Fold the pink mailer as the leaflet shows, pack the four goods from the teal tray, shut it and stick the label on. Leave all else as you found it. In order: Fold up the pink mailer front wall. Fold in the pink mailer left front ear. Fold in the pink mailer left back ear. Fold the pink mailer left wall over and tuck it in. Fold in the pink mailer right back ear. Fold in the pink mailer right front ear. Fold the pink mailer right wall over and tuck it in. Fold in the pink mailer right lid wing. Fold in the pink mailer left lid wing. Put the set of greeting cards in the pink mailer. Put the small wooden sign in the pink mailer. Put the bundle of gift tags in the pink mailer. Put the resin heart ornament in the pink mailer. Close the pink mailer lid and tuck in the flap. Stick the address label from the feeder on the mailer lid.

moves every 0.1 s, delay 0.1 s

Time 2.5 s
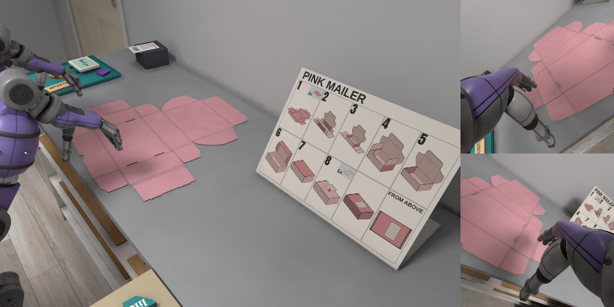C536 R414630431500600500585500553096t515488623i521606624m504606625r487607622e367641383 L369631503500600500416500446096t515512623i521394624m504394625r487393622e296634477

hold
R500497500e505498497 L500497500e498495502
R500489500e508491495 L500489500e494485505
R501480500501500499500e509481494 L501480500501500499500e490474506
R501472501e511475493 L501472501e490467508
R500469500e508472497 L500469500500500499500e492465508
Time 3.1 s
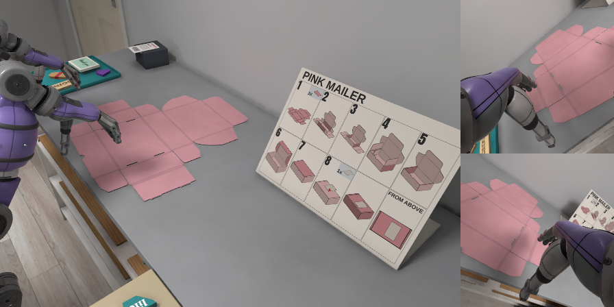C536 R414624431501600501585499553096t515488623i521606624m504606625r487607622e370637382 L369625503501600501416501446096t515512623i521394624m504394625r487393622e294628479

R500470500500500499500e510471493 L500471500e493466505
R499476500e513473486 L500476500e492469501
R500480500e518474481 L500479500500500500500e493471500
R500479500e527470476 L500479500e492471500
R500484499500500501500e523470474 L499484500e491472498
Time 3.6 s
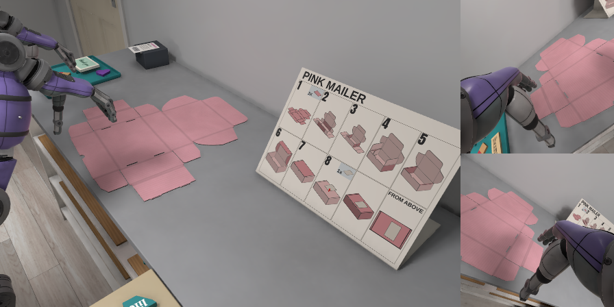C536 R414610432502600501585498553096t515488623i521606624m504606625r487607622e377622376 L369610503502600502416502446096t515512623i521394624m504394625r487393622e290610481

R500492499500500502500e517472472 L499493499499500501500e489475496
R499502500499500502500e516483477 L499502499499500502500e492485498
Re512493488 Le496495501
R500503499500500501500
hold
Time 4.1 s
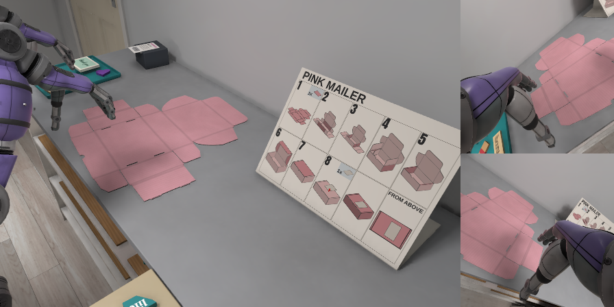C536 R414608431500600499585500553096t515488623i521606624m504606625r487607622e387611365 L369609503499600500416500446096t515512623i521394624m504394625r487393622e286600480

L500498500
hold
B502504496
B506510491
B510517485
B514523479
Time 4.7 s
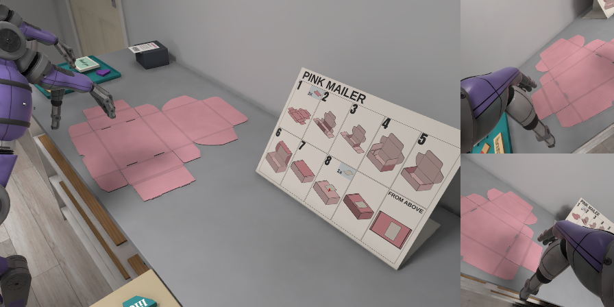C536 R415607431500600500585500552096t515488623i521606624m504606625r487607622e387611366 L370608504500600501415500447096t515512623i521394624m504394625r487393622e287600483

B517528475
B520532471
B521534469
B522535468
B521534469
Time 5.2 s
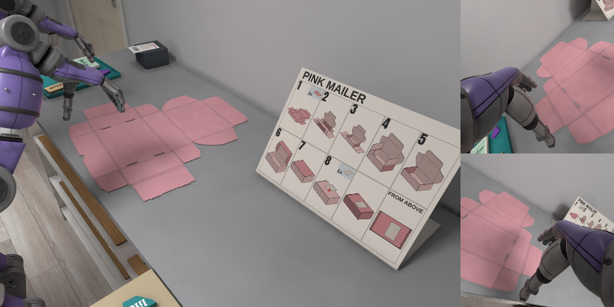C536 R419607440500600500590500544096t515488623i521606624m504606625r487607622e385611377 L382608516500600501410500456096t515512623i521394624m504394625r487393622e296600503

B520531471
B518528473
B515524478
B511519482
B507512489
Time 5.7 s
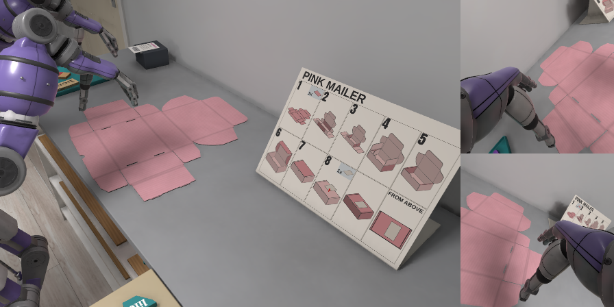C536 R425607449500600500594500535096t515488623i521606624m504606625r487607622e385611390 L396608529500600501406500465096t515512623i521394624m504394625r487393622e309600524

B504506494
hold
hold
hold
hold
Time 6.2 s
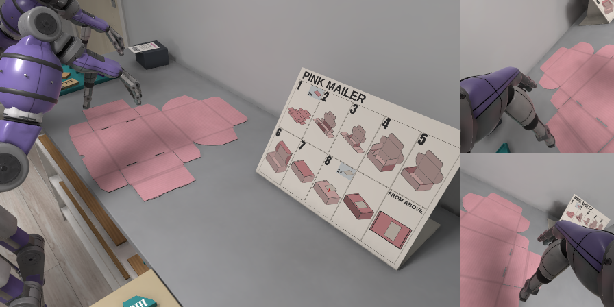C536 R426607451500600500595500532096t515488623i521606624m504606625r487607622e385611392 L399608531500600501406500467096t515512623i521394624m504394625r487393622e312600528

R500500501
hold
hold
hold
R517512497499496502500e513494482 L499515505499495503500
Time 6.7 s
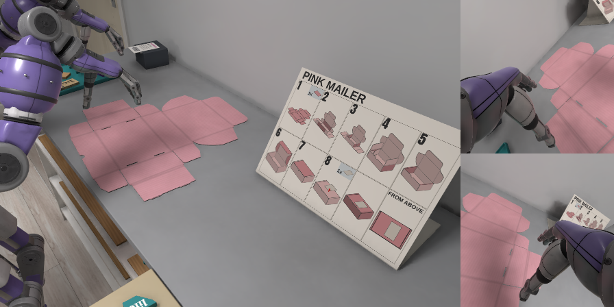C536 R426607451500600500595500532096t515488623i521606624m504606625r487607622e385611392 L399608531500600501406500467096t515512623i521394624m504394625r487393622e312600528

R534524494498493504500e524488468 L499531511498491506500
R542530491498492505500e521488470 L502538513497489507500
R541529491499492505500e513491481 L503537513497489506500
R541530492499492505500e510492488 L502537513497489506500
R541532493498491505500 L501535512497490506500
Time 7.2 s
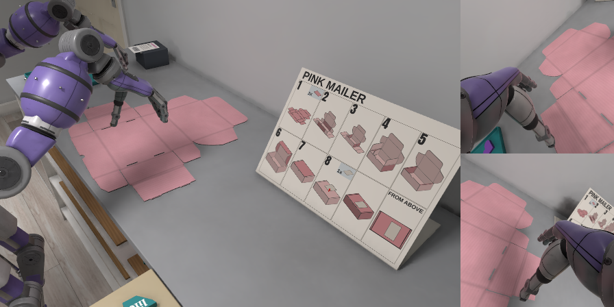C536 R443620447493600496590508544096t515488623i521606624m504606625r487607622e393606382 L399624536490599495413489452096t515512623i521394624m504394625r487393622e313603525

R542533492498491504500 L501522508498493504500
R538529492498492503500 L501507503
R524518494499495502500
hold
hold
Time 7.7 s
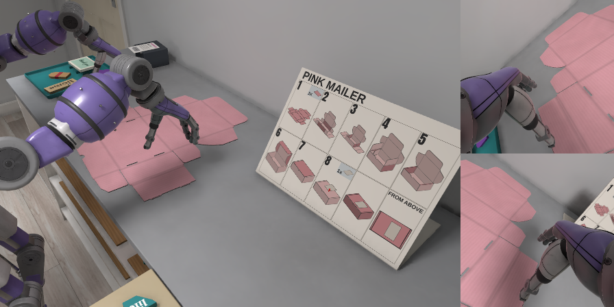C536 R460633444486599491582516554096t515488623i521606624m504606625r487607622e399601381 L399632539486599492418484446096t515512623i521394624m504394625r487393622e314605523

hold
hold
Re505494493
Re511488486
Re513485483
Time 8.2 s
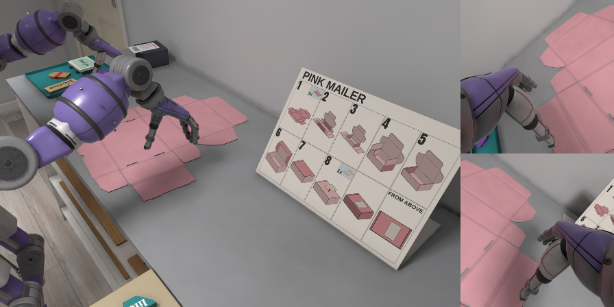C536 R460633444487599491583516554096t515488623i521606624m504606625r487607622e399601380 L399632539486599492417484446096t515512623i521394624m504394625r487393622e314605523

Re513485485
hold
hold
R500500500
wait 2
Le501503496
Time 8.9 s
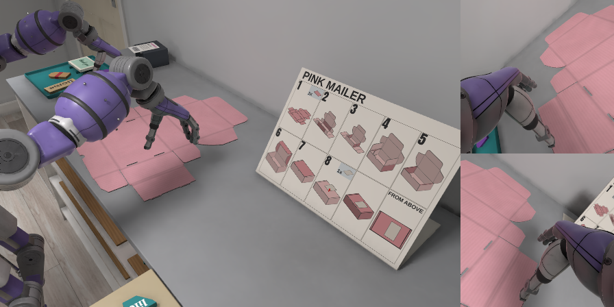C536 R460633444487599491583516554096t515488623i521606624m504606625r487607622e404595374 L399632539486599492417484446096t515512623i521394624m504394625r487393622e314605523

Le506510486
Le511517477
Re502498498 Le514518472
Le516516471
Le517514471
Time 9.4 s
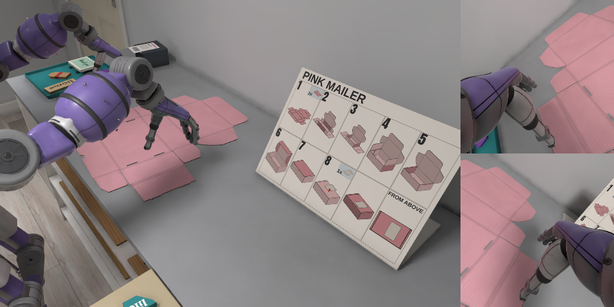C536 R460633444487599491583516554096t515488623i521606624m504606625r487607622e404595374 L399632539486599491417484446096t515512623i521394624m504394625r487393622e318611515

Le514510477
hold
hold
hold
R503513502499500501500t500503501i500497501m500497500r500497500 L502512502500500501500t500497501i500503501m500503500r500503500
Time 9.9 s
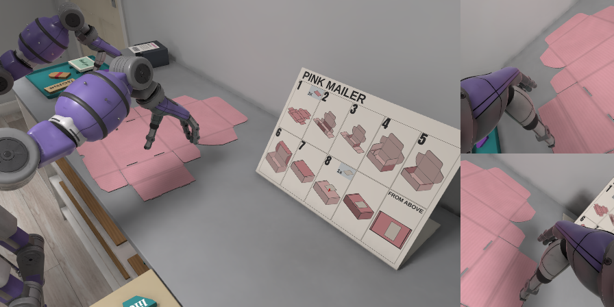C536 R460633444487599491583516554096t515488623i521606624m504606625r487607622e404594374 L399632539486599492417484446096t515512623i521394624m504394625r487393622e324614506

R506524504499500502500t500508501i500492501m500491500r500491500 L505524504499500502500t500492501i500508501m500509500r500509500
R507529505499500502500t500512501i500489501m500488500r500488500 L506530506498500502500t500488501i500511501m500512500r500512500
R507527504499501501500t500512500i500489500m500488500r500488500 L506528506499500501500t500488500i500511500m500512500r500512500
R506525503499501501500t500507501i500497500m500499500r500495500 L504526505499500501500t500493501i500503500m500501500r500505500
R505522502499500501500t500501500i500499500m500499500 L504524504t500499500i500501500m500501500
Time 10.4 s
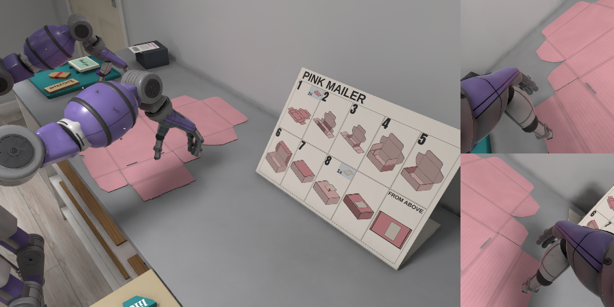C536 R462644445484598490582519553079t515500624i521594626m504594625r488594622e404596379 L401643541484598490418481446079t515500624i521406626m504406625r488405622e324615505

R504518501t500504500i500498500m500499500r500499500 L503519502t500496500i500502500m500501500r500501500
R502516500t500514500i500492501m500494500 L502515500500500500500t500486500i500508501m500506500
R500514500500500500500t500499500i500501500m500499500 L500513499t500501500i500499500m500501500
R499512500t500496500i500501500m500499500 L500512500t500504500i500499500m500501500
R499510500i500502499 L499510500i500498499
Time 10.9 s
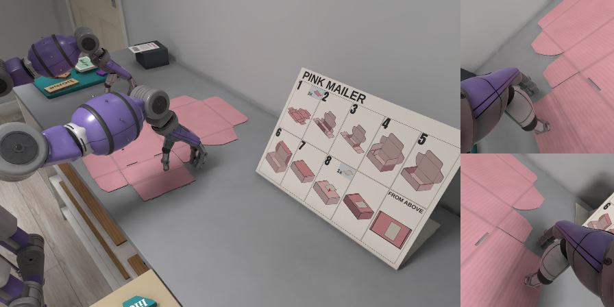C536 R464653446483598489582521553065t515510625i521589626m504591625r488592622e403597383 L402653542482598489418479446065t515490625i521411626m504409625r488408622e324615504

R498508498 L497507498
R490504493500495500500 L488503492500497500500
R480503488499491500500 L478502486500495501500
R478502486499492501500 L473502483500495501500
R481502487 L473502483500495501500
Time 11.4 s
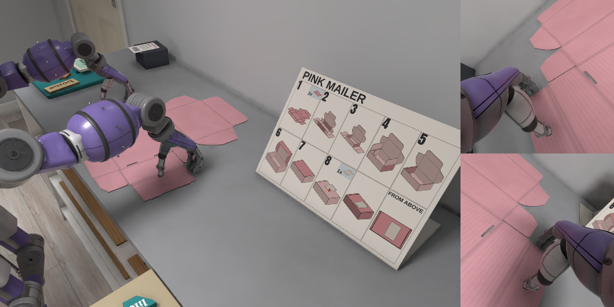C536 R460656444485598488579519559074t515503625i521591625m504592625r488592622e400599378 L398655539483598489420480443074t515497625i521409625m504408625r488408622e319617501

R486502489499498501500m500499501 L476502484499495501500m500501500
R489500491499499501500 L479502486
R495489496i500498501m500498501 L482502487499498501500m500502501
R500478502500499501500m500498500 L485502487i500501501
R498475510501493499500i500499500 L487502489i500502501
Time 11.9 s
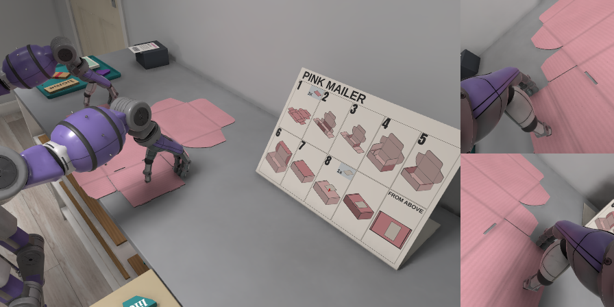C536 R454655439485598487576520562073t515503625i521591625m504591626r488592622e398601371 L386656531485598488424481438074t515497625i521408625m504408625r488408622e308619493

R489482514502486498500m500501500 L490500492
R484485515503482497500i500501500m500501500 L495490496
R483486514504481497500i500501500 L500480501499501500500i500501500
R483487514504481498500e503496493 L498482504502507497500
R483488514504482498500 L492493503504514495500m500499500
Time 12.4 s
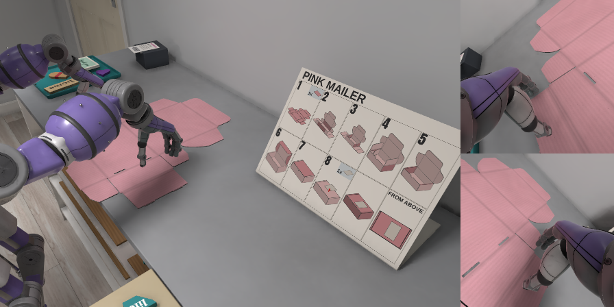C536 R449645445492599488560514579073t515503625i521591626m504591626r488592622e399599369 L383651528484598488424480438072t515497625i521410626m504410626r488408622e305619492

R483489515504482498500 L488500501505517493500i500499500
R483490515504482499500 L487500500504517492500
R483492515503481500500 L487501498503518492500
R484493515503482500500 L487500498503518491500
R483495514502482500500 L486501495503518491500e467487501
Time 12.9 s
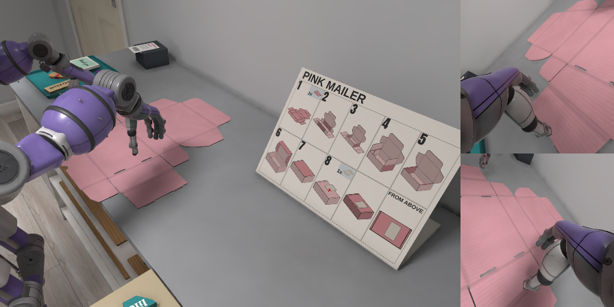C536 R440639453499600493530507595073t515503625i521591625m504591626r488592622e401597369 L378650529495600498408494462073t515497625i521409626m504409626r488408622e290616495

R482496514502482500500 L485500493502518491500e468485501
R482496514502482500500 L485500491501517492500
R483496515502481500500 L485500490501516492500
R482499514502481500500 L485500488500516493500
R483497514502482500500 L486499486499516493500
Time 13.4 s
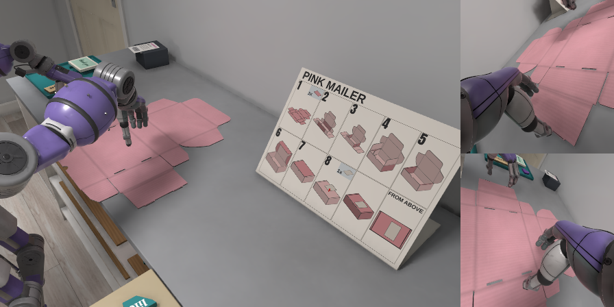C536 R431637461501600497497503600073t515503625i521591625m504591626r488592622e403596373 L371650525510599502401510493073t515497625i521409626m504409626r488408622e274607496

R483498514502482501500 L487498484499515494500
R483500514501481501500 L487499483499513495500
R483500514501481501500 L486498480499513495500
R484499513501483500500 L485498476499513495500
R490499508500489500500 L482497471498512496500
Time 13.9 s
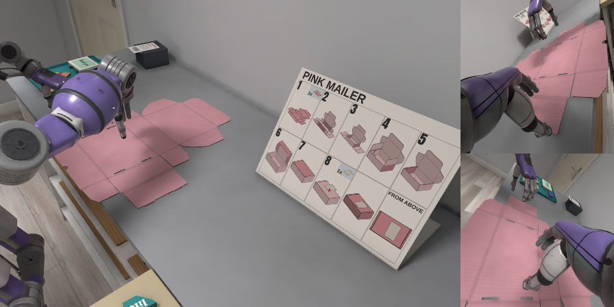C536 R422636469501600500463500593073t515503625i521591625m504591626r488592622e404595381 L364649516521598497404521519073t515497625i521409626m504409626r488408622e263597500

L478498465498511497500
R500500500 L475498460498511497500
L474498457499511497500e479484476
L472498452498510497500e480482472
L472498450498509498500
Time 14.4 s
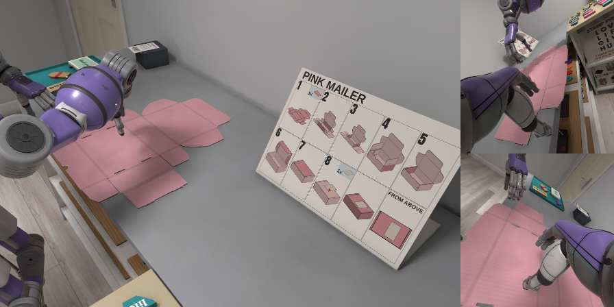C536 R420636471501600500454500589073t515503625i521591625m504591626r488592622e405595384 L352647497526596490412528538073t515497625i521409626m504409626r488408622e253589493

L471499449499508499500
L473499453499507499500
L482499470
hold
hold
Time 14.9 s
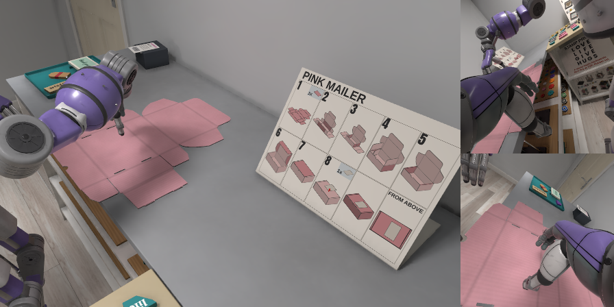C536 R420636471501600500455500589073t515503625i521591625m504591626r488592622e405595384 L339646474527595485418531548073t515497625i521409626m504409626r488408622e243577479

hold
hold
Lm500500499
Lt516492501i501492498m500496500
Lt545467494i502472491m500479499r499490499
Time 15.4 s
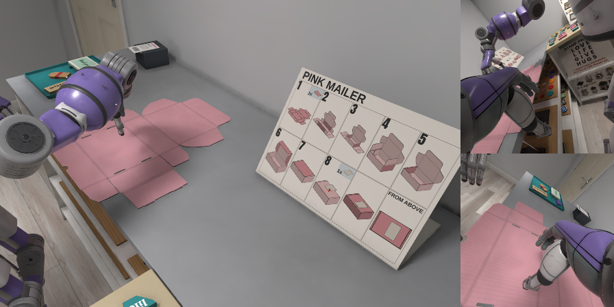C536 R420636471501600500455500589073t515503625i521591625m504591626r488592622e405595384 L338646474527595484418531548073t516497625i521409626m504409625r488408622e243577480

Lt555441477i504461483m500463495r498475496
Lt537424459i504461477m500448479r496456483
Lt499429455i503478484m500460478r496463482
Li502490491r498480487
Lt484479486i501494493m500492493r499490491
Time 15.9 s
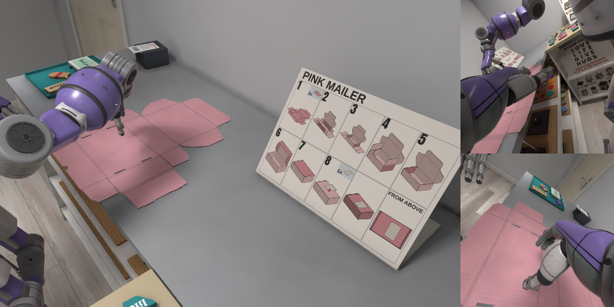C536 R420636471501600500455500589073t515503625i521591625m504591626r488592622e405595384 L339646474527595484418531548038t569409582i526362603m504351606r483363606e243577480

Lt493493495r499493493
R500502500t500501500i500498500m500497500r500497500 L500503498t495497499
R499512501500499500500t500507500i500492500m500492500r500492500 L499519492
R499523503500498500500t500510500i500488500m500488500r500488500 L500535485
R500528505500498500500t500510500i500490500m500495500r500490500 L503543483
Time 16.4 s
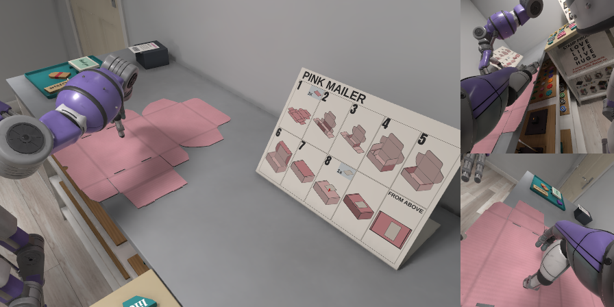C536 R419639471501600500454500589064t515506625i521586626m504585626r488586622e404595384 L338652472527595484418531548029t555396574i527357597m504347602r482355598e244579479

R500527505500498500500t500508500i500495500m500495500r500495500e496503506 L505545484e516527486
R499525504t500502500i500498500r500498500e495504508 L509546487
R500523502500499500500t500502500 L512543490500499500500
R499521501t500502499i500497499m500498499 L514531497
R499518501t500501500i500499500 L516517505
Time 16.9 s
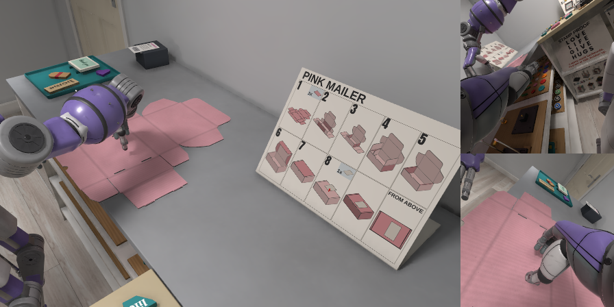C536 R419653473500600500451500587048t515515625i521578625m504578626r488579622e401598388 L343675465527595484418531547029t555396574i527357597m504347602r482355598e253593473

R500515500 L520506512
R501512500i500501500 L521501516
R501509500 L515499512
R501510499i500501500 L506497505r500499499
L504485502
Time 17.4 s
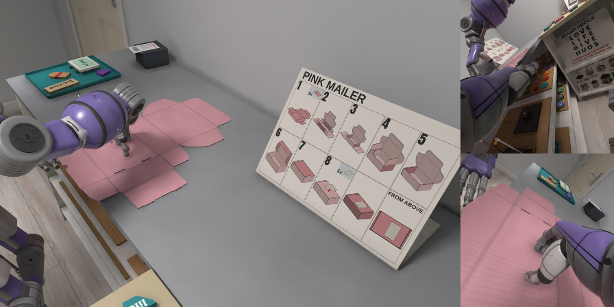C536 R419657474501600500451500587047t516515625i521577625m504577625r488579622e400599391 L351677470527595485418531548029t555396574i527357597m504347602r484356598e260600477

Rt498502500 L506471504r498499498
L511466510500500500500
Ri500502501 L517468515r497497496e502501509
R500510498t497503500 L524473520500500500500r496497496e509508511
L528478522501499502500r496498496
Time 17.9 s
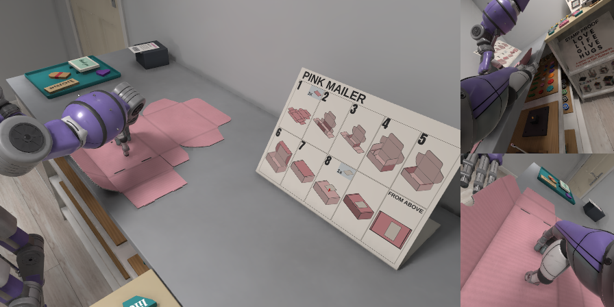C536 R419657474500600500451500587047t516515625i521577625m504577625r488579622e400599391 L355664474527595485418531548029t555396574i527357597m504347602r485356599e258599480

R500510498500499500500t497503499 L531486525502499504500r495498497
L530495526502499505500r494498497
Rt496503499 L528506526503499506500r493499498
Ri501503501 L524513523503499506500r493499499
Rt496504500 L515511514502499504500r492499499
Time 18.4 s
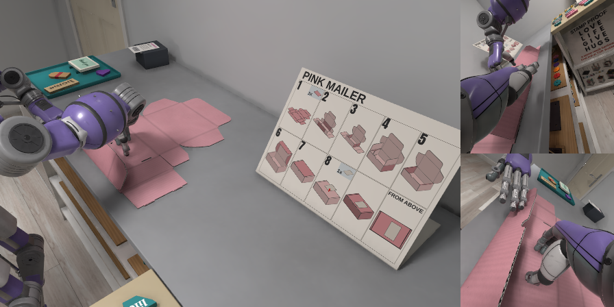C536 R419658474500600501451499587047t516515624i521577625m504577625r488579622e400599391 L369661486519598489416522550029t555396574i527357597m504347602r486355597e270606489

R500510498 L505504505r492500501
Ri501503500 L493494494499498500500r491500500e491497490
L484486486498498498500r490501501e479490485
Rt498503500 L475488484498501498500r491502501e474484487
L470495488499504499500r494502502
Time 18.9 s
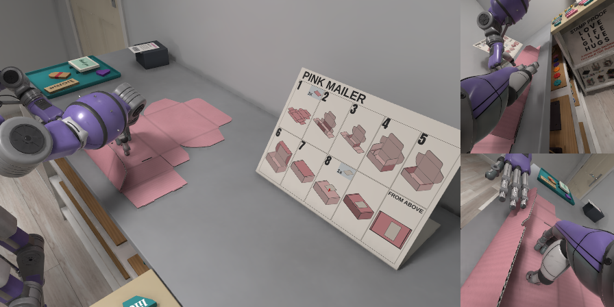C536 R420658473500600501451499587046t515516624i521578625m504577625r488579622e400599391 L366659484521597489417524550029t555396574i527357597m504347602r480353595e269606489

L468501501499507501500
Rt498502501 L466504513500510502500r497502502
L469504525500511502500r504501501
L472504532500511501500r506500501
Rt498501500 L475503534500509501500r507499500
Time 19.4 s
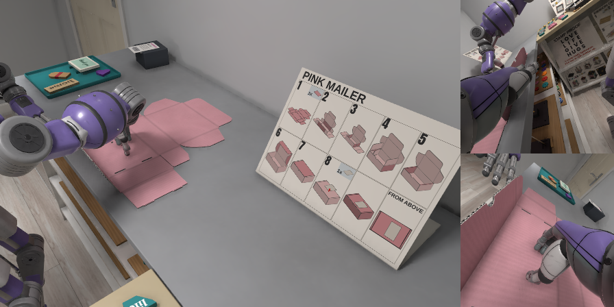C536 R420657473501600500451500587046t515517625i521578625m504577625r488579622e400599391 L349660489518597486426523563029t555396574i527357597m504347602r477356598e259595495

L478502532500507501500
Ri501502501 L487500520500504500500
L496500508500502500500
Rt498501500
hold
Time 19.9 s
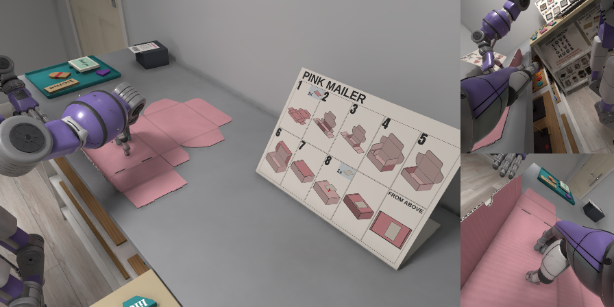C536 R420657474501600501451500587046t515516625i521577626m504577625r488579622e400599391 L342660499517597484432523569029t555396574i527357597m504347602r483355598e258590503

hold
hold
L511500510
L521500519500501501500
L527499524
Rt498500500 L526499523500501500500r499499499
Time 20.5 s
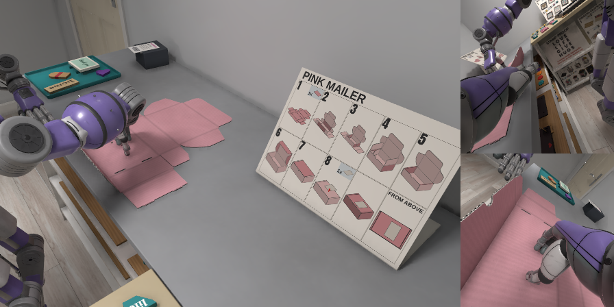C536 R420657474501600501451500587046t515516624i521577626m504577625r488579622e400599391 L346660503516597484432523570029t555396574i527357597m504347602r483355598e261592506

L525498521
Ri500503500 L525498518r497500500
L529497512r497500499
L532497504r497502501
Rt499500500 L532497496r497500499
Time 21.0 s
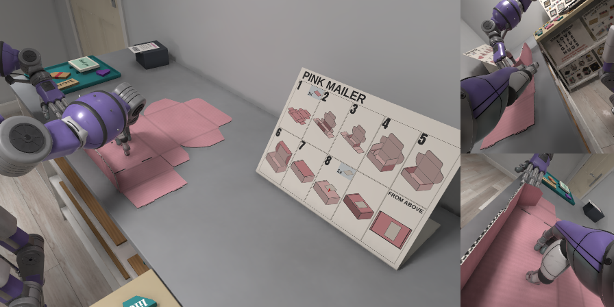C536 R420657474501600501451500587046t515516624i521577625m504577625r488579622e400599391 L359659512516597484433523570029t555396574i527357597m504347602r484356598e273596515

L530499490m499499499r500499499
L527500484m499499498
L523500485
L506497508i500500501m500499499
R499507497499501501500 L488495533
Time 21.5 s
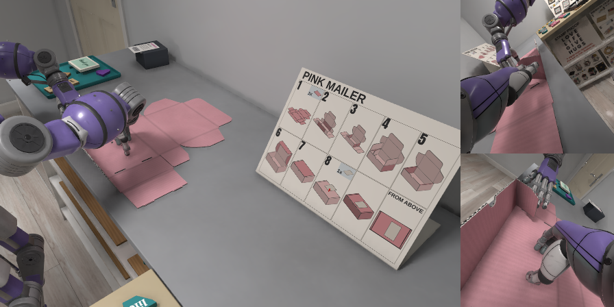C536 R420657474501600501451500587046t515516624i521578625m504577625r488579622e400599391 L374659507516597484432523570029t555396574i526357597m504347602r482355597e284601517

R498489497499504502500 L475496545500498500500i501500500
R496468496498508503500 L471497546500496500500
R496456495498512504500t501499500i500499500 L473498548500495500500i500500499
R494464494497514505500t501500500i500498500 L479501548500495500500
R493471494496516506500 L491502548501494501500
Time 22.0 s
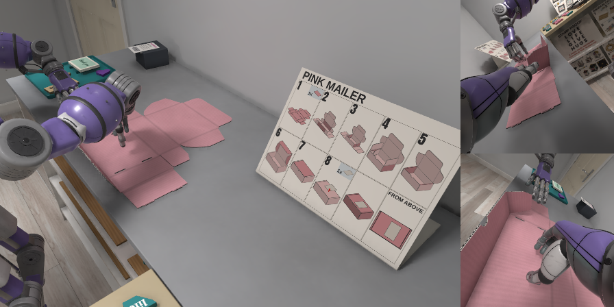C536 R418647472497600498460500592048t514516624i521580626m504577625r488579622e402598386 L363656528517597484429523567030t555396574i527357597m504346601r482355597e279596521

R492476495495518506500 L505503543501493501500
R492481494495518506500i500499500 L520505536500492500500
R492485493496518507500 L531510530499492499500
R491491492497518508500 L539517525498491498500
R490497491497518509500 L539521521499491497500
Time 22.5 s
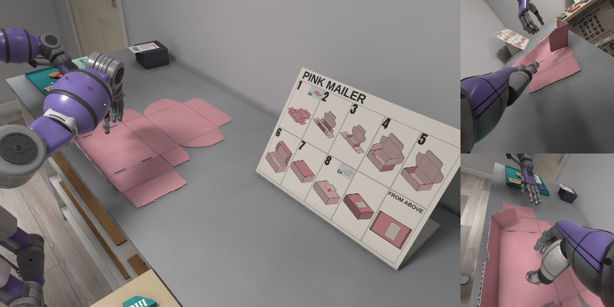C536 R414634469485599494491505599047t515516624i521578626m504577625r488579622e402598380 L368659550520597486422525557030t555396574i527357597m504346602r482355597e291597527

R490500490498518509500 L526516513500494498500
R490500490499517509500 L510506504
R489501490500517509500
R488502489501517509500 L499501499
R488503488502517509500
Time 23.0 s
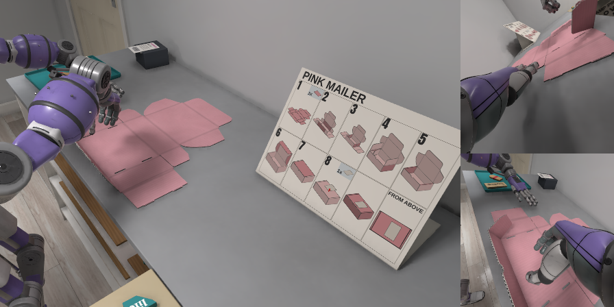C536 R408633464468595499522509597047t515516624i521578626m504577625r488579622e397602372 L379664555524596486418528550030t555396574i527357597m504346602r482355597e304600527

R488503488503517509500
R487505487503517509500
R487506486504516509500
R486507485505517509500
R486507485505516508500
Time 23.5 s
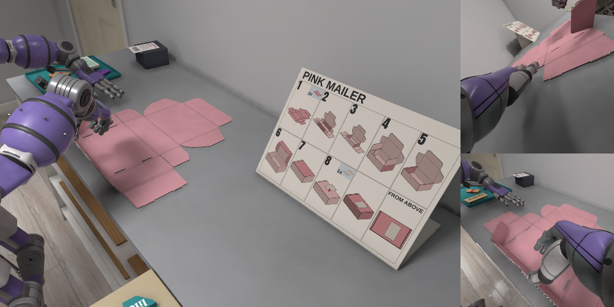C536 R401634458455588516550509586046t515516624i521578626m504577625r488579622e386607360 L379664555524596486418527550030t555396574i527357597m504346602r482355597e304600527

R490505491503510506500
R497502497
hold
hold
R501511501t500503500i500497500m500498501r500497500
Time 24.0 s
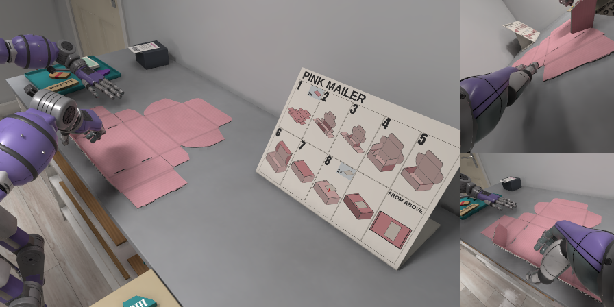C536 R397636455451583527561510578046t515516624i521578626m504577625r488579622e379608354 L379664555524596486418527550030t555396574i527357597m504346602r482355597e304600527

R503522502t500508500i500491500m500492501r500491500
R504527503500501500500t500512500i500487500m500488500r500488500
R504525503t500511500i500487500m500487500r500488500
R502516502t500510500i500493500m500494500r500495500
Rt500503500i500496500m500495500r500495500 L500500500
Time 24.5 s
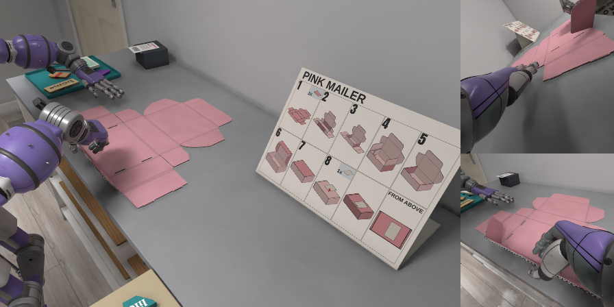C536 R398646456451583527562510578024t515527624i521565626m504566625r488567622e377610355 L379665555524596486418527550030t555396574i527357597m504346602r482355597e304600527

R500501500t500503500
Rt501502499i500497499m500497499
Rt500502500i500496500m500497500r500497500
Rt500502500i500494500m500495500r500495500
Rt500499500i500495500r500494500
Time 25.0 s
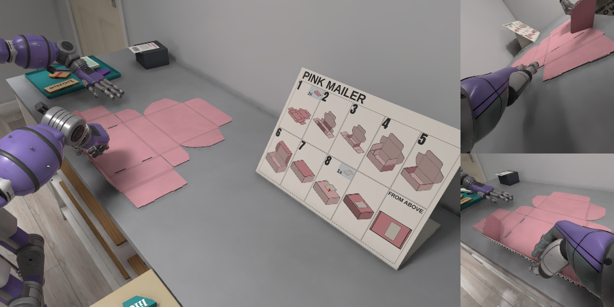C536 R398647456452583527562510578013t515532624i521560625m504560625r488561622e376610355 L379664555524596486418527550030t555396574i527357597m504346602r482355597e304600527

Ri500493500m500495500r500494500
Ri500494500m500495500r500494500
Rt500501500i500497499m500499499r500494500
Rt501513497i499495497m500498498
Rt502525492i499491495m500495497r500496498
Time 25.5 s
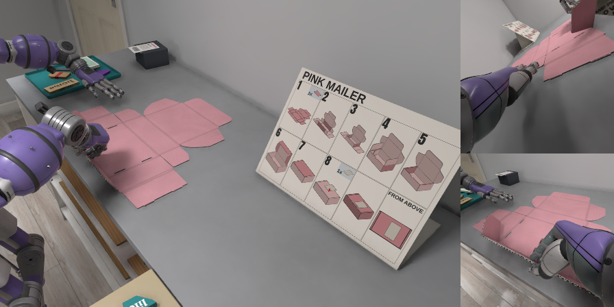C536 R398647456452583528562510578008t515530624i521552626m504554626r487553622e376610355 L379664555524596486418527550030t555396574i527357597m504346602r482355597e304600527

Rt504531487i499488493m500493497r501494497
Rt503527489i499486492r501493497
R499500499i498482491m501491496
R498487498497504502500
R497472497495507503500i497483492m501493497
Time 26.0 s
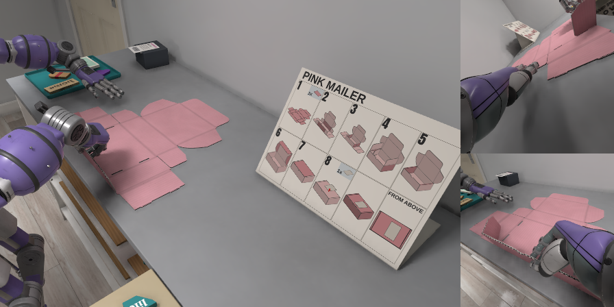C536 R399647456452583528562510578000t516538623i523551625m504552624r487550622e376610355 L379665555524596486418527550030t555396574i527357597m504346602r482355597e304600527

R495458495496507503500
R493451493496506502500
R494449494496506502500
R494454496497505502500
R496471498
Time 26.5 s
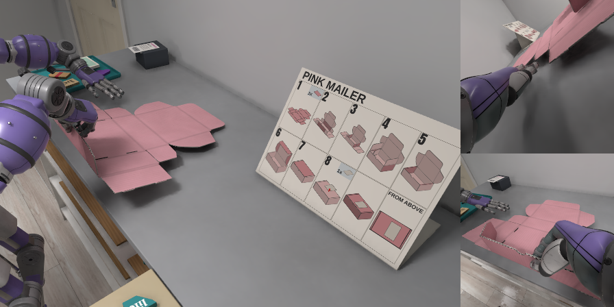C536 R396626453452583528571517569000t516538623i520551625m505551624r487550622e380608355 L379664555524596486418527550030t555396574i527357597m504346602r482355597e304600527

hold
hold
Rt501523490i500482492m500493496r501496498
L502501499500501500500
R500499501499500500500 L513510491499507499500
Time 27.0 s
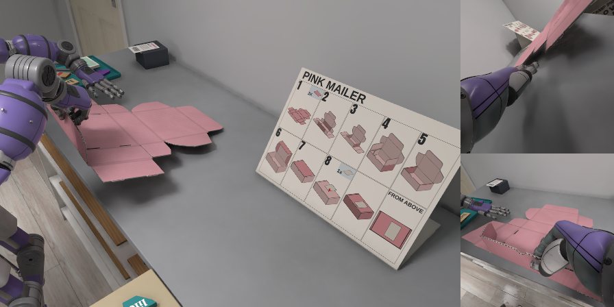C536 R395619453452583528572519567000t516539623i520552625m505551624r487549621e383607357 L379664555524596486418527550030t555396574i527357597m504346602r482355597e304600527

L526517482499512498500
R501500500 L533514476499511499500
L535507471500508500500
L535502469500504500500
L536500468500502500500
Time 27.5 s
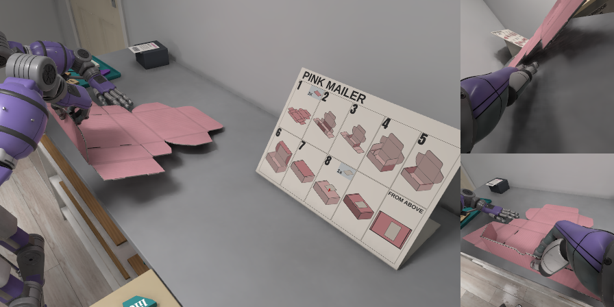C536 R395618453452583527572519567000t515539623i519551625m504551624r488549621e384607357 L392670546523596481427529561030t555396574i527357597m504346602r482355597e319602525

L537500467
L535499468501501499500
L531496474504501495500
L526493485508500491500i500501501
L522490498510500488500i500499500
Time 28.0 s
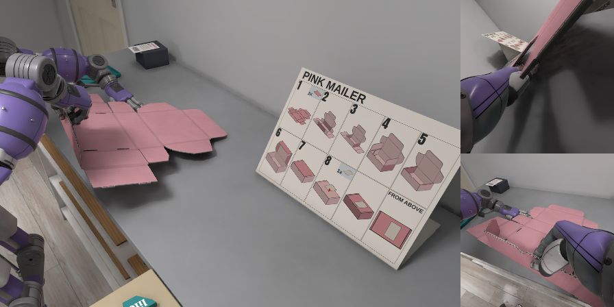C536 R395618453452583527572519567000t515538623i519552625m504550624r488547620e384607357 L410669529524596483429529564030t555396574i526357597m504346602r482355597e326606519

Rt501523490i500481491r499500500 L518487507510500487500i500499500
Rt500523490i500482491m500495497r500499500 L511491507507500491500
hold
hold
Ri498483492m501496498
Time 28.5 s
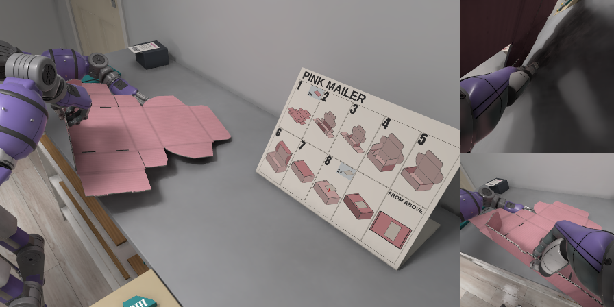C536 R395618453452583528572519567000t516537623i521552625m504549623r488546620e383607357 L418665531540592496434531568030t555396574i527356597m504346602r482355597e325608517

hold
R500499500 L500501499499500500500
R500493501 L498508499493502502500
R500488501500499500500 L497515498487503505500
R502488499500496500500 L496518497485503507500
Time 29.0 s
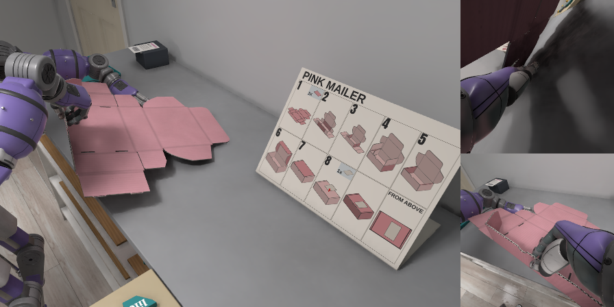C536 R395617453452583528572519567000t516537623i522552625m505549623r488545620e384607358 L418667530539592492435534568030t555396574i527356597m504346602r482355597e327608517

R503491496500493501500 L495516496485503507500
R505493494500492501500 L496510496490502505500
R505495494500492500500
R504495494500492500500 L499501500500500501500
R504494495501492500500t498524489i498484492r500498499 L499500500
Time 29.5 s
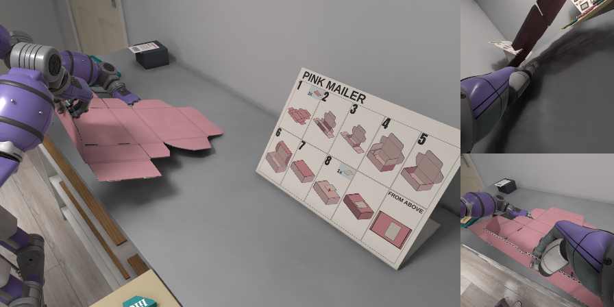C536 R397613451449583522565520574000t516538623i522551625m505549623r488546620e388604357 L416673528530591472434541563030t555396574i527356597m504346602r482355597e342602518

R503496497
hold
Ri501482492m500496498r501498499
hold
R500503499
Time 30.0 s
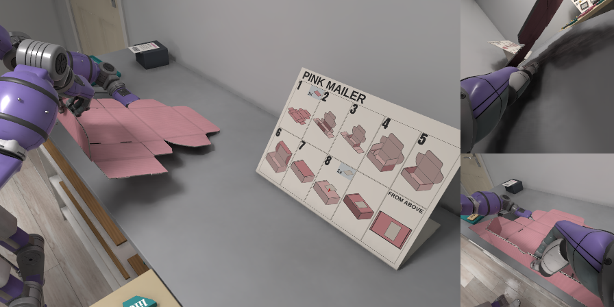C536 R398611449448583519559519578000t515538623i518551625m505549623r488546620e390602357 L416673528530591472434541563030t555396574i527356597m504346602r482355597e342602518

R499519498501502499500i499483492 L502497501504499499500
R497536497504503497500 L504492500508498499500
R494545496506503495500 L505490500509499497500
R494546496507503494500i501482491 L505489502509500496500
R495545496508501493500 L506490505508500496500
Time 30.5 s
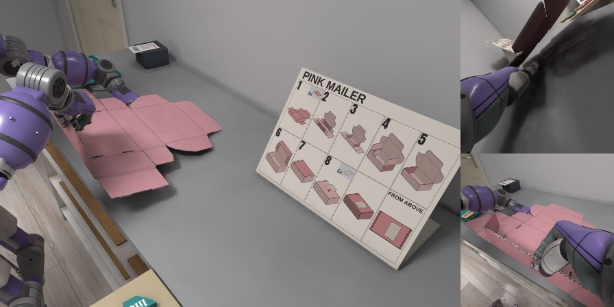C536 R397623448452584525562513577000t514538623i517551625m505549623r488546620e381606351 L417670528532593481433536565030t555396574i527356597m504346602r482355597e335605518

R495542496509499492500 L505491506508499496500
R495535495509499492500i498485493m500497498 L505491506507499495500
R494528495508500492500i498487494 L503492504506499496500
R494521495507501492500i496489495 L503494503504499497500
R494516495506501493500i494491496 L501498501
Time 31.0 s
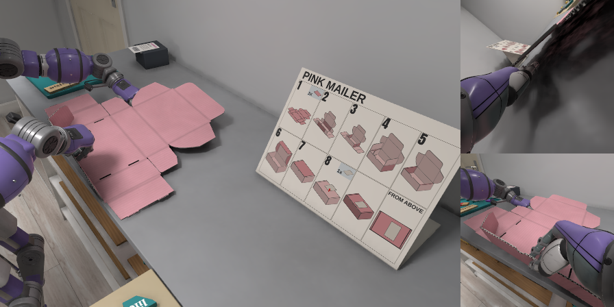C536 R394643447464585538563492577000t517536624i526550625m505548622r488545620e366607342 L420666531539592494435532569030t555396574i527356597m504346602r482355597e329607518

R496510496504501497500i497487494m500498499
Ri499485493m500497499
hold
Rt497525489i495489495
Ri494491496m500498500r500497499
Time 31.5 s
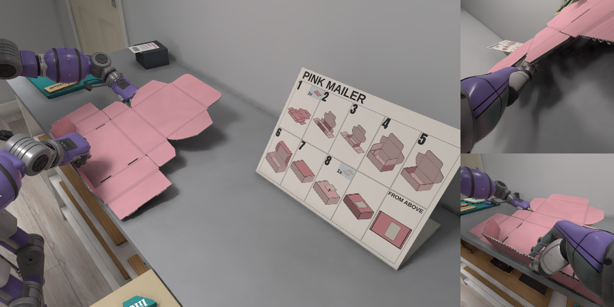C536 R393647445470585544563483575000t517536624i527549625m504549622r488546620e361607339 L420665532540592495435532569030t555396574i527356597m504346602r482355597e328607518

Rt497519493i496493497m500499500r500498499
Rt499506498i501496498r500499499
Rt501499500i503499499m500500499r501500500
Rt501498500i503500500m500501500r500501500
R500502500t500499500i502502500m500502500r500502500
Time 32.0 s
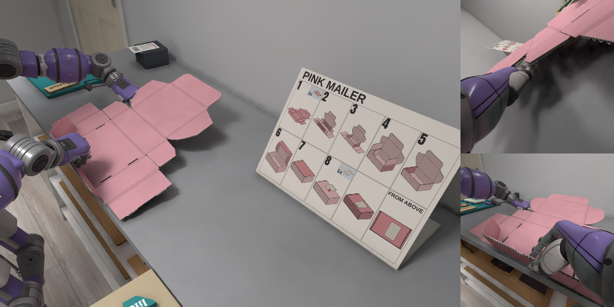C536 R393647445470584544563483575000t517535624i525551625m504549623r488547620e361607339 L420665532540592495435532569030t555396574i527356597m504346602r482355597e328607518

R500501500500500500500t499499499i502502500m500503500r500503500
Rt498496500i501510500m500509501r499510501 Lm501501500
Rt498489500i499515501m500515502r500518501
Rt498485501i497518501m500514502r500521501
Rt499483500i496518500m500515501r500521501
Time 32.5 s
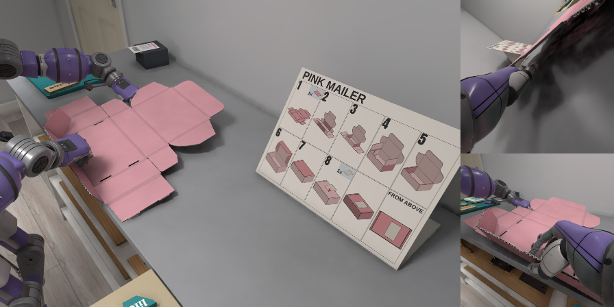C536 R393648445470585544563483576015t516529624i527560625m504559624r488557621e361607339 L420665532540592495435532569029t555396574i527356597m505347602r482355597e328607518

Rt499483500i498518500m500515501r500520501 Lm499499500
Rt500482500i497519500m500519501r500515501
Rt500484501i497519500m500521501r500517500 Lm499500501
Rt500489500m500517500r500513500
Rt500496500 Lm500500499
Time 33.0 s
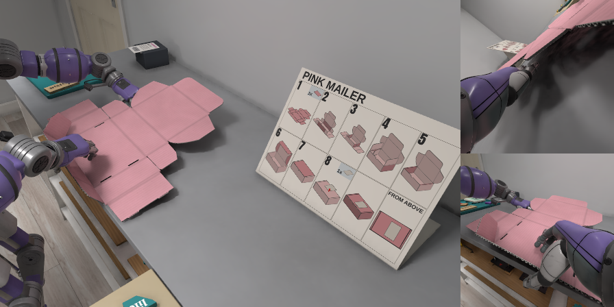C536 R393648445470585544563483576071t515502625i522590626m504586626r488587622e361607339 L420665532540592495435532569030t555396574i527356597m504346602r482355597e328607518

Lm500501500
Lm500500499
Lm500500501
R499500500 Lm500499500
hold
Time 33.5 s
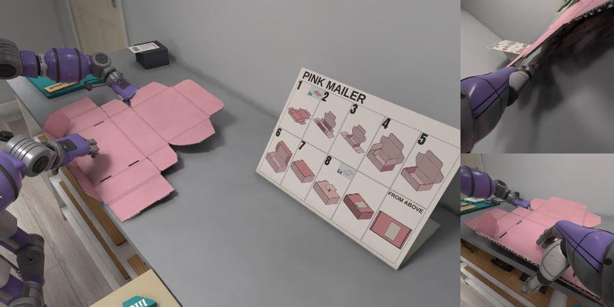C536 R393648445470585544563483576083t515498625i521596626m504595625r488596622e361607339 L420665532540592495435532569030t555396574i527356597m504347602r482355597e328607518

Lm500501501
Lm501500500
R499498500499499500500 Lm500499499
R499486502494495498500
R499474504489491495500
R499473504487489493500 Lm500501501
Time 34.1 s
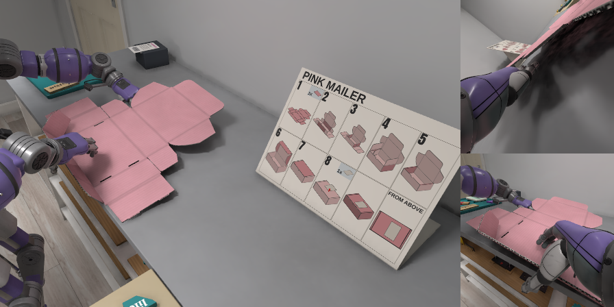C536 R392646445469586540561485578083t515498625i521596626m504596625r488596622e362607339 L420665532540592495435532569030t555396574i527356597m504346601r482355597e328607518

R498477503487489491500
R499485504488490489500
R501490505490490487500
R503494508491490485500 Lm500499498
R505495509492490484500
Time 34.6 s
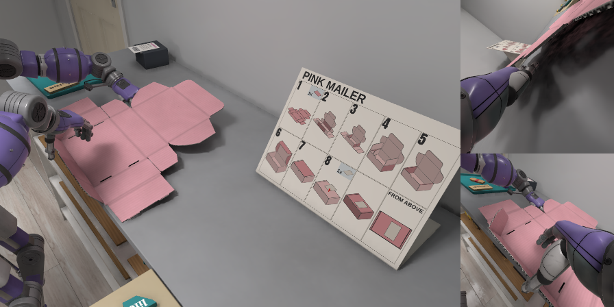C536 R392636447481597515544494590083t515498625i521596626m504596625r488596622e374607347 L420665532540592495435532569030t555396574i527356597m504347602r482355597e328607518

R505497510493490485500 Lm500500499
R505498509494489486500
R504500508495487487500 Lm500501501
R503501507497486487500
R502502507498485488500
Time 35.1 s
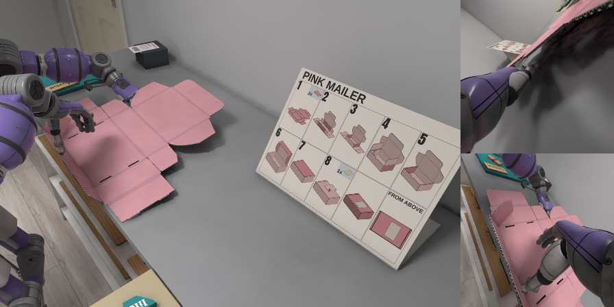C536 R396635451506600502524497597083t515498625i521596626m504596625r488596622e381608355 L420665532540592495435532569030t555396574i527356597m504347601r482355597e328607518

R503503507498484490500
R503504507499483491500
R503505506500483491500 Lm500500501
R502506505501483491500
R503507506502483490500
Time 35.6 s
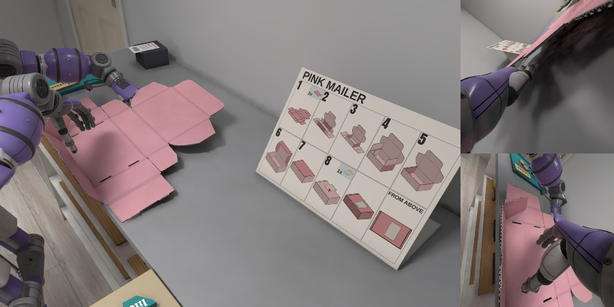C536 R398636454525597504493498600083t515498625i521596626m504596625r488596622e386605357 L420665532540592495435532569030t555396574i527356597m504347602r482355597e328607518

R503508506502483490500
R504510506503483490500 Lm500499499
R504516505504483490500
R504522505504484490500
R505527505505484490500
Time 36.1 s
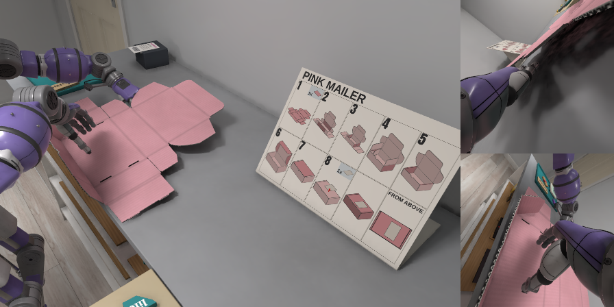C536 R401641458539590518462498593083t515498625i521596626m504596625r488596622e390602355 L420665532540592495435532569030t555396574i527356597m504346602r482355597e328607518

R506530505505485491500
R504525503503490495500
R501517502
R500515501 Lm500499499
R500514500 Lm500500499
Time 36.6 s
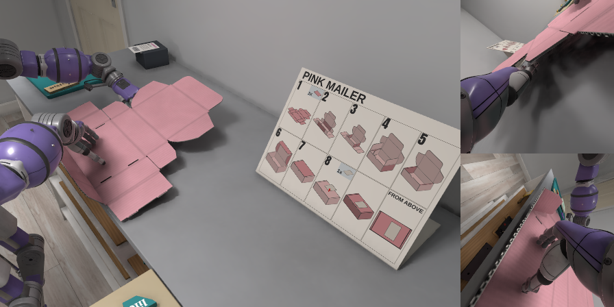C536 R403654461544584532444498583083t515498625i521596626m504596625r488596622e391601354 L420665532540592495435532569030t555396574i527356597m504346602r482355597e328607518

R501516499 Lm500502501
R501517499i502500500 Lm500501501
R502515499i503501500 Li500501501
R502511499499500500500t503501500
Lt501500499
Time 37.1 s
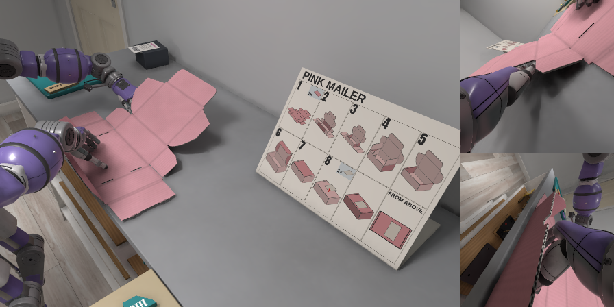C536 R403658461544583533444497583084t512497624i518595625m504596625r488596622e390602355 L420665532540592496435532569030t555396575i527357598m504347602r482355597e329607517

Rt505502500i504501500
Rt506502500i505501500 L501499499501500499500i500499498
Rt507502500 L503497496505498495500
Rt507503501 L504495493510496490500i500498497e477510492
Rt507503501i506501500 L503493493513496488500
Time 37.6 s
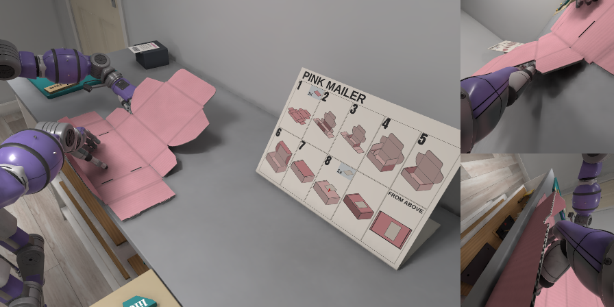C536 R403658461544583534444496583084t512496623i519596625m504596625r488596622e390601355 L421665531543590499436532570029t555396575i526358598m504347602r482355597e327608517

Rt508503501 L501489494514498487500t501500499i501499498
Ri507501501 L498482494515500486500
Rt508504501 L494475494514501486500i501500500
Ri507501501 L489470491514501487500t503501500
Rt508505501 L484465488514500488500
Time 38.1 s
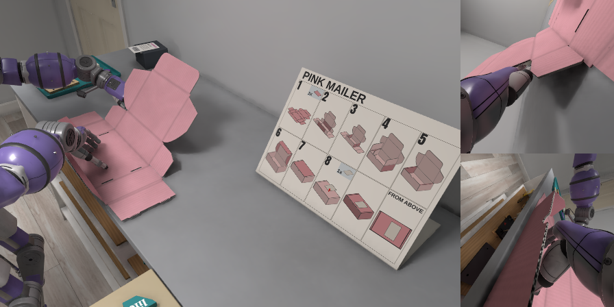C536 R404658461544583534444496583084t514496624i520595625m504596625r488596622e390601355 L421656530562576519441530575029t554395574i527357596m504347602r482355597e314612512

L478466484512500490500
Rt508505502 L474468480509500492500t500499500
Rt508505502i506501500 L470473478507500494500
Rt509505502 L467478476506500495500t500500499
L466487475505500496500
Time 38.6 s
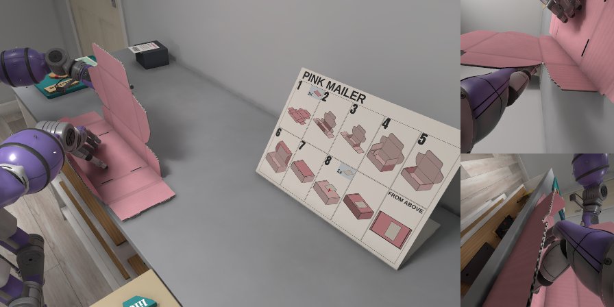C536 R404658461545583534444496583084t514497625i521596626m504596625r488596622e390601355 L410639521574559532445525580030t555396575i527356596m504347602r482355597e293611507

Rt503504501i502500500m500499500 L467494475504501497500t495498499
Rt501508501i500497501m500498500 L478498484t501499499
Rt501510501i500495501m500497500 L493499495t498498499
Lt505501499
Lt501500499
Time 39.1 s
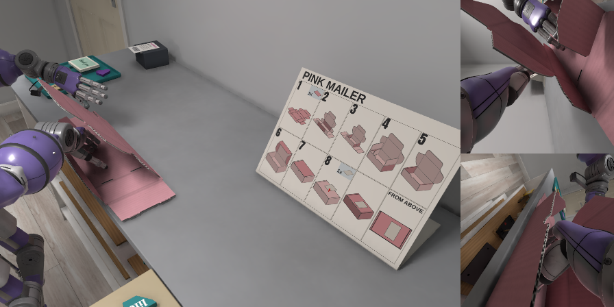C536 R403658461545583534444496583082t511498625i518596626m504594625r488596622e390602355 L397635512576554535447522582029t553395574i527356596m504347602r482355597e278608501

Rt504507501i503496501
Rt505506501m500501500 Lt504502500
Rt505505501i503497500 L501502501t505502500
Rt505504501i503498500 Lt506502500
Rm500501500 Lt504502500
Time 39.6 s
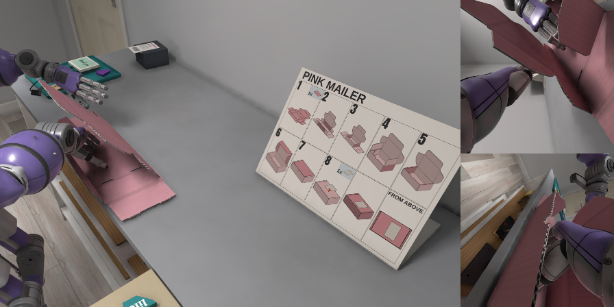C536 R403658461544583534444496583080t510499625i518595626m504593625r488596622e390601355 L397635512577554535447523582029t554395574i527356596m504347602r482355597e278608501

Rt505503501 Lt504502500
Rt505502500i503499501m500501500 Lt503502501
Rt505501500
Rm500501500 L510504508499500501500e511505503
Ri503499500 L526509522497500503500t503501500e530509514
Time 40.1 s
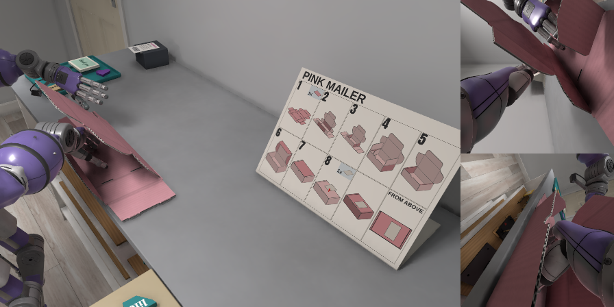C536 R403658461544583534444496583081t510499624i518595625m504594625r488596622e390602355 L397635512576554535447523582030t557397574i527356596m504347602r482355597e278608501

L531515534495501505500e539507523
R501510499497501500500t505500501m500501500 L524522542493501506500
L502518536490500508500
Ri503500501 L479504522488499510500t499499500
R502510499 L467495512487499512500t497499500
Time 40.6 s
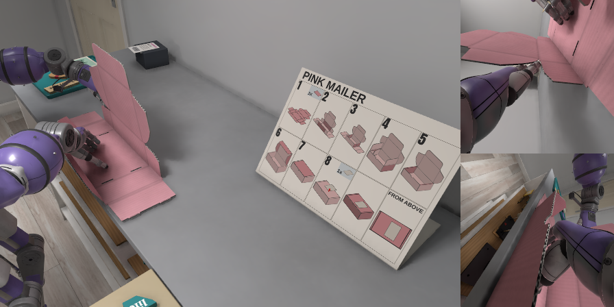C536 R403658461544583534444496583082t510498624i518595625m504595625r488596622e390602355 L406643528571564528445526579031t559398575i527357596m504347602r482355597e293610510

Rt505501500i503500500 L467495508487499514500t496498500i499500501
Rt505504500i503498500m500499500 L479506514487499514500t500500499
Rt505506501i503497501 L495524523487500514500t499499500
Rt505505501i503498501 L507538531488502514500
Rt505503501 L512544532489503514500i501500500
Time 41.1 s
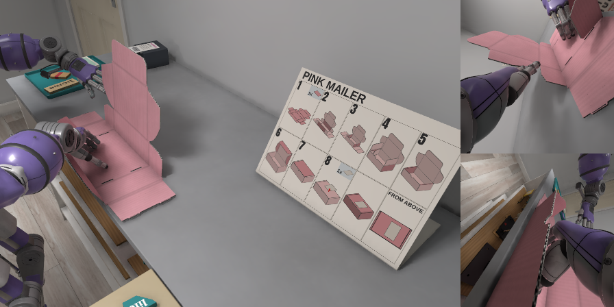C536 R403658461544583534444496583082t510498624i518595625m504595625r488596622e390602355 L393647535553584511437530572031t558397574i526357597m504347602r482355597e290602520

Rt505502501i503499501 L510541525489503514500
Rm500501500 L503532512489502515500
Rt505501500i503500500 L494522497489502517500
L486512483490502518500t499500500
Rt505502501i503499500 L486505481493502514500
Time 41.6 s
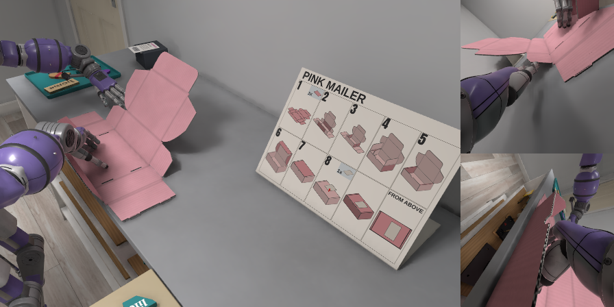C536 R403658461544583534444496582082t510499624i518595626m504595625r488596622e390602355 L395665543530595490433528569030t556396574i527357597m504347602r482355597e312602526

Rt505502501 L492502490
Rt505501501 Li500499499
Ri503500501 L501501500
hold
Li500499498
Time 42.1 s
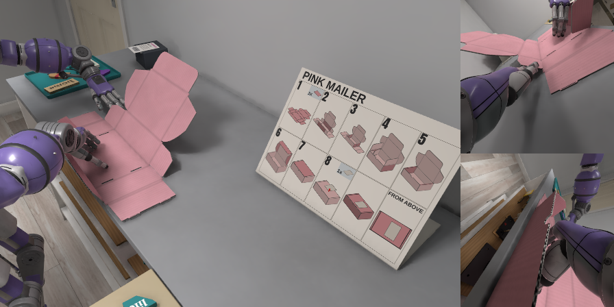C536 R403658461544583534444496583082t510498624i518595625m504595625r488596622e390602355 L390666537518597484431524569030t555396574i527356596m504347602r482355597e311602527

Rt505500500 L500500499
Rt505501500 L496495492500503501500
L490490484501505502500i500499499
L487487478
L486485476500502500500
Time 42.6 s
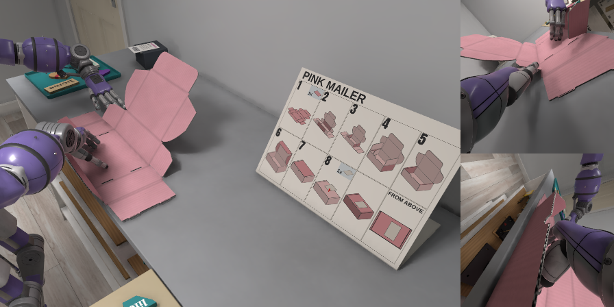C536 R403658461544583535444496582082t510498624i518595626m504595625r488596622e390601355 L388664534516597484433523571029t555396574i526357598m504347602r482355597e308601527

Rt505501501 L488485474i502499498
L491486473
L497489471i503499497
Rt505500501 L503492470i501498497m501499498
L510496472i500496496m502499498
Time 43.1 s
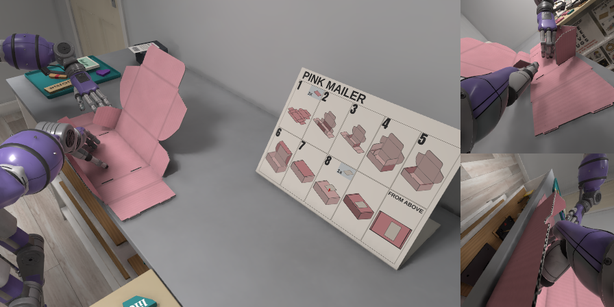C536 R403658461544583534444496582082t510498624i517595626m504595625r488596622e390601355 L383656520516597484434522572028t555396574i527358599m503348604r482355597e295599526

L514499477m502498498
Rt505502500i503499500 L511500485
Rt505504501i503498500m500499500 L505500495i500501500m500499499
Lm500499498
Rt505503501i503498501
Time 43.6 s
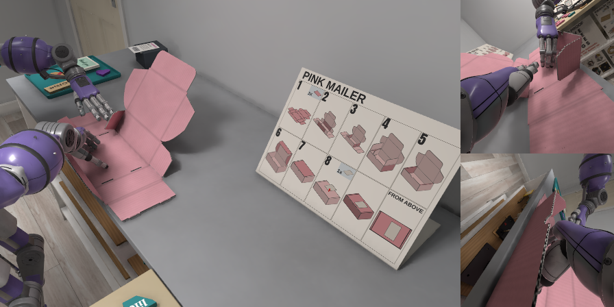C536 R403658461544583534444496583082t510498624i517595625m504595625r488596622e390602355 L387655509516597484435523572031t555396574i527356596m505346601r482355597e296601524

Ri503499501 Lm499500500
Rt505502501
Rt505501500m500501500
L501501501m500501501
Rt505508501i503495501m500496500r500493500 L492501504m500501502
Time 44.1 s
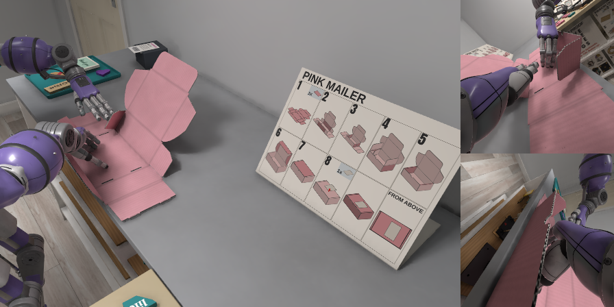C536 R403658461544583534444496583082t510499624i517595625m504595625r488596622e390602355 L387655509516597483435523572030t555396574i527357596m504345600r482355597e296601524

Rt505519501i503489501m500493500 L474501510m500502502
R501500498t505530500i503483501m500490500 L461501519
R500482497t506533498i503480500m500491499r500497500 L460502530500499500500
R500466496497504501500t505526496i502480499m500490499r500495500 L461504534500497501500m500499499
R498461496497509504500t503520494i500481497m500484498r500489500 L457504529500495501500
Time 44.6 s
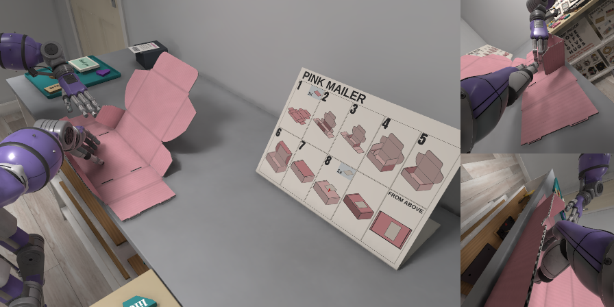C536 R403655461544584533444497583044t514524624i520581626m504585625r488589622e391601354 L374655517516597484434523572029t555396574i527357596m504348603r482355597e285596525

R495469495496513508500t499485502i501502500m500495501 L451505520500494501500
R494477495495515509500m500500501 L446506510500492500500
R495484495495515510500 L446507500500490500500
R496488495496515510500 L445507490500489501500e457485466
R497490495497516510500 L447507482500489501500
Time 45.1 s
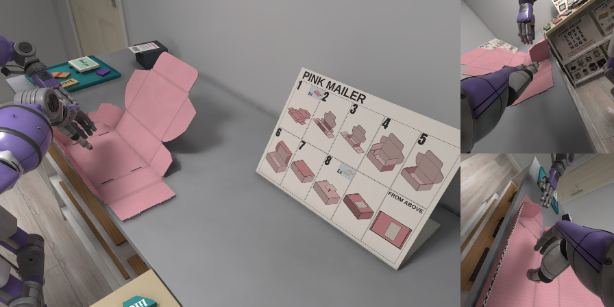C536 R401640457538591517464498593044t515518625i521577625m504577625r488578622e390602354 L348658526519597485426524562030t555396574i527357596m504347602r482355597e266589516

R497492495498516510500 L449508477500489500500
R497493495499516509500 L455513474499488499500
R497494495499516509500 L463524472499488498500
R497495495499516509500 L474526477499490498500
R497496495500516509500 L488514488
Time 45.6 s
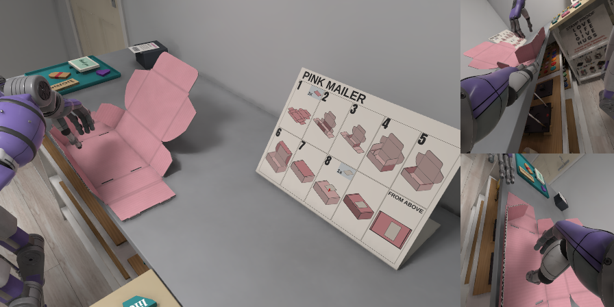C536 R399636454525597505493497600046t515516625i521578625m504578625r488578622e387605356 L323664515523597489414525545030t555396574i527357596m504347602r482355597e250585491

R498497494501516510500 L497504497
R498498493502516511500
R498499493502515511500
R497499493502514511500
R496500494502514512500
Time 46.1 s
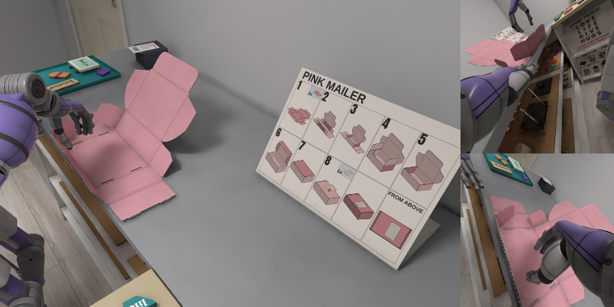C536 R397634451507600502522496597046t515516625i521578625m504578625r488578622e381608355 L320668512524596490413526541030t555396574i527357596m504347602r482355597e249586486

R497501495503513512500
R497501495503513512500
R497501494503512514500
R497502494504512515500
R498502493504511514500
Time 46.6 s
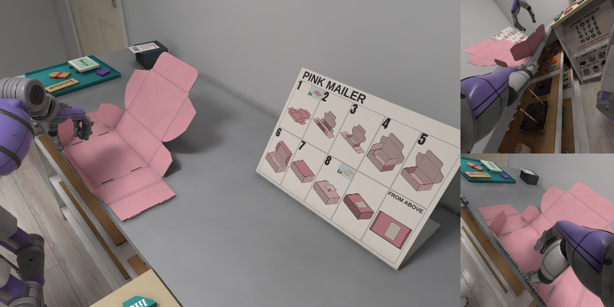C536 R394634448485599508546499589046t515516625i521578625m504578625r488578622e376609352 L320668512524596490413526541030t555396574i527357596m504347602r482355597e249586486

R497503493504510515500
R497503494505509516500
R497504494506509516500
R497505493507508515500
R497504494506506513500
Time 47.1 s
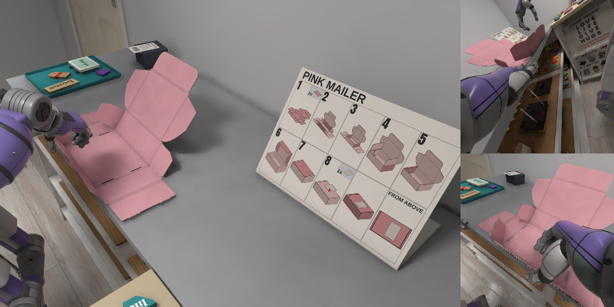C536 R391635445461590522560507579046t515516625i521578625m504578625r488578622e370609347 L320668512524596490413526541030t555396574i527357596m504347602r482355597e249586486

hold
hold
R500500500500500500500
hold
hold
hold
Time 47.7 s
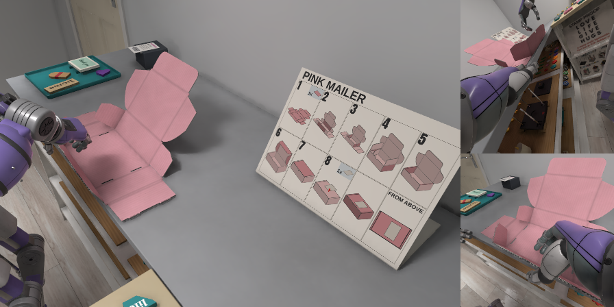C536 R390636444453583529564510577046t515516625i521578625m504578625r488578622e368608344 L320668512524597490413526541030t555396574i527357596m504347602r482355597e249586487

L499500499
hold
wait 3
R500500499500501500500 L502500501 B500499503
L504500503500501500500 B500498506
R500500498500502500500 L505499503500502500500 B500497510
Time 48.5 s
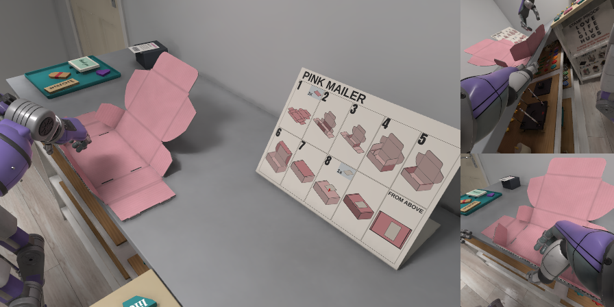C536 R390636444453583529564510576046t515516625i521578625m504578625r488578622e368608344 L320668511524596490413526541030t555396574i527357596m504347602r482355597e249586486

R501501497500503500500 L506500504500503500500 B500496513
R501501497500503500500 L508500505500503500500 B499495515
R501500497500503500500 L510500506500503500500 B499494518
R501499496500504500500 L510500506500504500500 B500494520
R501500496500505500500 L511500507500504500500 B500494521
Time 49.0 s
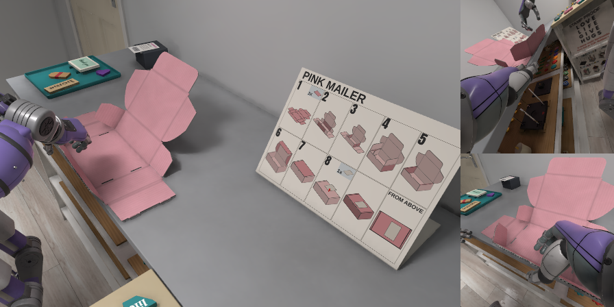C536 R390636444453583529564510577046t515516625i521578625m504578625r488578622e371608343 L320668511524597490413526541030t555396574i527357596m504347602r482355597e249587485

R501501497500505500500 L512500508500505500500e506502517 B500493522
R500500497500504500500 L512500508500505500500e507502520 B499493523
R500500495500504500500 L512500507500505500500e507503516 B499493523
R501500495500505500500 L512500507500504500500 B500493523
R501499497500504500500 L511499507500504500500 B500493521
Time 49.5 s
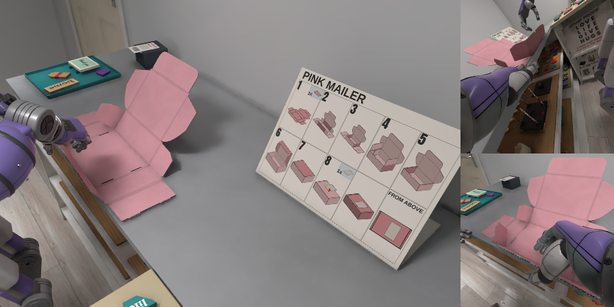C536 R390636444452583529564510576046t515516625i521578625m504578625r488578622e375608341 L320668511524597489413526541030t555396574i527357596m504347602r482355597e248589484

R501501497500504500500 L510500507500504500500 B500493520
R500501497500504500500 L509500505500503500500 B500495517
R500500497500503500500 L508500505500503500500 B500496515
R500499499500502500500 L506500505 B499496512
R500500499 L504500504500502500500 B499497510
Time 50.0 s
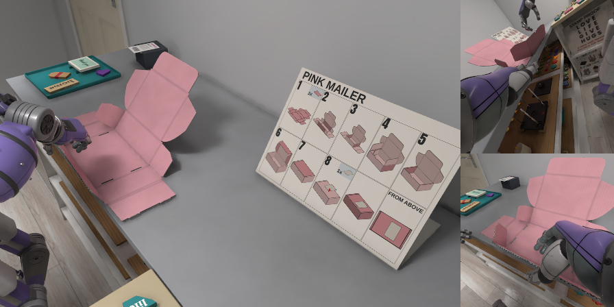C536 R390636444453583529564510576046t515516625i521578625m504578625r488578622e379608340 L320668511524596490413526541030t555396574i527357596m504347602r482355597e249591482

R500500498500501500500 L502500501 B500498506
hold
L501500501
hold
hold
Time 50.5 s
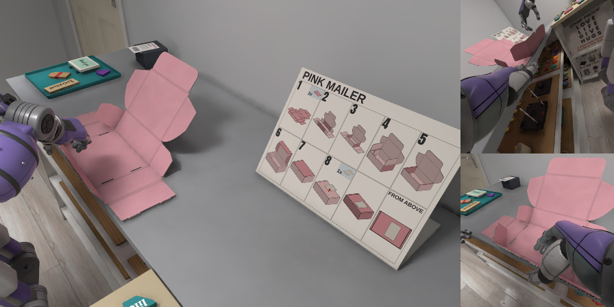C536 R390636444453583529564510577046t515516625i521578625m504578625r488578622e380607339 L320668511524597490412526541030t555396574i527357596m504347602r482355597e249592481

hold
R502511502t500507500i500495500m500495500r500494500
R504521504t500513500i500489500m500489500r500489500
R504526505t500513500i500488500m500488500r500487500
R504525505t500510500i500488500m500488500
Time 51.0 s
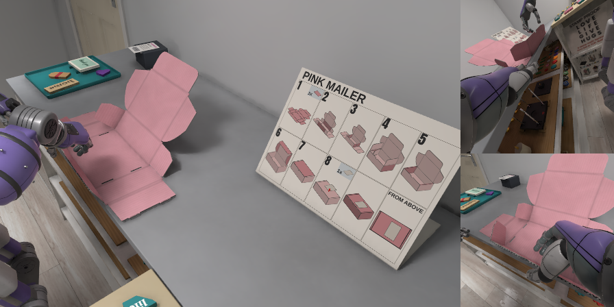C536 R391640445452583529564510577036t515522625i521573625m504573625r488573622e379608340 L320667511524597490412526541030t555396574i527357596m504347602r482355597e249592481

R503517503t501507498i500496499m500498499r500495499
Rt500501500i500498500m500498500r500497499
Rt500502499i500498499m500499499
Rt501510497i499492498m500495499
Rt502516495i499490497m500494498r500495500
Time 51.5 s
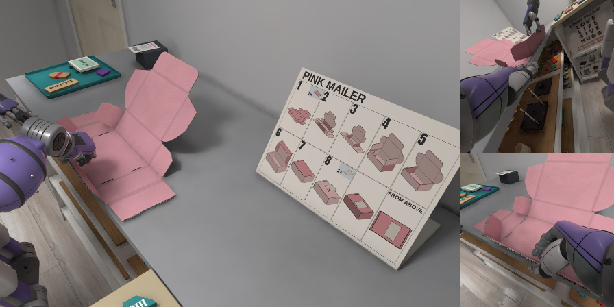C536 R392647446452583529564510577017t515532624i521563625m504563625r488563621e378609341 L320667511524596490412526541030t555396574i527357596m504347602r482355597e249592481

Rt502521492i499488496m500494498 L501500501
Rt502520491i500489496m500494498 L502500502
Rt502518492i500489496m500494498r500496499
R500499500i500488495m501493497 L501500501
R503492503497497502500t502518492i499487495r500496499
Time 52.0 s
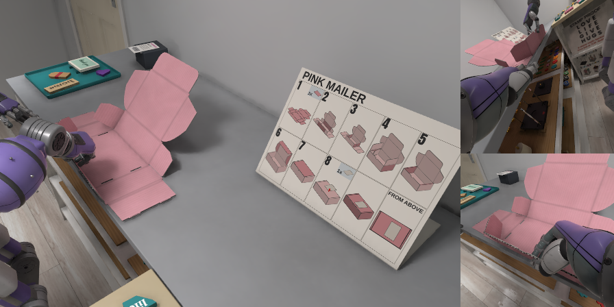C536 R392647446453583529564510577001t516542621i521557624m504559624r488558621e378609341 L320668512524596490412526541030t555396574i527357596m504347602r482355597e249592481

R507483506494495505500m500493498
R513475509491497506500t502519492i499486495
R517472512490500506500 L502501501
R521469516490505506500t501520491i499485494r500498499 L514503501500501500500
R523470517490508505500 L527504503500502500500
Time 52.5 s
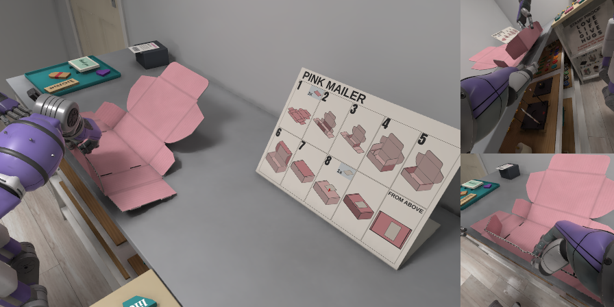C536 R397638449446582519560522577000t517542622i522556624m504556624r488555621e389609350 L321668512524597490412526541030t555396574i527357596m504347602r482355597e249592482

R516481511493506503500t501520491i498484494m501494498 L534504506500502500500
R506493505 L535503509500503500500
L535501511500504500500
R498502499501499500500t502521491i500483493m500493497 L531499512500504500500
R492512494504497498500 L519499508
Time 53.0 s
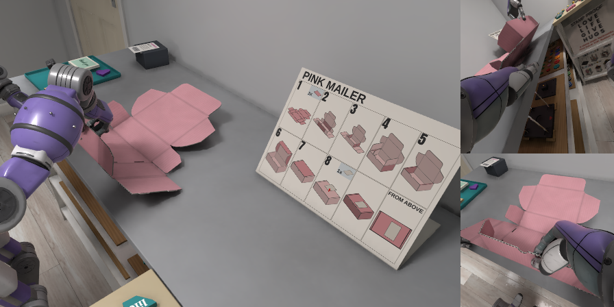C536 R403629454443581515564533569000t516543622i520556625m504556625r487555621e397609361 L337669516523597488415526545030t555396574i527357596m504347602r482355597e260598490

R486522489508495496500 L507500503500501500500
R484524488509494495500
R486522490508494495500t500523489
R489521493507495496500
R492519495505496497500
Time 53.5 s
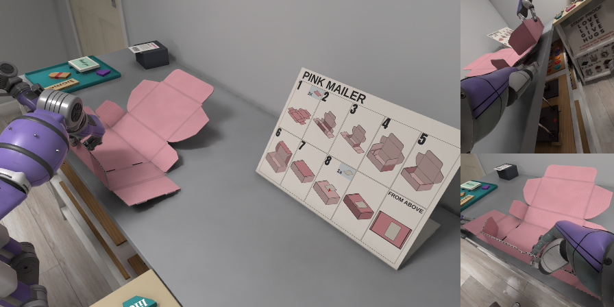C536 R397639449447582520560520577000t517541623i525555625m504554624r487554620e389609350 L342669517523597488416526547030t555396574i527357596m504347602r482355597e264600494

R495512496503498498500
Ri495483492m501495498
hold
Li500501501
hold
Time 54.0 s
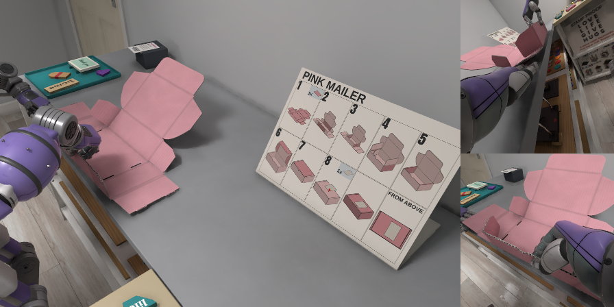C536 R395644448449583523558514580000t515541623i518555625m504555624r488554620e385609346 L342669518523597488416526547030t555396574i527357596m504347602r482355597e264600494

Li499501502
Rt502513495i502490497m500497499
Rt500501500i500499500m500499500 Li500499499
Rt500499500i500501500m500501500r500501500
Rt500499500i499502500m500502500r500502500
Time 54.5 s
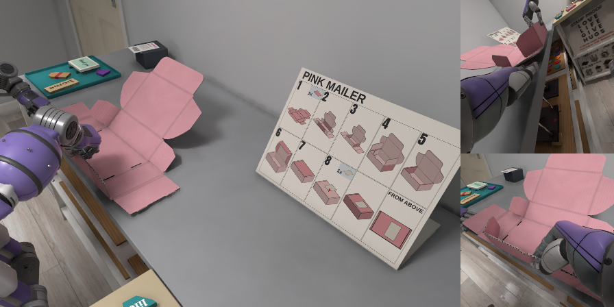C536 R395644448449583523558514580001t514539624i517555625m504555625r488553620e385609346 L342669518523597488416526547029t555396574i527358598m504347602r482355597e264600494

Rt500499499i499502499m500503499r500503500
Rt500499500i499503500m500503500r500504500
Rt500491500i500508500m500508500r500509501
Rt501485501i501512501m500508501r500513501
Rt501481501i503518501m500512501r500517501
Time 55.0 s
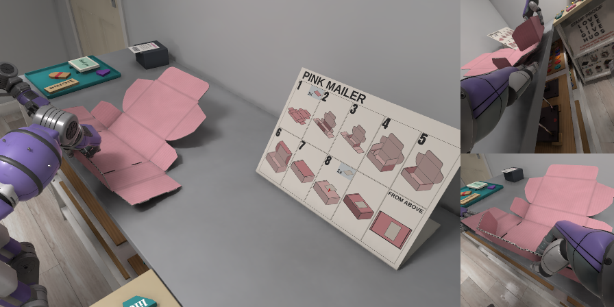C536 R395644448449583523558514580013t514534624i517561625m504562624r487561620e385609346 L342669518523597488416526547030t555396574i527357597m504347602r482355597e264600494

Rt501481501i503518501m500514501r500518501
Rt500486500i502514500
Ri502507500m500512500r500508500
Rr500504500
Ri501501500
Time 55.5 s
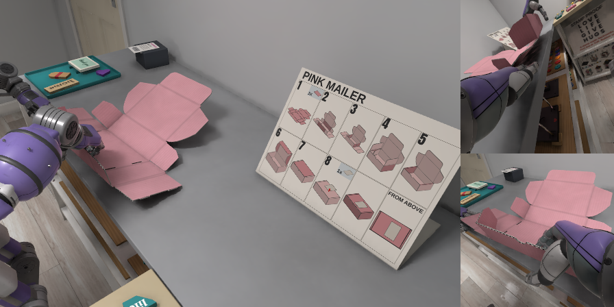C536 R395644448449583523558514580055t515511624i520582626m504580626r487582621e385609346 L342669518523597488416526547030t555396574i527357597m504347602r482355597e264600494

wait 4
R500501500
hold
R499503501501502499500
R497507501504506496500
R495510500506509493500
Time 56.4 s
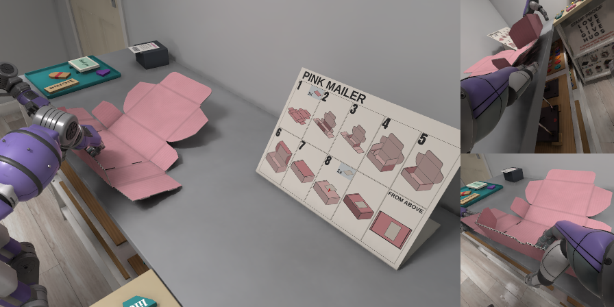C536 R395644448450583524559513580057t515511624i521583626m504583625r487583622e384609346 L342669518523597488416526547030t555396574i527357597m504347602r482355597e264600494

R495512500506511492500
R496513501506511492500
R496513501506511492500
R496514501504509493500
R498515501502505496500
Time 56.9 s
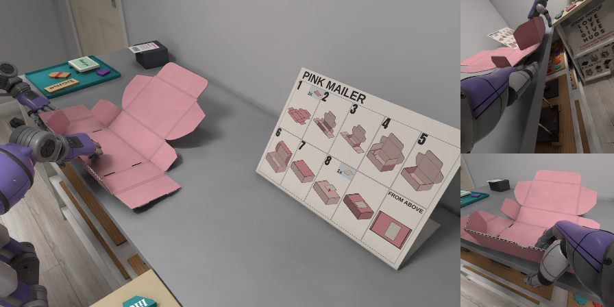C536 R394651449467585540573496568057t515511624i521583626m504583625r488584622e367612342 L342669518523597488416526547030t555396574i527357597m504347602r482355597e264600494

R500515501
R501515500 Li500500501
R501512500
R500509500
Li500500499
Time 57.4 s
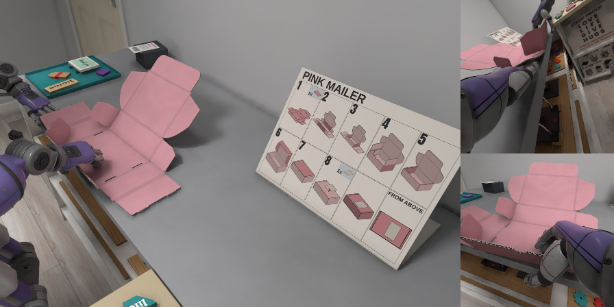C536 R394656450473585544576490564057t515511624i521583626m504583625r490582620e362613343 L342669518523597488416526547030t555396574i527356597m504347602r482355597e264600494

R499508500r498503502 Li500500499
Rr497503502
Rr497504502
Rr497505502
Rr496505503 L502499501
Rr496506503 Li499500500
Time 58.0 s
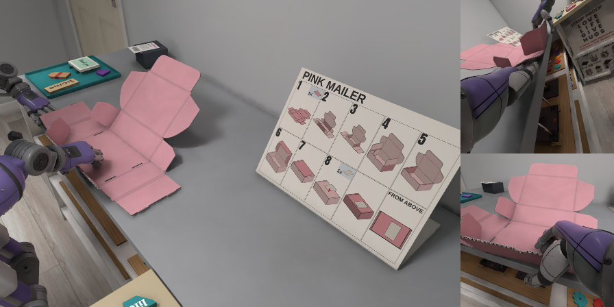C536 R394656450474586545576489564058t515511624i521583626m504583625r490581620e361613343 L342669517523597488416526547029t555396574i527357597m504347602r482355597e264600494

Rr495506503 Li499500500
Rr495507502
Rr494507502
Rr494508502 L500499500i501500500
L496490496499500499500
Rr494509502 L493479492499500498500
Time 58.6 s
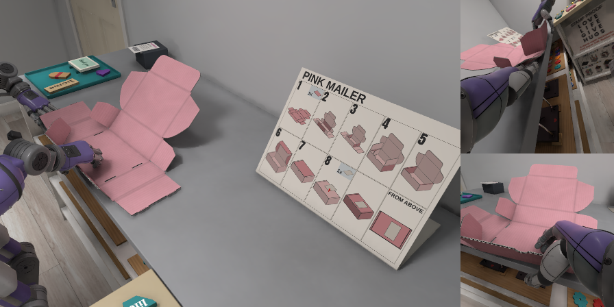C536 R394656450474586545576489564058t515511624i521583626m504583625r488581621e361613343 L342669517523597488416526547029t555396574i526357597m504347602r482355597e264600494

L506470498499507497500i500499500
Rr494510502 L524466507498514497500
L536466507498516498500i500499499
Rr494509501 L538469499498515498500m500498497
Rr494510501 L536475486497510498500m499497497
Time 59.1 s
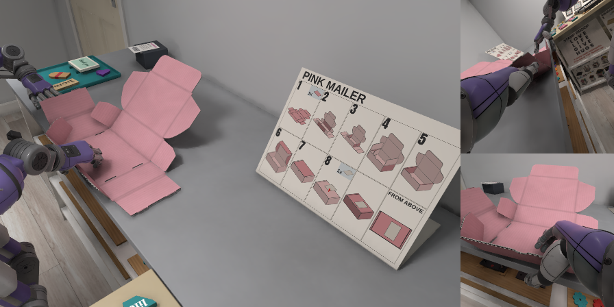C536 R394656450475586545576489564058t515511624i521583626m504583625r488582622e361613343 L351653517524595481427530561029t555396574i527357598m505349604r482355597e266596501

L532481479497506498500i500501500m499496496
L521489483m499497496
Li500501500m500497496
L502500499i500496495
Lm500498498
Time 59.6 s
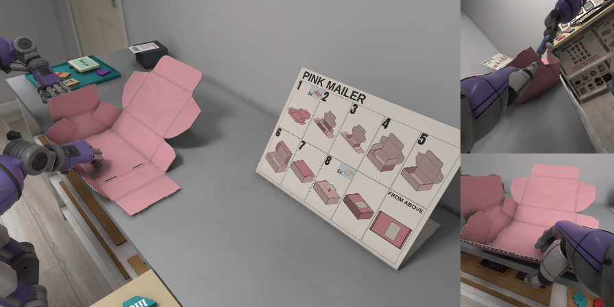C536 R394656450474586545576489564058t515511624i521583626m504583625r487583622e361613343 L361646510524594477432534566028t555396574i526361603m504346601r482355597e273598506

hold
hold
Lm500500499
Li500501500
hold
Li501497496
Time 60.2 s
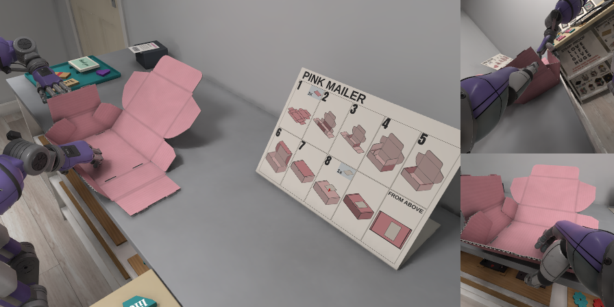C536 R394656450474586545576489564058t515511624i521583626m504583625r487583622e361613343 L361646510525594476432534565029t555396574i526360601m504346600r482355597e273598506

Li501495494
Lm500501500
Rr495509501 Lt503501501i500498498m500501502
Lt518516510i499506506m500506507r500502502
Lt522544528i497519516m500513512r502510510
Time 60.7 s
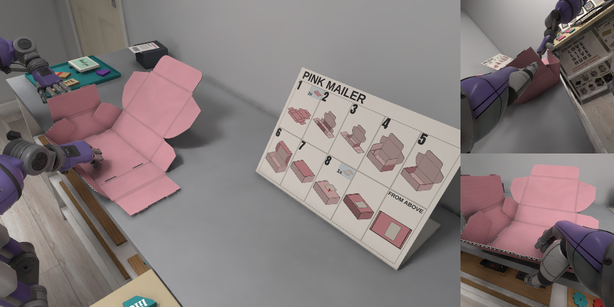C536 R394656450474586545576489564058t515511624i521583626m504583625r487583622e361613343 L361646510525594476432534565029t556396574i526359601m504346601r482355597e273598506

Lt503573543i495530521m500535521r504522518
Lt461589541i496523514m500534516r504529519
Lt442575523i498517509m500529510r503527514
Lt457543506m500517503r502517507
Lt481521497m500511502
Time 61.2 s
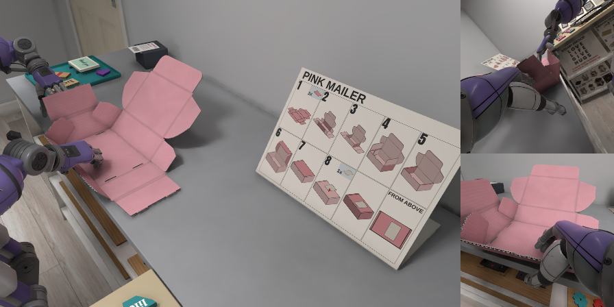C536 R394656450474586545576489564058t515511624i521583626m504583625r487584621e361613343 L361646510525594476432534565089t540492626i521390622m504386624r486385619e273598506

Lt490508497m500507501
hold
hold
Lt498501500m499499500
Lm499498500
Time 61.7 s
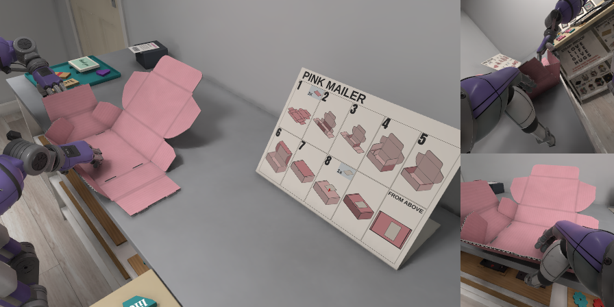C536 R394656450474586545576489564058t515511624i521583626m504583625r487584621e361613343 L361646510525594476432534565096t516512623i521394624m504398626r488393622e273598506

Lm499497500
Lm500497500
Lt500499501i500504501m500500499r500501500
R502508499495497507500 L506495498499501498500t500493502i500511502m500506500r500507500
R503507499491494511500 L513487495497502496500t500488501i500516501m500511499r500512500
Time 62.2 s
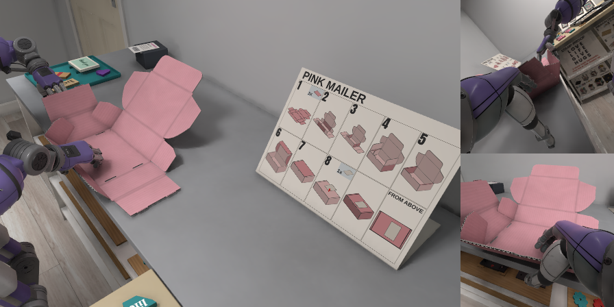C536 R394656450474586544576490564058t515511624i521583626m504583625r487584621e361613343 L361646510525594476433534565096t515512623i521396625m504397625r488394622e273598506

R505506500489491513500 L518482491495502496500t500486501i500513500m500512500r500512500
R505506500488490514500 L518482489494502496500i500510500m500512500r500512500
R505506499487491515500 L517485487494502495500i500511500m500512500r500512500e508504501
R504506499487491515500 L516487486495502494500t500496499i500505500m500510500r500512500
R504506499487490514500r495511502 L516489484494501494500t500491500i500504500r500505500
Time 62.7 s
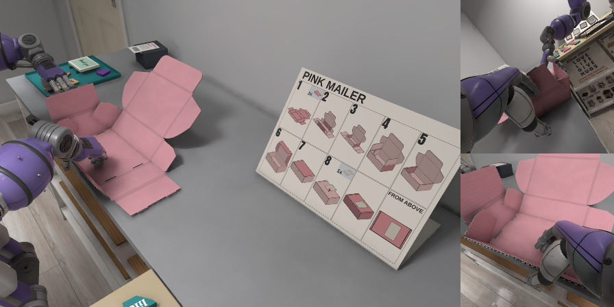C536 R396654450454585525566514574058t515510624i521583626m504583625r488582621e378612347 L370637504531589467438545564064t515497625i521417626m504417625r488414622e277600506

R504506498487490514500 L516490482493500493500t500498500m501500500r500505500
R503506499487491515500r495512502 L516493480494500495500t501491500i500507500m500502500
R503507499487491515500 L517496479497500497500t501481498i499514498m500506499
R503507499487490514500r494513501 L516501478501499500500t502474496i499516497m500507498
R502507499487490514500r494514501 L515507479504499504500t500500499i500497500m500498500r500501500
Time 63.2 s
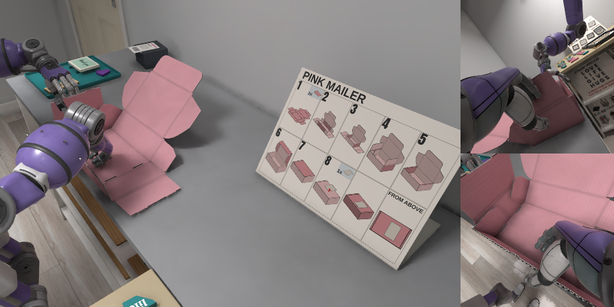C536 R398652450435576501547540579058t515510624i521583626m504583625r488581621e393611358 L378633494539583460443556560038t516480624i521429625m504425624r488420622e281605503

R501507498490493511500r494515501 L514512482507499507500t499511501i500489501m500493501r499500500
Rt500502501r493516502 L513515485508499508500m500491502r500499500
L509512490506499506500i500491501m500493502r500499500
Rt499502501r494515501 L505507495i501492501m500495501
Rt500505500i500498500m500499500r499500501 Li501495501
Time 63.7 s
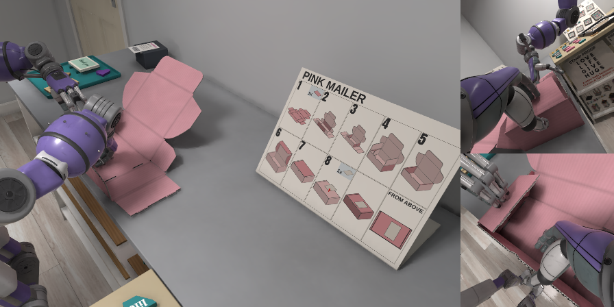C536 R399651451429570490538550578060t516509625i521583626m504583625r488581622e399609366 L383639486530590470437543564050t515485624i521421625m504420625r488420622e285606503

Rt500510499i500495499m500497499r500498500 Li500500501m500497501
Rt500516498i500493499m500496499r500498500 Li500502500
Rt499513499r499499500
R497505495501503499500t498506500i500500501m500499500 Lm500498501
R497503494505507495500t498500500i500503500m500501500 Li500501500m500499501
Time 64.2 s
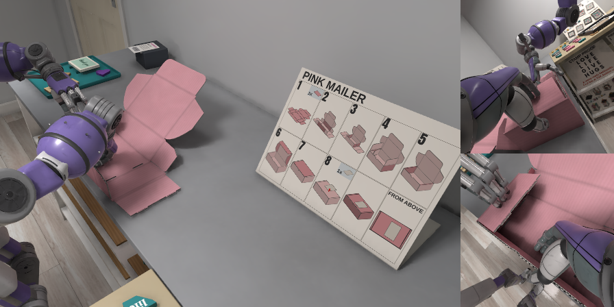C536 R399652450429570489538550578046t517517624i521576625m504580625r489576621e399610367 L384639486530590470437543564051t515486624i521420625m504419625r488420622e285606503

R497497494508510492500t499501500i500500501m500499500 L500501500
R498489496509510491500t499497500i500501500m500500501r498504501 Lm500500501
R500481499509509491500t499493500i500504500m500503500r499507501
R502476502508508492500m500504501r500506500 Lm500501500
R503468505507507493500m500503500
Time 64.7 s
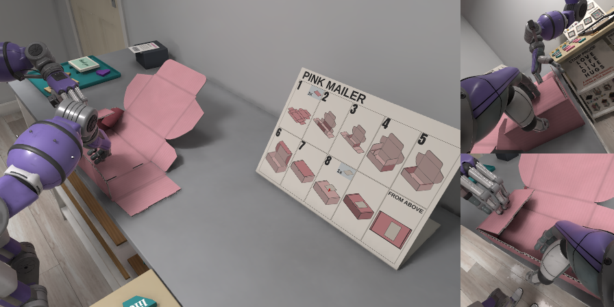C536 R398647450441580511557531576052t515514624i521581625m504581625r487582622e392610355 L384639486530590470437543564051t515486624i521421626m504419626r488420622e285606503

R505459506506505494500
R509456510505505494500 Lm499502500
R513461514505505494500
R516467519505505492500
R519472524503505491500 Lm500502499
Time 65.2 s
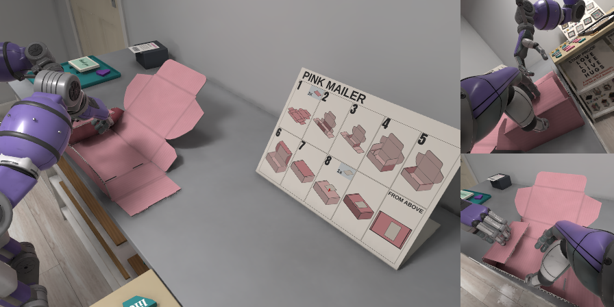C536 R404626455454585526568515572057t514511624i521582625m504583625r488584621e394609355 L384639486530590470437543564051t515486624i521421626m504419626r488420622e285606503

R522477531502505490500 Lm500503499
R525482537501504490500
R528487539500504489500
R530493538499503489500
R523496528499502492500
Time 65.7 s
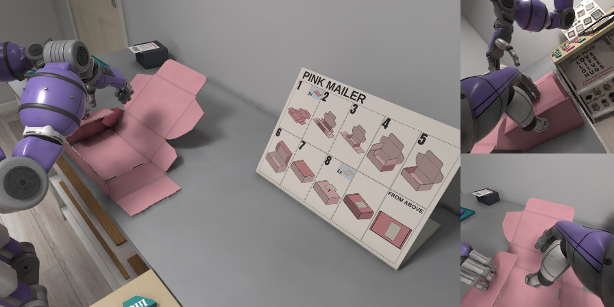C536 R417616473472591530575500567057t514511624i521583625m504583625r488584621e402609374 L384639486530590470437543564050t515486624i521421626m504421625r488420622e285606503

R511499513
R502501502500501498500
Li499500500m500501501
hold
hold
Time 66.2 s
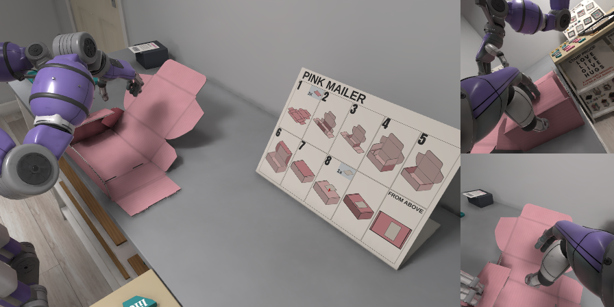C536 R422616479478593530576496565057t514511624i521583625m504583625r488584621e404607382 L384639486530590470437543564050t515486624i521421626m504421625r488420622e285606503

Lm501500500
hold
R500501500 Li501500500
hold
R500501500
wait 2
Rt502501501i500502500 Lm500500501
Rt522512501i501512499m500507501r500501500
Rt547535491i503532493m500522503r499514500
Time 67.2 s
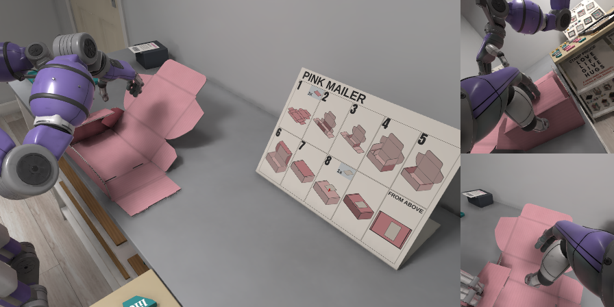C536 R422616479478593530576496565057t516511625i521584625m504583625r488584621e404607381 L384639486530590470437543564050t515486624i521421626m504421625r488420622e285606503

Rt553557473i504548481m500552490r497536495
Rt530570458i504544476m500557480r496552482
Rt496563457i503524483m500543477r496543478
Ri502509492m500519485r498523482 Lm499500500
Rt488512493i501505495m500502497r499505495
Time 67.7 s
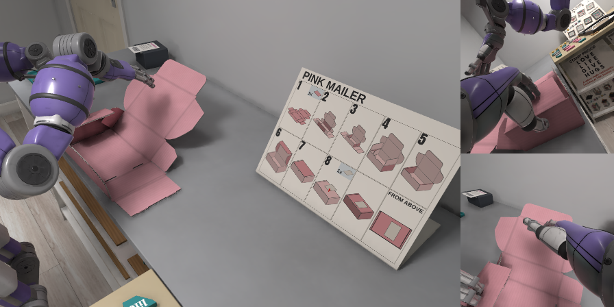C536 R422616479478593530576496565034t568595578i526638602m504650607r483639604e404607381 L384639486530590470437543564050t515486624i521421626m504421626r488420622e285606503

Rt496501500i499493505m500495504r500498502
Rt502497503i498468513m501474512r501484511 Lm500499500
Rt504496503i497450508m501453508r503462514
Rt505496502i498455499m501448500r503452506
Ri499472492m500464491r502456494
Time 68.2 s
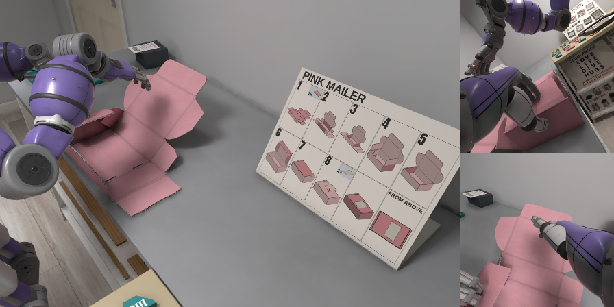C536 R422616479478593530576496565000t562598578i524599612m505610621r485613615e404607381 L384639486530590470437543564051t515486624i521420626m504421625r488420622e285606503

Rr501476493
Rt500499501m500494496 Li499501500
Rm500498498r500496498
R502499504501501498500t500499501r500498498
R509494517503503492500 Lm501499501
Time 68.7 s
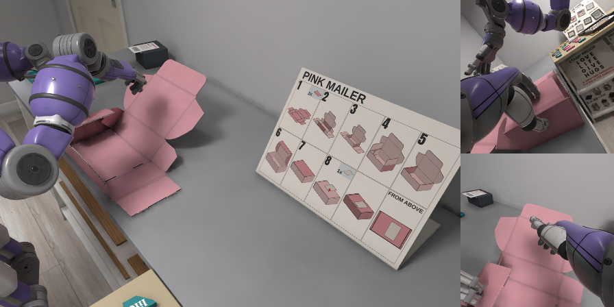C536 R422616479479593530576496565000t564596579i523580605m505584611r486579607e404607381 L384639486530590470437543564050t515486624i521421626m504421625r488420622e285606503

R515491529505505486500
R521491537506505482500
R525493539506505482500
R530494541506505482500e508488526
R534496542505504484500e513483526
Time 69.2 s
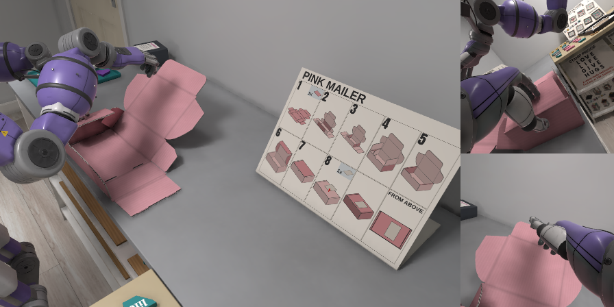C536 R433612496506592539576471558000t565596579i523580605m505584611r486578606e403606392 L384639486530590470437543564050t515486624i520421626m504420625r488420622e285606503

R537499540503502487500e510482529
R538502538501501490500e506482532 Lm499500500
R539504537500501493500e505478535
R538508535499501496500
R532514529499500498500
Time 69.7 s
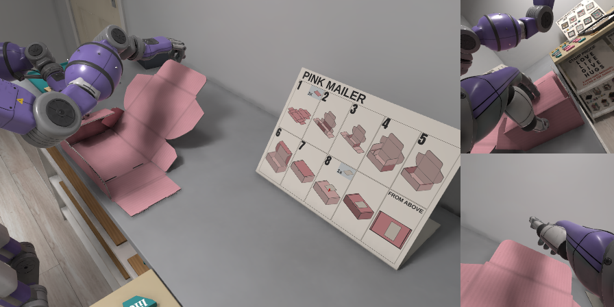C536 R453613516524588540571456555000t565596579i523580605m505584611r486578606e408596409 L384639486530590470437543564050t515486624i520421626m504420625r488420622e285606503

R525523522499500499500e501478527 Li501499500
R514538512e501485517
R504542502e500494507
R492530491e502507490
R483507486501500499500e504514477 Lm500501501
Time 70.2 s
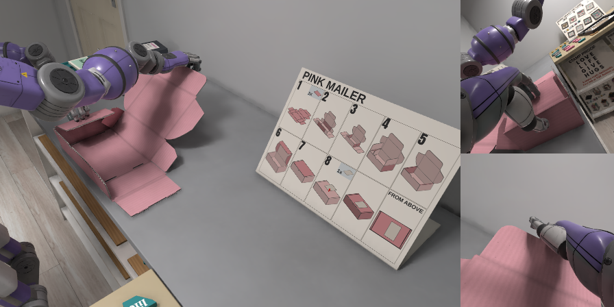C536 R461629523525589539571456555000t565596579i523580605m505584611r486578606e409587421 L384639486530590470437543564051t515486624i521420626m504420625r488420622e285606503

R476487488503500497500e503516476
R472474493504501496500e501513481
R467470494
R465472494
R462473494r501499500
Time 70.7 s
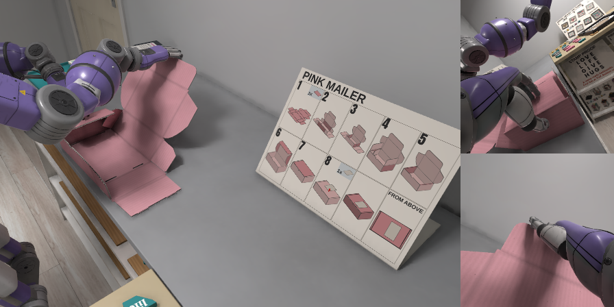C536 R447619518529586542569450552000t565596579i523580605m505584611r486579606e410593410 L384639486530590470437543564051t515486624i521420626m504421626r488420622e285606502

R461475492 Lm500500499
R464477486
R467478479e501506488
R470480474e502505486 Lm500501500
R470482473r499500500e501505486 Li500501500
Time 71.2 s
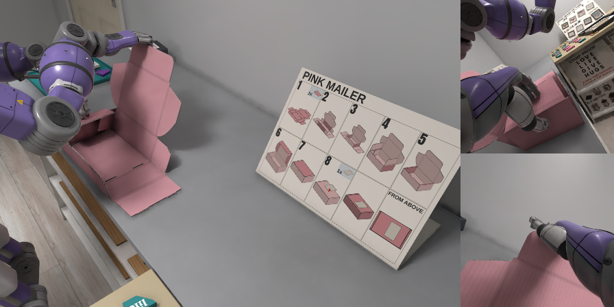C536 R429606511529586543569450552000t565596579i523580605m505584611r487578606e409597405 L384639486530590470437543564051t515486624i521420626m504420625r488420622e285606502

R469484471
R468487471 Li499501500
R468491472
R467494471e494509490
R466498470e493509490
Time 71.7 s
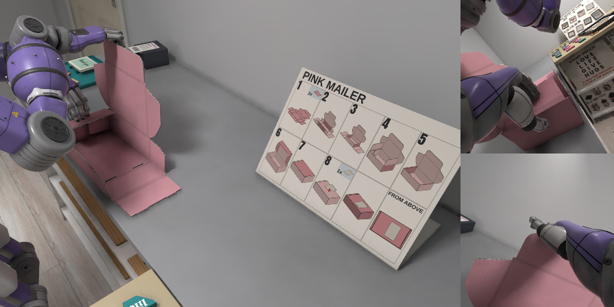C536 R412599496529586543569450552000t565596579i523580605m505584611r486578606e407602399 L384639486530590470437543564051t515486624i521421626m504420625r488420622e285606502

R469500474e492509492 Lm500502501
R482500486r501500500
hold
hold
Rr500499499
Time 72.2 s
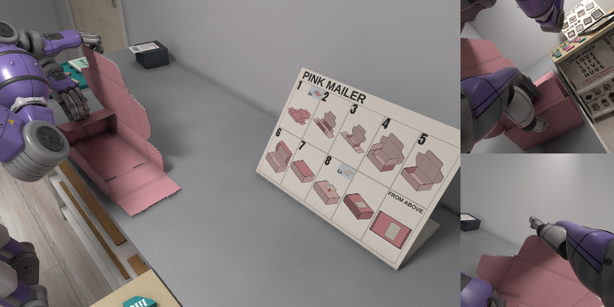C536 R402598487529586542569451553000t565596579i523580605m505584611r487579606e404605395 L384639486530590470437543564050t515486624i521421626m504421626r488420622e285606502

R499500500 Lm500501499
hold
L504505498504500504500
L510511496510500510500
Rr500499500 L512514495513499513500
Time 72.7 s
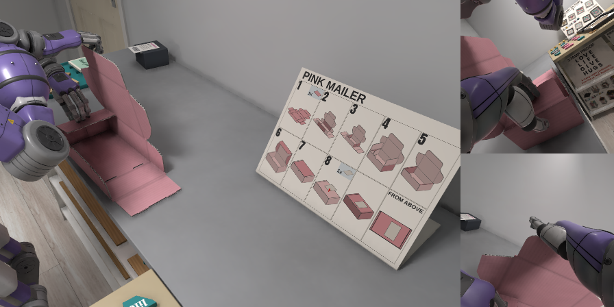C536 R402598487529586542569451553000t565596579i523580605m505584611r487579606e404605395 L385640486527593473435538566050t515486624i520421626m504422625r488420622e286606503

L510513496514499513500
L505509497510500509500m500499501
hold
R500500500r500499500 L500501500501500501500
Lm500499501
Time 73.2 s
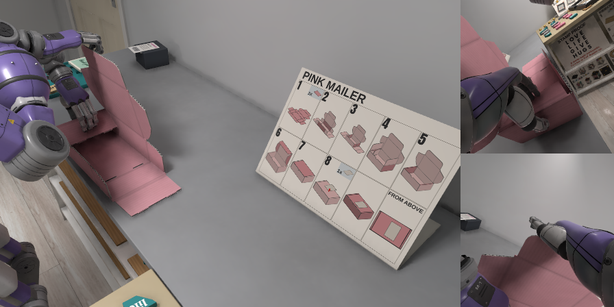C536 R402598487529586542569451553000t565596579i523580605m505584611r487578606e404605395 L388645485512599489430516570050t515486624i520421626m504421625r488420622e294606506

hold
L501504499503500504500
L501509497508500509500
L502515497509500509500
L502519498506500506500m500501500
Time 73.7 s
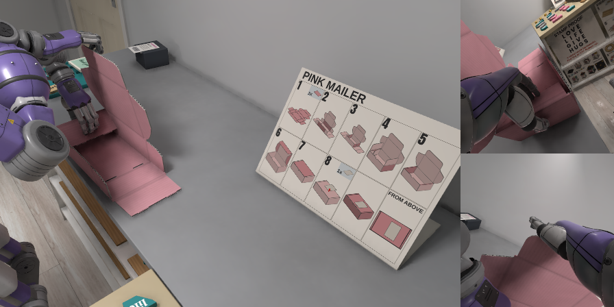C536 R402598487529586542569451553000t565596579i523580605m505584611r487578606e404605395 L388647484504600497430505571051t515486624i520421626m504420626r488420622e297607507

L501516499i501499500
L499507499501500501500
L499502500m500501500
hold
Lt500499500i500501500r500501500
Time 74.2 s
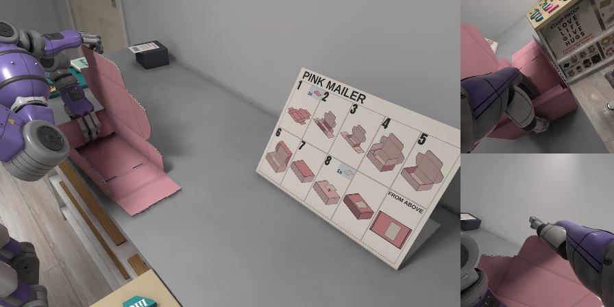C536 R402598487529586542569451553000t565596579i523580605m505584611r487578606e404605395 L388652484500600500429500571051t515486624i521420626m504420626r488420622e300608506

Lt500495500i500505500r500505500
L500502501
Lt500498500i500501500r500505500
L499503501t500493499i499503499m500503499r500501500
L498503501t501490499i499505499m500504499r500501500
L498503502i500506499
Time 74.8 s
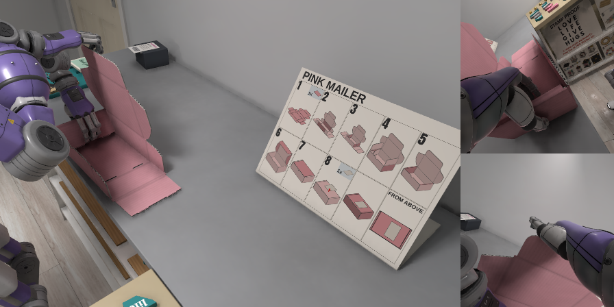C536 R402598487529586542569451553000t565596579i523580605m505584611r487578606e404605395 L388653484500600500430500571047t515484624i521423625m504421625r488424622e300608506

L499502501t501490499i500506500m500504500r500502500
L499502501t501490498i500507499m500504499r500503499
L498503501t501489498i500507499m500505499
L498503501t501488498i500508499m500505499
L498503501t501489498i500507499m500504500r500501500
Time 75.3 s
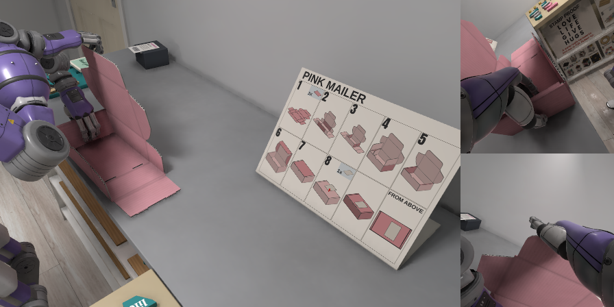C536 R402598487529586542569451553000t565596579i523580605m505584611r487578606e404605395 L387654485500600501429500571035t515477623i521428625m504426624r488427621e299607506

L499503501t501489498i500508499m500505500
L499503501t501489498i499508498m500505499r500501500
Rr499500500 L499503501t501489498i499509498m500506499r500501500
L499504501t501487497i499510498m500506499r500502500
L498504502t501486497i500511498m500507499
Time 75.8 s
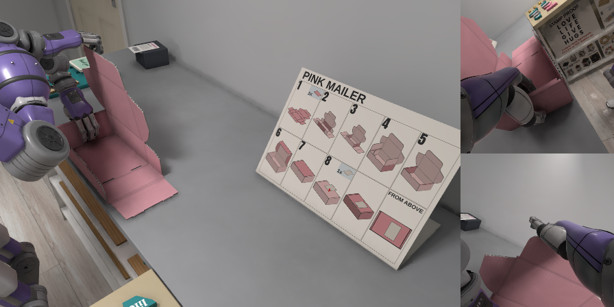C536 R402598487529586542569451553000t565596579i523580605m505584611r487578606e404605395 L386655486501600501430500571024t515470623i521432625m504430624r488428621e298607506

L497505502t501485495i500512497m500507498r500502500
Rr501500499 L497506502t501484495i500513496m500508498r500502500
L497506502t501483495i499514496
Lt502482495m501509498r500503500
Lt502481494i499515496
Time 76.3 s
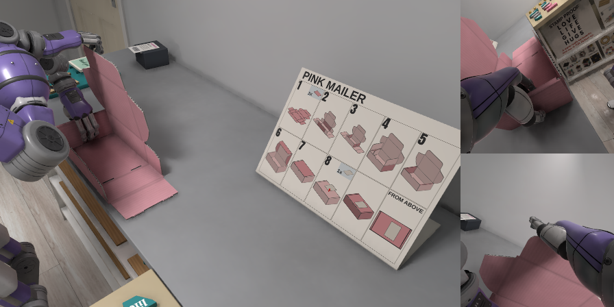C536 R402598487529586542569451553000t565596579i523580605m505584611r487579605e404605395 L386655486501600500429501571022t515469623i521433625m504431625r488430621e297607506

hold
Rr500499500 Lt502480493i500516495m500510497r500504499
Lt502479492
Rr500499501
hold
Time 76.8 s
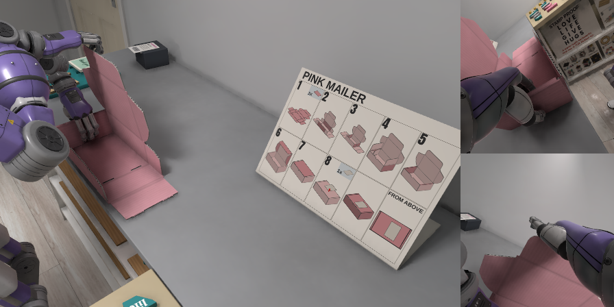C536 R402598487529586542569451553000t565596579i523580605m505584611r487578605e404605395 L386655486501600500430501571021t515468623i521433625m504432625r487431621e297607506

hold
hold
Lt502481493r500503500
hold
hold
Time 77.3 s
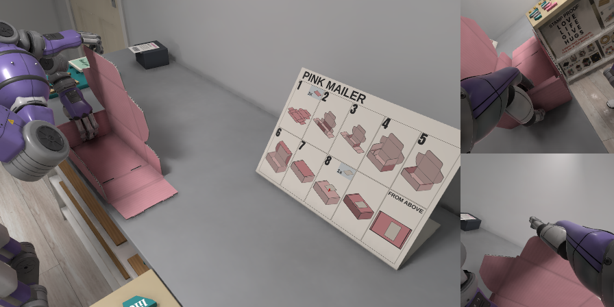C536 R402598487529586542569451553000t565596579i523580605m505584611r487578606e404605395 L385655487501600500429501571017t515466622i521436624m504434624r487433621e297607506

Lm500506498r501504499
Lt502479493i499514496m500508498
Rr500500499
hold
hold
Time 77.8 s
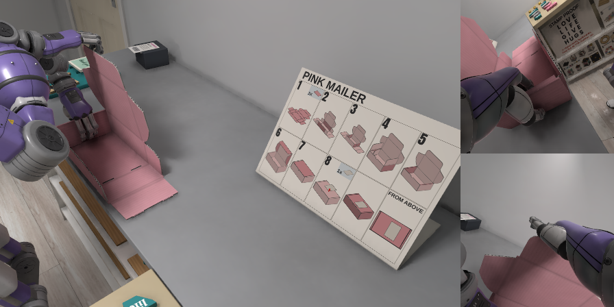C536 R402598487529586542569451553000t565596579i523580605m505584611r487578606e404605395 L385655487501600501429500571013t515465622i521438624m504436624r488435621e297607506

hold
hold
Rr500499500
Lt501481493i500513496m501507498r500503499
hold
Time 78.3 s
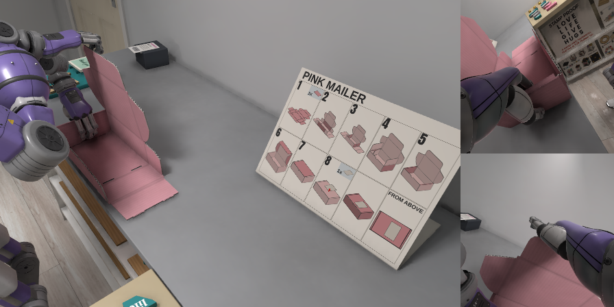C536 R402598487529586542569451553000t565596579i523580605m505584611r487579605e404605395 L385655487501600501429500571010t515463622i521439624m504437624r488436620e297607506

hold
Lt501481493i499512496m500506499
hold
hold
L500502500t501481493i499512496m500507498r500502500
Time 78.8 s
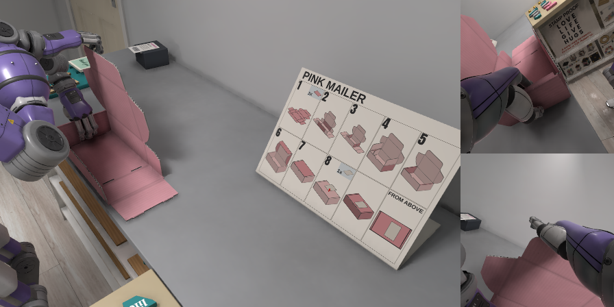C536 R402598487529586542569451553000t565596579i523580605m505584611r487578605e404605395 L385655487501600501429500571005t515461622i521442624m504440624r488438620e297607506

L500501500
L500501500i499513495
Rr500500501 L500501500t502480491i500514494m500508497r500503499
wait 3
Rr500500499 L500503500501500501500
L500504500503500503500
L500505500504500504500
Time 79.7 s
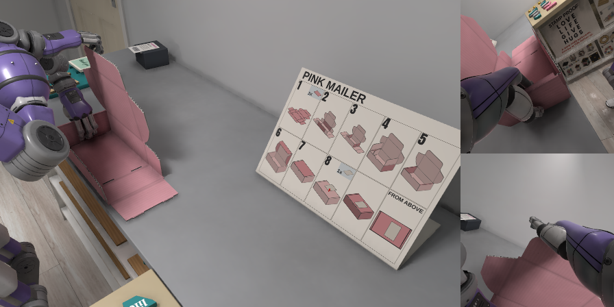C536 R402598487529586542569451553000t565596579i523580605m505584611r487579606e404605395 L385655487500600501430499571004t515461622i522443624m504441624r488439620e297607506

L499506500503500504500
L499506500
Rr500499500
hold
hold
Lt501485495i499508498m501504499r500501500
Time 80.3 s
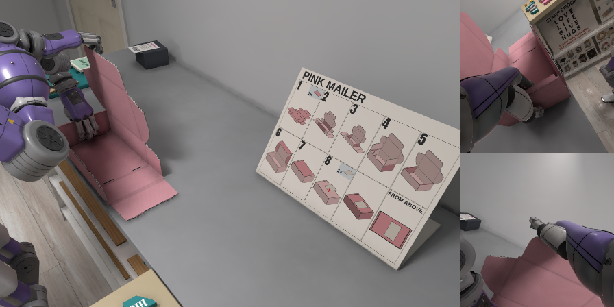C536 R402598487529586542569451553000t565596579i523580605m505584611r487578606e404605395 L385655487496600505430494571004t515461622i522443624m504441624r488440620e299607506

Lt501490497i499506498m501503499r500499500
Lt500494499i499504499m500502500
Lt500496499i499503499m500501500r500499501
Li500502500r500497502
Lt500497500i500501500
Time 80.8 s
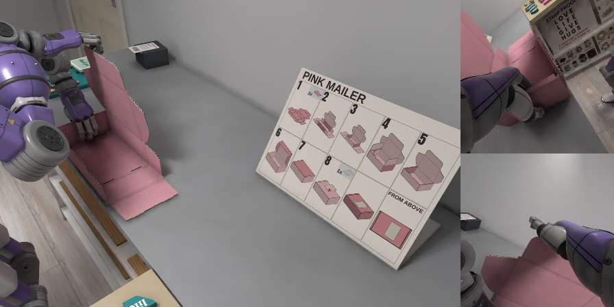C536 R402598487529586542569451553000t565596579i523580605m505584611r487578606e404605395 L385656487496600505430494571006t514463623i521443624m504441625r488438620e299607506

Lt500498500r500499501
Lt501499500
R501500501 Li500501500m500501500
R507499504500501500500 Lt500499500
R513499508499502501500 Lt499500500i500499500m500499500r500499500
R517499510498502502500 Lt500501500i500499500m500499500r500498500
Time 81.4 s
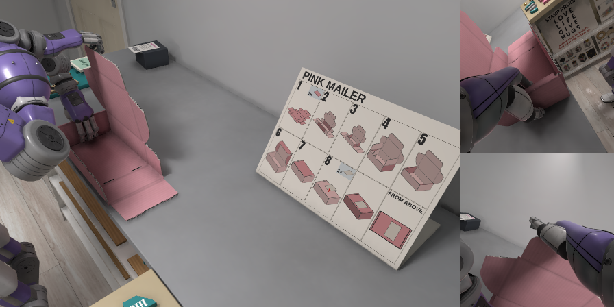C536 R403598488529586542569451552000t565596579i523580605m505584611r487578606e404605396 L385656487496600505430494571008t514463624i521442625m504440625r488437622e299607506

R516499510498502502500 L500500500t500502500i500498500m500498500r500497500
R510499506499502501500 L499493499499501498500t500503500i500497500m500497500r500497500
L499485499497502497500t500507500i500494500m500494500r500494500
L499480499497503497500t501512500i500489500m500489500r500490500
L500479500497502497500t501517500i500484500m500486500r500489500
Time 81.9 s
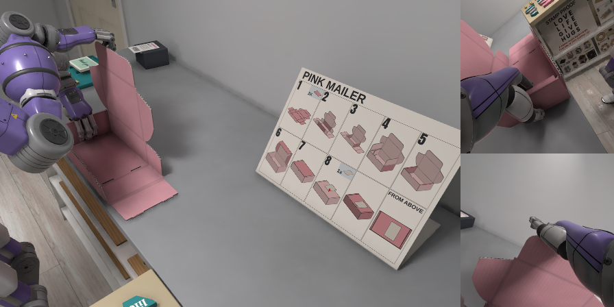C536 R409598491528588539572454551000t565596579i523580605m505584611r487578606e405603399 L385654486498600503431496572015t514467624i521438625m504436625r488432622e298607507

L501479501t501518500i500483500m500485500r500487500
L501478501499501500500m500489500r500489500
L500478503t500507500r500494500
L499479505r500499500
L497480508500501500500
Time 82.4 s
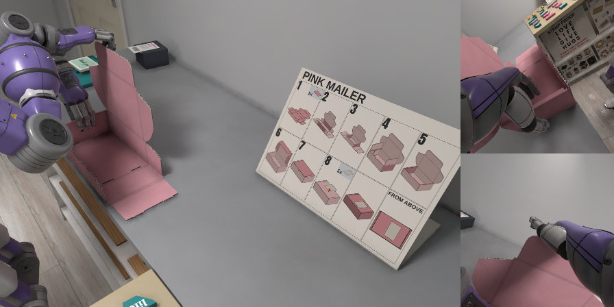C536 R409598491529588539572454551000t565596579i523580605m505584611r487578606e405603399 L385642487501600501433500574055t515488624i521418625m504418625r488415622e299604511

L496483511500503500500
L493491515500504500500r500501500
L491500516
L493508510499502500500
L498511504
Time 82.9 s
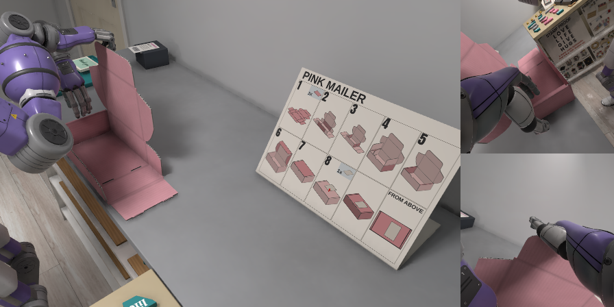C536 R409598491529588539572454551000t565596579i523580605m505584611r487578606e405603399 L382636493501600501436500577057t515489624i521418625m504417625r488416622e297599515

L501513501500500501500
R501500500 L501513500
L500512500
L499510501501500501500m499498502
Li499498501m499498503
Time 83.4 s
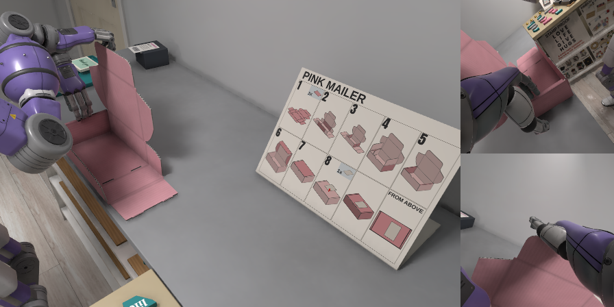C536 R409598491529588539572454551000t565596579i523580605m505584611r487578606e405603399 L382639494502600499436502577056t515489624i521418625m504419623r488416622e296600514

Lm499497504
hold
Lm499496504
Lm499495504
Li500501500m499494505
hold
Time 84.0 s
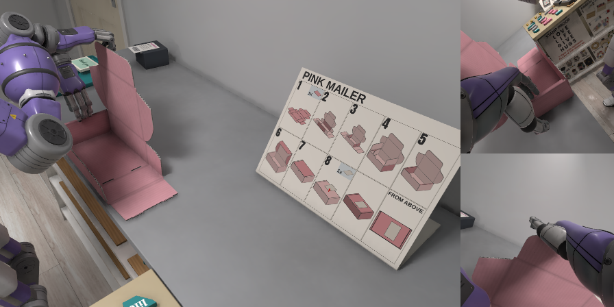C536 R409598491529588539572454551000t565596579i523580605m505584611r487578606e405603399 L382639494503600499437503577057t515489624i521416626m504419623r488416622e296600514

R501499502 Lm499493505
hold
Lm499492504
hold
Lm499492503
R508494503500500501500 L500504497m500491503e505504496
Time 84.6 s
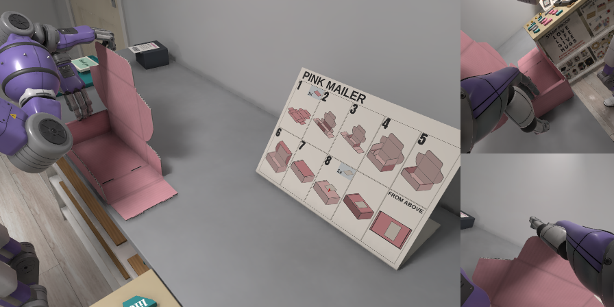C536 R409597491529588539572454551000t565596579i523580605m505584611r487578606e405603399 L382639494504600499437503577057t515489624i520417626m504419625r488416622e296600514

R520484506499499502500 L504493492502498504500
R528473503496499504500 L511494482502496503500m500496500
R527466494493498508500e523473511 L514509473504496504500m500505498
R527468482492495510500e533467496 L512530472505497505500m500506497
R531476470492491509500e534471474 L507544482505498504500m500505498
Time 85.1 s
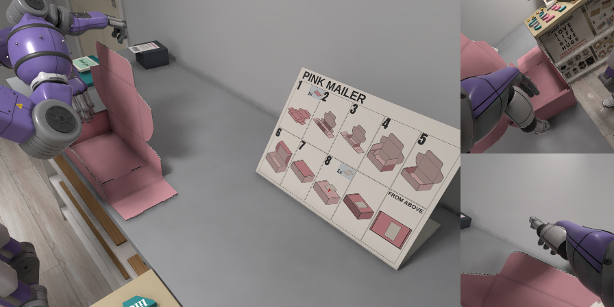C536 R418588492522591534574461555000t565596579i523580605m505584611r487578606e412596402 L386639487499600502433498575060t515489624i520417626m504412627r488416622e301603511

R536483462493487507500e527479459 L501541490503499502500
R535489460494485506500 L496523493
R533494460495484504500 L495511495
R532498460497484503500 L497512498
R532504460497485501500 L498513500
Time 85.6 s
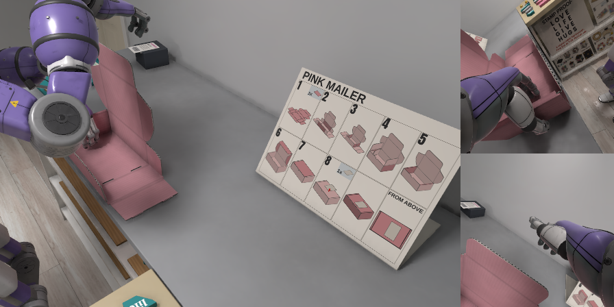C536 R435579473504597526563478575000t565596579i523580605m505584611r487578606e425585383 L386655481495600507432492573058t515489624i520417626m504417625r488416622e302608505

R532509460497485499500 L499508500
R532515461497484497500 Li500499500
R533519461497483495500 Li501498500
R525516470498487495500
R512508486499494498500
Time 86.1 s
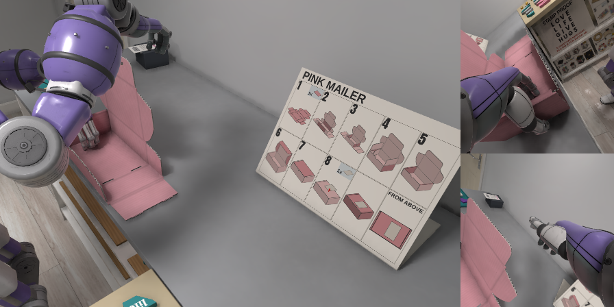C536 R452584451500598521537481591000t565596579i523580605m505584611r487578606e424582360 L386656481496600505432494573057t515489624i521419625m504417625r488416622e301608505

L498507501t501500501i500497501
R500500501499500500500 Lm500499501
R500500501
Ri500503502 Li500496500
Rt498502499i500518507m500510506r500504502
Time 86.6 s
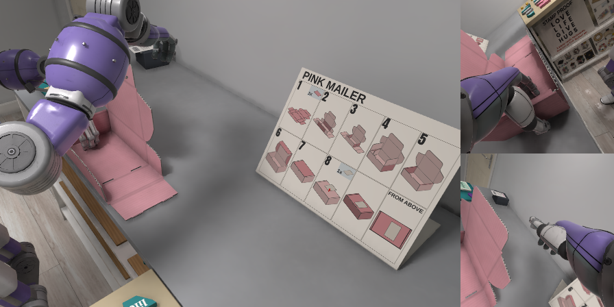C536 R455586447501598520532481593000t565596579i523580605m505584611r487578606e423581357 L386656481497600505432494573058t515490625i521418626m504417625r488416622e301608505

Rt496504497i502539506m500532509r499521508
Rt496505497i503552494m500551503r498543506
Rt493506496i503542486m500551490r496555493 Lt500498499i501496500
Rt495504497i501521488m500533485r497543484 Li501495500
Rt495503498i500507493m500515488r498523486
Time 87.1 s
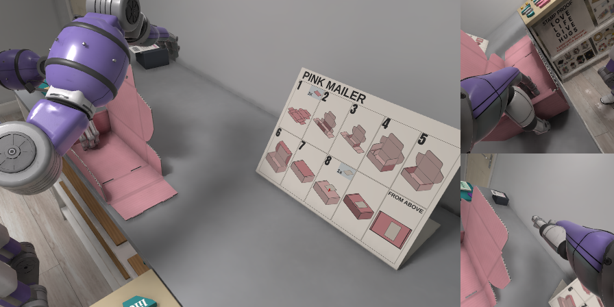C536 R455586447501598520532481593020t560601576i526635605m505636616r484621613e423581357 L386656481497600505432494573057t515490625i521418625m504417625r488416622e301608505

Ri500503496m500508492r499508493 Lm500500501
Li500495501
R507506492500498499500r500502497
R518515477499494498500r500503497 Li500494501
R526523465499491498500r500503497 Lt500501500
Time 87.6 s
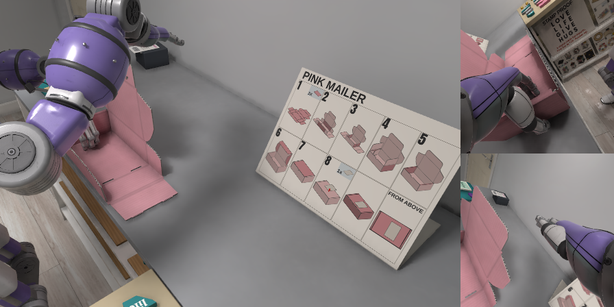C536 R455587446502598520531481593030t555604574i527643597m505654602r482643601e423581356 L386656481497600505432494573056t515488624i521418625m504417625r488416622e301608505

R529528462499489498500 Li500494500
R526532466498488498500r500501498
R522534471498488498500 Li500493500
R518538475498488499500
R514541478498487499500r500501498 Lt500500501
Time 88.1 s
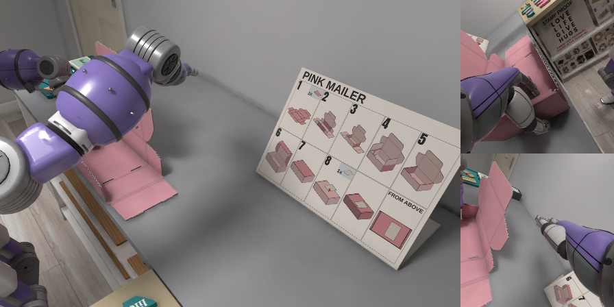C536 R468602428502598518511482598030t555604574i527643597m505654602r483644599e419582347 L386656481497600505432494573057t515489624i521418625m504417625r488416622e301608505

R509545482498487499500r500502497 Li500493500
R507548483498487500500
R505550486498487500500r500503497 Li500492500
R504551491498488499500
R501552498497489499500r499503497 Lt500500499
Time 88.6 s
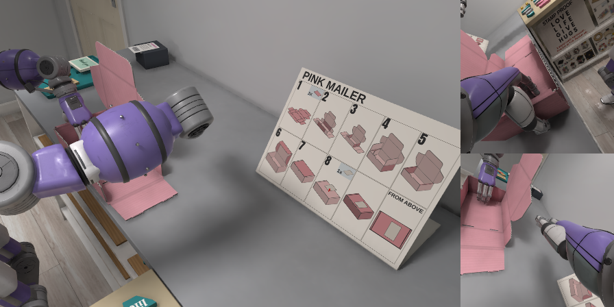C536 R473626418498599515487484598030t555604574i527643597m505654602r483643600e418586352 L386656481497600505432494573058t515490625i521418625m504417625r488416622e301608505

R497552506497490499500r499502497
R491548513498491499500 Lt500499499
R487541518499493499500 Li500492500
R484533521499495500500r500501498
R480526524499497500500r500501498 Lt500500501
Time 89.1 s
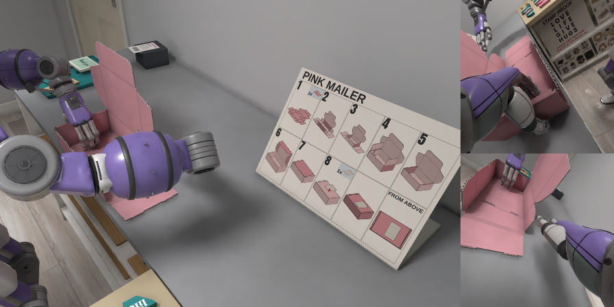C536 R470651422497599512470487595030t555604574i527643597m505654602r482644599e418592365 L386656481497600505432494573057t515489624i521418625m504417625r488416622e301608505

R479516517500496500500r500501498
R479506503501493500500 Li500491500
R481500491502490500500
R480499489503488501500
R478500493503489502500
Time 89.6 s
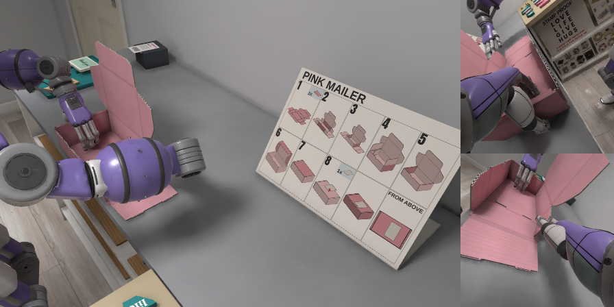C536 R459659427495599512460487591030t555604574i526643597m505654602r482642601e414597365 L386656481497600505432494573057t515489625i521418625m504417625r488416622e301608505

R475501495503490503500i502500500
R473502498503491503500i503500500 Lt500500499
R472502502503493502500 Lm500501500
R471502507503496502500m501500500
R472502513i500501500e489506490
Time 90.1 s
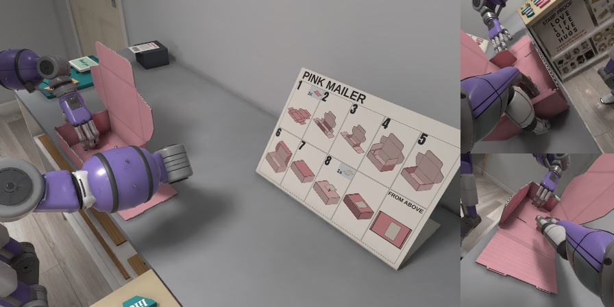C536 R446659425490598516446481582029t555604574i527643597m504653602r482642601e409599359 L386656481497600505432494573057t515489624i521418625m504417625r488416622e301608505

R476502519501500501500
R484502526i499500500 Lt500500501i500491500
R493502529501503501500m500500499 Li500490500
R499500525501507500500m500500499r500503496
R501500515500508500500
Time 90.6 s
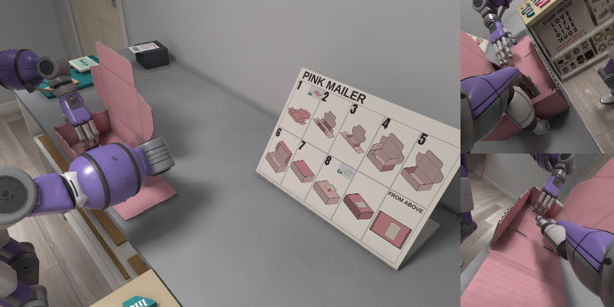C536 R435660436488597519447478582029t555604574i527643597m505653602r483642602e406603360 L386656481497600505432494573058t515489624i521417625m504417625r488416622e301608505

R502500507r499504495
hold
Rr498504494 Lm500502500
Rr498504494 Lt500500499
Rr498504494
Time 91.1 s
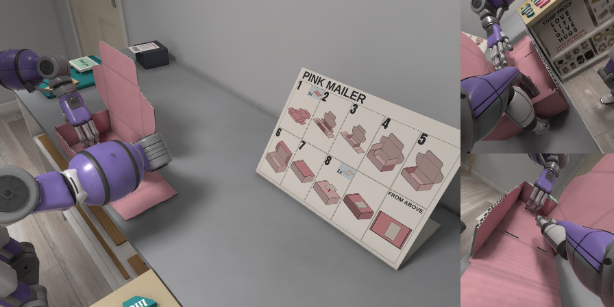C536 R435660440489597520452478585030t555604574i527643597m505653602r483643600e405604362 L386656481497600505432494573058t515489625i521417625m504417625r488416622e301608505

Rr498504493
R500501499r498504493
Rr498504492 Lt500500501m499500501
R501501499r498505492
Rr498505490 Lm500499500
Rr499502495 Li500490499
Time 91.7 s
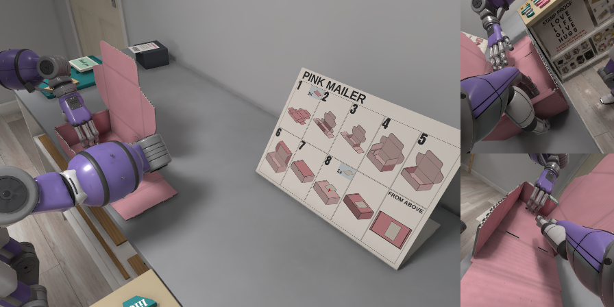C536 R435660439489597520452478585030t555604574i527643597m505653602r482647594e405604361 L386656481496600505432494573057t515490624i521417625m504418625r488416622e301608505

Rr499500498
R500500498500499500500r499499501
R495499482500496500500r499499502 Lt500500499m500499501
R491499465500493500500r499499503 Li501491500
R497498454500494501500r500498503
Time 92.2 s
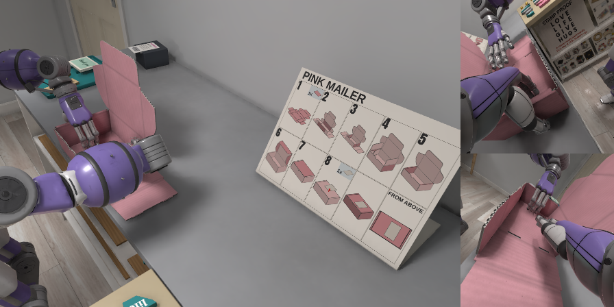C536 R435660437489598519450478584030t555604574i527643597m505653602r481649590e405604359 L386656481496600505432494573058t515489625i521416625m504418625r488416622e301608505

R508497452500496501500r501497505
R518499452r501497505 Li500492501m499498502
R523501452r501500502 Lt500500501
R519501451r501499503 Lm499497501
R510501449r501499502
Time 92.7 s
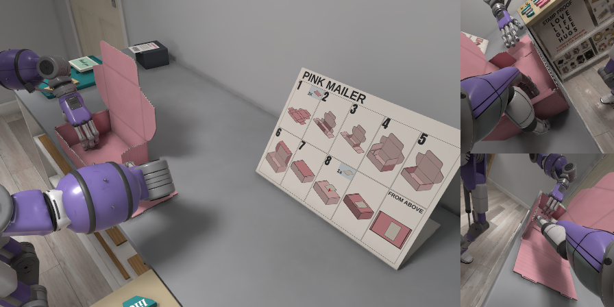C536 R439659412488597519445477580030t555604574i527643597m505653602r482646596e404598347 L386656481497600505432494573057t515490624i521416625m504418626r488416622e301608505

R496503452 Li501493500
R484503458r500500499
R470503468r500500499 Lm500497501
R461503482e476486466
R461503505 Lt500500499m500496500
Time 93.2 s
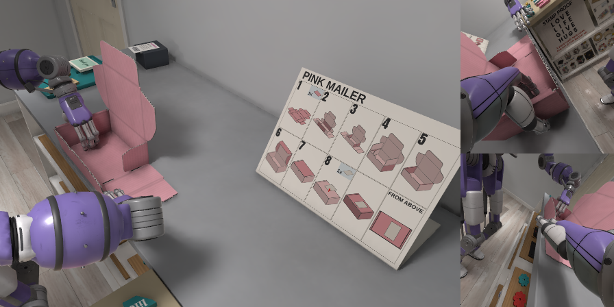C536 R435660389488597519445478580030t555604574i527643597m505653602r483645597e397592332 L386656481497600505432494573058t515490625i521416626m504418626r488416622e301608505

R469503524 Li500494500
R484501522
R495501510
R500500501
Lt500500501m500499501
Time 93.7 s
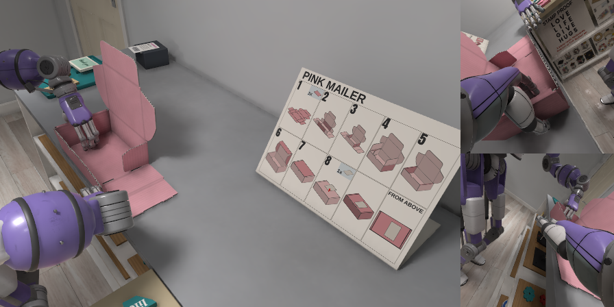C536 R422660394488598518445478580030t555604574i527643597m505653602r483645597e392591327 L386656481497600505432494573059t515489624i521416626m504416625r488416622e301609505

R502500502 Li500495500
R511500511500499500500
R519500521500497500500
R523499528500495500500r500499501 Li500497500r500502500
R521499531500494500500r499499502 Lt500495500i500502500m500501500r500505500
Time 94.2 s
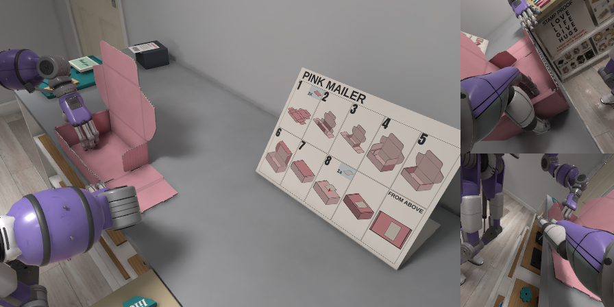C536 R425660398487597519443477579030t555604574i527643597m505653602r483645597e395594331 L386656481497600505432494573059t515490625i521417625m504416625r488416622e301609505

R518499534500494500500 Lt500492499i500504500m500502500
R514499536500494500500r497500501 Lm500502500
R507499537500494499500r497501499 Li500504500m500502500r500503500
R501500537499493499500r499501499 Lt500499500i500503500
R493501534499492500500m498501500r500501499 Li500502500
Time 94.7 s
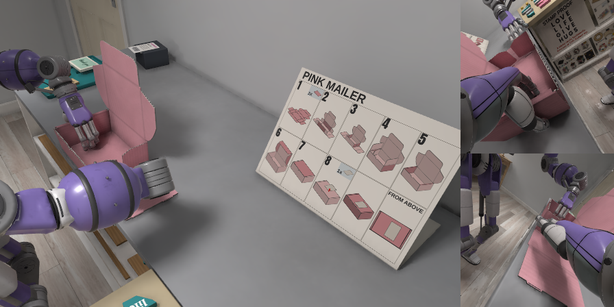C536 R434660416485597518434477572029t555604574i527643597m506653602r482644599e405600350 L386656481497600505432494573053t515486624i521418625m504417625r488422622e301609505

R487501530500491500500 Lt500500501m500501500
R480501518500494500500r501500500 Li500501500
R477501507 Lt500501500
R484500501m501500499
R494500500i501501499
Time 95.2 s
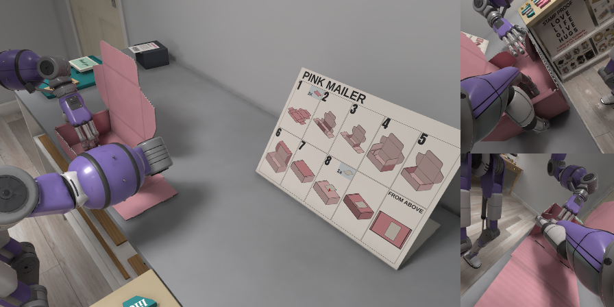C536 R426660428483597515426478564030t555604574i526643597m504654602r482645598e406603358 L386656481497600505432494573055t515487625i521417625m504417625r488423622e301609505

Ri502501499m501500500r500501499
hold
R502500498 L498506501t500497500i500502501
R515499489500503500500r500501499 L498501501t501493499i500504500m500502500
R529497477500508500500 L498496501
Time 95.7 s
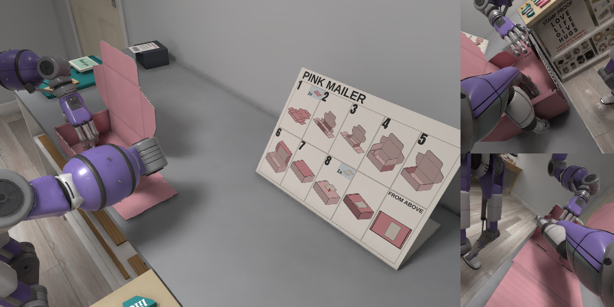C536 R425660428483597515426477564030t555604574i526644597m505654602r482646597e405603357 L386656481497600505432494573056t515488624i521418625m504417625r488423622e301609505

R531497462500512500500 L499495504500501501500t500494500i500506500m500503500r500501500
R524498453500515500500 L500496507499501499500t500494500i500505500m500504500r500503500
R517502448500517500500i499500500 L498499509498500498500t500493500i500505500m500504500
R511504449500517500500e485486462 L497501510497500497500t500492499i500506500m500505500r500504500
R505505447500517500500 L497501510497500497500t499502501i500501501m500501501
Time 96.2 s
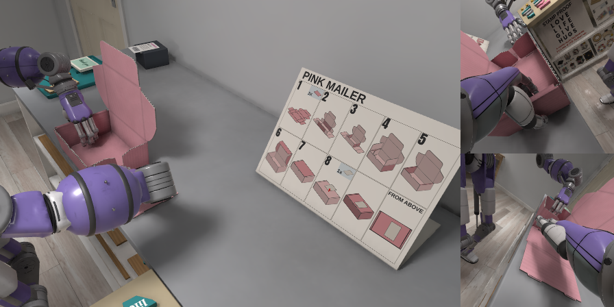C536 R437659409487597519443477579030t555604574i527644596m505653602r482647596e403598345 L386655483497600504433495574040t516478624i521425625m504422625r488425622e300607506

R498504447500517500500 L498500508497500498500t499499501i500504501m500504501r500506500
R488505446501517500500 L498501505t500499501i500504500m500505500r500506500
R481507448501516500500 Lt500496500i500506500r500506500
R476516455502515501500 Lt500495500i500506500m500506500r500506500
R476524464502513501500 Lt500496500i500506500m500505500r500506500
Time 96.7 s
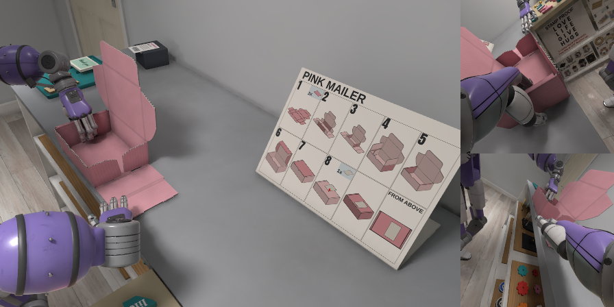C536 R435661381493597523469476592030t555604574i527644596m505653602r482647596e389589323 L385655487500600500433500574030t515475624i521431626m504429625r488433622e298606507

R484518479501508500500 Lt500496500i500506500m500505500r500506500
L499500500499500499500t500496500i500506500m500505500r500506500
L498501502495501495500t500496500i500506500m500505500r500502500
L497501504490501491500t500495500i500506500m500505500r500500499
R499501500 L496501505487500489500t500495500m500505500
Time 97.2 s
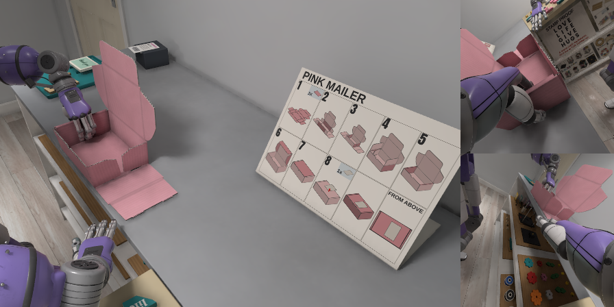C536 R428668371496596526481474595030t555604574i527644596m505653602r482647596e379589319 L385655487503600497433504574015t515468625i521440626m504437625r488441622e297606507

L496501505486500489500t500495500m500505500
L495502505486500490500t500495498i500505498m500501499
L496502504487500490500t501486495i499511496m500502498r500502499
L497501502492500493500t502483493i499512495m500503498
R500500500 L499501500t502485495i499510497
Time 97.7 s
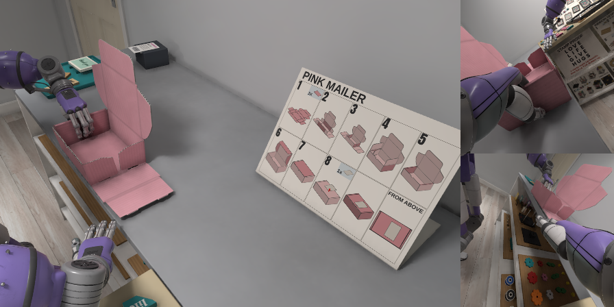C536 R428668371496597526481474595030t555604574i527644596m505653602r482647596e379590319 L383655488522594474437534570007t515465624i521444626m504441625r488440621e290606505

Li500510496
Lr500501500
R501501502 Lt502487496
R504503515 Lt501488496i499509497m501501500
R508506529500499500500
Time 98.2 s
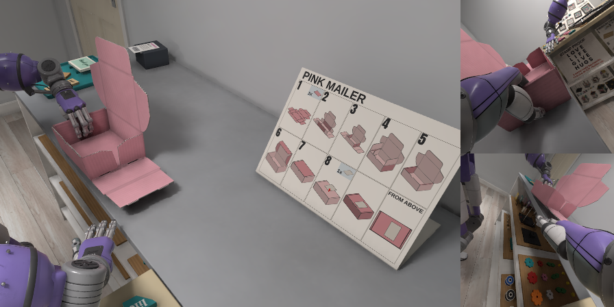C536 R428668372496597526481474595030t555604574i527644596m505653602r482647596e380590320 L383655488524593472438537569006t515464624i521444625m504442624r488440621e290607504

R512505534500497500500
R516502534500496500500 Lt501489496m500502499
R520501533500495500500 Li499508497
R521502530500495500500 L500500500500500501500t501490497
R515501519500497500500 L502500498504500504500m500501499
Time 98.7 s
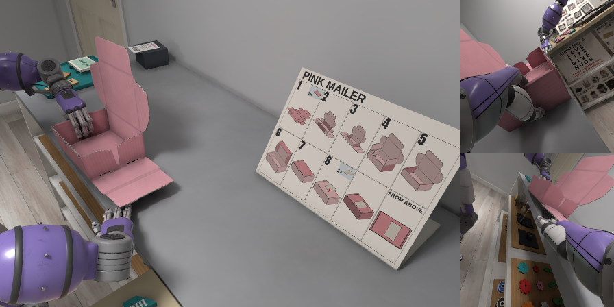C536 R435670388494597525476474594030t555604574i527644596m505653602r482647596e388596330 L383655488524593472438537569006t515464624i521444626m504442624r488440621e290607504

L503500497509500508500t502488496i500509497
L504499496512500509500
L504500495512500509500
Rm499501498 L504500495512500510500
L503500496512500510500
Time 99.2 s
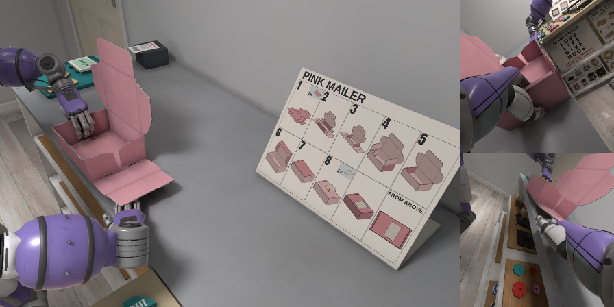C536 R439670393493597525473474593030t555604574i527644596m505653602r482647596e392598334 L384655487512598486434518573006t515464624i521445626m504442624r488441621e293605507

Rm499501499 L502500497
Rm500499500 L501500499503500502500
Rm500499501 L500500500
L500500500500500500500
hold
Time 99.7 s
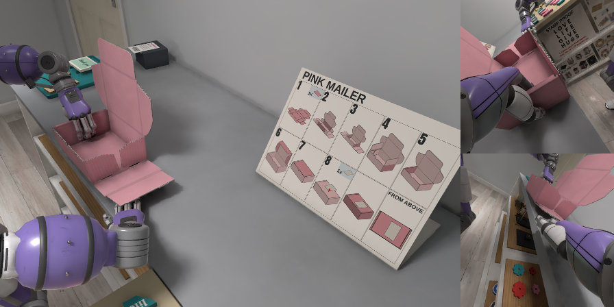C536 R439670393493597525474474593030t555604574i527644596m504653602r482647596e392598334 L385655487502600498433503574006t515464624i521445626m504443624r488441621e297605509

hold
Rm501500500
L499500500
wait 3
Lt501494498i500504498
Lt500501500i500501500
Rm499501500 Li500499500m500499500r500499500
Lt500501500i500498500m500498500r500498500
Lt500501500i500497500m500497500r500497500
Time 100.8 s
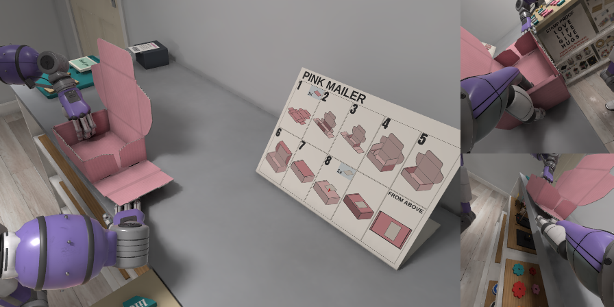C536 R439670393494597525474474593030t555604574i527644596m505654602r482647596e392598334 L384655487502600497433504574008t515466624i521444626m504443624r488441621e296605509

Rm500500499 Lt500502500i500497500m500496500r500496500
Rm500499500 Lt500508500i500488500m500491501r500491500
Ri500499501 Lt500513500i500485500m500486501r500487500
Lt500517500i500483500m500485501r500488501
Lt500516500i500484500m500484501r500485500
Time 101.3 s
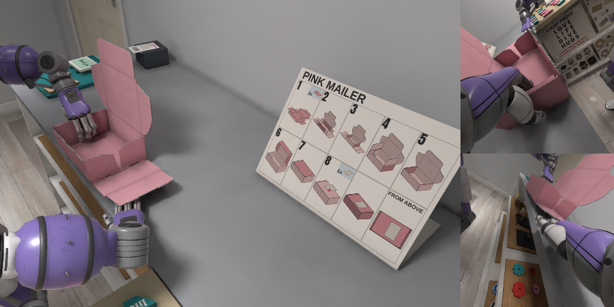C536 R439670393493597525474474593030t555604574i527644597m504653602r482647596e392598334 L384655487502600498433503574026t515474624i521433626m504432624r488431621e297605509

Lr500490500
Lt500505500m500495500
hold
Ri500501499
L500500498501500501500
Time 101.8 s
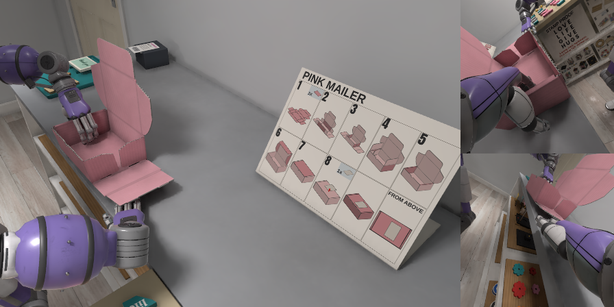C536 R439670393493597525474474593029t555604574i526643597m504653602r482647596e392598334 L384655487502600498433503574057t515489624i521417626m504417625r488417621e297605509

L501499494503500502500
L502498492504500503500
L502499491504500503500
L502499491504500504500
L503498491504500504500
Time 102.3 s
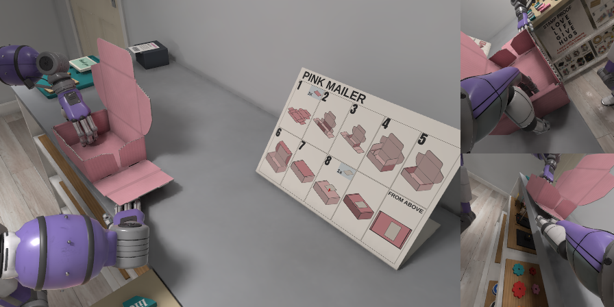C536 R439670393493597525474474593030t555604574i527644596m504653602r482647596e392598334 L385655483498600503433496574057t515489624i521417626m504417625r488417621e299606508

L503503494503500503500
L502511497
R504493503501496500500m500499501 L501513499
R513479507502490501500 L499509500
R519469516503485502500 Li499498500
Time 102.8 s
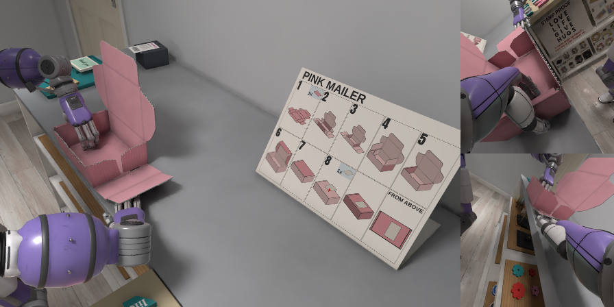C536 R440668393492596526470473591029t555604574i527644596m504652603r482647596e393598335 L386656481496600506433493574056t515489624i522419625m504418625r488417621e302607507

R518467526503484502500m500500501 Li499497500
R512468533503485501500m500502499 Lm500499501
R504471534502486501500m500503497
R495475533502489502500m500502498e514497515 Li499496501
R486480533502494502500e505500507 Lm500498501
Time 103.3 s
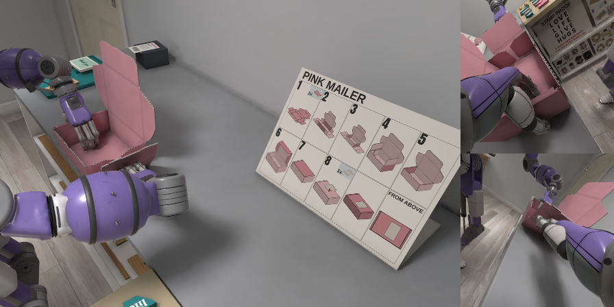C536 R445652408483595527447468579029t555604574i527644597m505651605r482647596e406596346 L386656481496600505433494574056t515490624i521419625m504418625r488417621e302607507

R485487525502498502500m500503497 Lt500499500i499495501
R491494513m499505494
R498499503m499505493 Li499494500
R500500501500500500500m500503496
Rm500501498
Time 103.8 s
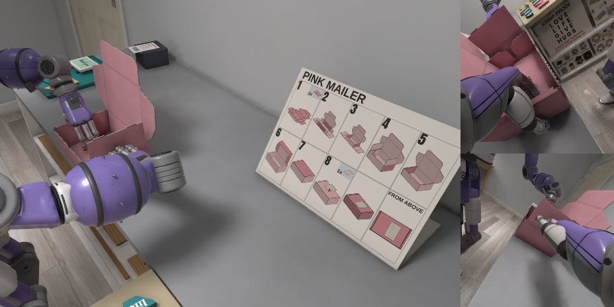C536 R440647416480594528445466576030t555604574i527644596m504654601r482647596e407596348 L386656481496600505433494574056t515489624i521419625m504418625r488417621e302607507

R501500500m500502497 Li499493500m500498501
Rm500501498
Rm500502497 Lm500498501
R502500501m500501498 Li499493500
Rm500503496 Li499492500
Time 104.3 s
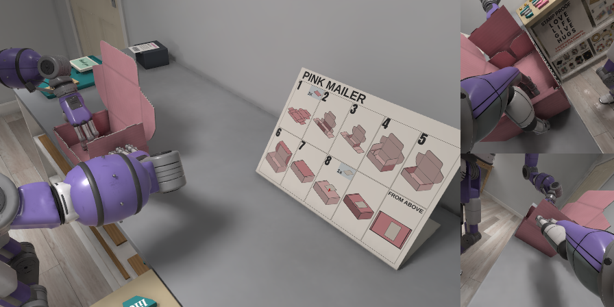C536 R441647416480594528445466576030t555604574i527644596m504653603r482647596e407596348 L386656481496600505433494574057t515489624i521419625m504417625r488417621e302607507

Rm500503495
Rm500503494
R501500500m500503494 Lm500498501
Ri500499501m500502498 Li499492500
Rt511493504i499495506m500498501
Rt523468520i498487513m500491508r501493507
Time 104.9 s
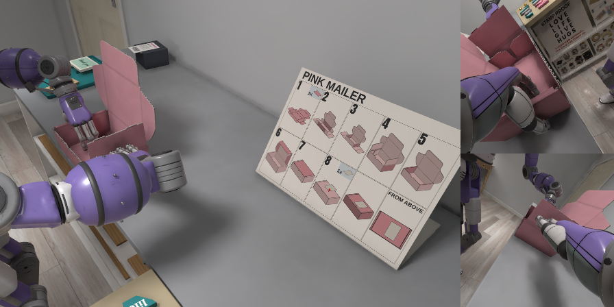C536 R441647416480594528445466576030t555604574i526643597m505653603r482647596e407596349 L386656481496600505433494574057t515489624i521417625m504417625r488417621e302607507

Rt514438539i496473522m499476517r502484515
Rt480415545i496473519m499466518r504473520 Li500492501
Rt442414530m500471511r504475516
Rt446442512i498486506m500481506 Lm500498502
Rt471472499m500487502r501486505 Lm500498501
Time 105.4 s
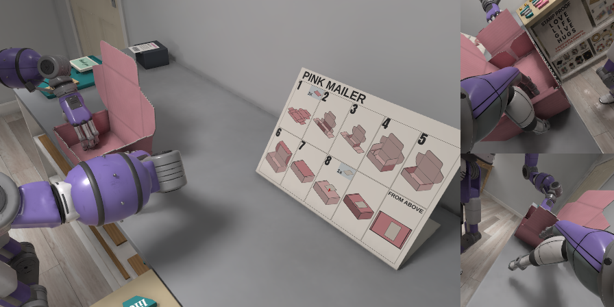C536 R441647416480594528445466576093t537506626i522612621m504615623r487618618e407596349 L386656481496600505433494574057t515489624i521417626m504417625r488417621e301607507

Rt492489497m500489502 Li500492500
Rt494496499i500499501m500492501
hold
hold
R497491506502499502500t499502501i500493502m500497500r500497500 Li500492499
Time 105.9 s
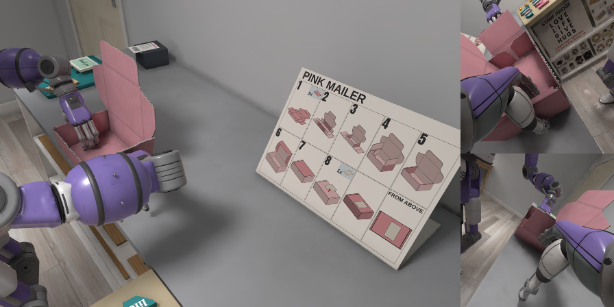C536 R441647416480594528445466576096t516488623i521606624m504602626r487607621e407596349 L386656481496600505433494574057t515489624i521417626m504417626r488417621e301607507

R492483512505498503500t500508501i500488501m500494499r500492500
R490480516506498504500t500513501i500488501m500490499r500488500
R489483516506499505500t500513500i500490499m500489499r500488500
R489485517506499505500t500512500i500489500m500488500r500488500 Li500493500m499498501
R487487517507499505500t500513500i500488500m500488500r500488500
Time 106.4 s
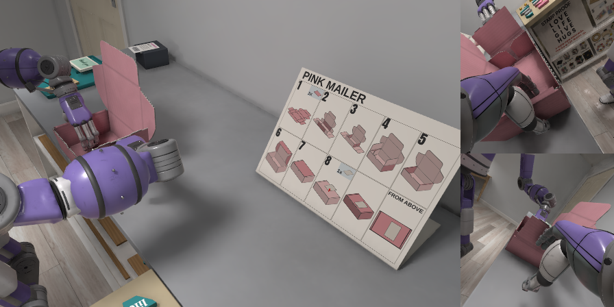C536 R436639423474590535446456572072t515502624i521590625m504589625r487593622e407597349 L386656481496600505433494574058t515489624i521416625m504417625r488417621e301607507

R485490518507500505500t500506500i500497500m500499500r500491500 Li500494500
R483492519507500506500t500515500i500493500m500497500r500493500
R482495519505500505500t501524497i500487499m500495499r500496500 Lt500501500
R481498519t501527495i500484498m500492499
R481504518498501498500t500493500i500502500m500500501 Li501495500
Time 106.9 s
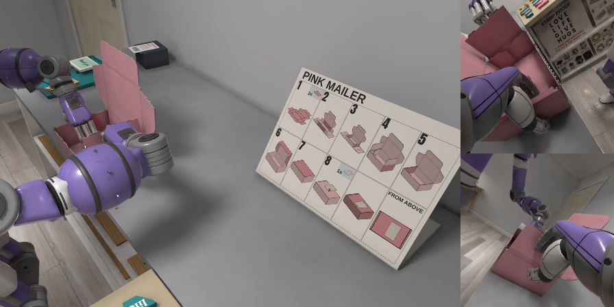C536 R427634433466583544450444566034t516526623i521574625m504577625r487581622e404601352 L386656481496600505433494574058t515489624i521416625m504417625r488417621e301607507

R482509516494501495500m500504501 Lm499497501
R485514514492501494500t499482503m500506501
R488517513492501494500i500506501
R493513508494500496500i501506501m500503501 Lt500499500i501496501
Rm500501500e502498499
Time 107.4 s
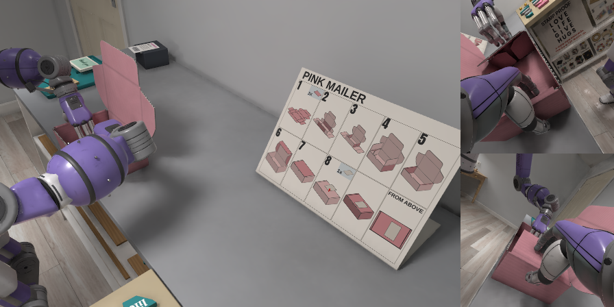C536 R420640440475590536447456572050t515514625i521577625m504580625r487580622e401603352 L386656481496600505433494574059t515490624i521416625m504417625r488417621e302607507

Ri501504500m500499500 L499508501502500502500
Ri500499500
Li500497500m499498501
hold
R501502502499500499500m501498500
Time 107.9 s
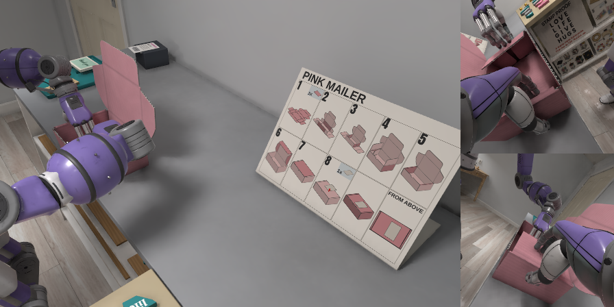C536 R419640440475590535446457573051t515514625i521580626m504580625r487580622e402603352 L386656481496600505433494574058t515489624i521416626m504417625r488417621e302607507

R502507507493500495500
R503512512488501491500 Lm500498501
R502512512485501489500 L498508501
R499511509486501489500 Li500497500
R499507505490500493500m499499501 Li500498500
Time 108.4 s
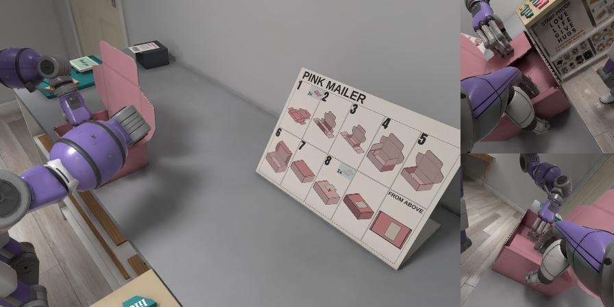C536 R420644444487597519442477579050t515514625i521580626m505579625r487580622e405602356 L386656481497600505433494574058t515489624i521416625m504417625r488417621e302607507

R500504501496500497500
hold
hold
Li499499501
hold
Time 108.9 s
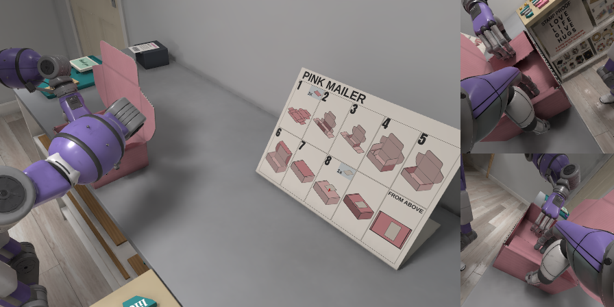C536 R420646444492599513442484580050t515514625i521580626m504579626r487580622e406601357 L386656481497600505433494574058t515489624i521416625m504417625r488417621e302607507

R500502501499500500500
R498506502494500496500
R497511504489500493500 Lm501498501
R498516504490500493500
R500518502494500496500m500500499 Li499499500
R501513500
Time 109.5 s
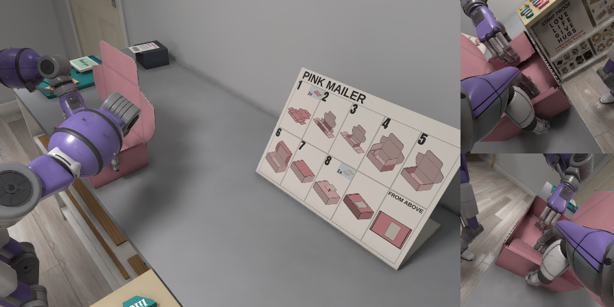C536 R419649445499600503441497581050t515514625i521580626m504579626r487580622e407602360 L386656481497600505433494574058t515489624i521416626m504417626r488417621e302607507

R501506500
Lm501498500
Rm500500501
Rt500503500i500497500m500501501r500497500
R501502500t500505500i500495500r500495500
R502503499i500499500r500495500 Li499500499
R502503498t500505500r500495500
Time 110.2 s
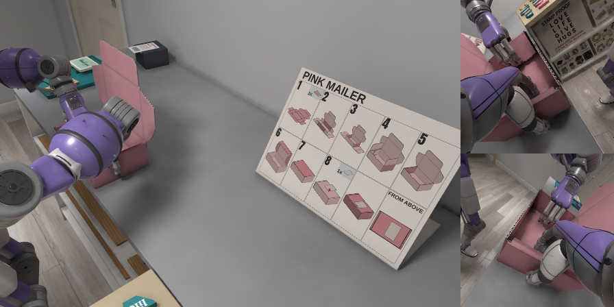C536 R419653445500600501441500581048t515516625i521578626m504580625r487578622e407602361 L386656481496600505433494574058t515489624i521416626m504416625r488417621e302607507

R502504497t500505499i500496499m500498499r500499500 Lm500499501
R502504497t500506499i500494499m500497499r500499500
R502504497t500506499i500494499m500496500 Li499501501
R502503497i500495499r500498500 Li500501501m500500501
R502503497i500495500m500498500
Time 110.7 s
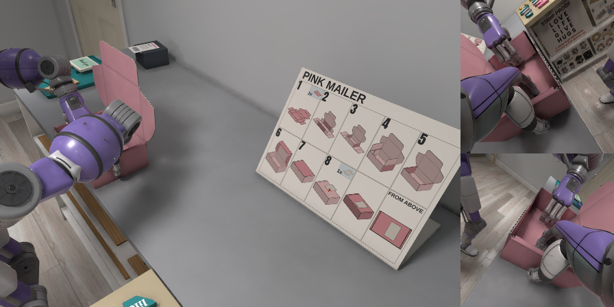C536 R420654443500600501441500581038t515523624i521575625m504578625r487576622e406602360 L386656481496600505433494574058t515489624i521416625m504417625r488417621e302607506

R503503497t501503500i500494500m500498500r500497499
R503504497t501503500m500497500r500498500 Lm499499501
R503504497t500504499i500494499 Li500501501
R502503497t500504499i500494499m500497499
Rt500505499i500494499m500497499r500499500
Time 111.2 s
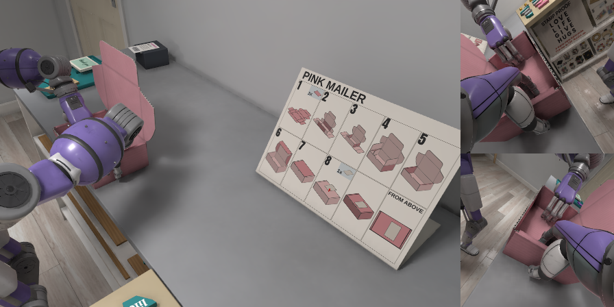C536 R421656442500600501441500581030t516528624i521571625m504574625r487573622e406602359 L386656481497600505433494574058t515489624i521417625m504417625r488417621e302607506

R501501499t500505499i499493499r500498500 Lm499500501
Rt500505499m500497500
R502500499t500506499i500492499m500496500r500498499
Rt501507498i500491498r500497499
Rt501508498i500489498m500495499
Rt501509497i500488497m500494498r501498500
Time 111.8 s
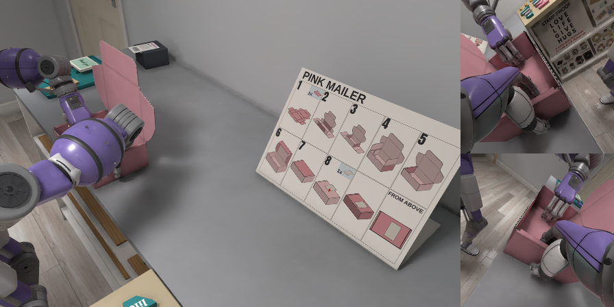C536 R421656442500600501441499581023t516533623i521570625m504572625r487572621e406602359 L386656481497600505433494574058t515489624i521417626m504417626r488417621e302607507

Rt501510497i500488497 Li501501500
Rt501511496i500487497
Rt501512496i499487497m500494499r500497500
R501500499t501513496i499487497
Rt501514495i499486496m500494498
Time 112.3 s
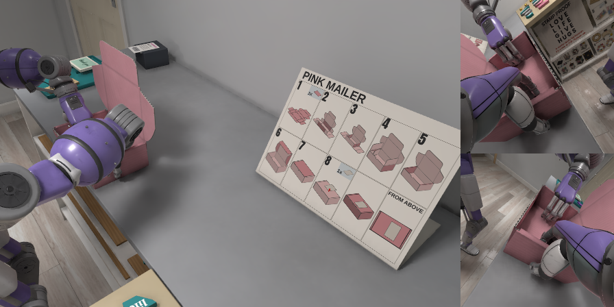C536 R422656442500600501441499581021t516534622i521568625m504570625r488571622e406602359 L386656481497600505433494574057t515489624i521417626m504417625r488417621e302607506

Rt502516495i500486496m501493498r500497499
Rt502517494i500485496r500497499 Lm499499500
Rt502517494r500497499
Rt502518493i499485496m500494498
R500500500t502519492m500494498r500498500
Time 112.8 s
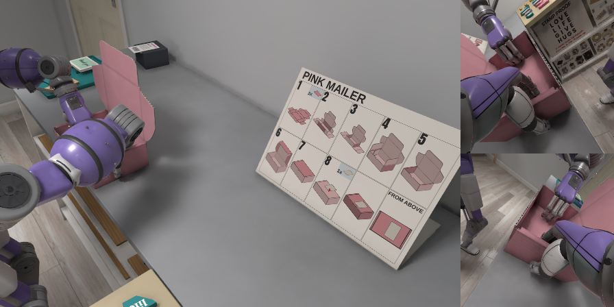C536 R422656441500600501441500581015t516536622i521565625m504567624r488568621e406602359 L386656481497600505433494574057t515489624i521417625m504417625r488417621e302607506

Rt502521491i499485495m500494498r500498500
Li500501500
Rt502521491i500485495m500495498r500498500
Rm500495499r500498500 Lm500499501
Rt502520492r500498500
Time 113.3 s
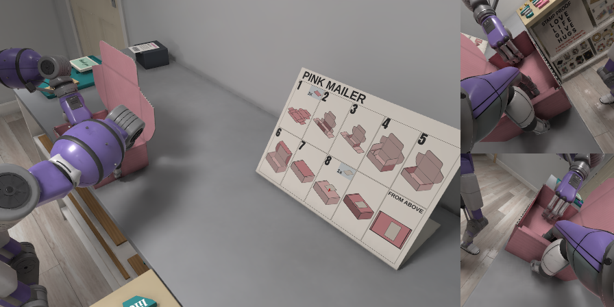C536 R422656441500600500441500581007t516539621i521560624m504562623r488565621e406602359 L386656481497600505433494574057t515489624i521417625m504417625r488417621e302607506

Rm500497500r500498500
Rt502521491m500496499r500498500
R498499502501500501500i499488496r500498500
R499498502503500502500t503522490r500498500
R499498501504500503500m500496499r500498499 Lm501498501
R500497501504500503500r500498499
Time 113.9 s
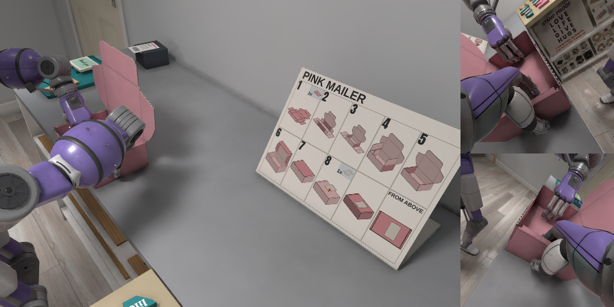C536 R422656441499600502441498581004t516540622i522558624m504560623r488562621e406602358 L386656481497600505433494574057t515489624i521417625m504417625r488417621e302607506

R500497502503500502500m500495498
R500498502
hold
Li499500501
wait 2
R499499502499500499500 Lm500498501
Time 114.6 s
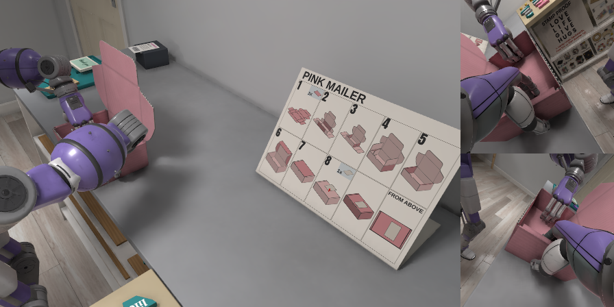C536 R422656441497600505441494581004t516540622i522558625m504560624r487562621e405602358 L386656481497600505433494574057t515489624i521417626m504417625r488417621e301607507

R499501503497500497500t502521490
R499502503495500496500
R499503503495500496500
R499505503495500496500
R499506503495500497500
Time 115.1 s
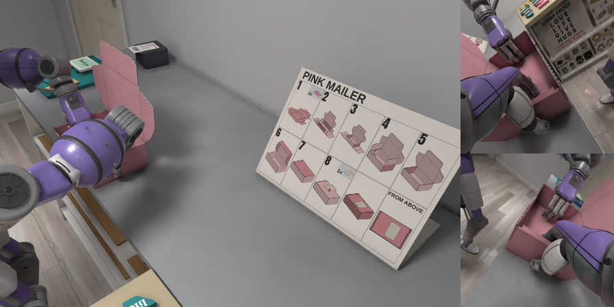C536 R422656441501600500441501581004t516540622i522558624m504560624r487562620e406602359 L386656481497600505433494574057t515489624i521417626m504417626r488417621e302607507

R500506502496500498500 Lt499499501
Li500500499m500498500
hold
Lt501500500m500499500r500501500
Rt501518493i498490497r500500501 Lt501496499i500503500m500502500r500506500
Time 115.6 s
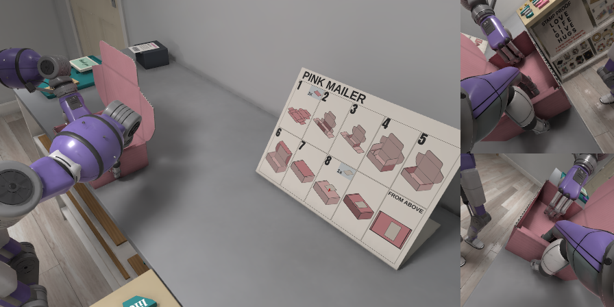C536 R422656441505600495441507580004t516540622i522558624m504560623r488561620e407602360 L386656481497600505433494574058t514490625i521417625m504417625r488417621e302607506

Rt501511496i499494498m500498499r500501501 Lt501491499i500506501m500504500
Rt500507498i499496499m500499499 Lt501489499i500507500r500504500
Rt500505499i500498500r500499500 Lt501495499i500505500m500502500
R500505501t500503499i500499500m501500500 Lt500497500i500506500m500502500r500502500
Rt500502500i499500500m500501501 Lt500499500i500505500m500501500
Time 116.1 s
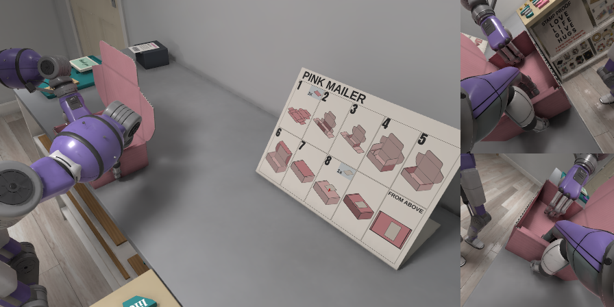C536 R422657441505600495441507580006t516538623i521559625m504560622r487561621e407602360 L386656481496600505433494574052t515485624i521417625m504420625r488422621e302607506

Rt500501500 Lt500499500r500502500
Rm500501501 Lt501500500i500504500
Ri500499500 Lt500501500i500503501m500499501
Rm500501501
Rt500501500m499500500 Lt500501500
Rt500499500i500501500m500500499r500501500 Lm500499500
Rt500499500i500502500m500501499r500502500 Li500502500
Rt500498500i500503500m500502500r500503500
Rt500497500i500504500m500503500r500503500
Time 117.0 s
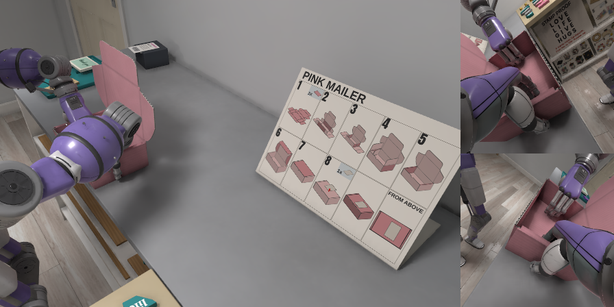C536 R422657441505600495441507581009t515536624i520559625m504561623r487562621e407602360 L386656481496600505433494574054t515488624i521417625m504421625r488424621e302607506

Rt500492500i500508500m500506500r500506500
Rt500486500i500516500m500512501r500510500
Rt500482501i500522501m500516502r500511501
Rt500483501i500527500m500516502r500512501
Ri501524499m500512501r500511500
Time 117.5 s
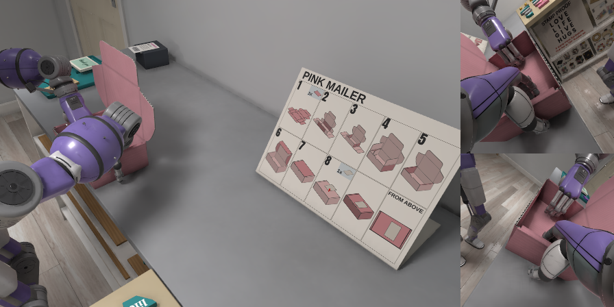C536 R422657441505600495441507581035t515522624i520571624m504574624r487573621e407602360 L386656481496600505433494574054t515488624i521417625m504421625r488424621e302607506

R500503501500500500500t500494500i501518499m500510501
hold
Ri500502501m500509501
Ri500491502m500509501
Ri500488502m500510501
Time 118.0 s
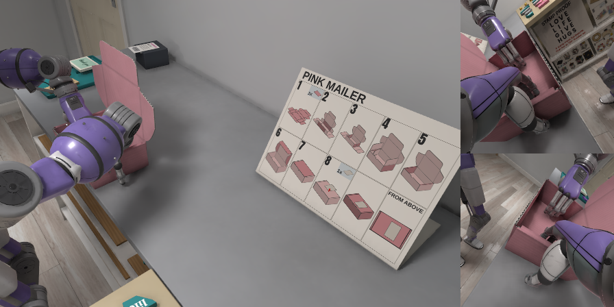C536 R422657441504600495441506581063t515511624i521596624m504582624r487584621e407602360 L386656481496600505433494574054t515488624i521417625m504421625r488424621e302607506

R500501500i500486501
R500495498501500501500i500487500
R500487497503500502500i500490500m499502501
R501481499503499502500i500499500m500496500
R502479500502499502500i500503500m500492500
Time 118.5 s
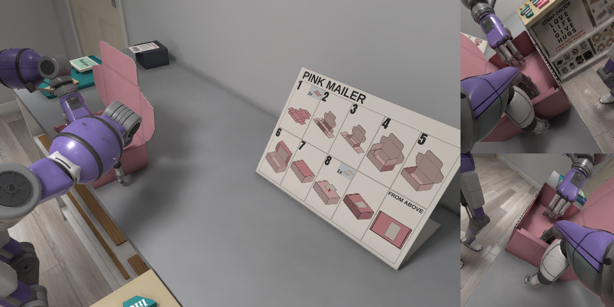C536 R422654441503600498441503581060t515511624i521580625m504591626r487584621e407601359 L386656481496600505433494574054t515488624i521417625m504421625r488424621e302607506

R501478501502500502500
R501478500
R503478499
R506479498
R508480496500498500500
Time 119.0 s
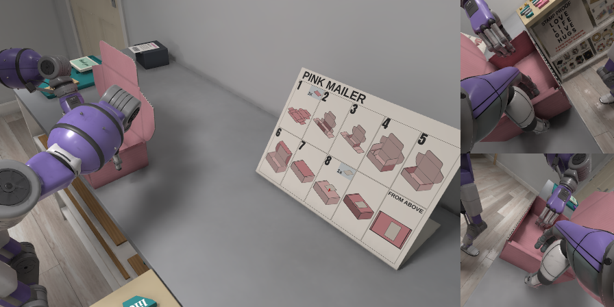C536 R422643441501600501441500581057t515511624i521582625m504583626r487584621e409598357 L386656481496600505433494574054t515488624i521417625m504420625r488424621e302607506

R511483494500497500500
R514491491500496500500
R515500488
R510508492499498501500
R504512497
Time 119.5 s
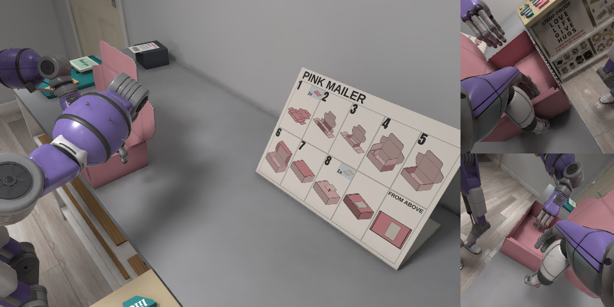C536 R428636437501600501437500578057t515511624i521583625m504583626r487584621e413595355 L386656481496600505433494574054t515488624i521417625m504421625r488424621e302607506

R500513501
R500513500
R500513499
Ri499502501
hold
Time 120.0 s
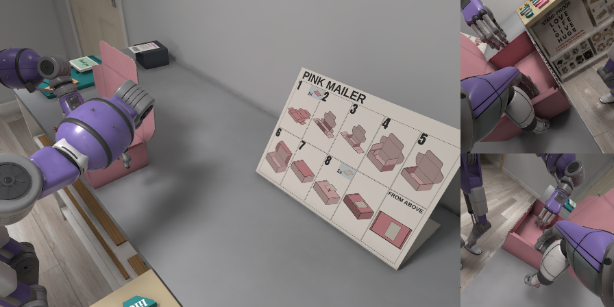C536 R429639436499600502436498577056t515511624i521582625m504582625r487584621e412595356 L386656481497600505433494574055t515488624i521417625m504420625r488424621e302607506

hold
hold
R502495497497502498500i499503501m500501501
R503481494497504499500
R505477489496508501500i500501500
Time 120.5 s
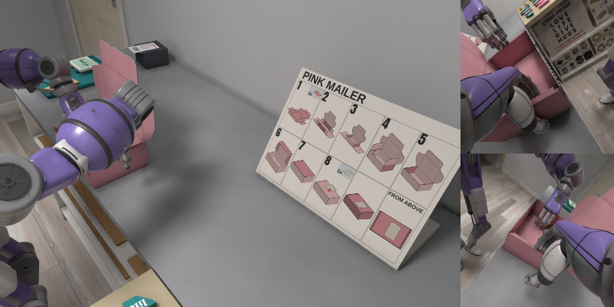C536 R429639435498600501437498578058t515511624i521583626m504583625r487584621e412595355 L386656481496600505433494574054t515488624i521417625m504421625r488424621e302607506

R506484484495513505500i501499500
R505491488495516507500
R505494495496518508500
R505496499496518508500
R506497499496517509500
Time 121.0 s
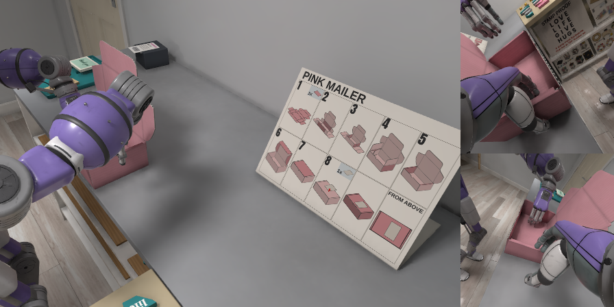C536 R431631430490599496457499590058t515511624i521584626m504583626r487584621e413591350 L386656481496600505433494574054t515488624i521417625m504421625r488424621e302607506

R507497499497516510500
R509498499497516510500
R510498498498515511500
R511499497498515512500
R513499496499515513500
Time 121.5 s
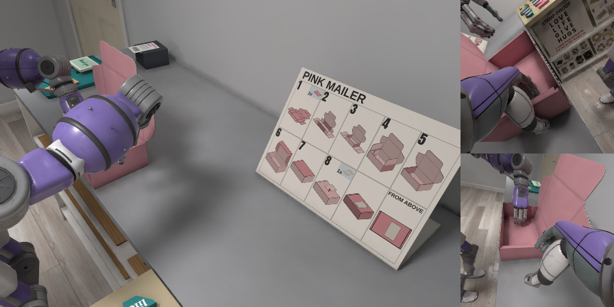C536 R434629429471595496485500599058t515511624i521584626m504583626r487584621e412591349 L386656481496600505433494574054t515488624i521417625m504420625r488424621e302607506

R514499496500514513500
R515499495500514513500
R515499494501514513500
R514499494502514513500
R513500495502514513500
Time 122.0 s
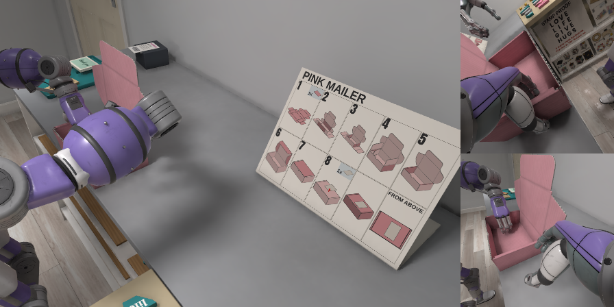C536 R440627427449586507512500599058t515511624i521584626m504583626r487584621e412591349 L386656481496600505433494574054t515488624i521417625m504420625r488424621e302607506

R513501497503514513500
R513501498503515512500
R512502500504515512500
R511502502505515511500
R513503505505515511500
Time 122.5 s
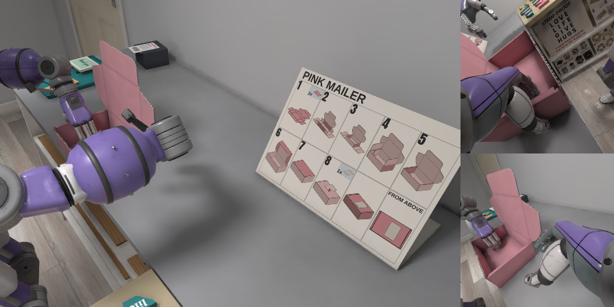C536 R446627426435571527538500593058t515511624i521584626m504583626r487584621e411593349 L386656481496600505433494574054t515488624i521417625m504420625r488424621e302607506

R514503508505515510500
R515503511506515509500
R516504513507516509500
R518502516507515508500
R519502521506514507500
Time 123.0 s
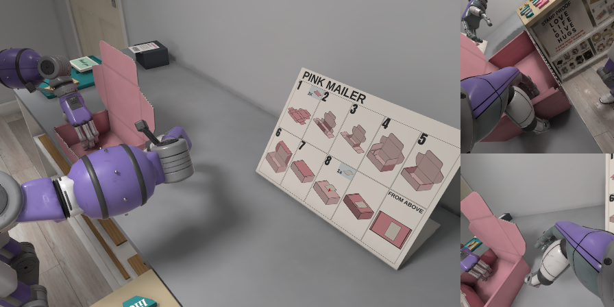C536 R454627431434554553562499578058t515511624i521584626m504583626r487584621e408597351 L386656481496600505433494574054t515488624i521417625m504420625r488424621e302607506

R523502529505513505500
R524503536504511504500
R515501544502507502500
R503500547
R486499531500501500500e496505506
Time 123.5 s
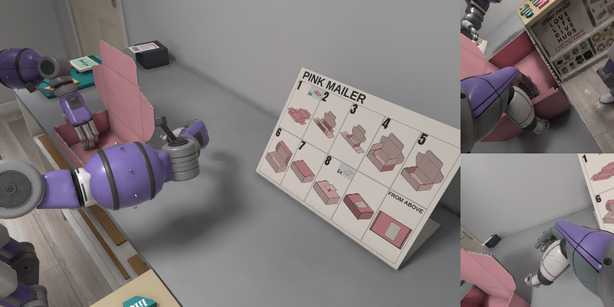C536 R465627448442543569577500564058t515511624i521584626m504583626r487584621e410600365 L386656481496600505433494574054t515488624i521417625m504421625r488424621e302607506

R475499509
R471500490
R472500482
R470501483
R468500489
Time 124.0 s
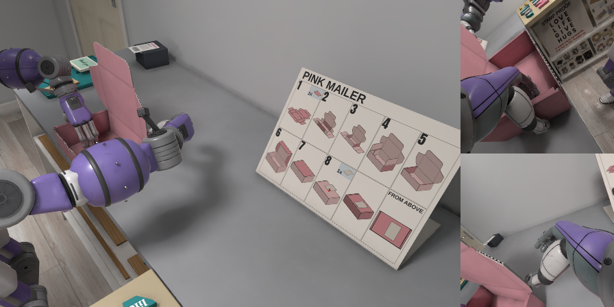C536 R454627452443543570577500563056t514512624i521584626m504583626r487584621e404604359 L386656481496600505433494574054t515488624i521417625m504421625r488424621e302607506

R467497500t501497500
R469494509t502495500i500499499
R472494519t503494500
R478495527t505493501
R487498532
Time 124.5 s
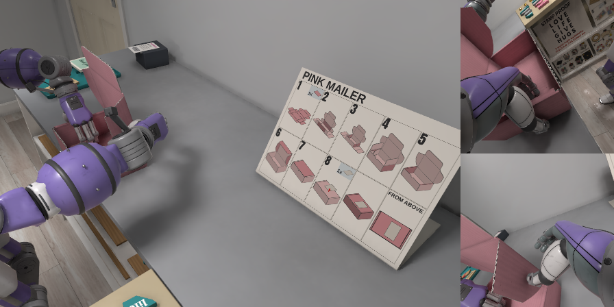C536 R438625453443543570577500563055t512513624i521582625m504583626r487584621e396606350 L386656481496600505434494574054t515488624i522418625m504421625r488424621e302607507

R496500535t504497500
R506501535
R513502532t502501500
R519504529t501503500
R520505524t501504500
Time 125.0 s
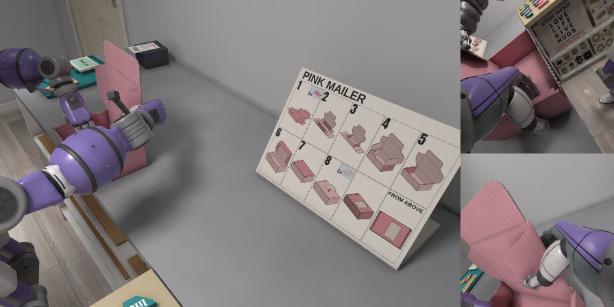C536 R437625469442542570577500564062t517506624i521583625m504583626r487584621e400608363 L386656481496600505433494574054t515488624i521417625m504420625r488424621e302607507

R514504515t500506500
R504501503t499507500
R491496485t498509500
R483492469t497509500e490499460
R489492459t498508500
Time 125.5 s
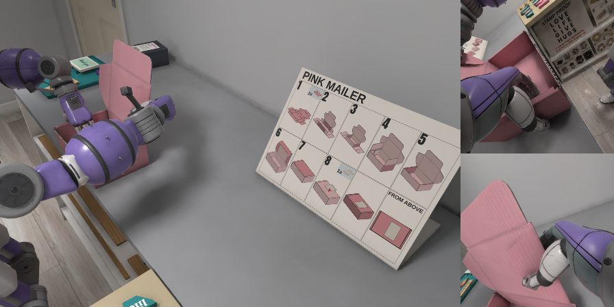C536 R441625473442542570577500564060t517508624i521583625m504583626r487584621e402607368 L386656481496600505433494574055t515488624i521417625m504420625r488424621e302607506

R500493456t498505500
R509494460498498498500
R511495466495496495500t500498500
R510494473492494493500t500496500
R508494482490493492500
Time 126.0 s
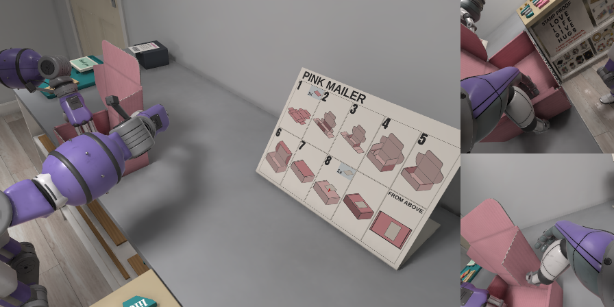C536 R441622453443547567576499565053t515515624i521583625m504583626r487584621e400603350 L386656481496600505433494574055t515488624i521417625m504420625r488424621e302607507

R505496491493496494500
hold
hold
hold
hold
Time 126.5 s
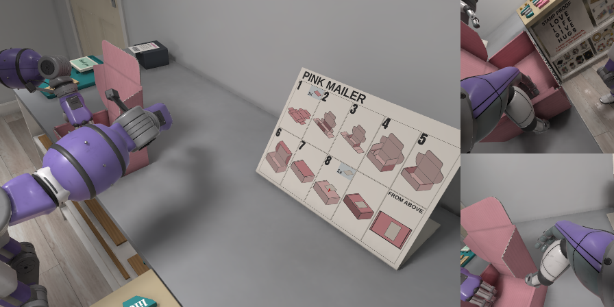C536 R443620448444558559572500569057t515511624i521583625m504583626r487584621e404598347 L386656481496600505433494574055t515488624i521417625m504420625r488424621e302607507

hold
R499500502500499500500
hold
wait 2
R495505487496495496500t500494500i500505500m500505499r500505500 L496492501498498499500
R490509475493489492500t500489500i500511500m500510499r500510500 L495477501495497496500
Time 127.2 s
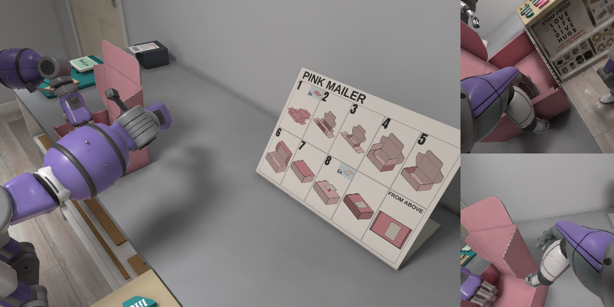C536 R442620448443558558571500570057t515511624i521583625m504583626r487584621e404599347 L386656481496600505433494574055t515488624i521417625m504420625r488424621e302607507

R488509470492486490500m500509500 L497461502496497496500t500501500i500499500m500497500r500492500
R489509473492486490500 L497457503499498499500
R490508479492486490500 L495460507500497501500
R490508485493485490500 L491468512499495502500e493489510
R488506489494485490500 L482477522496491503500e481487509
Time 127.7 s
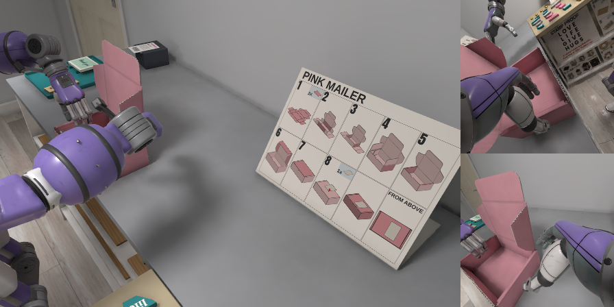C536 R437625434444574537554499584078t514500624i521593625m504593625r487593621e404593340 L384639483500600501429500570056t515489624i521418625m504418625r488417621e298603512

R487505491495485490500 L477485529494488504500
R486505493495485490500 L481491529493485506500
R487504494496484490500 L490493524492485506500
R487505495497484490500 L495494521491485506500
R486505496498484490500 L496495520490485506500
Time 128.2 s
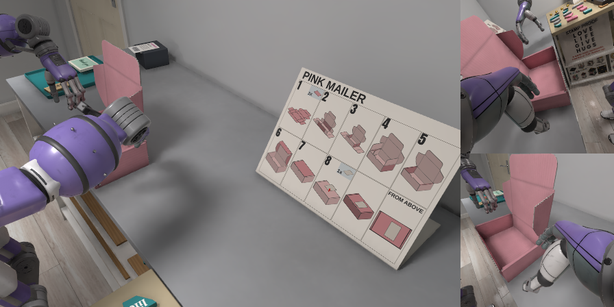C536 R431628429452586515528500596078t514500624i521593625m504593625r487593621e406590338 L376630495494599489415500553056t515489624i521418625m504417625r488417621e288596516

R486504497498484490500 L497496519490485505500
R487504498499484490500 L498497518489485504500
R488505500499484490500 L499498515489485504500
R489505502500484490500 L499499514489486504500
R490504504501485490500 L498499514488486503500
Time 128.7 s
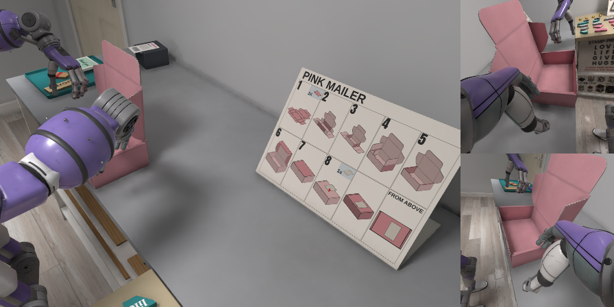C536 R424631427467594500499500600078t514500624i521593625m504593625r487593621e407590339 L374628504491594468404500528056t515489624i521418625m504417625r488417621e284594517

R490503508502485489500 L497499514487486502500
R486503512502484489500 L497499513487486501500
R482503517502484489500 L497500513487487501500
R478503522503485489500 L498501513487486501500
R476503527504486490500 L499501512488486500500
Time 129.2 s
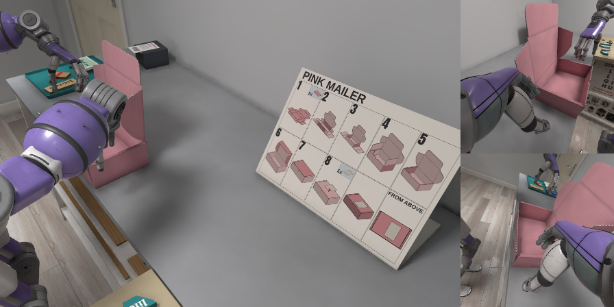C536 R418633432487599496471500596078t514500624i521593625m504593625r487593621e408592343 L373627510499584446400500503056t515489624i521418625m504417625r488417621e281594514

R473505531504487492500 L500501511488486499500
R472507534503489495500 L501501510488486498500
R473510540502492498500 L503502511488485498500
R478512543500496499500 L505502511489485497500
R483519542500498500500 L507502512489485497500
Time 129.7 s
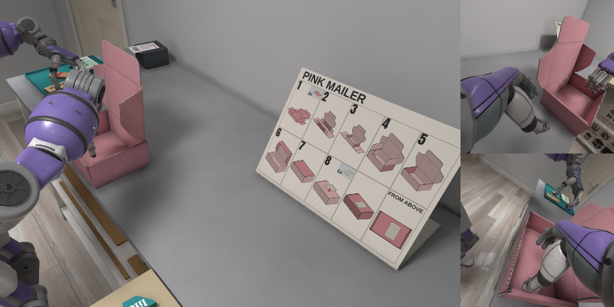C536 R405637449500600500451500587078t514500624i521593625m504593625r487593621e408600358 L374627516517570430403500477056t515489624i521418625m504417625r488417621e278598510

R488526538 L510502512489485496500
R493537528501499500500 L513503512490485495500
R496545518 L515503513491485495500
R498540508 L519502514492485495500
R500526502 L523501514493487495500
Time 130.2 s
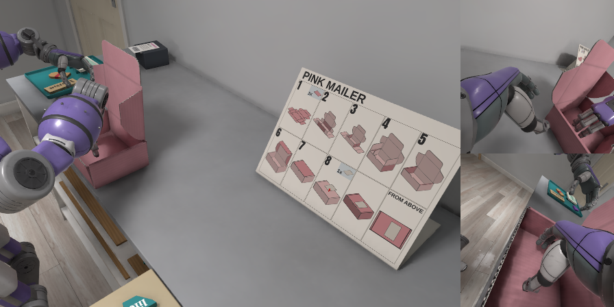C536 R400653466500600500448500586078t514500624i521593625m504593625r487594621e404607375 L381627523541553426413500451056t515489624i521418625m504417625r488417621e280603503

R500515500 L532502516494488496500
L540502515496490497500
L547502506497493498500
R501508497m499503501 L546501496
Rt501502500 L530500494500498500500
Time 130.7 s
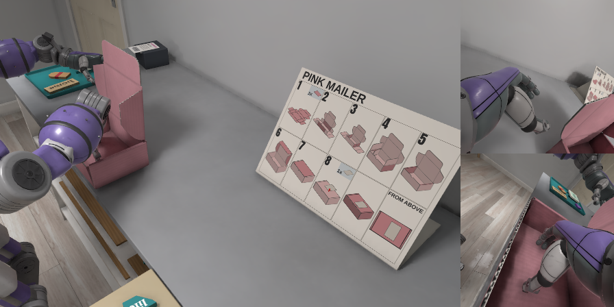C536 R399658468500600501449499586079t515499624i521593625m505591624r487594621e402608376 L399628529558543431423500436057t515489624i521418625m504417625r488417621e293609502

Rt501503501 L511499498
Rm499503501
Rm499504502
L500500498
L498499489501501500500
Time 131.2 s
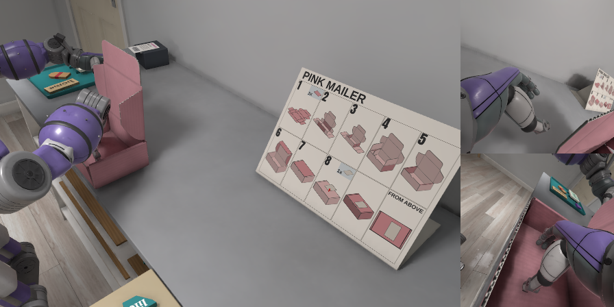C536 R399658467501600501448499586078t515499624i521593625m504592625r487594621e402608376 L407627528559542432424500434057t515489624i521418625m504417625r488417621e299609503

L494498480500502500500
Rt501503500m499505501 L486498476
L479499478
L479500475
Rm499505501 L485498472t500502500
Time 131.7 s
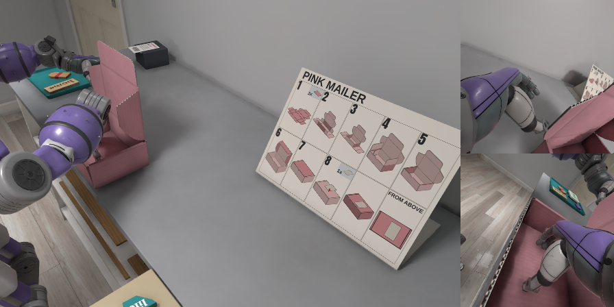C536 R399658467500600502448499586078t515500624i521593625m504592625r487594621e402608376 L401627518558543431424500436056t515488624i521418625m504417625r488417621e290610499

Rt501503501m498506502 L496495470
L506493470t502505500
Rm498506501 L516493473t503506501
Rm498507501 L523494475e516509490
L528497482t504504501e524510492
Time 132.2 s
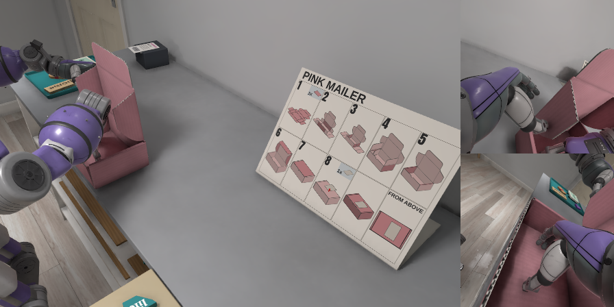C536 R399658467500600502448499586078t515500625i521593625m504592626r487594621e402608376 L400624504558543431423500436056t513488624i521418625m504417625r488417621e285612493

Rt501503500 L531499489
L532502498
Rt502503500 L533503506t503499500
Rm498507500 L531505513
L526507516t501497500
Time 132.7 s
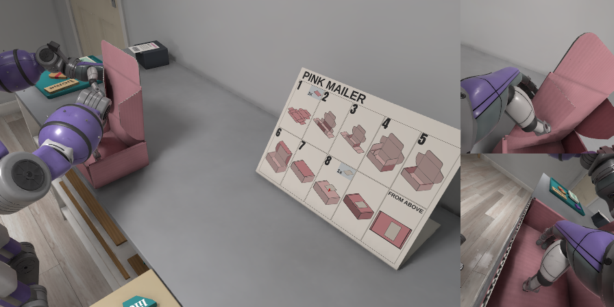C536 R399658467500600502448499586078t515500624i521593625m504593625r487594621e402608376 L415624499558542430423500436061t516493625i521418625m504417625r488417621e299615492

Rm498507501 L516505512t500495500
Rm499507501 L504502504t499493500
L484497494501499500500t498491500
Rm500506501 L467493489t498490500
L459493497
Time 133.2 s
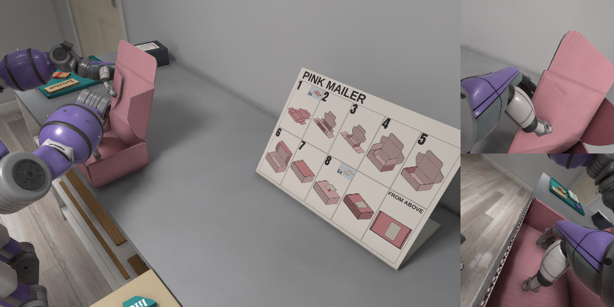C536 R400658467501600502448499586078t515501624i521593625m503595625r487594621e402608376 L420625502558543430423500436061t517493624i521418625m504417625r488417621e304615494

Rm500505501 L458494509t499494499
L463494516502502502500
Rt502501501 L468493518505504504500t499501500
Rm500504501 L476493516509506507500t499504500
L484494512510507508500
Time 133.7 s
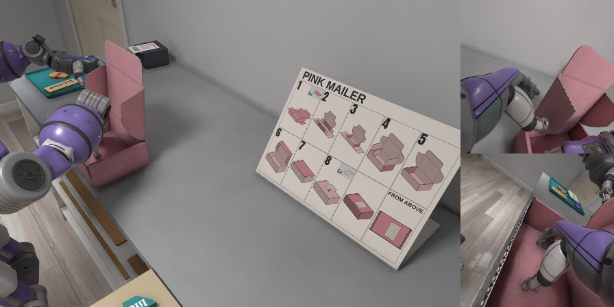C536 R400658467501600502449499586078t515501624i521593625m504594625r487594621e402608376 L400621506556547431422500437052t515485624i521418625m504417625r488417621e285610496

L492495507507505506500t500503500
Rt501501500
hold
hold
hold
Rm500504500
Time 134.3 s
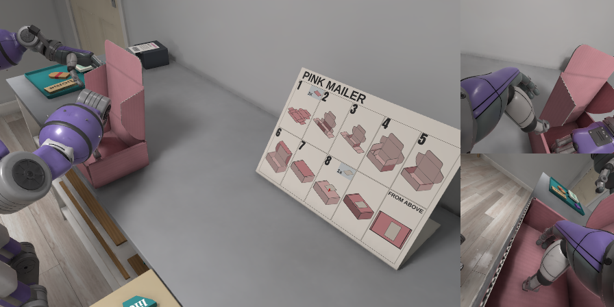C536 R400658467501600502449499586078t515501625i521593625m504594625r487594621e402608376 L395620509547558433418500443057t515489624i521418625m504417625r488417621e283605503

L501501500
Rm501504500
hold
Rm501503501 L501500501
hold
R499505497 L499501501501501500500
R501487495499501501500m500503501 L490503504507502504500
R503467492499503501500t500500499m500502501 L480505508512503508500
R506455488500504500500t499499500m500498500 L475506509515505510500e485484511
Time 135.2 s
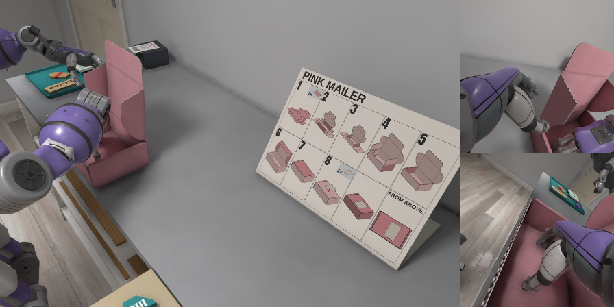C536 R400656467500600500449500586078t516501625i521593625m504596626r487594621e402608375 L394621510545561435417501444057t515489624i521418625m504417625r488417621e282604504

R506459481499504500500 L477507508515506510500
R509467469499505500500m500497499 L484506508515507510500
R513476458500506500500 L490504508516507509500
R519485455500508501500 L494504506515507508500
R526489455501511501500 L495504505515508508500
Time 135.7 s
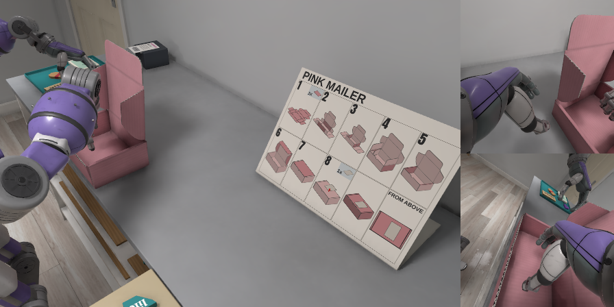C536 R404637454501600501457500590078t515500625i521593625m504593625r487594621e407602362 L383624515527583451412501453057t515489624i521418625m504417625r488417621e277596510

R531494457502514501500 L497504504515510507500
R533497457502516501500 L498504505515510506500
R533499458501515502500 L499504504515510506500
R534499459500514502500 L499503504515511505500
R538499460499513502500 L501503504515512504500
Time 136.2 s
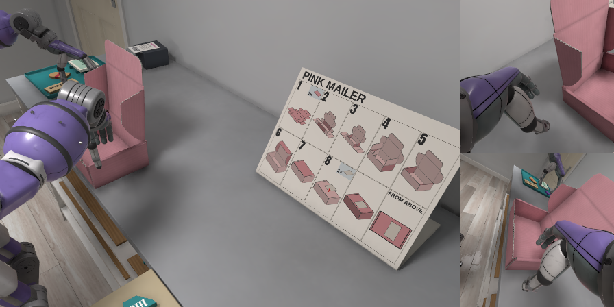C536 R419633431500600504481496598078t515500625i521593625m504593625r487594621e405590337 L381627518509596474405501468057t515489624i521418625m504417625r488417621e279591516

R538500463498512504500e497480481 L502502503514513503500
R539500464498512505500 L503501503514513503500
R540499464498512506500 L504501503513513502500
R539499465498512506500 L503501501507508501500
R540499464499512506500
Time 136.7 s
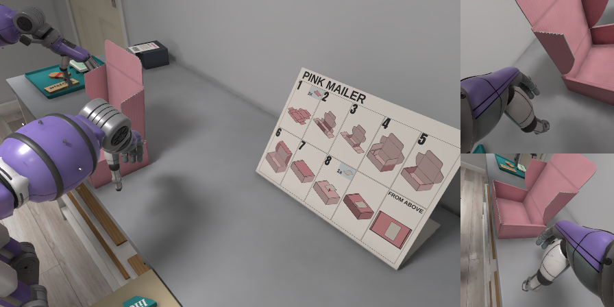C536 R440632411493600502504498600078t515500625i521593625m504593625r487594621e403579326 L382628521501600499400501491057t515489624i521418625m504417625r488417621e283589520

R540499463499513506500
R539499462500515505500 L500500500500500500500
R538500462501516504500
R538501460501516504500
R538501458501517504500
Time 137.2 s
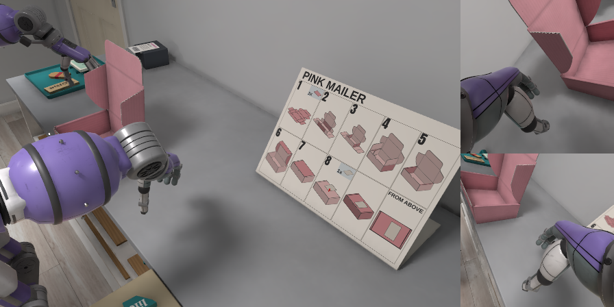C536 R460631392483598506529499596078t515500625i521593625m504593625r487594621e404574324 L382628521500600501400500494057t515489624i521418625m504417625r488417621e284589521

R536500459501517504500
R535501460501518503500
R532501465501517503500
R520501479500510502500
R508501492500504500500
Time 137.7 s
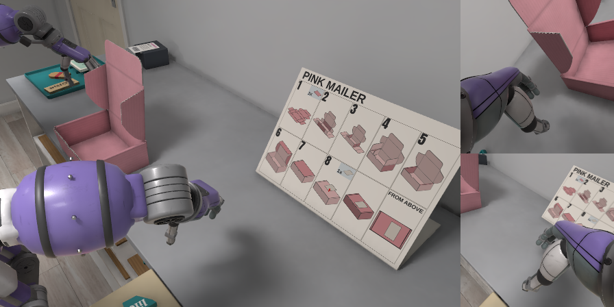C536 R478631371479597515557500582078t515500625i521593625m504593625r487594621e407575326 L382628521500600501400500494057t515489624i521418625m504417625r488417621e284589521

hold
hold
hold
hold
R500500500
hold
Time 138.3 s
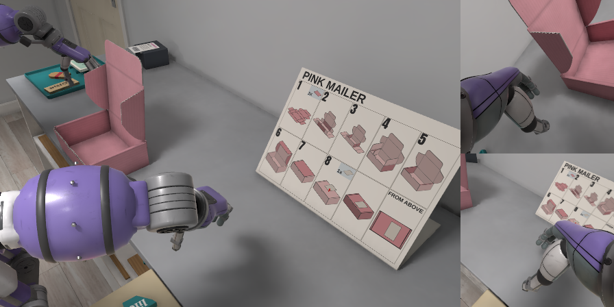C536 R480632369480597516560500580078t515500625i521593625m504593625r487594621e407575327 L382628521500600501400500494057t515489624i521418625m504417625r488417621e284589521

R501500500
hold
R500500500
hold
B500501501
B498506503
B496512507
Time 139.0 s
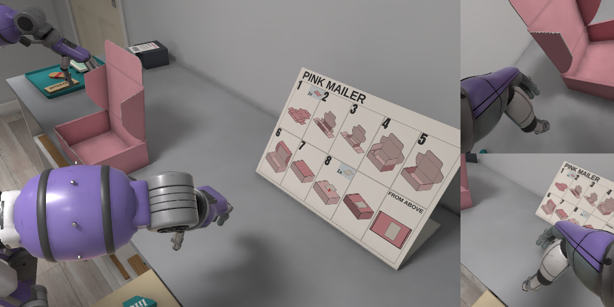C536 R481632369480597516560500580078t515500625i521593625m504593625r487594621e407575327 L382628521500600501400500494057t515489624i521418625m504417625r488417621e284589521

B494519512
B493524515
B492529518
B490532520
B489535522
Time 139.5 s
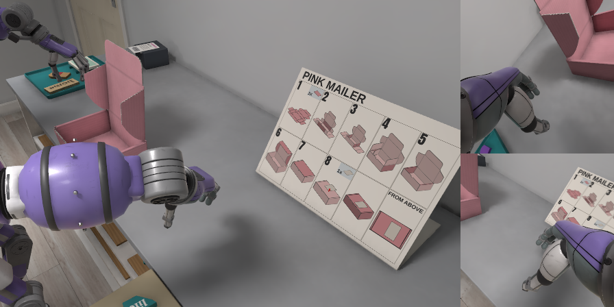C536 R474632385479597515556500583078t515500625i521593625m504593625r487594621e403575338 L367628532500600501401500489057t515489624i521418625m504417625r488417621e271589526

B489535522
B489535522
B489535522
B490532520
B491529518
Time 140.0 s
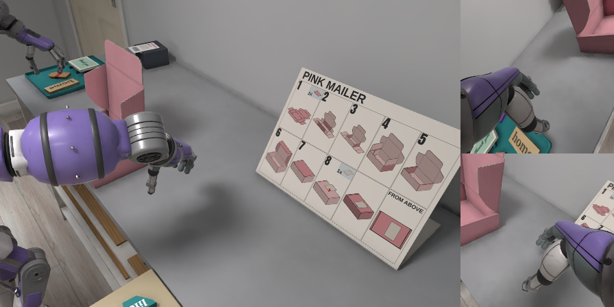C536 R460632409478597513549500587078t515500625i521593625m504593625r487594621e394575357 L343628547500600501402500481057t515489624i521418625m504417625r488417621e248589533

B492524515
R501501499 B494519512
L501500499 B496513508
B498507504
hold
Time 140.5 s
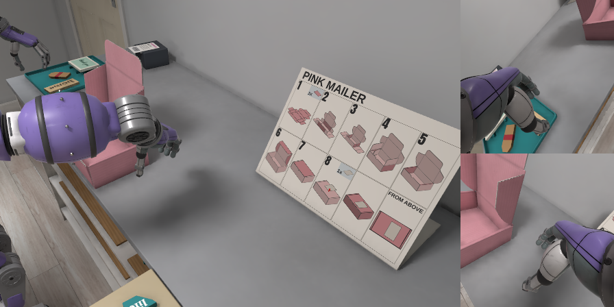C536 R452632422477597512545500589078t515500625i521593625m504593625r487594621e388575368 L328628555500600500403501476057t515489624i521418625m504417625r488417621e232589537

hold
hold
hold
hold
R500502500 L500502500
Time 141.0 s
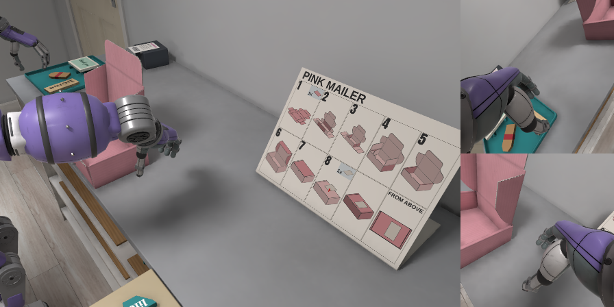C536 R452632422477597512545500589078t515500625i521593625m504593625r487594621e388575369 L328628555500600501403500476057t515489624i521418625m504417625r488417621e232589537

R499510499499500501500e499513502 L499510499499500501500e499502503
R498521498e498527503 L498520498e498507507
R498527499499500501500e498535503 L499526499499500501500e497512509
R500522500e498534503 L500522500e498512510
R501517501e498532503 L501518501501500499500e498511510
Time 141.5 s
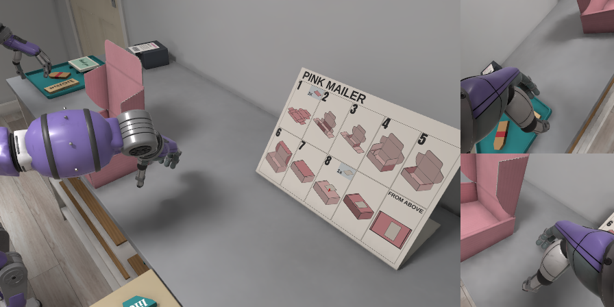C536 R451641422476597510545502589078t515500625i521593625m504593625r487594621e387585370 L327637554498600499403498476057t515489624i521418625m504417625r488417621e231591539

R502510502501500499500e499528501 L502510502e497508510
R503501502e499518502 L502501501501500499500e498502508
R501497501501500499500 L501497501
hold
hold
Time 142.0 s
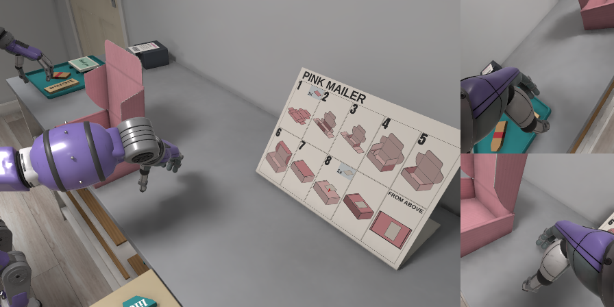C536 R452643422478597512545500589078t515500625i521593625m504593625r487594621e386596371 L328639555500600501403500476057t515489624i521418625m504417625r488417621e230594543

hold
hold
Lt500503501i499496501m500505499r500501500
Lt500510501i498489501m500518490r500515495
Lt500517500i496485500m501536469r501537477
L500500500t500518499i495482498m502532460r502539459
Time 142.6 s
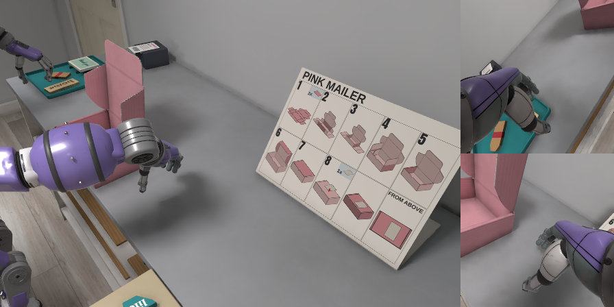C536 R452644423478597512545500589078t515500625i521593625m504593625r487594621e386596371 L328640555500600501403500476061t515495625i519410626m504431619r488426618e230594543

Lt500514498m502518463r503525452
hold
Lm500501491
Lm500500497
L500499503500499499500t500499500i500501500
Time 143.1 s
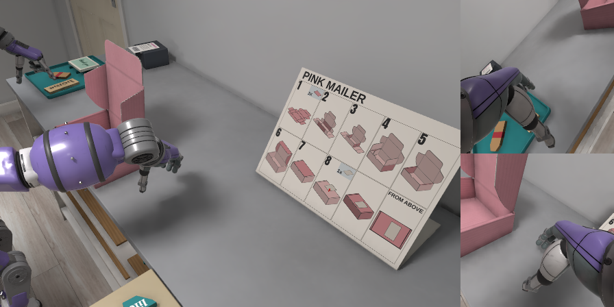C536 R452644422478597512545500589078t515500625i521593625m504593625r487594621e386596371 L328640555500600501403500476072t515512623i515396624m506457575r490460567e230594543

L499493519500495499500i500501500
L499487537500490500500i500499500
L500484547500487500500
L502484548500487500500
L504488549500487500500
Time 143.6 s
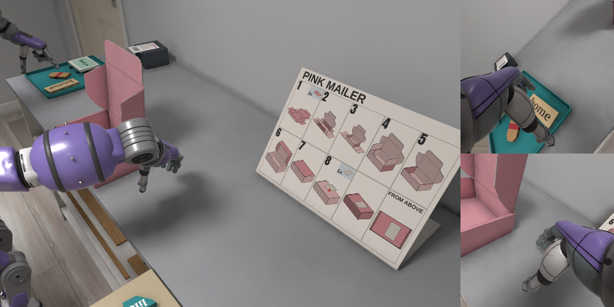C536 R452644423478597512545500589078t515500625i521593625m504593625r487594621e386596371 L328634570500600500407501462069t515511623i515398625m506456575r490460566e232593545

L506493549500489500500
L508498550500490500500
L510502549500490500500
L512504549501491500500
L515505548501492500500
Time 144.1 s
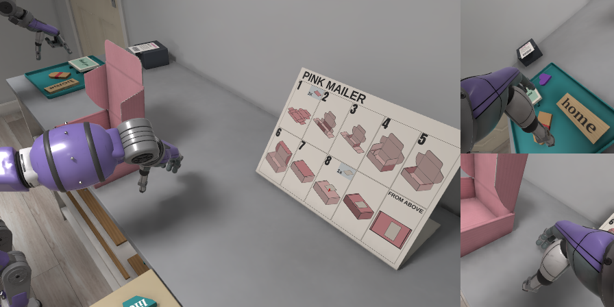C536 R452644423478597512545500589078t515500625i521593625m504593625r487594621e386596371 L332632596500600499417500445070t515511623i515397625m506456575r490460566e244595550

L517507547501492500500
L519509546501493500500
L520513547501494500500
L518516544502495500500
L511511526502497500500
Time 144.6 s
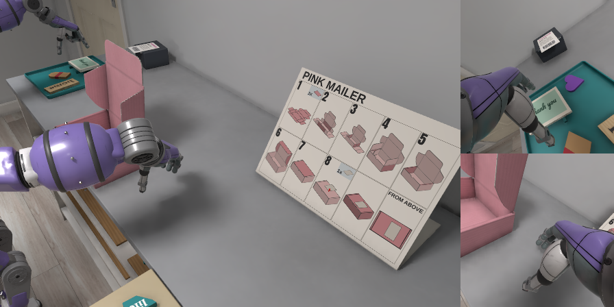C536 R452644422478597512545500589078t515500625i521593625m504593625r487594621e386596371 L341637621501600499424499435070t515511623i515397625m506456575r490460566e267596555

L504504510
hold
hold
L500501500
hold
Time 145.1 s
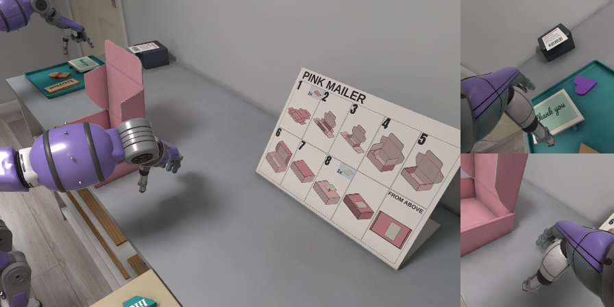C536 R452644422478597512545500589078t515500625i521593625m504593625r487594621e386596371 L343639626501600500425501434070t515511623i515397625m506456575r490460566e275595556

L500501499
hold
hold
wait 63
L501521500500501501500
L502540500500502501500
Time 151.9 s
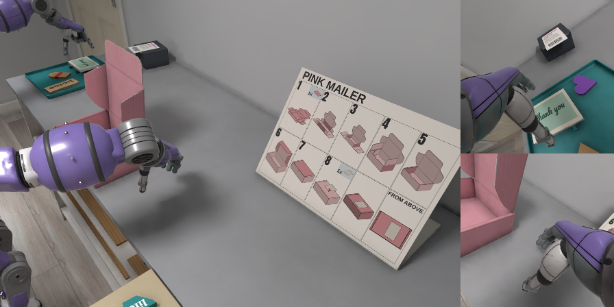C536 R452644422477597512545500589078t515500625i521593625m504593625r487594621e386596371 L343639626501600500425501434070t515511623i515397625m506456575r490460566e274595556

L503541499
L502525500
L500510499
L499503499
L500500500
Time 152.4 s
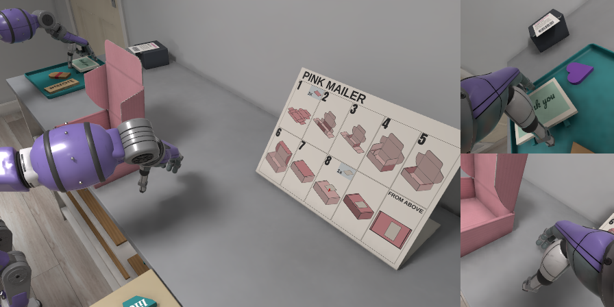C536 R452644422477597512545500589078t515500625i521593625m504593625r487594621e386596371 L344654625500600500424500435070t515511623i515397625m506456575r490460566e279598554

hold
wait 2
L500499500
hold
L500499500
hold
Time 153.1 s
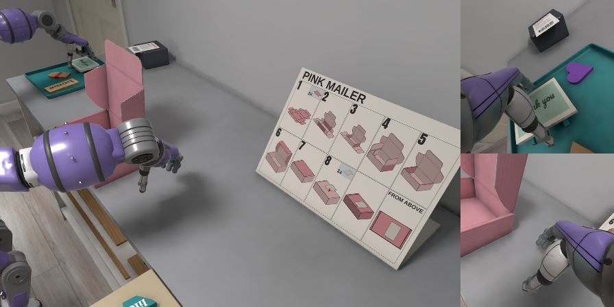C536 R452644422477597512545500589078t515500625i521593625m504593625r487594621e386596371 L344653625500600500424500435070t515511623i515397625m506456575r490460566e279598554

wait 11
Lt500496501i500501500
Lt500490502i500505501
Lt500491501i500505500
Lt500493500i500499499
Lt500499500i500495499
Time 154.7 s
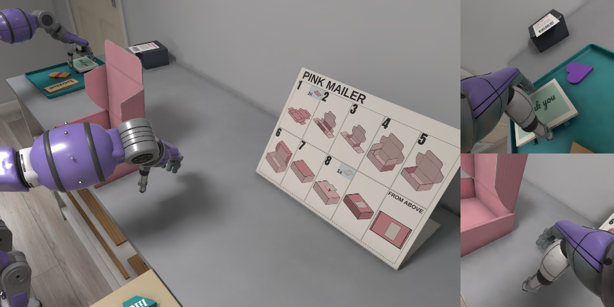C536 R452644422477597512545500589078t515500625i521593625m504593625r487594621e386596371 L344653625500600500424500435058t515504624i515405627m506456575r490460566e279598554

Lt500494501i500501500m500500498r500499499
Lt500489502i500508501m500500497r500500497
Lt500486502i500511502m500500497
Lm500500497r500500497
Lt501484501m500500497r500500497
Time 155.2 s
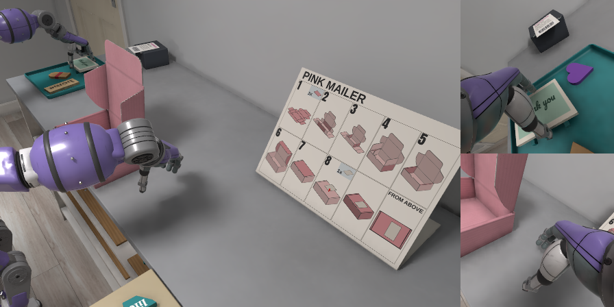C536 R452644422477597512545500589078t515500625i521593625m504593625r487594621e386596371 L344653625500600500424500435056t515502625i515406627m506456572r490460564e279598554

Lm500500497r500500497
Lt501485501m500500497r500500497
hold
Li500509501m500500497r500499497
hold
Lm500500497r500499498
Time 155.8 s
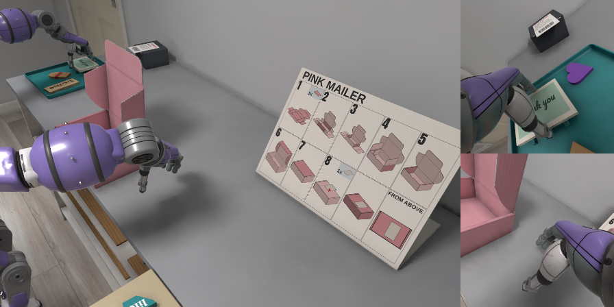C536 R452644422477597512545500589078t515500625i521593625m504593625r487594621e386596371 L344653625500600500424500435056t515501625i515405627m506456567r490460559e278598554

hold
L500497501m500499498r500499499
L500492502
L500480502
L500467501t500485501r500499499
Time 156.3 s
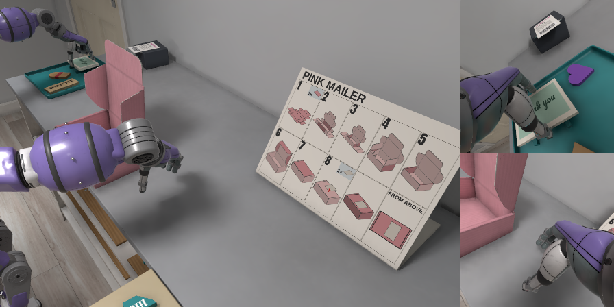C536 R452644423477597512545500589078t515500625i521593625m504593625r487594621e386596371 L344651626500600500424500435056t515502625i515406627m506455563r490458557e278598554

L500470501
L500486500
hold
hold
L499491480500501500500
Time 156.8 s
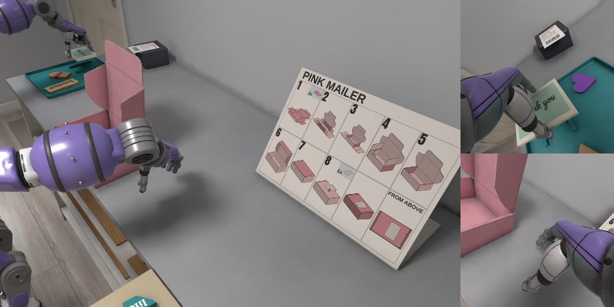C536 R452644422477597512545500589078t515500625i521593625m504593625r487594621e386596371 L344642626500600500424500435056t515502625i515406627m506455563r490457556e276595556

L498482459
L497480447500502500500
L498483444
L499489443499502500500
L500493443499502500500e475504493
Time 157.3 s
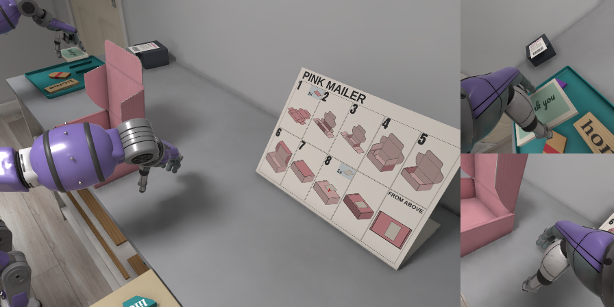C536 R452644422477597512545500589078t515500625i521593625m504593625r487594621e386596371 L343634603500600501423501436056t515502625i515406627m506455563r490457556e261600552

L500496442499502500500
L499497442499502500500
L501498444499502500500
L504499443499502500500
L508499444499502500500
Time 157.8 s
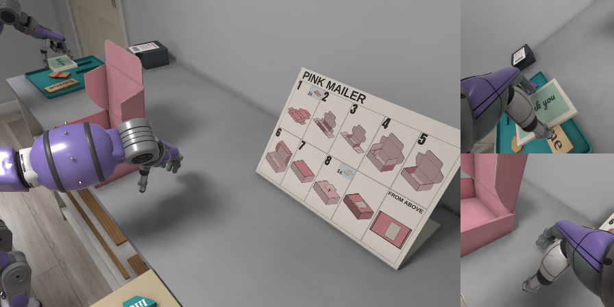C536 R452644422477597512545500589078t515500625i521593625m504593625r487594621e386596371 L343632574500600501421501439056t515502625i515406627m506455563r490457556e251603548

L511499442499503501500
L514499446
L517500447499502500500
L520500447499502500500
L521500449500503500500
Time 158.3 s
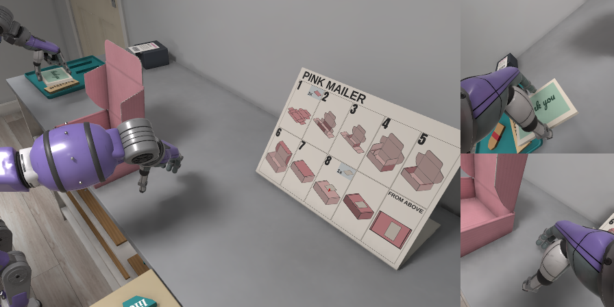C536 R452644422477597512545500589078t515500625i521593625m504593625r487594621e386596371 L350632545500600500419500442056t515502625i515406627m506455563r490457556e259611543

L522500448500503500500
L522500447500503500500
L522501446500503500500
L521501446500503499500e537511477
L519501445501503498500e535509475
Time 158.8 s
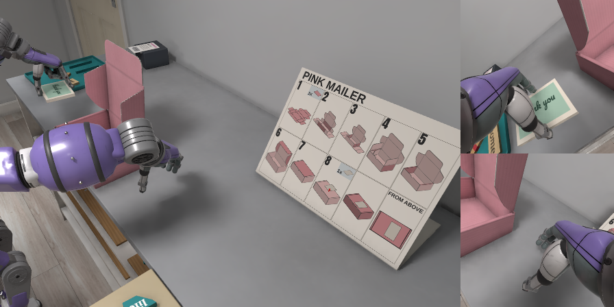C536 R452644422478597511545500589078t515500625i521593625m504593625r487594621e386596371 L361632517501600501416501446056t515502625i515406627m506455563r490457556e278620533

L517501446501503498500e531508474
R500500500 L520501447501503498500
L525501449501502498500
L531502453
L535502457500501499500e538495470
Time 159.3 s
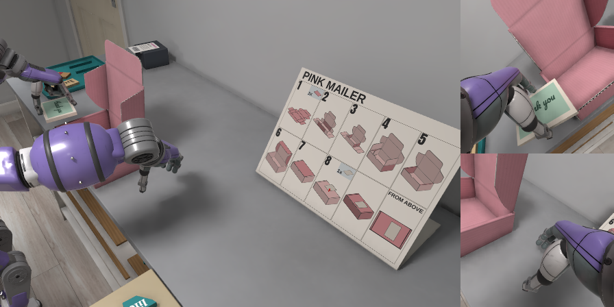C536 R452644422478597511545500589078t515500625i521593625m504593625r487594621e386596371 L373633489504600503414505450056t515502625i515406627m506455563r490457556e296624518

L539503462e541485483
L544504466e545475492
L547507472e545469496
L548511477e541466496
L540523484498500501500e531471498
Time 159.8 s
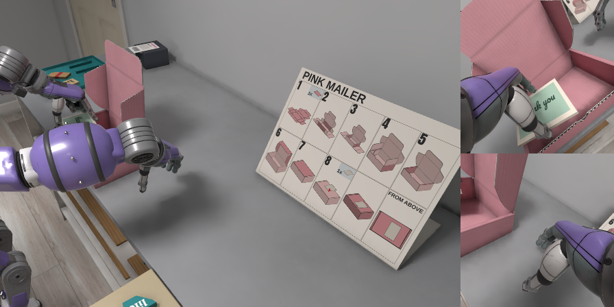C536 R452644422478597511545500589078t515500625i521593625m504593625r487594621e386596371 L395636471504600504413505450056t515502625i515406627m506455563r490457556e319615509

L530534490497500502500e522477499
L518539499497500502500e513485503
L510535504497500502500e504493503
L504528505e499501501
L501521502
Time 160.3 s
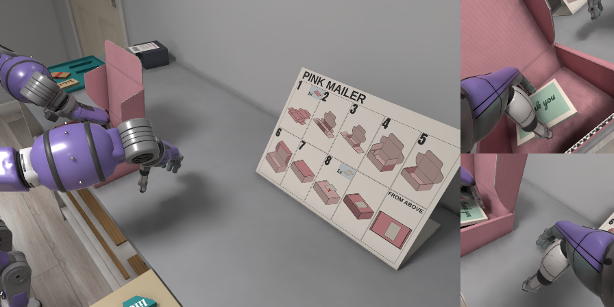C536 R452644422478597512545500589078t515500625i521593625m504593625r487594621e386596371 L407653468500600501413500450056t515502625i515406627m506455563r490457556e330604507

L500511501
L500504500
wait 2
Lt500492501i501504501
Lt501500500i500499500
Lt500501500
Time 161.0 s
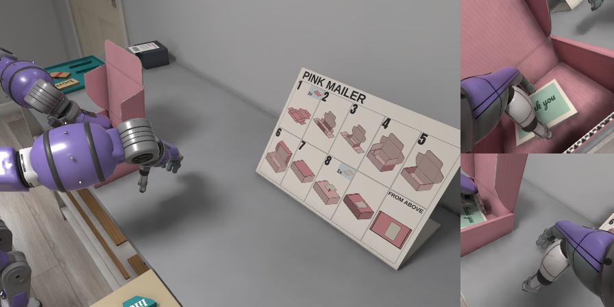C536 R452644422477597512545500589078t515500625i521593625m504593625r487594621e386596371 L407656468501600500413501450056t515502625i515406627m506455563r490457556e329606507

Lt500502500i500498499
Lt500502500
Lt500502500i500498499
Lt500502500i500496499
hold
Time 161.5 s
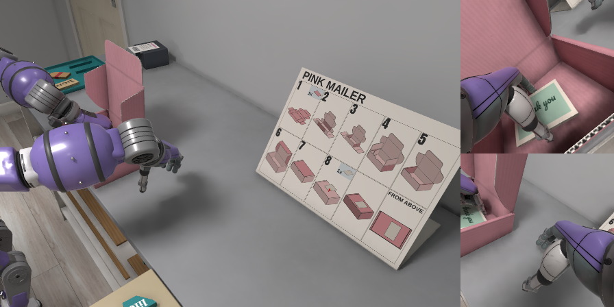C536 R452644422477597512545500589078t515500625i521593625m504593625r487594621e386596371 L407657468500600500413500450061t515506624i515406627m506455563r490457556e329606507

Li500495498
Lt500503500i500495499m500501503r500501502
Li500495498m500501506r500501505
Lt500503499i500494498m500500506r500501505
Lm500500506r500501505
Li500494498m500500505r500501505
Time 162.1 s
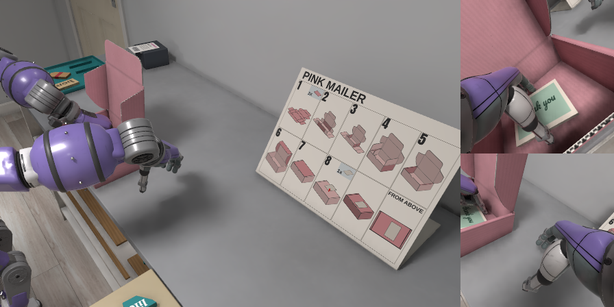C536 R452644422477597512545500589078t515500625i521593625m504593625r487594621e386596371 L407657468500600500413500450065t515509624i515402626m506456568r490458560e329606507

Lr500501505
Lm500500502
Lm500500501
hold
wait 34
L499489499501500499500
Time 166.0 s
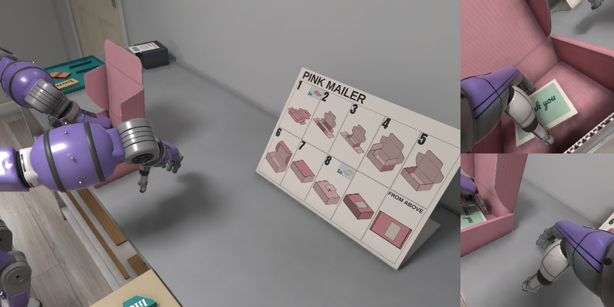C536 R452644422477597512545500589078t515500625i521593625m504593625r487594621e386596371 L407657468500600500413500450067t515510623i515399625m506456574r490460566e329606507

L496468497502500498500
L491454497502500497500e508483514
L484451499e509478521
L474462504501500499500e501486523
L463475509e493491527
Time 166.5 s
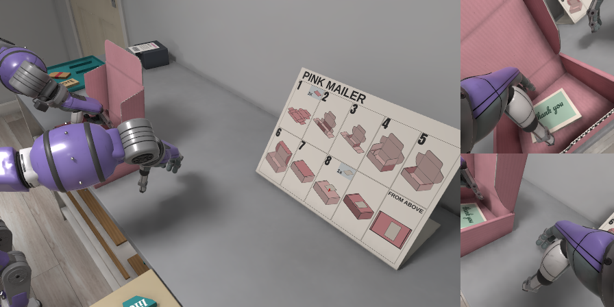C536 R452644422477597512545500589078t515500625i521593625m504593625r487594621e386596371 L404640467504600502413505450068t515510623i515399625m506456574r490460566e331600512

L457487514e488492532
L455492520e482496533
L456494526e476501534
L460495531e472501535
L462495536e467498536
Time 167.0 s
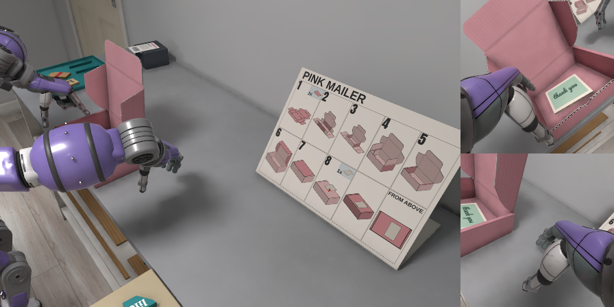C536 R452644422477597512545500589078t515500625i521593625m504593625r487594621e386596371 L383632475505600503413506450068t515510623i515399625m506456574r490460566e323598529

L464494539e463495536
L472495531e470495528
L486499515e485498514
L496500504
hold
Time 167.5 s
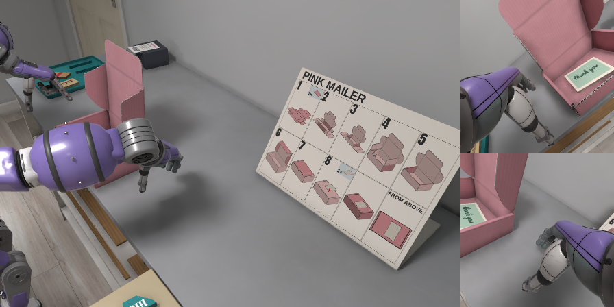C536 R452644423477597512545500589078t515500625i521593625m504593625r487594621e386596371 L367629491505600502413505450068t515510623i515399625m506456574r490460566e308596544

hold
hold
hold
hold
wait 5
L494503518500507501500t500491501i500505500
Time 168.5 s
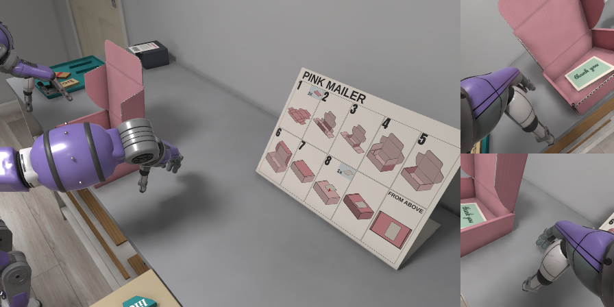C536 R452644422477597512545500589078t515500625i521593625m504593625r487594621e386596371 L367629491504600503413505450068t515510623i515398625m506456574r490460566e309596544

L488505536499515502500t500485501i500511500
L484505545498519502500
L483505544498520502500t500495500i500506499e438473533
L483504543499519502500t500497500i500498500e441470525
L484501542500519501500t500499500i500502500
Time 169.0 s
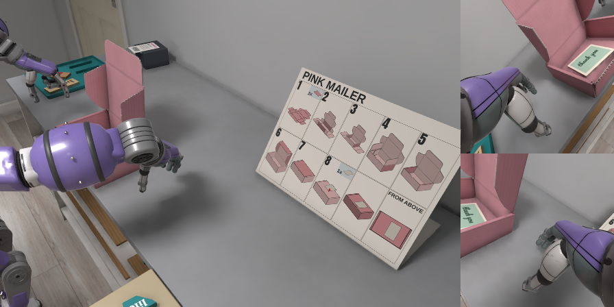C536 R452644423478597512545500589078t515500625i521593625m504593625r487594621e386596371 L361632507501600501404502473048t515496624i515410625m506456574r490460566e286588558

L483499542500519501500
L481500540499519501500
L480499540499519500500
L480498539500519500500
L480499540500520500500
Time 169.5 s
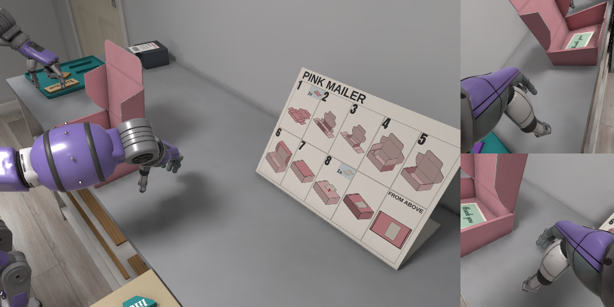C536 R452644423477597512545500589078t515500625i521593625m504593625r487594621e386596371 L352632528500600500400500507046t515495624i515412625m506456574r490460566e260574563

L483500540500519500500
L485501541500519500500
L487502540500520500500
L488503541500520500500
L488505544500519500500
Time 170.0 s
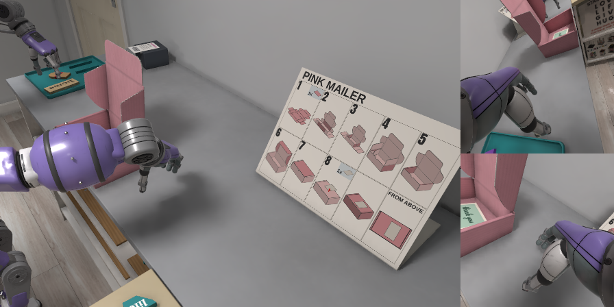C536 R452644422477597512545500589078t515500625i521593625m504593625r487594621e386596371 L343632550500600500409500541046t515495624i515412625m506456574r490460566e250568562

L489508547500517500500e513502503
L490511547500514500500
L491517548501511500500
L491522544501508500500
L495516528
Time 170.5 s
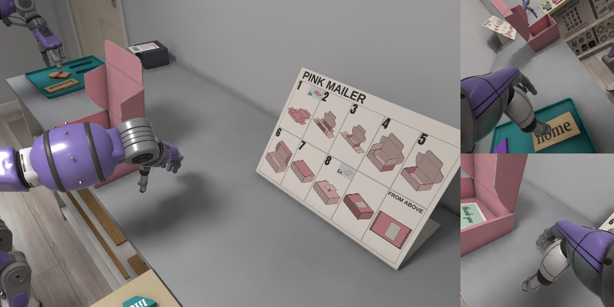C536 R452644422478597512545500589078t515500625i521593625m504593625r487594621e386596371 L337637574501600500424501565046t515495624i515412625m506456574r490460566e257571563

hold
L500501501
hold
L499504500500501500500
L498522498500503500500
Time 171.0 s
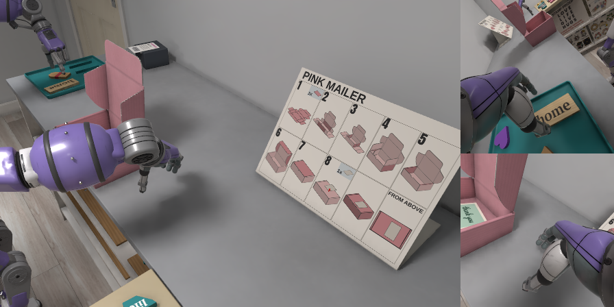C536 R452644422478597512545500589078t515500625i521593625m504593625r487594621e386596371 L336641581501600500426501567046t515495624i515412625m506456574r490460566e261573563

L498540495500504500500
L498538495500503501500
L498524499
L499511500
hold
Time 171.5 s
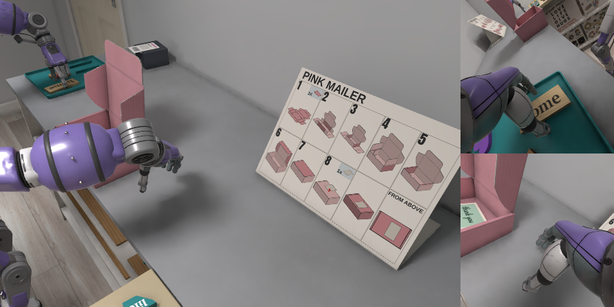C536 R452644423477597512545500589078t515500625i521593625m504593625r487594621e386596371 L335655580500600500429500570046t515495624i515412625m506456574r490460566e265580562

hold
hold
Lt500498500i500502500
Lt500496500i500505500
Lt500496500
Lt500496500i500505500
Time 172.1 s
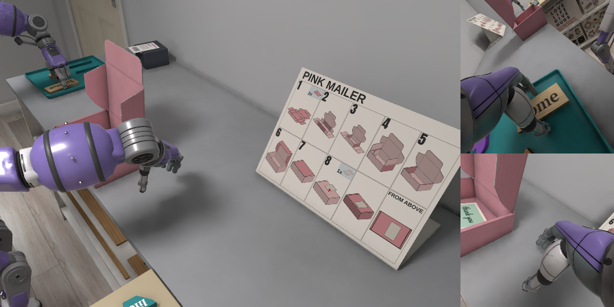C536 R452644422477597512545500589078t515500625i521593625m504593625r487594621e386596371 L335656580500600500429500570042t515493624i515415625m506456574r490460566e265581562

Lt500496500i500505500
Lt500496500i500505500
Lt500496500i500505500
Lt500497500i500505500
Lt500496500i500505500
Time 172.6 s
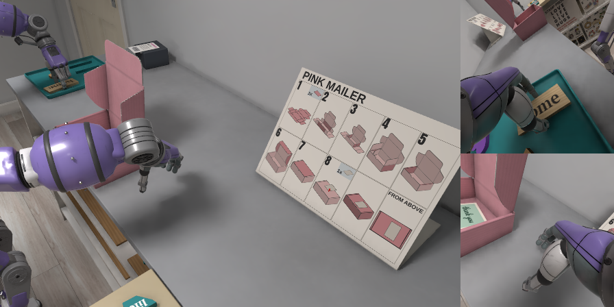C536 R452644422477597512545500589078t515500625i521593625m504593625r487594621e386596371 L335656580500600500429500570033t515487624i515422625m506456574r490460566e265581562

Lt500496500i500501500
Li500504500
Lt501493499i501508499m500500498r500500498
Lt501489499i501513498m500500497r500500497
Li501512498m500500497
Lt501487499i501513498m500500497r500500497
Lt501487498m500500497r500500497
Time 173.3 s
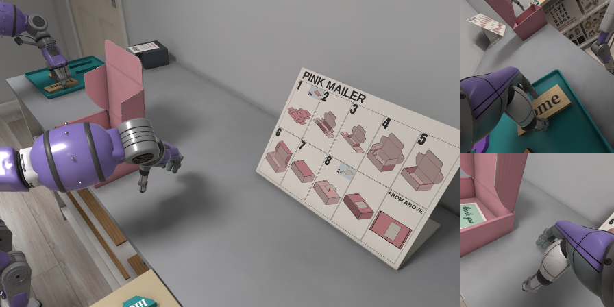C536 R452644422477597512545500589078t515500625i521593625m504593625r487594621e386596371 L335656580500600500429500570030t515485624i515425625m506456571r490459563e265581562

Lm500500497
Lm500500497r500500497
hold
Lm500500497r500499497
hold
L500496500m500500497r500499498
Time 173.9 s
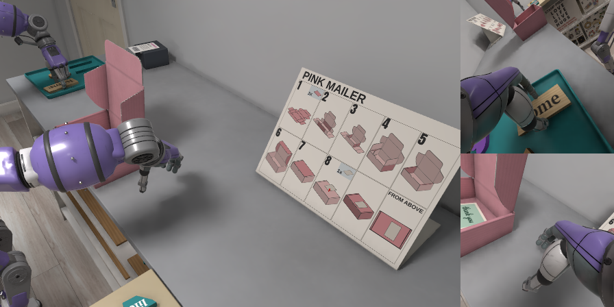C536 R452644422477597512545500589078t515500625i521593625m504593625r487594621e386596371 L335656580500600500429500570030t515485624i515425626m506456566r490459558e265581562

L500489499e496491502
L500476500e492485503
L500467500m500499499r499499499e490484503
L500476500e493489502
L500491500
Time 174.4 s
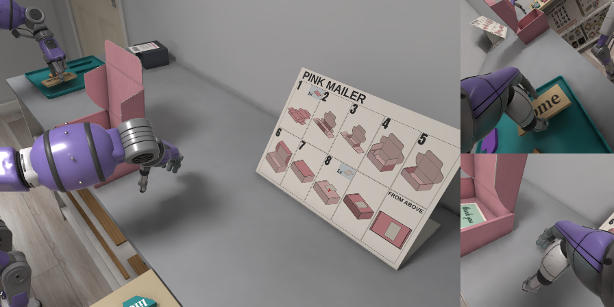C536 R452644422477597512545500589078t515500625i521593625m504593625r487594621e386596371 L335647580500600500429500570030t515485624i515425626m506456563r490458556e262576563

hold
hold
hold
hold
L503484483500494500500
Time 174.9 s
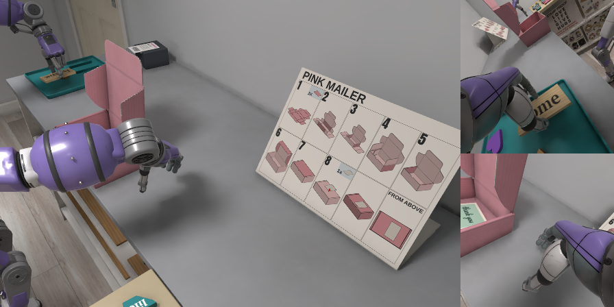C536 R452644422477597512545500589078t515500625i521593625m504593625r487594621e386596371 L335645580500600500429500570030t515485624i515425626m506455563r489457556e262575563

L507470466500489500500
L509467456500485499500
L510476453500484500500
L512486452500483500500
L514494450499482500500
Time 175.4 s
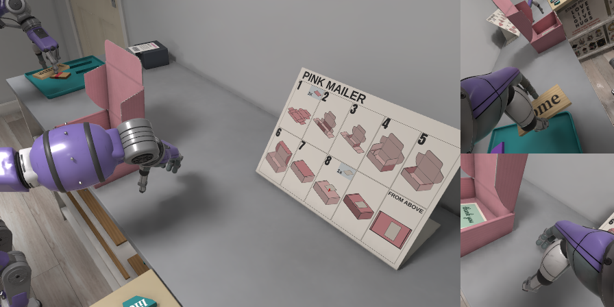C536 R452644422477597512545500589078t515500625i521593625m504593625r487594621e386596371 L339633561500600501415499553030t515485624i515425626m506455563r489457556e251569562

L516497448499480499500e502496501
L517498448499481499500
L520499449499481500500
L521501451499480500500
L524501452500480500500t500491499i501508498
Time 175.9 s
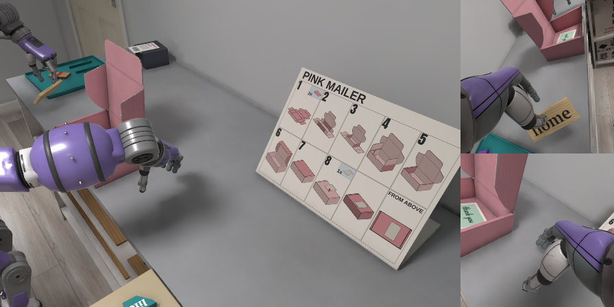C536 R452644422478597512545500589078t515500625i521593625m504593625r487594621e386596371 L348632534499600500402499521015t516475623i516436624m506455563r489457556e254568563

L526500455500480499500t500494500i501506499
L528500456500480499500t499502502i499498502m500501512r501503510
L527499458500480499500t499501502
L523498461500480499500t499499501i499499502e557523484
L519498466500480499500t500495500i500503500e552520481
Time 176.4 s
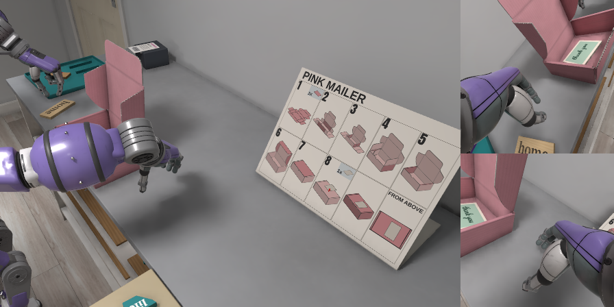C536 R452644422477597511545500589078t515500625i521593625m504593625r487594621e386596371 L361632511500600500401500486011t515472624i516437625m506457573r490460565e279582561

L514500471501480498500t500494500i500505500e546520478
L512502473501481497500t500495500i500505500e542521475
L513502471501482497500t500496500i500504500e542519470
L517501470502485498500t500496500i501505500e542516466
L524502466501490499500t500496500i501505500e542512464
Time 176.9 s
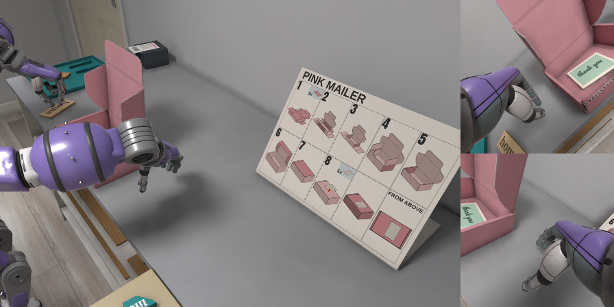C536 R452644423478597512545500589078t515500625i521593625m504593625r487594621e386596371 L369632495504600502412504453000t515464624i516443626m506456574r490460566e304592549

L530504464t500496500i501505500e540508464
L535504462501499500500t500496500i500504500e538504462
L539502461t500496500e536500459
L543504464t500496499i500505499e532497459
L544509470t501491497i502509497m500500498r500499498e526498462
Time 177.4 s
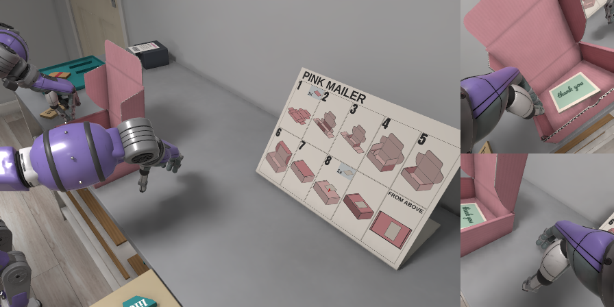C536 R452644422478597512545500589078t515500625i521593625m504593625r487594621e386596371 L387633475504600504415505447000t515460625i517448626m506456574r490460566e325596529

L542520476499500500500t501487495i502513495m500500497r500500497e519501466
L536530483498500501500m500500497r500500497e512504470
L526535496498501502500m500500497r500500497
L517534506497501502500m500500497r500500497
L508529507m500500497r500500497
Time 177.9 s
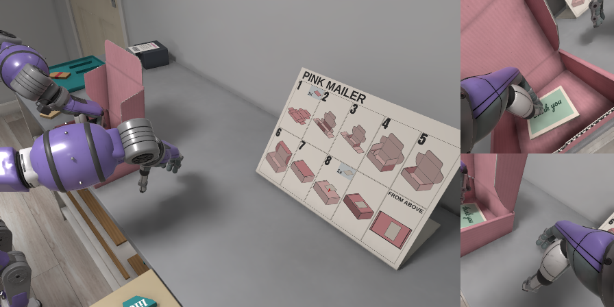C536 R452644422478597512545500589078t515500625i521593625m504593625r487594621e386596371 L405646467500600502415501447000t515459624i517449625m506456570r490460562e334596511

L502521504m500500497r500500497
L499511501m500500497r500499497
L499504501m500500497
L500501501500500500500m500500497r500499498
Lm500500497r500499499
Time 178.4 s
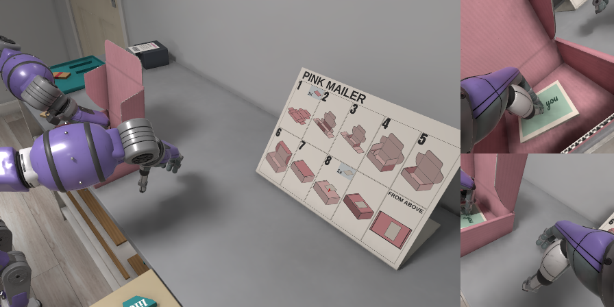C536 R452644422478597512545500589078t515500625i521593625m504593625r487594621e386596371 L406654468500600500415500447000t515459624i517449625m506456566r490459557e332600510

Lm500499498
L499496499t501489496r500499499
L496478497501500498500t501500499i500500499m500500502r500500502e504492505
L492460495502500496500t500521502i498479502m500501507r500501505e505486509
L483455499502500497500t501530502i497461501m500501507r500503507e502487515
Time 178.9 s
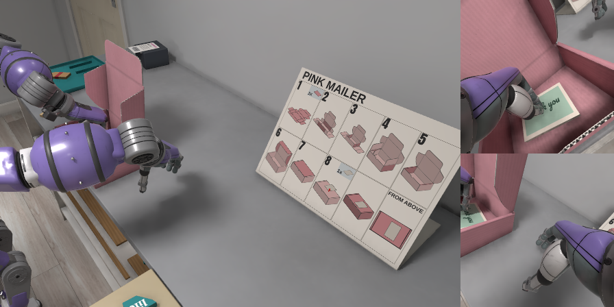C536 R452644422477597512545500589078t515500625i521593625m504593625r487594621e386596371 L405648467502600501415503447000t515460624i517448625m506456565r490458557e333599511

L473461506502500499500t500532500i498470500r500502507e497491521
L462474512501500500500i500481498m500500502r500500505e489498526
L455486516m500500504e482503529
L454496523500501501500e475506533
L456500531500502501500e469504539
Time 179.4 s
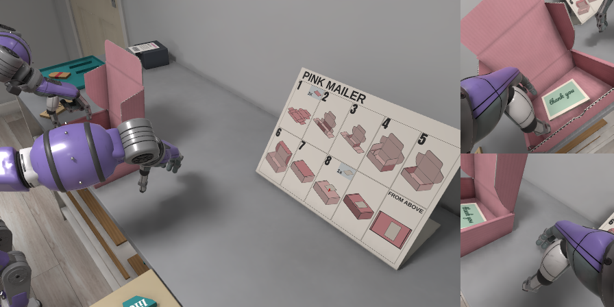C536 R452644422477597512545500589078t515500625i521593625m504593625r487594621e386596371 L387633472505600503415506448045t515494624i515412626m506456573r490460566e329595523

L460501537500506501500t500501500e462498544
L463500540500511501500e456492548
L466500541500514501500e450486548
L470501539500515502500e447483543
L475502537500516502500e446479536
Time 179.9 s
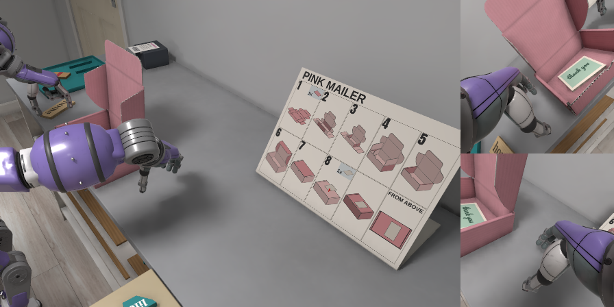C536 R452644423477597512545500589078t515500625i521593625m504593625r487594621e386596371 L368633492505600502407506463047t515495624i515411626m506456574r490460566e308594546

L478504538500518503500
L482503537499518503500
L484502537499518503500
L484503538499519502500
L483506538500519501500
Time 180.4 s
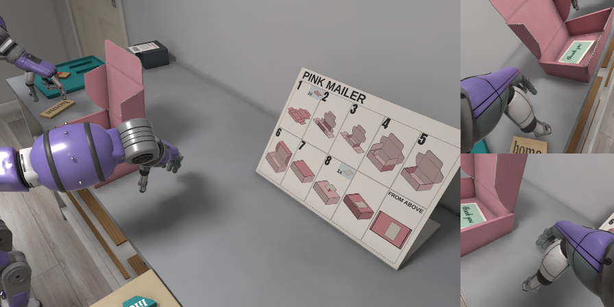C536 R452644422477597512545500589078t515500625i521593625m504593625r487594621e386596371 L357634511501600501400501495047t515495624i515411626m506456574r490460566e280582561

L483510540500519501500e459475506
L483513541500518501500e467477503
L484517541499518500500
L486520539499517500500
L492514526500511499500
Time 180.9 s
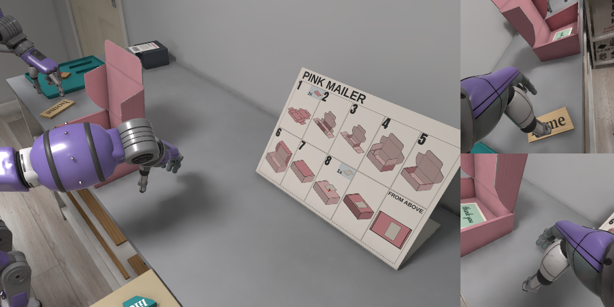C536 R452644422477597512545500589078t515500625i521593625m504593625r487594621e386596371 L348641532500600500404500528047t515495624i515411626m506456574r490460566e260570564

L498505509
hold
hold
hold
hold
L499500499
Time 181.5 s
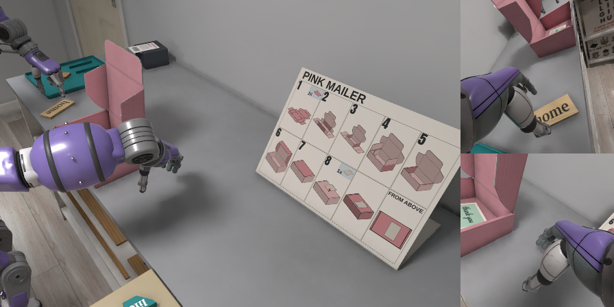C536 R452644422477597512545500589078t515500625i521593625m504593625r487594621e386596371 L347644537501600500406501534047t515495624i515411626m506456574r490460566e258569564

hold
L500500499
hold
hold
hold
L499520500500503499500
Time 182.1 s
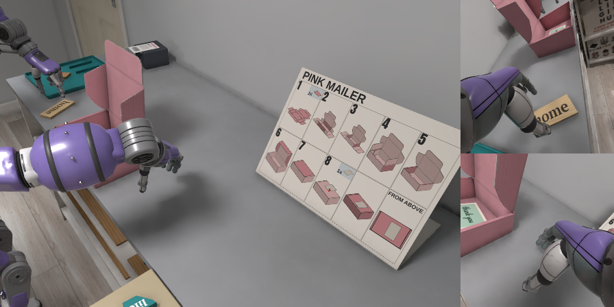C536 R452644422477597512545500589078t515500625i521593625m504593625r487594621e386596371 L347644536501600500406501534047t515495624i515411626m506456574r490460566e258569564

L498539499499505498500
L497538499
L499524499500501499500
L500511499
L500503500
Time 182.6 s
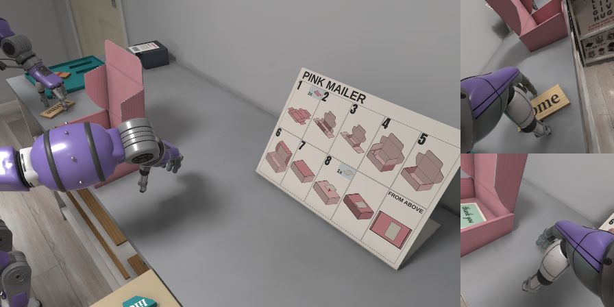C536 R452644423478597512545500589078t515500625i521593625m504593625r487594621e386596371 L347657536502600499408503539047t515495624i515411626m506456574r490460566e261575563

Lt500499500
hold
Lt500497500i500502500
Lt500495500i500504500
Lt500494500i500504500
Li500504500
Li500504500
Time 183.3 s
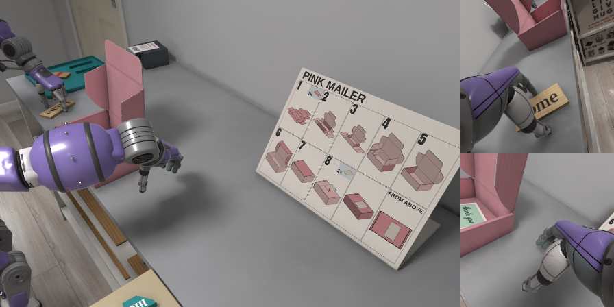C536 R452644422477597512545500589078t515500625i521593625m504593625r487594621e386596371 L347658536502600500408502538045t515495624i515415626m506456574r490460566e261575563

Lt500494500i500504500
Li500505500
Li500505500
Lt500494500i500505500
Li500505500
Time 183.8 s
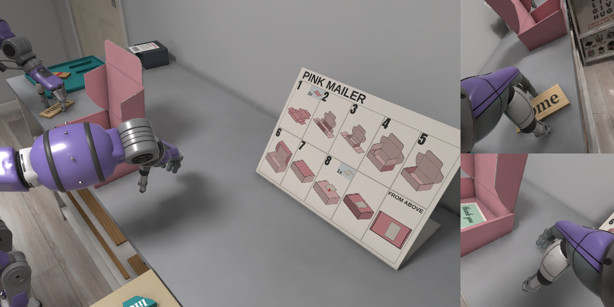C536 R452644422478597512545500589078t515500625i521593625m504593625r487594621e386596371 L347658536502600500408502538040t515494624i515421626m506456574r490460566e261575563

Li500506500
Lt500494501i500506500
Lt500493501i500506500
Li500506499
Lt500499500i500501500
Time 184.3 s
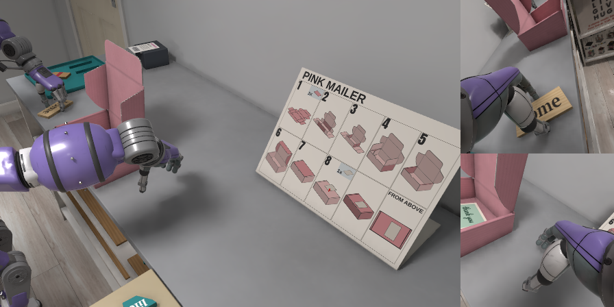C536 R452644422478597512545500589078t515500625i521593625m504593625r487594621e386596371 L347657536502600500408502538035t515492625i515428626m506456574r490460566e261575563

Lt501494500i501507499m500500499r500500499
Lt501487499i502512497m500500497r500500497
Lt501481498i502516496
Lm500500497r500500497
L500497500m500500497r500500497e500496501
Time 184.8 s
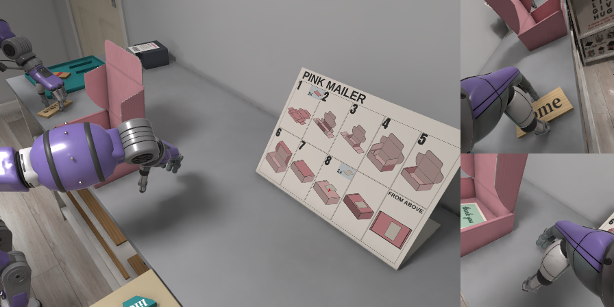C536 R452644422478597512545500589078t515500625i521593625m504593625r487594621e386596371 L347658536502600500408502538033t515492624i516432625m507456572r490459564e261575563

L501490500i502514496m500500497
L502476500t501481498i502515496m500500497r500500497
L501467500t501482498m500500497
L500475500m500500497r500499497
hold
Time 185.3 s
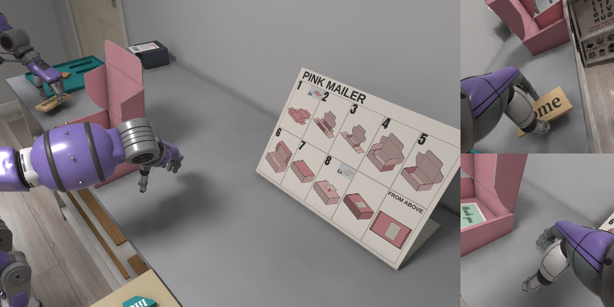C536 R452644422478597512545500589078t515500625i521593625m504593625r487594621e386596371 L347649536503600499408503538032t515491624i515431625m507456567r490459559e259571564

Lm500500497r500499498
hold
L501498497500499500500m500499498r500499499
L507489482500493501500
L515478466500486502500
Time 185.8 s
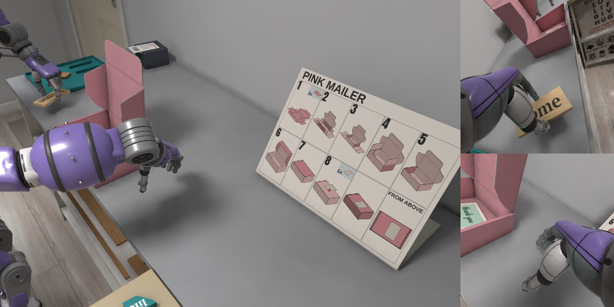C536 R452644422477597512545500589078t515500625i521593625m504593625r487594621e386596371 L347646536503600499407503538032t515491624i515431625m507456563r490458557e258570564

L519474459501482502500
L520474460501481501500
L520478462500480500500
L520484465500481500500
L519491467500481500500
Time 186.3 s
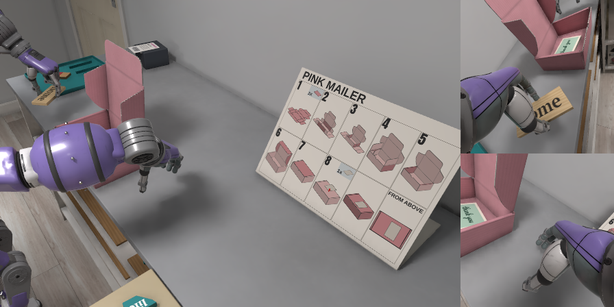C536 R452644422477597512545500589078t515500625i521593625m504593625r487594621e386596371 L356634516500600501400500508033t515490624i515431625m507455563r490457556e272576563

L517495469500480499500
L514499475500480499500
L513500479500481498500
L513501480501481498500e538515480
L513501479501481498500
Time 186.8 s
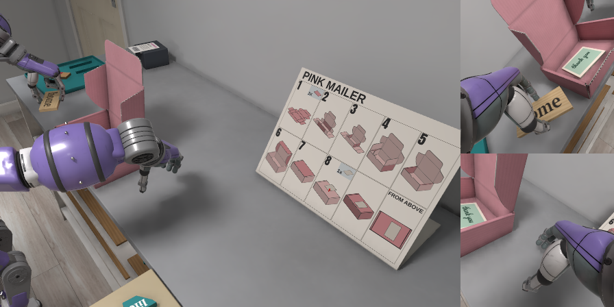C536 R452644422478597512545500589078t515500625i521593625m504593625r487594621e386596371 L365632502502600500404502473033t515490624i515431625m507455563r490457556e294587556

L515501477501483498500
L518502474501485498500
L523501471501491499500
L529501465e539504465
L534501464e537499465
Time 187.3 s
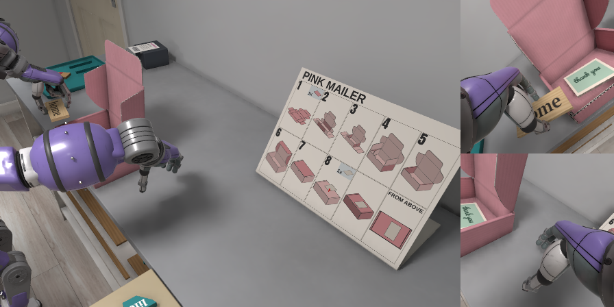C536 R452644422478597511545500589078t515500625i521593625m504593625r487594621e386596371 L374632489504600502415505447033t515490624i515431625m507455563r490457556e314594541

L538502462e536499461
L543505464e531499459
L545509469e524502459
L542519474
L535530481499500501500
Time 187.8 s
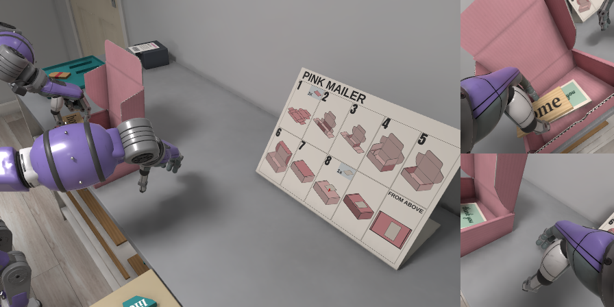C536 R452644422478597512545500589078t515500625i521593625m504593625r487594621e386596371 L395635470504600503415505447033t515490624i515431625m507455563r490457556e331594520

L525534494498500502500
L516535505498500502500
L508530508498501501500
L502522505
L500513502
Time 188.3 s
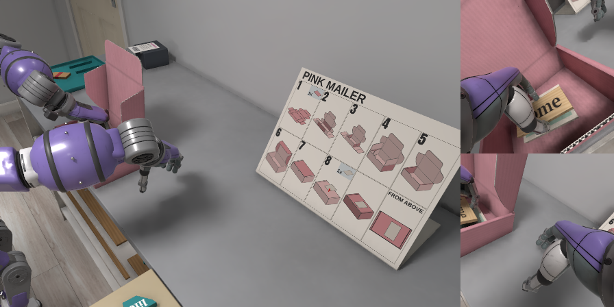C536 R452644423478597512545500589078t515500625i521593625m504593625r487594621e386596371 L406651467500600501415500447033t515490624i515431625m507455563r490457556e333599509

L500505501500500500500
hold
hold
Lt501486499i501513497
Lt500495500i500505499
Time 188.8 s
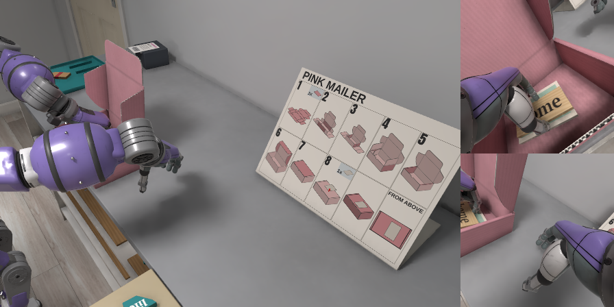C536 R452644422477597512545500589078t515500625i521593625m504593625r487594621e386596371 L407654467500600500415500447033t515490624i515431625m507455563r490457556e332600509

Lt500501500i500499500
Lt500501500i501499500
Lt500502500i501498500
Lt500502500i500498500
Lt500505500i500494500m500500501r500500501
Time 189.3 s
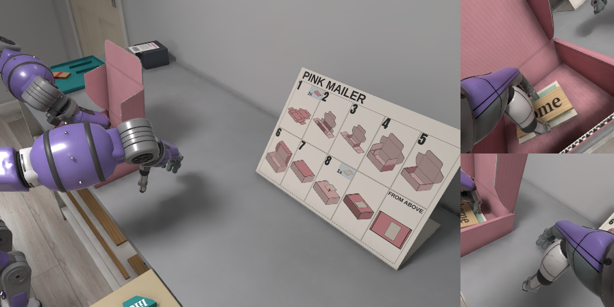C536 R452644422477597512545500589078t515500625i521593625m504593625r487594621e386596371 L406654467500600500415500447036t515493624i515428625m507455563r490457556e332600509

Lt500507500i500485500m500501505r500502505
Lt500504500m500502507r500502506
Lt500499500m500501507r500502506
Lt500496500m500500506r500500505
Lt500495500r500500503
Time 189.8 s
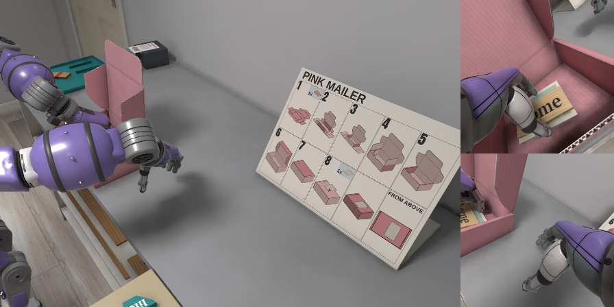C536 R452644422477597512545500589078t515500625i521593625m504593625r487594621e386596371 L406654467500600500415500447047t515497624i515414625m507457570r490460563e332600509

L499498500m500500503r500500502
L496481498501500498500e503493506
L491461496502500497500e505487510
L482454499502500497500e502487516
L473460505502500498500e497491521
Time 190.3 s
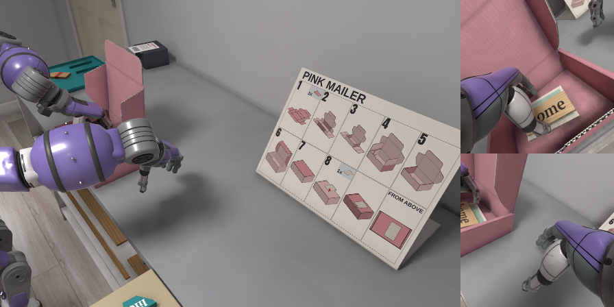C536 R452644422477597512545500589078t515500625i521593625m504593625r487594621e386596371 L404643466503600502415504447044t515494624i515413625m507457574r490460566e333597511

L462473510e490498525
L454484513e483503527
L452494520500499501500e477506529
L454498528500497501500e473506532
L457500536500494501500e470505534
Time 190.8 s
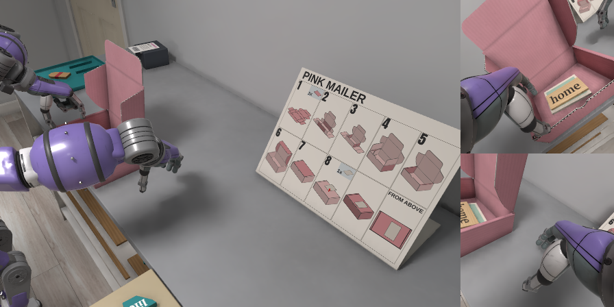C536 R452644422477597512545500589078t515500625i521593625m504593625r487594621e386596371 L383633474505600503416506447044t515493624i515413625m507457574r490460566e327597525

L461499541500492501500e468503533
L466499545500490501500e465501532
L472500546500489502500e464498530
L477500550499489503500e462494530
L481500554498489503500e460491529
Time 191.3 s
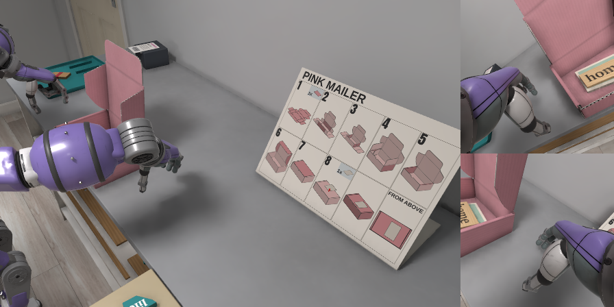C536 R452644422478597512545500589078t515500625i521593625m504593625r487594621e386596371 L365632496504600503425505434044t515493624i515413625m507457574r490460566e309598542

L483500554498489502500e460490526
L482499554499488502500e459488523
L480498552499488502500e458487519
L477498551500488501500e456486517
L474499551500488500500e454485514
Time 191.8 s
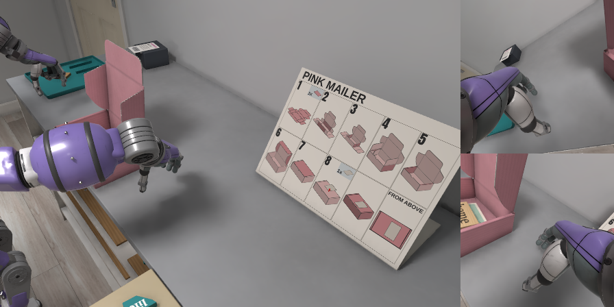C536 R452644422478597512545500589078t515500625i521593625m504593625r487594621e386596371 L355632525500600500441500420044t515493624i515413625m507457574r490460566e287592555

L474499549500489500500e456485511
L473499549500488500500e456484508
L473500548500488500500e458484505
L475500548500488500500e463484502
L478501549501488500500e469485500
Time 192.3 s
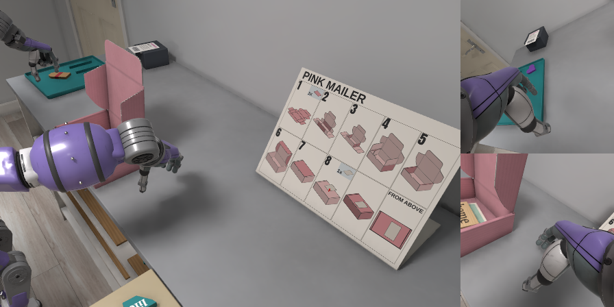C536 R452644422477597512545500589078t515500625i521593625m504593625r487594621e386596371 L341632550500600500459500409044t515493624i515413625m507457574r490460566e264584561

L480501551501488500500e475487499
L483501551500488500500e481489499
L484504553500488500500e486491499
L486505556501489500500
L486508553500492500500
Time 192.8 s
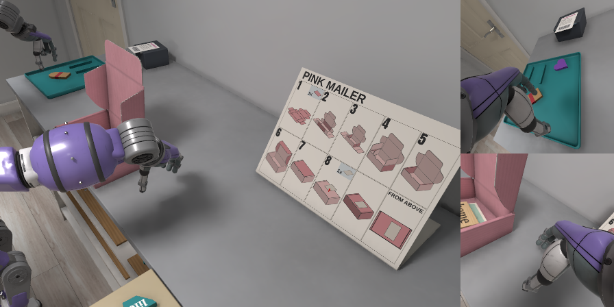C536 R452644422478597512545500589078t515500625i521593625m504593625r487594621e386596371 L331633578500600500480500402044t515493624i515413625m507457574r490460566e251577561

L486511552500494500500
L487516550
L489521548501498500500
L493517532
hold
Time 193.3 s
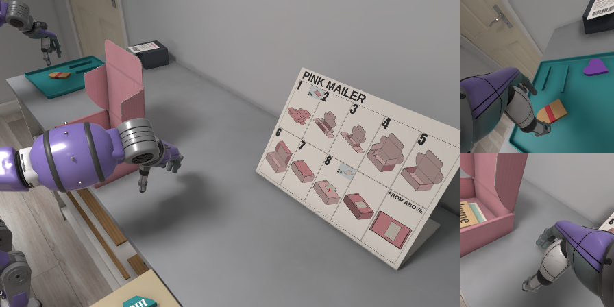C536 R452644422478597512545500589078t515500625i521593625m504593625r487594621e386596371 L325641604499600499488499401044t515493624i515413625m507457574r490460566e249577560

hold
hold
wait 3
L501500500
hold
hold
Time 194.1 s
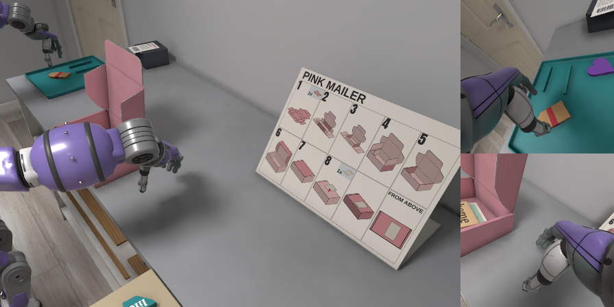C536 R452644422477597512545500589078t515500625i521593625m504593625r487594621e386596371 L325641605500600500488500401044t515493624i515413625m507457574r490460566e250578560

hold
L502523498502501500500e504506499
L503544496503503500500e507515498
L501542497e506516497
L500526498e504511497
L500510500
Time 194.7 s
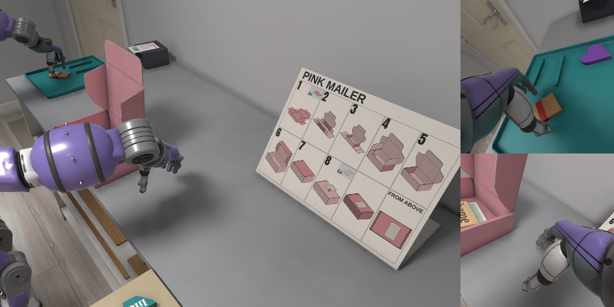C536 R452644422477597512545500589078t515500625i521593625m504593625r487594621e386596371 L326655604499600502485502401044t515493624i515413625m507457574r490460566e252582559

hold
hold
hold
Lt500497500i500503500
Lt500495500i500505500
Li500505500
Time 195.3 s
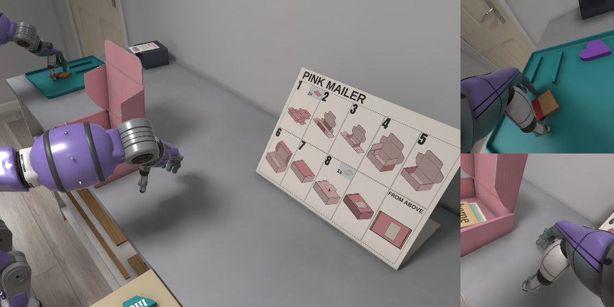C536 R452644422477597512545500589078t515500625i521593625m504593625r487594621e386596371 L326657604500600502485502401043t515493624i515414625m507457574r490460566e253583559

Lt500495500i500505500
Li499505500
Lt500495500i499505500
Lt500495500i500505500
Lt500494500i500505500
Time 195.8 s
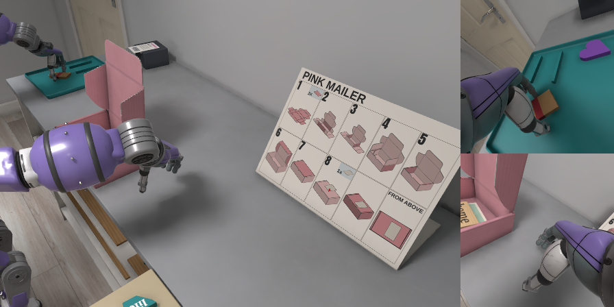C536 R452644422477597512545500589078t515500625i521593625m504593625r487594621e386596371 L326657604500600502485502401038t515492624i515422625m507457574r490460566e253583559

Li500505500
Li500505500
Lt500494500i500505500
Lt500494500i500506500
Lt500494500i500506500
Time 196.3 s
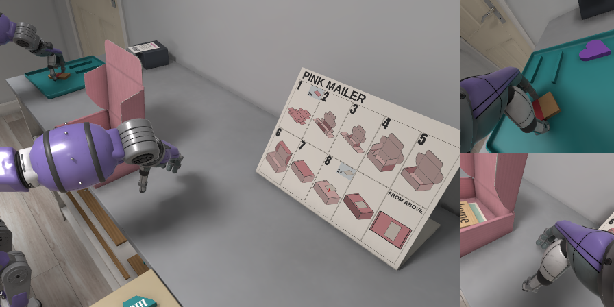C536 R452644422477597512545500589078t515500625i521593625m504593625r487594621e386596371 L326657604500600502485502401032t515490624i515429626m507457574r490460566e253583559

Lt500494500i500506500
Lt501495500i501504499
Lt501489499i502510497m500500498r500500498
Lt501483498i502515495m500500497r500500497
Lt501482498i502515496m500500497
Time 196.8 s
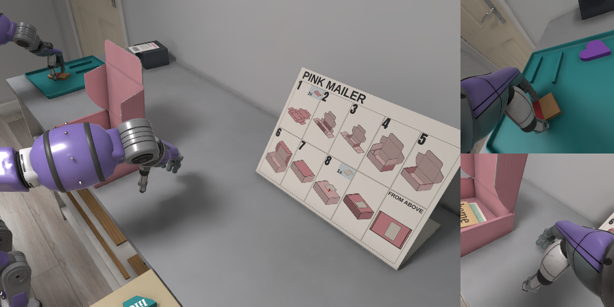C536 R452644422478597512545500589078t515500625i521593625m504593625r487594621e386596371 L326657604500600502485502401028t515488624i515433625m507457573r490460565e253583559

Lt501481498i502515496m500500497r500500497
Lm500500497r500500497
L500502500m500500497
L500498500m500500497r500500497
L500491500
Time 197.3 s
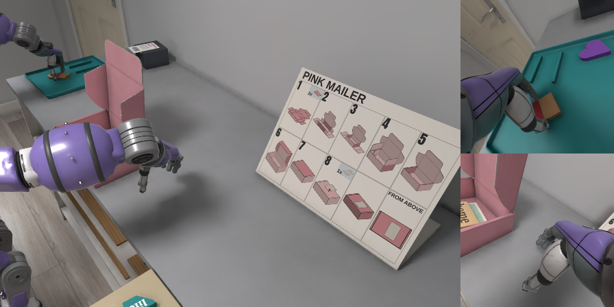C536 R452644422477597512545500589078t515500625i521593625m504593625r487594621e386596371 L326657604500600502485502401028t515488624i515433625m507457568r490460560e253583559

L499477501t502482498m500500497r500499497
L498467500
L498475500m500500497
L500490500m500499498r500499499
hold
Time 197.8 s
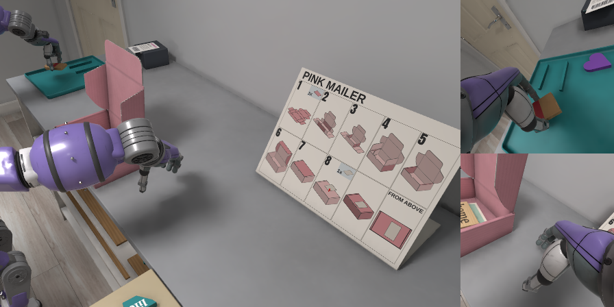C536 R452644422478597512545500589078t515500625i521593625m504593625r487594621e386596371 L325646604500600503485503401028t515487624i515433625m507457564r490459557e250579560

hold
L503486481499503500500m500499499r499499499
L506473463498507500500
L509468453499508500500
L513473451499509500500e498491502
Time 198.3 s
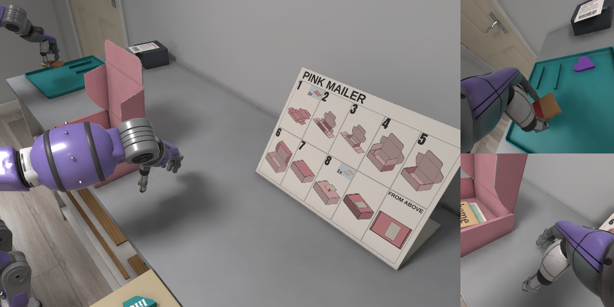C536 R452644423477597512545500589078t515500625i521593625m504593625r487594621e386596371 L327639594500600501479501402028t515487624i515433625m507455563r489457556e248577560

L515483450498509501500
L516492449499510501500
L518496448499510500500
L519498446499511500500
L520498447500511500500
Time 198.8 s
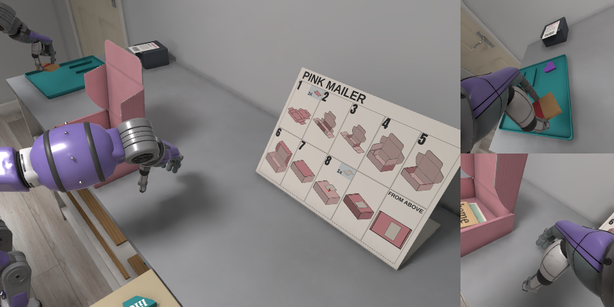C536 R452644422477597512545500589078t515500625i521593625m504593625r487594621e386596371 L335632567500600500463501407028t515487624i515433625m507455563r489457556e250577560

L521498447500511500500e531513501
L523499446499510500500e536514501
L522500449499510501500e539516498
L522501448500511501500e542518495
L524499447500511500500e546517491
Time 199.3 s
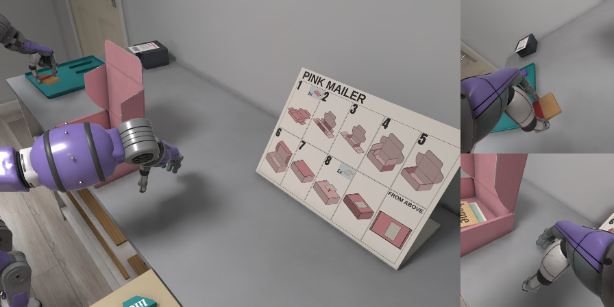C536 R452644422477597512545500589078t515500625i521593625m504593625r487594621e386596371 L346632539500600500445500416028t515487624i515433625m507455563r489457556e267585560

L526500448499511500500e548516488
L527501448499512500500e549515484
L527501449500513499500e546513482
L526501451501514499500e543510480
L527502451502516498500e541507479
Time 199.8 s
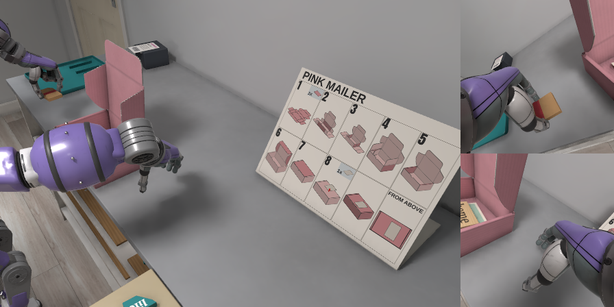C536 R452644422478597512545500589078t515500625i521593625m504593625r487594621e386596371 L360632512501600501428501431028t515487624i515433625m507455563r489457556e292594554

L528501453502515497500e538505477
L530501452501512497500e540505473
L532501454500508498500e540505468
L535501456e540504463
L538501458e539501460
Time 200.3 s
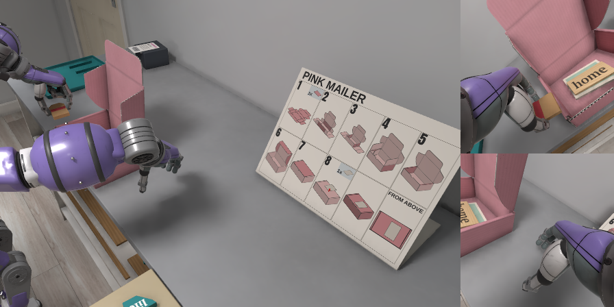C536 R452644422477597512545500589078t515500625i521593625m504593625r487594621e386596371 L376633487504600503415505447028t515487624i515433625m507455563r489457556e314597540

L542504461e535499458
L544508465e530498459
L544514470e524498461
L540522478499500500500e517500465
L533530490498500502500e509503475
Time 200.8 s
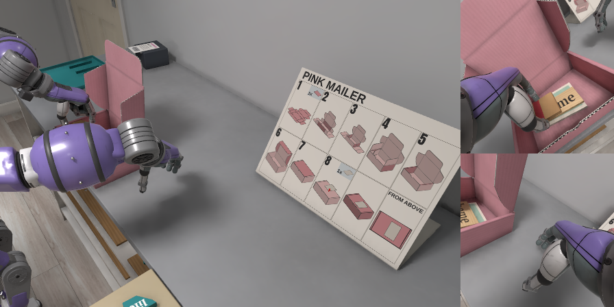C536 R452644422478597512545500589078t515500625i521593625m504593625r487594621e386596371 L398637468504600503415505447028t515487624i515433625m507455563r489457556e331596518

L524535501497500503500
L512531506
L503521505499500500500
L499512503
hold
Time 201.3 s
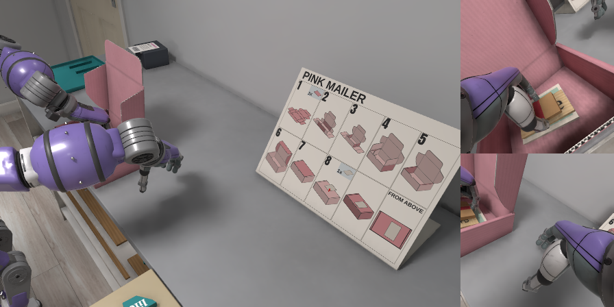C536 R452644423478597512545500589078t515500625i521593625m504593625r487594621e386596371 L407651467500600500415500447028t515487624i515433625m507455563r489457556e333599509

Lt500482498
hold
hold
L500500500
Lt501491499i501508498
Lt501500500i500501500
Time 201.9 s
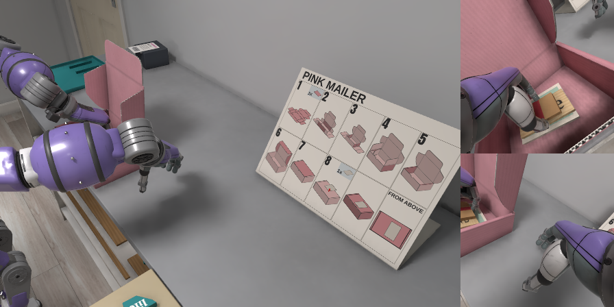C536 R452644422477597512545500589078t515500625i521593625m504593625r487594621e386596371 L407652468500600500415500447028t514487625i515433625m507455563r489457556e332600510

Lt500501500i500499500
Lt500501500i500499500
Lt500502500i500498500
Lt500503500i500497500
Lt500507500i500487500m500501504r500501504
Lt500510500i500482500m500502507r500501505
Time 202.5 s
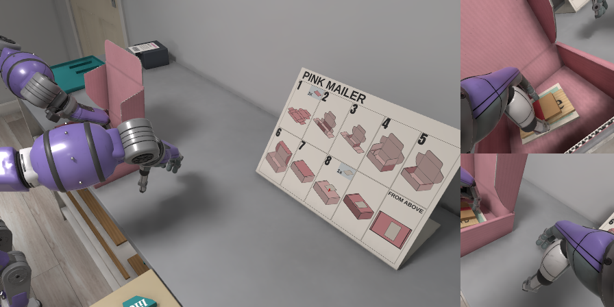C536 R452644422477597512545500589078t515500625i521593625m504593625r487594621e386596371 L407652468500600500415500447034t515491625i515429626m507455563r489457556e332600510

Lt500509500i500484500m499501508r500501505
Lt500504500m499500506r501501505
Lt500499500m500500505r501501505
Lt500496500m500500503
Lr500501502
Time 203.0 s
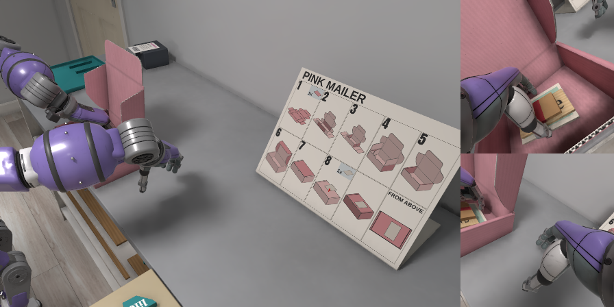C536 R452644422477597512545500589078t515500625i521593625m504593625r487594621e386596371 L407652468500600500415500447051t515499625i515411626m506457573r490459564e332600510

hold
Lr500500501
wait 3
L497489499501500499500
L493468496502500497500
L485456497502500497500e503487513
L475459503502500498500e499488520
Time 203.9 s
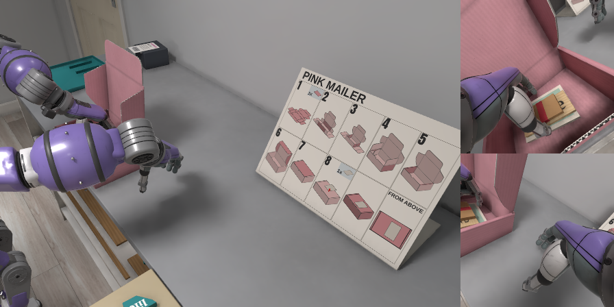C536 R452644422477597512545500589078t515500625i521593625m504593625r487594621e386596371 L405646467502600502415503447048t515497625i515411626m506456574r490460566e333598511

L465471509501500499500e492496524
L456484513e484504527
L452493518e478506530
L452497526501502501500e473504535
L457499533502505502500e468500540
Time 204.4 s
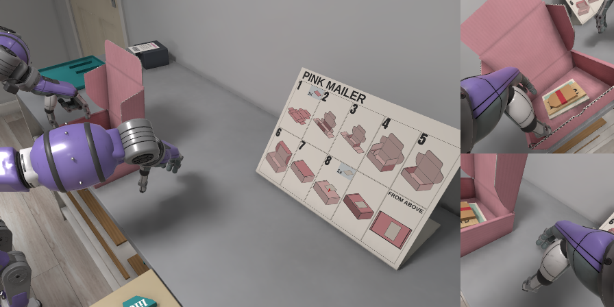C536 R452644422477597512545500589078t515500625i521593625m504593625r487594621e386596371 L387632472505600503415506447048t515497625i515411626m506456574r490460566e327597524

L460500539503508503500e464495544
L465500541503510503500e460489544
L472501544504511503500e457485543
L479501548505512503500e454480540
L484501550505512504500e452477535
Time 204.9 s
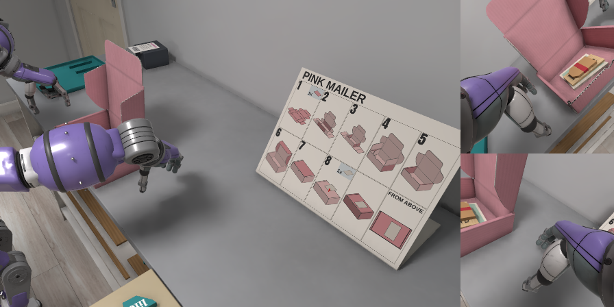C536 R452644422477597512545500589078t515500625i521593625m504593625r487594621e386596371 L367632492503600507408506461048t515497625i515411626m506456574r490460566e307593546

L487501552505511504500e451475530
L488500553506511503500e451474525
L490501552506512502500e453475519
L492501552507512502500
L494502554507511502500
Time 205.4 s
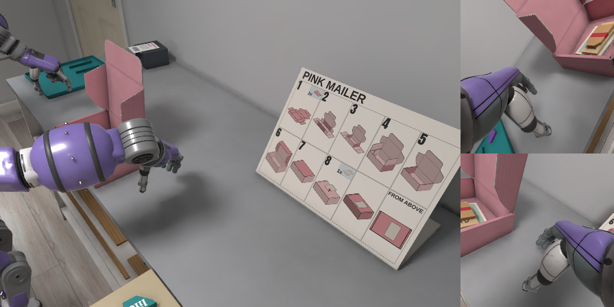C536 R452644422477597512545500589078t515500625i521593625m504593625r487594621e386596371 L360632520501598517402504482048t515497625i515411626m506456574r490460566e282581561

L497502553507511501500
L499503554507511500500
L500504554507511500500
L502504554507511500500e483484502
L504504552507511500500
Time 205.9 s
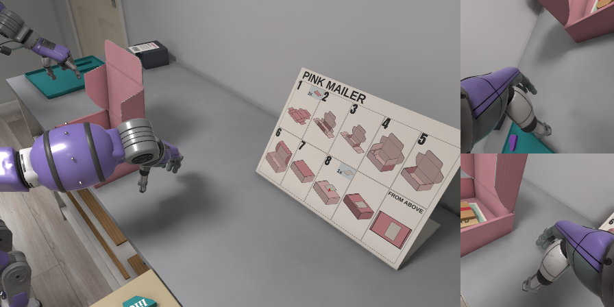C536 R452644422477597512545500589078t515500625i521593625m504593625r487594621e386596371 L359633548504595530400503503048t515497625i515411626m506456574r490460566e265572564

L506504554507511499500
L507505554506512499500
L508506554506512499500
L509508554506511498500
L508510550506510498500
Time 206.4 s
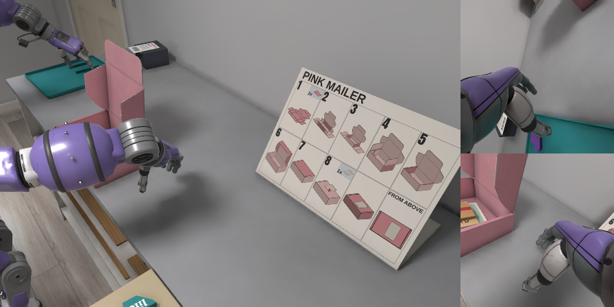C536 R452644422478597512545500589078t515500625i521593625m504593625r487594621e386596371 L362636577512591539403502524048t515497625i515411626m506456574r490460566e264566565

L505510548506509498500
L504514547505508498500e514523497
L503522545504507498500
L501526538503506499500
L501515519502504499500
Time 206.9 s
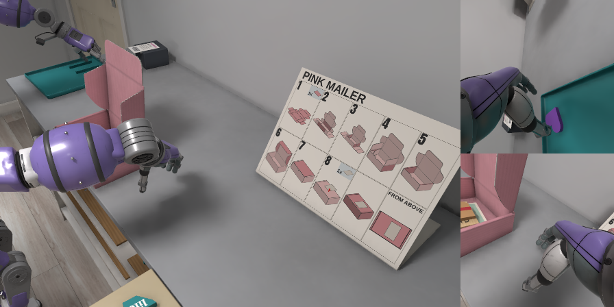C536 R452644422478597512545500589078t515500625i521593625m504593625r487594621e386596371 L365643603521587544408503539048t515497625i515411626m506456574r490460566e273574564

hold
L500500500
L500500500
hold
L500504500
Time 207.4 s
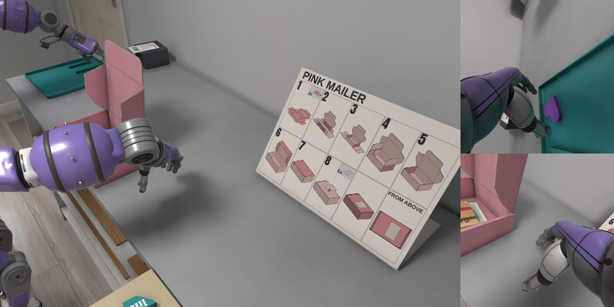C536 R452644422478597512545500589078t515500625i521593625m504593625r487594621e386596371 L366647608523587544409503542048t515497625i515411626m506456574r490460566e276579562

L500516502500502500500
L500524503500504500500
L500524502
L500516500
L499508499
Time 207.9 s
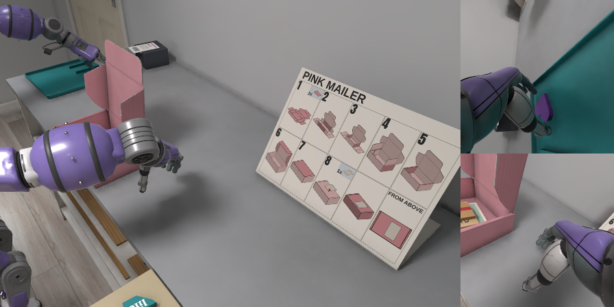C536 R452644423477597512545500589078t515500625i521593625m504593625r487594621e386596371 L366655609525587543411503546048t515497625i515411626m506456574r490460566e280586560

hold
hold
L500501501t502500500
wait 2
L500502500t502497500i500503500
L500503500t501496500
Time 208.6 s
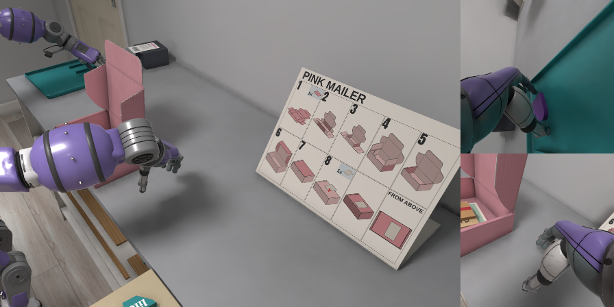C536 R452644422477597512545500589078t515500625i521593625m504593625r487594621e386596371 L366657608525586544411503545048t514496624i515411626m506456574r490460566e281587559

L500503499500500500500t501495500
Li500503499
Lt502495500
Li500504500
Lt503495500i500506500
Lt503495500
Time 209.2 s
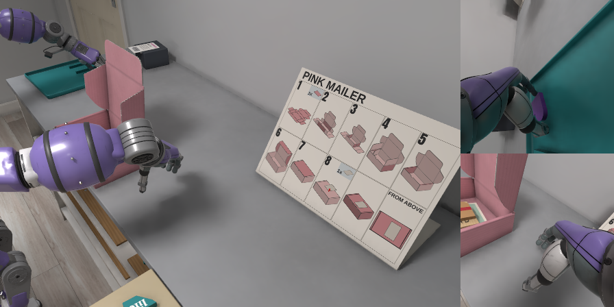C536 R452644422477597512545500589078t515500625i521593625m504593625r487594621e386596371 L365657608524586544411502545042t512493624i515416625m506456574r490460566e280587559

Lt503495500i501505500
Lt503495500i501505500
L501497500t502494500i500505500
L500490499i500505500
L500476494t502495500i500504500
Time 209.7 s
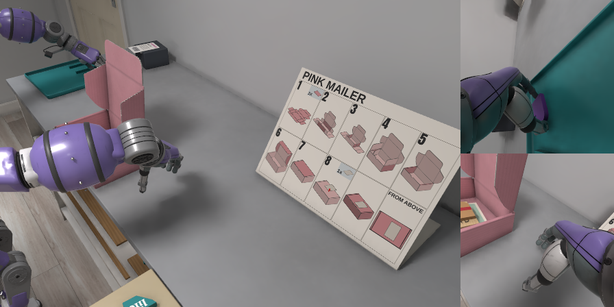C536 R452644422477597512545500589078t515500625i521593625m504593625r487594621e386596371 L366656608525586544411502545033t514488624i515424625m506456574r490460566e280587559

L499467489t501498501e480473511
L498476490t501492500i501508499m500500498r500500498
Lt500485499i501514498m500500497r500500497
Lt500484498i502515497m500500497
Lt500482498i502516497m500500497r500500497
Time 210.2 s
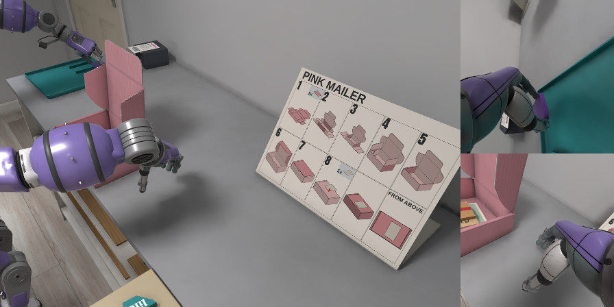C536 R452644422477597512545500589078t515500625i521593625m504593625r487594621e386596371 L365646605525586544411502545030t515486624i515426625m506456572r490459564e274578563

L500498497i502517497m500500497r500500497
L497488481m500500497
L493479464m500500497r500500497
L490477453
L491480448t502483497m500500497r500499497
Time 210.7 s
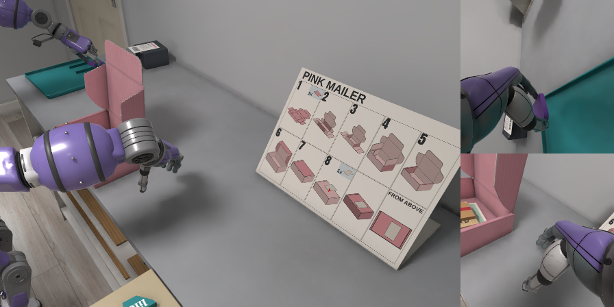C536 R452644423477597512545500589078t515500625i521593625m504593625r487594621e386596371 L363641595525586544411502545030t514486625i515426626m506456567r490459560e268573564

L493486447499499500500
L494490447
L494493445m500499498r499499498
L494494446
L495495445500499500500
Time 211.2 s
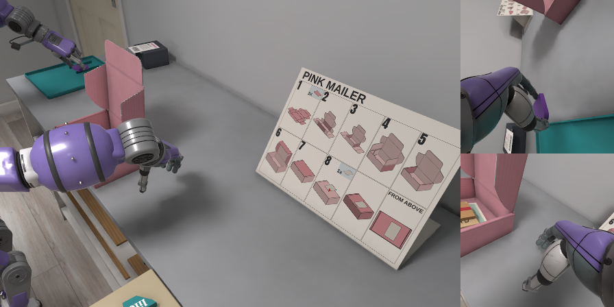C536 R452644422477597512545500589078t515500625i521593625m504593625r487594621e386596371 L359634567525586544411503545030t514486624i515426626m506456564r490458556e258567564

L496496447
L498497446
L499498447e516512499
L503498446500499500500e524514500
L506498447
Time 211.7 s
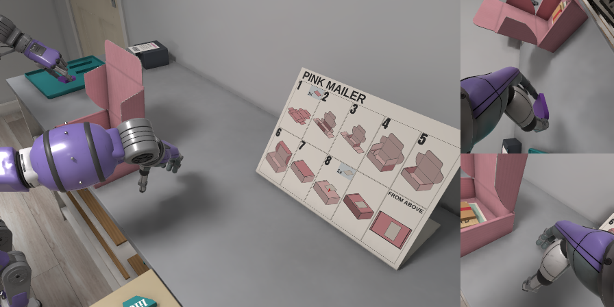C536 R452644422478597512545500589078t515500625i521593625m504593625r487594621e386596371 L358632538524586545410503543030t514486624i515426626m506455563r489458556e260574563

L508499447
L509500445
L510500446500499500500e550524487
L513499446e555523482
L517499448e556521476
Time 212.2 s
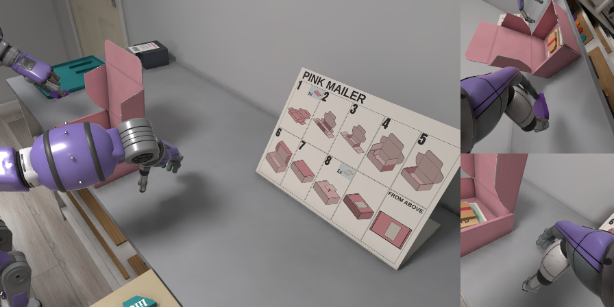C536 R452644423478597512545500589078t515500625i521593625m504593625r487594621e386596371 L363632510523586545409503542030t515486624i515426626m506455563r489458556e281586560

L522500450e556519471
L527501454500499500500e553516468
L530501458e548512466
L533500459e544508464
L535501459e541506462
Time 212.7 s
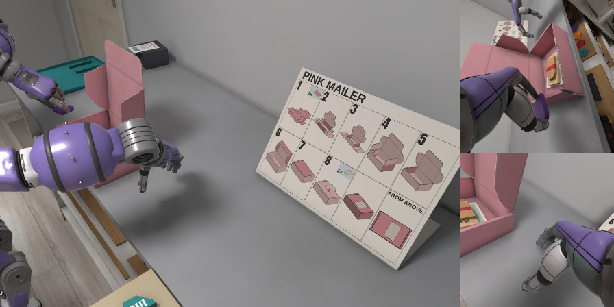C536 R452644422478597512545500589078t515500625i521593625m504593625r487594621e386596371 L376632485523586545409503541030t515486624i515426626m506455563r489458556e309595544

L537503462e536504462
L540505465e530504461
L541511470e519512460
L540519476e513514463
L531529488e506511476
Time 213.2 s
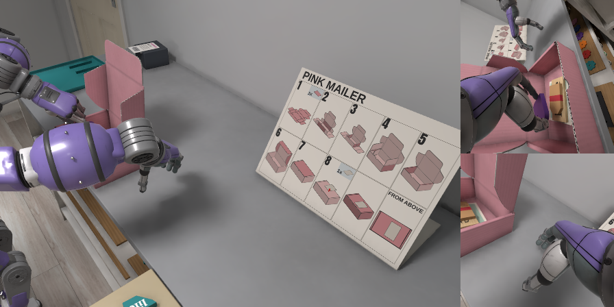C536 R452644422478597512545500589078t515500625i521593625m504593625r487594621e386596371 L396635467522586546409502540030t515486624i515426626m506455563r489458556e327598523

L522534498e500510486
L512530503e493515491
L505522503e490517493
L501511502e492512496
hold
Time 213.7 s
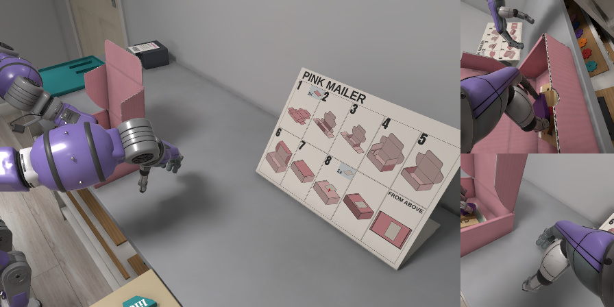C536 R452644422478597512545500589078t515500625i521593625m504593625r487594621e386596371 L405649465523586545409503541030t514486624i515426626m506455563r489458556e327605514

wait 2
Lt501491499i501508498
Lt500499500i500500501
Lt500501500i500499500
L500502501t500502500i500499500
L500502501t500502500i500499499
Lt500503500i500498500
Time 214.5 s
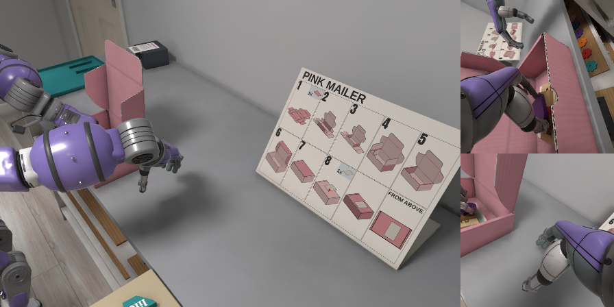C536 R452644422477597512545500589078t515500625i521593625m504593625r487594621e386596371 L405649465523586545409503541033t514488624i515424626m506455563r489458556e326606513

Lt501507500i500489500m500501504r500501504
Lt501511500i500482500m500502507r500501505
Lt501507500i501482499m500502507r500500506
Li500493499m500500506r501501506
Lt501500500i500501500m500499504
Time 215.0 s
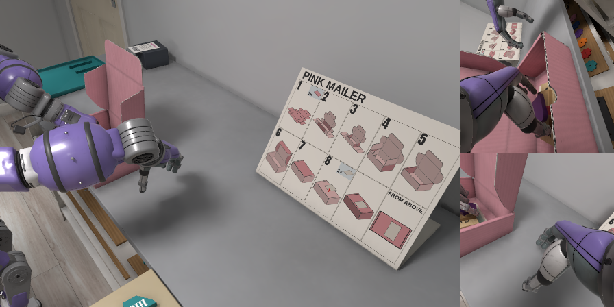C536 R452644422477597512545500589078t515500625i521593625m504593625r487594621e386596371 L405649465523586545409503541051t514498624i515407625m506457569r489459561e325606513

Lt500499500i499504500m500499503r500501503
hold
Li500502500m500500501r500500501
hold
hold
R497490500500502497500 L498489499
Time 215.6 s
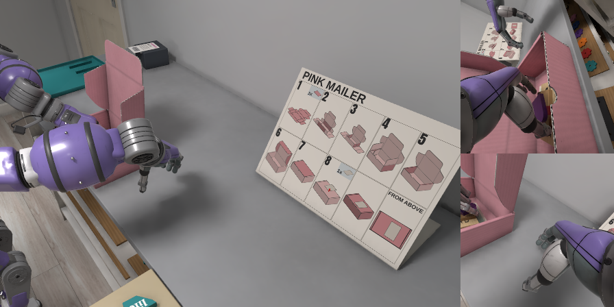C536 R452644422477597512545500589078t515500625i521593625m504593625r487594621e386596371 L405649465523586545409503541049t515497624i515409625m506457574r490460566e325606513

R491471501500505492500 L493470498
R486456503500508488500 L484459501497498501500
R483452504500509487500e475497477 L473460507494495502500e497492519
R484454504499508487500e477502484 L466469516492493503500e491493527
R485456504499508487500 L466479525491492503500e483498529
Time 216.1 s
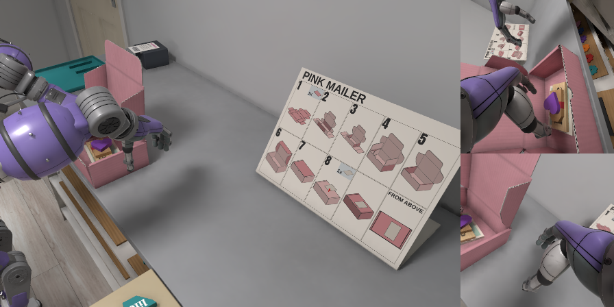C536 R447626424496599513554491584078t515500625i521593625m504593625r487594621e377594361 L396634466520589541407504537049t515497624i515409625m506457574r490460566e325604518

R489465503499506490500 L465487531490490503500e474504530
R494482501 L464491534490489503500e467507530
L464493537489489502500e462507530
L465495540489489502500e456505531
R500501500500500500500 L467498542489489503500e452503530
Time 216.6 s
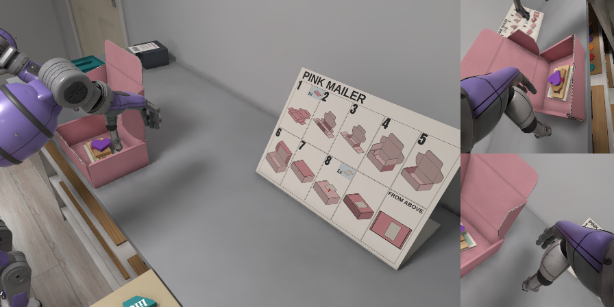C536 R444615424508599511558486580078t515500625i521593625m504593625r487594621e372595358 L377627483511596526402506519049t515497624i515409625m506457574r490460566e311605534

R500500500 L469500543488489502500e448499528
L472502545487490502500
L476501545487491501500
L478500548487491501500
L479501550487491501500
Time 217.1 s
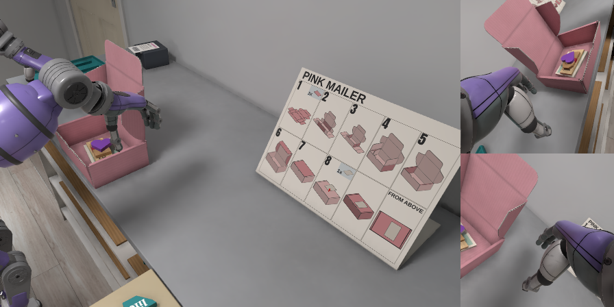C536 R444615424509599511559486580078t515500625i521593625m504593625r487594621e372595358 L363627506506600505400506500049t515497624i515409625m506457574r490460566e283604549

L482502551487491500500
L484504553486492500500
L489503541489494500500
L494501522
hold
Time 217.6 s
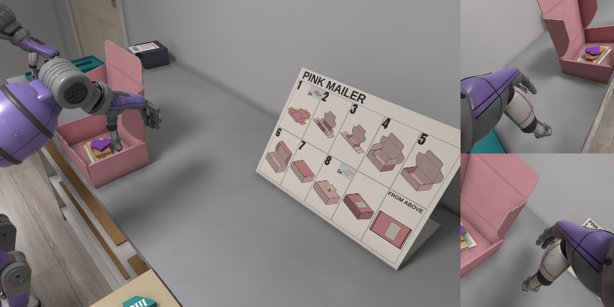C536 R444615425509599511558486580078t515500625i521593625m504593625r487594621e372595358 L355628529506599484401504486049t515497624i515409625m506457574r490460566e257594555

L501500499500500500500
hold
L500500500
B499498500
B496493499
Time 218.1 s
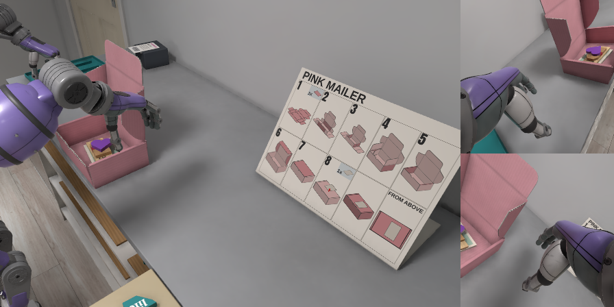C536 R444615424509599511559486580078t515500625i521593625m504593625r487594621e372595358 L354628529506598483401504486049t515497624i515409625m506457574r490460566e256594555

B492487498
B487480496
R500500498 B483474496
B480470495
B478467495
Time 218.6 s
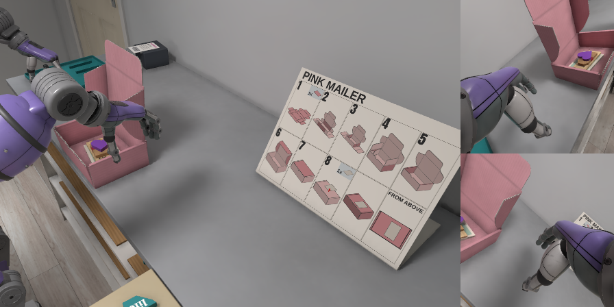C536 R445615412509599511559486579078t515500625i521593625m504593625r487594621e372595348 L357628517506598483401504487049t515497624i515409625m506457574r490460566e259594546

B477466494
B477466494
B477466494
B480469495
B483474496
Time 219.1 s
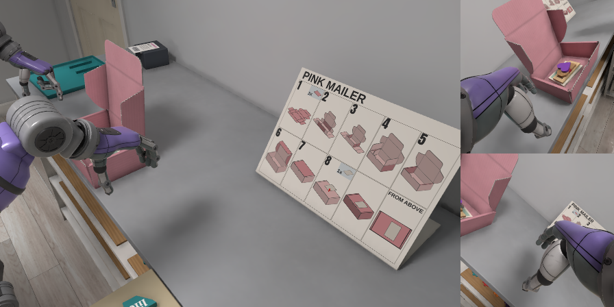C536 R448615387509599511561486578078t515500625i521593625m504593625r487594621e373595325 L362628494505598483401504489049t515497624i515409625m506457574r490460566e264594526

B487480497
B490486498
B495493499
hold
hold
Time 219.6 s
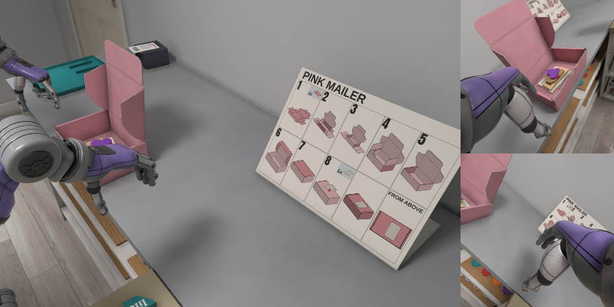C536 R449615376509599511562486577078t515500625i521593625m504593625r487594621e374595312 L363628484505599484401504490049t515497624i515409625m506457574r490460566e266594514

hold
hold
hold
hold
hold
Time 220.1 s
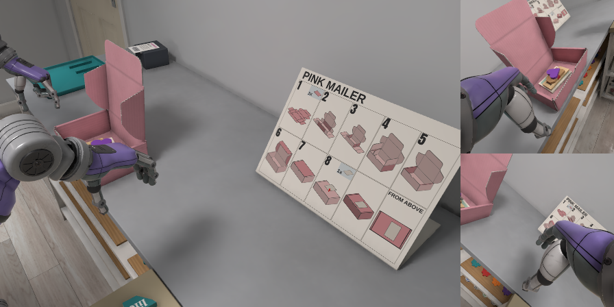C536 R449615376509599511562486577078t515500625i521593625m504593625r487594621e374595313 L364628484505598483401504490049t515497624i515409625m506457574r490460566e266594515

hold
Rt500494499i500507498m500503499r500501500
Rt500483496i500520493m500514496r500508498
Rt499472489i499525489m500527490r500517495
Rt501472486i499524488m500527488r500528488
Rt499480487i500519488m500523487r500528486
Rt500491492m500512492
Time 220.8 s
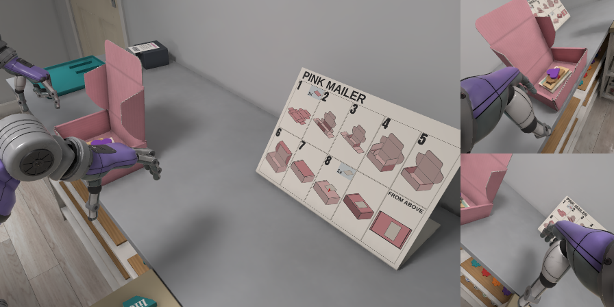C536 R449615376509599511562486577096t515474616i521619615m504618616r487611616e374595312 L364628484505598483401504490049t515497624i515409625m506457574r490460566e266594514

Rt500496496m500506496r500510493
Rt501498497
hold
Re500511507
Re501521515
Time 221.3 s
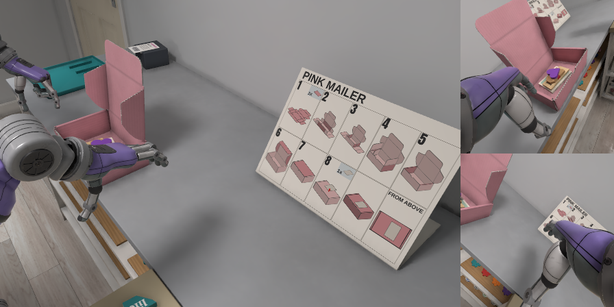C536 R449615376509599511562486577096t515464607i521630607m504630609r487631604e374595312 L364628484505598483401504490049t515497624i515409625m506457574r490460566e266594514

Re501525520
Re502523521
Re502517516
hold
hold
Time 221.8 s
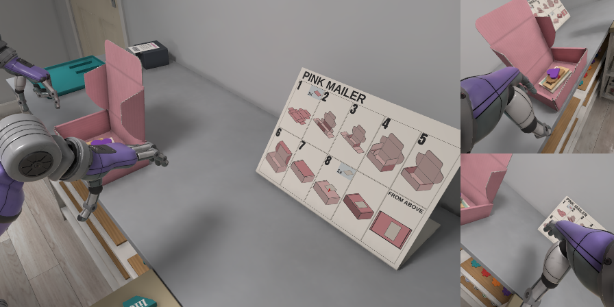C536 R449615376509599511562486577096t516463606i521630607m504630608r487631604e374605321 L363628484505598483401503490049t515497624i515409625m506457574r490460566e266594514

hold
hold
R490491517500501500500 L494502521492499500500t500502500i500498500
R479482535 L489503542485498500500t500508500i500492500
R472476546500502499500 L492504553482497499500t500510500i500490500
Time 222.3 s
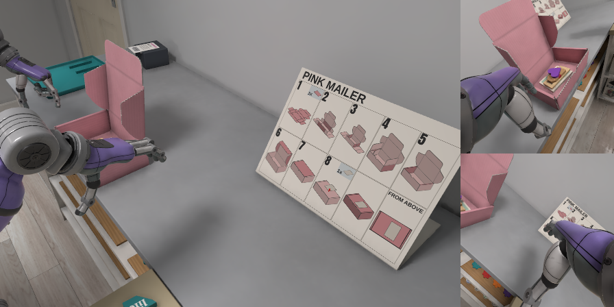C536 R446612381509599511562486577096t516463606i521630607m504630608r487631604e375606322 L362629489505597476401502489051t515498624i515408625m506457574r490460566e264592515

R472477547 L501507548481497498500
R474479546501501500500e521491510 L513509541481497498500
R475481545502501500500e524490513 L522511534482498498500
R475480547502501499500e528487516 L530514534482499498500
R476481546502501499500e532485521 L534519533483499498500
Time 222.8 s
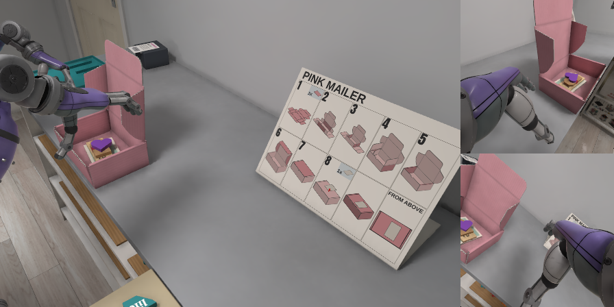C536 R432601405511599511564484575096t516463606i521630607m504630608r487631604e385601326 L367633511509583446401501484065t515507624i515399625m506457574r490460566e265592515

R477480545502500499500e533486528 L536521523488500498500
R477481545502500499500e531492539 L537524509493501498500
R477480547503500499500e529497551 L539522492497502498500
R478482549503499499500 L539520478498502499500
R478482550503499498500 L535516468497502500500
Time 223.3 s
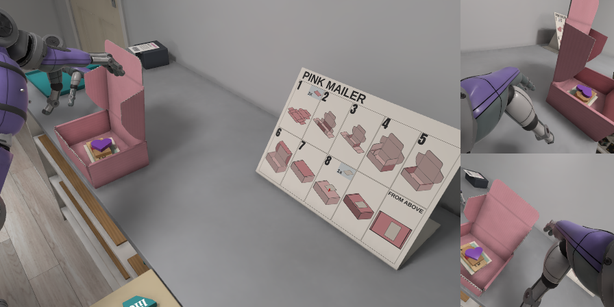C536 R420591430513598514565481574096t516463606i521630607m504630608r487631604e401595344 L387643515511572431401502487065t515508624i515399625m506457574r490460566e293599510

R479482548503499498500 L527508465496502502500
R481484549503500498500e513487553 L514505469497501502500
R485486548503500498500e509485548 L503501479
R495490544502500498500e504489540 L498501490
R505496541502499499500
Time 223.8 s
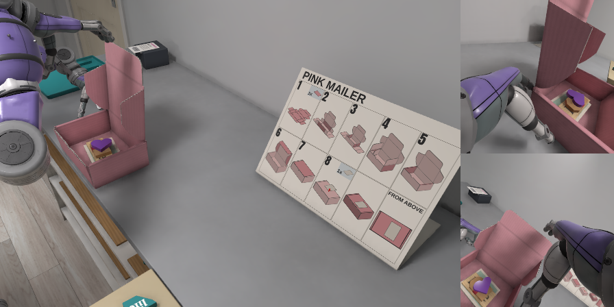C536 R411582455517597518564475573096t516463606i521630607m504630608r487631604e410591374 L396646501508569428401500489065t515508624i515399625m506457574r490460566e302603505

R519502538
R527510536 L500500499
R524525525
R514536512
R507528503 L500500500
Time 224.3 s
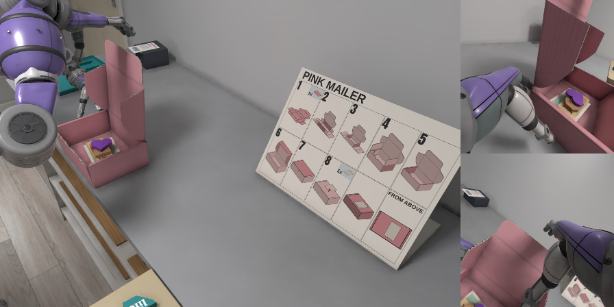C536 R420589473517597519563475573096t516463606i521630607m504630608r487631604e409590386 L396646500508569428401500489065t515508624i515399625m506457574r490460566e301604504

hold
hold
hold
R500501500
hold
hold
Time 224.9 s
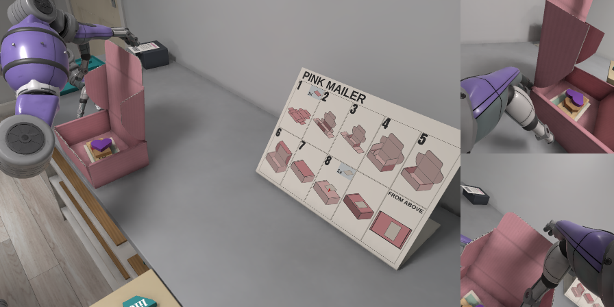C536 R421593473517597520563474573096t516463606i521630607m504630608r487631604e407594383 L396646500508569428401500489065t515508624i515399625m506457574r490460566e301604504

L499500501
hold
hold
hold
R494509495
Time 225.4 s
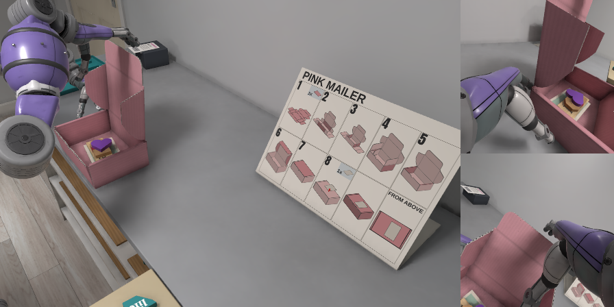C536 R421594473517597520563474573096t516463606i521630607m504630608r487631604e407594383 L395646501508569428401500489065t515508624i515399625m506457574r490460566e301604505

R488517490
R484517486
R482511484
R479510482
R478511483i500496503e498506488
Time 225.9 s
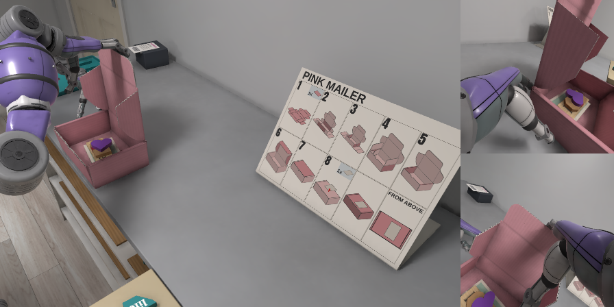C536 R414599467518596521563473573096t516463606i521633604m504630608r487631604e405599377 L395646501508569428401500489065t515508624i515399625m506457574r490460566e301604505

R487514490i500495504e498505491
R499519499i500495504e497506494
R511517509i500495503e497503500
R517516513i500495503
R513510510i500496503
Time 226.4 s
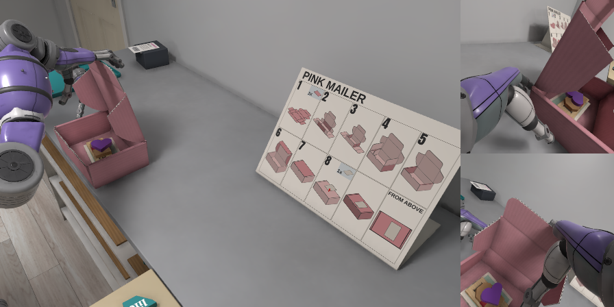C536 R412605466518596521563472573096t516463606i521630607m504630608r487631604e404602373 L395646500508569428401500489065t515508624i515399625m506457574r490460566e301604505

hold
R501504501
hold
R502505502499501499500i500501500
R509509508504500495500
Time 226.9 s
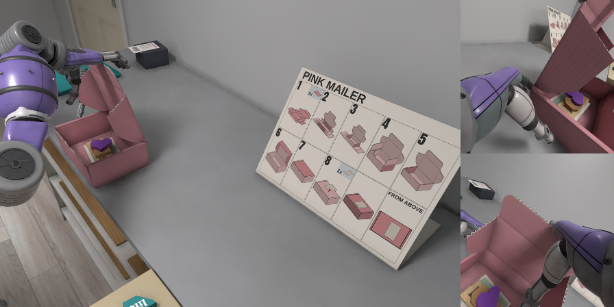C536 R414606468518596521563473573096t516463606i521627609m504630608r487631604e404602374 L395646500508569428401500489065t515508624i515399625m506457574r490460566e301604505

R517514515510500490500i500501499
R519518516513501487500
R516523513512502487500i500501499
R514526510511502487500
R513522509512502486500
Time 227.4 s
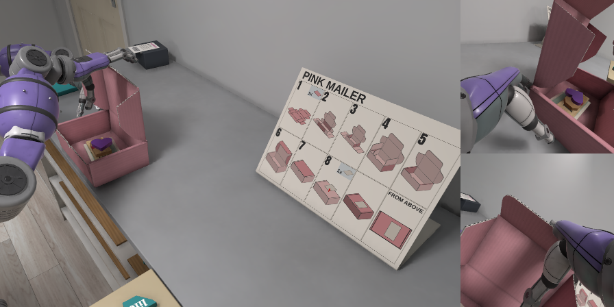C536 R422610474537585538556447564096t516463606i521629607m504630608r487631604e399608370 L395646500508569428401500489066t515508624i515398625m506457574r490460566e301604505

R510513506512503485500
R507510504512503485500e479519494 Li500502501
R506509503512503485500i500501500e478518495
R504512501510502487500
R500520498506501492500 Li501502501
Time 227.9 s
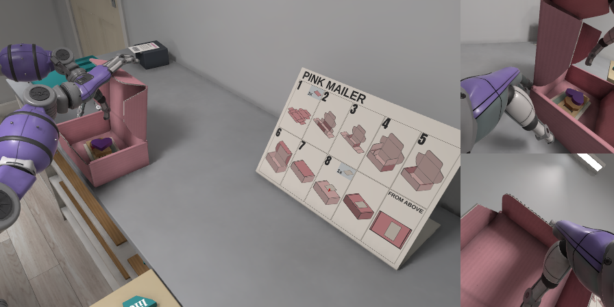C536 R426615478559562552541422547096t516463606i521630607m504630608r487631604e389618367 L395646501508569428401500489065t515507624i515399625m506457574r490460566e301604505

R497526496
R498520497i501499500
hold
Ri500499500
Li499499500
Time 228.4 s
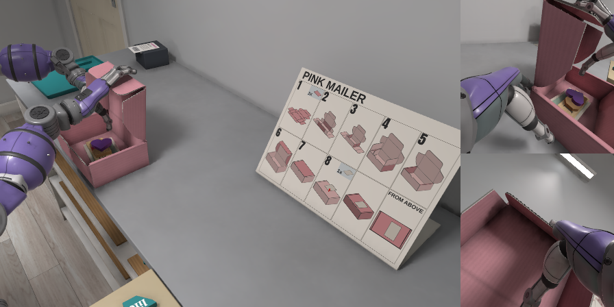C536 R425621477562557554537418544096t516463606i522630607m504630608r487631604e381623365 L395646501508569428401500489064t515507624i516400626m506457574r490460566e301604505

R501501500
R501491502499501507500
R500481504497500513500
R498474503493498515500
R497474499489497514500
R496474498487496513500 Li501498499
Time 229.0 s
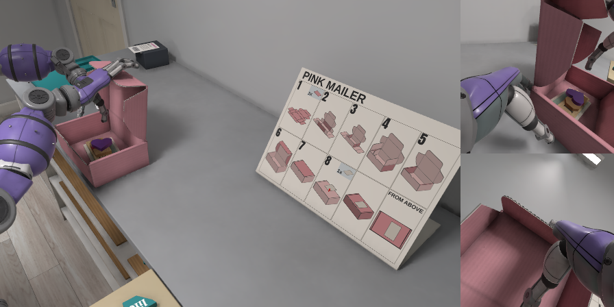C536 R425615477552568551548427548096t516463606i521630607m504630608r487631604e387619367 L396646501508569428401500489064t515507624i515400625m506457574r490460566e301604505

R495474499486496513500e530471516 L500500500i500498499
R491476503486497513500e525472524
R486475507485497513500 Li500497499
R484473508485497513500 Li500496499
R486469506486498513500
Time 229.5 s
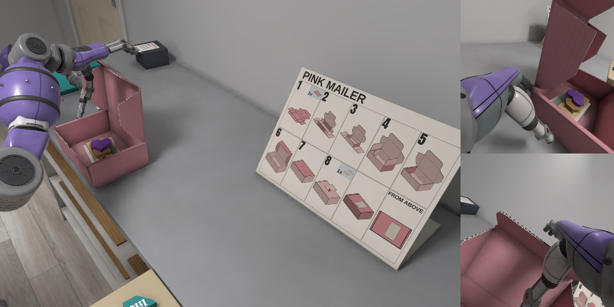C536 R420603477531589534559454566096t516463606i521629607m504630608r487631604e401605378 L396646501508569428401500489063t515507624i515402626m506457574r490460566e301604505

R491462504486499513500
R498461501487500511500 Li500499500
R500472500492500507500
R500489500497500503500 Li500501500
hold
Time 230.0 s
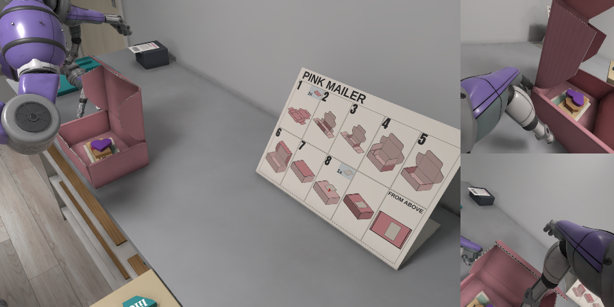C536 R415586478512598513564482575096t516463606i521630607m504630608r487631604e406590396 L396646501508569428401500489065t515507624i515399625m506457574r490460566e301604505

hold
R500498501498500502500t500503503i500497503m500497503r500497503
R499495502495499504500t500508507i500492507m500492507r500491508
R499494502495499504500t500512510i500488510m500488510r500488510
R499496503495499504500t500510508i500488509m500487509r500487509
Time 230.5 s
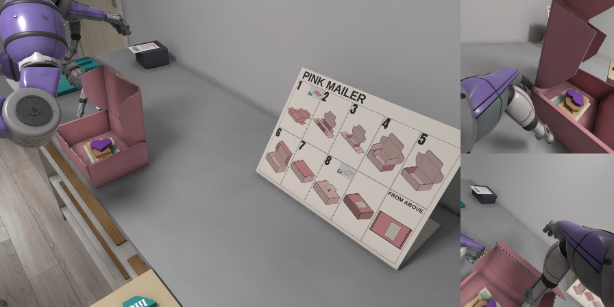C536 R415585478509599509564487576096t516466609i521626610m504627612r487628607e406588398 L396646500508569428401500489065t515507624i515399625m506457574r490460566e301604505

R499499505495499504500t500508505i500487508m500487508r500487508
R501500509496499503500t500505503i500487508m500487507r500488507
R505502513497499503500t500504502i500489506m500488505r500489505
R510503516497499502500t500504502i500488504m500489502r500489503
R512505515498499501500t500506503i500487502m500489501r500490501
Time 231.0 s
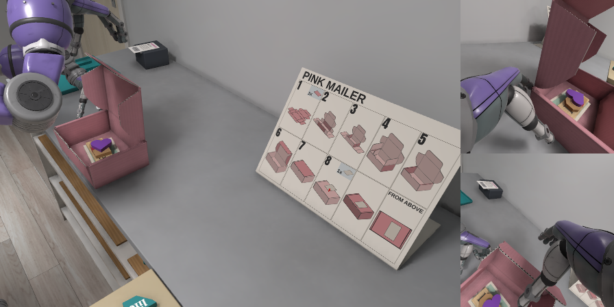C536 R415584482502600502563498577096t515479619i521608624m504607625r487608620e406583404 L395646501508569428401500489065t515507624i515399625m506457574r490460566e301604505

R511506513t500508504i500490500m500488500r500489501
R509512509t500510504i500494499m500488500r500487500
R506517506500500500500t500511503i500492499m500488500r500488500
R501522501498500502500t500510502i500489500m500488500r500488500
R496523497496500504500t499509501i500489500m500495500r500495500
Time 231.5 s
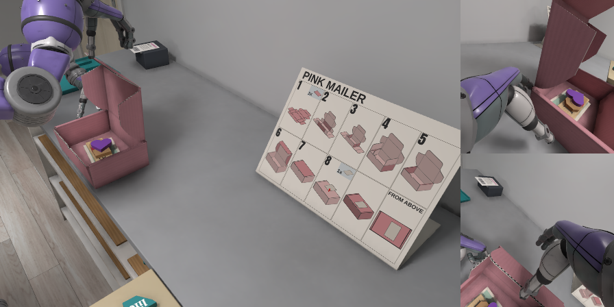C536 R420589488500600499563500578083t515492624i521591626m504588625r487589622e405583407 L395646501508569428401500489065t515507624i515399625m506457574r490460566e301604505

R494523495492500507500t500501500i500496500m500495500r500495500
R493520495489500509500t500501500m499500500r500495500e498497506
R489518496488500509500t500507502i500498500m500498500r500494500e500493506
R485519496489500508500t500509502e500494504
R482518494494500505500t501509502i500497500m500498500r500497500e500504498
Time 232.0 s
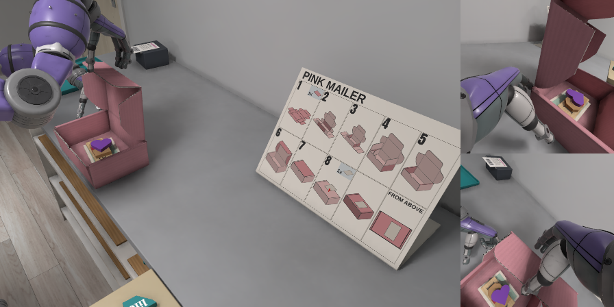C536 R416600485488598484561520576071t514495624i521581626m504581625r487579622e403583408 L396646500508569428401500489065t515507624i515399625m506457574r490460566e301604505

R481515491499500501500t501509501i500496500
R483513489505500496500t502511501i500494500m500498500
R486508490510500492500t502514501i500493499
R491506493t503515502
R495504498503499498500t502516502i500492500m500497500r500498500
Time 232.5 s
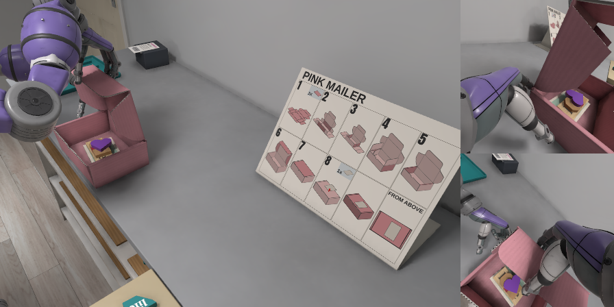C536 R408605480490599486562517577071t514495624i521583625m504580625r487577622e404589403 L396646500508569428401500489065t515507624i515399625m506457574r490460566e301604505

R499503500500500500500t502516502i500490500
Rt502517501m500496499
Rt501513501i500492499m500497499
Rt500504501i500497500m500499500r500499500
Rt500499500i500501500m500501500r500501500
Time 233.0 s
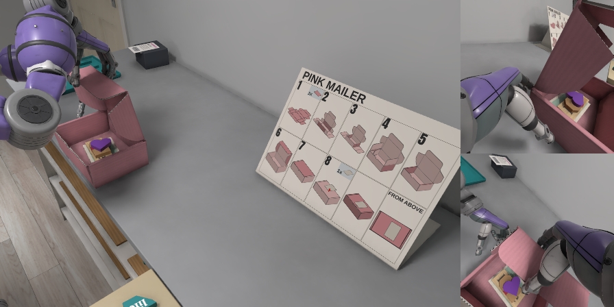C536 R407606480492599489562514577071t514496624i521583625m504580625r487576622e404591401 L395646501508569428401500489065t515507624i515399625m506457574r490460566e301604505

Rt500499500i500502500m500502500r500502500
Rt500499500i500502500m500503500r500503500
Rt500499500i500502500r500503500
hold
Ri500501500
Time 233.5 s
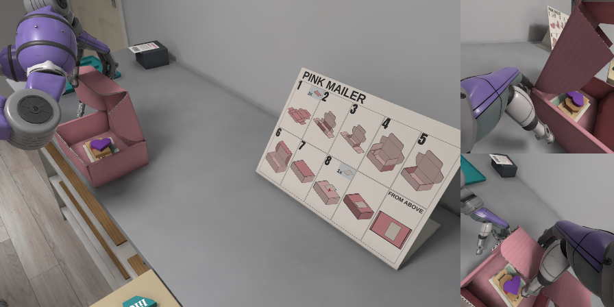C536 R407606480492599488562514577078t514492624i520586625m504583625r487579622e404591401 L395646501508569428401500489065t515507624i515399625m506457574r490460566e301604505

R501498502t500501501
R506485506502498498500
R512470511505497497500
R515459510507498495500i500499500
R515457507507500495500t500502500m500501500
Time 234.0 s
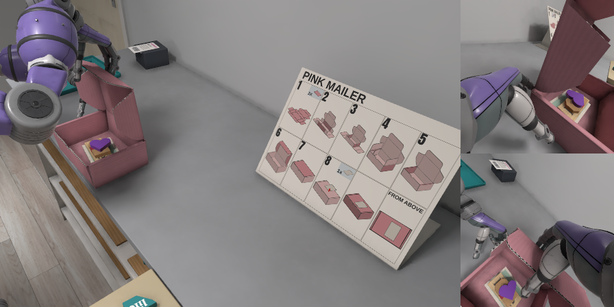C536 R410600482494599491561511579079t514492624i520588625m504584625r487580622e405588403 L396646501508569428401500489065t515507624i515399625m506457574r490460566e301604505

R517464507505500496500t501503500i500506500m500506500r500506500
R518472509504500497500t501504500m500509500r500511500
R512485506t501504500r500512500
R505495502t500504500
R501499500t500503500
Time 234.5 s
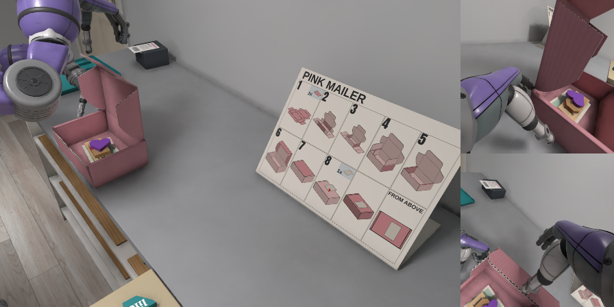C536 R418584487500600499561500580080t515497625i520593625m504592625r487590622e407578406 L396646501508569428401500489065t515507624i515399625m506457574r490460566e301604505

hold
R500501501t500501500i501497500m500497500r500498500
R501505503t500507500i501491500m500491500r500492500 L498500500
R502510504t500511500i500487500m500488500r500489500 L496501500500499500500
R503512503t500511500i500494500m500494500r500489500 L494501500500498500500
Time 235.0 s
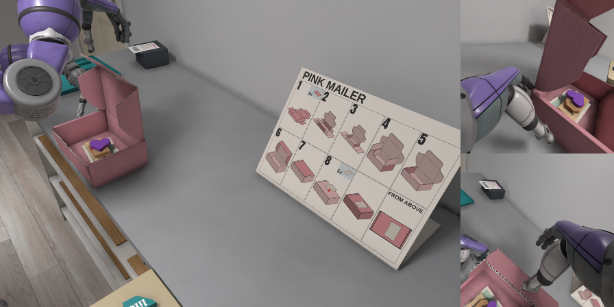C536 R418584487500600500561500579073t515502625i521590625m504589625r487591622e407579406 L395646500508569428401500489065t515507624i515399625m506457574r490460566e301604505

R502513502t500508500i500495500m500495500r500495500 L495500500
R502514501t500503500i500497500r500497500 L497500501500499500500
R501515500t500503500
R496518497497500502500t500504500i500497500
R490521493493500505500t500501500i500499500m500499500
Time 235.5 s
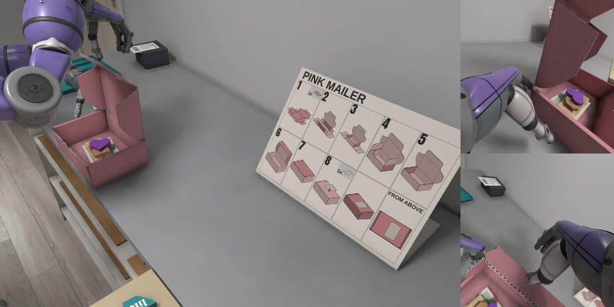C536 R419591488500600500561500579052t515513625i521580625m504580625r487580622e406582405 L393647501510569428401500487065t515507624i515399625m506457574r490460566e297605505

R489521493489500508500
R490520494487500510500i500501500
R485520494489500509500 L500500500
R478521493493500506500e496508501
R478517490501500499500
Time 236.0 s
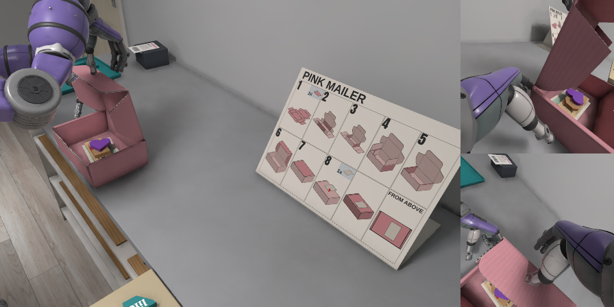C536 R413602484487597482559522578051t514513625i521579625m504579625r487580622e404584408 L393647501510569428401500487065t515507624i515399625m506457574r490460566e297605505

R482511488508500493500
R489506492508500494500t503502500
R496504497t504503499
Rt505504499
hold
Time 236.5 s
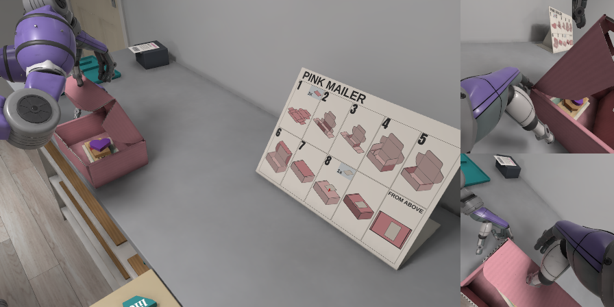C536 R406606480491599488560515579053t513512624i521579625m504579625r487580622e404591401 L393646500510569428401500487065t515507624i515399625m506457574r490460566e297605505

Rt505505500
Rt504505500
Rt504505501
R498500500499501501500t504506501
R494498498493501505500
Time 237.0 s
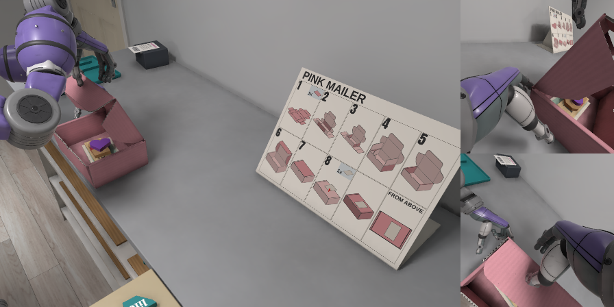C536 R406606480491599487560515579052t515513624i521579625m504579625r487580622e404591401 L393646501510569428401500487065t515507624i515399625m506457574r490460566e297605505

R490497494488500509500e502484511
R487501491486500511500t502502500e505482507
R489506489490500507500e506488499
R492507492501500500500t499499500e508497487
R494506494510500493500t498499500e510501477
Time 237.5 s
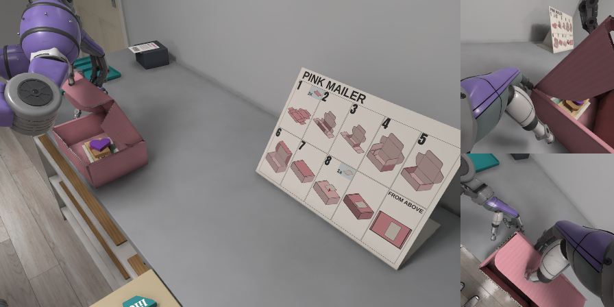C536 R400607476478593470557537574047t518518625i521580625m504579625r487580622e405585405 L393647501509569428401500487065t515507624i515399625m506457574r490460566e297605505

R494506495513500490500t498499500e509504474
R495507495514500490500t497498500e506508475
R496507496514500490500
R497508496514500490500t497499500
R497508496514500489500t497499500
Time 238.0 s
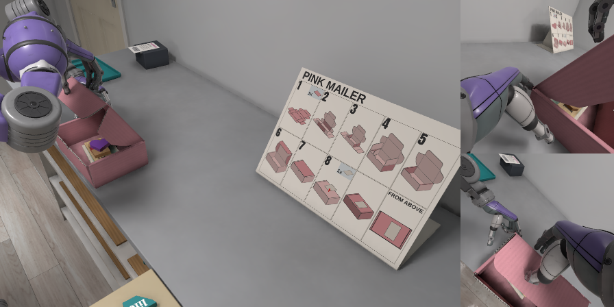C536 R398610474493599490561512579049t517515625i521579625m504579625r487580622e409588393 L393647501510569428401500487065t515507624i515399625m506457574r490460566e297605505

R497510496514500489500
R498510497514500490500t497500500e494520478
R498509497512500491500
Rt497501500
Rt497502500
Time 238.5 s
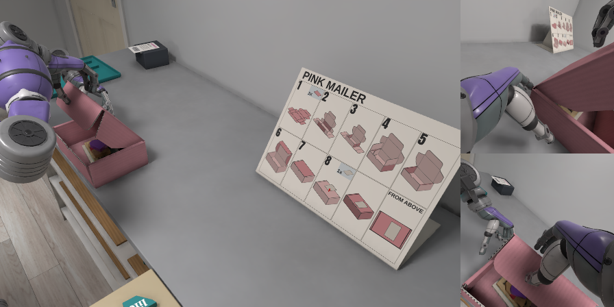C536 R397614473511598514560483578051t516513625i521579625m504579625r487580622e407596382 L393647501510569428401500487065t515507624i515399625m506457574r490460566e297605505

hold
R502502500
hold
R499507498t498502499
R494521494498500501500
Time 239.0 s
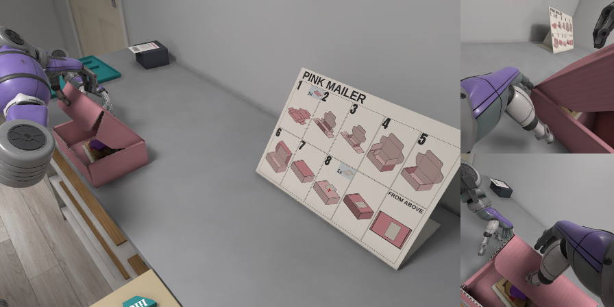C536 R397614473512598515560480577051t515514625i521579625m504579625r487580622e407596381 L393646501510569428401500487065t515507624i515399625m506457574r490460566e297605505

R490532491499500501500
R489534490505500496500t498502500
R491527491508500493500
R495516494t500504500
R499506499t501504500
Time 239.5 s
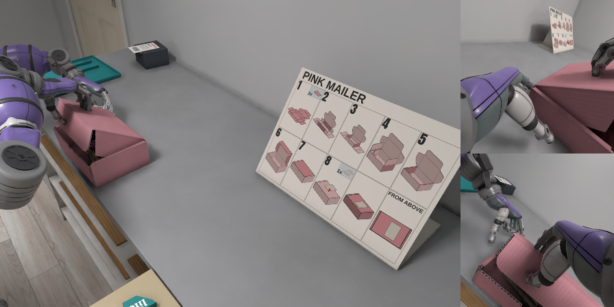C536 R392627469516597519560475576054t513511624i521580625m504580625r487580622e402604374 L393646501510569428401500487065t515507624i515399625m506457574r490460566e297605505

Rt502507500i500497500m500498500r500495500
Rt502510500i500495500m500497500 Li501501501
Ri500496500
hold
R502501502501500500500
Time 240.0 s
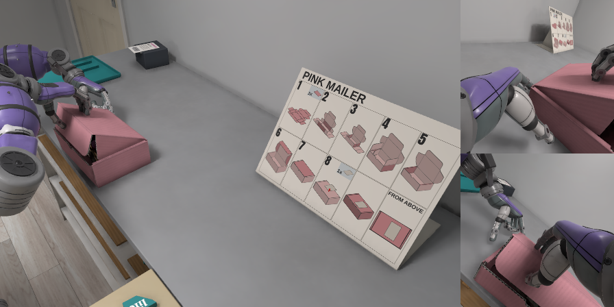C536 R391628468517596520559474576054t514511624i521580625m504580625r487575622e402605373 L393646501510569428401500486065t515507624i515398625m506457574r490460566e297605505

hold
R503501501
Rt500509499 Li501502501
hold
hold
hold
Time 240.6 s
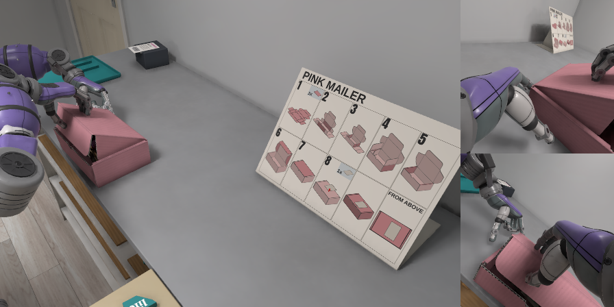C536 R392628469517596521559473576052t514512624i521579625m504579625r487575622e402605373 L393646501510569428401500486065t515507624i515398625m506457574r490460566e297605505

R503502502500500498500 Li500503501
R503505502502500497500
R501509501504500495500
R500511499505500494500
R499512498506500493500 Li501503501
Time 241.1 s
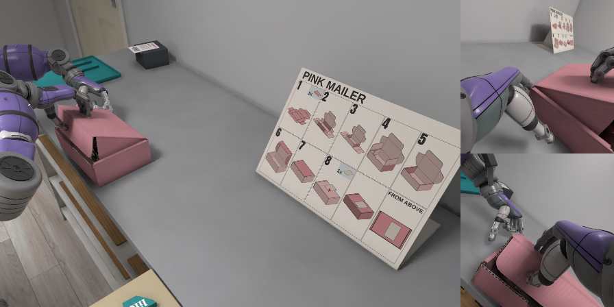C536 R392630469522594525557467575051t514512624i521577625m504578625r487575622e401606371 L393646501510569428401500486065t515507624i515399625m506457574r490460566e297605505

R498512498506500493500
R498507500
R500504501501500498500e500499500
Re501498501
hold
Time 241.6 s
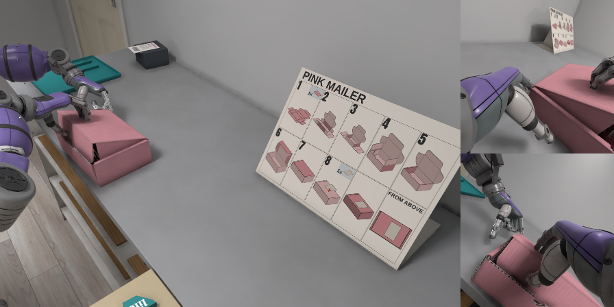C536 R391634468529591531555458572051t513512624i521578625m503578625r487575622e398609367 L393646501510569428401500486065t515507624i515399625m506457574r490460566e297605505

hold
R502501501495500504500t500506500i500499500 Li502504501
R503502500490500509500t500502500m501500500
R503502499487500511500t500499500i500501500m500501500r500501500
R503504499486500511500
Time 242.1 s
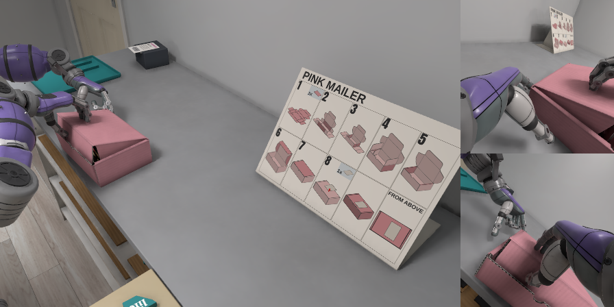C536 R391634467521595523557469576051t514512624i521578625m504579625r487575622e399608369 L393646501510569428401500486065t515507624i515399625m506457574r490460566e297605505

R502504499487500511500i500501500
R502504498487500511500e507490512
R502504497487500511500e507490512 Li500502501
R501504498488500511500 Li500501500
R500506497489500510500
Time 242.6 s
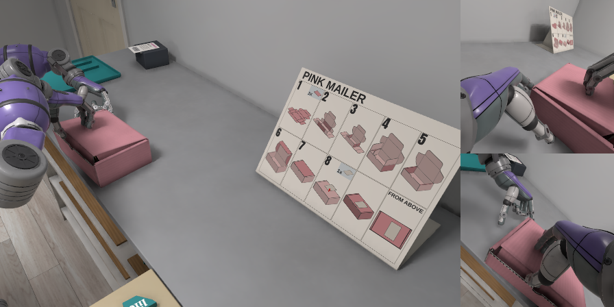C536 R391636466502600500561499580053t514512624i521580625m504580625r487576622e402603376 L393647501510569428401500487064t515507624i516401626m506457574r490460566e297604505

R500507497490500508500 Li499500500
R501505498494500505500 Li499496499
R500501499 Li499495498
R500492500
R502483499
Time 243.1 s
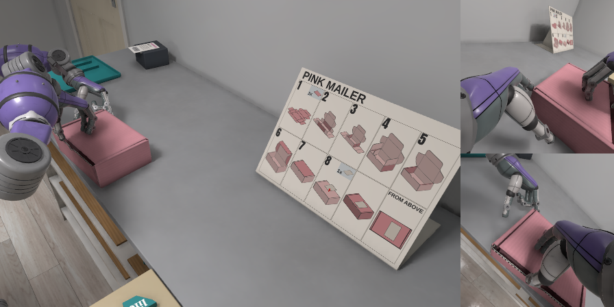C536 R391638464492599488560514579053t514512624i521579625m504580625r487576622e403602379 L393647501509569428401500487064t515507624i515401626m506457574r490460566e297605505

R507479496503500498500t500501500i500501500m500501500r500505500
R514481490506500495500t501501500
R524484482509500492500
R531486476511500491500t501501500
R522491483508500494500
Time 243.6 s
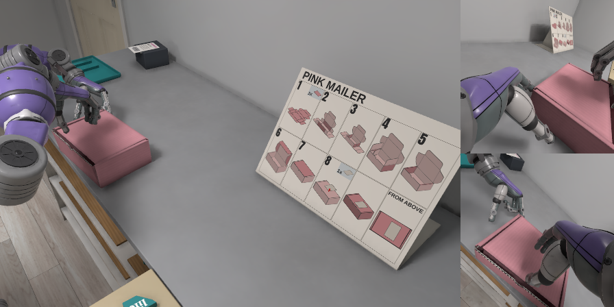C536 R399628459500600499561501580053t514512624i521580625m504580625r487581622e406599372 L393647501510569428401500487063t515507624i515403626m506457574r490460566e297605505

R508497494
hold
hold
hold
hold
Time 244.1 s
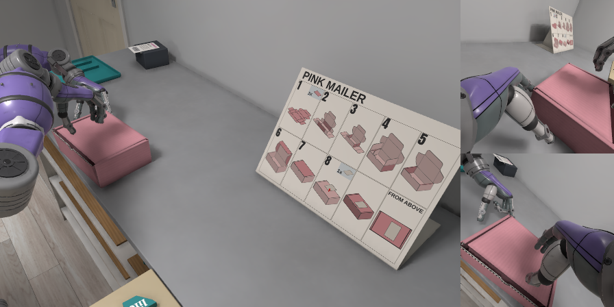C536 R403627456504600504560495580052t514513624i521580625m504580625r487581622e406597364 L393647501510569428401500487063t515507624i515403626m506457574r490460566e297605505

R507499499500493500500e504491490 L497495513501498500500t500495500i500500499
R515498498500485500500e506484483 L493489526502496499500i500506499
R520496497500482500500 L487485530505495498500t500495500
R519496498500482501500 L483485525509494498500t500495500
R520495500500482501500 L487484520512492497500t500495500
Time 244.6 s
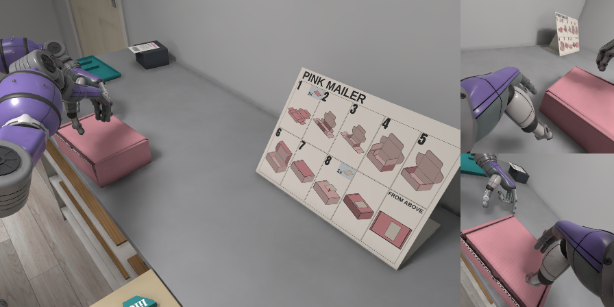C536 R409626455503600504543495590052t515513624i521580625m504580625r487581622e408592359 L390642510515572432402502481054t515502624i515410626m506457574r490460566e294602508

R521496502500483500500 L496485513513490495500t500496500i500502500e472492510
R521497504499483500500 L501486511514489494500t500492500i500508500m500500498r500500498
R522497505499482500500 L501487511514488494500t500499500i500499500m500500501r500500501
R521497506499482500500 L499488512513489493500i500497500m500500501r500500501
R521498507499482500500 L498490513514489493500
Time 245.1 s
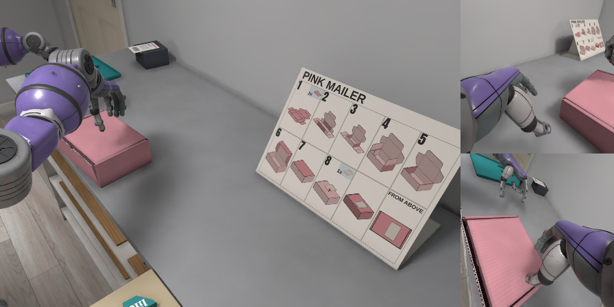C536 R420624457501600503512497599052t515513624i521580625m504580625r487581622e411586358 L389635518533584456408518465045t515495625i515412626m506457574r490460566e280598513

R521497508499482500500 L499493514514489493500
R521497509499482500500 L499496513514489493500t500501500
R522498510498482500500 L498498515514489492500
R520499511498483499500 L497499517515489492500
R512499507499489499500 L498500518515490493500
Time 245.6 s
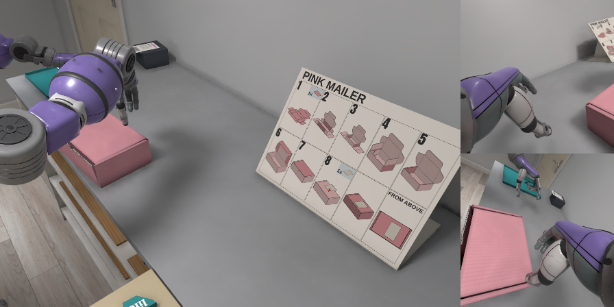C536 R431623461500600500480499598052t515513624i521580625m504580625r487581622e413584369 L388632527550586486420540455049t515497625i515410626m506457574r490460566e271600511

L498501518515490493500
L497501519515490493500
L496502521516490493500
R500501500 L495502523516490493500
L494503525516490493500
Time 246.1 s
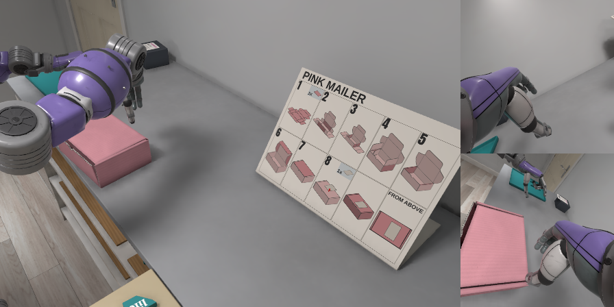C536 R433622463500600500473500596052t515513624i521580625m504580625r487581622e413583374 L387632538560578519434561456049t515497625i515410626m506457574r490460566e270612501

L493503526516490493500
R500500500 L493503524515491494500
L496502514510494496500
hold
hold
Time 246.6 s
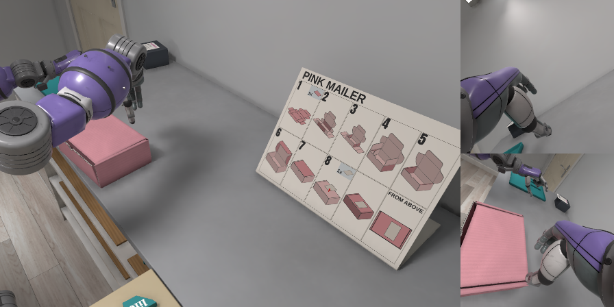C536 R433623463501600500473500596052t515513624i521580625m504580625r487581622e413583374 L384632550563564543447577464049t515497625i515410626m506457574r490460566e274624487

hold
hold
B501503500
B504507499
B506511499
B509516499
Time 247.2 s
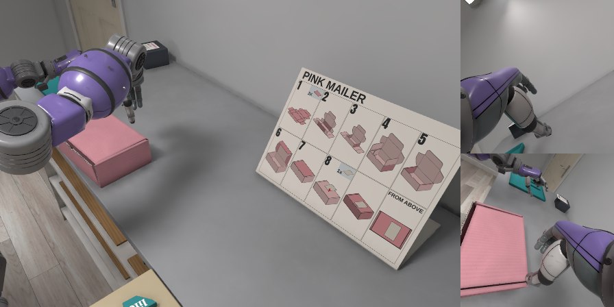C536 R433623463500600500473500596052t515513624i521580625m504580625r487581622e413583375 L384632550563564544447577464049t515497625i515410626m506457574r490460566e275624488

L500501501 B511520498
B513524498
B515528497
B517532497
B519534497
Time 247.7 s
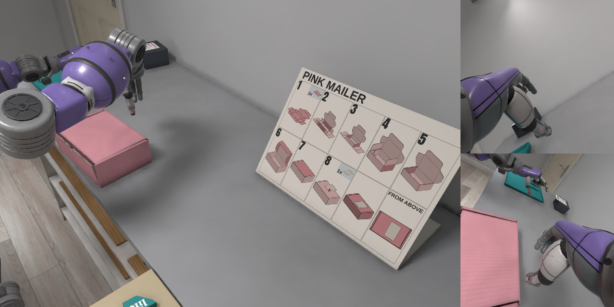C536 R431623475500600500474500597052t515513624i521580625m504580625r487581622e410583387 L383632562564564543447577464049t515497625i515410626m506457574r490460566e273624500

B520536497
B520537497
B520538497
B521539496
B521539496
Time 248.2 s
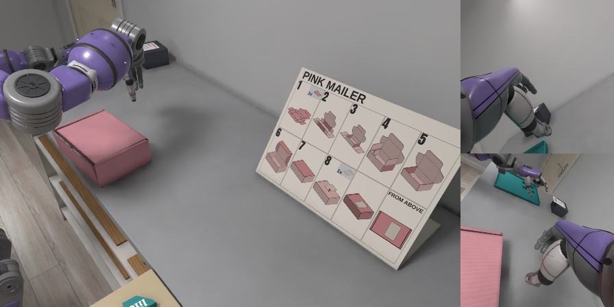C536 R427623495500600500475500597052t515513624i521580625m504580625r487581622e406583407 L380632583564564542446577465049t515497625i515410626m506457574r490460566e270624522

B520537497
B519535497
B518533497
B517530497
B515528497
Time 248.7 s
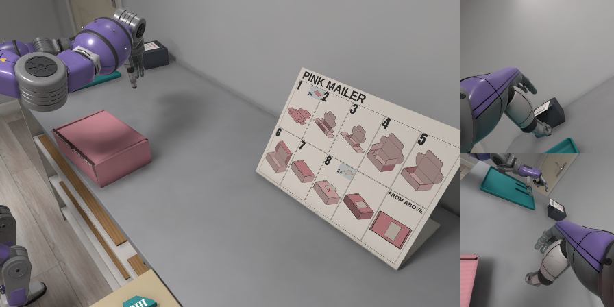C536 R424623515501600500476500597052t515513624i521580625m504580625r487581622e402583427 L378632604565564541446577465049t515497625i515410626m506457574r490460566e267624544

B513524498
B511520498
B509516499
B506512499
B504507500
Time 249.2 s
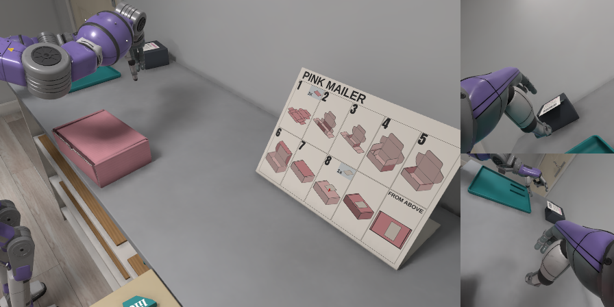C536 R423623528501600500477500597052t515513624i521580625m504580625r487581622e399583440 L377633617565564541446577466049t515497625i515410626m506457574r490460566e266624558

hold
hold
hold
Le498498503
Le496495508
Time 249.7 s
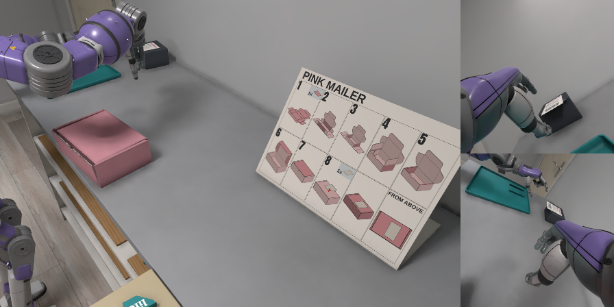C536 R422623529500600500477500597052t515513624i521580625m504580625r487581622e399583442 L377632618565564541446577466049t515497625i515410626m506457574r490460566e266624560

Le494492512
Le494491513
Le494490514
Le494489515
Le494487516
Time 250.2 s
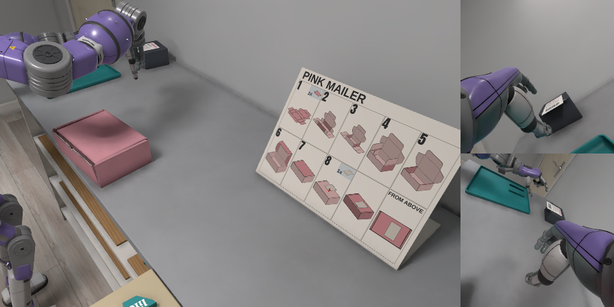C536 R422623530501600500477500597052t515513624i521580625m504580625r487581622e399583442 L377632619565564541446577466049t515497625i515410626m506457574r490460566e263621565

Le495485518
Le495482520
Le496480521
Le498477522
Le499475522
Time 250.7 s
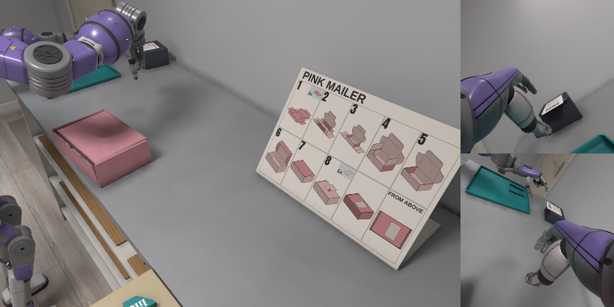C536 R422623530501600500477500597052t515513624i521580625m504580625r487581622e399583442 L377632619565564541446577466049t515497625i515410626m506457574r490460566e260612575

L500500500e501474521
Le502481515
hold
hold
hold
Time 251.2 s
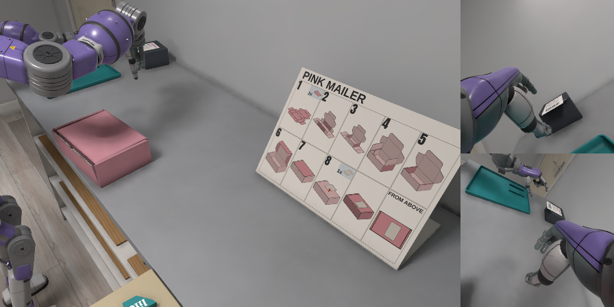C536 R422623530500600500477500597052t515513624i521580625m504580625r487581622e399583442 L377633619565564541446577466049t515497625i515410626m506457574r490460566e261603583

L506503504500501500500t500497500i500503500
L513507509t500492500i500508500
L516510510500501500500t500489500i500511500
L516509509500501500500t500489500i500511500
L515508509500502500500t500490500i500511500
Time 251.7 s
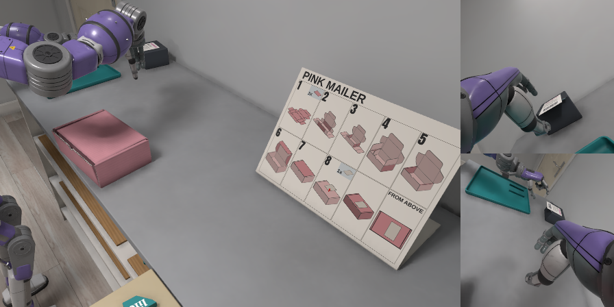C536 R422623530501600500477500597052t515513624i521580625m504580625r487581622e399583442 L382635621565564540445577467039t515490625i515417626m506457574r490460566e265605581

L514507509t500492500i500505500
L509505506t500498500i500504500
Lt500498500
Lt500498499i500506499m500500499r500500499
Lt500499500i500501500m500500499r500501500
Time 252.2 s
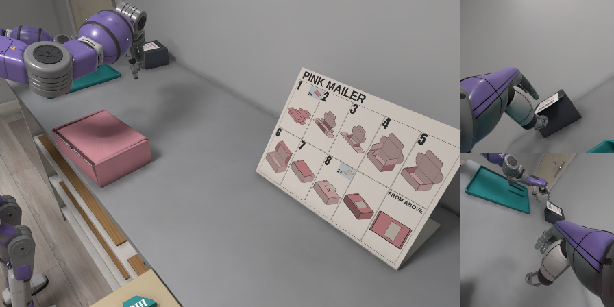C536 R422623530501600500477500597052t515513624i521580625m504580625r487581622e399583442 L387638625566564539445577468024t515481625i515427626m506457574r490460566e273608579

L502502501t500499500m500499500r500501500
L515507507500499500500m500500501r500500501e520500497
L527510513500498500500r500499500
L526509513
L518506510
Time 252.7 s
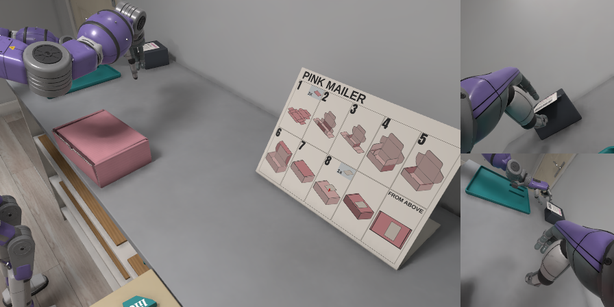C536 R422623530501600500477500597052t515513624i521580625m504580625r487581622e399583442 L393640628566564540445577467022t515479624i515428626m506457574r490460566e281608578

L508502506
hold
hold
hold
Lt500495500i500506500
hold
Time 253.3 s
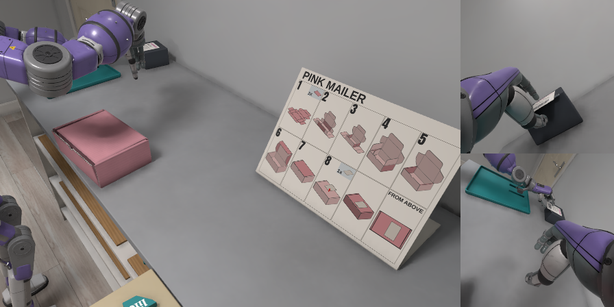C536 R422623530501600500477500597052t515513624i521580625m504580625r487581622e399583442 L398642630565564540445577467022t515479624i515428626m506457575r490459566e288606577

Lt500495500i500506500
Lt500496500i500506500
Lt500496500i500506500
Lt500496500i500507500
Lt500496500i501507500
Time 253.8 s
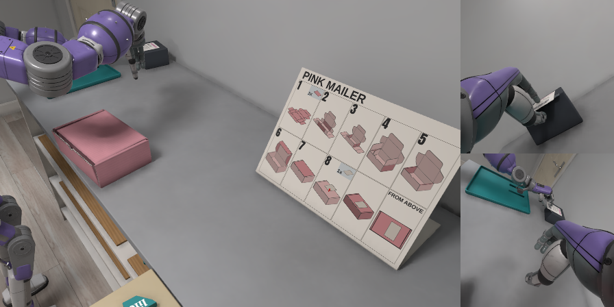C536 R422623530501600500477500597052t515513624i521580625m504580625r487581622e399583442 L398642630565564540445577467011t515472624i515437626m506457575r490459566e288606577

Lt500496500i501507500
Lt500495500i501507500
Lt500495500i500503500
Lt500495500i500501499
Lt500497500i500500499
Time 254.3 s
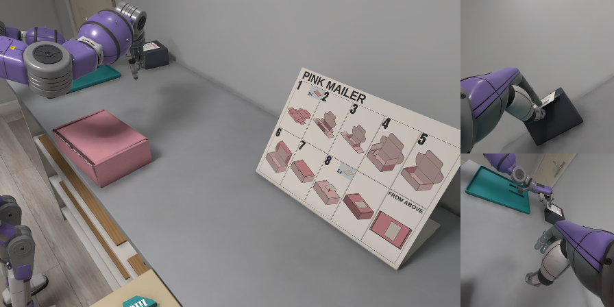C536 R422623530501600500477500597052t515513624i521580625m504580625r487581622e399583442 L397641630565564540446577467001t515466625i516444627m506457575r490459566e288606577

Lt500494498i501509497m500500499r500500499
Lt501489496i503515495m500500497r500500497
Lt501485494i503518493
Lm500500497r500500497
Lm500500497r500500497
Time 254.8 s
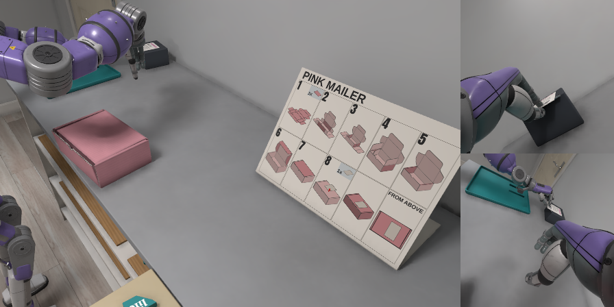C536 R422623530501600500477500597052t515513624i521580625m504580625r487581622e399583442 L398641630566563541446577467000t516464624i517448626m506457572r490459564e288606577

Lm500500497
Lm500500497r500500497
hold
Lt501488496m500500497r500499497
hold
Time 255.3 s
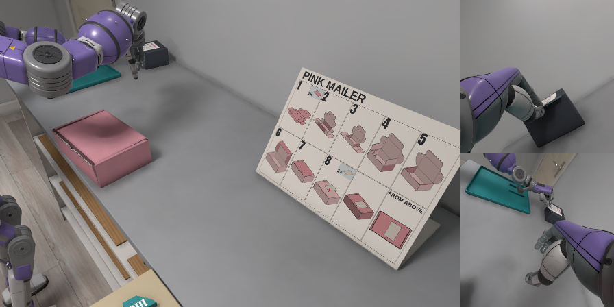C536 R422623530500600500477500597052t515513624i521580625m504580625r487581622e399583442 L398641630566563541446578467000t516463623i517448626m506456568r490459560e288606577

Lm500500497r500499498
L500504499499500502500
L500502499m500499498r500499498
L501498499
L501495500
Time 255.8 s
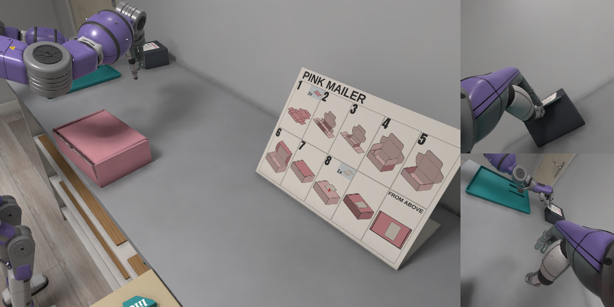C536 R422623530500600500477500597052t515513624i521580625m504580625r487581622e399583442 L398640630565564541446577466000t516463623i518449626m506456564r490458557e288607576

L501492499
L502488500t501487495i501512495m500499499
L504480501t502486495i501510496
L506475503
L506473504t502489496
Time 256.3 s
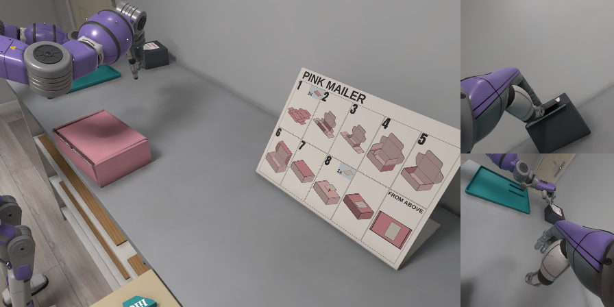C536 R422623530500600500477500597052t515513624i521580625m504580625r487581622e399583442 L399635631565564540445576466000t515462623i517451625m506455563r490457556e287606578

L506474504
L506473504
L506473503
L504474502
L503479502
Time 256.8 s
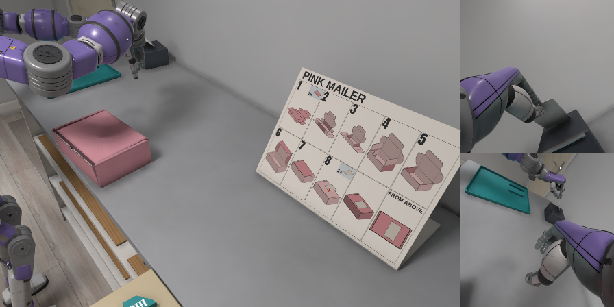C536 R422623530501600500477500597052t515513624i521580625m504580625r487581622e399583442 L402621633565565540445576466000t515461623i517451625m506455563r490457556e287597584

L501490501
hold
hold
hold
hold
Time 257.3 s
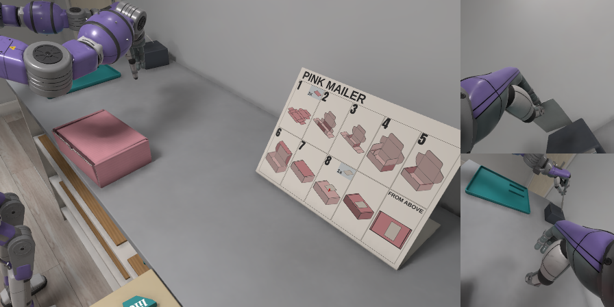C536 R422623530501600500477500597052t515513624i521580625m504580625r487581622e399583442 L403615633565565540445576466000t515461623i517451625m506455563r490457556e287593586

B498497500
B496493501
B494488501
B492484502
Lt503488496 B490481502
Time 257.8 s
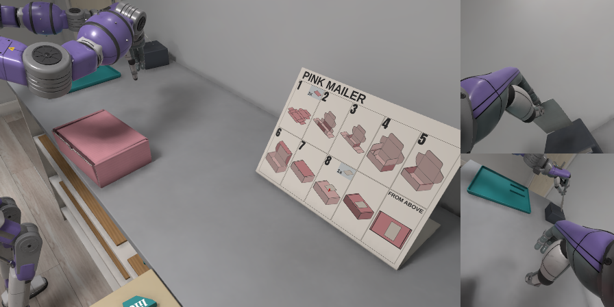C536 R423623527501600500477500597052t515513624i521580625m504580625r487581622e400583439 L403615631565565540445576466000t515461623i517451625m506455563r490457556e287593583

B488478502
B486475502
B484471503
B483469503
B482466503
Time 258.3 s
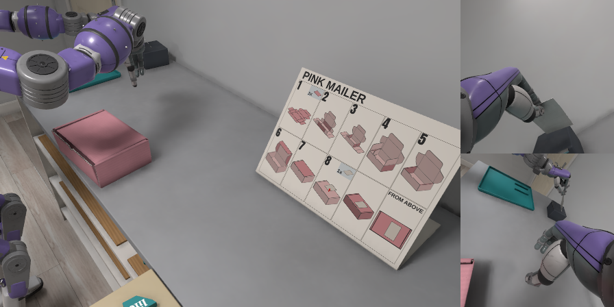C536 R424623515501600500476500597052t515513624i521580625m504580625r487581622e402583426 L404615618564565541445576465000t516461623i517451625m506455563r490457556e288593570

B481465503
B480463504
B480462504
B480461504
B479460504
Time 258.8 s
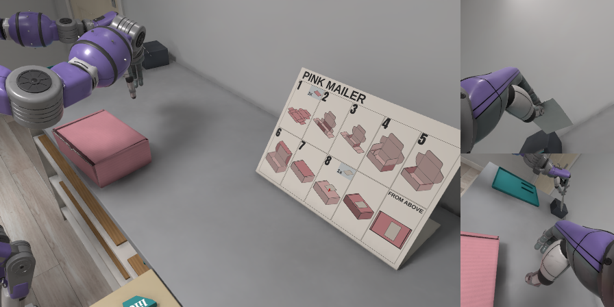C536 R427623495501600500475500597052t515513624i521580625m504580625r487581622e406583407 L405615598564565542446576465000t516461623i517451625m506455563r490457556e291593548

B479460504
B478460504
B479461503
B480462503
B481465503
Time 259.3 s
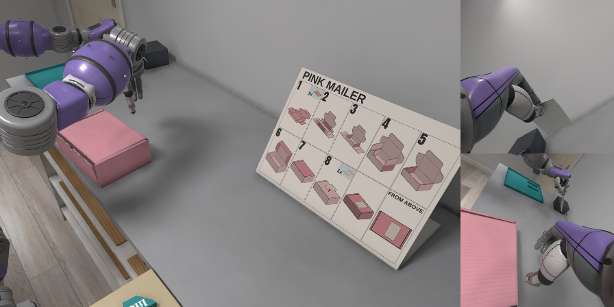C536 R431623473501600500473500596052t515513624i521580625m504580625r487581622e411583385 L408615576563565543446576464000t516461623i517451625m506455563r490457556e294593525

B481466504
B483468504
B485471503
B486474502
B488477502
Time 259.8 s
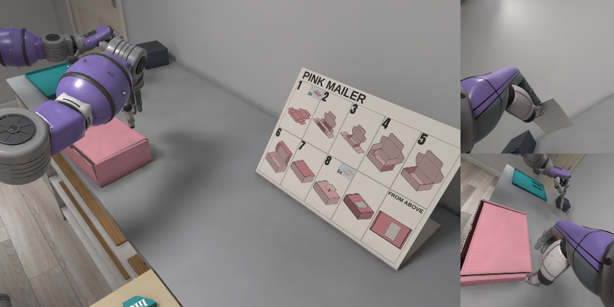C536 R434623455501600500472500596052t515513624i521580625m504580625r487581622e416583366 L410615558563564544447576463000t516461623i517451625m506455563r490457556e296593505

B490481502
B491484502
B493487501
B495491501
hold
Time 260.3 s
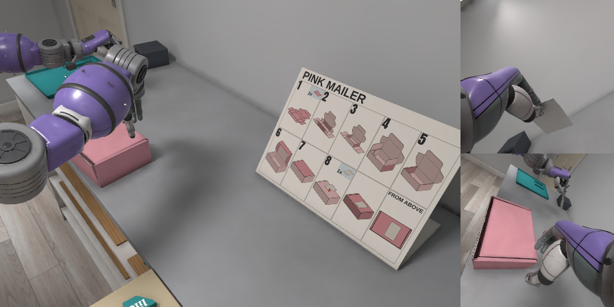C536 R436623445501600500472500596052t515513624i521580625m504580625r487581622e418583356 L411615548562565544447576463000t516461623i517451625m506455563r490457556e298593494

hold
hold
hold
hold
L498497480500499500500
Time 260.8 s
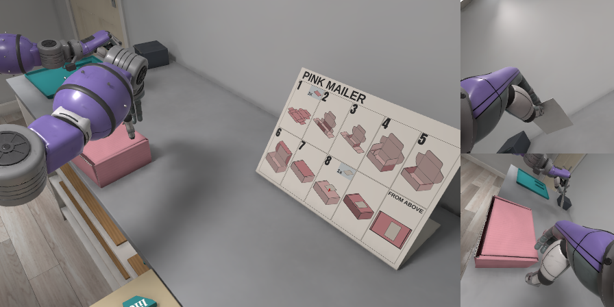C536 R436623445501600500472500596052t515513624i521580625m504580625r487581622e418583355 L411615547562565544447576463000t516461623i517451625m506455563r490457556e298593493

L494496461500498500500
L493497452500498500500
L494497451500498500500
L495497451500497500500e492506498
L495497451500497500500e496506497
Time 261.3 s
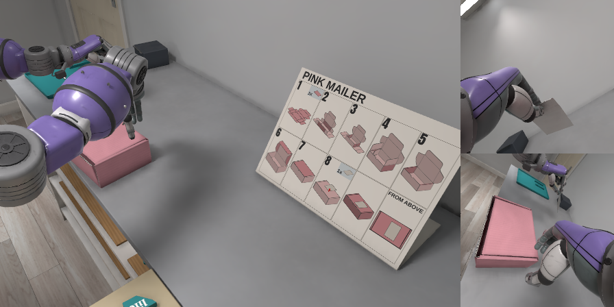C536 R436623445500600500472500596052t515513624i521580625m504580625r487581622e418583355 L408614529561564546448577461000t516461623i517451625m506455563r490457556e291594494

L495499451500497500500e500509495
L496499451500497500500e505512492
L498500451500497500500e509514490
L500499451501497500500t504488496i502511496e514515488
L500500452501496500500e517516485
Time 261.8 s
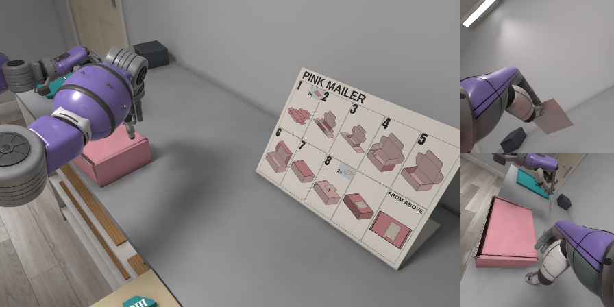C536 R436623445501600500472500596052t515513624i521580625m504580625r487581622e418583355 L406613503559564549451577458000t516461623i517451625m506455563r490457556e292599491

L499500450500495500500e520518482
L499501451500496500500e521518480
L500503451500497501500e522518478
L503505453500498500500e522516477
L505508457e521515476
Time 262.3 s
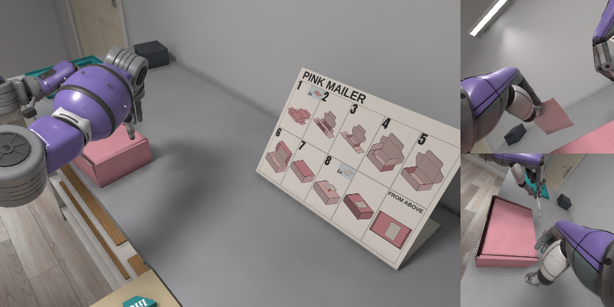C536 R436623445500600500472500596052t515513624i521580625m504580625r487581622e418583355 L405613478555564553454577456000t516461623i517451625m506455563r490457556e302608481

L504507474e513509485
L502503490
hold
hold
R495501507500494500500t501501500r500499500 L500507503500502500500
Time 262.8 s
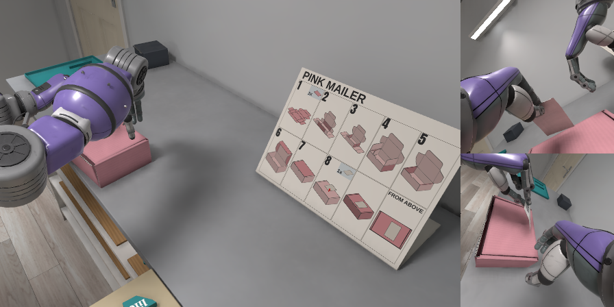C536 R436623445501600500472500596052t515513624i521580625m504580625r487581622e418583355 L407615466555564554454577455000t516461623i517451625m506455563r490457556e308612475

R491503515500489500500t501506500i500497500m501499500 L500514504500504500500
R488504521500486500500t500501500i500500501m501500500 L495517500500504500500
R488504521500486500500i500499500m500499500 L490515493
R488504520500486500500 L488516488
R487504521500486500500 L488518488
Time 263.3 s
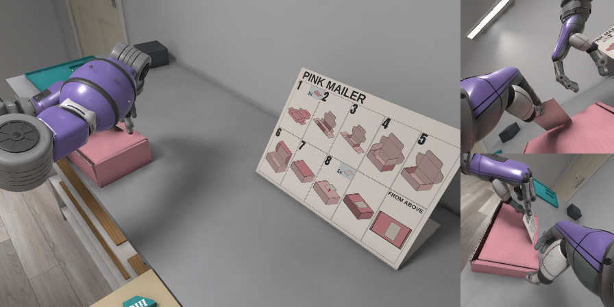C536 R432624452500600500455500589050t515515624i521579626m504580625r487580622e417584365 L405621465557564551452577457000t516461623i517451625m506455563r490457556e304614475

R481505524500489500500 L490519490e494506495
R473508526500493500500i500501500 L491520492
R469511526500494500500 L493522494
R470514524500494500500 L495521495
R475522518500494500500 L498513497
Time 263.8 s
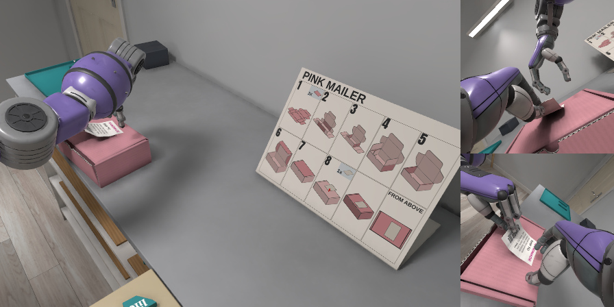C536 R421628464500600500439500579050t515514624i521579625m504579625r487580622e413584380 L400632460557564551452577457000t516461623i517451625m506455563r490457556e300618472

R481529512501494500500
R490526505
R496518502 L500500500
R500509500500500499500
hold
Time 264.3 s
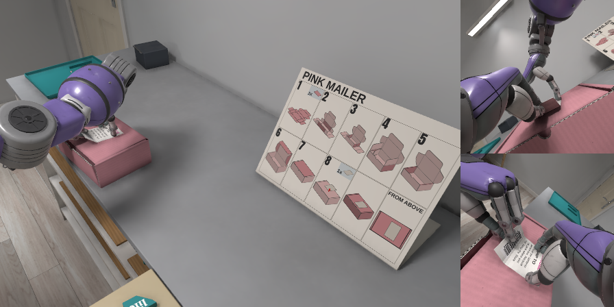C536 R412639470500600501433499574050t515514624i521579625m504579625r487580622e408590386 L399635460557564551452577457000t516461623i517451625m506455563r490457556e299619471

hold
R500505499499500500500
Rt500501500m500502501 Lt503491497i501508497
Lt501497499i500503499
Ri500501501 Lt500501500i500499500
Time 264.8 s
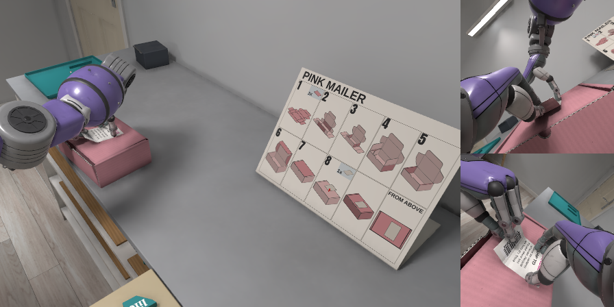C536 R412639470500600501433499574050t515514624i521579625m504578625r487580622e407590386 L399635460557564551452577457000t516461623i517451625m506455563r490457556e299619471

Lt500501500
Lt500502500i500498501
Rm500503501 Li499496501
Lt500505500i499490501m500501502r500501502
Lt500511500i498485500m500501505r500501505
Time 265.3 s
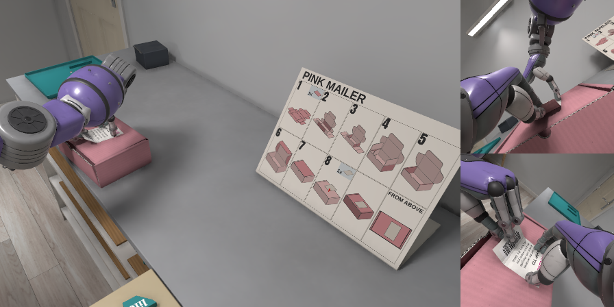C536 R412639470500600501433499574050t515514624i521579626m504579625r487580622e407590386 L399635460557564551452577457000t516465624i517451625m506455563r490457556e299619471

Rt500501501 Lt499512500i498488500m500500506r500501506
R500505499 Lt499510500m500503505r500501506
Lt499507500m500502504r500501505
Ri500502500m501503501 Lm500501504r500501504
hold
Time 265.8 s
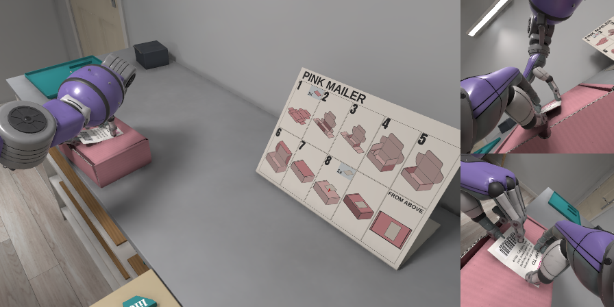C536 R412639470500600501433499574049t515515625i521579626m504579625r487580622e407590386 L399635460557564551452577457016t515478624i515437626m506457570r490459563e299619471

Lt499501500m500500502
R500505499 L498500497m500499502
Rt500500499 L487498487t499499501
Rm500502501 L475496476e490506495
Rm499502501 L475495479t500496501e490504496
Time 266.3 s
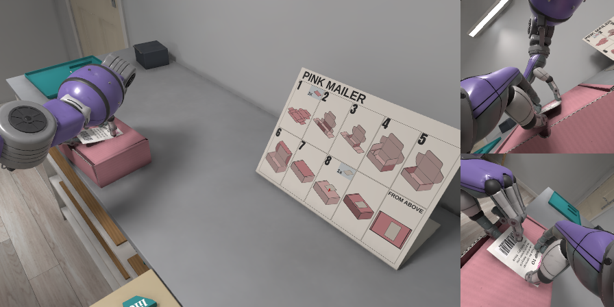C536 R412639471500600501433499574050t516515625i521580626m505580625r487580622e408589386 L397635458557564551452577457017t515478624i515436626m506457574r490460566e298620470

R499503498i500499500 L481495491499500501500t501495500e490501501
R495493495e506496492 L477492511498500502500t501494500e479494514
R489483489 L468488529498500503500t500494500e466484527
R482481482m500499500 L464486538498501503500e458476533
R477490476m500498499 L465488539498501503500e456471531
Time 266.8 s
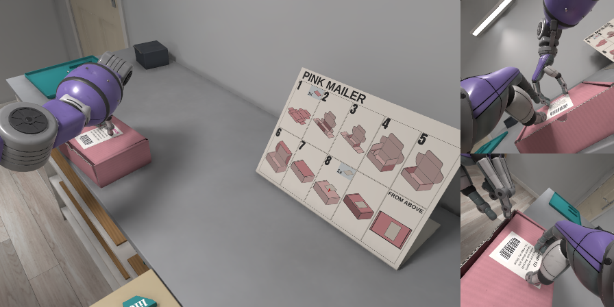C536 R410636468501600501433500574051t515515624i521580626m504581626r487580622e410589382 L383631458556566550450575456011t515472625i515436626m506456574r490460566e288618475

R477503475 L472488543498501502500e458466529
R479508478 L478488548498502502500e459459528
R486508487 L484489551499503502500e463458523
R495503495 L488489551499503501500e467459518
L493493534
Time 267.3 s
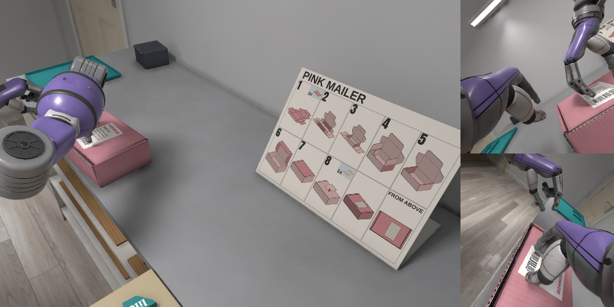C536 R400635458501600501433500574050t515515624i521580626m504579625r487580622e412592369 L369624481555570545445571456008t515469625i515436626m506456574r490460566e266599490

hold
R500500500
R500501500
R500508501
R500514501
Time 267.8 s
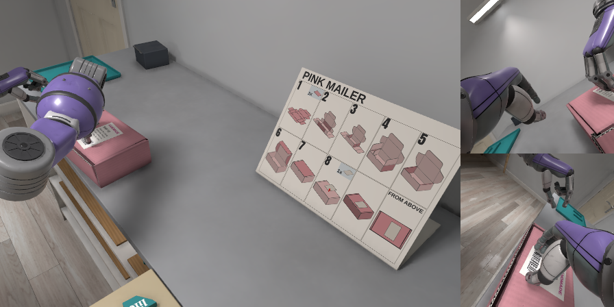C536 R400636457500600500433500574050t515515624i521580626m504579625r487580622e412593369 L368622489555571544445571456008t515469625i515436626m506456574r490460566e261592492

R500511500
R501503500
R501493500
R501486500
R501481499500501500500
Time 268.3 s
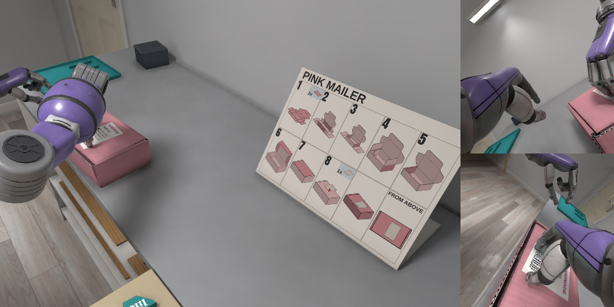C536 R400638458500600500433500574050t515515624i521580626m504579625r487580622e412594369 L368623489555571544445571456008t515469625i515436626m506456574r490460566e261592492

R504480497500502500500
R513480492501505501500
R522481487502509502500
R530483482503513502500
R532485480503514502500
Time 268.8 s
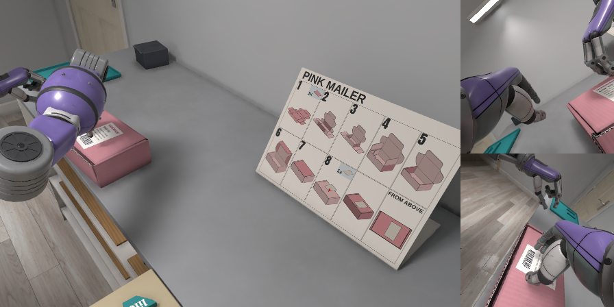C536 R405628455499600502439498579050t515515624i521580626m504579625r487580622e415590365 L368623489555571544445571456008t515469625i515436626m506456574r490460566e261592492

R522490486502509502500
hold
L500500501
R500501500
R499502502499499499500 L500499502t500502500i500499500
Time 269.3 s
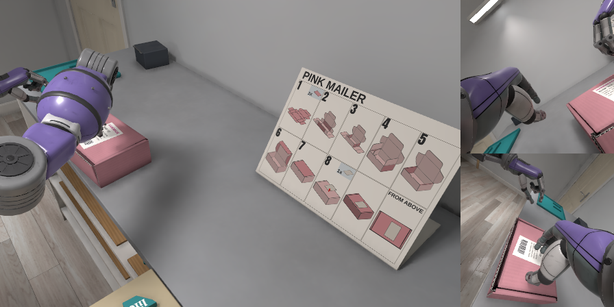C536 R413624449497600505450494586050t515515624i521580626m504579625r487580622e416589357 L368623489555571544445571456008t515469625i515436626m506456574r490460566e261592492

R489509517497495498500 L496495510499501501500t500507500i500493500
R479518533496491497500 L492490521498502503500t500513500i500488500
R478528539497487498500 L488489527498502503500t500516500i500484500
R484532533498486498500e486504542 L488489527498501503500t500518499i500483499
R491527518500491499500 L488489526497501503500t500518499i500483499
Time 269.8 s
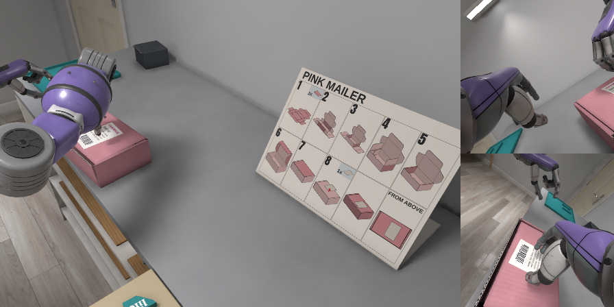C536 R407631460500600500439499579050t515515624i521580626m504579625r487580622e413590371 L365619497554573542442568456026t515481625i515425626m506456574r490460566e255585494

R497519507 L489488525498501503500t500518500i500482500
R500511500 L493493516499501502500t501514500i500486500
R500502499 L497497506t500509500i500491500
R500490499
R500479499499500500500t500499500
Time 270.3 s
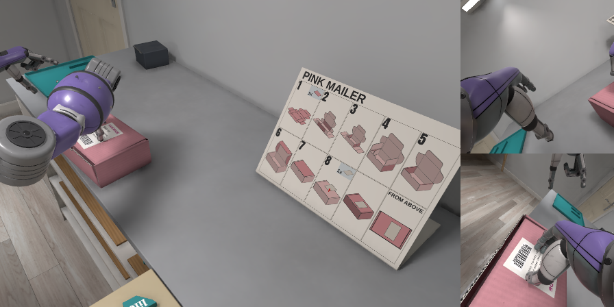C536 R405639465500600501433500574049t515515624i521579626m504579625r487580622e410592377 L360615506552576539438565455063t515506625i515400625m506456574r490460566e249576494

R500480500
hold
R500499500
hold
R501498497500501500500t500497500i500503500m500503500r500503500
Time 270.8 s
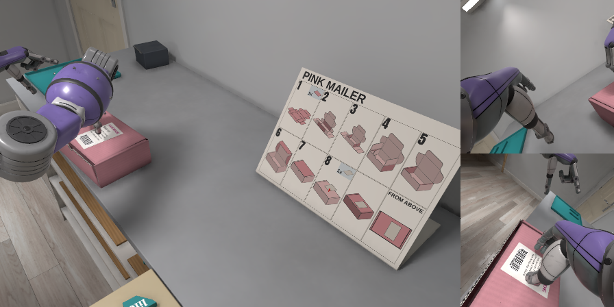C536 R405633465500600500433500574050t515514624i521579626m504579625r487580622e411590377 L360615506552576539438565455065t515507625i515399625m506456574r490460566e249576494

R506489484502506501500t500492500i500508500m500508500r500508500
R513479470503512502500t500486500i500513500m500513500r500514500
R519475462504515503500t500483500i500516500m500516500r500516500
R520478461504516503500t500486500i500514500m500514500r500514500
R520481463503515503500e507492450
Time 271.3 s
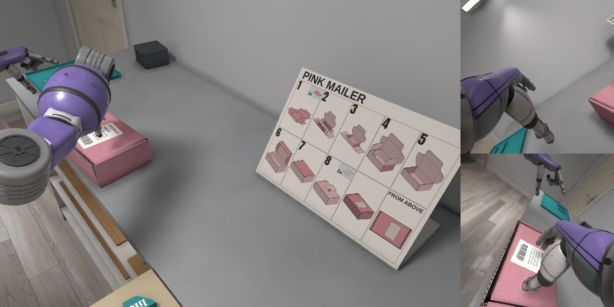C536 R410625452498600505447495585083t515498624i521596626m504595625r487596622e415589363 L360615506552576539438565455065t515507625i515399625m506456574r490460566e249576494

R522482462503515502500e504489450
R523484462503515502500t500499500e500489453
R523486462502515501500e497488455
R524487463502515501500e496487457
R525487464502515501500e494485459
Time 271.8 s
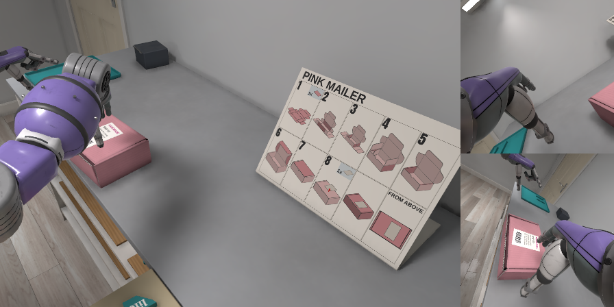C536 R422616433498599511473489596094t515492624i521601626m504601625r487602622e416584337 L360615506552576539438565455065t515507625i515399625m506456574r490460566e249576494

R527490464502514501500
R528490466501513500500
R518495478500508500500
R507498492500503500500
hold
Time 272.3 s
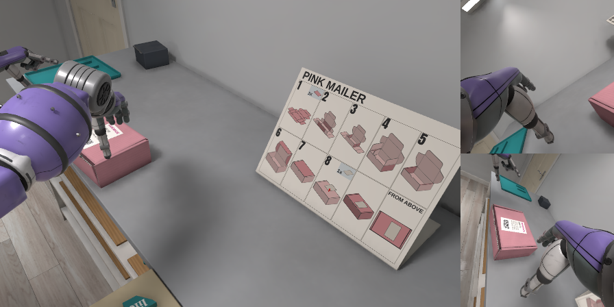C536 R433611418500599514493486599094t515492624i521601626m504601625r487602622e413577320 L360615506552576539438565455065t515507625i515399625m506456574r490460566e249576494

hold
R500500500
hold
hold
hold
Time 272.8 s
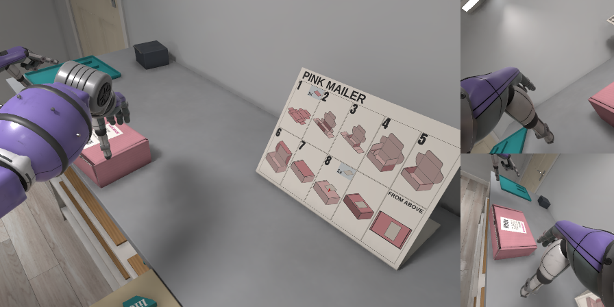C536 R433611418500599514493486599094t515492624i521601626m504601625r487602622e413577319 L360615506552576539438565455065t515507625i515399625m506456574r490460566e249576494

hold
hold
hold
hold
hold
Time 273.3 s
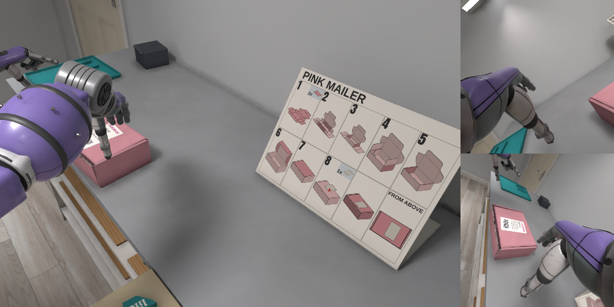C536 R433612418500599514493486599094t515492624i521601626m504601625r487602622e413577319 L360615506552576539438565455065t515507625i515399625m506456574r490460566e249576494

done
